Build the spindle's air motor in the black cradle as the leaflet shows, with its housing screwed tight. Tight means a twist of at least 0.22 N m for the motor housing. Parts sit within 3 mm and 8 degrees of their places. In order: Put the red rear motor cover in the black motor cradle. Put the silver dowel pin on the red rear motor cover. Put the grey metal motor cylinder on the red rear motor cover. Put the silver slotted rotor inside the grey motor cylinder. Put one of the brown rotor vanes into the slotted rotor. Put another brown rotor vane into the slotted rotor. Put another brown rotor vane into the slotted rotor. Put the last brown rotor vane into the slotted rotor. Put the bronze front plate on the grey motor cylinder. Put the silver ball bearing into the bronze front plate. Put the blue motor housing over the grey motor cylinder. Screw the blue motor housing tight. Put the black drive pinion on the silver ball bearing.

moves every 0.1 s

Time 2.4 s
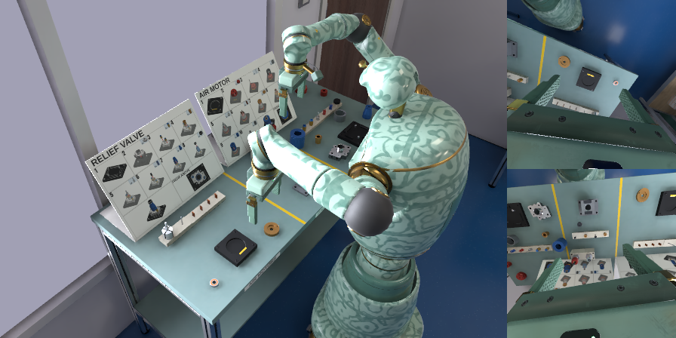C544 R534693526500600501448500415110e587650574 L512710435500600501448501415110e558651380

hold
hold
L500500499501499500500
L499501497503498500500
R501499500 L498502495505497499500e501512490
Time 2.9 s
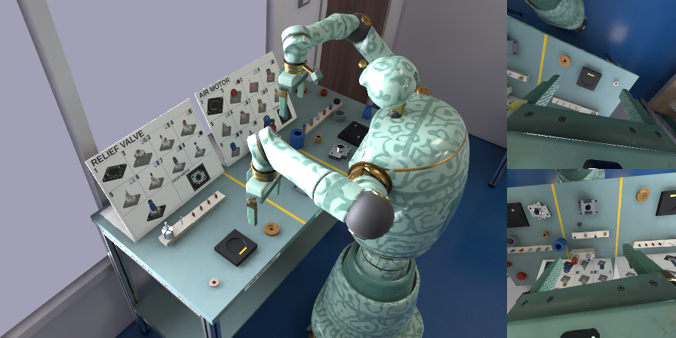C544 R534693527500600501448500415110e587650574 L511710435500600504450504414110e559652379

L497504494506495499500e500517487
L496506494508494499500e500521485
L495507494509494498500e499526483
L494510495510494497500e496530484
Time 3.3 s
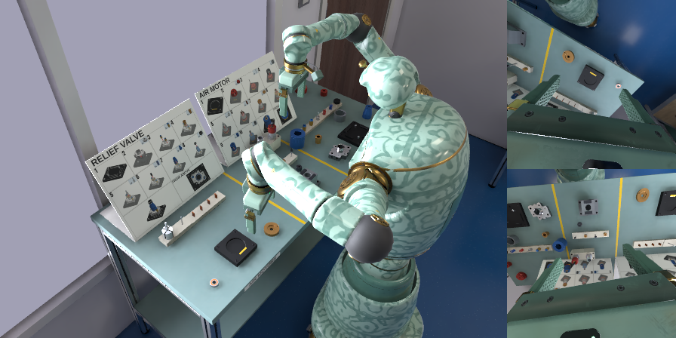C544 R534693527500600501448500415110e588650574 L509713432503598517457517411110e559661372

L493513498511495497500e494534484
L493515501511496496500e490536486
L493516505511497495500e486539489
L492517511511498494500e482539493
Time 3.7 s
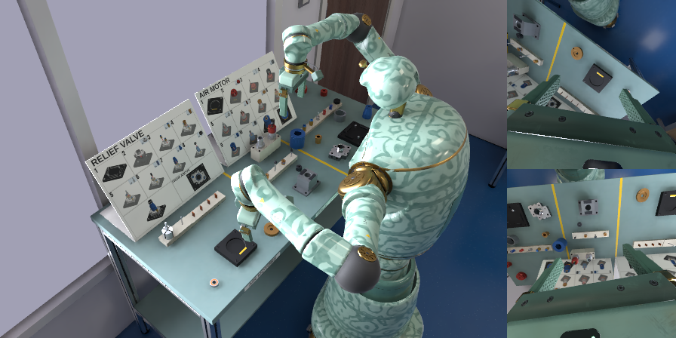C544 R534693526500600501448500415110e588650574 L506720433508593535464535414110e554677366

R500500500 L491518517510500494500e477538498
L492518522508502494500e472537503
L493516526506503495500e470531508
L493513530504505496500e467526512
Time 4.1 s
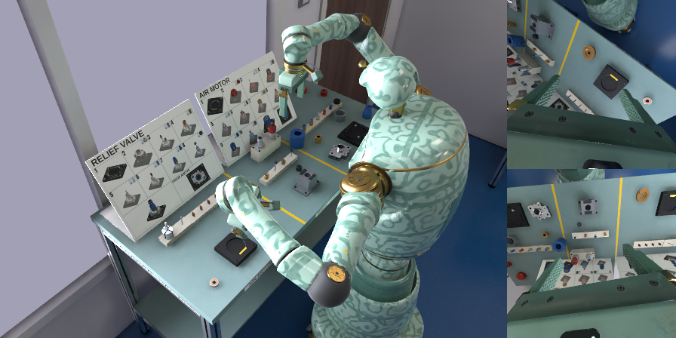C544 R534693526500600501448500415110e587650574 L502728444518588545465548420110e543693367

L493511533502507497500e464518517
L493508533499507498500e464510521
L494506531496507500500e465505524
Re500500500 L494503529494507502500e468496525
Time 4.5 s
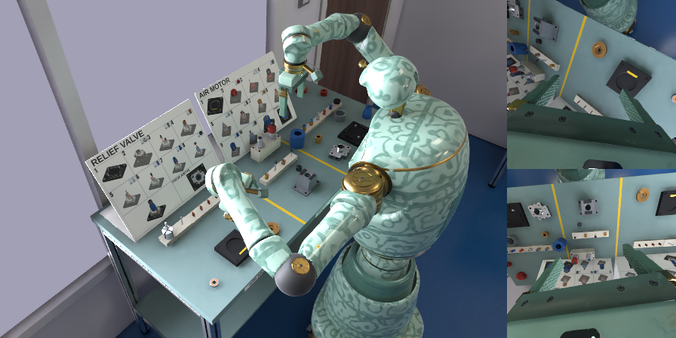C544 R534693527500600501448501415110e588650574 L499731458525588540457547423110e526699376

L494500525493506503500e472487524
Re501500500 L492496523490506505500e474479527
Re502499500 L490495518489504507500e479476525
L490495511489502508500e487476521
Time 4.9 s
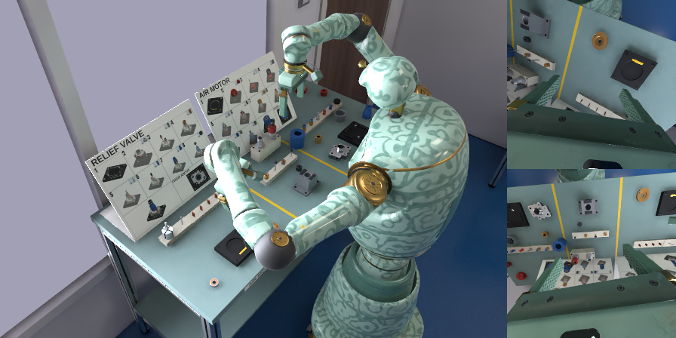C544 R534693527500600501448500415110e588650574 L495730467520595524448531420110e516691388

L490493506489501508500e490474520
L489491503490500508500e494474517
L489490501491500508500e497475515
L489490498491499507500e499478512
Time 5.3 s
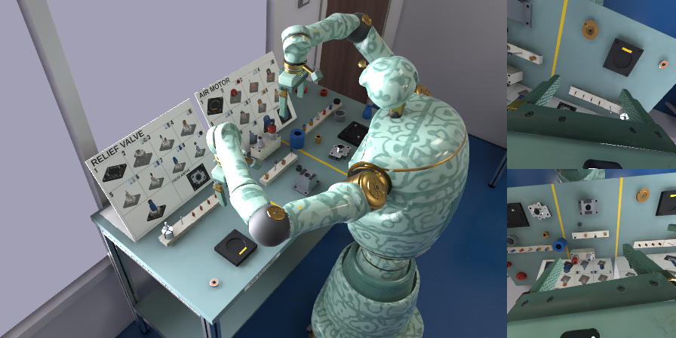C544 R534693527500600501448501415110e588650574 L490726468508599509446512417110e513680395

L491491497492498507500e501479510
L493492497494499506500e502483507
L494493497496499504500e502488505
L496495498498499502500e501494503
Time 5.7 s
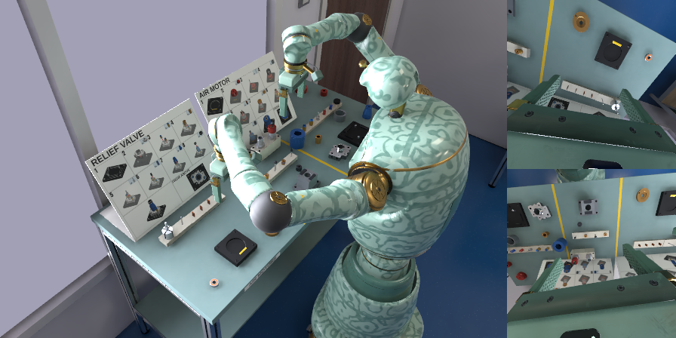C544 R534693527500600501448501415110e588650574 L486723466501600501447501415110e513672399

L499498499499499501500e501497501
hold
hold
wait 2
B499499502
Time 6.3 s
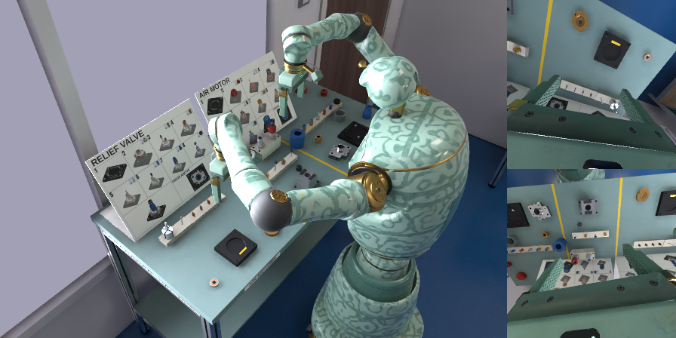C544 R534693526500600501448500415110e588650574 L486723466500600500448500415110e513672399

B495493513
B489483530
B484475544
B482471551
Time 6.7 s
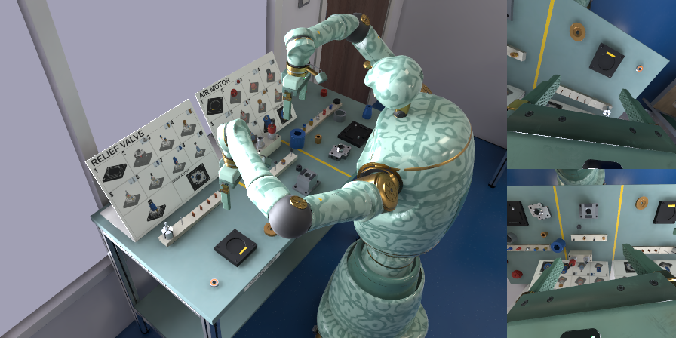C544 R537693522500600501455501411110e587650574 L495723458501600500455500411110e527672394

B483473549
L499500500 B486480537
B493489519
hold
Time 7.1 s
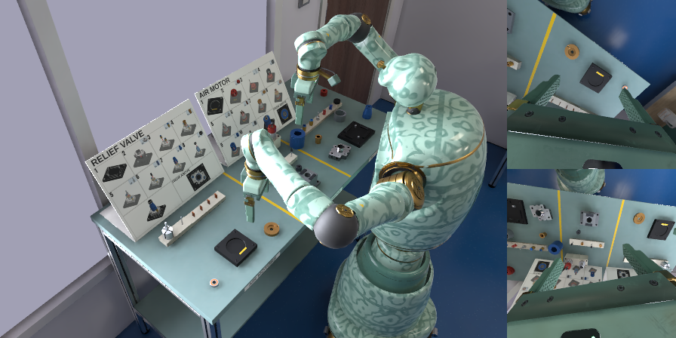C544 R543693517500600501465500406110e586650574 L508723449500600500465500406110e546672388

hold
hold
hold
hold
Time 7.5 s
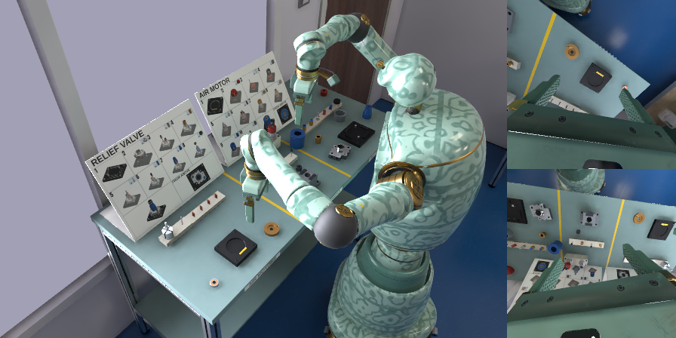C544 R543693517500600501465501406110e586650574 L507723449500600500465500406110e547672388

hold
R500497504500503500500
R502496510500507500497
R504502523500513500500
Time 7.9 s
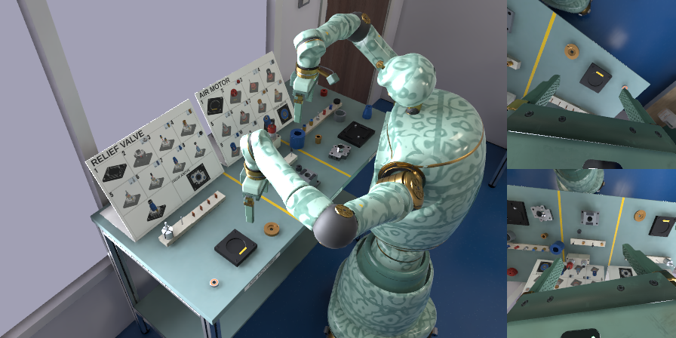C544 R543692519500600501460500408107e587649575 L507723449500600500465500406110e546672388

R504510536500518500497
R505516545500521500500
R506518548500522500497
R506520549500522500500
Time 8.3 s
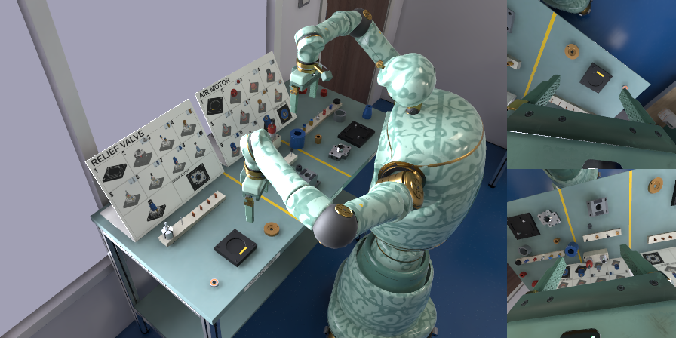C544 R545699538500600500434500425101e593654591 L507723449500600500465500406110e546672388

R506521549500523500497
R505521549501522500500
R505521549501522499497
R506521548500522499500
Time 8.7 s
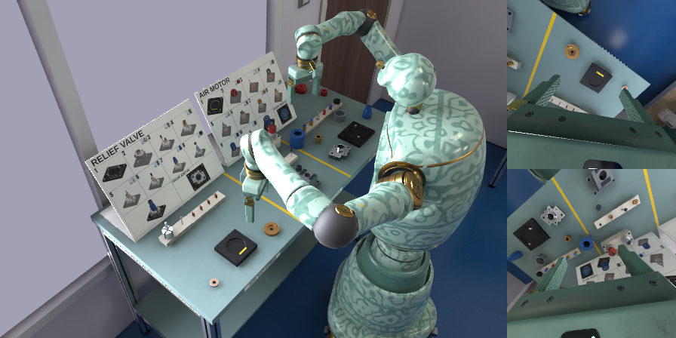C544 R547709560500600500412500452095e602661606 L507723449500600500465500406110e546672388

R506521548500522500500
R506521549501522500500
R505521549501522500495
R505521548501521500500
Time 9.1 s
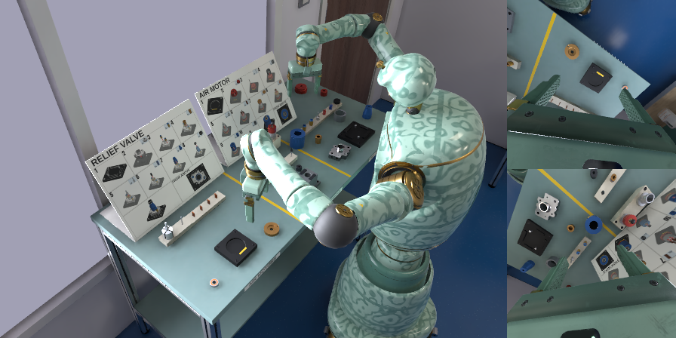C544 R549718582500600500401500484090e612669617 L507723449500600500465500406110e546672388

R506521548500522500497
R506521549500522500500
R505520549501521500497
R505521549501522500500
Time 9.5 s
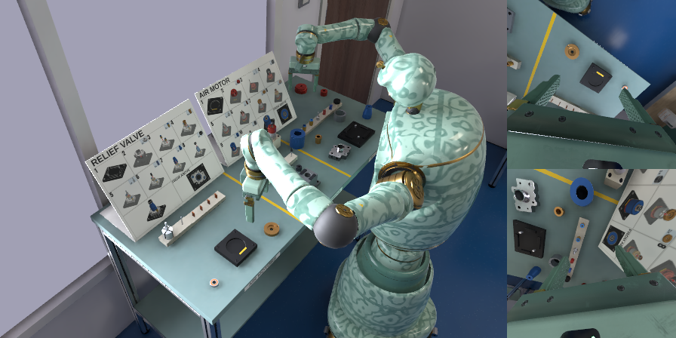C544 R552728603500600500402500518084e621677623 L507723449500600500465500406110e546672388

R505521548501522500500
R505521548501522500500
R505521549500522500495
R506521549500522500500
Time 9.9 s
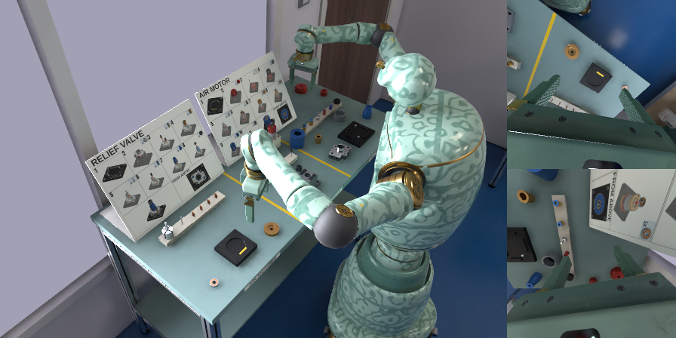C544 R554738625500600499413501550079e626683626 L507723449500600500465500406110e546672388

R505521548501522500497
R505521549501522501500
R505521549501522501497
R505521548501522500500
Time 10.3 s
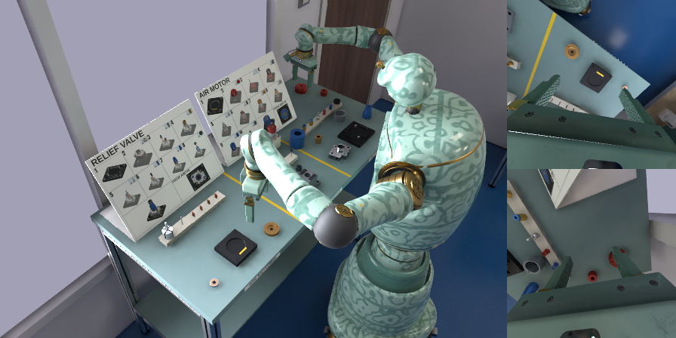C544 R556748647500600500436501576073e626689627 L507723449500600500465500406110e546672388

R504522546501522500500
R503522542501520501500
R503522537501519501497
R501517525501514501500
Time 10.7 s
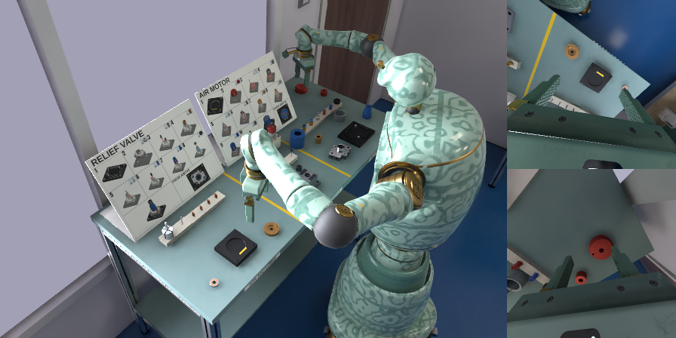C544 R559758666500600499463501593070e619695626 L507723449500600500465500406110e546672388

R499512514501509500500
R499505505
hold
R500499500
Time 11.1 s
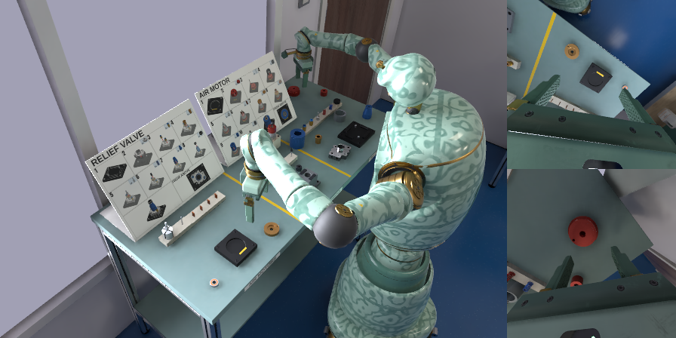C544 R559761669501600500471500596070e615697625 L507723449500600500465500406110e546672388

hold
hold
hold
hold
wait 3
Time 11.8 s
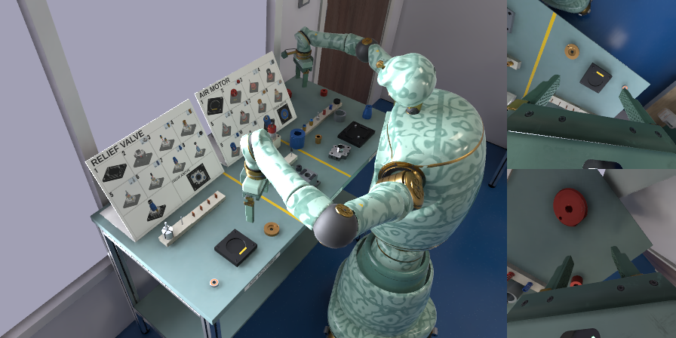C544 R558761670500600500470500595070e615697625 L507723449500600500465500406110e546672388

B500499495
B501497487
B501494478
B502492469
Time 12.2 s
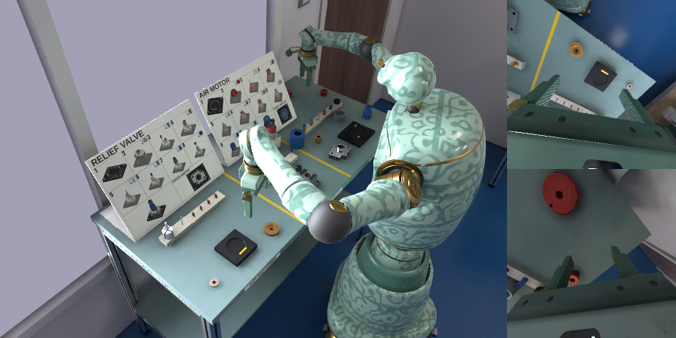C544 R566761674501600500474500597070e621697628 L506723455500600500462500408110e543672393

B502491460
B502489452
B503487445
B503485439
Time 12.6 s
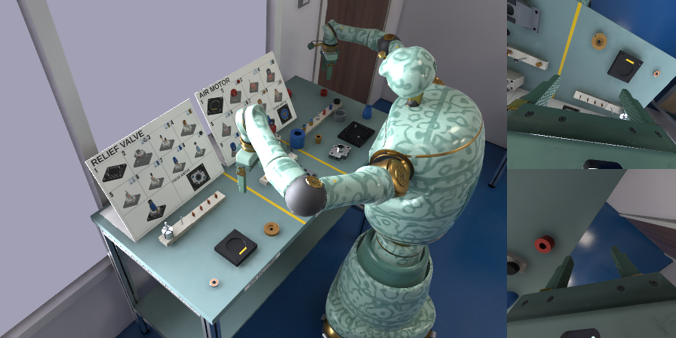C544 R594761688501600500488500599070e642697634 L504723480500600500449500414110e531672413

B503484433
R501500500 B504483429
B504482424
B504481422
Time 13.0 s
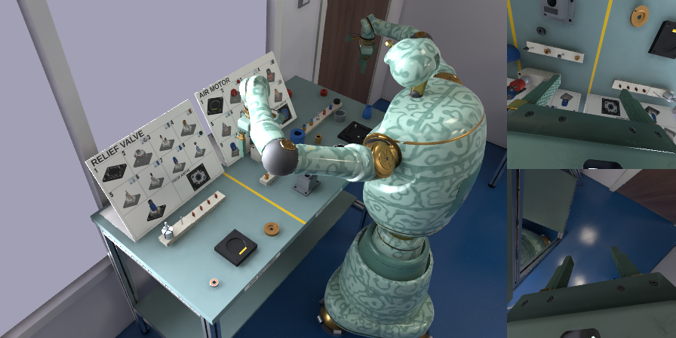C544 R640761701501600500510500599070e675697638 L507723518501600500431500427110e519672447

B504481421
B503481420
B503481422
B504481422
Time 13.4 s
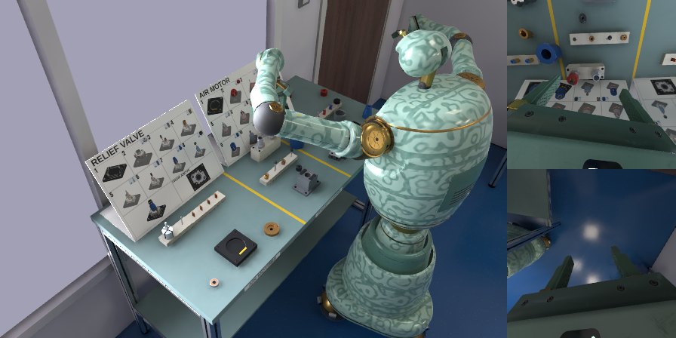C544 R695761703501600500534500594070e713697633 L520723558500600500416500446110e515672486

B504483426
B503483429
B503484435
B503486441
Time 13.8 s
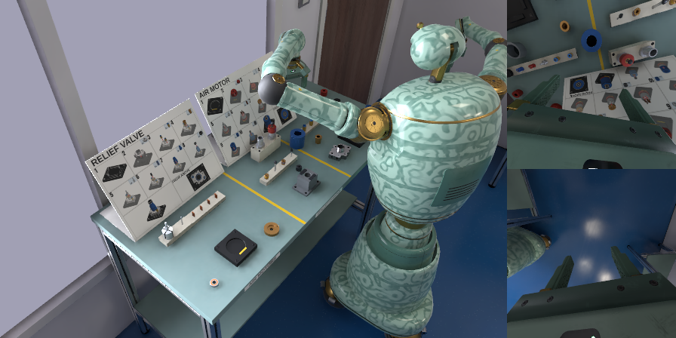C544 R742761694500600500554500584070e745697622 L540723591500600500406500466110e520672521

B503488448
B503489454
B502491463
B501493471
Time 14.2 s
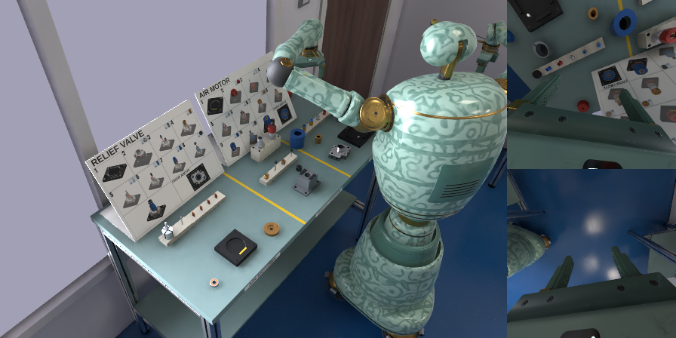C544 R771761682500600500565500576070e764697611 L557723609500600500402500480110e526672543

B501496481
B501498490
hold
hold
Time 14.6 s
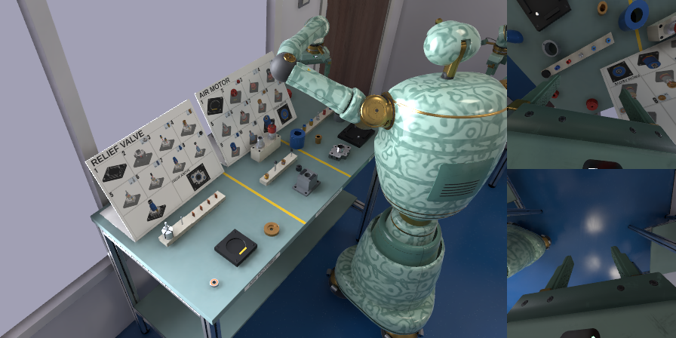C544 R779761679500600500568500573070e768697607 L562723613500600500401500484110e529672549

hold
hold
hold
L498497503500499500500
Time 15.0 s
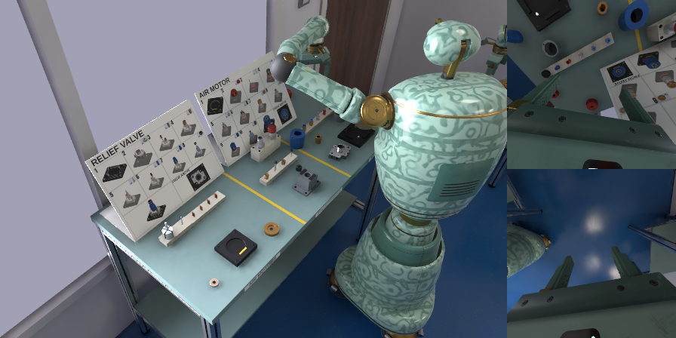C544 R779761679500600500568500573070e768697607 L561723613500600500401500483110e529672549

L496494509500498500493
L491499521500496500500
L486506533500494500494
L482511541500493500500
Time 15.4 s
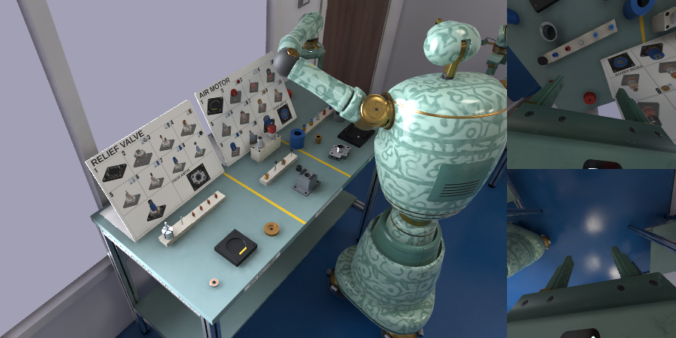C544 R778761679501600500568500573070e768697607 L557724625501600499403501476097e531671555

L480514545501492501494
L480517546501492501500
L480520545501492501493
L482525541501492501500e515525535
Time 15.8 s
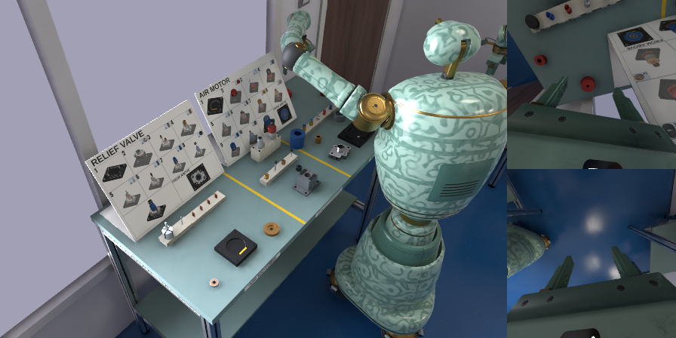C544 R778761679501600500568500573070e768697607 L548732645500600499406500465084e539674571

L483532537501492501493
L485540531501491501500
L490543524502491501495
L493544515502492501500
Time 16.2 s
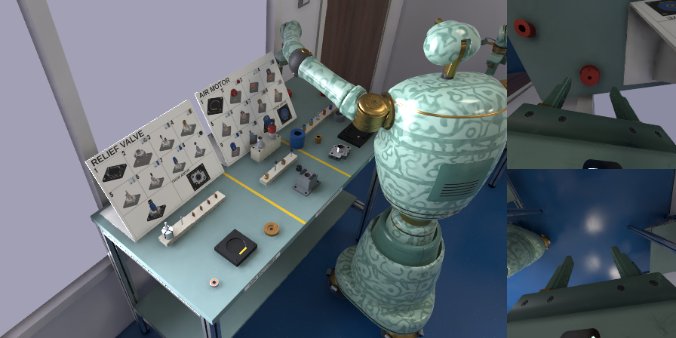C544 R778761679501600500568500573070e768697607 L543749657500600499412500453071e546687585

L495542509502493501500
L498531504501495500500
L499519501
L500508500501499501500
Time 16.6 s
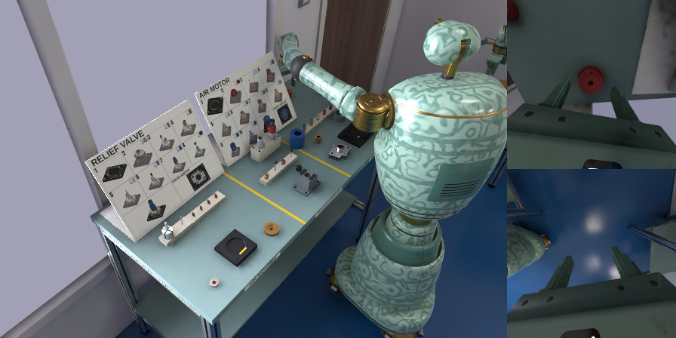C544 R778761679500600500568500573070e768697607 L542761659500600499415500447071e549695588

L500502500501499501497
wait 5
L500499499
hold
hold
L500499499
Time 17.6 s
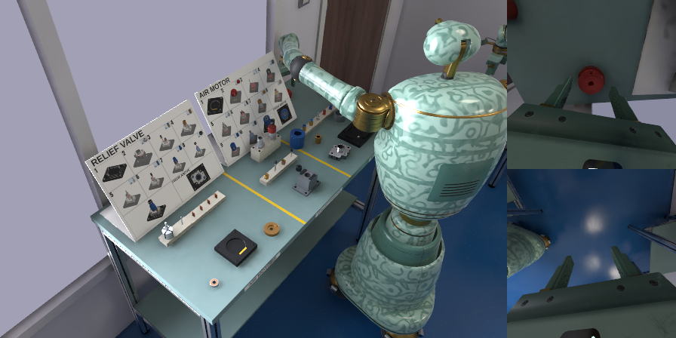C544 R778761679500600500568500573070e768697607 L542761659500600500415500447068e548695588

hold
hold
L500500500500497500500
L500503501500493499500
L500509501500492499500
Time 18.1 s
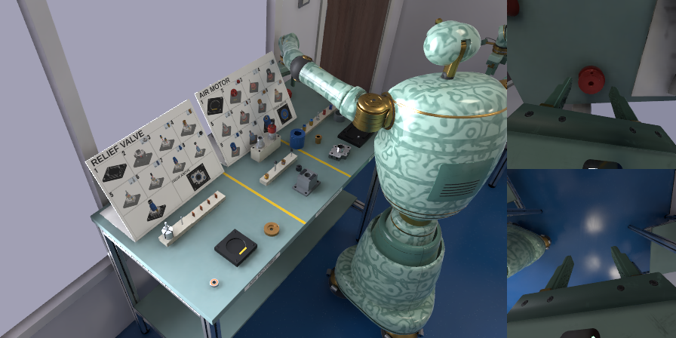C544 R778761679500600500568500573070e768697607 L542762659500600500418500442068e549696588

L500513501501492500500
L500512500
L500508499500499500500
hold
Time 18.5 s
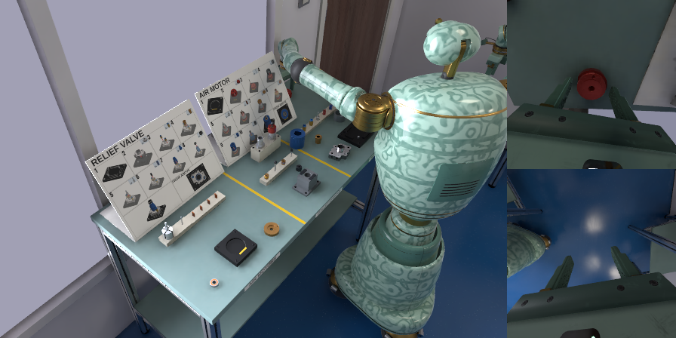C544 R778761679500600500568500573070e768697607 L541767660501600500423501437068e549698589

L500500500
L500500500500500500470
L500500499
hold
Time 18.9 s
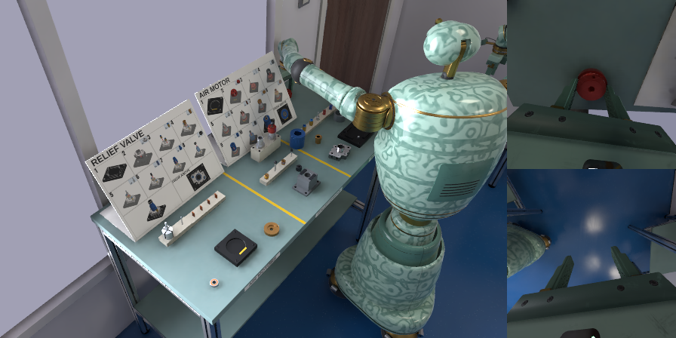C544 R778761679500600500568500573070e768697607 L542767660501600500423501437050e549699589

hold
hold
hold
R500494499 L500493500
R500488499 L501485499
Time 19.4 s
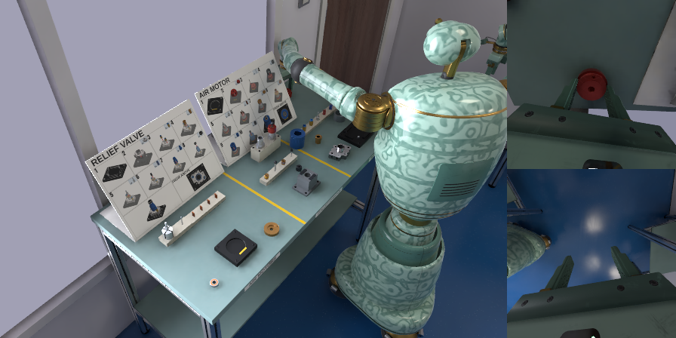C544 R778760679501600500568500573070e768697607 L542766660501600500423501437050e549698589

R500481499 L506473494e493479492
R500476499 L512463489
R500479499 L518459484
R500485499 L524459480
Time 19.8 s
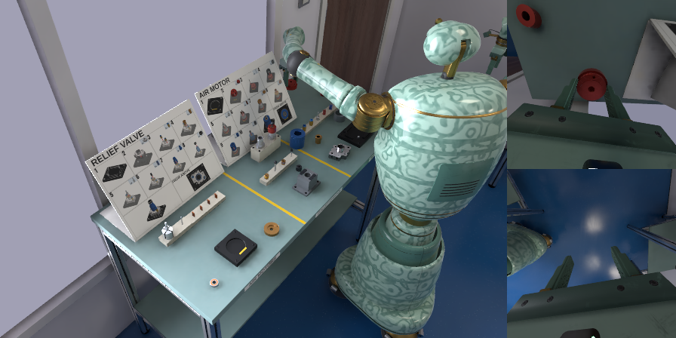C544 R778751679500600500568500573070e768693607 L548750654500600501423501437050e545688583

L528460477
R500498499 L530462475500500499500
L531463473e494473481
L530465473
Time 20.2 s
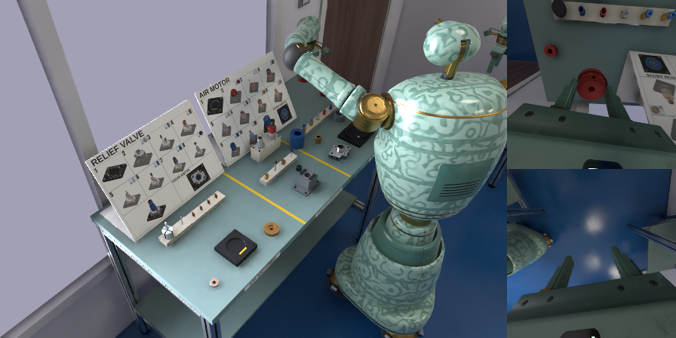C544 R778750678501600500568500573070e768692607 L561734643500600502423501437050e540676574

L529467475
L526471478
L518480484
L512487490
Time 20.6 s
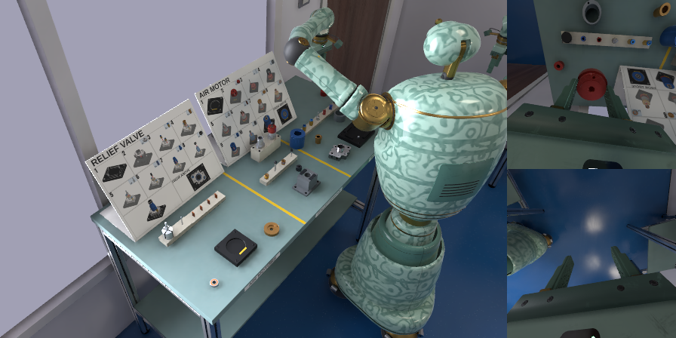C544 R779750678501600500568500573070e768692607 L570724635501600501423501437050e540668569

L506493495
hold
hold
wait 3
R501499499
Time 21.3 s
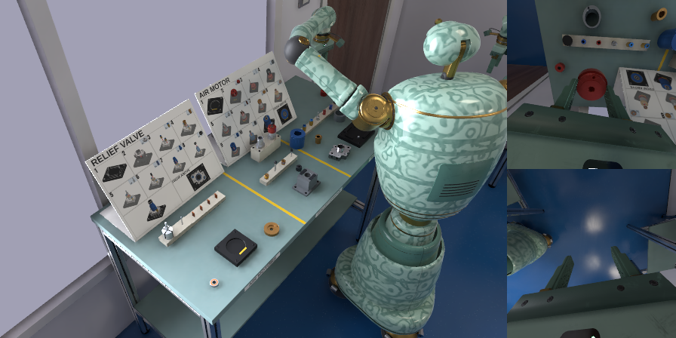C544 R778750678501600500568500573070e768692607 L571723634501600500423501437050e540667568

hold
R500499499
hold
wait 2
B499503502
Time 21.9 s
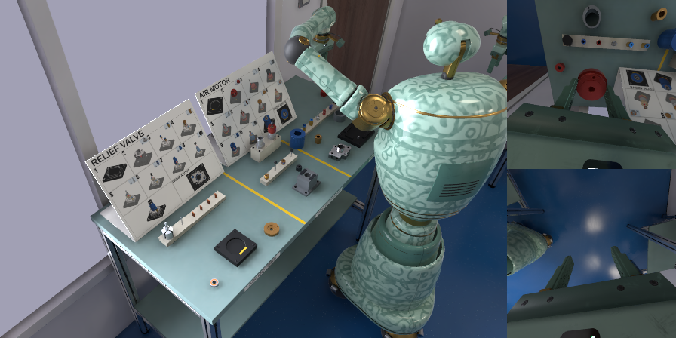C544 R778750678500600500568500573070e769692607 L571723634501600500423501437050e540667568

B497507506
B494512510
B491518515
B489523519
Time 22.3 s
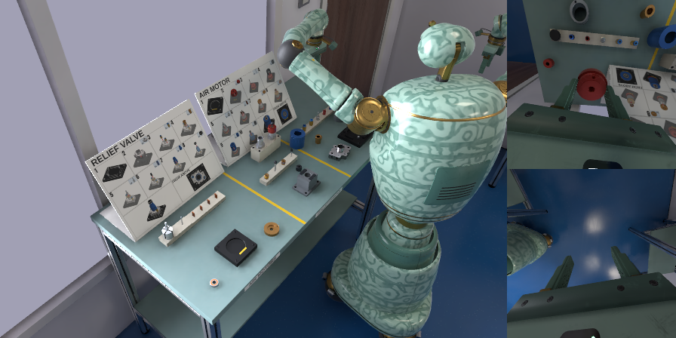C544 R767750679500600500565500576070e761692606 L561723627501600500425501434050e534667561

B487527523
B484531526
B482535530
B481539533
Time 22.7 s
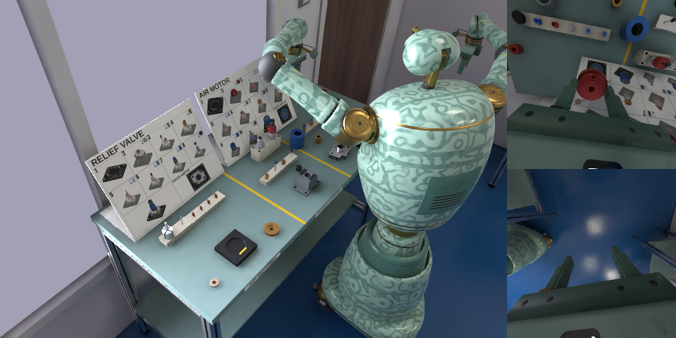C544 R739750677500600500558500581070e741692605 L539723608501600501431501428050e519667542

B479543536
B477545538
B476548541
B475550542
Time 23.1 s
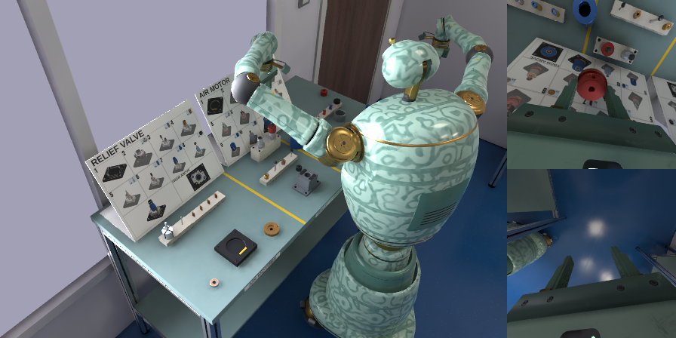C544 R701750671501600500548500588070e712692600 L510723578501600501440501420050e499667511

B474551543
B473552544
B473552545
B473552544
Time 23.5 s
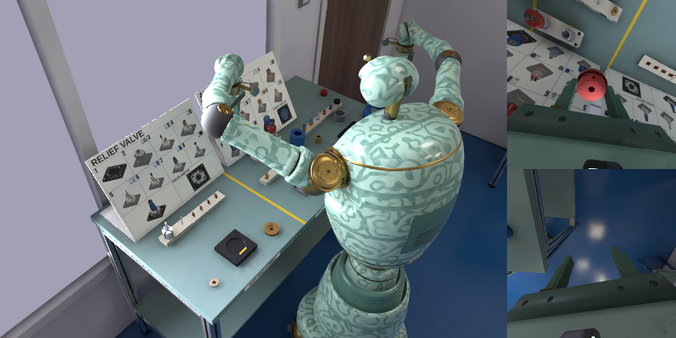C544 R659750659501600500536500593070e680692590 L483723541501600501452501412050e481667474

B473553545
B474551543
B475548541
B476547540
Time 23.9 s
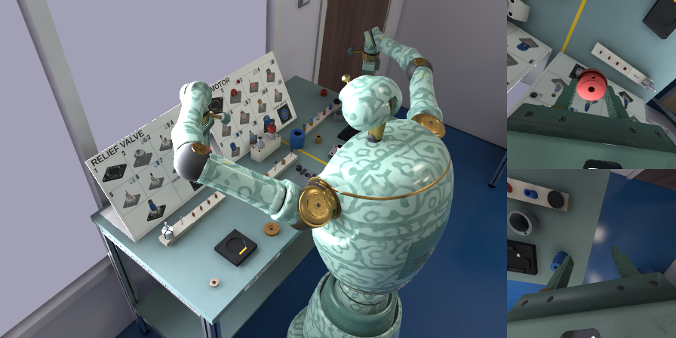C544 R620750642501600500523500597070e650692576 L461723502501600501464501407050e468667434

B478545538
B480541535
B481538533
B483534528
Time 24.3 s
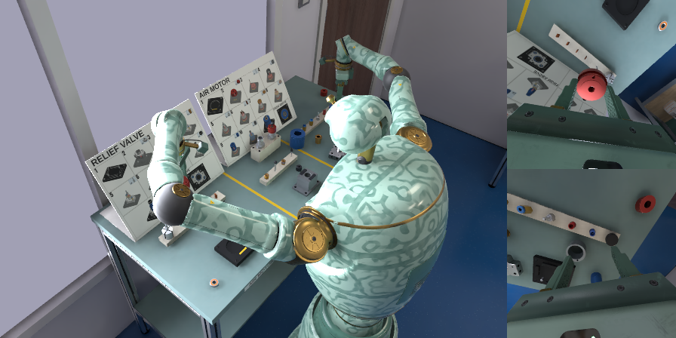C544 R591750625501600500513500599070e627692562 L448723468501600501474501403050e462667400

B485530525
B487526522
B490521518
B492516513
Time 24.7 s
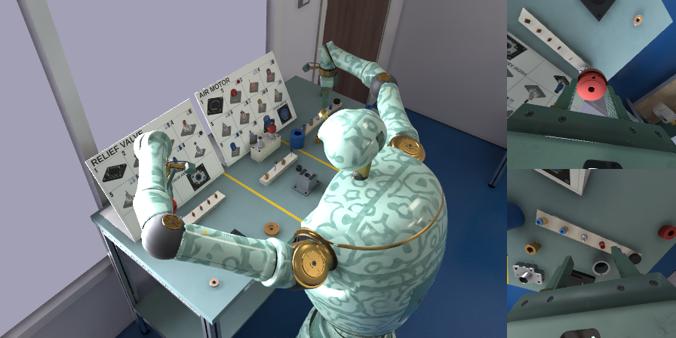C544 R575750613501600500507500600070e613692552 L441723448500600501480501402050e460667379

B494511509
B497506505
hold
hold
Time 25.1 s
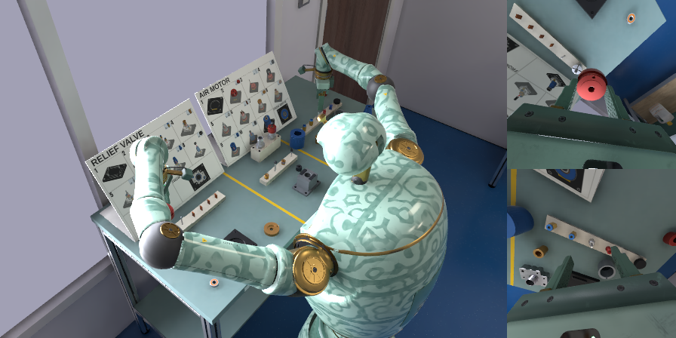C544 R572750610501600500505500600070e610692549 L441723444500600501481501402050e459667373

hold
hold
hold
hold
hold
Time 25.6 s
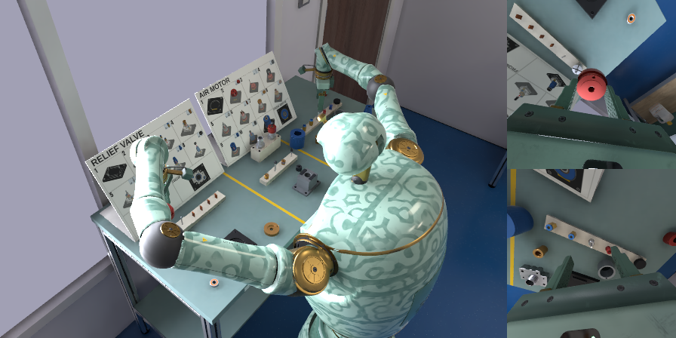C544 R572750611501600500505500600070e610692549 L441723444500600501481501402050e459667373

L504501500500504500500
L508504500500510500500
L515510501500518500500
L521514502500525500500
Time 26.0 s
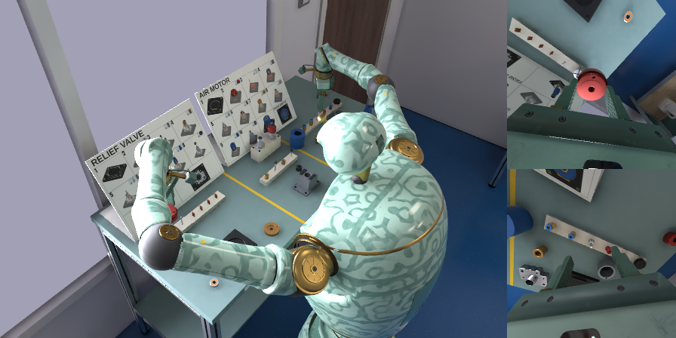C544 R572750611501600500505500600070e610692549 L444726444500600501466501406050e459669373

L525516503500530500500
L527518503500533500500
L528519503500533500500
L528518503500533500500
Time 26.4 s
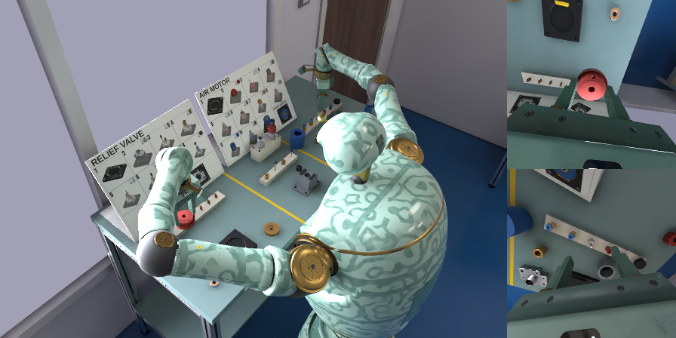C544 R572750611501600500505500600070e610692549 L456734446500600501426500433050e456674373

L528518503500533500500
L528519503500533500500
L528519503500534500500
L528519503500534499500
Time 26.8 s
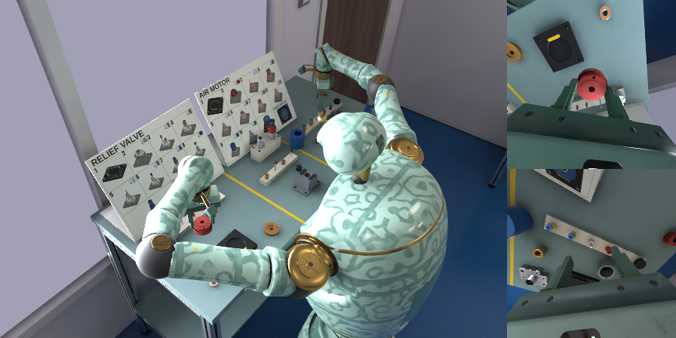C544 R572750611501600500505500600070e610692549 L468743447499600501402499479050e454681376

L528518503499533499500
L527518503500533500500
L528519503500534500500
L527519502500533500500
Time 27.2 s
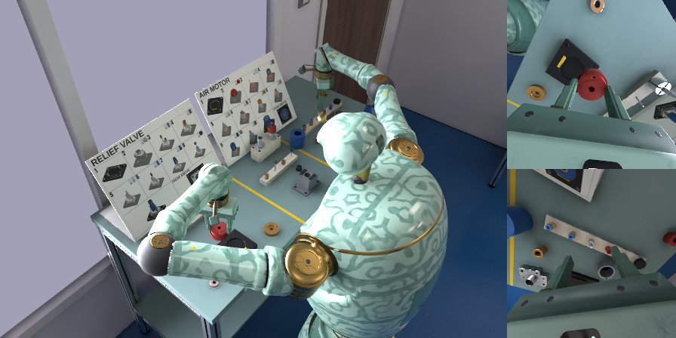C544 R572750611501600500505500600070e610692549 L480752449500600500405500531050e453687382

L525517503500531500500
L523515502500527500500
L517510501500520500500
L511506501500512500500
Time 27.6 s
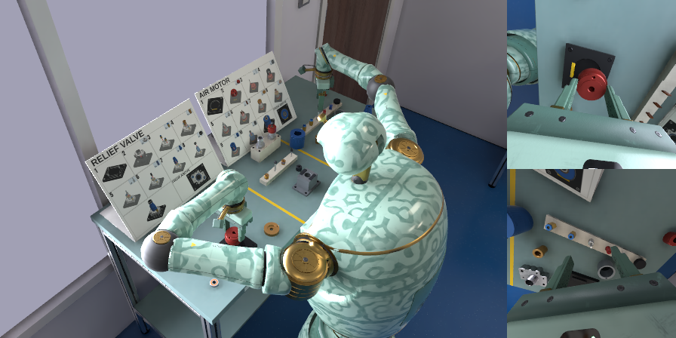C544 R572750611501600500505500600070e610692549 L489759450500600500425500566050e452694389

L505502500500505500500
hold
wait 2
L500499500500500500500
hold
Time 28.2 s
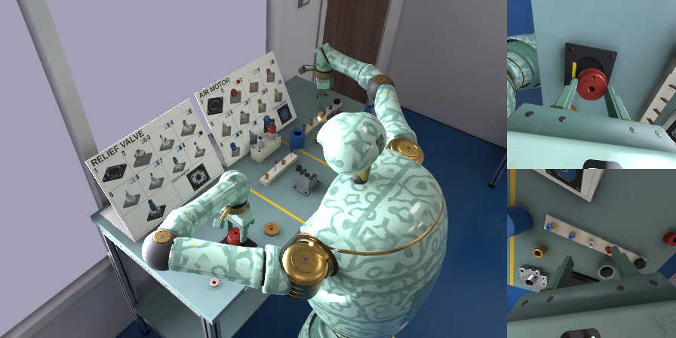C544 R572750611501600500505500600070e610692549 L491759450500600500428500570050e452694390

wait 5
L500499498
hold
hold
hold
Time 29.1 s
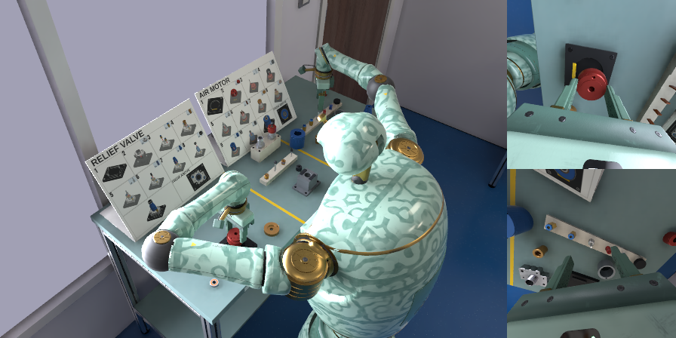C544 R572750611501600500505500600070e610692549 L490759450500600500428500570050e452694389

L500499496
L500499492
L500499490500501500500
L500499491
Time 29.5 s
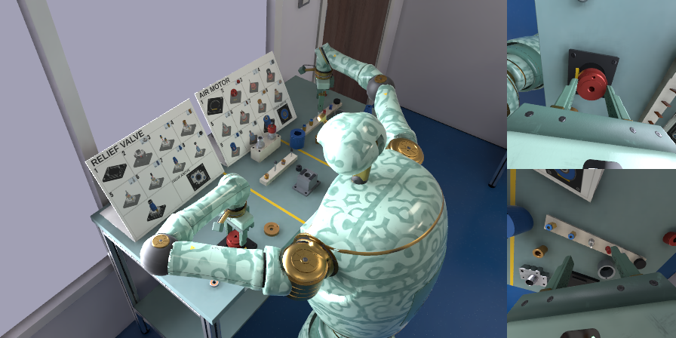C544 R572750611501600500505500600070e610692549 L490760446500600500429500570050e452694387

L500499494
hold
hold
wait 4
L500500500
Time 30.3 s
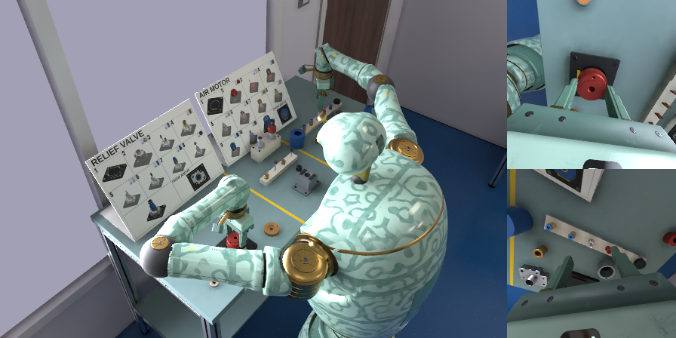C544 R572750611501600500505500600070e610692549 L490760446500600500429500570050e452694385

L500502500501500500500
L500504500
L500504500
L500504500
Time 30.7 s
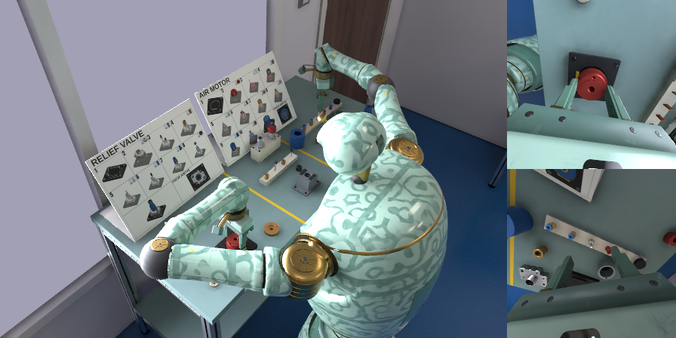C544 R572750611501600500505500600070e610692549 L490762446500600500429500570050e452696385

L500504500
L501504500
L501504500
L500504500
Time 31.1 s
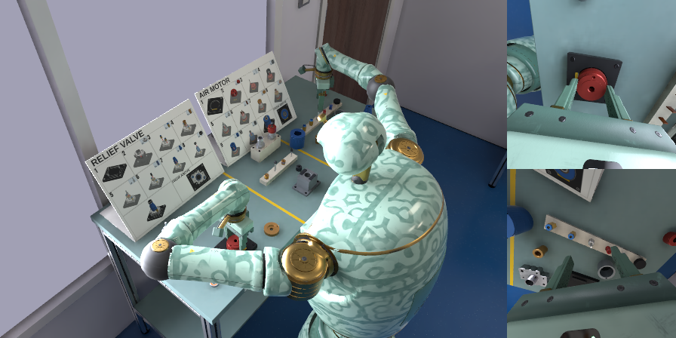C544 R572750611501600500505500600070e610692549 L490764446500600500429500570050e452697385

L500503499
L500504500
hold
hold
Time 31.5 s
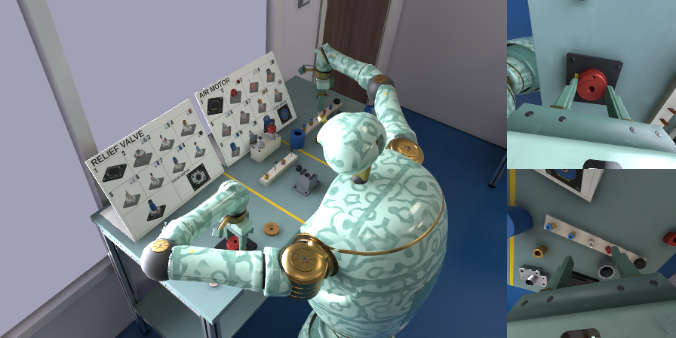C544 R572750611501600500505500600070e610692549 L490765446500600500429500570050e452698385

hold
L500499500
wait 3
L500500500500500500513
hold
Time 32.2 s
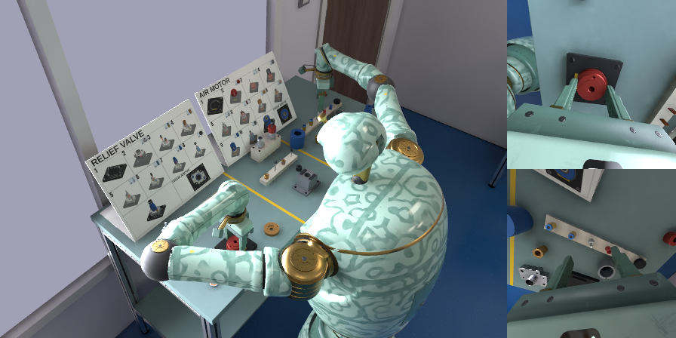C544 R572750611501600500505500600070e610692549 L490765446500600500429500570063e452698385

hold
L501499499
hold
hold
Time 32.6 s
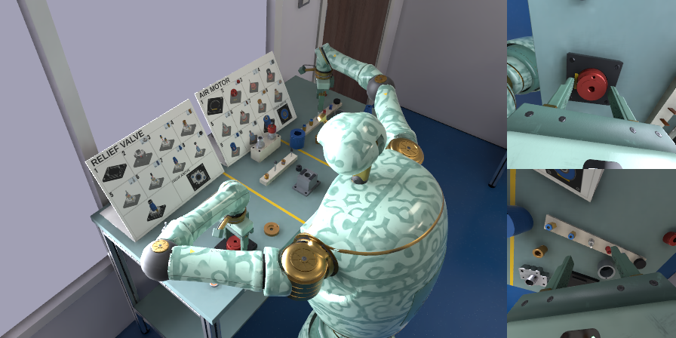C544 R572750611501600500505500600070e610692549 L490765446500600500429500570063e452698385

L500495500
L498489500500501500500
L491482504501505500500
L481478509500509500496
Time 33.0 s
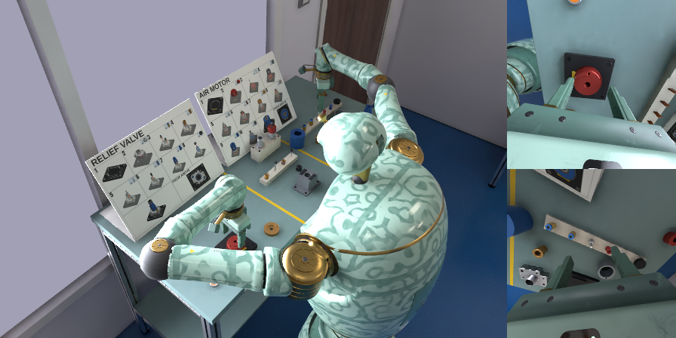C544 R572750611501600500505500600070e610692549 L487759447500600501433499574063e452696384

L469481514499510500500
L461487518500510500485
L458492519500511500500
L456495520500511500488
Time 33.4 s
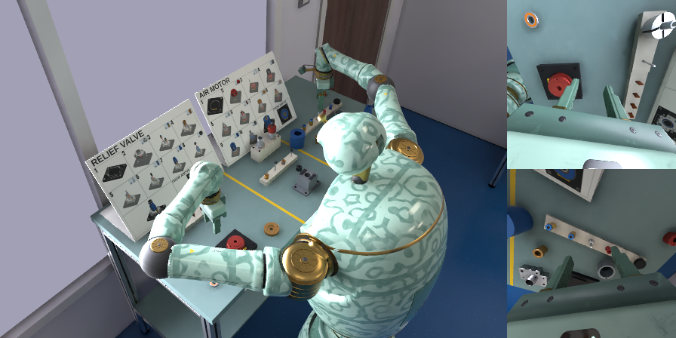C544 R572750611501600500505500600070e610692549 L470753455501600500446501584034e452695385

L457498520500510501500
L457499520501509501490
L460500518501508501500
L466500516500507501496
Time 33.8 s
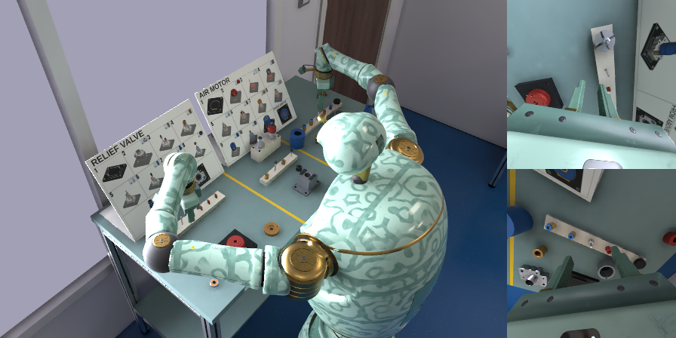C544 R572750611501600500505500600070e610692549 L452753464501600500458500591020e452698390

L477500511500505501500
L486500506501503501500
L494500503
L499500501500500501500
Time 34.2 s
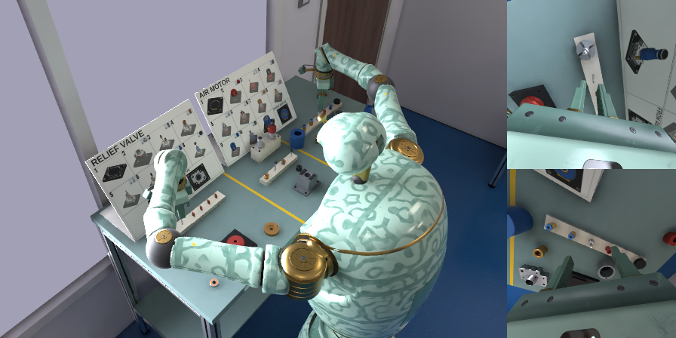C544 R572750611501600500505500600070e610692549 L447753467501600501461500592020e453699394

L500500500
hold
hold
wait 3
L501505501
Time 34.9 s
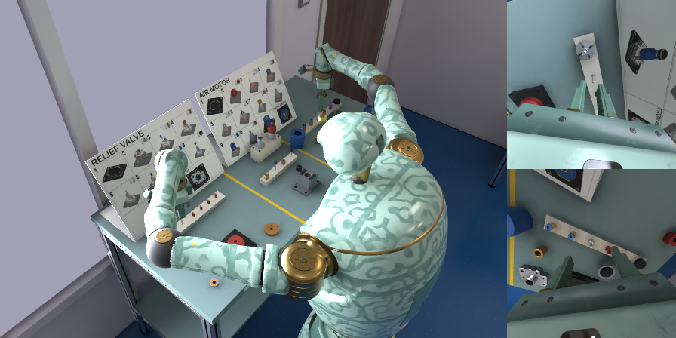C544 R572750611501600500505500600070e610692549 L446753467500600500461500592020e453699394

L501511503
L501517502
L501519501
L501515500
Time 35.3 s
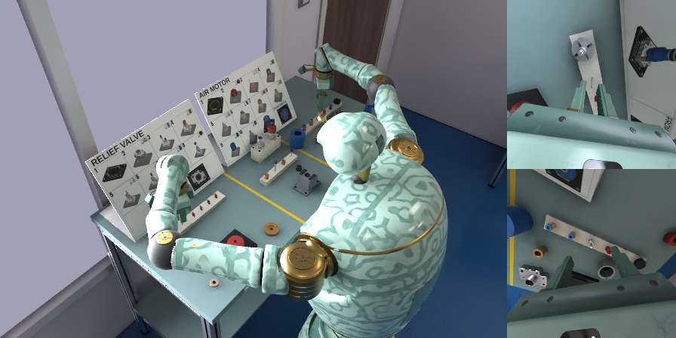C544 R572750611501600500505500600070e610692549 L447760468500600500461500592020e453703396

L500509500
hold
hold
L501499499501500501480
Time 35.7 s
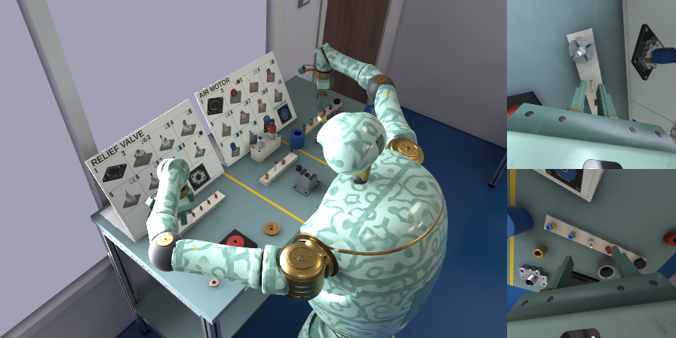C544 R572750611501600500505500600070e610692549 L447763468500600500461500592020e453704396

hold
L500500499500500500500
hold
hold
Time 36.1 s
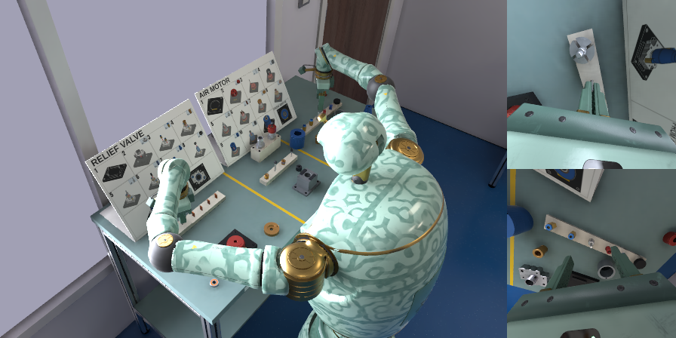C544 R572750611501600500505500600070e610692549 L447763468500600501461499592002e453704395

hold
L500493500
L501485500
L503472498500501500500
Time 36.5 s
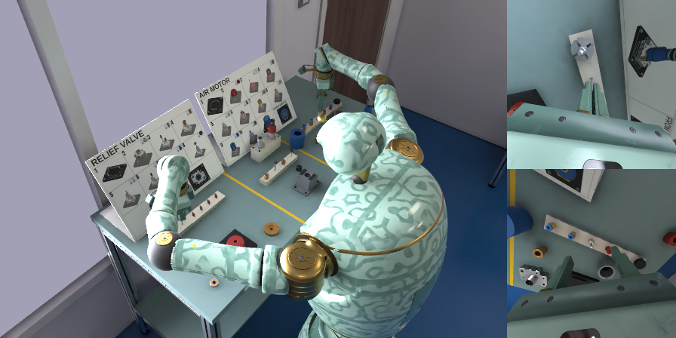C544 R572750611501600500505500600070e610692549 L447758468500600501461499592002e453703395

L508464494500503500500
L521466486500504500500
L534477479499504499500
L541490474499504499500
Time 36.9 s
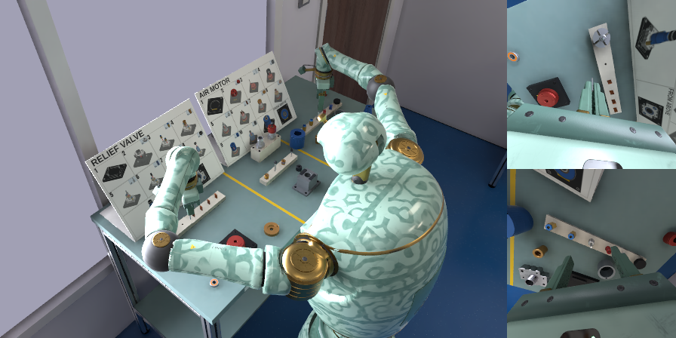C544 R572750611501600500505500600070e610692549 L458746461499600501467499594002e452695389

L544502472499503499500
L545508471499503499500
L545509471499503499500
L543509473500503499500
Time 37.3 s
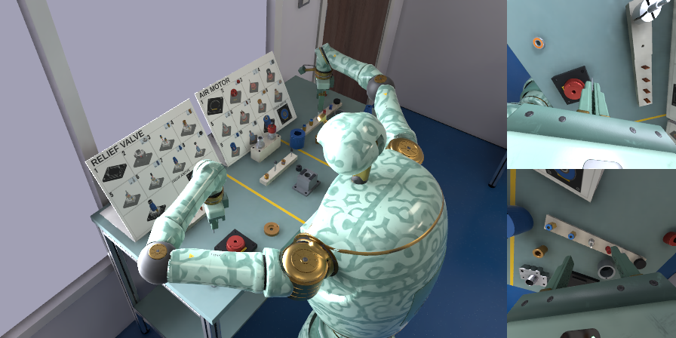C544 R572750611501600500505500600070e610692549 L477749449499600501471499596002e452694381

L538508476500503499500
L527506482499502499500
L516504489499501499500
L509502495
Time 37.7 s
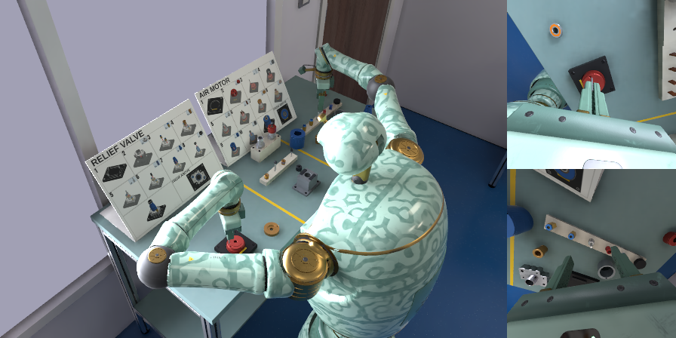C544 R572750611501600500505500600070e610692549 L487752442500600500474500596002e452694378

hold
hold
L500500499
hold
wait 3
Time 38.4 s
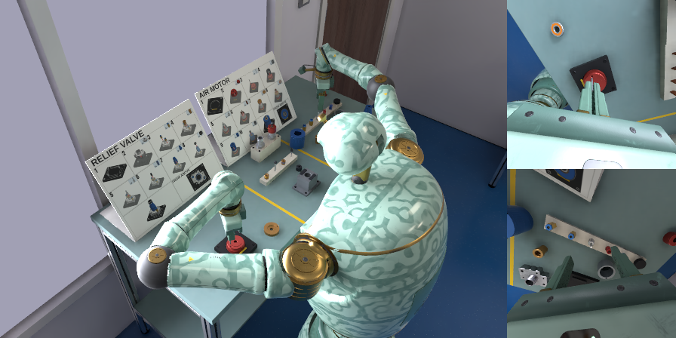C544 R572750611501600500505500600070e610692549 L487752442500600500474500596002e452694378

L500501500
L501503500
L501504499
L501504499500500501500
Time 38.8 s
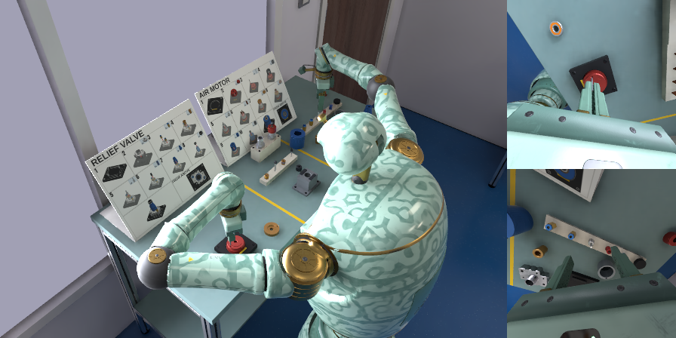C544 R572750611501600500505500600070e610692549 L487753442500600500474500596002e452695378

L501504499
L501505500
L500505500
L500505499
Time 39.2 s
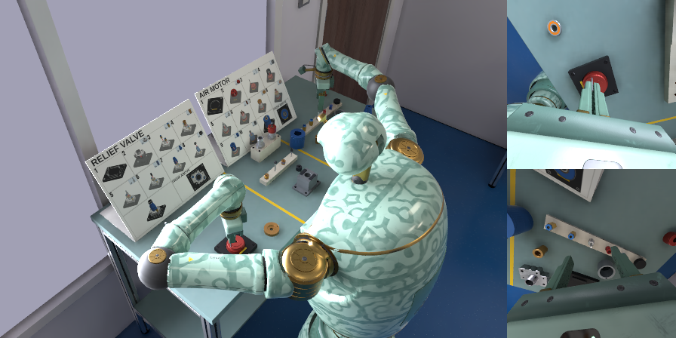C544 R572750611501600500505500600070e610692549 L487755442499600500474500597002e452696379

L500505499
L500504499
L500503500
hold
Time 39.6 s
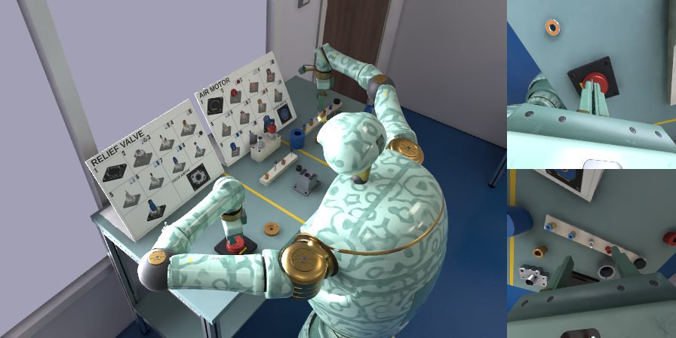C544 R572750611501600500505500600070e610692549 L487757442499600500474500596002e452698379

hold
hold
L500500499500500500514
hold
hold
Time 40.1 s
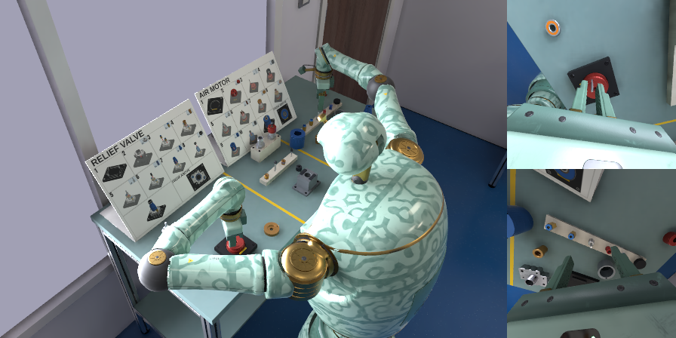C544 R572750611501600500505500600070e610692549 L487757442500600500474500596016e452698379

L501499500
hold
hold
hold
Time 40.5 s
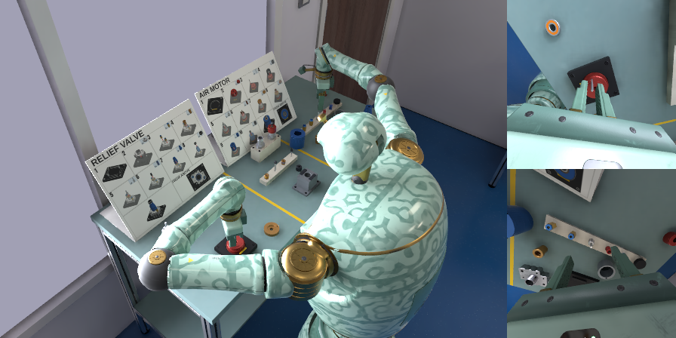C544 R572750611501600500505500600070e610692549 L487757442500600500474500596016e452698379

R506501500 L500494499
R514503502500500500497 L500486499
R527506504 L496476495500502500500
R538509506 L489469489500503500500
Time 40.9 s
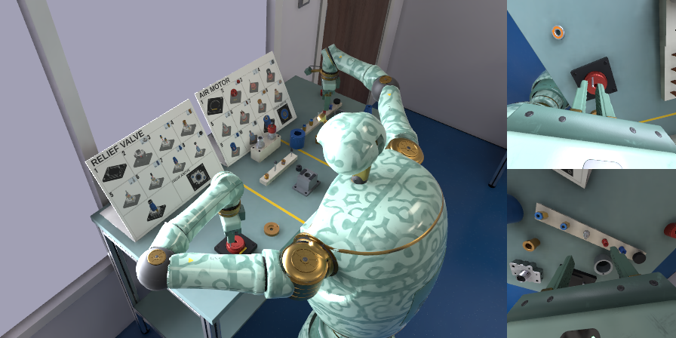C544 R580752612501600500505500600067e614693549 L486750440500600500476500597016e452694377

R542509506 L479475478500503500500
R541509506 L469485468500503500503
R529506504 L464491464500502500500
R518504502500500500497 L463494462499502500500
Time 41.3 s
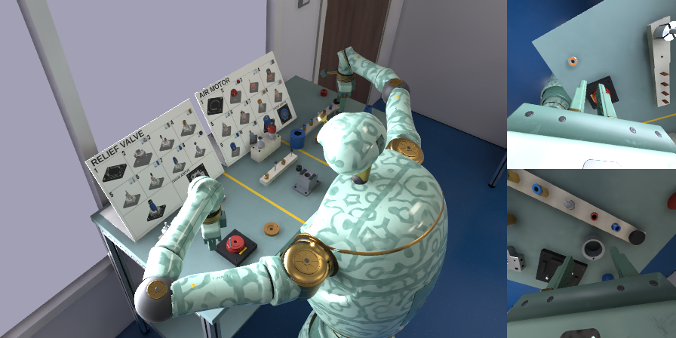C544 R595756614500600500505500600066e623695548 L472743427500600501479499598019e455693359

R509502501 L463495462499503500500
L464495463499503500504
L463494462499503500500
L463495462499503501500
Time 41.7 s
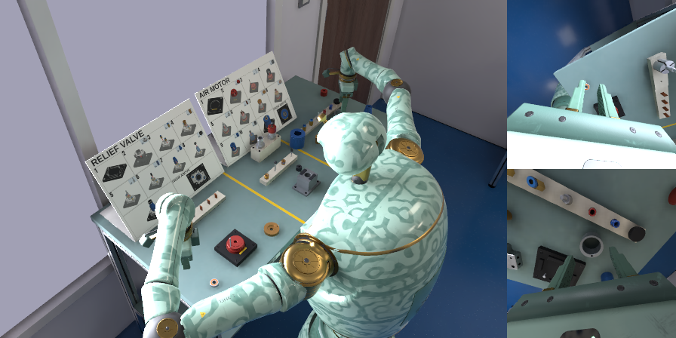C544 R597756615500600500505500600064e624695548 L456741411501600501484499599023e462696341

L466495465499502501500
L471495470499502500500
L479497478
L487499487499501501503
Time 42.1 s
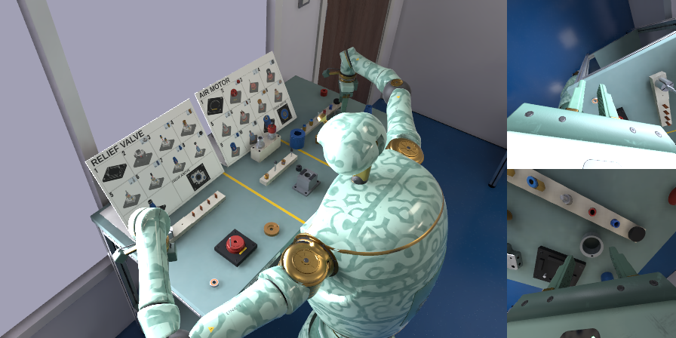C544 R597756615500600500505500600064e624695548 L445739400501600501486499599023e467698332

L494499494
hold
L500500499500500500500
L500500499
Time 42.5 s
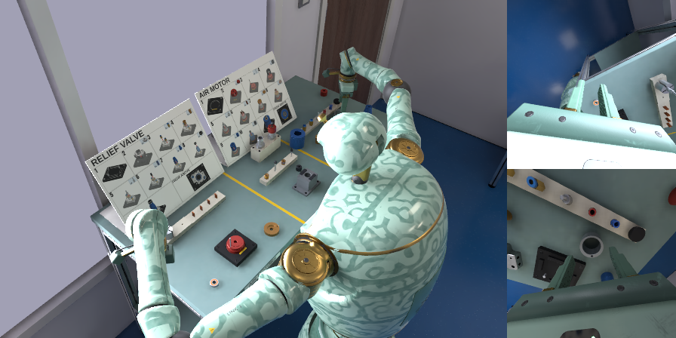C544 R597756615500600500505500600064e624695548 L444739399500600500487500599026e468698332

hold
hold
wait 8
R499503500
R499508500
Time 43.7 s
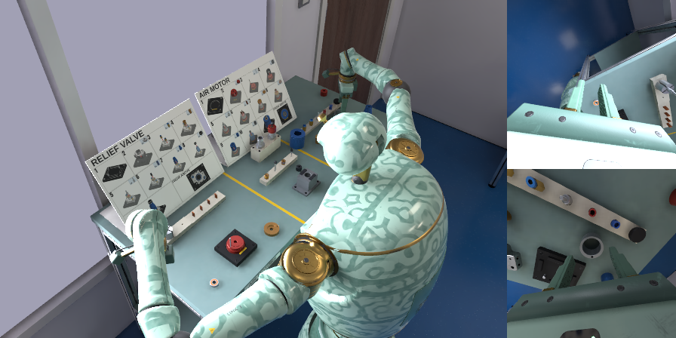C544 R596757615500600500505500600064e624696548 L444739399500600500487500599026e468698332

R499515500
R500520500
R500520500
R500516500
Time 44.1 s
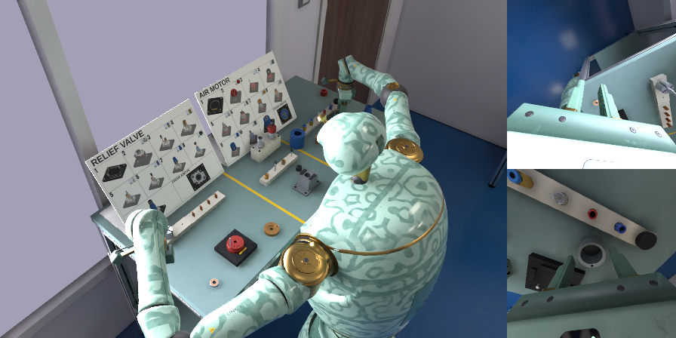C544 R596766615501600500505500600064e623699548 L444739399500600500487500599026e468698332

R500510500501500500500
R500506500
R501503500
hold
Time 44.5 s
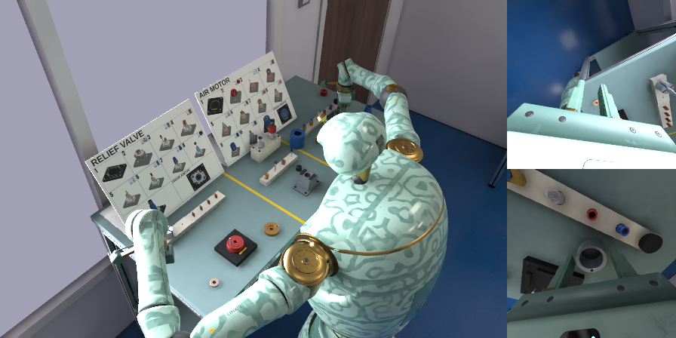C544 R596768615501600500505500600064e623701548 L444739399500600500487500599026e468698332

hold
R500499499500500500474
hold
R501500500
hold
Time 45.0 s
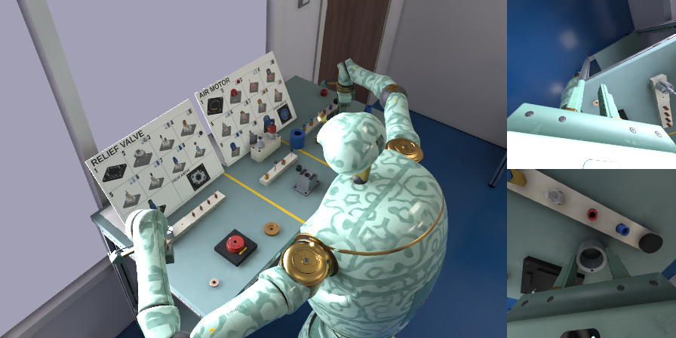C544 R596768615501600500505500600050e623701548 L444739399500600500487500599026e468698332

hold
hold
R500493500500501500500
R499485498500503500500
R495473491500508500500
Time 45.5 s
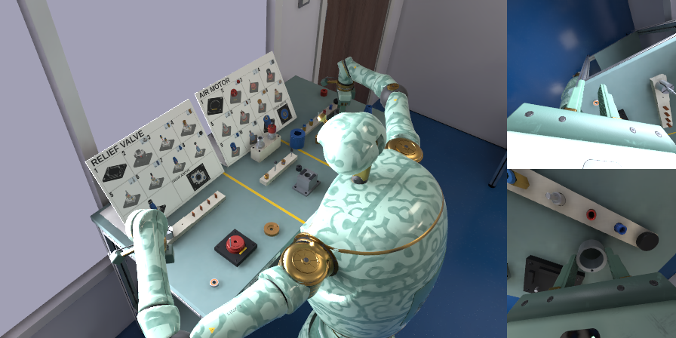C544 R596766615501600500507500600050e623699548 L444739399500600500487500599026e468698332

R490465482500513500500
R482468471500517500500
R476476461499519500500
R473484456499518500500
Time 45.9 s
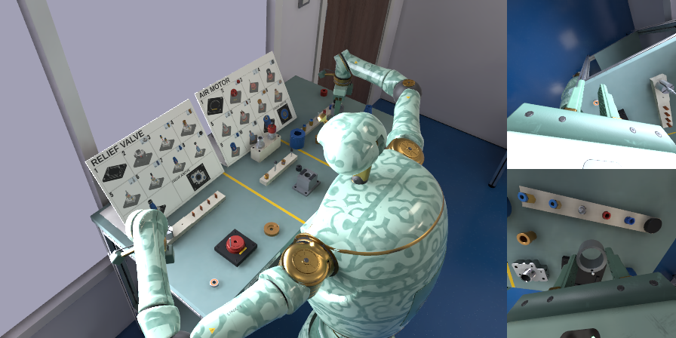C544 R589753603501600501531499595050e633694545 L444739399500600500487500599026e468698332

R471489453499517500500
R470494453499516501500
R470496453499515501500
R471497453499515500500
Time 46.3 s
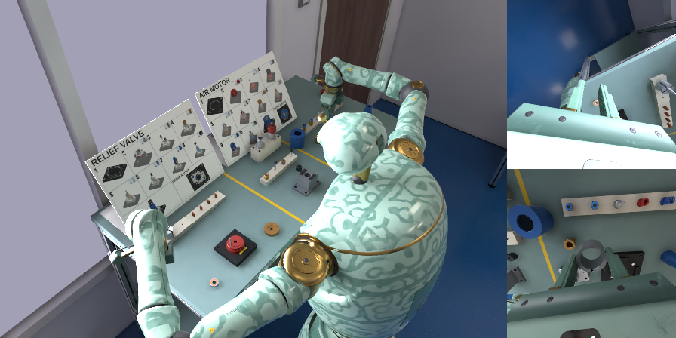C544 R576750583500600501553499585050e637695544 L444739399500600500487500599026e468698332

R470497452499515500500e495496502
R471498453499515500500e491494503
R470498452499515500500
R470497453499515500500
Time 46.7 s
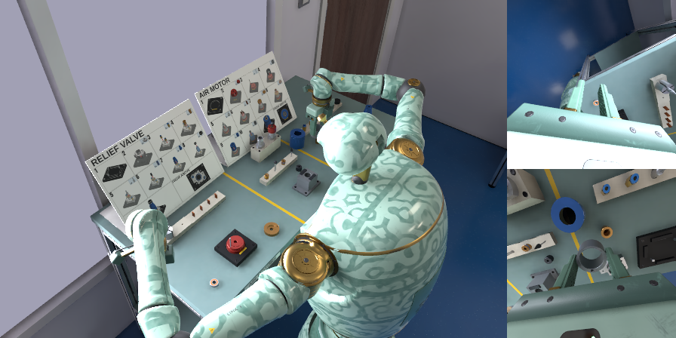C544 R563749562501600501571499570050e633693545 L444739399500600500487500599026e468698332

R471497453499515500500
R470498452499515501500
R470498452500515501500
R470497452500515500500
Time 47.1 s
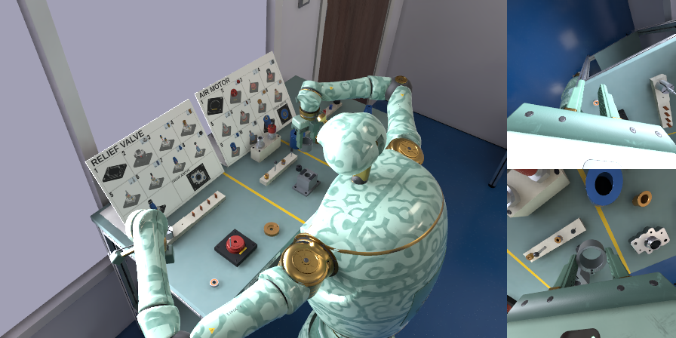C544 R550748542500600501585499552050e622692548 L444739399500600500487500599026e468698332

R471498452499515500500
R471498452499515500500
R471498453499515500500e455496499
R470498453499515501500
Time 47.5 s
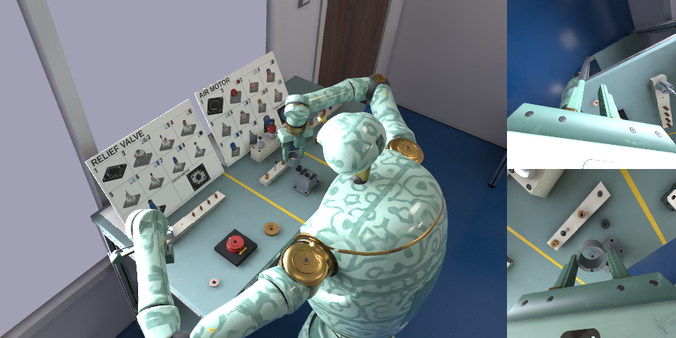C544 R537748521501600501595499531050e604691549 L444739399500600500487500599026e468698332

R470497452499515501500
R470497452499515500500
R471498453500515500500
R471498452500515501500
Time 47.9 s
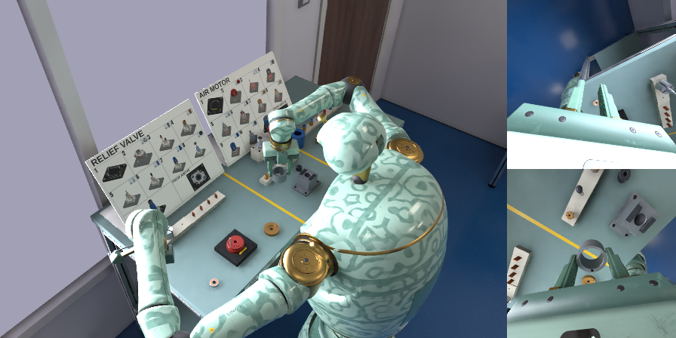C544 R524747501501600501600499508050e581691544 L444739399500600500487500599026e468698332

R471498453499515501500
R470497452499515500500
R470498452499515500500
R471498452499515501500
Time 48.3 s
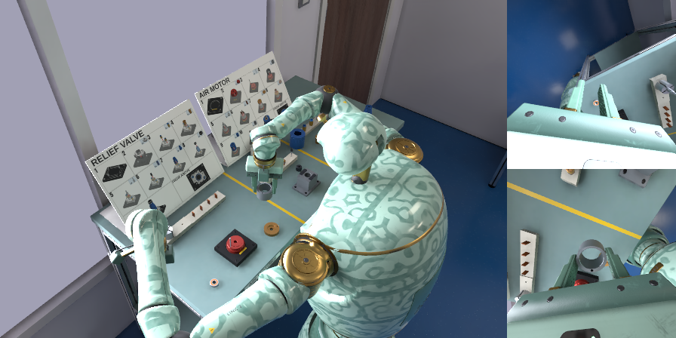C544 R511746481501600501599499485050e560693532 L444739399500600500487500599026e468698332

R471497452500515501500
R471497452500515501500
R471498452499515501500
R473498456499514501500
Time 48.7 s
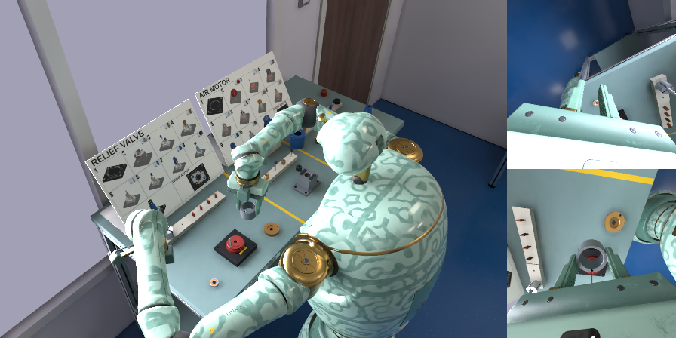C544 R498746460500600501593500463050e544694515 L444739399500600500487500599026e468698332

R477498461499512500500
R483498471499509500500
R489499481500506501500
R495499491
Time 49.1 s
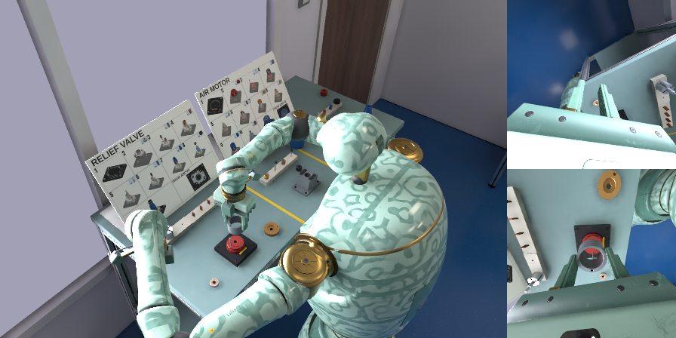C544 R490745447500600501587500450050e537694502 L444739399500600500487500599026e468698332

R499499497
R501499499499500500500
hold
hold
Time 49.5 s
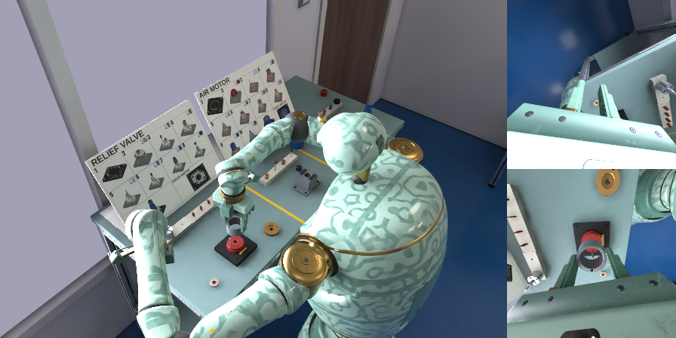C544 R490745447500600500587500450050e537694502 L444739399500600500487500599026e468698332

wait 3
R500500499
R500502499
R500503498
R500503498500499500500
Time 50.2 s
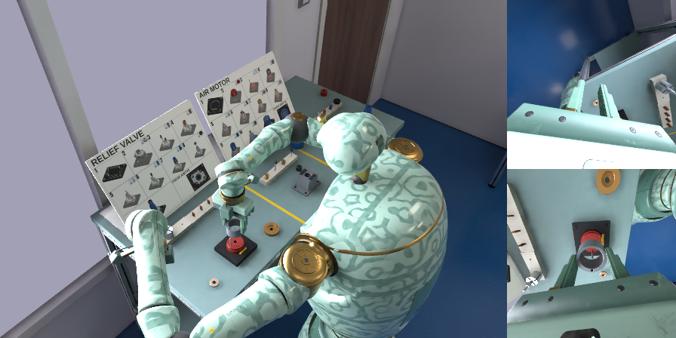C544 R489747446500600500587500450050e536695501 L444739399500600500487500599026e468698332

R500504499
R500504499
R500504499
R500504500
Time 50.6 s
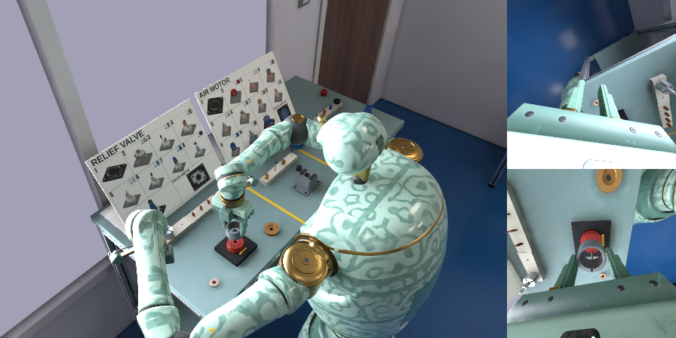C544 R489749446500600500587500451050e536696501 L444739399500600500487500599026e468698332

R501504500
R501504500
R500504500
R500504500
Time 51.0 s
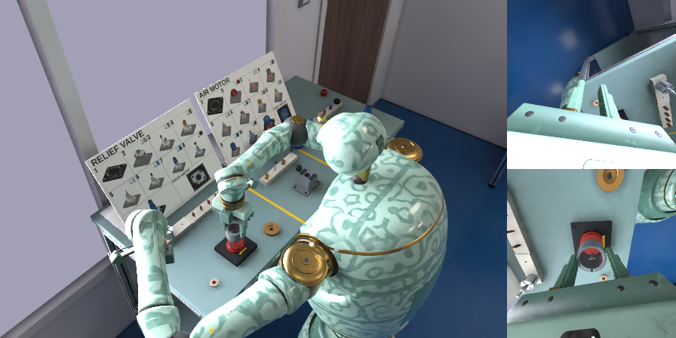C544 R489751446500600500587500451050e536698501 L444739399500600500487500599026e468698332

R501504499
R501504500
R501504500
R501504500
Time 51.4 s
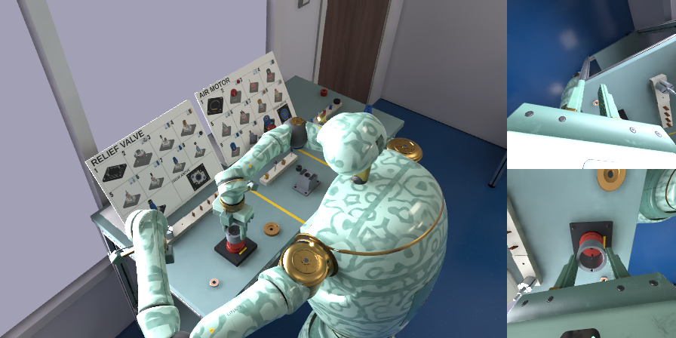C544 R489753446500600500587500451050e536699501 L444739399500600500487500599026e468698332

R500504500
R500504500
R501504500
R501504500
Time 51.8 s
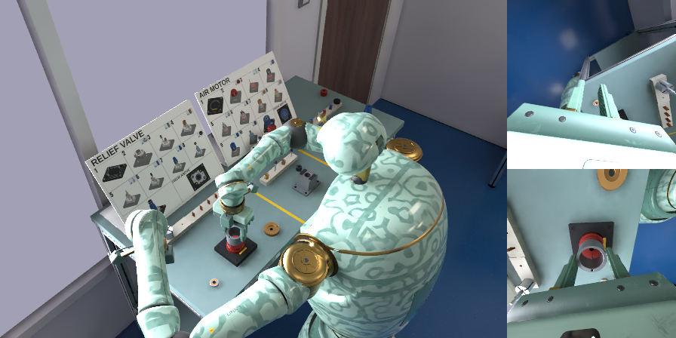C544 R489756446500600500587500451050e536701501 L444739399500600500487500599026e468698332

R500504500
R500504500
R500504500
R500504500
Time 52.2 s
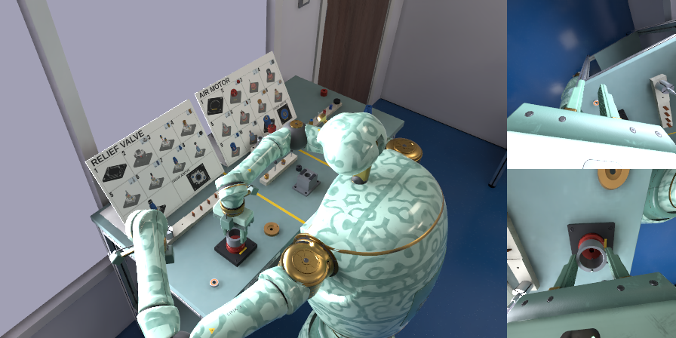C544 R489758446501600500587500451050e536702501 L444739399500600500487500599026e468698332

R500504500
R500504500
R500503500
R500502500
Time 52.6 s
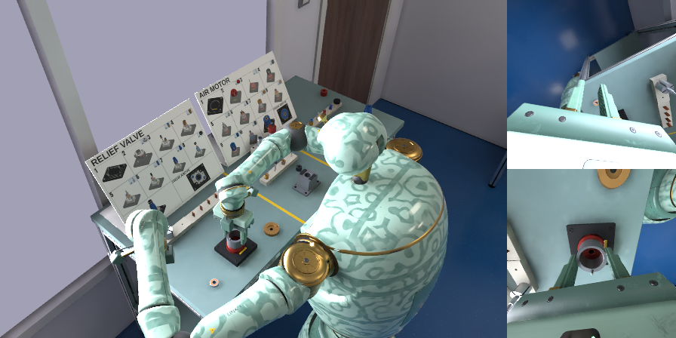C544 R489759446500600500587500451050e536703501 L444739399500600500487500599026e468698332

hold
hold
R500499500
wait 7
R500500500500500500512
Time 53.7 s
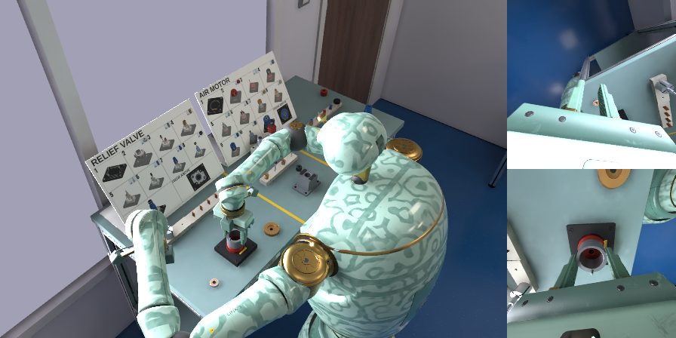C544 R489759446501600500587500451050e536703501 L444739399500600500487500599026e468698332

hold
hold
R501499500
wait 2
R501499500 L500499501
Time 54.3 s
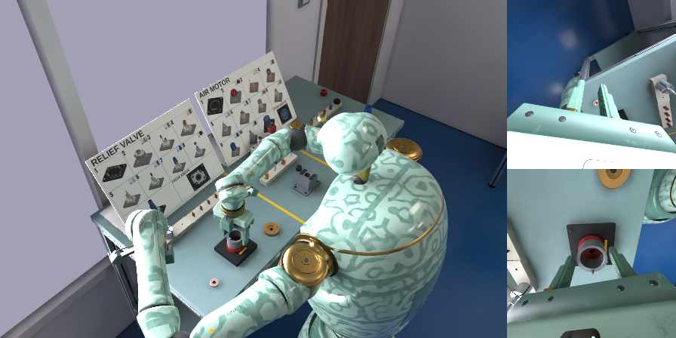C544 R489759446501600500587500451062e536703501 L444739399500600500487500599026e468698332

R501494500500499500500 L500500506
R502489504500496501500 L499501513
R508486517500490501500 L497503525
R514485530500485500500 L496504537
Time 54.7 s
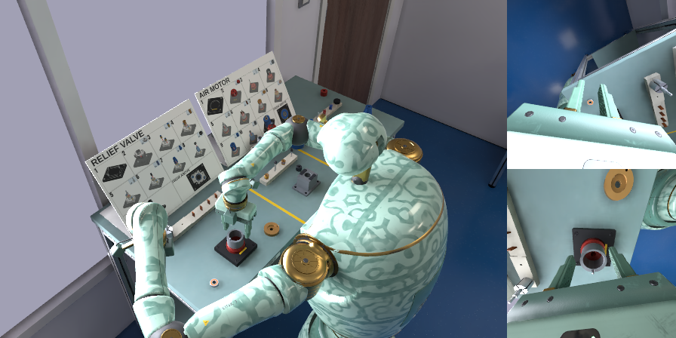C544 R492754451500600500592501460062e538700505 L443740407500600500487500599026e464697337

R519488541500482500500 L495505545
R522492546500481500500 L494506549
R523495548500482499500 L494506550
R523497548501482499503 L494505550
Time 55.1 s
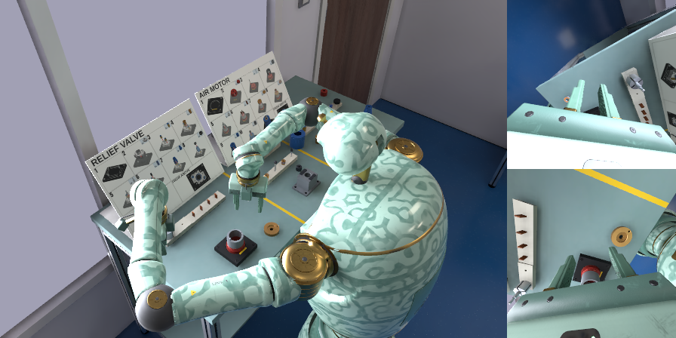C544 R501751471500600500599500487062e549695522 L440743428501600500487501599026e455697356

R523498548501482499500 L494506550
R523498548500483499500 L494506550
R523499549500483500500 L495505546
R523499549500482500503 L496504540
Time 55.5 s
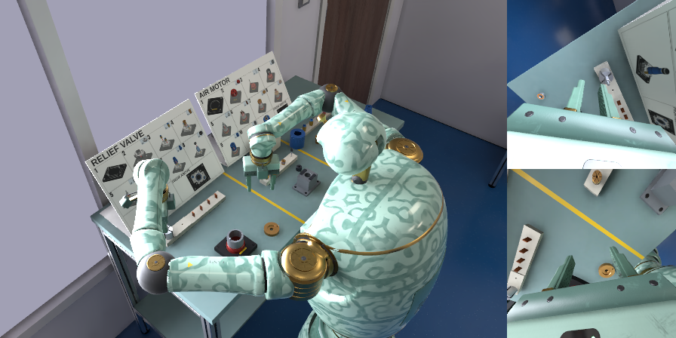C544 R511751493499600500599501514068e566692536 L437745449501600499487501599026e452697377

R523499548500482499500 L497503528
R523499548501483499500 L498501517
R522498547501483500500 L499500508
R523498547500483500503
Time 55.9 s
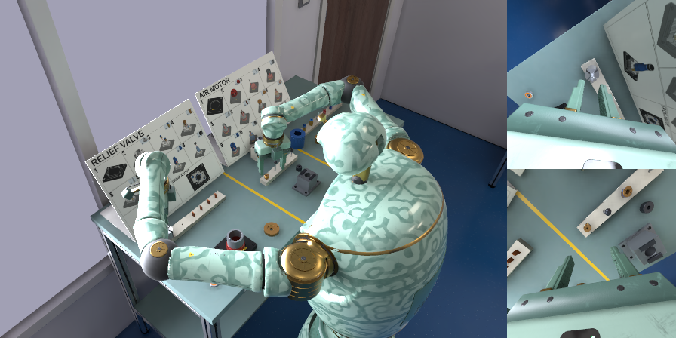C544 R520750514500600500591500541071e584690545 L436746456500600500487500599026e452698386

R523499548500483500500
R523499549501483500500
R523498548501483500500
R523498548501482500503
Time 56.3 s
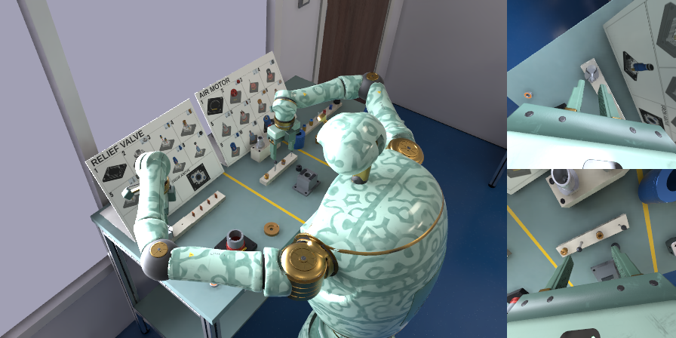C544 R531750536499600500578501563074e600689548 L436746456500600500487500599026e452698386

R522499548501482500500
R522499547500483499500
R522499547501483499500
R522501547501482500503
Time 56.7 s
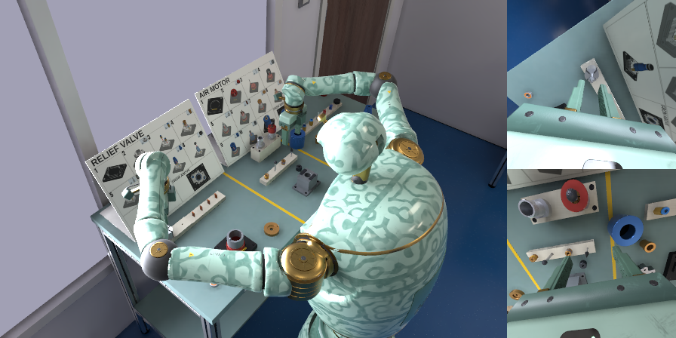C544 R540750557500600500558500582077e611689549 L436746456500600500487500599026e452698386

R521503545501482500500
R519504539501484500500
R512505526501488500500
R507506515501493500500
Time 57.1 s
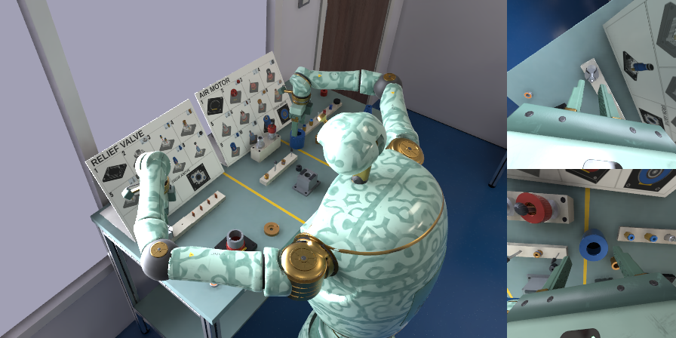C544 R547752572500600500539500592077e616690548 L437746456500600500487500599026e452698386

R503504506501497500500
R501501501500499500500
hold
hold
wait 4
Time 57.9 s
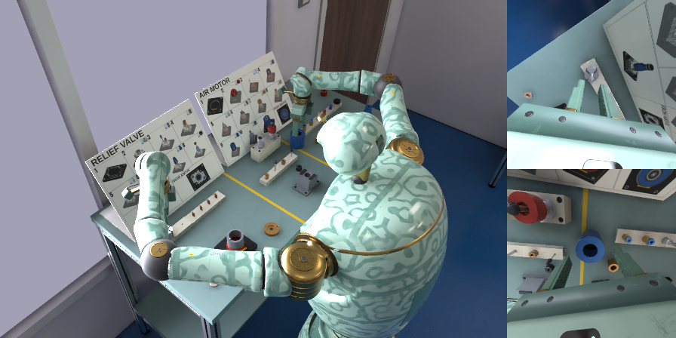C544 R548753573500600500538500593077e616690549 L436746456500600500487500599026e452698386

hold
L500505500
L500512500501500500500
L500519500
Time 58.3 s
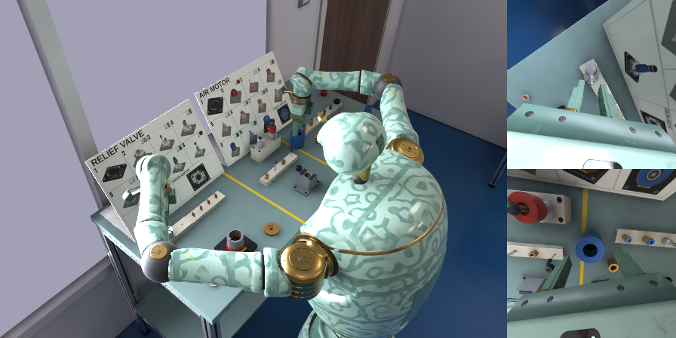C544 R548753573500600500538500593077e616690549 L436750456500600501487499599026e452700385

L500522499
L500517499
L500509500
L500503500
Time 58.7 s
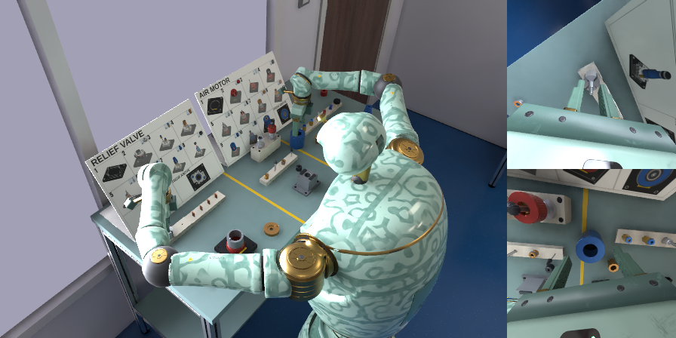C544 R547753573500600500538500593077e616690549 L436756456500600501487499599026e452704385

L501501499
hold
L500499500500500500474
L500499500
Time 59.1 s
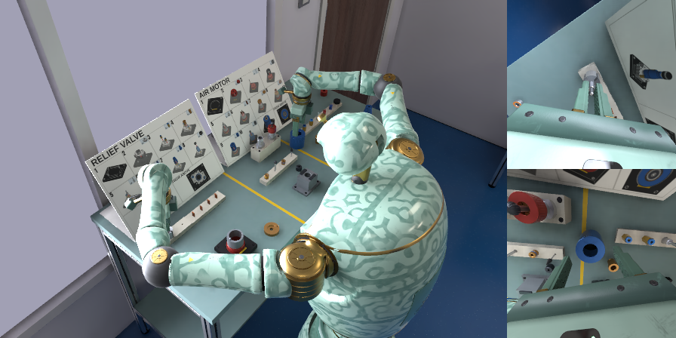C544 R547753573500600500538500593077e616690549 L436757456500600501487499599009e452704385

hold
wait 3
L501494500
L501486499
L503474499500502500500
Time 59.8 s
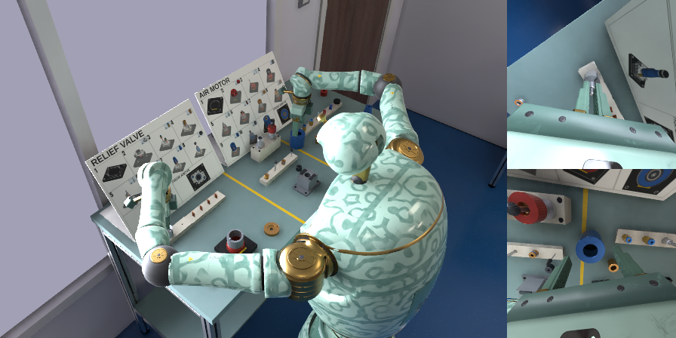C544 R547753573500600500538500593077e616690549 L436754456500600501487499599009e452703385

L508466498500505501500e500478498
L522469496500507500500
L537478493500507500500
L545486491499507500500
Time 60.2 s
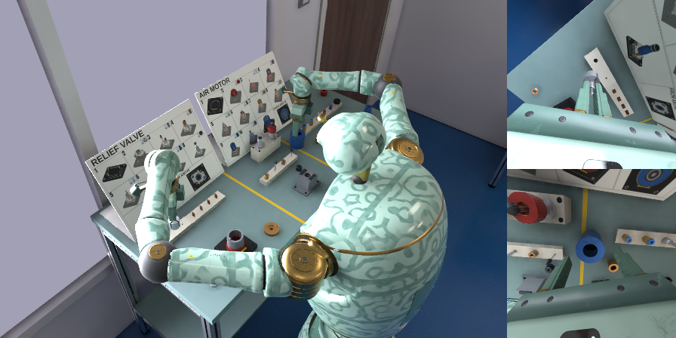C544 R547753573500600500538500593077e616690549 L446742455499600501496499600009e452695382

L548492491499507499500
L549494491500507499500
L550495490500508499500
L551494490500508499500
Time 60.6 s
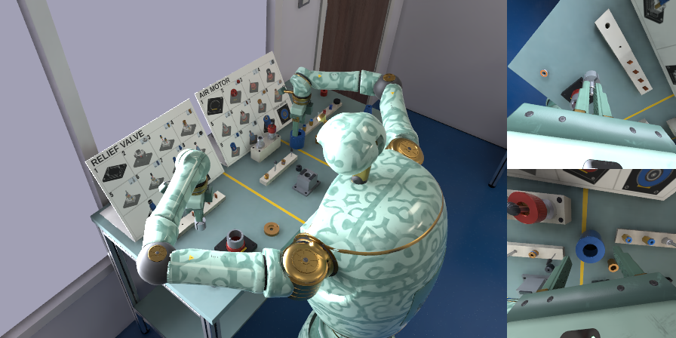C544 R547753573500600500538500593077e616690549 L467739450499600501507499600009e452691379

L551495491499507499500
L547497492499506500500
L539501493500506500500
L526505494500505499500
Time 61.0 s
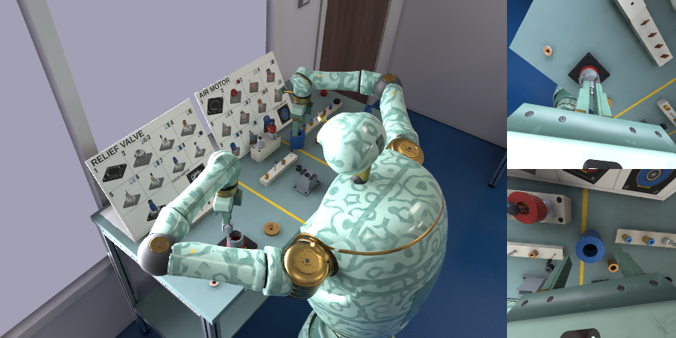C544 R548753573500600500538500593077e616690549 L487739447499600500517500599009e453688383

L513507497500503499500
L505505499500502499500
hold
hold
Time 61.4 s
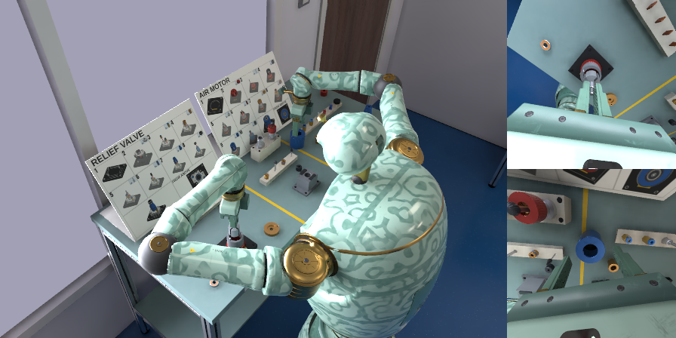C544 R547753573500600500538500593077e616690549 L490741446500600500520500598009e452689384

L501499499
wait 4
L501500500
L501502500
L501504499
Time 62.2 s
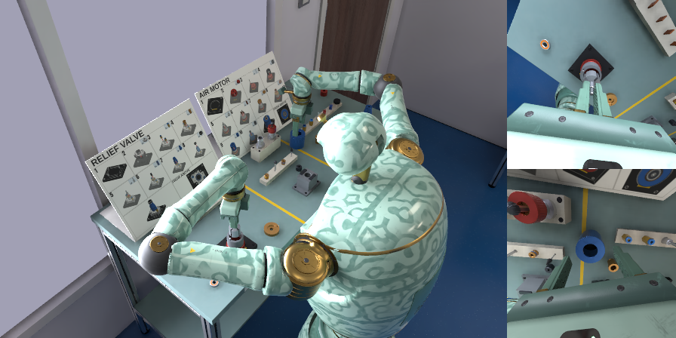C544 R548753573500600500538500593077e616690549 L490742446500600500520500598009e452690384

L501504499500501500500
L500504499
L500504499
L501504499
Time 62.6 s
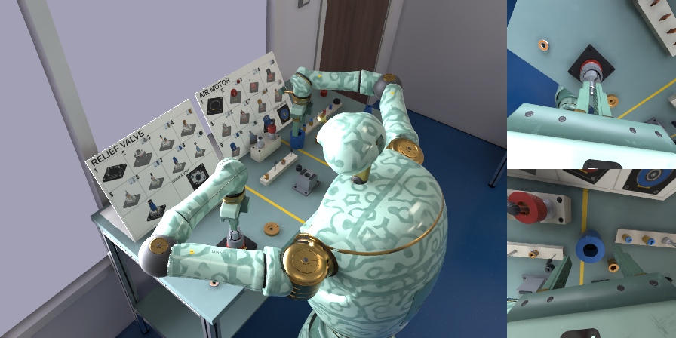C544 R547753573500600500538500593077e616690549 L490744446500600500521500598009e452691384

L501504500
L500504500
L500504499
L500504499
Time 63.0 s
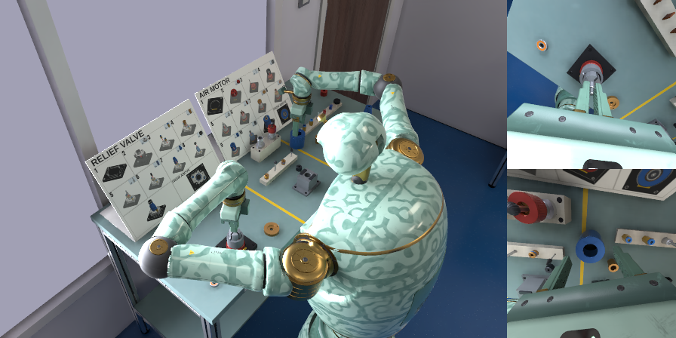C544 R547753573500600500538500593077e616690549 L490747446500600500521500598009e452693384

L500504499
L501504499
L501504499
L500504500
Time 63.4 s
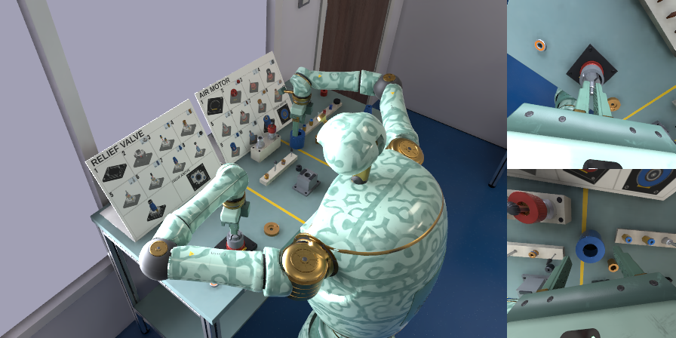C544 R547753573500600500538500593077e616690549 L490749446500600500521500598009e452695384

L500504500
L501504499
L501504499
L500504500
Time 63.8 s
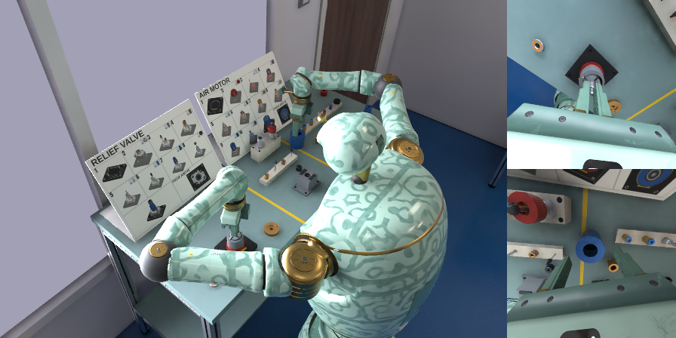C544 R548753573500600500538500593077e616690549 L490751446500600500521500598009e452696384

L500504500
hold
L500501499
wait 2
L500499500
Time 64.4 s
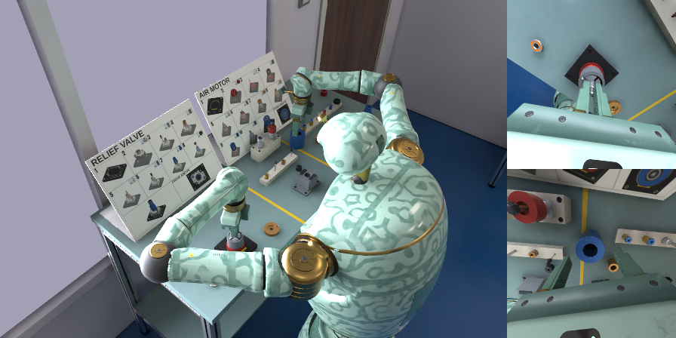C544 R548753573500600500538500593077e616690549 L490752446500600500521500598009e452697384

hold
hold
hold
L500500499500500500510
L500500499500500500508
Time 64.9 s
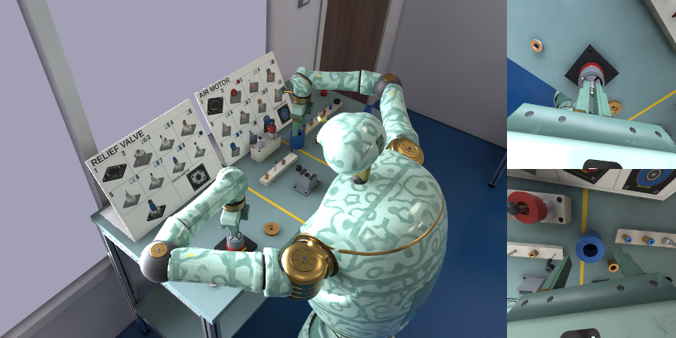C544 R548753573500600500538500593077e616690549 L490752446501600500521500598019e452697384

hold
hold
L501499500
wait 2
L500494499
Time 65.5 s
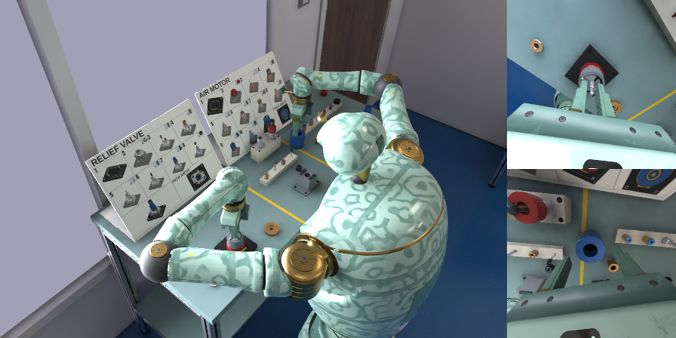C544 R548753573500600500538500593077e616690549 L490752446501600500521500598017e452697384

L500488500500502500500
L495481504500506500500
L489477510500510500500
L479490518500512500500
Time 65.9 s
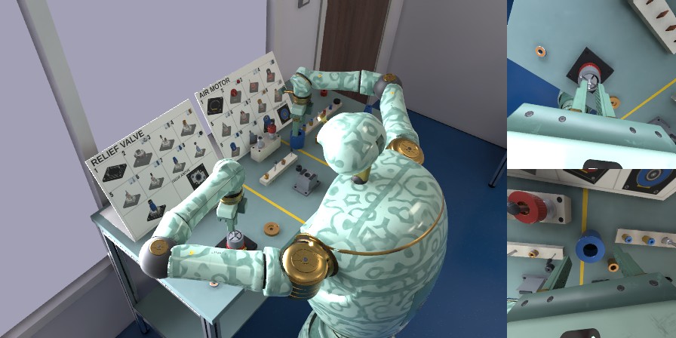C544 R548753573500600500538500593077e616690549 L487744448501600500529500596017e452693384

L470506526500513501500
L466516530500513501500
L464519531500512500503
L463520531500512500500
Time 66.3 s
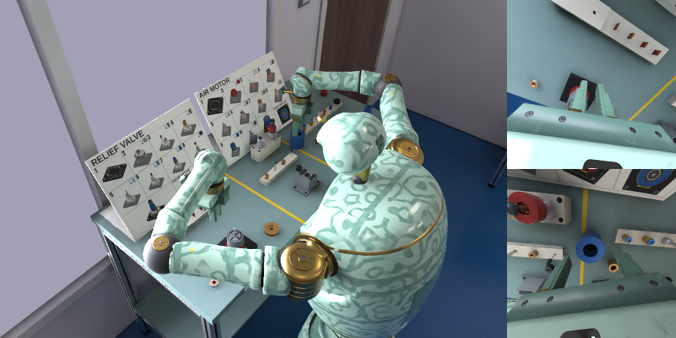C544 R547753573500600500538500593077e616690549 L473749461501600499547500588020e452700392

L465519531501512501500
L467518529501512501500
L471516525501510501500
L479512518501507501500
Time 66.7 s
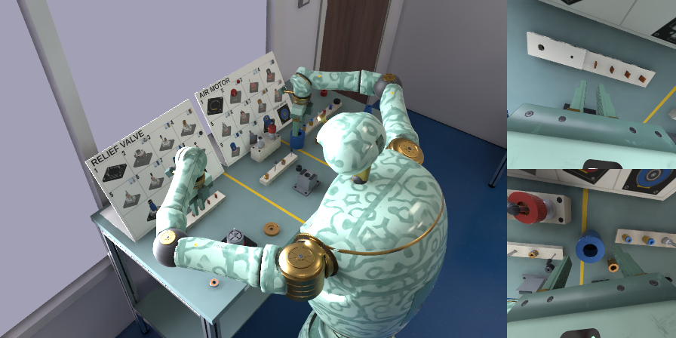C544 R547753573500600500538500593077e616690549 L459757474501600499562500579020e455708402

L487507511501504501500
L494504504
L499501501
hold
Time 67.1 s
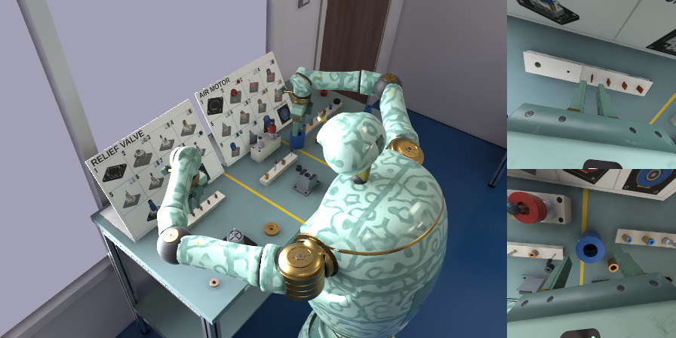C544 R547753573500600500538500593077e616690549 L455759476501600500565500576020e456710404

hold
hold
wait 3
L500503499500501501500
L501507498
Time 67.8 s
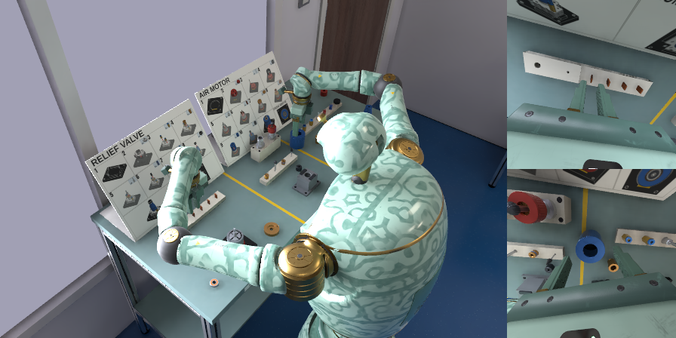C544 R548753573500600500538500593077e616690549 L455759477500600500565500576020e456710404

L501510498
L500511499
L500509499
L501506500
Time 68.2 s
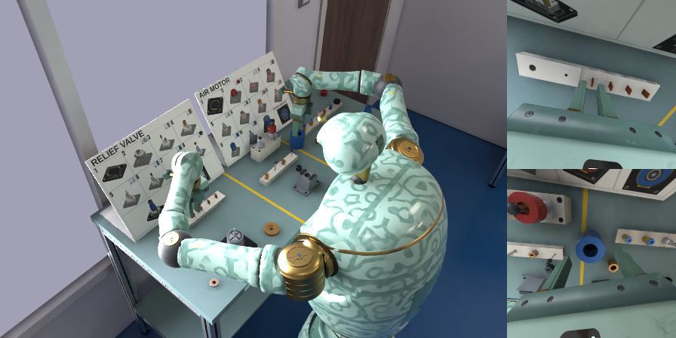C544 R547753573500600500538500593077e616690549 L455764476500600500565500576020e456713404

hold
hold
L500500499500501500480
hold
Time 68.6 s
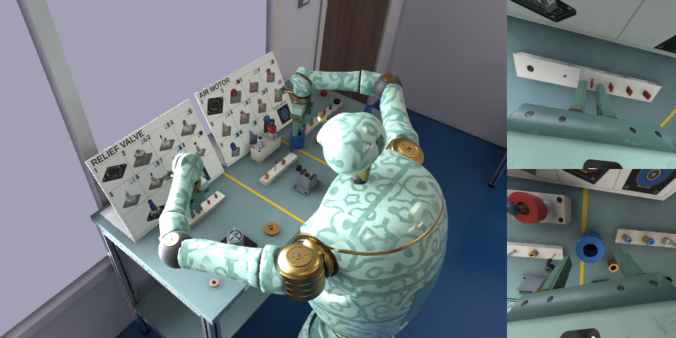C544 R548753573500600500538500593077e616690549 L455765476500600500566500575002e456714404

hold
hold
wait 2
L500493500
L501485500
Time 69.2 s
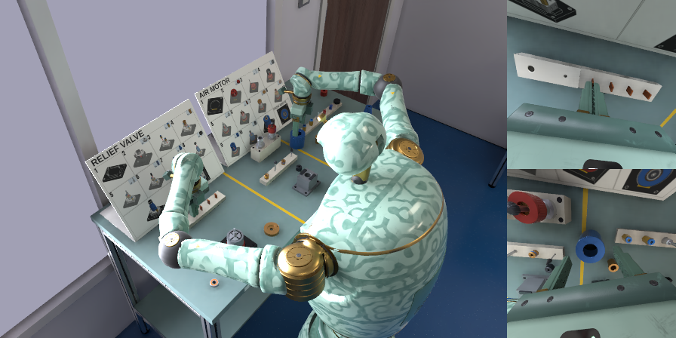C544 R547753573500600500538500593077e616690549 L455764476500600500566500575001e456713404

L503473498
L506464494
L516464486
L527468477
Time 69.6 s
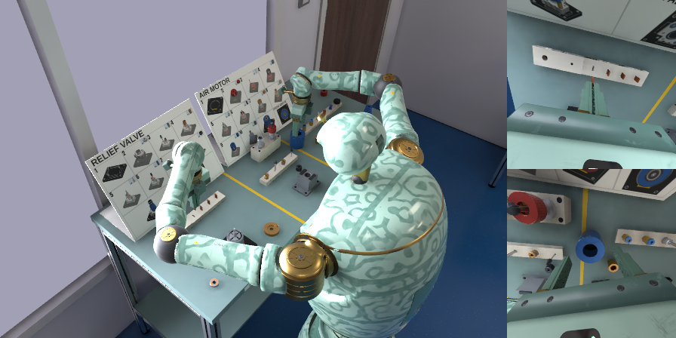C544 R547753573500600500538500593077e616690549 L459750473499600501566500575001e455704401

L534473471500499499500
L536478469
L537480468499500499500
L537480468
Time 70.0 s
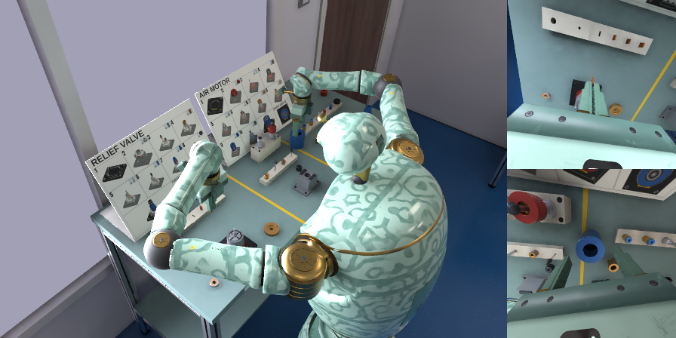C544 R547753573500600500538500593077e616690549 L474740460499600501565500576001e453696391

L538480467
L537482468
L533490471
L528501476
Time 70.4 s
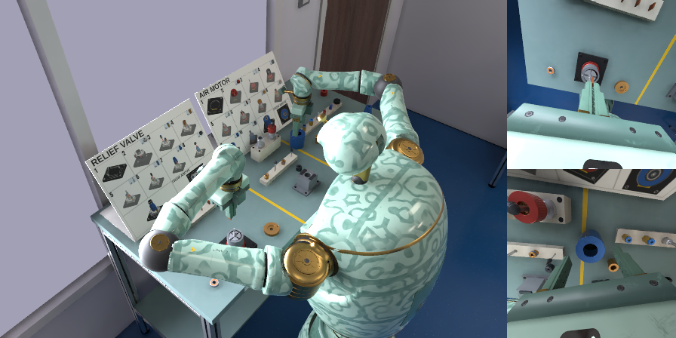C544 R548753573500600500538500593077e616690549 L489733446499600501565500576001e453687384

L518518485
L509530493
L503527498
L501517499
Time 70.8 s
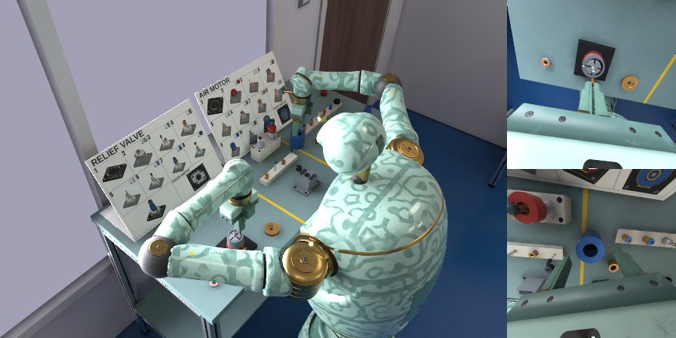C544 R547753573500600500538500593077e616690549 L494743442500600500565500576001e452693384

L501508499
hold
hold
hold
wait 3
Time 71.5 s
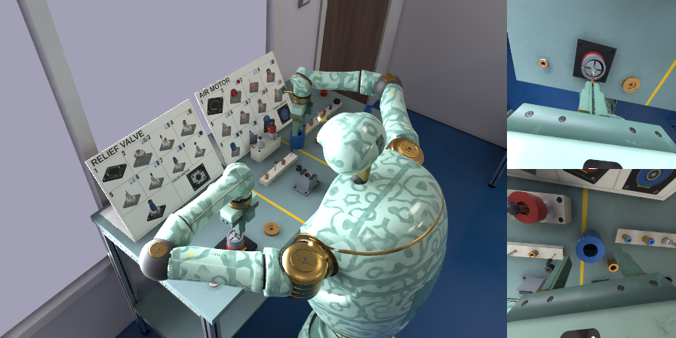C544 R548753573500600500538500593077e616690549 L494745442500600500565500576001e452695384

L500501500
L499503500
L499504500
L499504500500499500500
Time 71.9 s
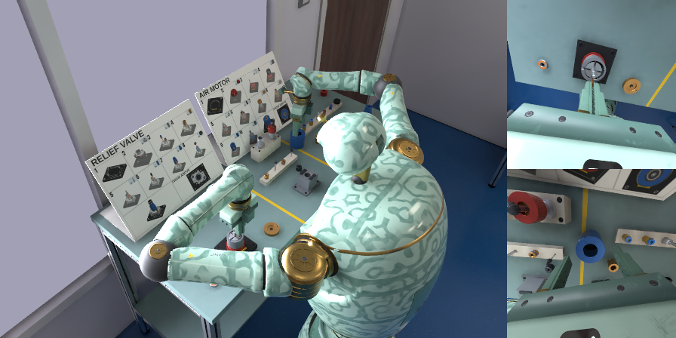C544 R547753573500600500538500593077e616690549 L494747442500600500565500576001e452696384

L499505500
L499505500
L499505500
L499505500
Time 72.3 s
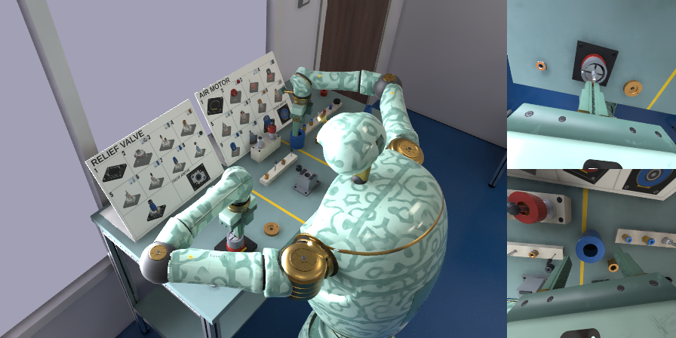C544 R547753573500600500538500593077e616690549 L493749443500600500565500576001e452698384

L500504500
L500504500
L500505500
L500505500
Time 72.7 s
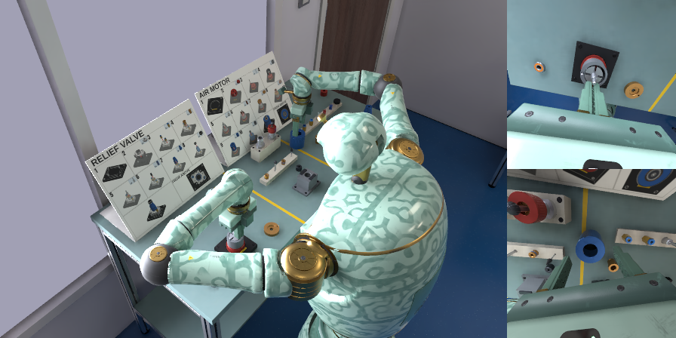C544 R547753573500600500538500593077e616690549 L493752443500600500565500576001e452699384

L500505499
L500505499
L500505499
L500505499
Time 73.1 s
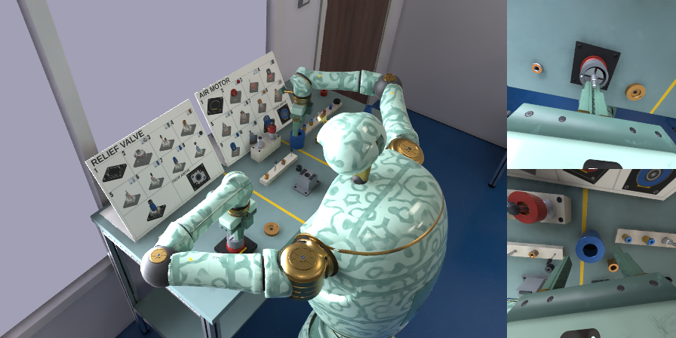C544 R548753573500600500538500593077e616690549 L493754443500600500565500576001e452701383

L500503500
L500501500
hold
hold
L500500499500500500511
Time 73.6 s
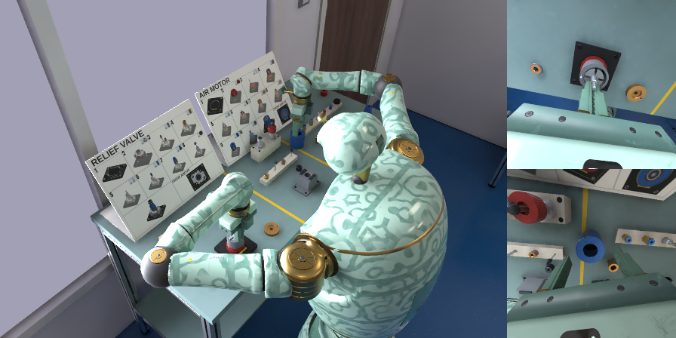C544 R548753573500600500538500593077e616690549 L493755443500600500565500576001e452702383

hold
hold
hold
hold
hold
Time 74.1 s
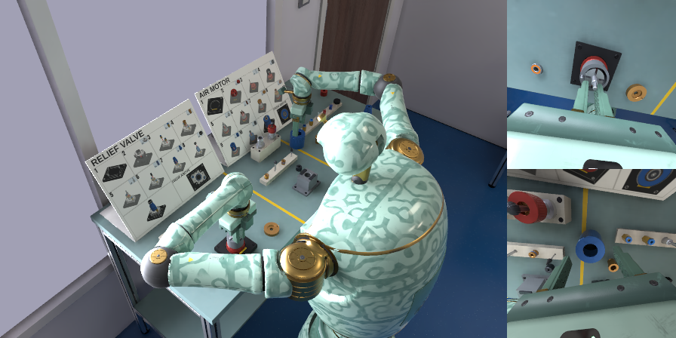C544 R548753573500600500538500593077e616690549 L493755443500600500565500576012e452702383

L501493500
L501485500
L500475501
L497468503
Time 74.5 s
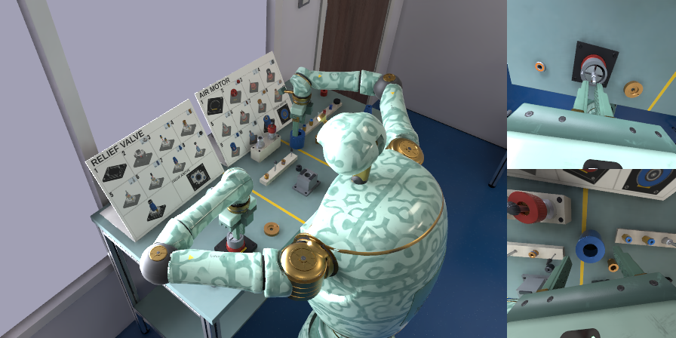C544 R548753573500600500538500593077e616690549 L493748443500600500565500576012e452697384

L490474512
L482488522500500500503
L475504531
L472515535
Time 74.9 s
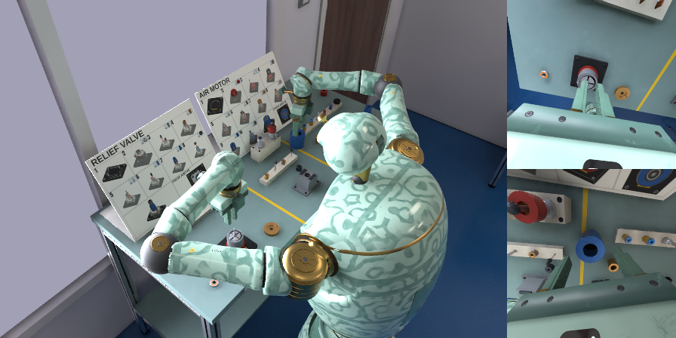C544 R548753573500600500538500593077e616690549 L486743452500600500565500576015e452694388

L471519537
L470520537e504524525
L470521537
L470521536501500501504
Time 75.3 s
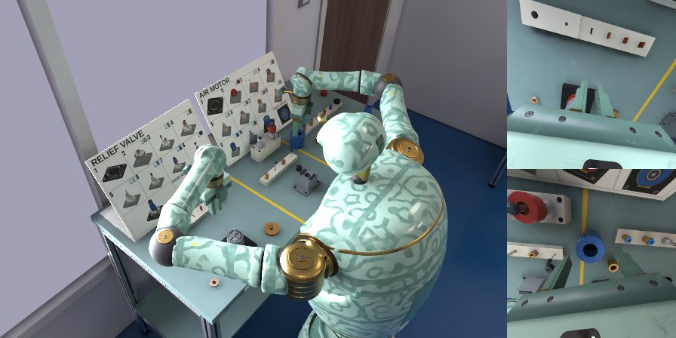C544 R548753573500600500538500593077e616690549 L473751469501600499565500576015e454703399

L472519534
L476516529
L483512521
L490507513500500501500
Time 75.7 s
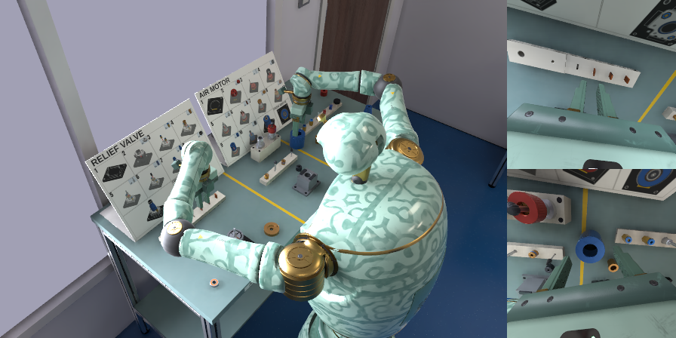C544 R547753573500600500538500593077e616690549 L462758482501600500565500576019e458709409

L496504506
L499501501
hold
L500500499501500500500
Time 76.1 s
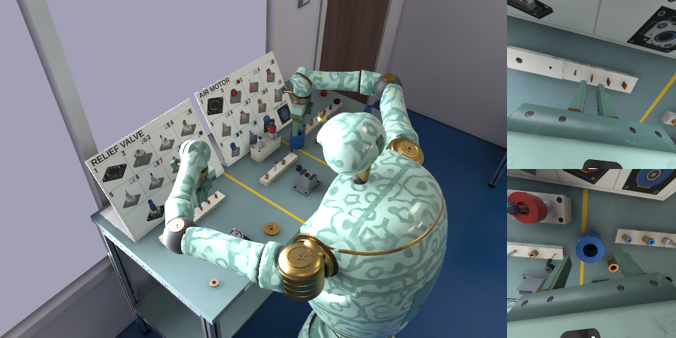C544 R547753573500600500538500593077e616690549 L461759483500600499565500576019e459709411

hold
hold
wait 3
L501502500
L501506500500501500500
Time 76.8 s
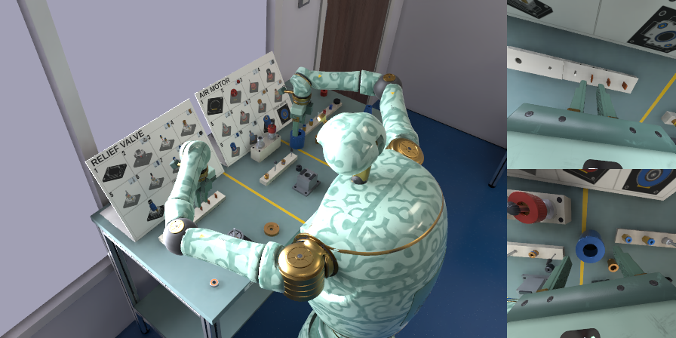C544 R548753573500600500538500593077e616690549 L461759483500600500565500576019e459710411

L501510499
L500512499
L500510499
L501505500
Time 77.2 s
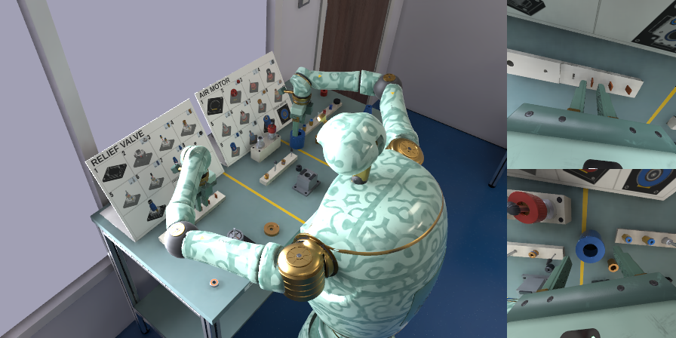C544 R547753573500600500538500593077e616690549 L461764483500600500566500575019e459713411

L501502500
hold
hold
L500499499500500500480
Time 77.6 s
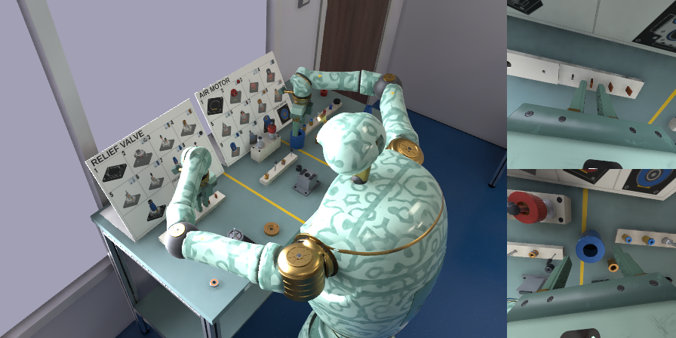C544 R547753573500600500538500593077e616690549 L461765483500600500566500575019e459714411

hold
hold
hold
hold
hold
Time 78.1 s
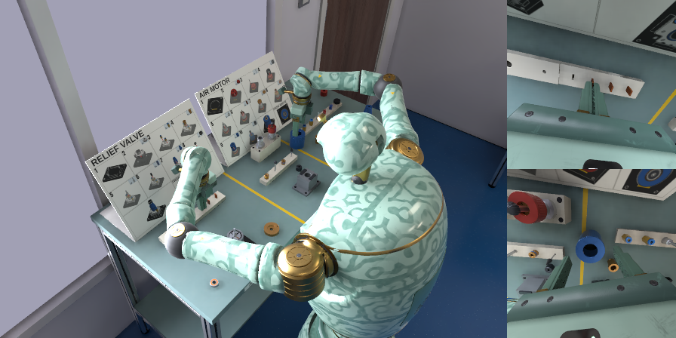C544 R548753573500600500538500593077e616690549 L461765483500600500566500575001e459714411

L500494500
L501487500500499500500
L502479498500491500500
L504474496500483500500
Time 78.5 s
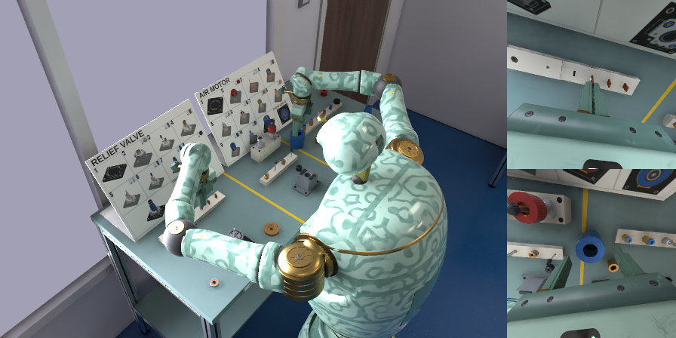C544 R547753573500600500538500593077e616690549 L461760483500600500561500579001e458710410

L508474491500476500500
L514477486500471500500
L519482481500469500500
L522485478500468499500
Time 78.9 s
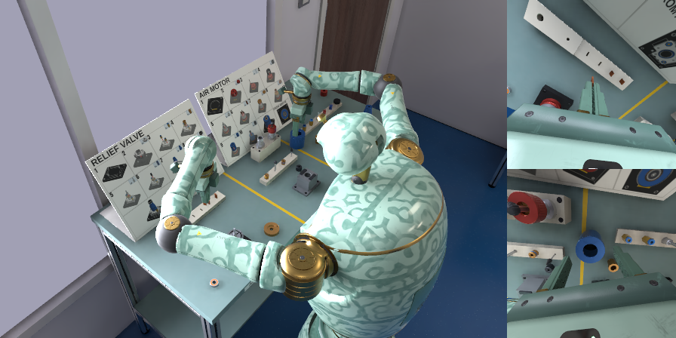C544 R547753573500600500538500593077e616690549 L467750477499600501523499597001e456700405

L524489475500469499500
L526491473499469499500
L528492472499469499500
L529492472500468499500
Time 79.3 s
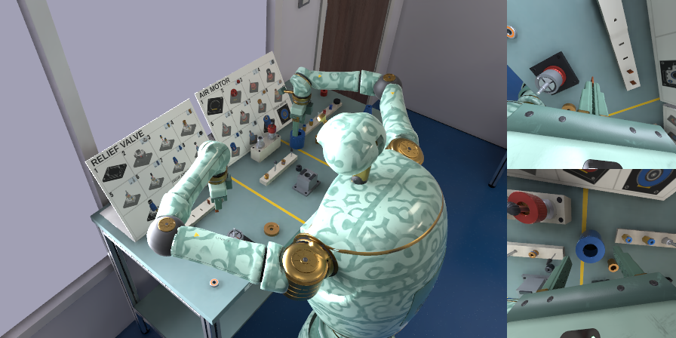C544 R547753573500600500538500593077e616690549 L478746466499600501475499597001e454691397

L528492472500468499500
L528492472499468499500
L525494475499472499500
L521497479499477499500
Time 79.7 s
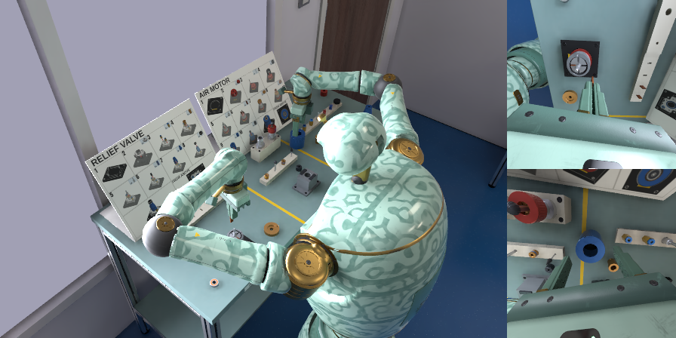C544 R548753573500600500538500593077e616690549 L490743454500600501434499575001e455682390

L514503487499485499500
L507508494500494499500
L503507498500498500500
hold
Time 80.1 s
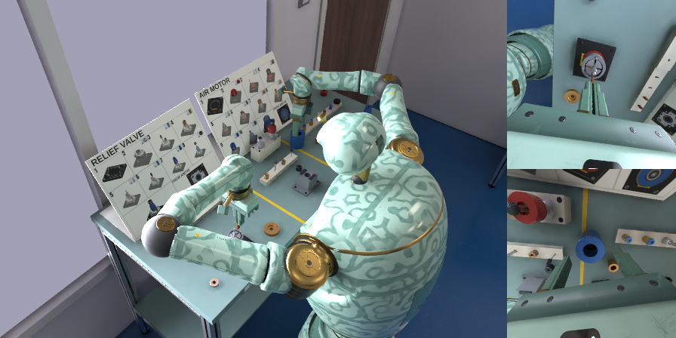C544 R547753573500600500538500593077e616691549 L494745450500600500424500565001e455681390

hold
hold
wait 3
L500501499
L499503498
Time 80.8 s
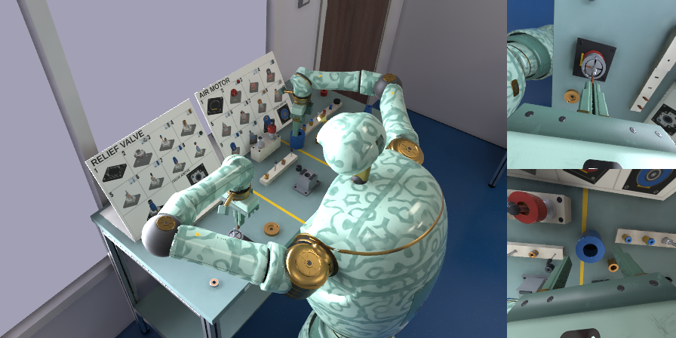C544 R548753573500600500538500593077e616690549 L494745450500600500424500565001e455681390

L499504498
L499504498501500499500
L498504498
L498504498
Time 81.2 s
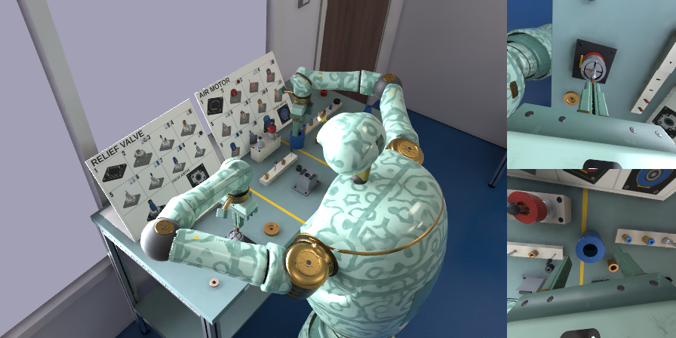C544 R548753573500600500538500593077e616690549 L493747449501600501424500565001e454683388

L499505498500501500500
L500505499
L500505500
L500505499
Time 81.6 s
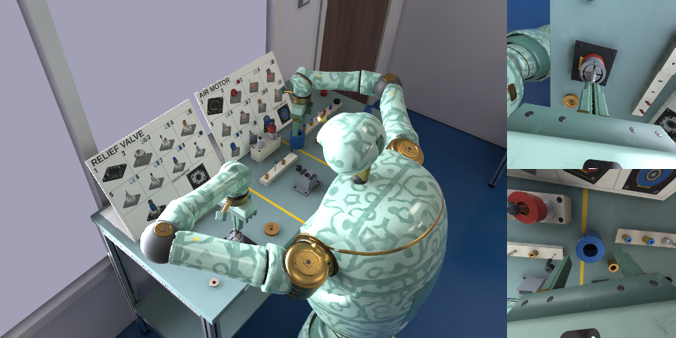C544 R548753573500600500538500593077e616690549 L493750449501600501425500566001e454685388

L500506499
L499506500
L500505500
L500505499
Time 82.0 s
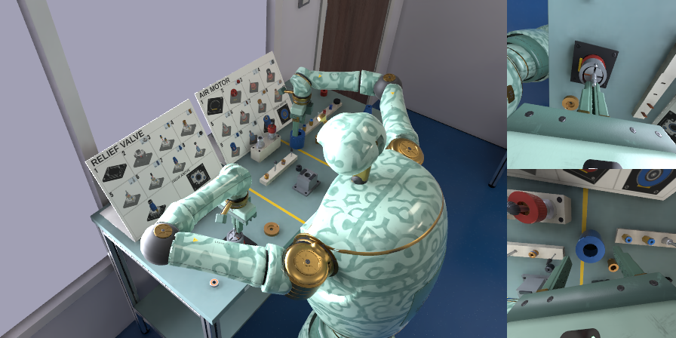C544 R548753573500600500538500593077e616690549 L492752449501600501425501566001e453687388

L500505499
L500505500
L500504500
hold
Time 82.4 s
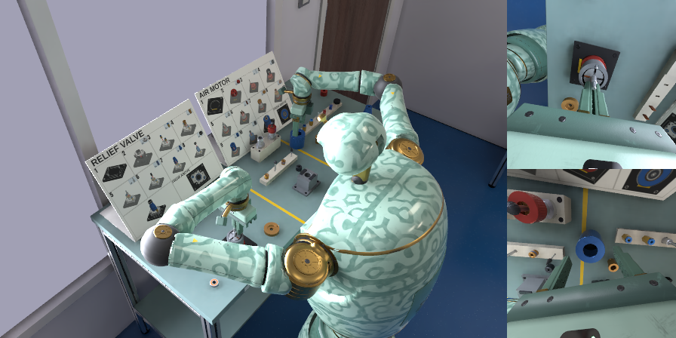C544 R548753573500600500538500593077e616690549 L492754449501600501425500566001e453688388

hold
hold
L500500500500500500511
hold
hold
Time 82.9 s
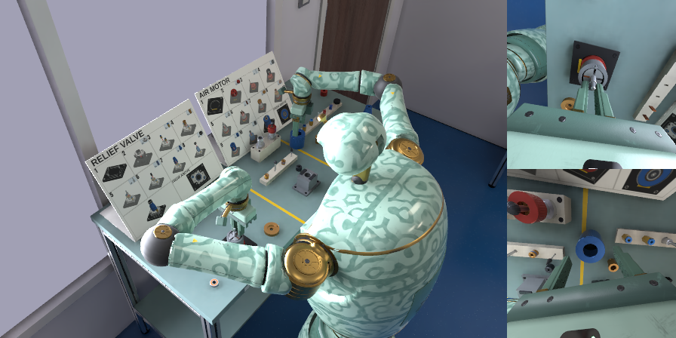C544 R548753573500600500538500593077e616690549 L492754449501600501425501566012e453688388

L500499499
hold
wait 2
L500494500500498500500
L500489501500494500500
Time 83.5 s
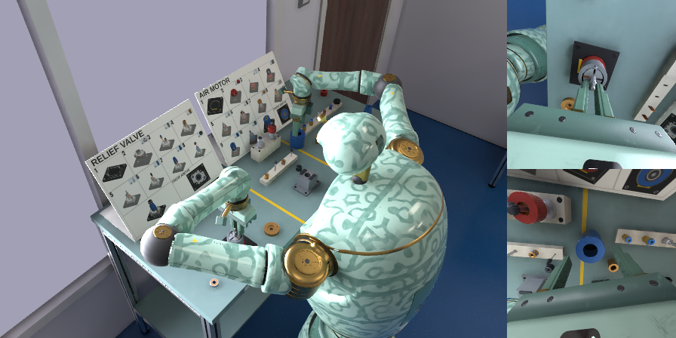C544 R547753573500600500538500593077e616690549 L492753449501600501424500565012e453687388

L496487507500485500500
L491489514500476500500
L486494522500471500500
L482500528500468500503
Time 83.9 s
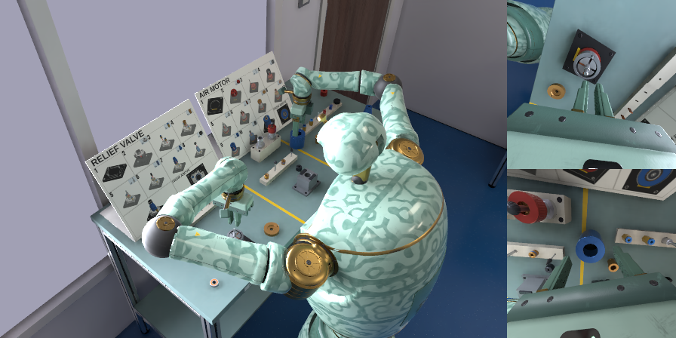C544 R548753573500600500538500593077e616690549 L488749455501600501407501537012e455682391

L480505531499466500500
L479508533500466501500
L478509535500466501500
L477510535500467500500
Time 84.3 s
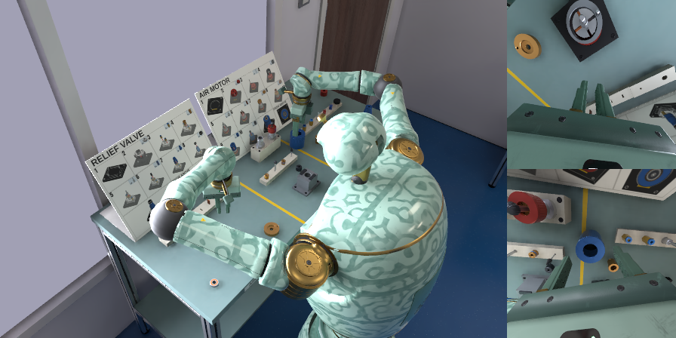C544 R548753573500600500538500593077e616690549 L479752470501600500401501486015e458681402

L478510535501467500500
L478510534501467501504
L479509532500469501500
L482508529500472501500
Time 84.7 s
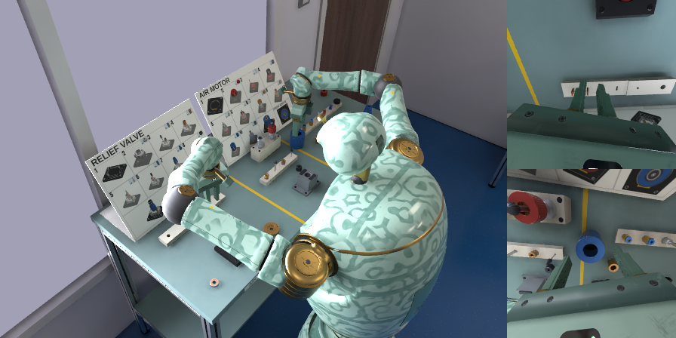C544 R548753573500600500538500593077e616690549 L469756485501600499420500440019e462684415

L487506521501480501500
L492504512501488501500
L497502505
hold
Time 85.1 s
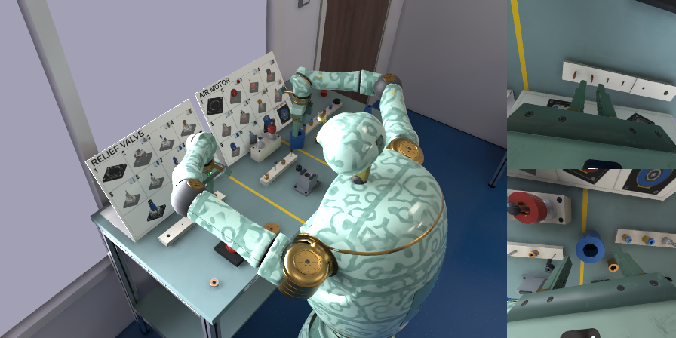C544 R547753573500600500538500593077e616690549 L465758491500600499434500424019e465686421

hold
hold
hold
L500499500500499500500
hold
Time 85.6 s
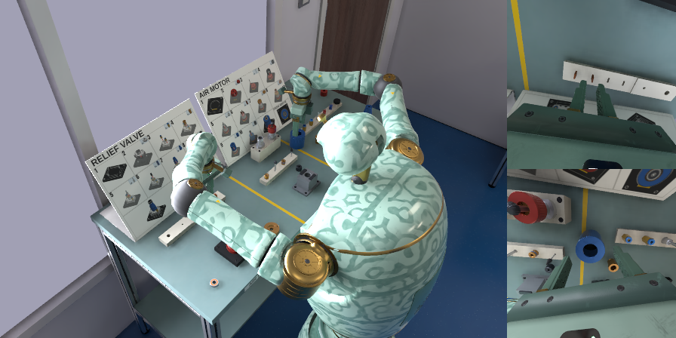C544 R548753573500600500538500593077e616690549 L465758492500600500435500424019e465686421

hold
L500503499
L499507499
L499511499
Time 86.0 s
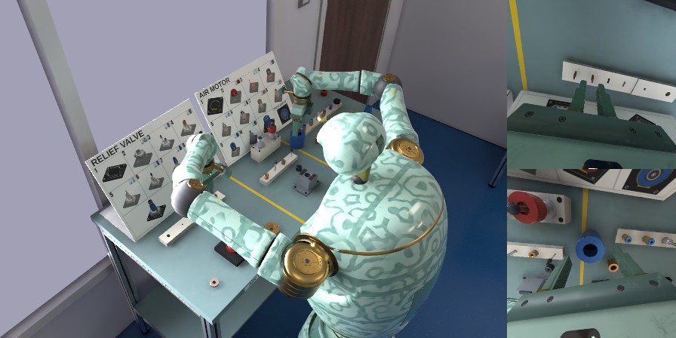C544 R548753573500600500538500593077e616690549 L465760492500600500435500424019e465687422

L499513499501499500500
L500510500
L500506500500500500500
hold
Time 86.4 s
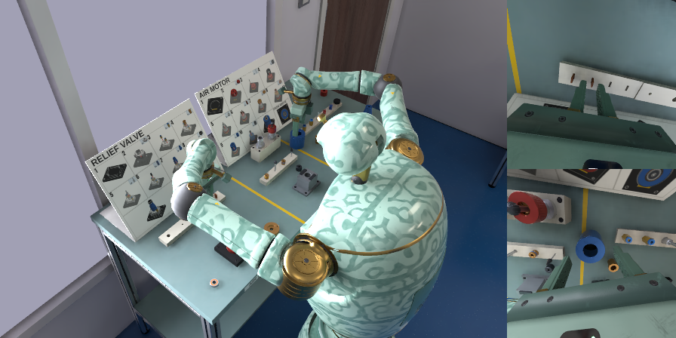C544 R547753573500600500538500593077e616690549 L464765492500600500436500424019e465690422

hold
L500499499500500500480
hold
hold
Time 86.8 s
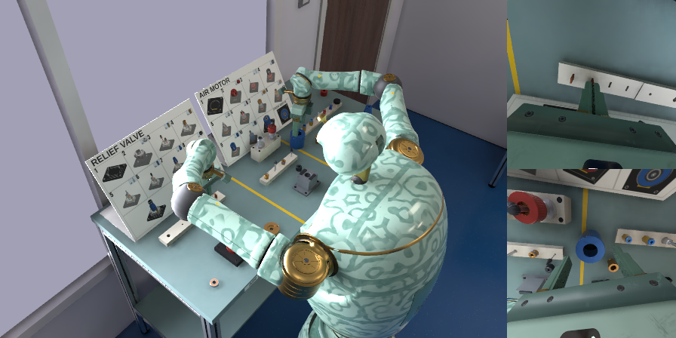C544 R548753573500600500538500593077e616690549 L464765492500600500435500424002e465690422

hold
hold
hold
L501493500
L501485499
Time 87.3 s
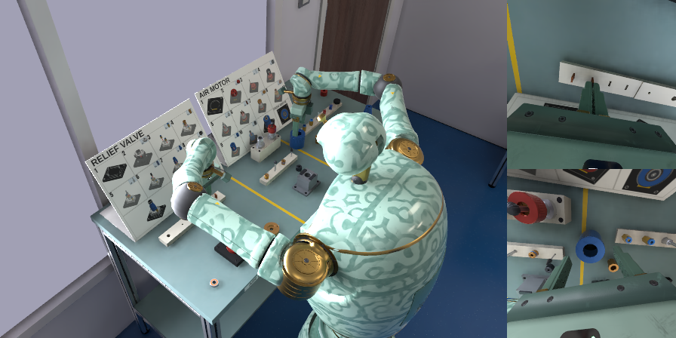C544 R547753573500600500538500593077e616690549 L464763492500600500435500424001e465689422

L502472495
L506463490e500472488
L513468476
L520477462500501500500
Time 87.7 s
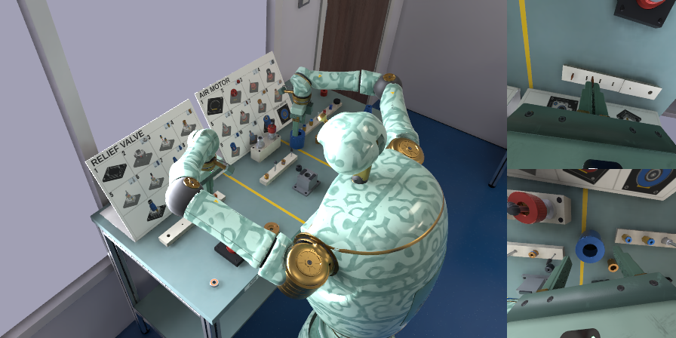C544 R548753573500600500538500593077e616690548 L469750484499600501435500424001e464679415

L523484454
L524488452
L525490452
L526490452
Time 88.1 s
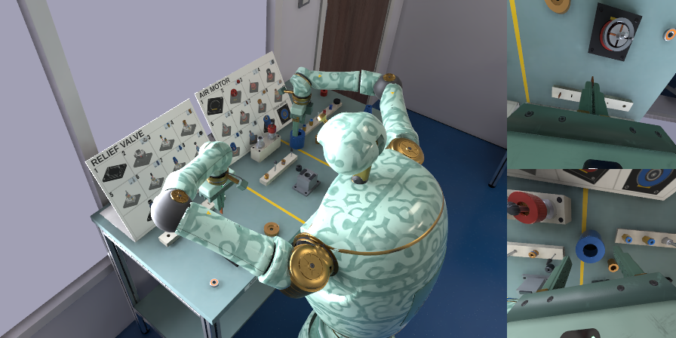C544 R548753573500600500538500593077e616690549 L479745463499600501435501424001e460670398

L523492455
L519495462
L513502476499501499500
L507508489
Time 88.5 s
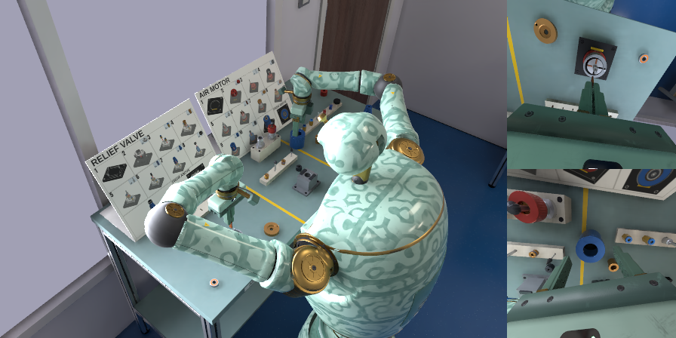C544 R548753572500600500538500593077e616690548 L486744449500600501434501425001e460667386

L503507497
L501502499
hold
hold
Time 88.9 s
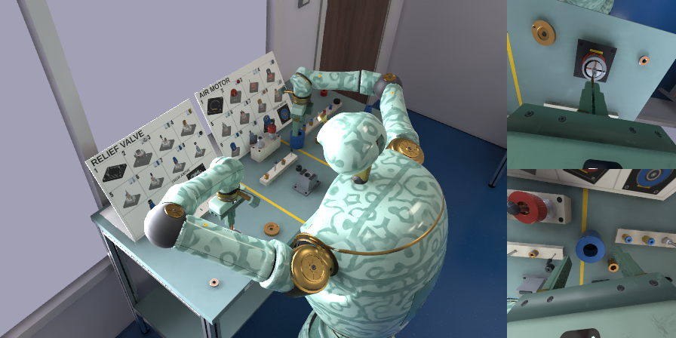C544 R547753573500600500538500593077e616690549 L486745449500600500434500425001e459668386

hold
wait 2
L500501499
L500503499
L500505499500499500500
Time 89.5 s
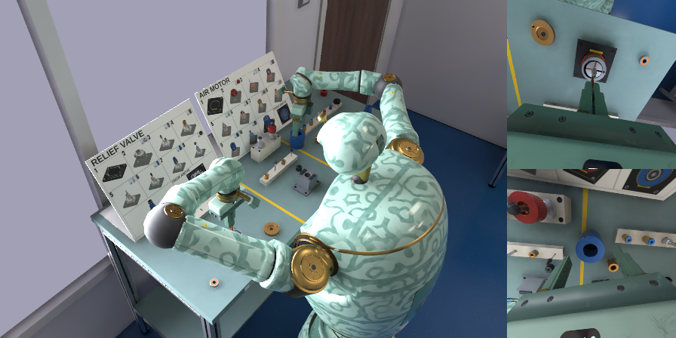C544 R548753573500600500538500593077e616690548 L486746449500600500434500425001e459668386

L501505498
L501504498
L501504498499499501500
L500505499
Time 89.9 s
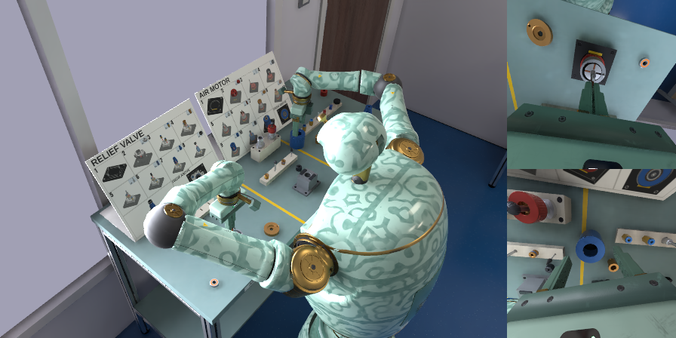C544 R548753573500600500538500593077e616690548 L486749448499600499435499424001e459669387

L500505500500500500500
L501505500
L501505499
L501505499
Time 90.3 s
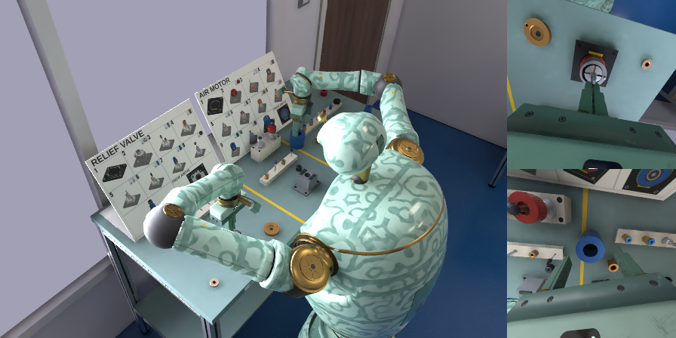C544 R548753573500600500538500593077e616690548 L486751448500600499435500424001e458670387

L500505499
L500505499
L500505499
L500505499
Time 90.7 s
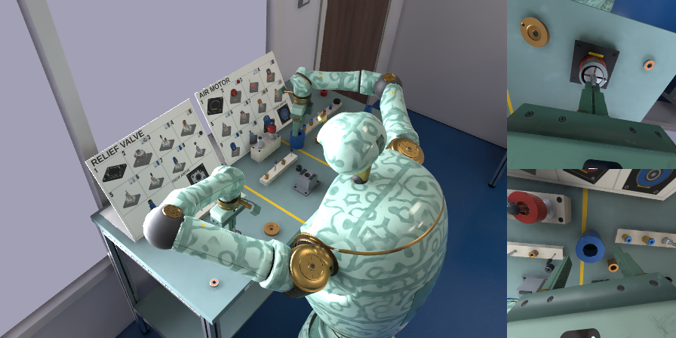C544 R548753573500600500538500593077e616690549 L486753448500600500435500424001e458672388

L500505499
hold
L500501499
hold
hold
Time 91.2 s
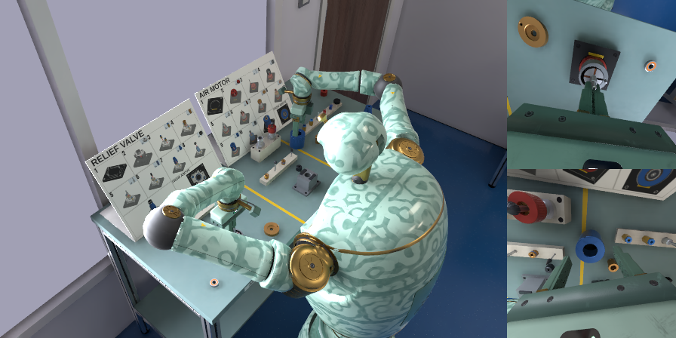C544 R548753573500600500538500593077e616690548 L486755448500600500435500424001e457672388

L500500499500500500511
hold
hold
hold
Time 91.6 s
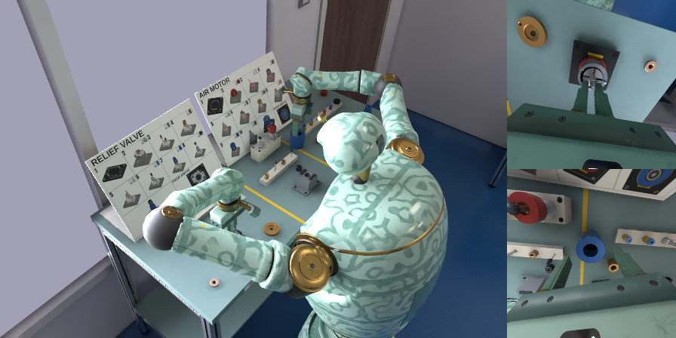C544 R547753573500600500538500593077e616690548 L486755448500600500435500424012e457673388

hold
hold
L500495501
L500491503
L497493513
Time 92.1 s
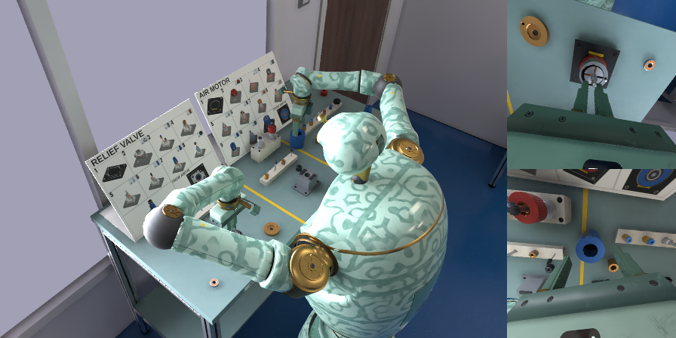C544 R547753573500600500538500593077e616690548 L486753449500600500435500424012e458671388

L493497525
L490501536
L488504543500500500503
L487506545
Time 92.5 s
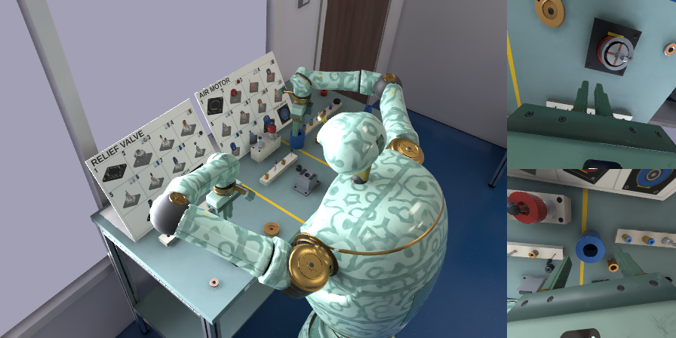C544 R548753573500600500538500593077e616690548 L482753464500600499435499424016e460673400

L487507546
L487508546501501501500
L488508545501501501503
L489507541
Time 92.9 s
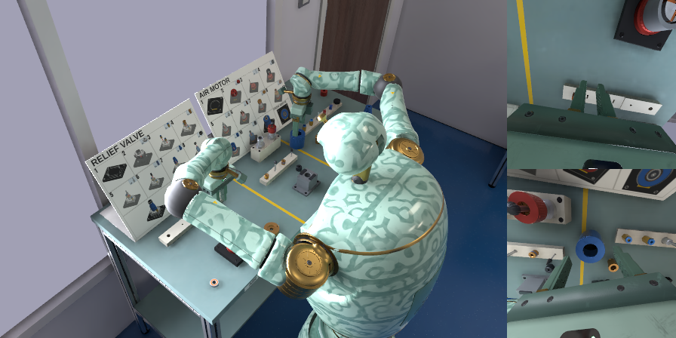C544 R547753573500600500538500593077e616690548 L476756484500600499435499424018e464680417

L490506535
L492505525
L496503515
L498501507
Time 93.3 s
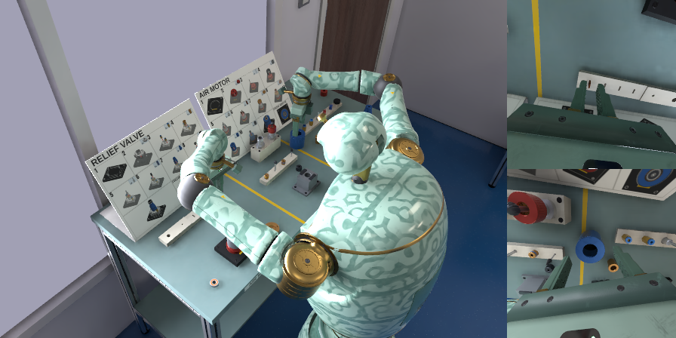C544 R547753573500600500538500593077e616690548 L473759496500600499435499424018e469686426

hold
L500499500501500500500
hold
hold
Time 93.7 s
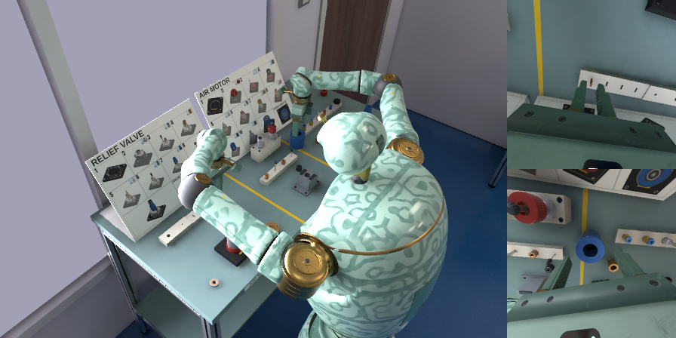C544 R548753573500600500538500593077e616690548 L473759497500600500435500424018e469686427

hold
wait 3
L500503499
L500508499
L500511499
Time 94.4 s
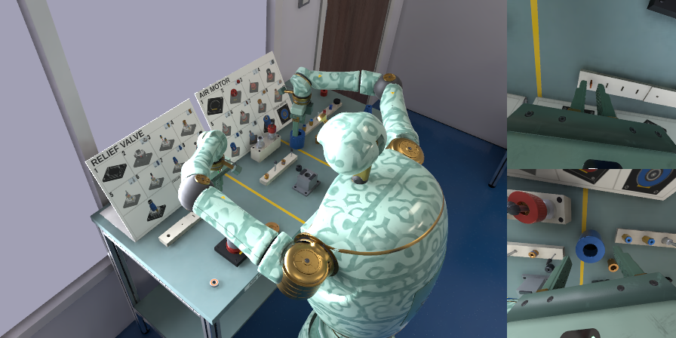C544 R548753573500600500538500593077e616690548 L473761497500600500435500424018e469687427

L500512500
L500510500
L500506499
L500502499
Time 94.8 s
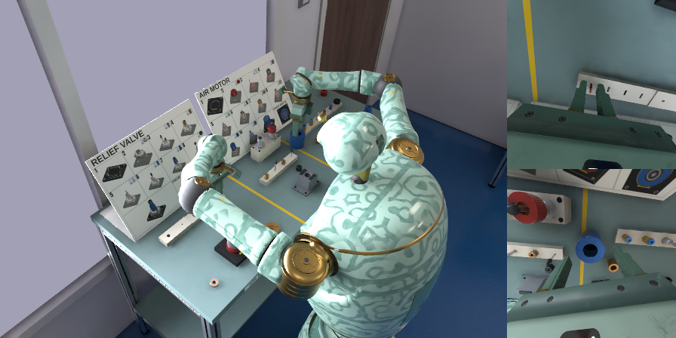C544 R547753573500600500538500593077e616690548 L472765497500600500435500424018e469690427

hold
L500499500500499501481
hold
L501500499500500500500
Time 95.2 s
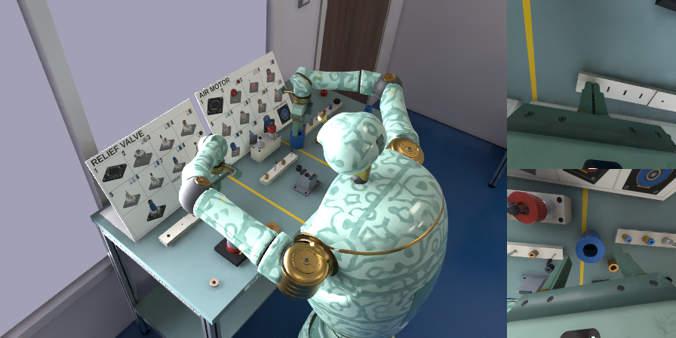C544 R548753573500600500538500593077e616690548 L472765497499600500435500424002e469690427

L501500499
hold
hold
L500493500
L500484499500502500500
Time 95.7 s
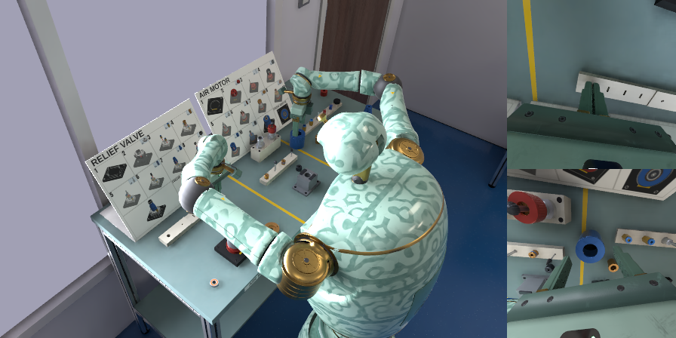C544 R547753573500600500538500593077e616690549 L472764497500600500435500424001e469689427

L501471496500510500500
L503461491500519500500
L505459480500527500500e492476480
L508462469499531500500
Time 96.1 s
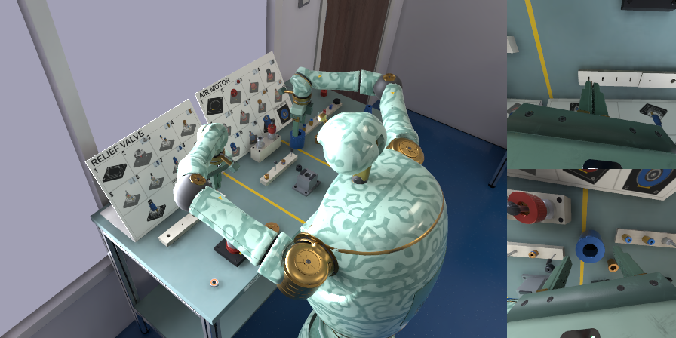C544 R548753573500600500538500593077e616690549 L474749492499600501417500444001e466681421

L511470459499532499500
L513478452499531499500
L513483450499529499500
L514484449499528500500
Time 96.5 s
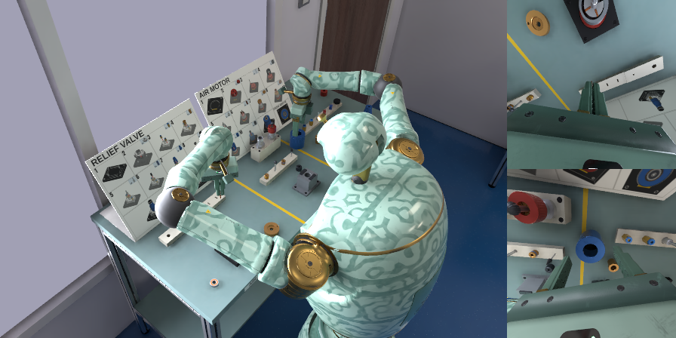C544 R547753573500600500538500593077e616690549 L479738473499600501401500487001e459676403

L514485448498529500500
L514487449498529500500
L513493451498531499500
L512502456498532499500
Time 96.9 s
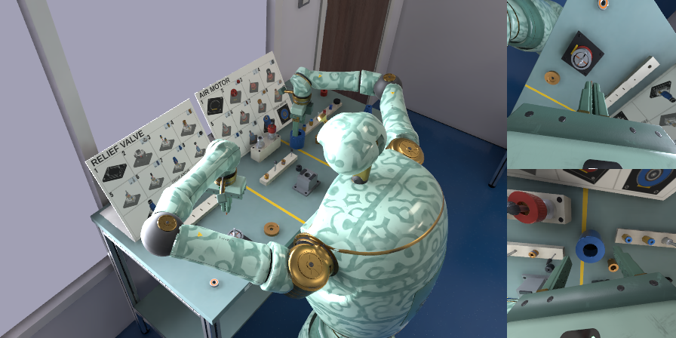C544 R548753573500600500538500593077e616690549 L485733451499600501405499532001e456675384

L509517469499530500500
L505529483499525500500
L502527492499515499500
L501518498500505500500
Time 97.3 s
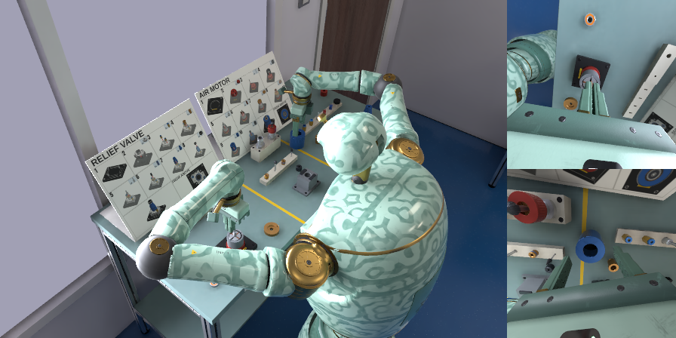C544 R547753573500600500538500593077e616690549 L487743442500600500423500564001e453685378

L501509499
hold
L500499499500500500500
L500499500
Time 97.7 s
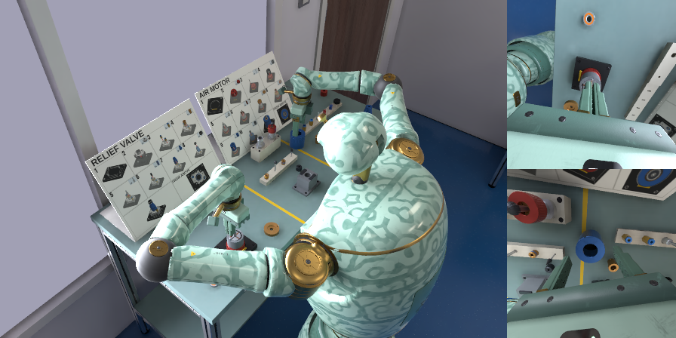C544 R547753573500600500538500593077e616690549 L487745441500600500424500565001e453686378

hold
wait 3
L501501500
L501502501
L501502502
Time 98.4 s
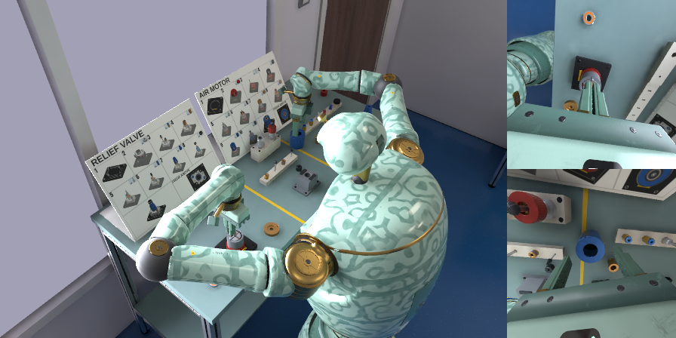C544 R548753573500600500538500593077e616690548 L487746442500600500424500565001e453686378

L501502502
L501502501
L501502500
L501502500
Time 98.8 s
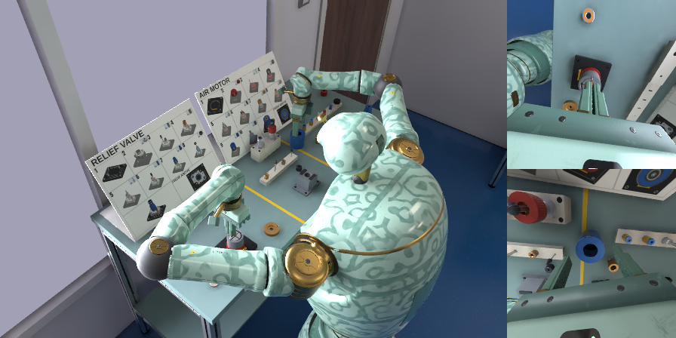C544 R547753573500600500538500593077e616690548 L487747442500600500424500565001e453687379

L501503500
L501504500
L501504500
L500504500
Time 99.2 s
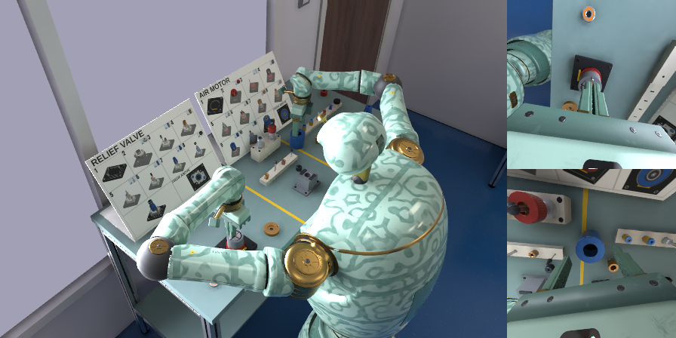C544 R547753573500600500538500593077e616690548 L488749443500600500424500565001e453688380

L500504499
L500505499
L501505500
L501504500
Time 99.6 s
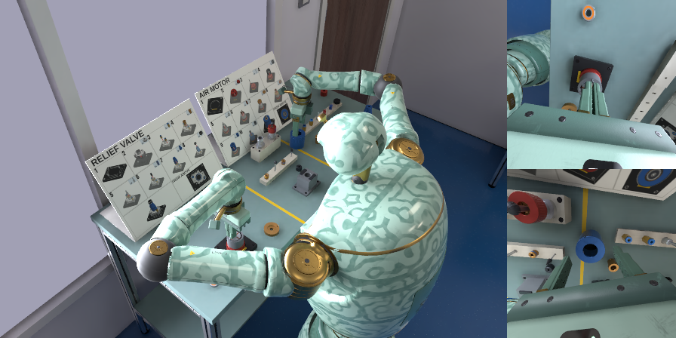C544 R547753573500600500538500593077e616690548 L488751443500600500424500565001e452690380

L501504500
L500503500
hold
hold
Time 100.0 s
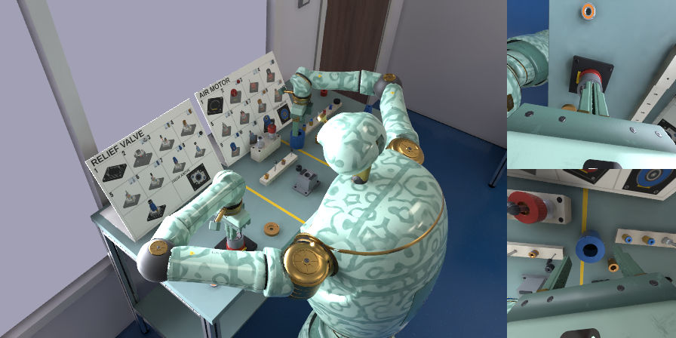C544 R548753573500600500538500593077e616690548 L488752443500600500424500565001e452690380

L501500499
hold
L500500500500500500511
hold
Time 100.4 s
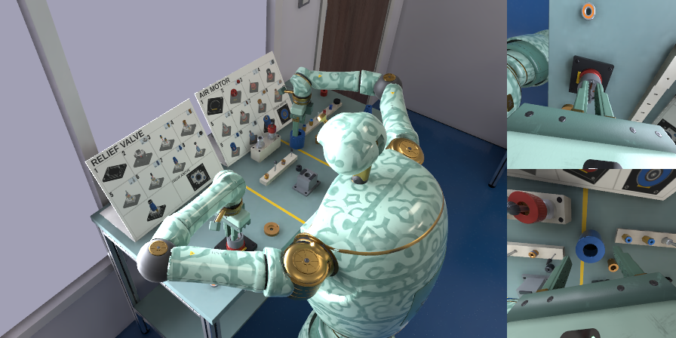C544 R548753573500600500538500593077e616690549 L488752443500600500424500565012e452690380

hold
L501499499
hold
hold
hold
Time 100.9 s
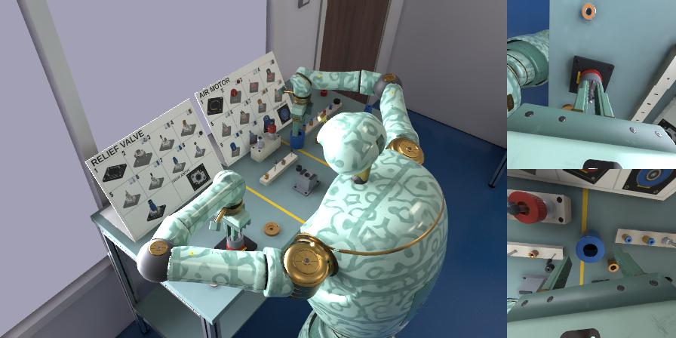C544 R548753573500600500538500593077e616690548 L488752443500600500424500565012e452690380

L500494500
L501488500500499500500
L505480503500497500500
L511476507500495500505
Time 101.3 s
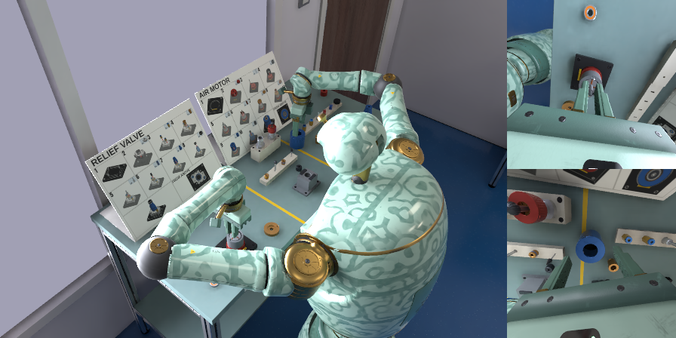C544 R547753573500600500538500593077e616690549 L489747443500600500422500563012e453687381

L522485515500493500500
L532500521500492500518
L535514523500492499500
L535522523500493499514
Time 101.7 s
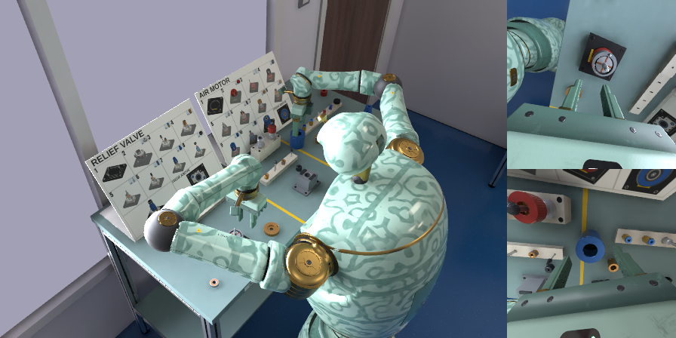C544 R548753573500600500538500593077e616690549 L501746451500600499416500554036e456682396

L534526522501494500500
L534528522501494500513
L530527519501495499500
L524525515501496499505
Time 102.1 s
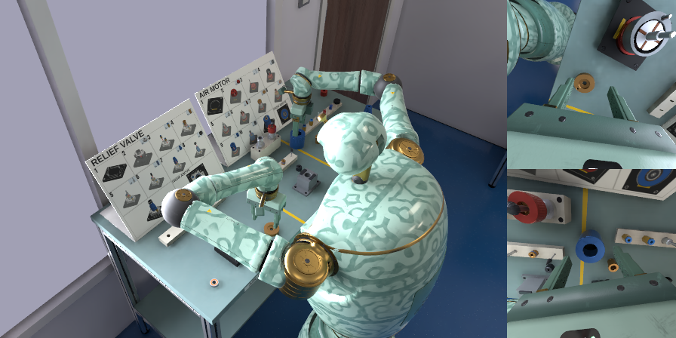C544 R548753573500600500538500593077e616690549 L515758461500600499411500546063e462687415

L515519509501497500500
L508513505501498500500
L504507502
L501502500
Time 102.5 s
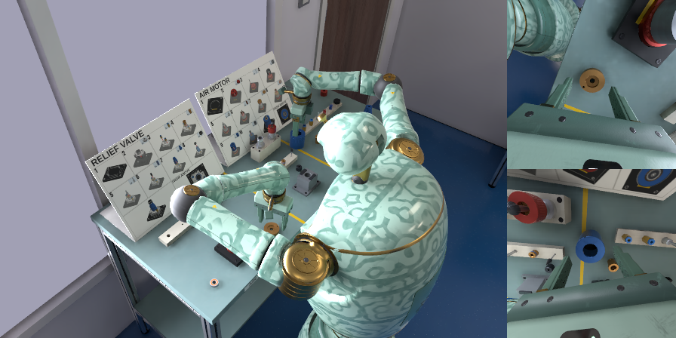C544 R548753573500600500538500593077e616690548 L519764464500600500410500543068e464690421

hold
hold
hold
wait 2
L500504500
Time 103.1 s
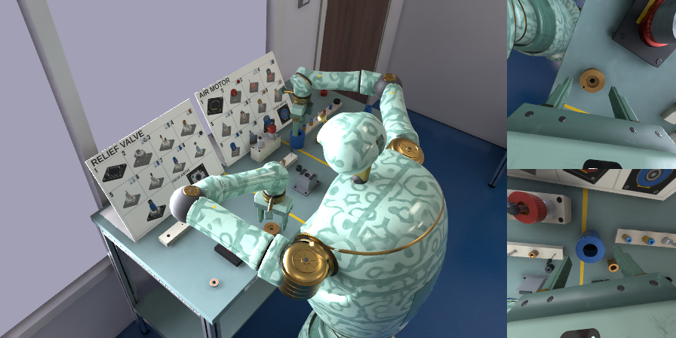C544 R548753573500600500538500593077e616690549 L519764464500600500410500543068e464691421

L499508500
L499512500
L500514499
L500511499
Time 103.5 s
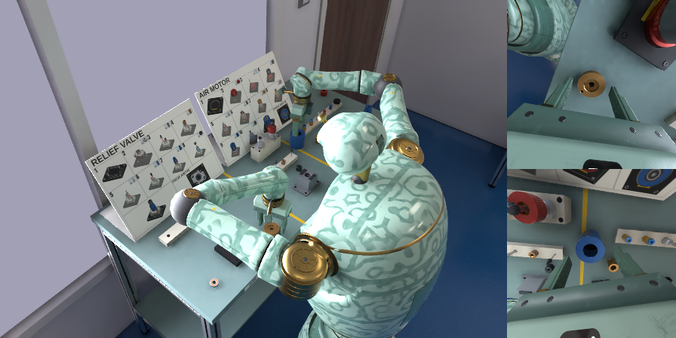C544 R548753573500600500538500593077e616690549 L519769464500600500410500543068e464694421

L500506499e499509500
L500503500
hold
hold
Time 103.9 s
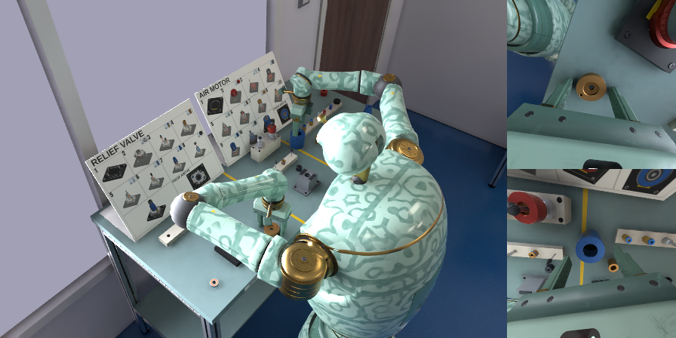C544 R547753573500600500538500593077e616691549 L518771464500600500410500543068e463697421

L501499499500500500470
hold
hold
hold
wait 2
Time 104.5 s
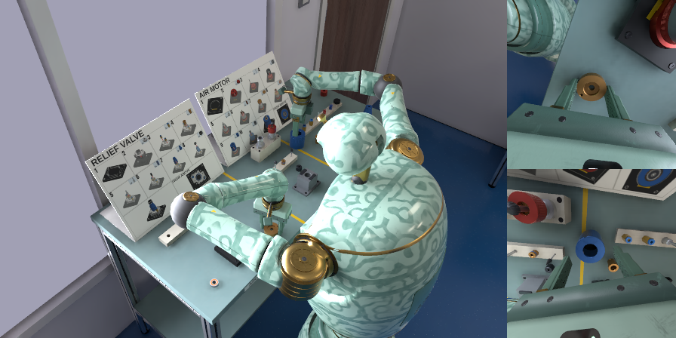C544 R548753573500600500538500593077e616691549 L519771464500600500410500543050e464697421

L500494499500501500500
L500489499500503500500
L500484499500511500500
L499481499500521500500
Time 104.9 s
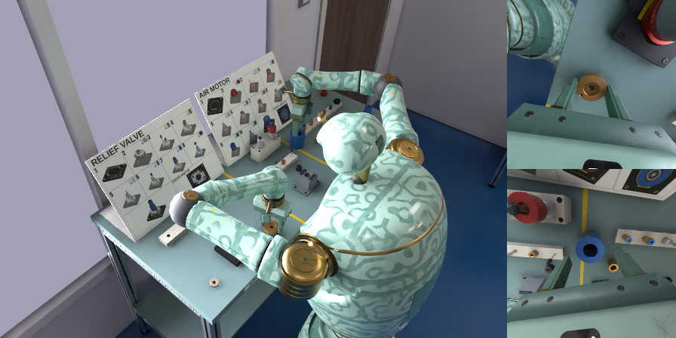C544 R548753573500600500538500593077e616691549 L518767463500600500413500550050e463694420

L497479498500527500500
L495479497500530500500
L493480495500531500500
L492481494500530500500
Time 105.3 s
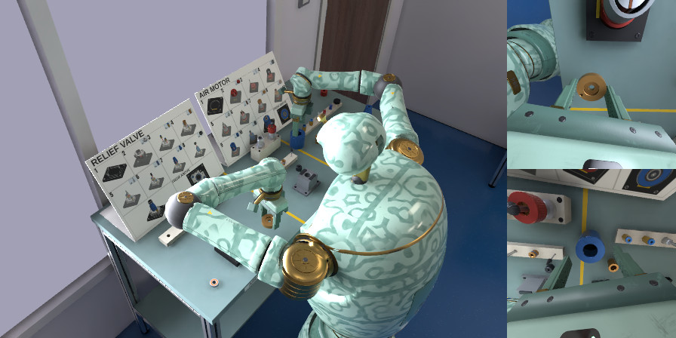C544 R548753573500600500538500593077e616691549 L516758462501600500444500583050e461692416

L490482494500530501500
L489482493500531501500e493502486
L488483491500531500500
L486485490499531500500
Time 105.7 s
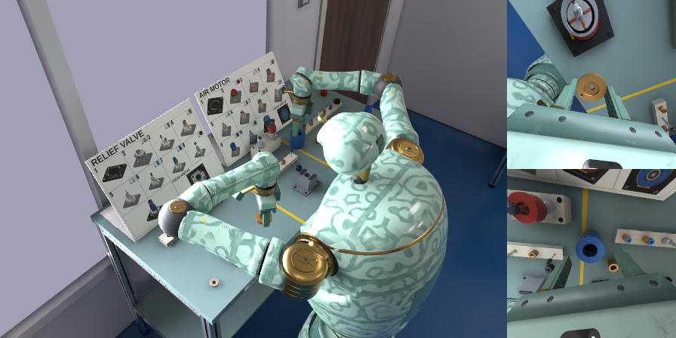C544 R548753573500600500538500593077e616690548 L511751459500600500488500599050e458692410

L484486489499531500500
L484487489500531500500
L484488489500531500500
L483488488500531501500
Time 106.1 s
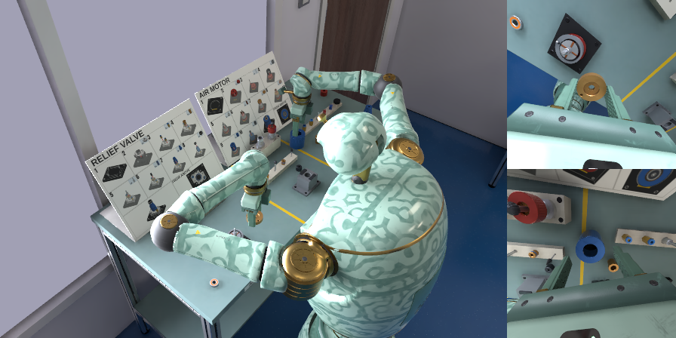C544 R547753573500600500538500593077e616690549 L504745454501600500536500593050e455694401

L482490488500531501500
L483491488500531500500e495511481
L484492489500531500500e497513485
L485495490500531500500e497512485
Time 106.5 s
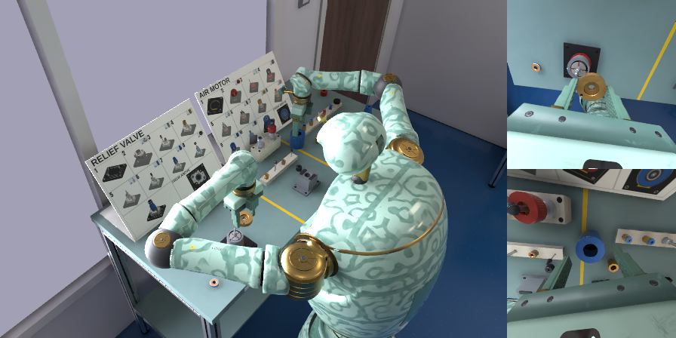C544 R547753573500600500538500593077e616690549 L496741449500600500575500566050e453698393

L487497491499531500500
L489500492499530500500
L491504493500529500500
L493506495501525501500
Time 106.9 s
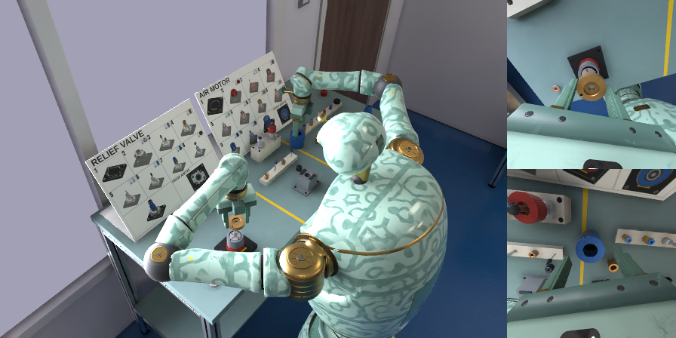C544 R548753573500600500538500593077e616690549 L491741446501600500597499525050e452704387

L497506497500517501500
L500505499500510500500
L501502500500505500500
L500500499
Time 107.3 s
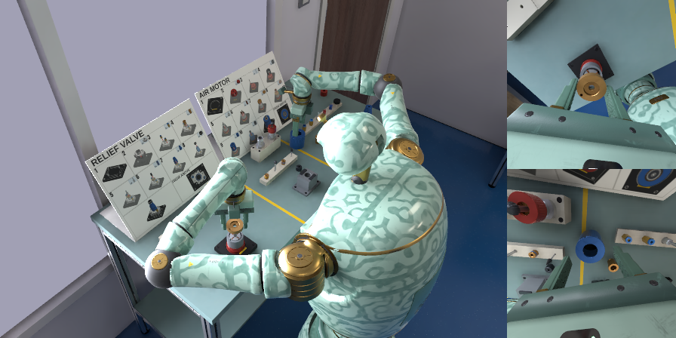C544 R548753573500600500538500593077e616690549 L490744445500600500600500506050e452708387

hold
hold
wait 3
L501500500
L501502500
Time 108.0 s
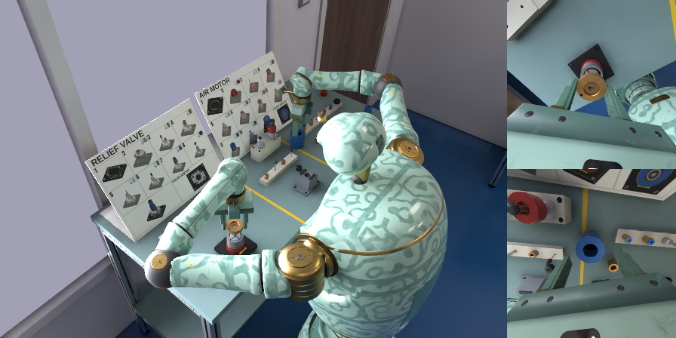C544 R547753573500600500538500593077e616690549 L490744445500600500600500506050e452708387

L500503499500501499500
L500504499
L500504499500500500500
L501504500
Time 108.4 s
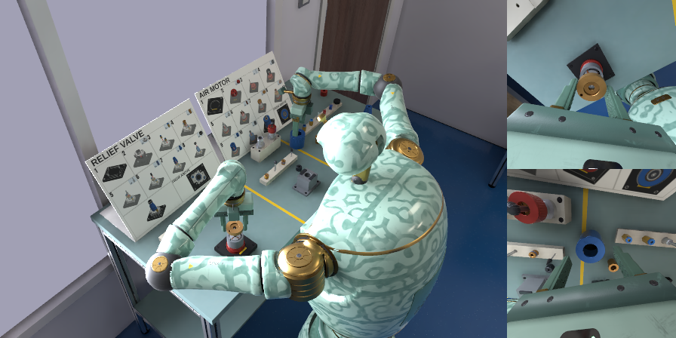C544 R547753573500600500538500593077e616690549 L490746445501600500600499506050e452710386

L501504500
L501504499
L500504499
L500504500
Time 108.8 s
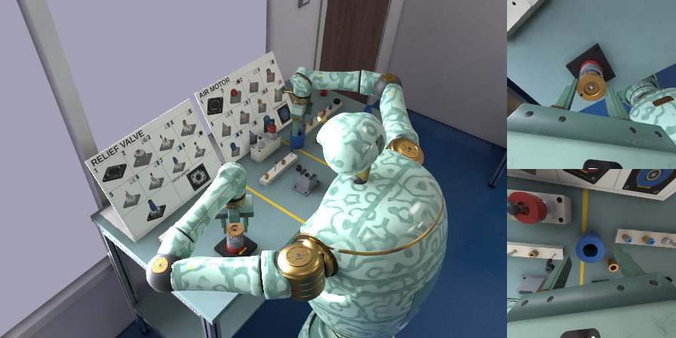C544 R547753573500600500538500593077e616690549 L490748445500600500600500506050e452712386

L500504500
L501504499
L501504499
L501505499
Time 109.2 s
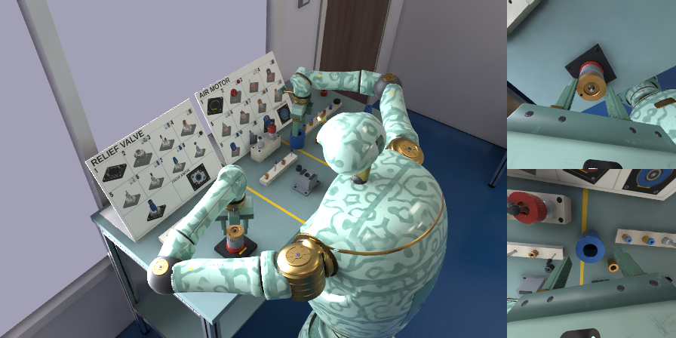C544 R547753573500600500538500593077e616690549 L490750445500600500600500506050e453714386

L500504499
L500504499
L501504500
L501505499
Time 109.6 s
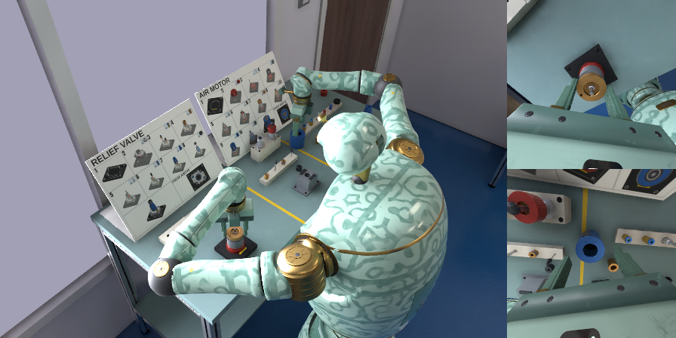C544 R548753573500600500538500593077e616690549 L490752445500600500600500506050e453715386

L501506499
L501506499
L500499499500500500500
hold
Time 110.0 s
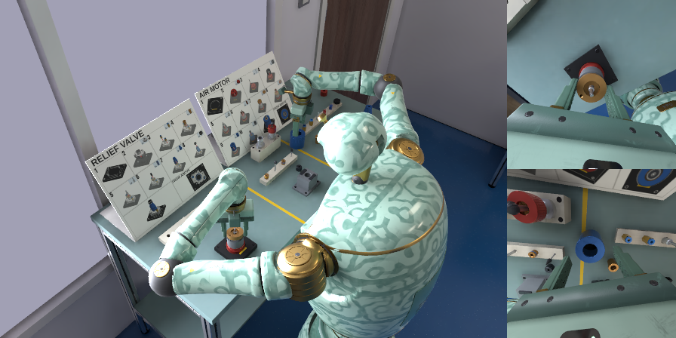C544 R548753573500600500538500593077e616691549 L490753446500600500600500506050e453715386

hold
hold
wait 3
L501501498499500500500
L501502498
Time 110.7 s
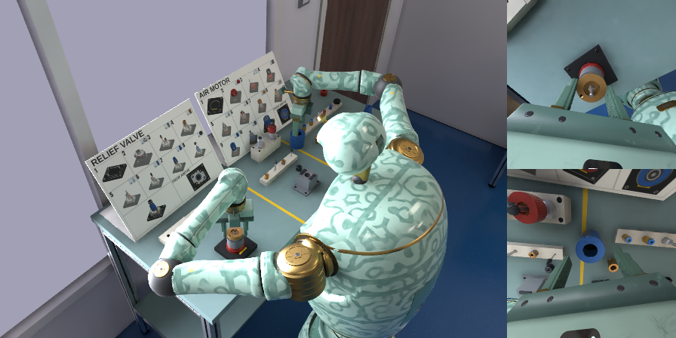C544 R548753573500600500538500593077e616690549 L490753445500600500600500506050e453715385

L501504499499500499500
L501506499
L500499499500500500500
hold
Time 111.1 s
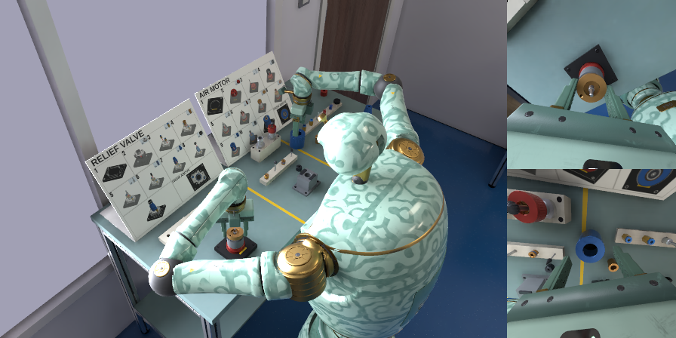C544 R548753573500600500538500593077e616691549 L490753446500600500600500506050e453715386

hold
hold
hold
hold
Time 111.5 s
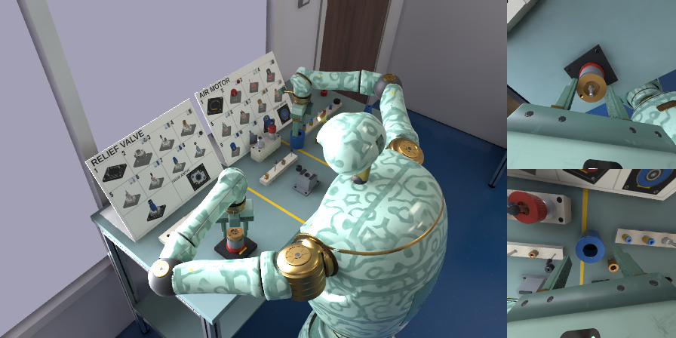C544 R548753573500600500538500593077e616690549 L490753446500600500600500506050e453715385

L501496498499500499500
L501492498
L501488499
L500487500
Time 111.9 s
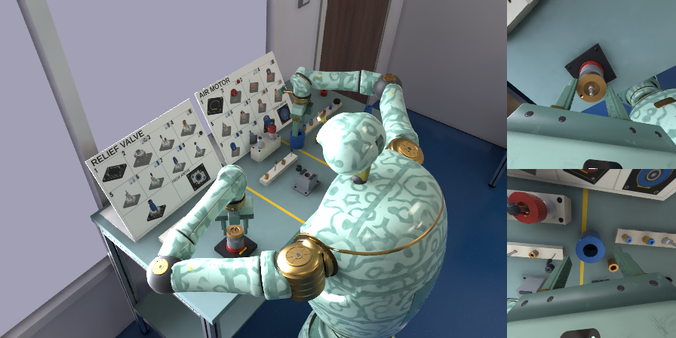C544 R547753573500600500538500593077e616690549 L490749445501600499600499506050e453713386

L500487500
L500487500
L501489500
L501491499
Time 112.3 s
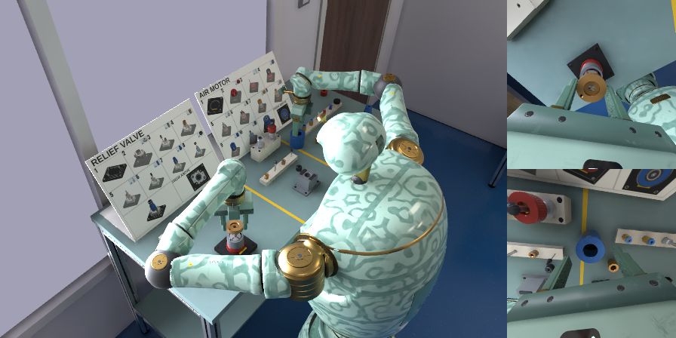C544 R547753573500600500538500593077e616690549 L490745445501600499600499506050e452708386

L500495499
L500497500
hold
hold
hold
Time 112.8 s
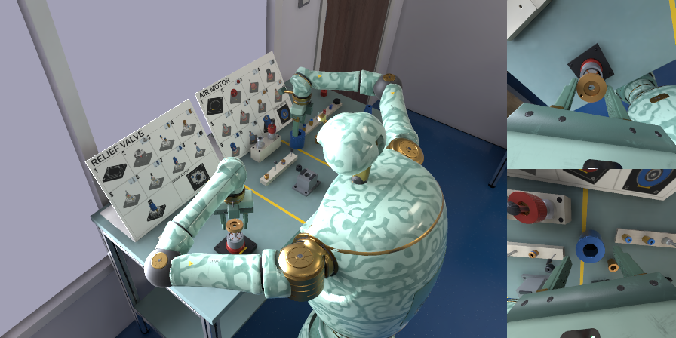C544 R547753573500600500538500593077e616690549 L490744445501600499600499506050e452707387

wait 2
L501499499501500500500
L500499499503500500500
L500500500506501500500
L500500500508501501500
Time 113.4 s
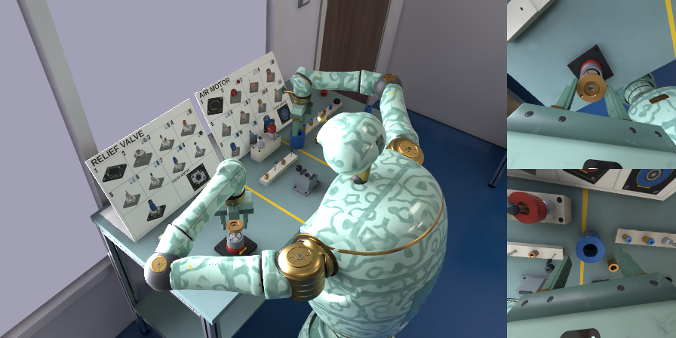C544 R547753573500600500538500593077e616690549 L490744445501600504600499505050e452709384

L501499500509501501500
L501499500508501500500
L500499500506501500500
L500499500504500500500
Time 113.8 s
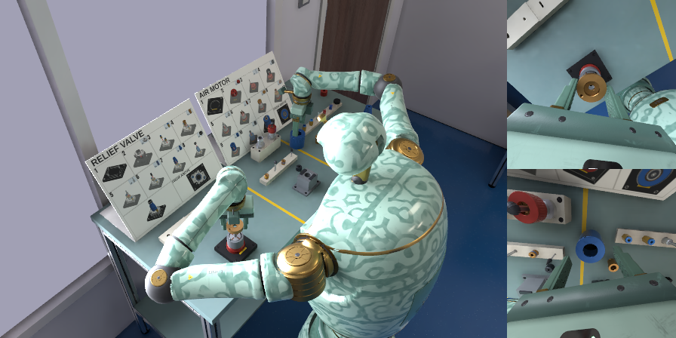C544 R547753573500600500538500593077e616690549 L490744446500599516600499504050e452713380

hold
hold
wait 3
L500500500
L500502500
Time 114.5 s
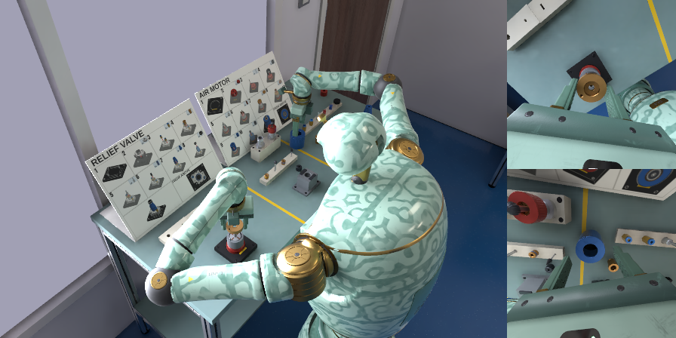C544 R547753573500600500538500593077e616690549 L490744446500599517600499504050e453714379

L500503499
L501504499500501500500
L501504500
L501504500
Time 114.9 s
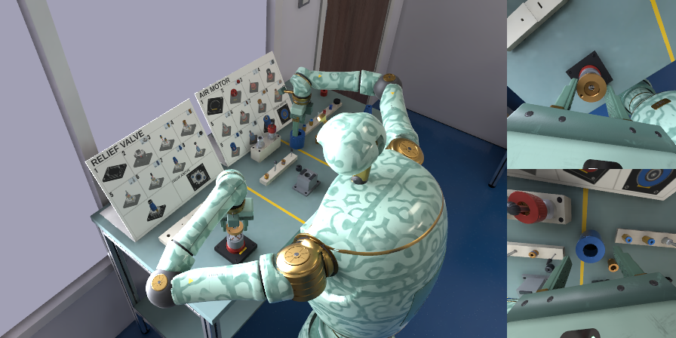C544 R547753573500600500538500593077e616690549 L490746446501599517600499503050e453716379

L500504499
L500505499
L501504499
L501504500
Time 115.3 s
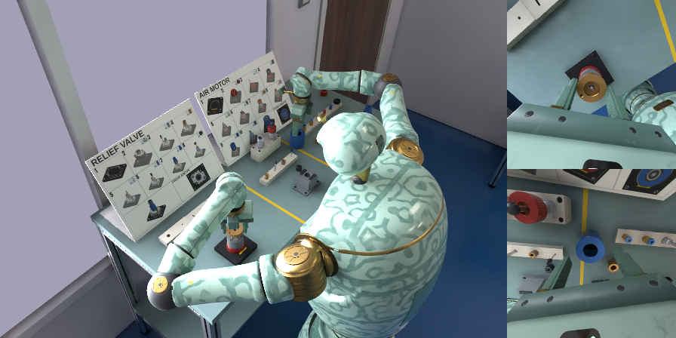C544 R547753573500600500538500593077e616690549 L490748446501599517600499503050e453718378

L501504500
L500504499
L500504499
L501504499
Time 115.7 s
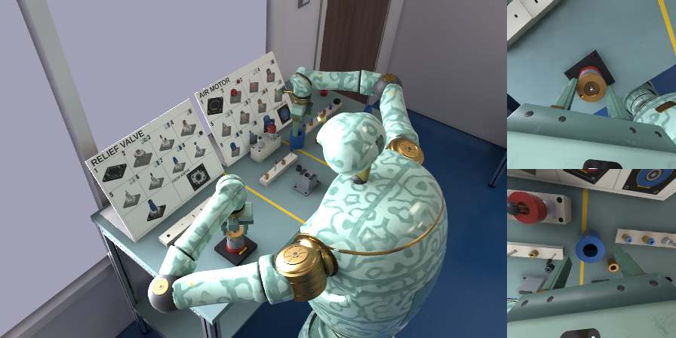C544 R547753573500600500538500593077e616690549 L490751446501599517600499503050e454720378

L501504500
L500504500
L500504499
L500504499
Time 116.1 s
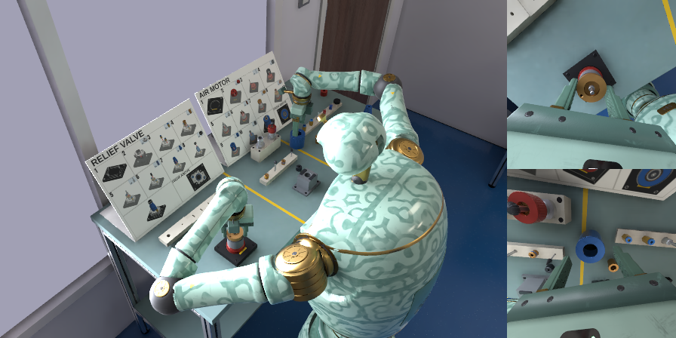C544 R547753573500600500538500593077e616690549 L490753446501599517600499503050e454721377

L501504499e502508500
L501504500e502507500
hold
L500501499
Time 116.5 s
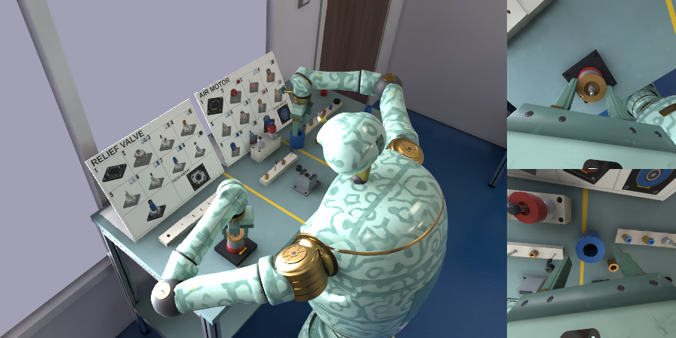C544 R548753573500600500538500593077e616690549 L490754446500599517600499503050e455724377

hold
hold
hold
L500499499
hold
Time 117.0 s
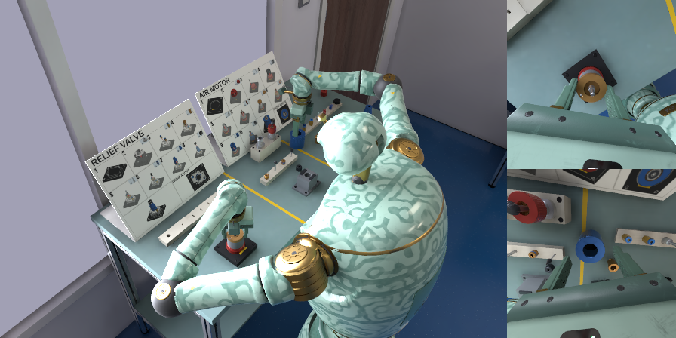C544 R547753573500600500538500593077e616690549 L490754446501599517600499503050e455723377

hold
hold
L500500500500500500512
hold
hold
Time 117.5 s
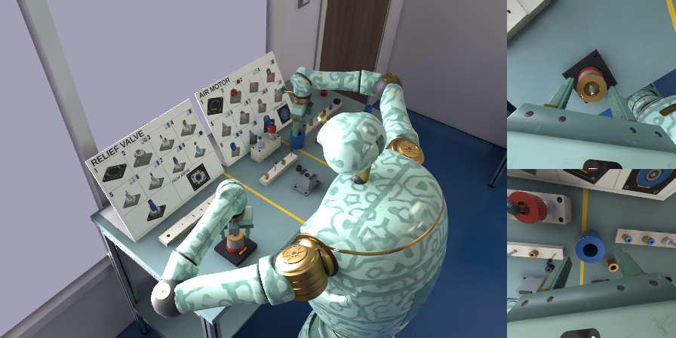C544 R547753573500600500538500593077e616690549 L490754446501599517600499503062e455724377

hold
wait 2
L501494499500499500500
L500488497499498500500
L495482488497494499500
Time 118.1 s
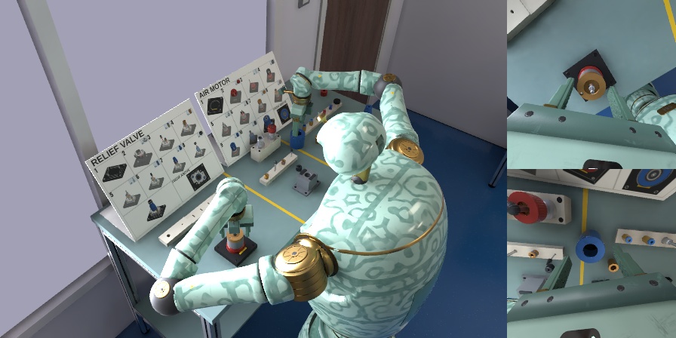C544 R547753573500600500538500593077e616690549 L490752445500599516600499504062e454721377

L489480477496490499497
L483490464495488499500
L479504455494488499492
L478516454494488499500
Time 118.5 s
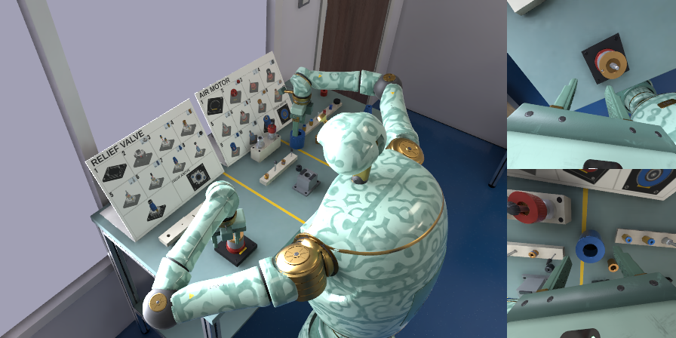C544 R548753573500600500538500593077e616690549 L483748431500600510598498521051e455713362

L479523457494488499494
L485529467494489499500
L490532477495490500497
L494527487496493501500
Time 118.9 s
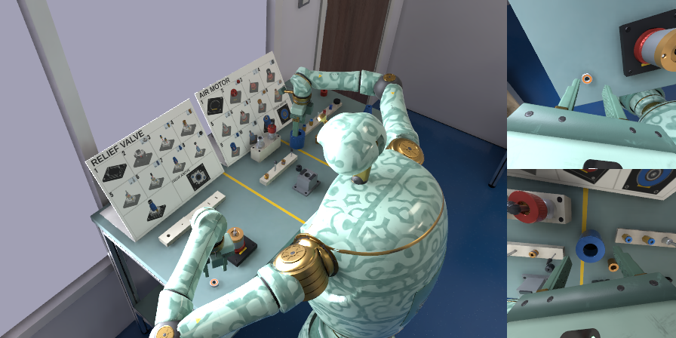C544 R548753573500600500538500593077e616690549 L476761416501600502593499538042e461715345

L498517494498496501500
L500508499
hold
L501500500500500500500
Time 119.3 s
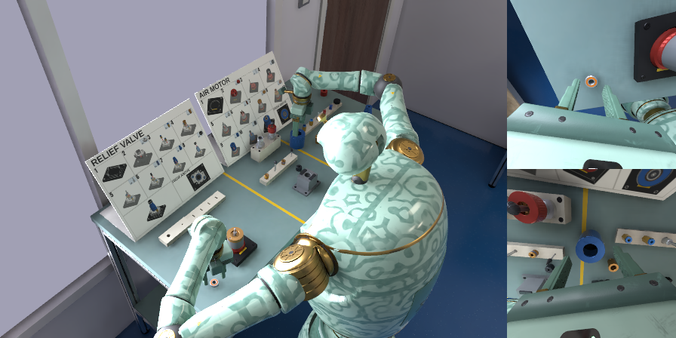C544 R547753573500600500538500593077e616690549 L475765415500600500591500541042e462716344

hold
L500499499
hold
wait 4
L501503500
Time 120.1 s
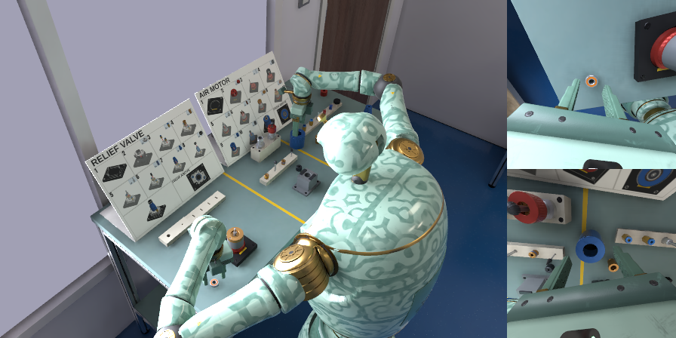C544 R548753573500600500538500593077e616690549 L475765415500600500591500541042e462716344

L501507501
L500510500
L500511500
L500509500
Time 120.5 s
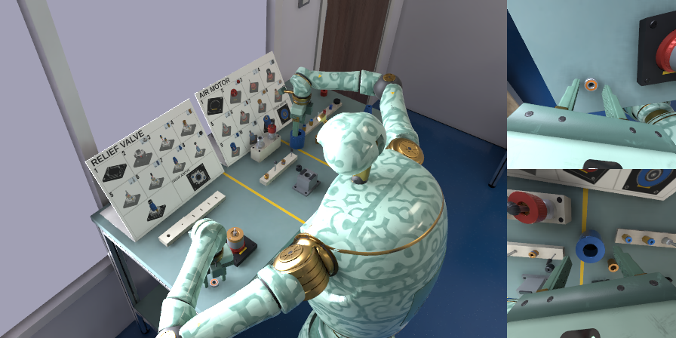C544 R547753573500600500538500593077e616690549 L475770415500600500591500541042e462718344

L500505500
hold
L500501499
L500500499500500500470
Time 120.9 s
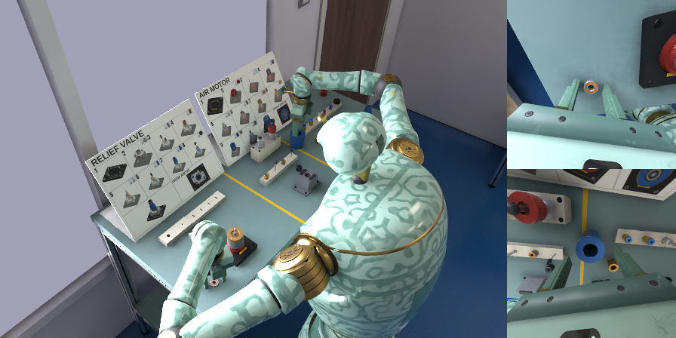C544 R548753573500600500538500593077e616690549 L475771415500600500591500541042e462719344

hold
hold
hold
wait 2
L501494500
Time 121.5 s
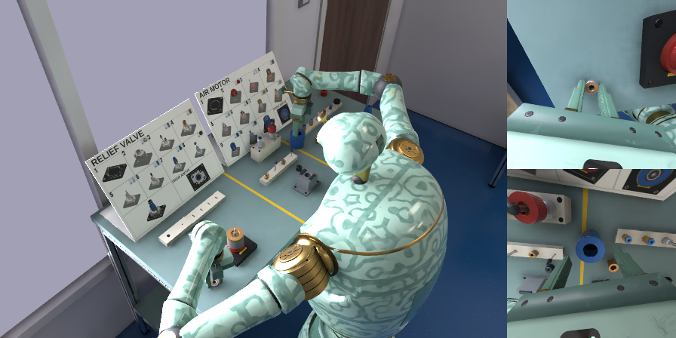C544 R548753573500600500538500593077e616690549 L475771415500600500591500541024e462719344

L501488501
L501478502
L502468504
L505462510
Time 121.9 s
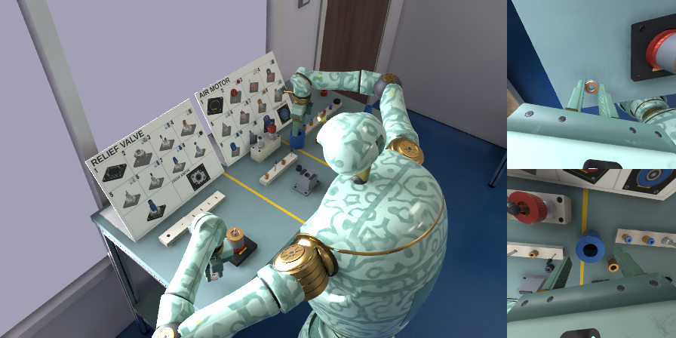C544 R547753573500600500538500593077e616690549 L476762416500600500591500541024e461715346

L509460517
L513464526
L516471533
L518480538500500499500
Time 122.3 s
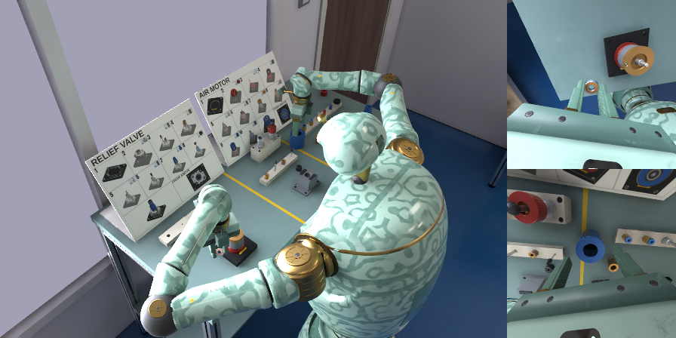C544 R548753573500600500538500593077e616690549 L481746427500600500591500541024e454709362

L520486540
L519491537
L516496531
L511501521
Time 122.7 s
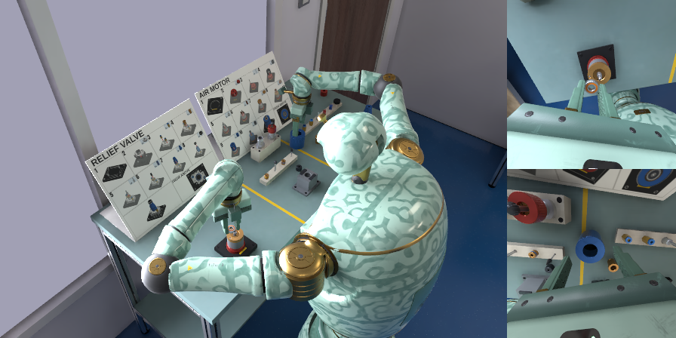C544 R548753573500600500538500593077e616690549 L489742443500600499591500541024e452705383

L506505511
L503504504
hold
hold
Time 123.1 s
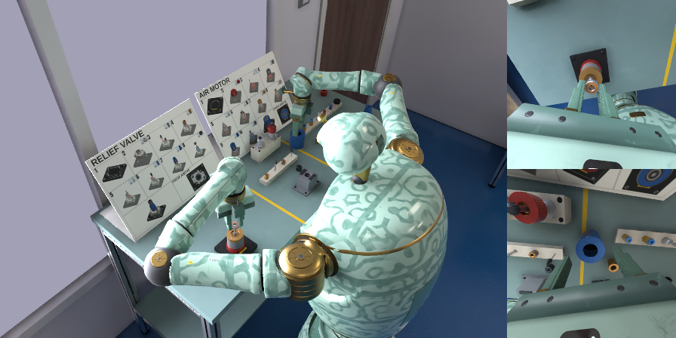C544 R548753573500600500538500593077e616690549 L490743446500600500591500541024e452706387

hold
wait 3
L500501499
L500502498
L500503498
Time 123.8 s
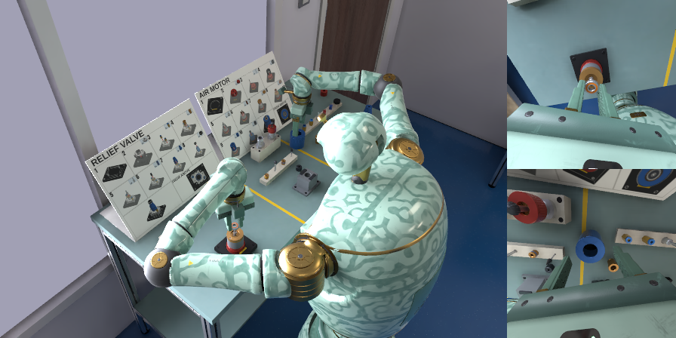C544 R548753573500600500538500593077e616690549 L490744446500600500591500541024e452706386

L501505498
L501505498
L500505499e501508500
L500505500
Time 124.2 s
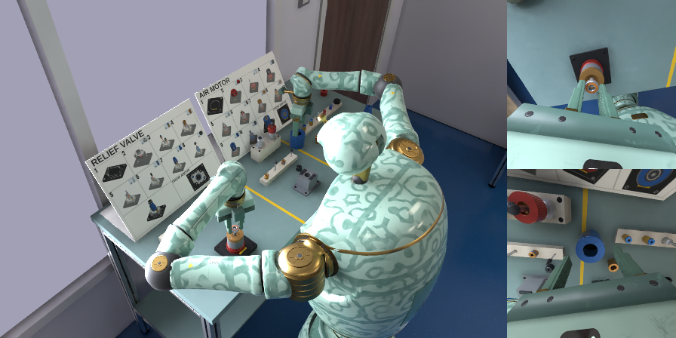C544 R548753573500600500538500593077e616690549 L490747445501600500591499541024e452709386

L500505500
L500505499
L501505499
L501505500
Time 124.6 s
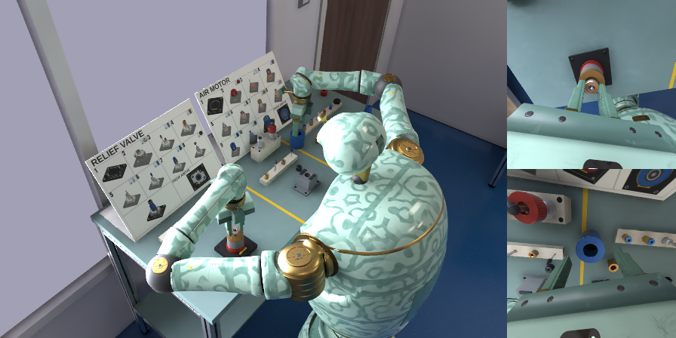C544 R548753573500600500538500593077e616690549 L490749445501600500591500541024e452711385

L500505500
L500504499
L500504499
L501503499
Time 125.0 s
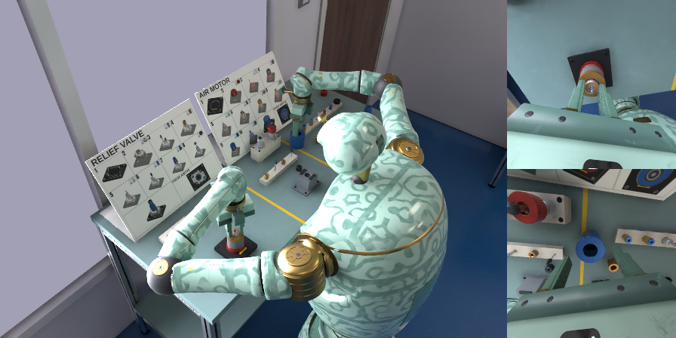C544 R548753573500600500538500593077e616690549 L490751445501600500591500541024e453713385

hold
L500500500
hold
hold
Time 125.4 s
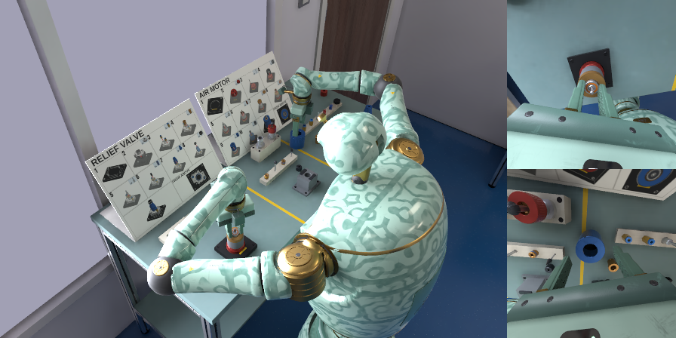C544 R548753573500600500538500593077e616690549 L490751445501600500591500541024e453713385

L501500499500500500510
L501500499500500500508
hold
L500499500
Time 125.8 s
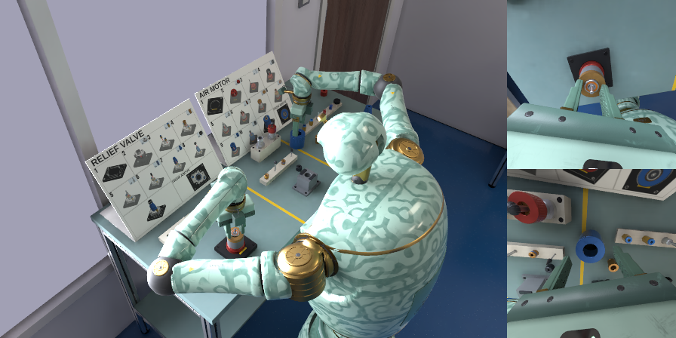C544 R547753573500600500538500593077e616690549 L490752445501600500591500541032e453713385

L500498500
L500497500
L500495499
L500495499
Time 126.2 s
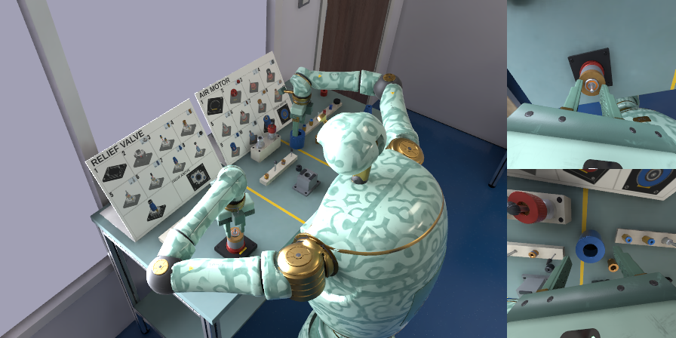C544 R548753573500600500538500593077e616690549 L490750445501600500591500541032e453712385

L500496500
hold
hold
L501500499500500500481
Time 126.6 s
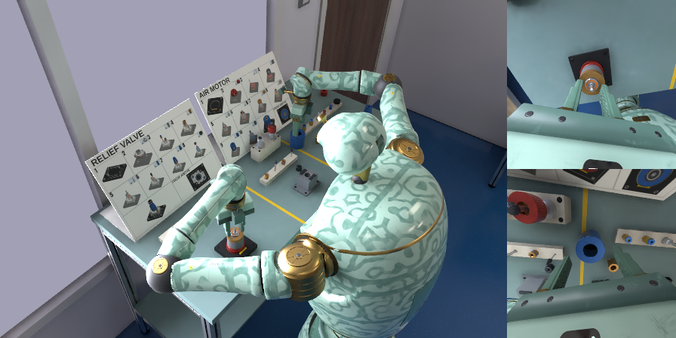C544 R548753573500600500538500593077e616690549 L490749445501600500591500541027e452711385

hold
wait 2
L500500500
L500502500
L500504500
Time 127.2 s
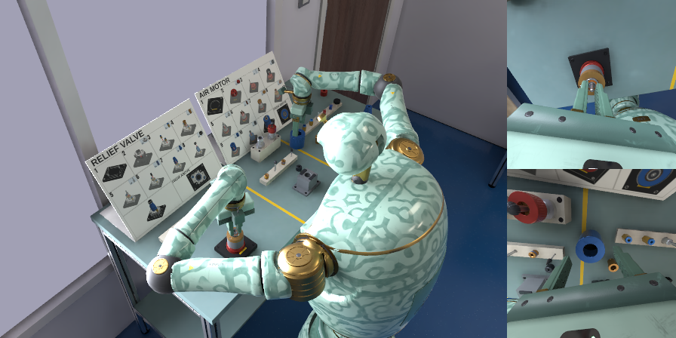C544 R548753573500600500538500593077e616690549 L490750445501600500591500541013e453712385

L501505499
L501505499
L501507499
L501509499
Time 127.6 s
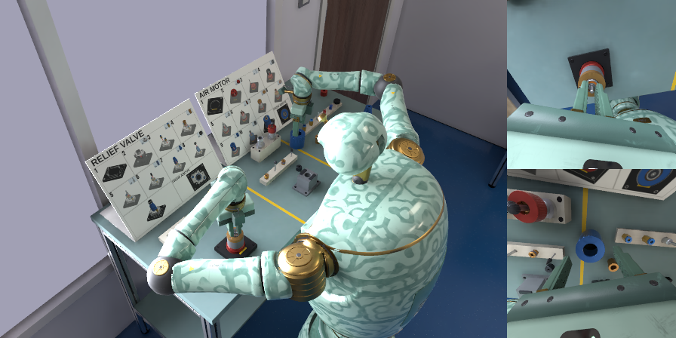C544 R548753572500600500538500593077e616690549 L490751445500600500591500541013e453713385

hold
L501509499
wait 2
L501503499
L501496499
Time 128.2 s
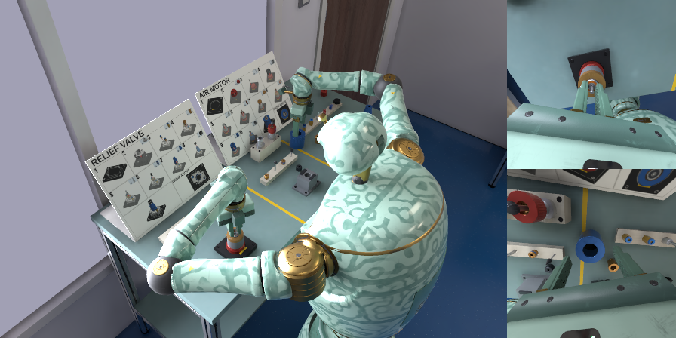C544 R548753573500600500538500593077e616690549 L490751445500600500591500541013e453713385

L500481498499499499500
L497467496500498500500
L487469486500497500500
L476479476500497500500
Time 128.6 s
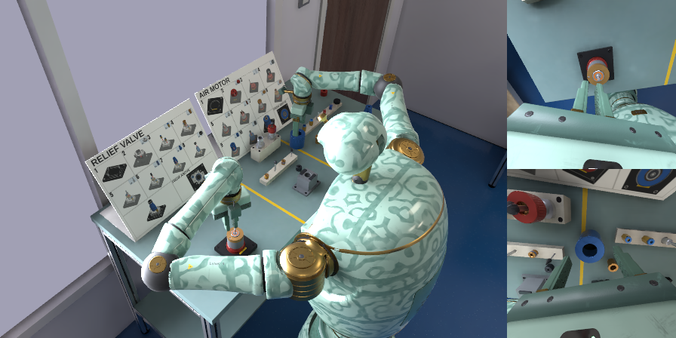C544 R548753573500600500538500593077e616690549 L486739441501600500590500544013e452703382

L468490468500497500500
L465497464500497500500e506505452
L465500463499497500500
L465501463499497501500
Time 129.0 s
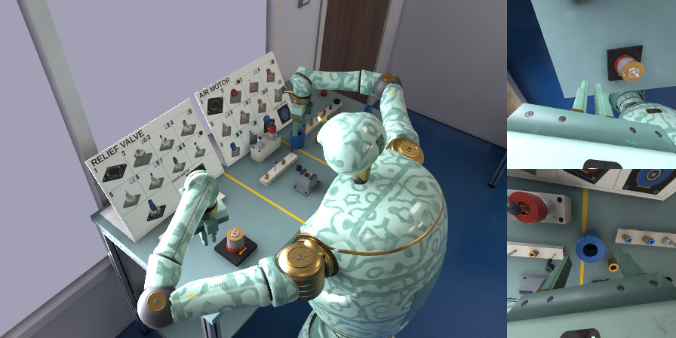C544 R548753573500600500538500593077e616690548 L471738426501600500588499548013e454704361

L465501463499497501500
L465501463
L465501463500498501500
L465501464500497501500
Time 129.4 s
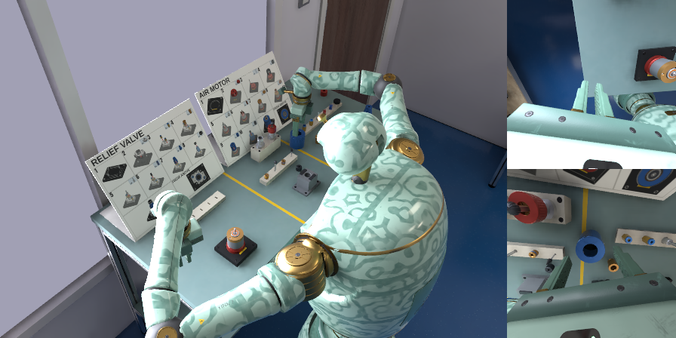C544 R547753573500600500538500593077e616690548 L455738410500600501586499551013e461704342

L468500467499497500500
L473500471499497500500
L481500479
L488500487
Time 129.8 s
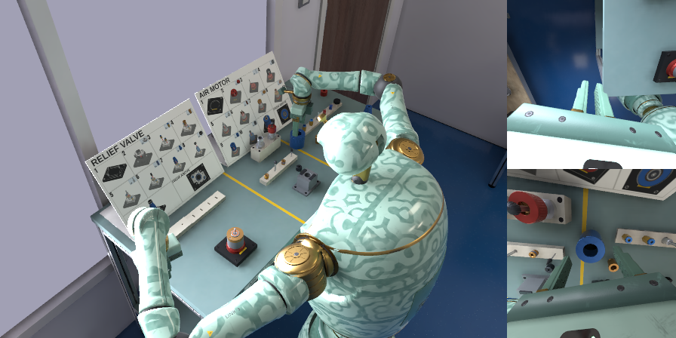C544 R548753573500600500538500593077e616690548 L445739399501600500584499554013e467702333

hold
L499500499
hold
hold
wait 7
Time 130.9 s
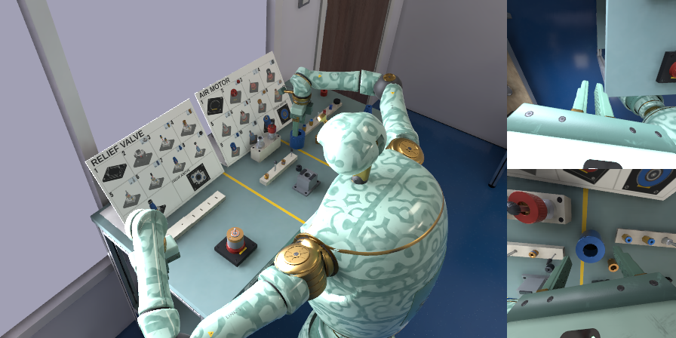C544 R547753573500600500538500593077e616690548 L444739398500600500584500554013e467702332

R500503499
R500508498
R500515499
R500520500
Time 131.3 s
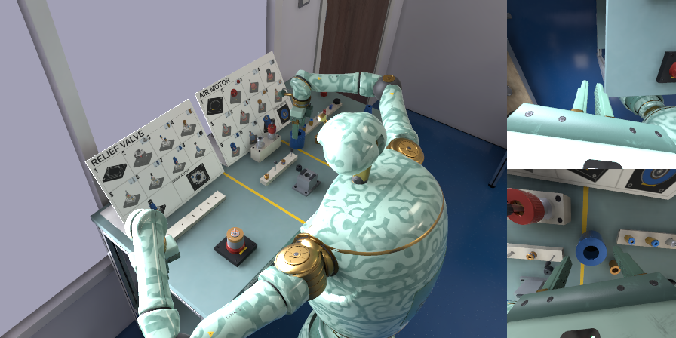C544 R547757572500600500538500593077e615692549 L444739398500600500584500554013e467702332

R500519499
R500515499
R500510500
R500506500
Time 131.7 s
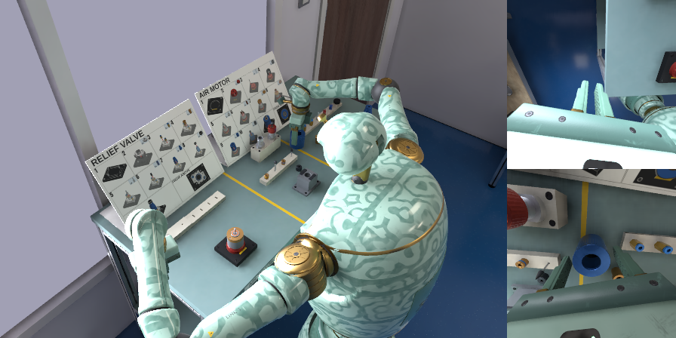C544 R547764572500600500538500593077e615695549 L444739398500600500584500554013e467702332

R501503500
hold
hold
R500499500500500500469
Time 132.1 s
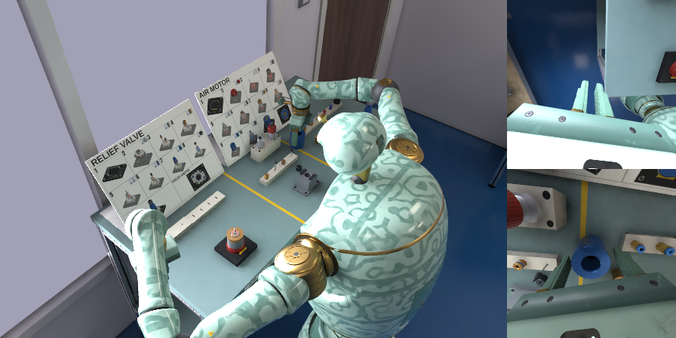C544 R547765572500600500538500593077e615695549 L444739398500600500584500554013e467702332

hold
hold
hold
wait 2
R501493499501499500500
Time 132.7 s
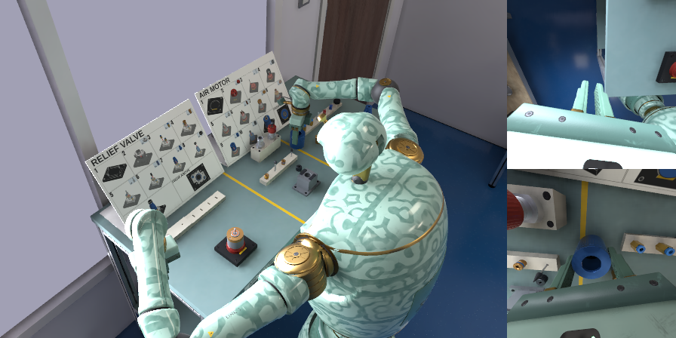C544 R547765572500600500538500593059e615695549 L444739398500600500584500554013e467702332

R500484498500496500500
R498472495500486500500
R495464490500477500500 L500500500
R492463481500471500500
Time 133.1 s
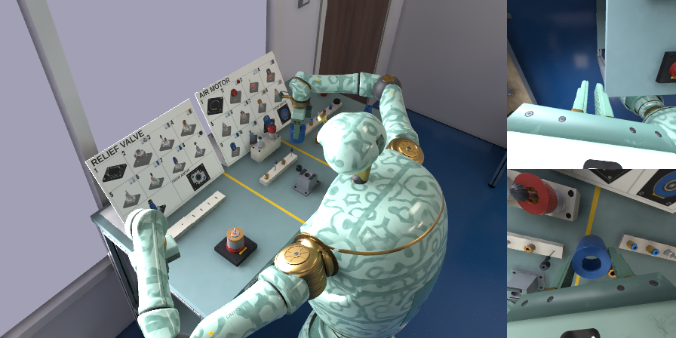C544 R546754570500600501518499598059e615691549 L444739399500600500584500554013e467702333

R488466472500468499500
R484471464500466499500
R481477459499467500500
R479482455499468500500
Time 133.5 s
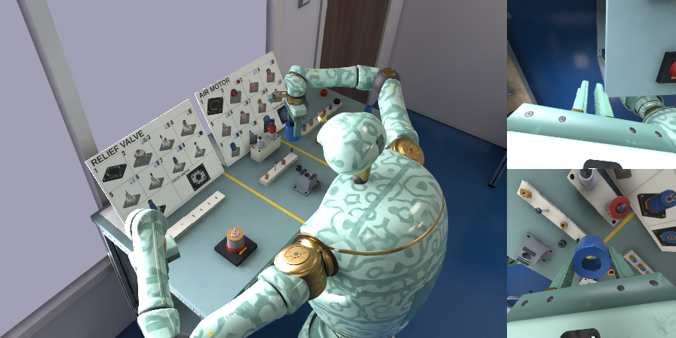C544 R539741555500600501468499595059e612684548 L444739399500600500584500554013e467702333

R479487452500469500500 L501499500
R478490451500470500500
R477491451499470500500
R477492451499470500500e471487493
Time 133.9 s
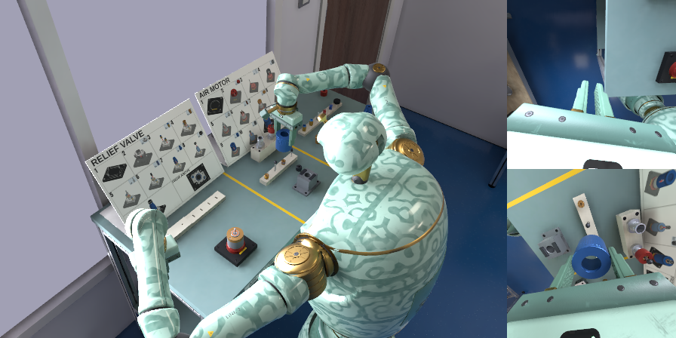C544 R530737534500600501428500570059e601679546 L444739399500600500584500554013e467702333

R478492451499471500500
R478492451499471500500
R477492451500471501500
R477492450500470501500
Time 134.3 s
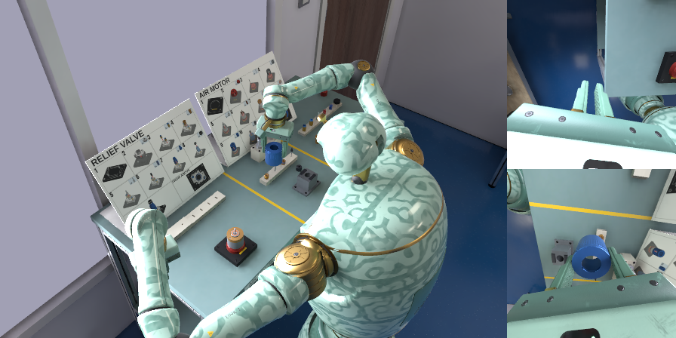C544 R520733512500600501405500531059e586673541 L444739399500600500584500554013e467703333

R478492450499471500500
R478492450499471500500
R477492451499471500500
R477492451499470500500
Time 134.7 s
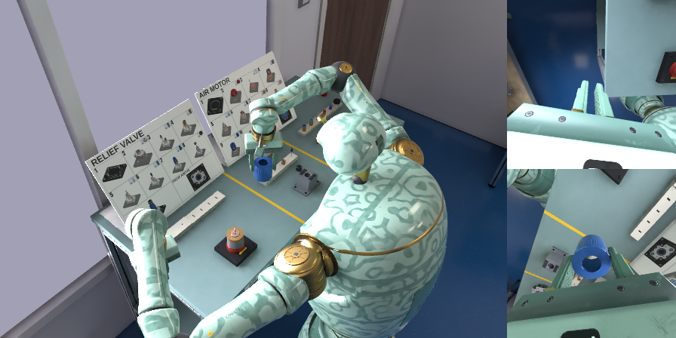C544 R510730491501600501401501486059e569670531 L444739399500600500584500554013e467703333

R477492450499470501500
R477493450499470501500
R477494450499470501500
R478497452499469501500
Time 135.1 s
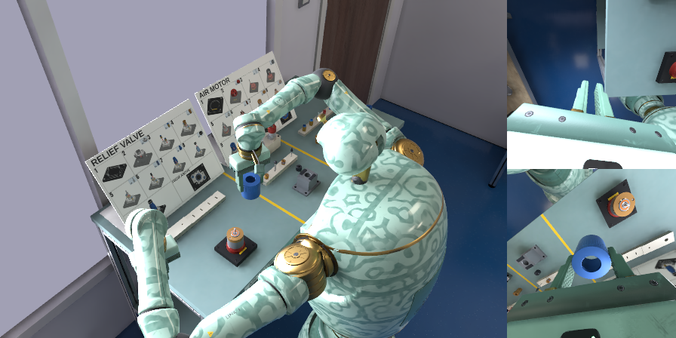C544 R500727469501600501418501443059e554667516 L444739399500600500584500554013e467703333

R479501454500467501500
R481509458500467501500
R483516464499467501500
R487523474499469500500
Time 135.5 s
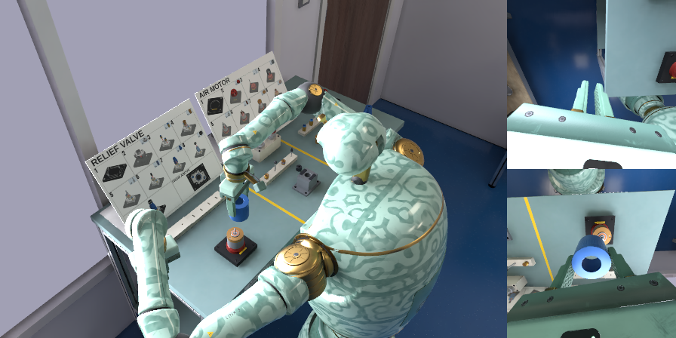C544 R492731450501600501457501410059e543670501 L444739399500600500584500554013e467703333

R491527483499473501500
R495524491499481501500
R498517497500489500500
R500508499500495500500
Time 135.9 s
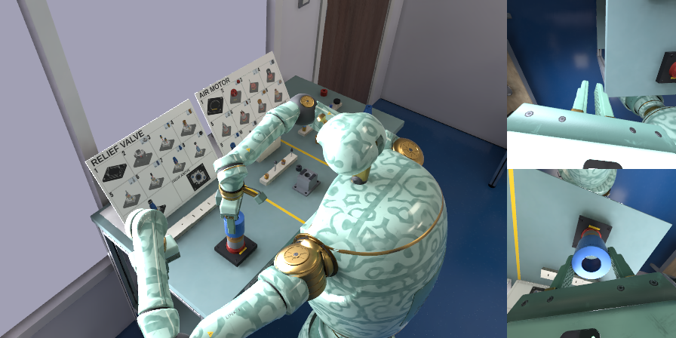C544 R489741446501600500486500401059e539676497 L444739399500600500584500554013e467703333

hold
hold
hold
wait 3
R500500500
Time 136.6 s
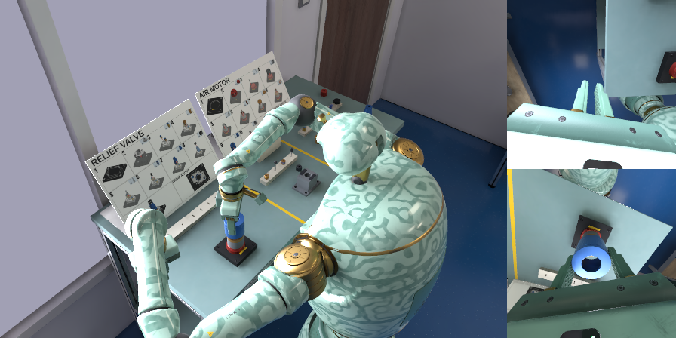C544 R489742445500600500487500401059e539676497 L444739399500600500584500554013e467703333

R501502500500499501500
R501504500
R501504501
R501504501501500500500
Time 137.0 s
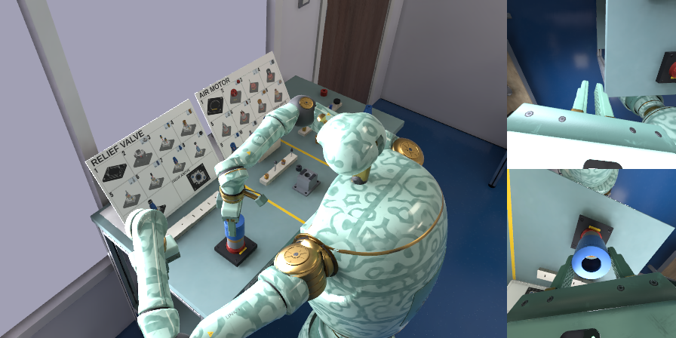C544 R489744446500600500488500401059e539677498 L444739399500600500584500554013e467703333

R501505500
R501505499
R501504500
R500504500
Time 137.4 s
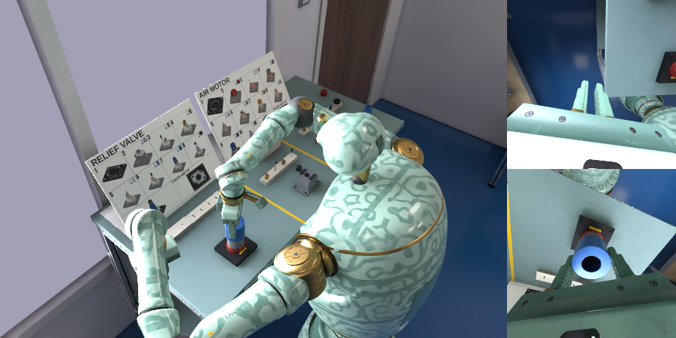C544 R489746446500600501488501401059e538678497 L444739399500600500584500554013e467703333

R500505500
R501504500
R501504500
R500504500
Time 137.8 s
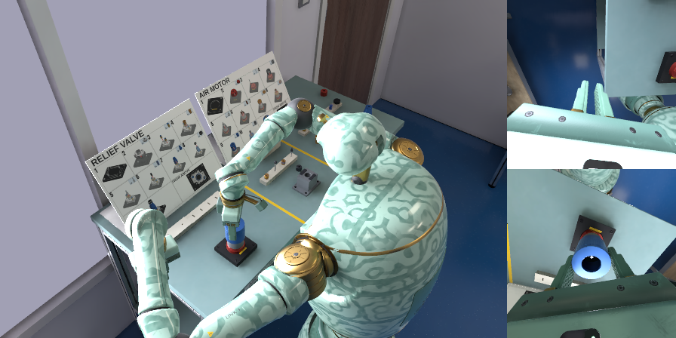C544 R489749446500600501488501401059e538679498 L444739399500600500584500554013e467703333

R500505500
R501505500
R501505500
R500504500
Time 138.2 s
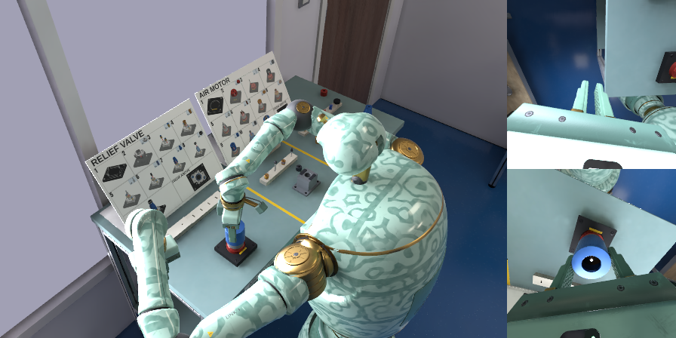C544 R489751446500600501488501401059e538681498 L444739399500600500584500554013e467703333

R500504500
R501504500
R501504500
R500504500
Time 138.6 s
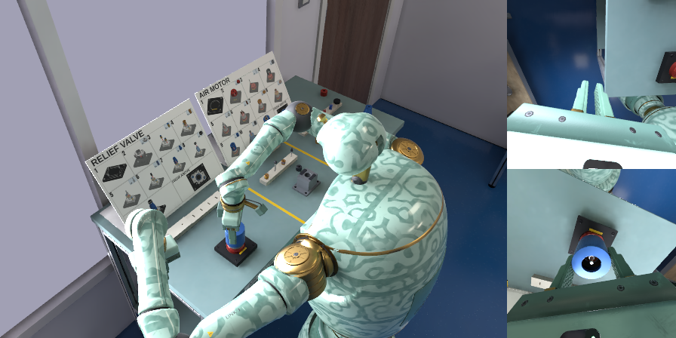C544 R489753446500600501488501401059e537682498 L444739399500600500584500554013e467703333

R500505500
R501505500
R501505500
R500504500
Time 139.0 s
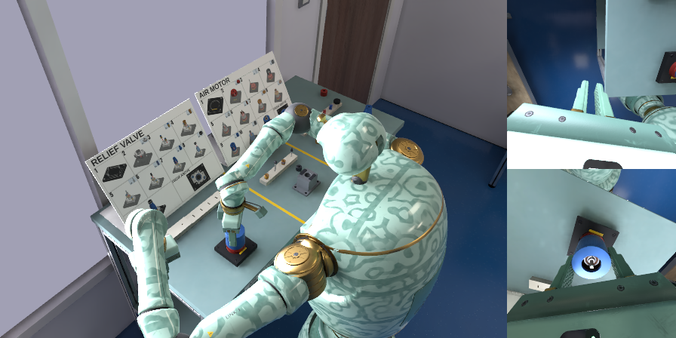C544 R489756446500600501488501401059e537684498 L444739399500600500584500554013e467703333

R500504500
R501504500
R501503500
R500502500
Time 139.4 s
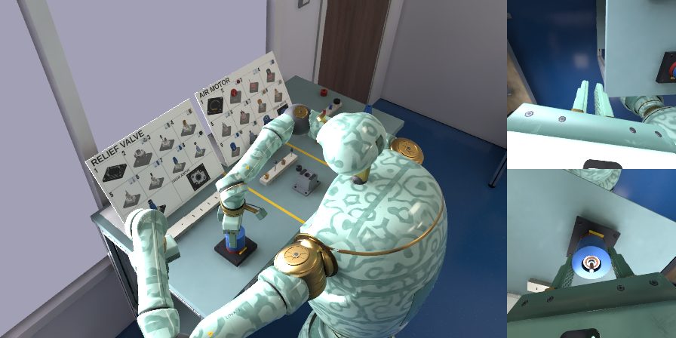C544 R489758446500600501488501401059e537685498 L444739399500600500584500554013e467703333

hold
hold
hold
R500501500500512501500
R500502500500533501500
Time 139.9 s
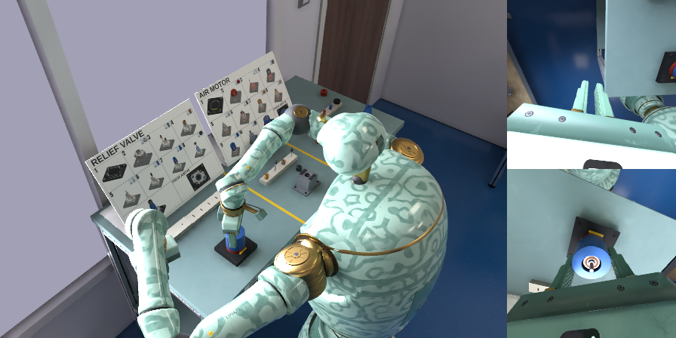C544 R489758446500600501481501402059e537685498 L444739399500600500584500554013e467703333

R500502500500548500500
R500503500500552500500
R500503500500552501500
R500503500500552501500
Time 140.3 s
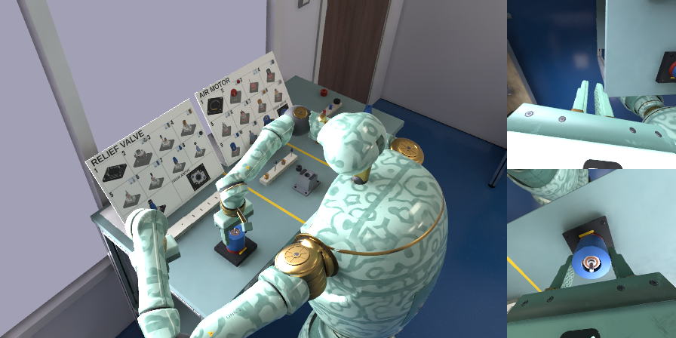C544 R489758446500600501419500441059e536686498 L444739399500600500584500554013e467703333

R500503500500553501500
R500502499500552501500
R500503500500552501500
R500503500500552500500
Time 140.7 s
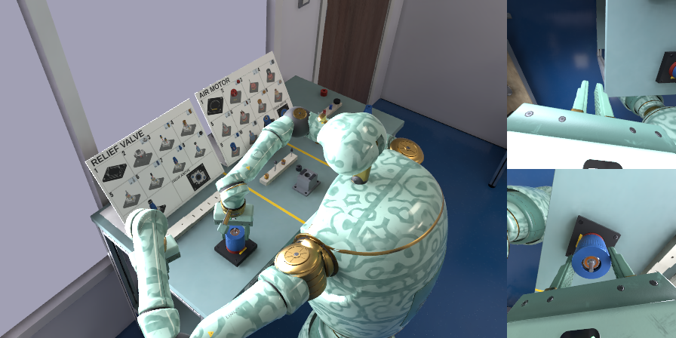C544 R490758446500600501401500517059e536688499 L444739399500600500584500554013e467703333

R500502500500553500500
R500503500500552501500
R499503500500552501500
R499503500500553500500
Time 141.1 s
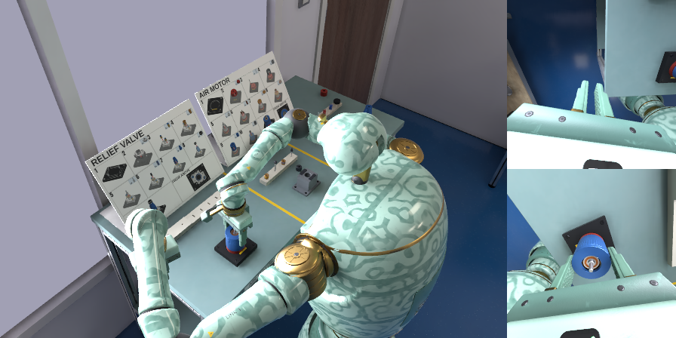C544 R490758446500600500443500582059e536690500 L444739399500600500584500554013e467703333

R500503500500552500500
R500503500500552501500
R500503501500553500500
R500502501500553500500
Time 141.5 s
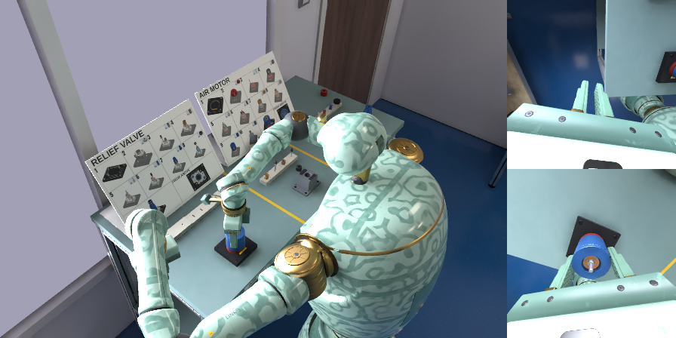C544 R490758446500600500519500598059e536693501 L444739399500600500584500554013e467703333

R500503501500553500500
R500503501500552500500
R500503501500552500500
R500503501500553500500
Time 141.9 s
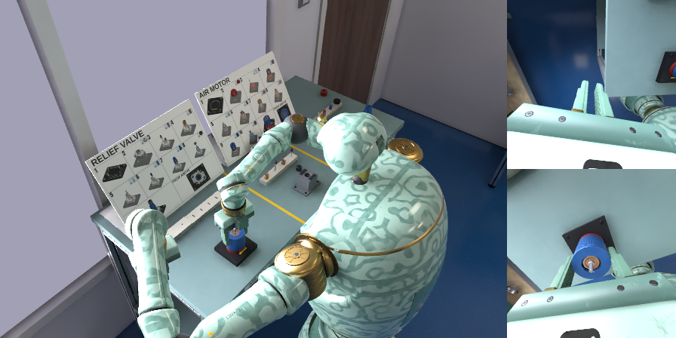C544 R490758446499600500583500555059e536696501 L444739398500600500584500554013e467703333

R500503501500553500500
R500503502500553501500
R500503502500552501500
R500503502500553500500
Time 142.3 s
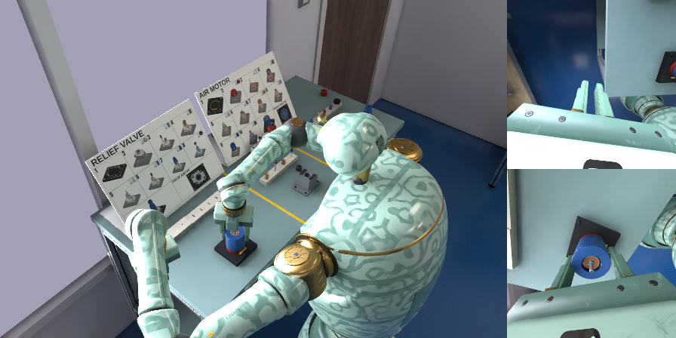C544 R489758446499600501598501479059e536700501 L444739398500600500584500554013e467703333

R500503501500541500500
R501503501501520501500
hold
hold
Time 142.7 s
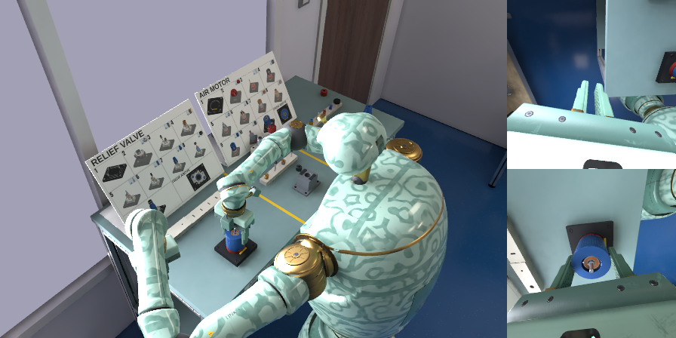C544 R489758446499600501584501445059e536702501 L444739399500600500584500554013e467703333

R500500500500500500511
hold
hold
R501499500
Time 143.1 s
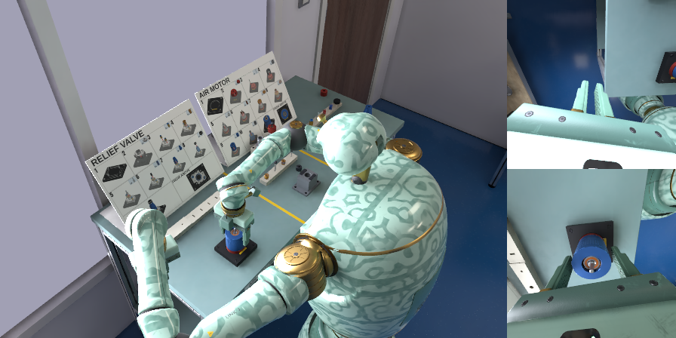C544 R489758446499600501584501445070e536703501 L444739399500600500584500554013e467703333

R501499500500496501500
R500501501500476500500
R500502501501455500500
R501501500501444500500
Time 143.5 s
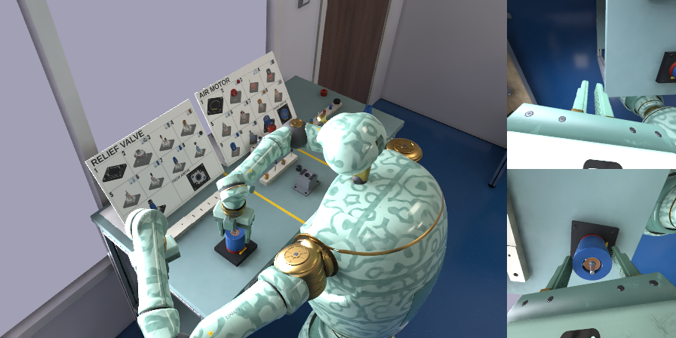C544 R489758446499600501598501479070e536700501 L444739399500600500584500554013e467703333

R501500500500443499500
R500499500500443499500
R500499500500442500500
R501499500500442500500
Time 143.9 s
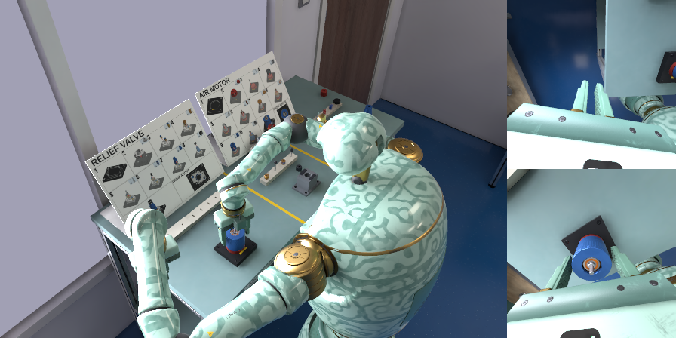C544 R489758446499600501578500562070e536695501 L444739399500600500584500554013e467703333

R501499500500443500500
R500499500500443500500
R500499500501443500500
R500499500501442500500
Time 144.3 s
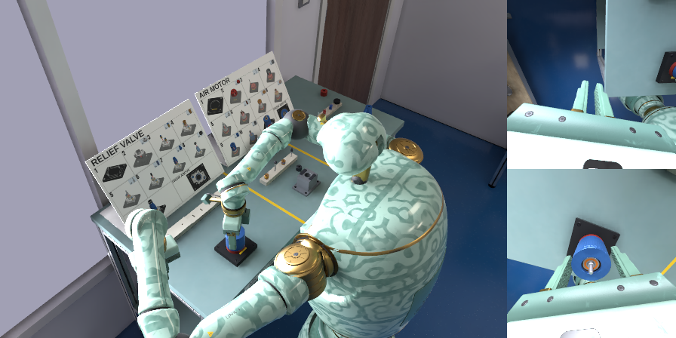C544 R489758446499600501502499600070e536690500 L444739399500600500584500554013e467703333

R501499500500443499500e500496499
R500499500500443499500
R500500500500443500500
R501499500500443500500
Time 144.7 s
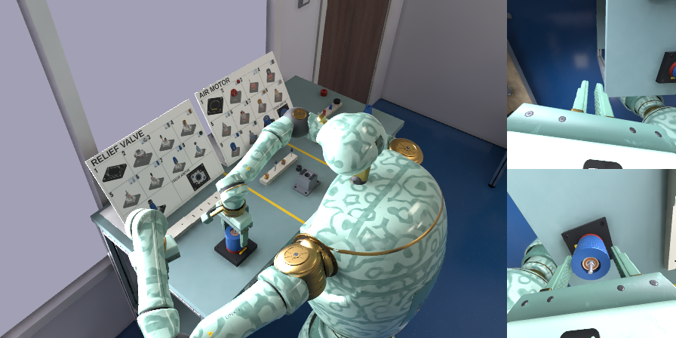C544 R489758446499600501424499565070e536688499 L444739399500600500584500554013e467703333

R501498500500443499500
R501499500500442499500
R500500500500443500500
R500499500500443500500
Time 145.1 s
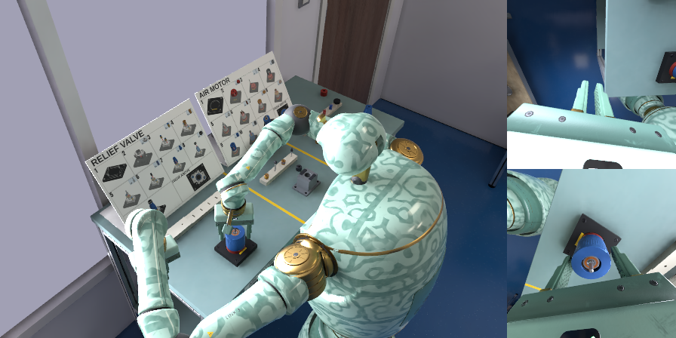C544 R489758446499600501402500482070e537685498 L444739399500600500584500554013e467703333

R501499500500443499500
R501499500500443499500
R500499500500442500500
R500499500500442500500
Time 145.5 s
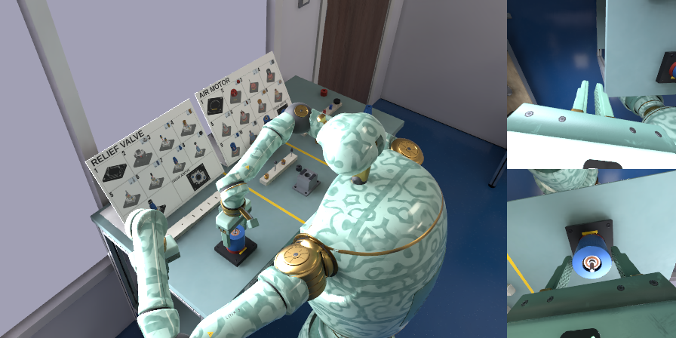C544 R489758446500600501451500413070e537683497 L444739399500600500584500554013e467703333

R501499500500447499500
R501500500500468500500
R500500500500489500500
hold
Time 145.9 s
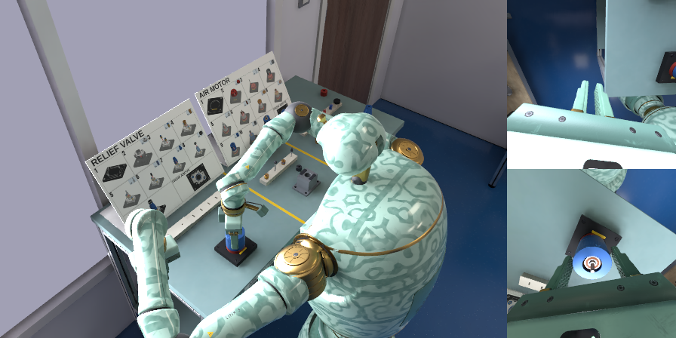C544 R489758446500600501501501400070e537682497 L444739399500600500584500554013e467703333

hold
R501499500500500500477
hold
hold
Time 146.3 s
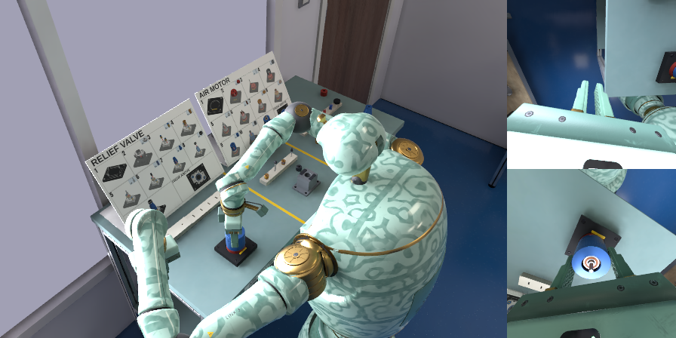C544 R490758446500600500501500400059e537682497 L444739399500600500584500554013e467703333

R500500501
R500501501
R500503501
R500504501
hold
R500504501500504500500
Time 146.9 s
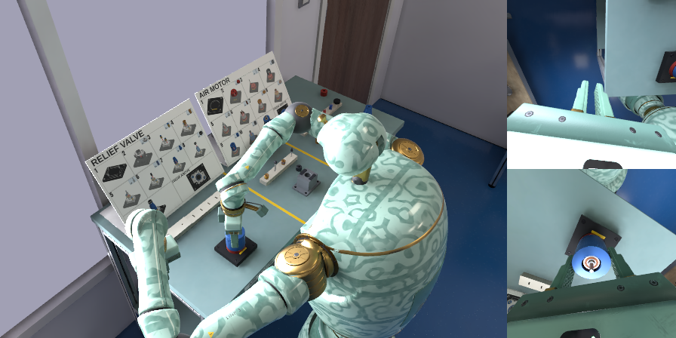C544 R490758446500600501501501400059e537682497 L444739398500600500584500554013e467703333

R500504501500523500500
R500504501500543501500
R500503501500552501500
R500504501500553500500
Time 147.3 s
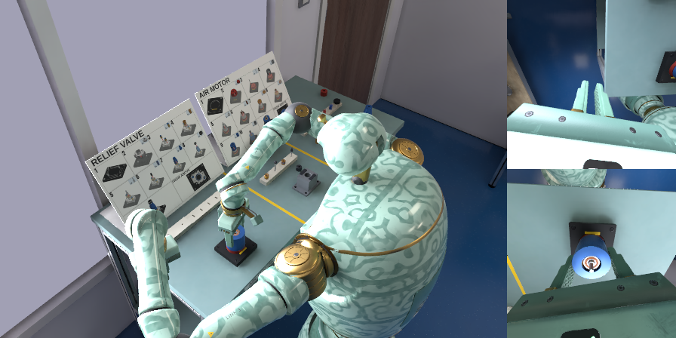C544 R490758446500600501449501414059e537683497 L444739399500600500584500554013e467703333

R500504500500554500500
R500503500500554501500
R500503500500553501500
R500503500501554500500
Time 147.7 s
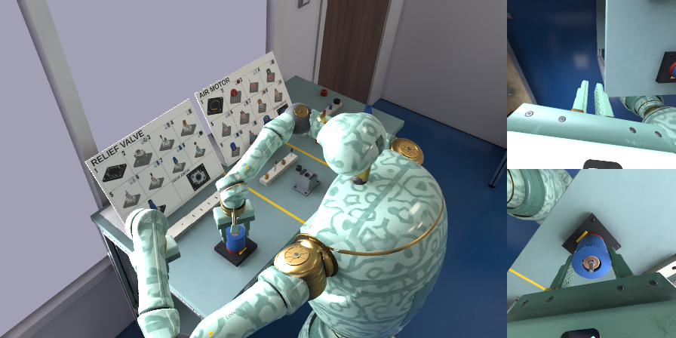C544 R490758446500600501402500478059e537684497 L444739399500600500584500554013e467703333

R500504501501554500500
R500503501501554501500
R500503500501554500500
R500503500500553500500
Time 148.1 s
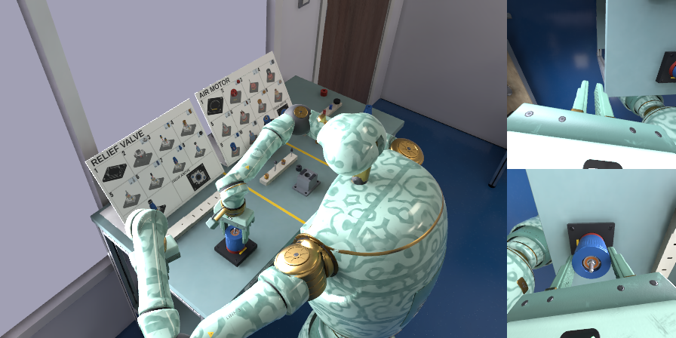C544 R490758446501600500417500556059e537685498 L444739399500600500584500554013e467703333

R500504500500553501500
R500504500500554500500
R500503501500554500500
R500503501500553501500
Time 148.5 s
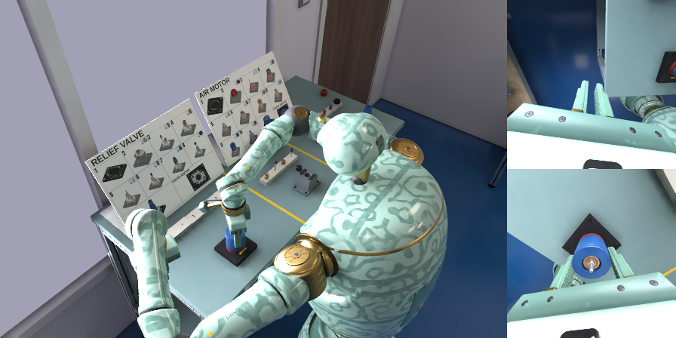C544 R490758446500600500484500599059e537687499 L444739399500600500584500554013e467703333

R500503501500554500500
R500504501500554500500
R500504501501554500500
R500503501500554500500
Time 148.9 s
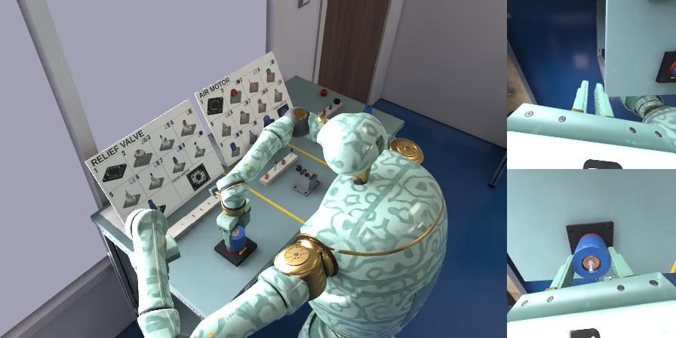C544 R490758446499600500561500579059e536689500 L444739398500600500584500554013e467703333

R500503501500553501500
R500504501501553500500
R500504501500555500500
R500504501500554500500
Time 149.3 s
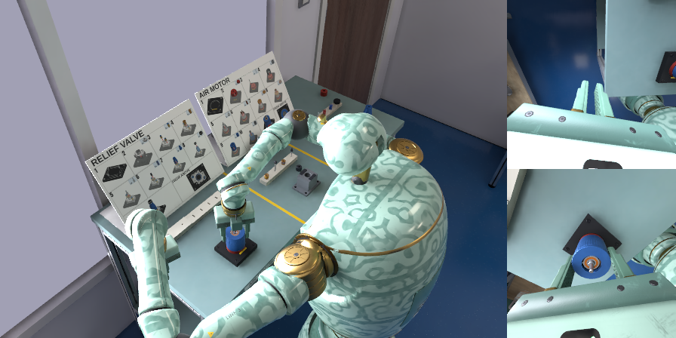C544 R490758446499600500599501510059e536692500 L444739398500600500584500554013e467703333

R500503501500554500500
R500503501500549500500
R500503501500531500500
R501503501500511500500
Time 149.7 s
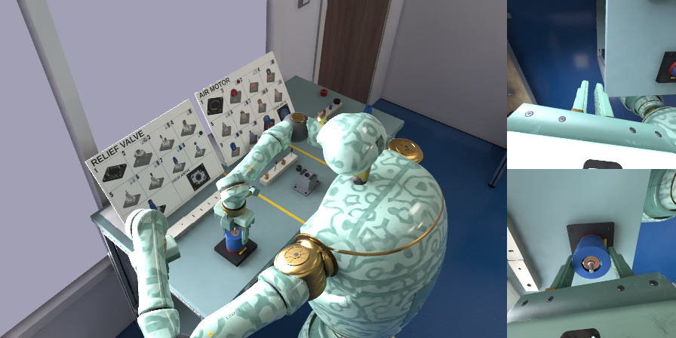C544 R490758446499600501585501447059e536694501 L444739399500600500584500554013e467703333

hold
hold
R500500500500500500511
hold
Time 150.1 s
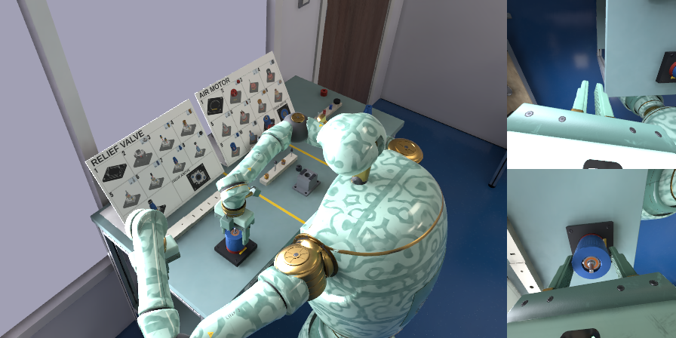C544 R490758446500600501584501445070e536694501 L444739399500600500584500554013e467703333

hold
hold
R501500500500487500500
R501502501501464500500
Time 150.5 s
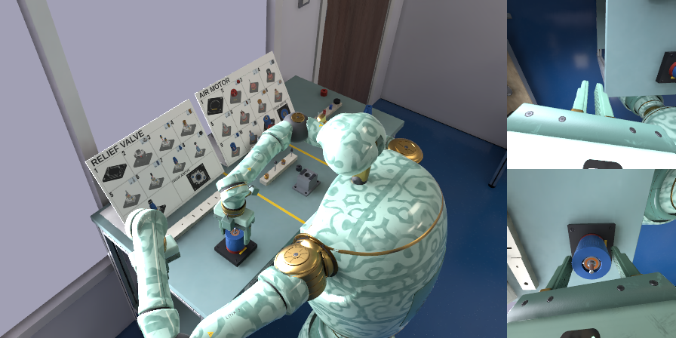C544 R489758446499600501591501459070e536694501 L444739399500600500584500554013e467703333

R500502501501449500500
R501501500500443499500
R501499500500443499500
R500499500500443500500
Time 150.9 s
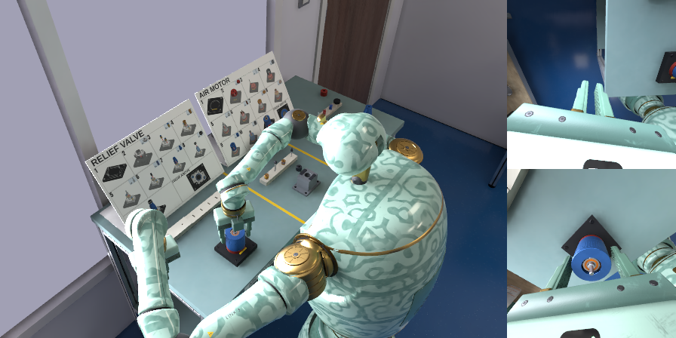C544 R490759446500600501590500543070e536691500 L444739399500600500584500554013e467703333

R500499500500442500500
R501499500500443500500
R501500500500443499500
R500499500500442500500
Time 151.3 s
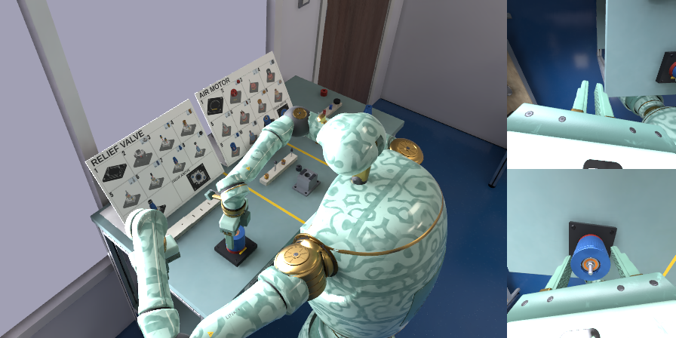C544 R490759446500600501524499597070e536687499 L444739399500600500584500554013e467703333

R500499499500443500500
R501499500500443500500
R500499500500442500500
R500499500500443499500
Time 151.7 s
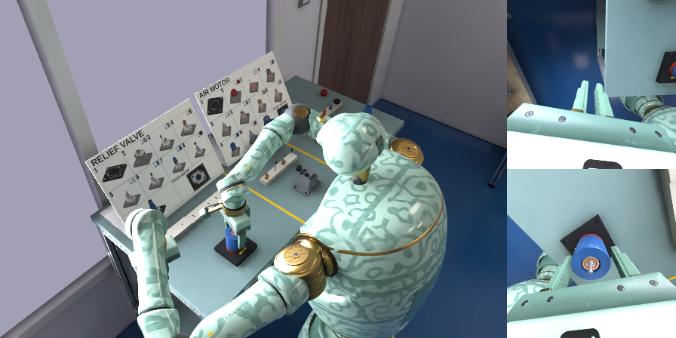C544 R489758446499600501440499580070e537685498 L444739399500600500584500554013e467703333

R501500500501443499500
R501500499500442500500
R500499499500443500500
R500499500500443500500
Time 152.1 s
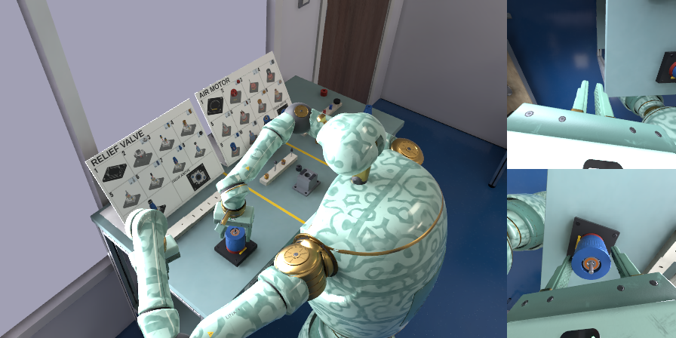C544 R489758446499600501400499505070e537683497 L444739399500600500584500554013e467703333

R501499500500442499500
R501499501500442499500
R500499500500443500500
R500499500500443500500
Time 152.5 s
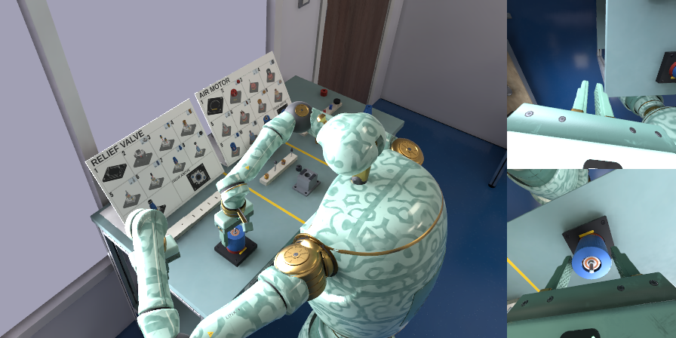C544 R490758446499600501433500426070e537682497 L444739399500600500584500554013e467703333

R501500500500443499500
R501500500500443499500
R500499500500455500500
R500499500500479500500
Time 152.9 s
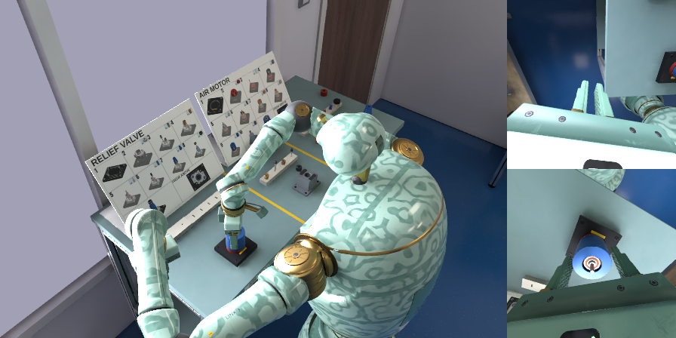C544 R490758446500600501499501400070e537681496 L444739399500600500584500554013e467703333

hold
hold
R501500499500501500477
hold
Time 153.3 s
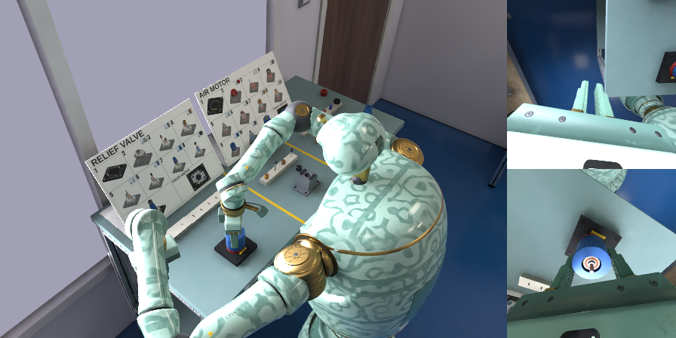C544 R490758446500600501500501400059e537681496 L444739399500600500584500554013e467703333

hold
R501500500500500500500
R501502501
R501503501
R501504501
hold
R500504500500504500500
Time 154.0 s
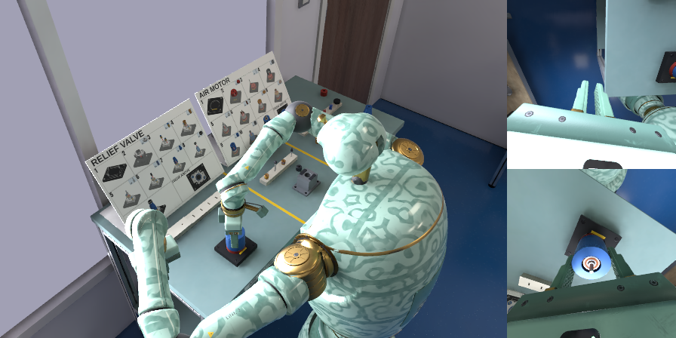C544 R490758446500600501500501400059e537681496 L444739398500600500584500554013e467703333

R500504500500522500500
R501504500500542500500
R501504501500552500500
R501503501500554500500
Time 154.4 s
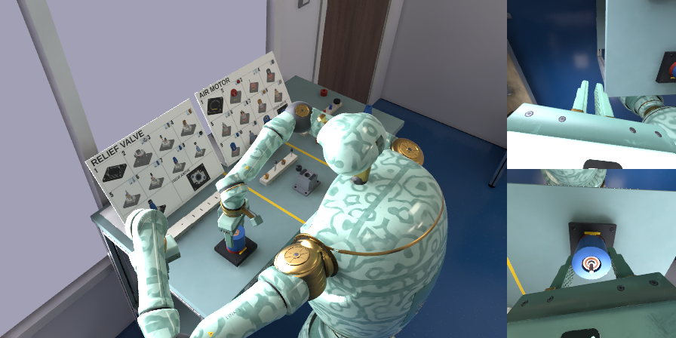C544 R490758446500600501449501414059e537681496 L444739399500600500584500554013e467703333

R501503500501553501500
R500504500501554501500
R500504500500553500500
R500503500500554500500
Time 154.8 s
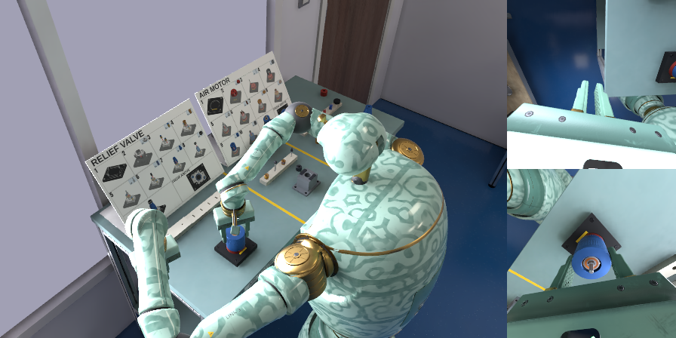C544 R490758446500600501402500478059e537682496 L444739399500600500584500554013e467703333

R500503500500554500500
R500504500500553501500
R500504500500553501500
R500503500500553501500
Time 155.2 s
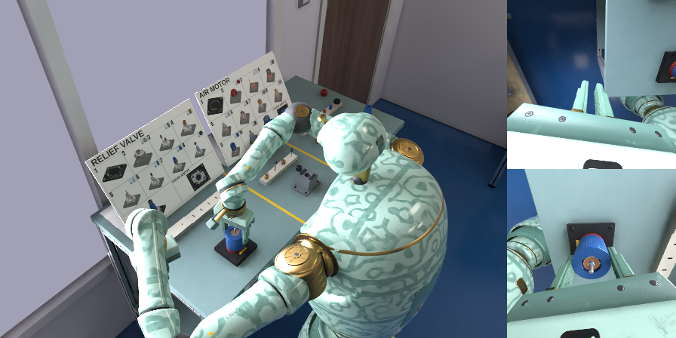C544 R490758446500600501417500556059e537683497 L444739399500600500584500554013e467703333

R500503500500553501500
R500504500500554501500
R500504500500554500500
R500503501500553500500
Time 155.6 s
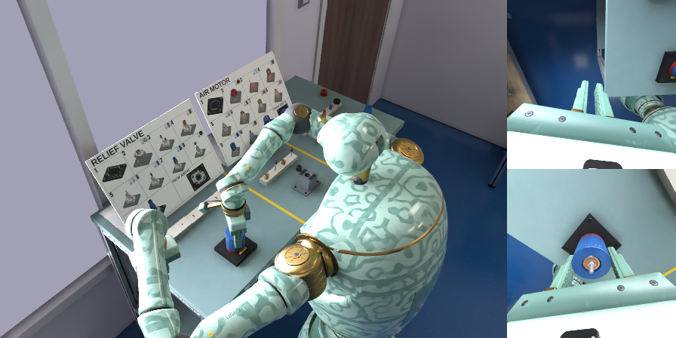C544 R490758446500600500484500599059e537684497 L444739399500600500584500554013e467703333

R500503501501554500500
R500503501501554500500
R500503501500553501500
R500503501501554500500
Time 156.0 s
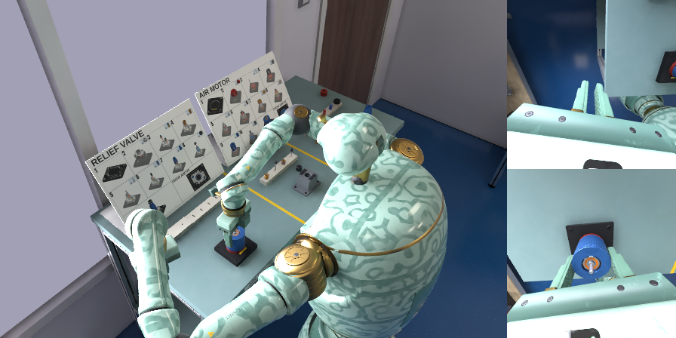C544 R490758446500600500561500579059e537685498 L444739398500600500584500554013e467703333

R500504501501554500500
R500504501500554501500
R500504501500554500500
R500504501500554500500
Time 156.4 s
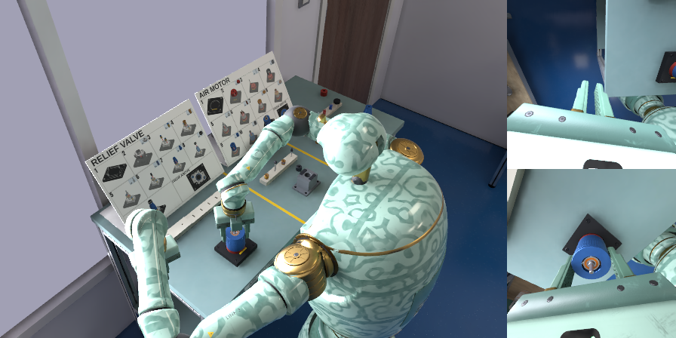C544 R490758446500600500600500510059e537687499 L444739399500600500584500554013e467703333

R500503501501553500500
R500503501501549500500
R500503501500531501500
R500503501500511500500
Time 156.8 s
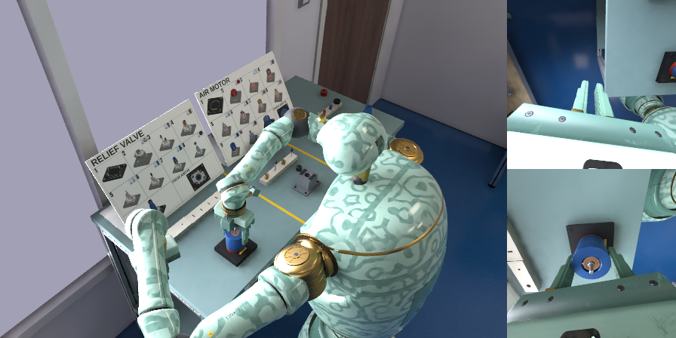C544 R490758446499600500584501446059e536689499 L444739399500600500584500554013e467703333

hold
hold
R500500500500500500511
hold
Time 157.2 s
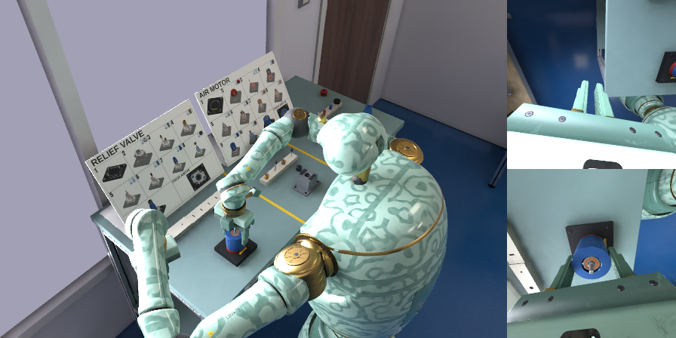C544 R489758446500600500583500445070e536689499 L444739399500600500584500554013e467703333

hold
hold
R501500500501488500500
R501502501501466500500
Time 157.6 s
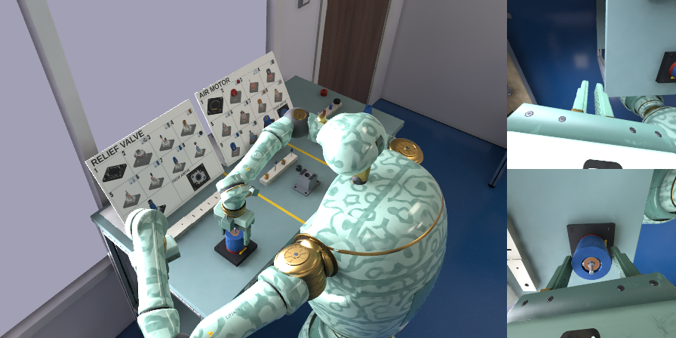C544 R490759446500600501591501458070e536689499 L444739399500600500584500554013e467703333

R500502501500450500500
R500500500500446500500
R501499500500446500500
R501499499500446500500
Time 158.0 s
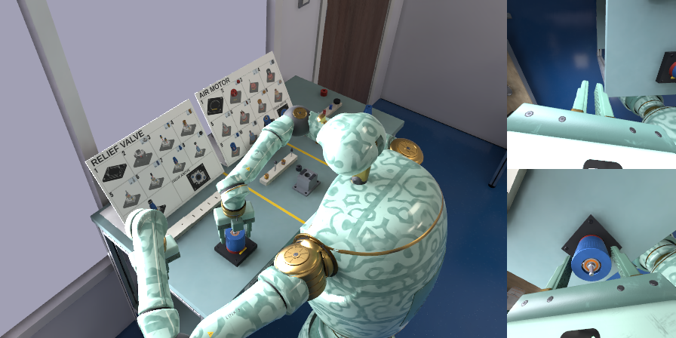C544 R490759446500600501593500538070e536687499 L444739399500600500584500554013e467703333

R500499500501446500500
R500499500501445500500
R501499500500445499500
R501499500500445499500
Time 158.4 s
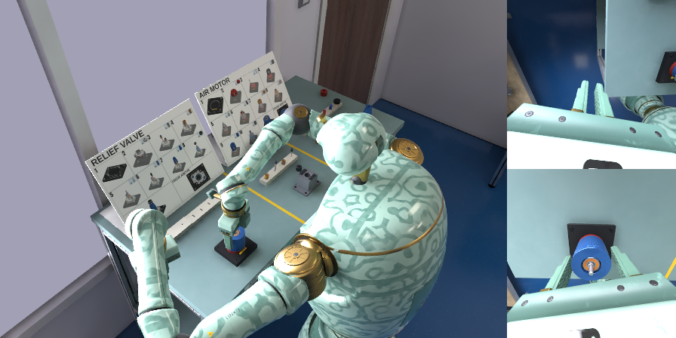C544 R490759446500600501533499594070e537684497 L444739399500600500584500554013e467703333

R500499500500446500500
R500499500500446500500
R500499500500446500500
R501499500500446500500
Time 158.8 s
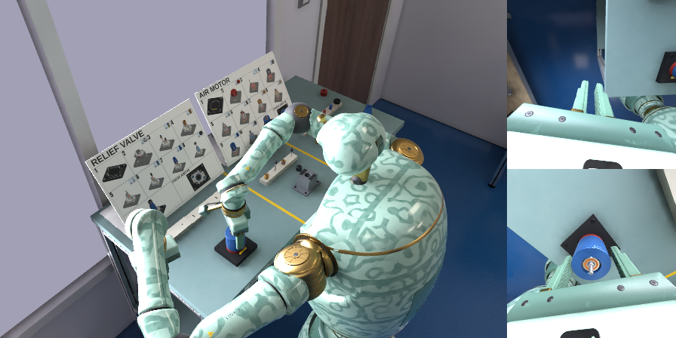C544 R490759446499600501452499588070e537683497 L444739399500600500584500554013e467703333

R501499500500445499500
R500499500501446499500
R500499500500458500500
R501500500500480500500
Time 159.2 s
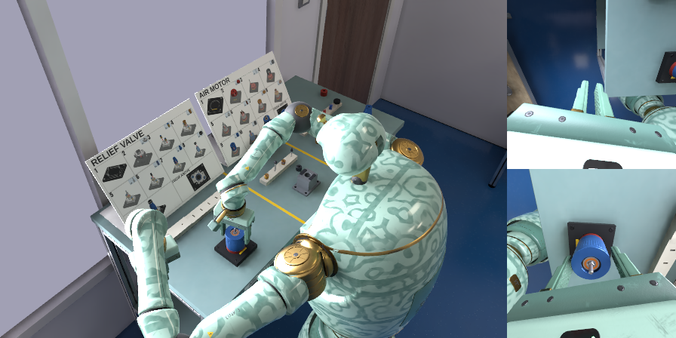C544 R490759446499600501407499538070e537682496 L444739399500600500584500554013e467703333

R501500500
hold
hold
R500499500500500500477
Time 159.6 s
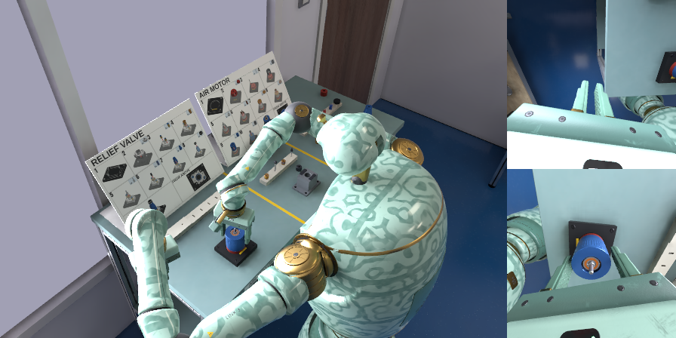C544 R490759446500600502407499537067e537682496 L444739399500600500584500554013e467703333

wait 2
R500500500
R500502500
R500503500
R500504500
hold
R500504500500513500500
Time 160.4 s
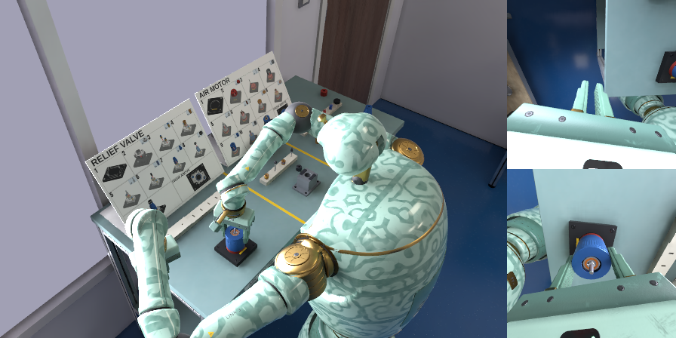C544 R490759446500600502407499536059e537682496 L444739399500600500584500554013e467703333

R500504500500534501500
R500504500500548501500
R500504500500553501500
R500503500500554501500
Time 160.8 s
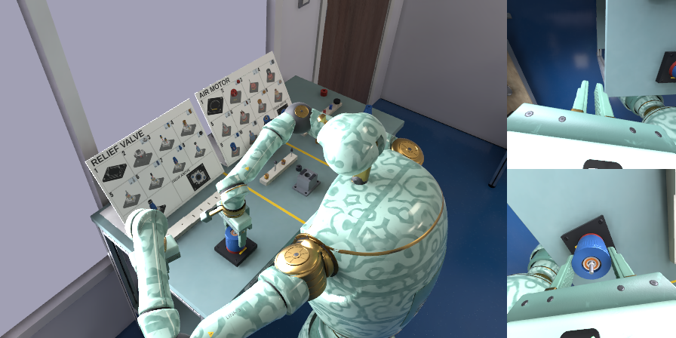C544 R490759446500600501448499585059e537682496 L444739399500600500584500554013e467703333

R500503500500553501500
R500503500500553501500
R500504500500553500500
R500504500500553500500
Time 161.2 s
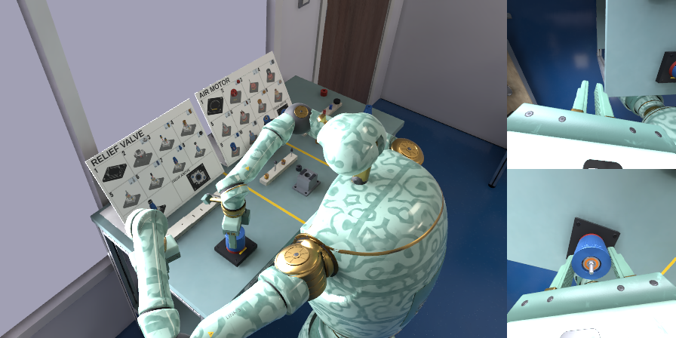C544 R490759446500600501526499597059e537684497 L444739399500600500584500554013e467703333

R500503500500553500500
R500503501500553500500
R500504501500553500500
R500504501500554501500
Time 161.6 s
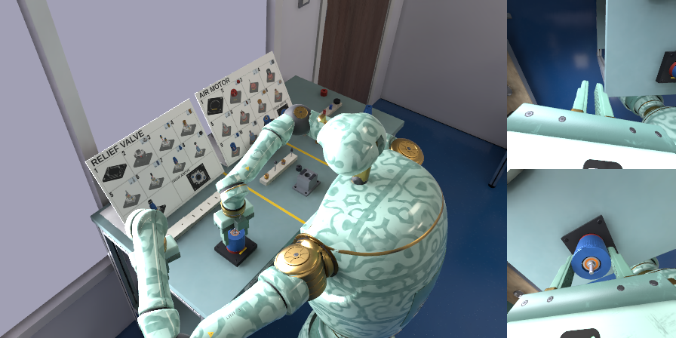C544 R490759446500600500587500549059e536685498 L444739398500600500584500554013e467703333

R500504501500554501500
R500504501500549500500
R500504501500540501500
R500504501500527501500
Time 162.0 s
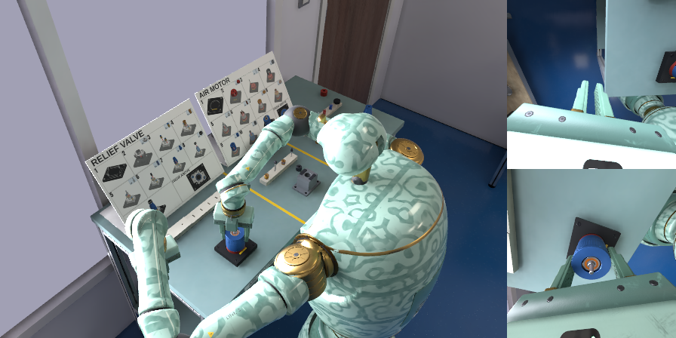C544 R490759446500600500598500479059e536686498 L444739398500600500584500554013e467703333

R501504501500513500500
hold
hold
R501503500500505500500
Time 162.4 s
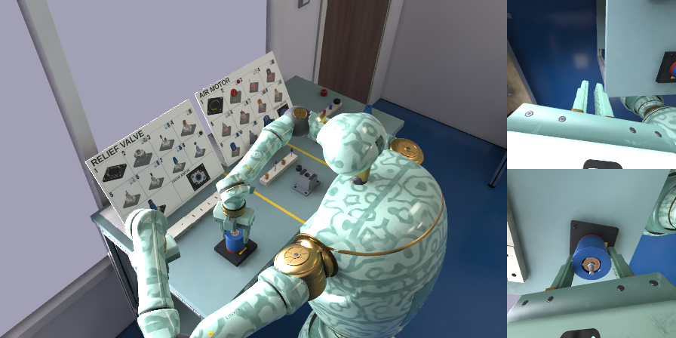C544 R490759446500600500595500469059e536687499 L444739399500600500584500554013e467703333

R501503500500508500500
R501503500500506500500
hold
hold
R501502500500499500500
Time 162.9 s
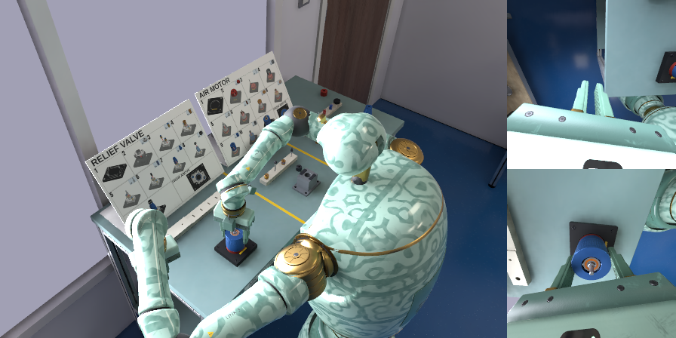C544 R490759446500600500593500463058e536687499 L444739399500600500584500554013e467703333

R501502500500497500500
R501501500500495500500
R501501500500495500512
R500501500500497500500
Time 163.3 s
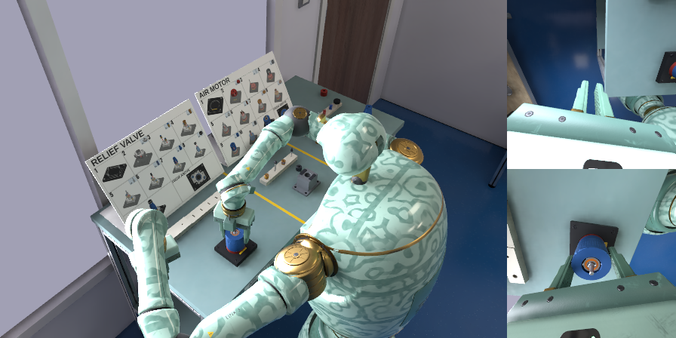C544 R490759446500600500595500467071e536687499 L444739399500600500584500554013e467703333

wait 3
R501500500
hold
hold
R501493500
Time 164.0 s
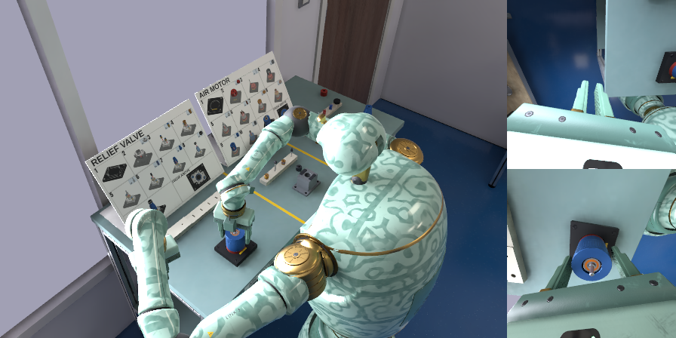C544 R490759446500600500595500469070e536687499 L444739399500600500584500554013e467703333

R501485500500499500500
R501473501500498500500
R503465504500496500500
R512470517500495500500
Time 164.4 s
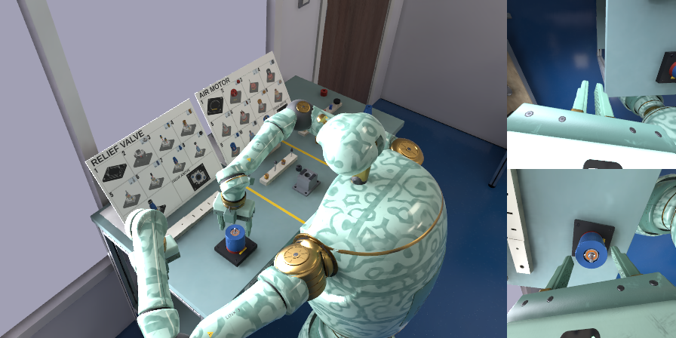C544 R490749447500600500596500472070e538680499 L444739399500600500584500554013e467703333

R520480530500495500496
R525492539500496500500
R527501543500496500496
R528504544500495499500
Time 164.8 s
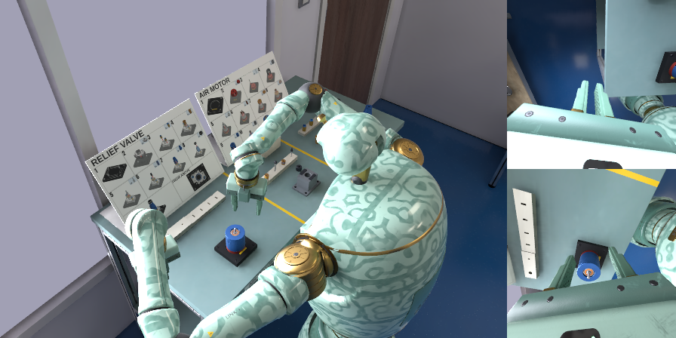C544 R500744463499600500598501478062e549676515 L444739399500600500584500554013e467703333

R529504545501495499497
R529505545501496500500
R529505545500496500497
R529505544500496499500
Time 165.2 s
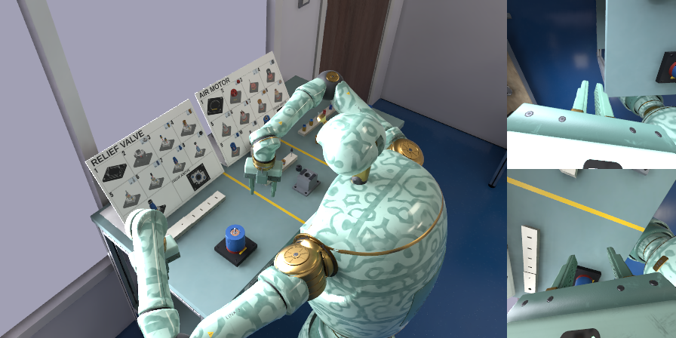C544 R512746482498600500599502485056e565676531 L444739399500600500584500554013e467703333

R529505545501495499496
R528504545501495499500
R529505545500496499497
R529505545500496499500
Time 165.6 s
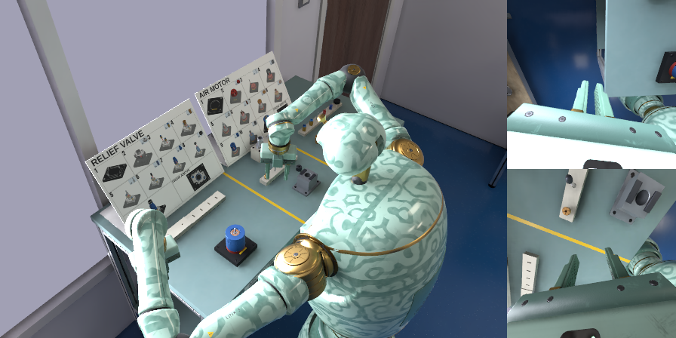C544 R525748502499600500600501492049e584677542 L444739399500600500584500554013e467703333

R528504545501495500497
R529505545501495500500
R529505545501496499496e542504506
R529507545501496499500e540503503
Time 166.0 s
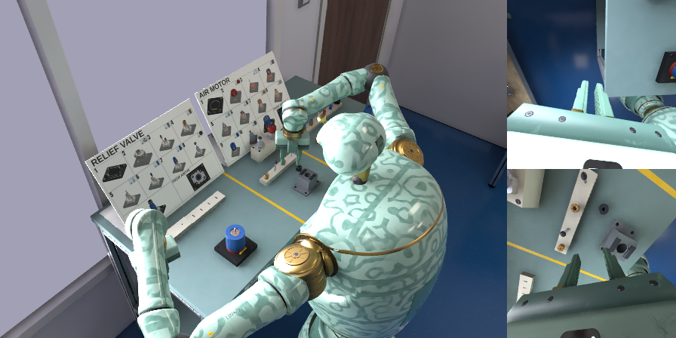C544 R537750522499600500600501499042e604680546 L444739399500600500584500554013e467703333

R527511542501495500497
R519522530501495500500
R511532518501496499500
R505528508
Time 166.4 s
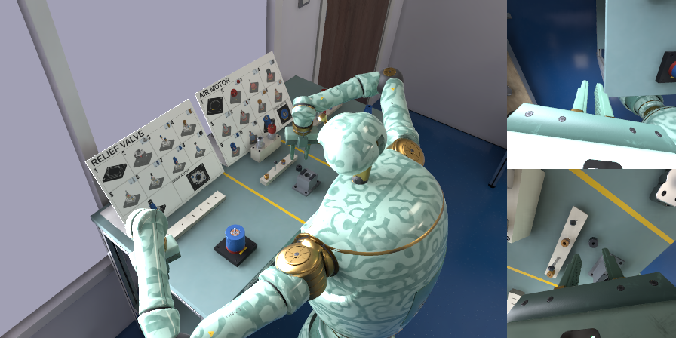C544 R545759535499600500600501506039e614685548 L444739399500600500584500554013e467703333

R502518503500499500500
R501508500500499500500
R501502500
hold
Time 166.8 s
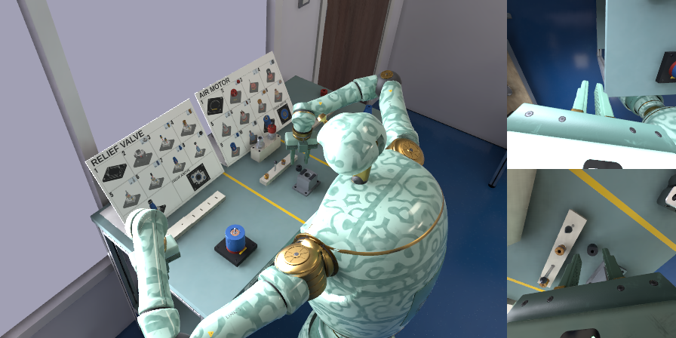C544 R546764536500600500600500508039e614687548 L444739399500600500584500554013e467703333

hold
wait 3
R501504500
R502508501499500500500
R502512501
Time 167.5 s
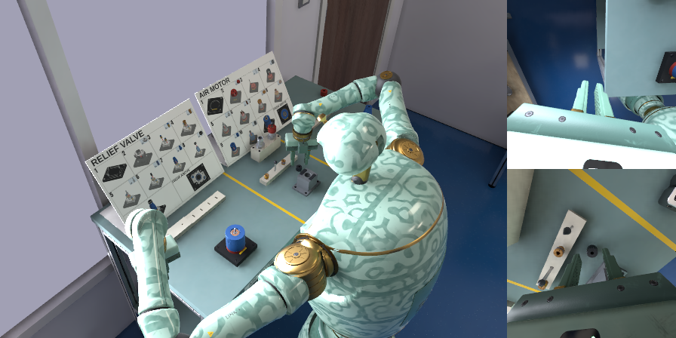C544 R546765536500600500600500508039e614688548 L444739399500600500584500554013e467703333

R501514500
R500511499
R500507499
R501503500
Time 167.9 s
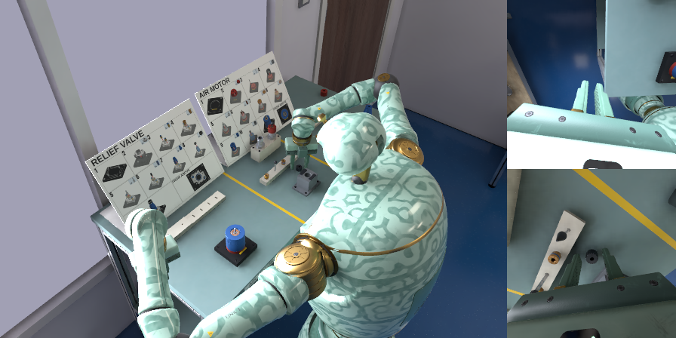C544 R546770536500600499600500508039e613690549 L444739399500600500584500554013e467703333

R501501500
hold
R500499500500500500461
hold
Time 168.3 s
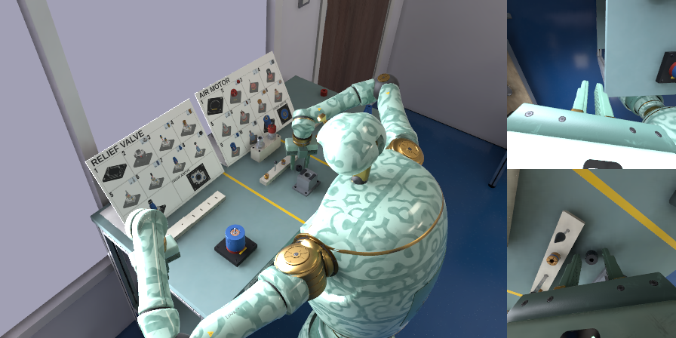C544 R546771536500600499600500508039e613690549 L444739399500600500584500554013e467703333

hold
hold
hold
hold
R500494499
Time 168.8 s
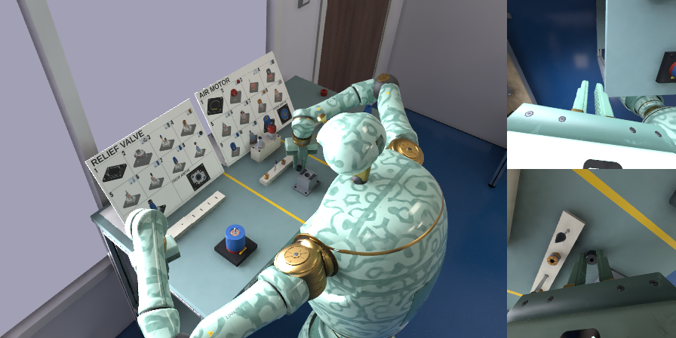C544 R546770536500600499600500508020e613690549 L444739399500600500584500554013e467703333

R500486498
R497475493
R491467485
R484467475e482481498
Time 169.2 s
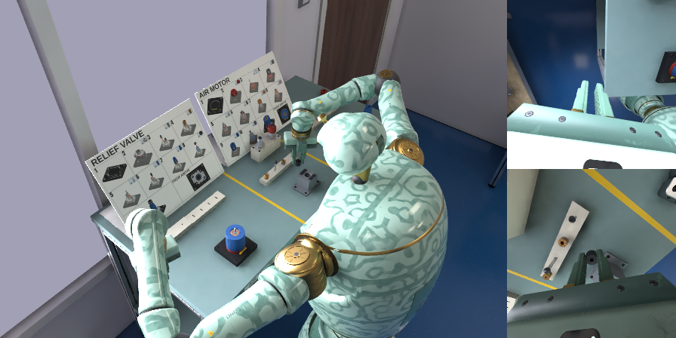C544 R543759531499600500600501508020e613686548 L444739399500600500584500554013e467703333

R478472465500500500500e473481496
R475480460e466484495
R474485458
R473488456
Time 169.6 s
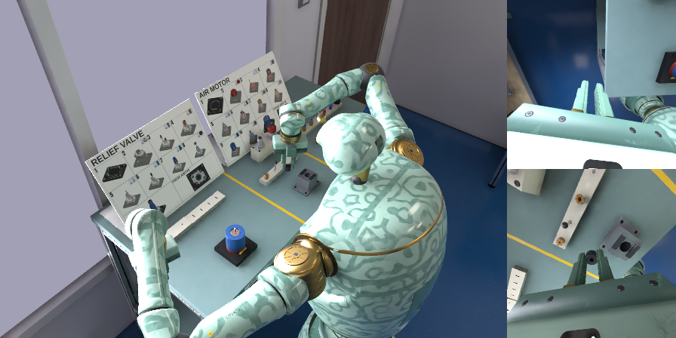C544 R532750514500600500600500508020e598679546 L444739399500600500584500554013e467703333

R472491455
R472493455
R472493456
R472493456
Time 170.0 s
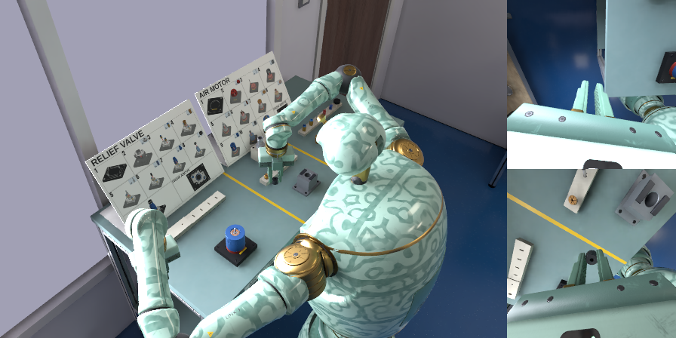C544 R520747494500600500600500508020e578676539 L444739399500600500584500554013e467703333

R472493455
R472494455
R472494456
R472494456
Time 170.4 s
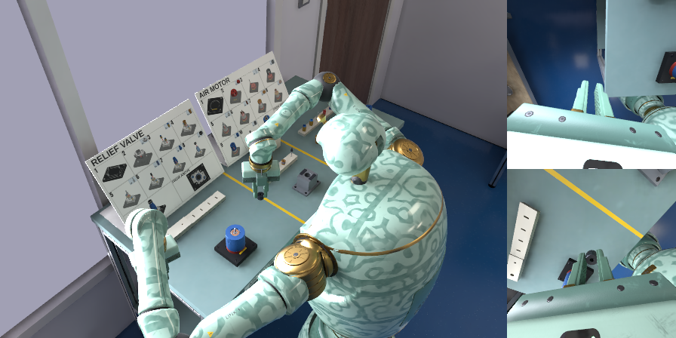C544 R508745475500600500600500508020e560675527 L444739399500600500584500554013e467703333

R472494456
R472494455
R472495456500500500500
R474497459
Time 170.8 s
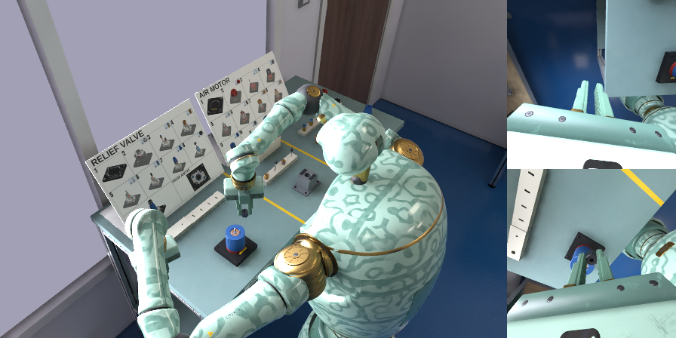C544 R495742455501600500600499508020e545675510 L444739399500600500584500554013e467703333

R477500465
R484503476
R491505486
R496504495
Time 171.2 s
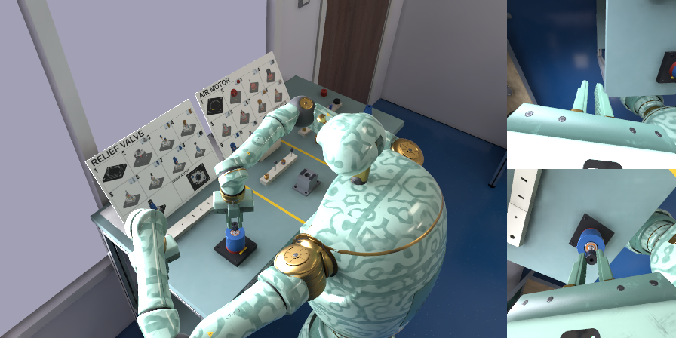C544 R490744445500600500600500508020e539678498 L444739399500600500584500554013e467703333

R499501499500500501500
hold
hold
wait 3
R500500501499500500500
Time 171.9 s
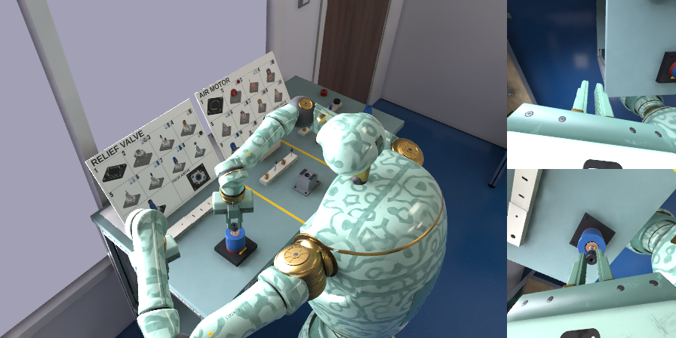C544 R489744445500600500600500508020e539678498 L444739399500600500584500554013e467703333

R501500502498500499500
R501501503498500499500
R501501502498500500500
R501501500
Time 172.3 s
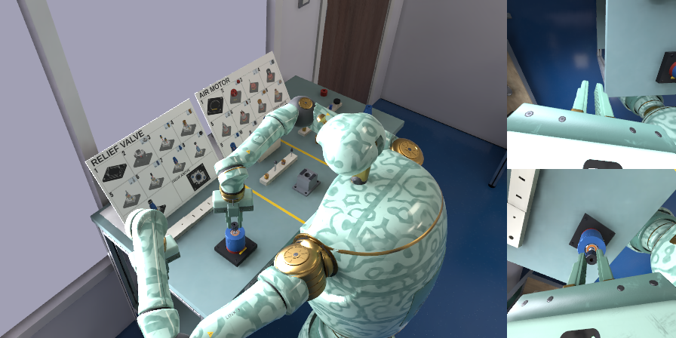C544 R489745446500600497600500508020e539679500 L444739399500600500584500554013e467703333

R501502499
R500503500
R500504500
R501505500
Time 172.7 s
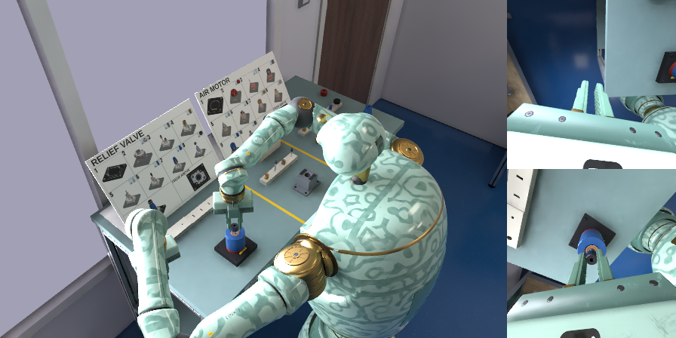C544 R489746446501600497600500508020e539680500 L444739399500600500584500554013e467703333

R501505500
R500505500
R500505500
R501505500
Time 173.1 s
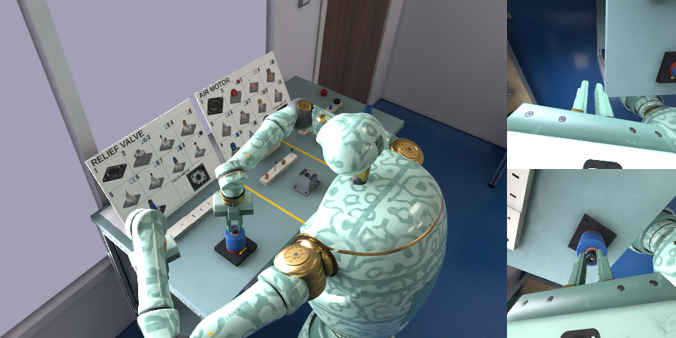C544 R489749446500600497600500508020e538681500 L444739399500600500584500554013e467703333

R501505499
R500507500
R500509500
R501509500
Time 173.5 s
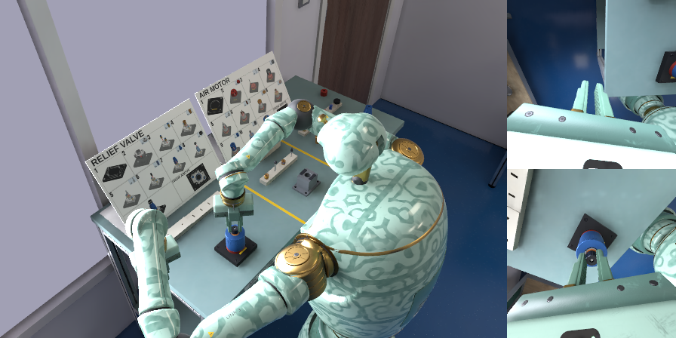C544 R490749446500600497600500508019e538682500 L444739399500600500584500554013e467703333

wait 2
R500505500
R500502500
R500500500
R500497500
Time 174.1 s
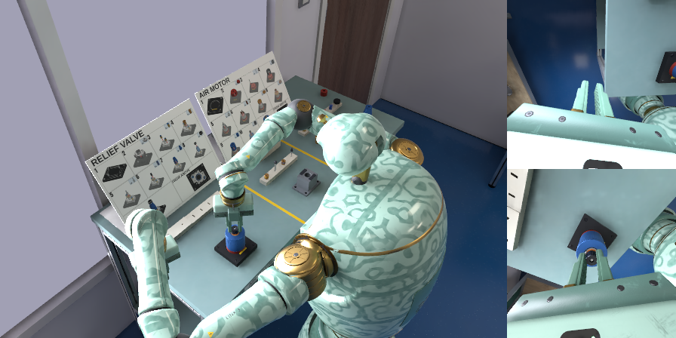C544 R489749446500600497600500508019e538682500 L444739399500600500584500554013e467703333

hold
hold
hold
R501498499500500500513
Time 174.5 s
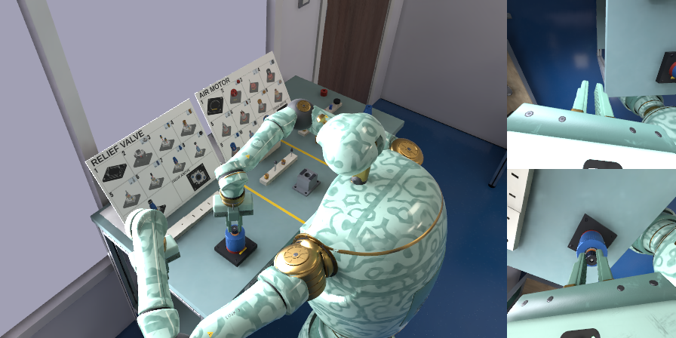C544 R489749446501600497600500508019e538682500 L444739399500600500584500554013e467703333

hold
R501498500
hold
hold
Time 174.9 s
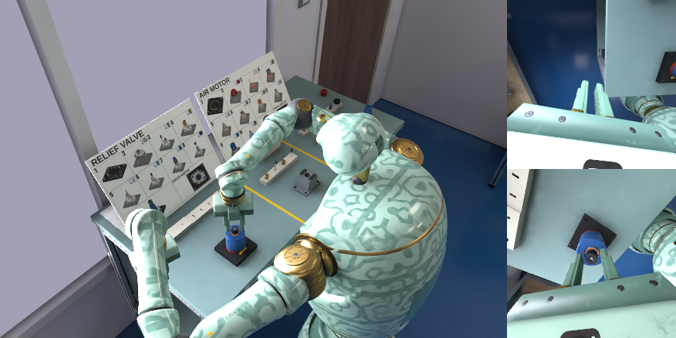C544 R489749446501600497600500508032e538681500 L444739399500600500584500554013e467703333

hold
R500495500
R500489500
R501480500
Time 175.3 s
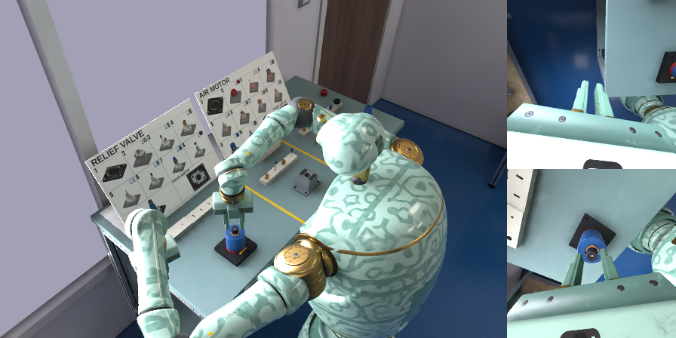C544 R489745446501600497600500508032e539680500 L444739399500600500584500554013e467703333

R501472500
R501469499
R501470499
R501477500
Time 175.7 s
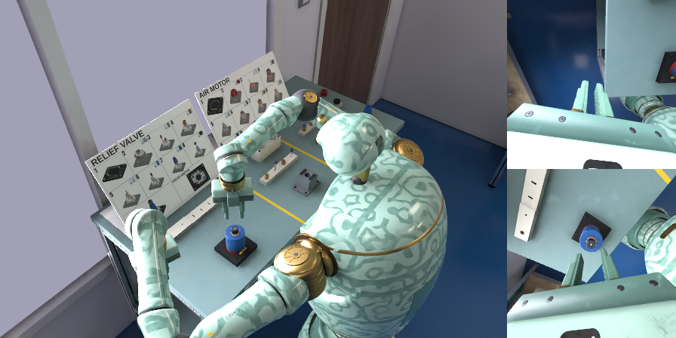C544 R490732446500600497600500508032e541673499 L444739399500600500584500554013e467703333

R500486500
R500494500
hold
hold
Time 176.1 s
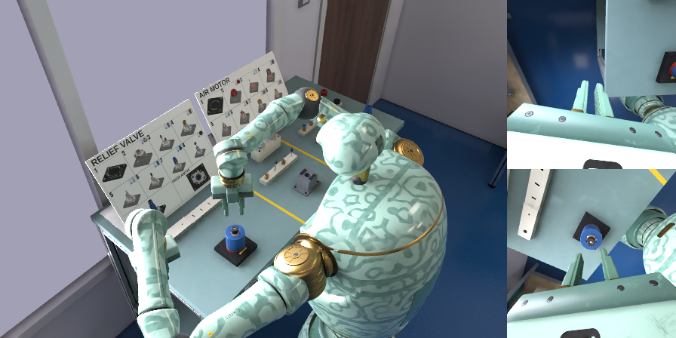C544 R489730446501600497600500508032e541671498 L444739399500600500584500554013e467703333

hold
hold
hold
hold
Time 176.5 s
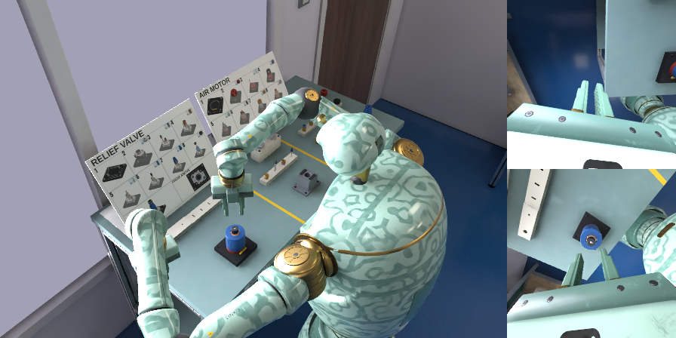C544 R489730446501600497600500508032e541671498 L444739399500600500584500554013e467703333

R501499500
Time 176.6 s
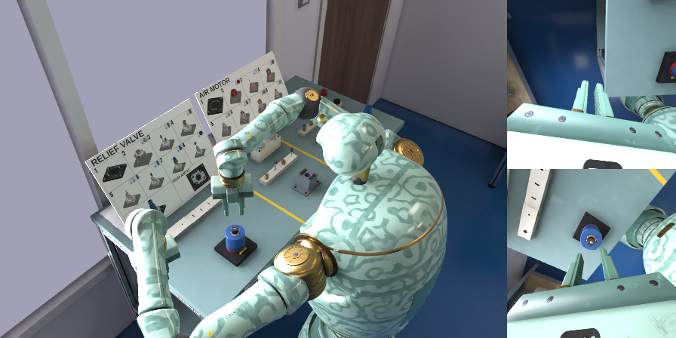C544 R489730446501600497600500508032e541671498 L444739399500600500584500554013e467703333

done
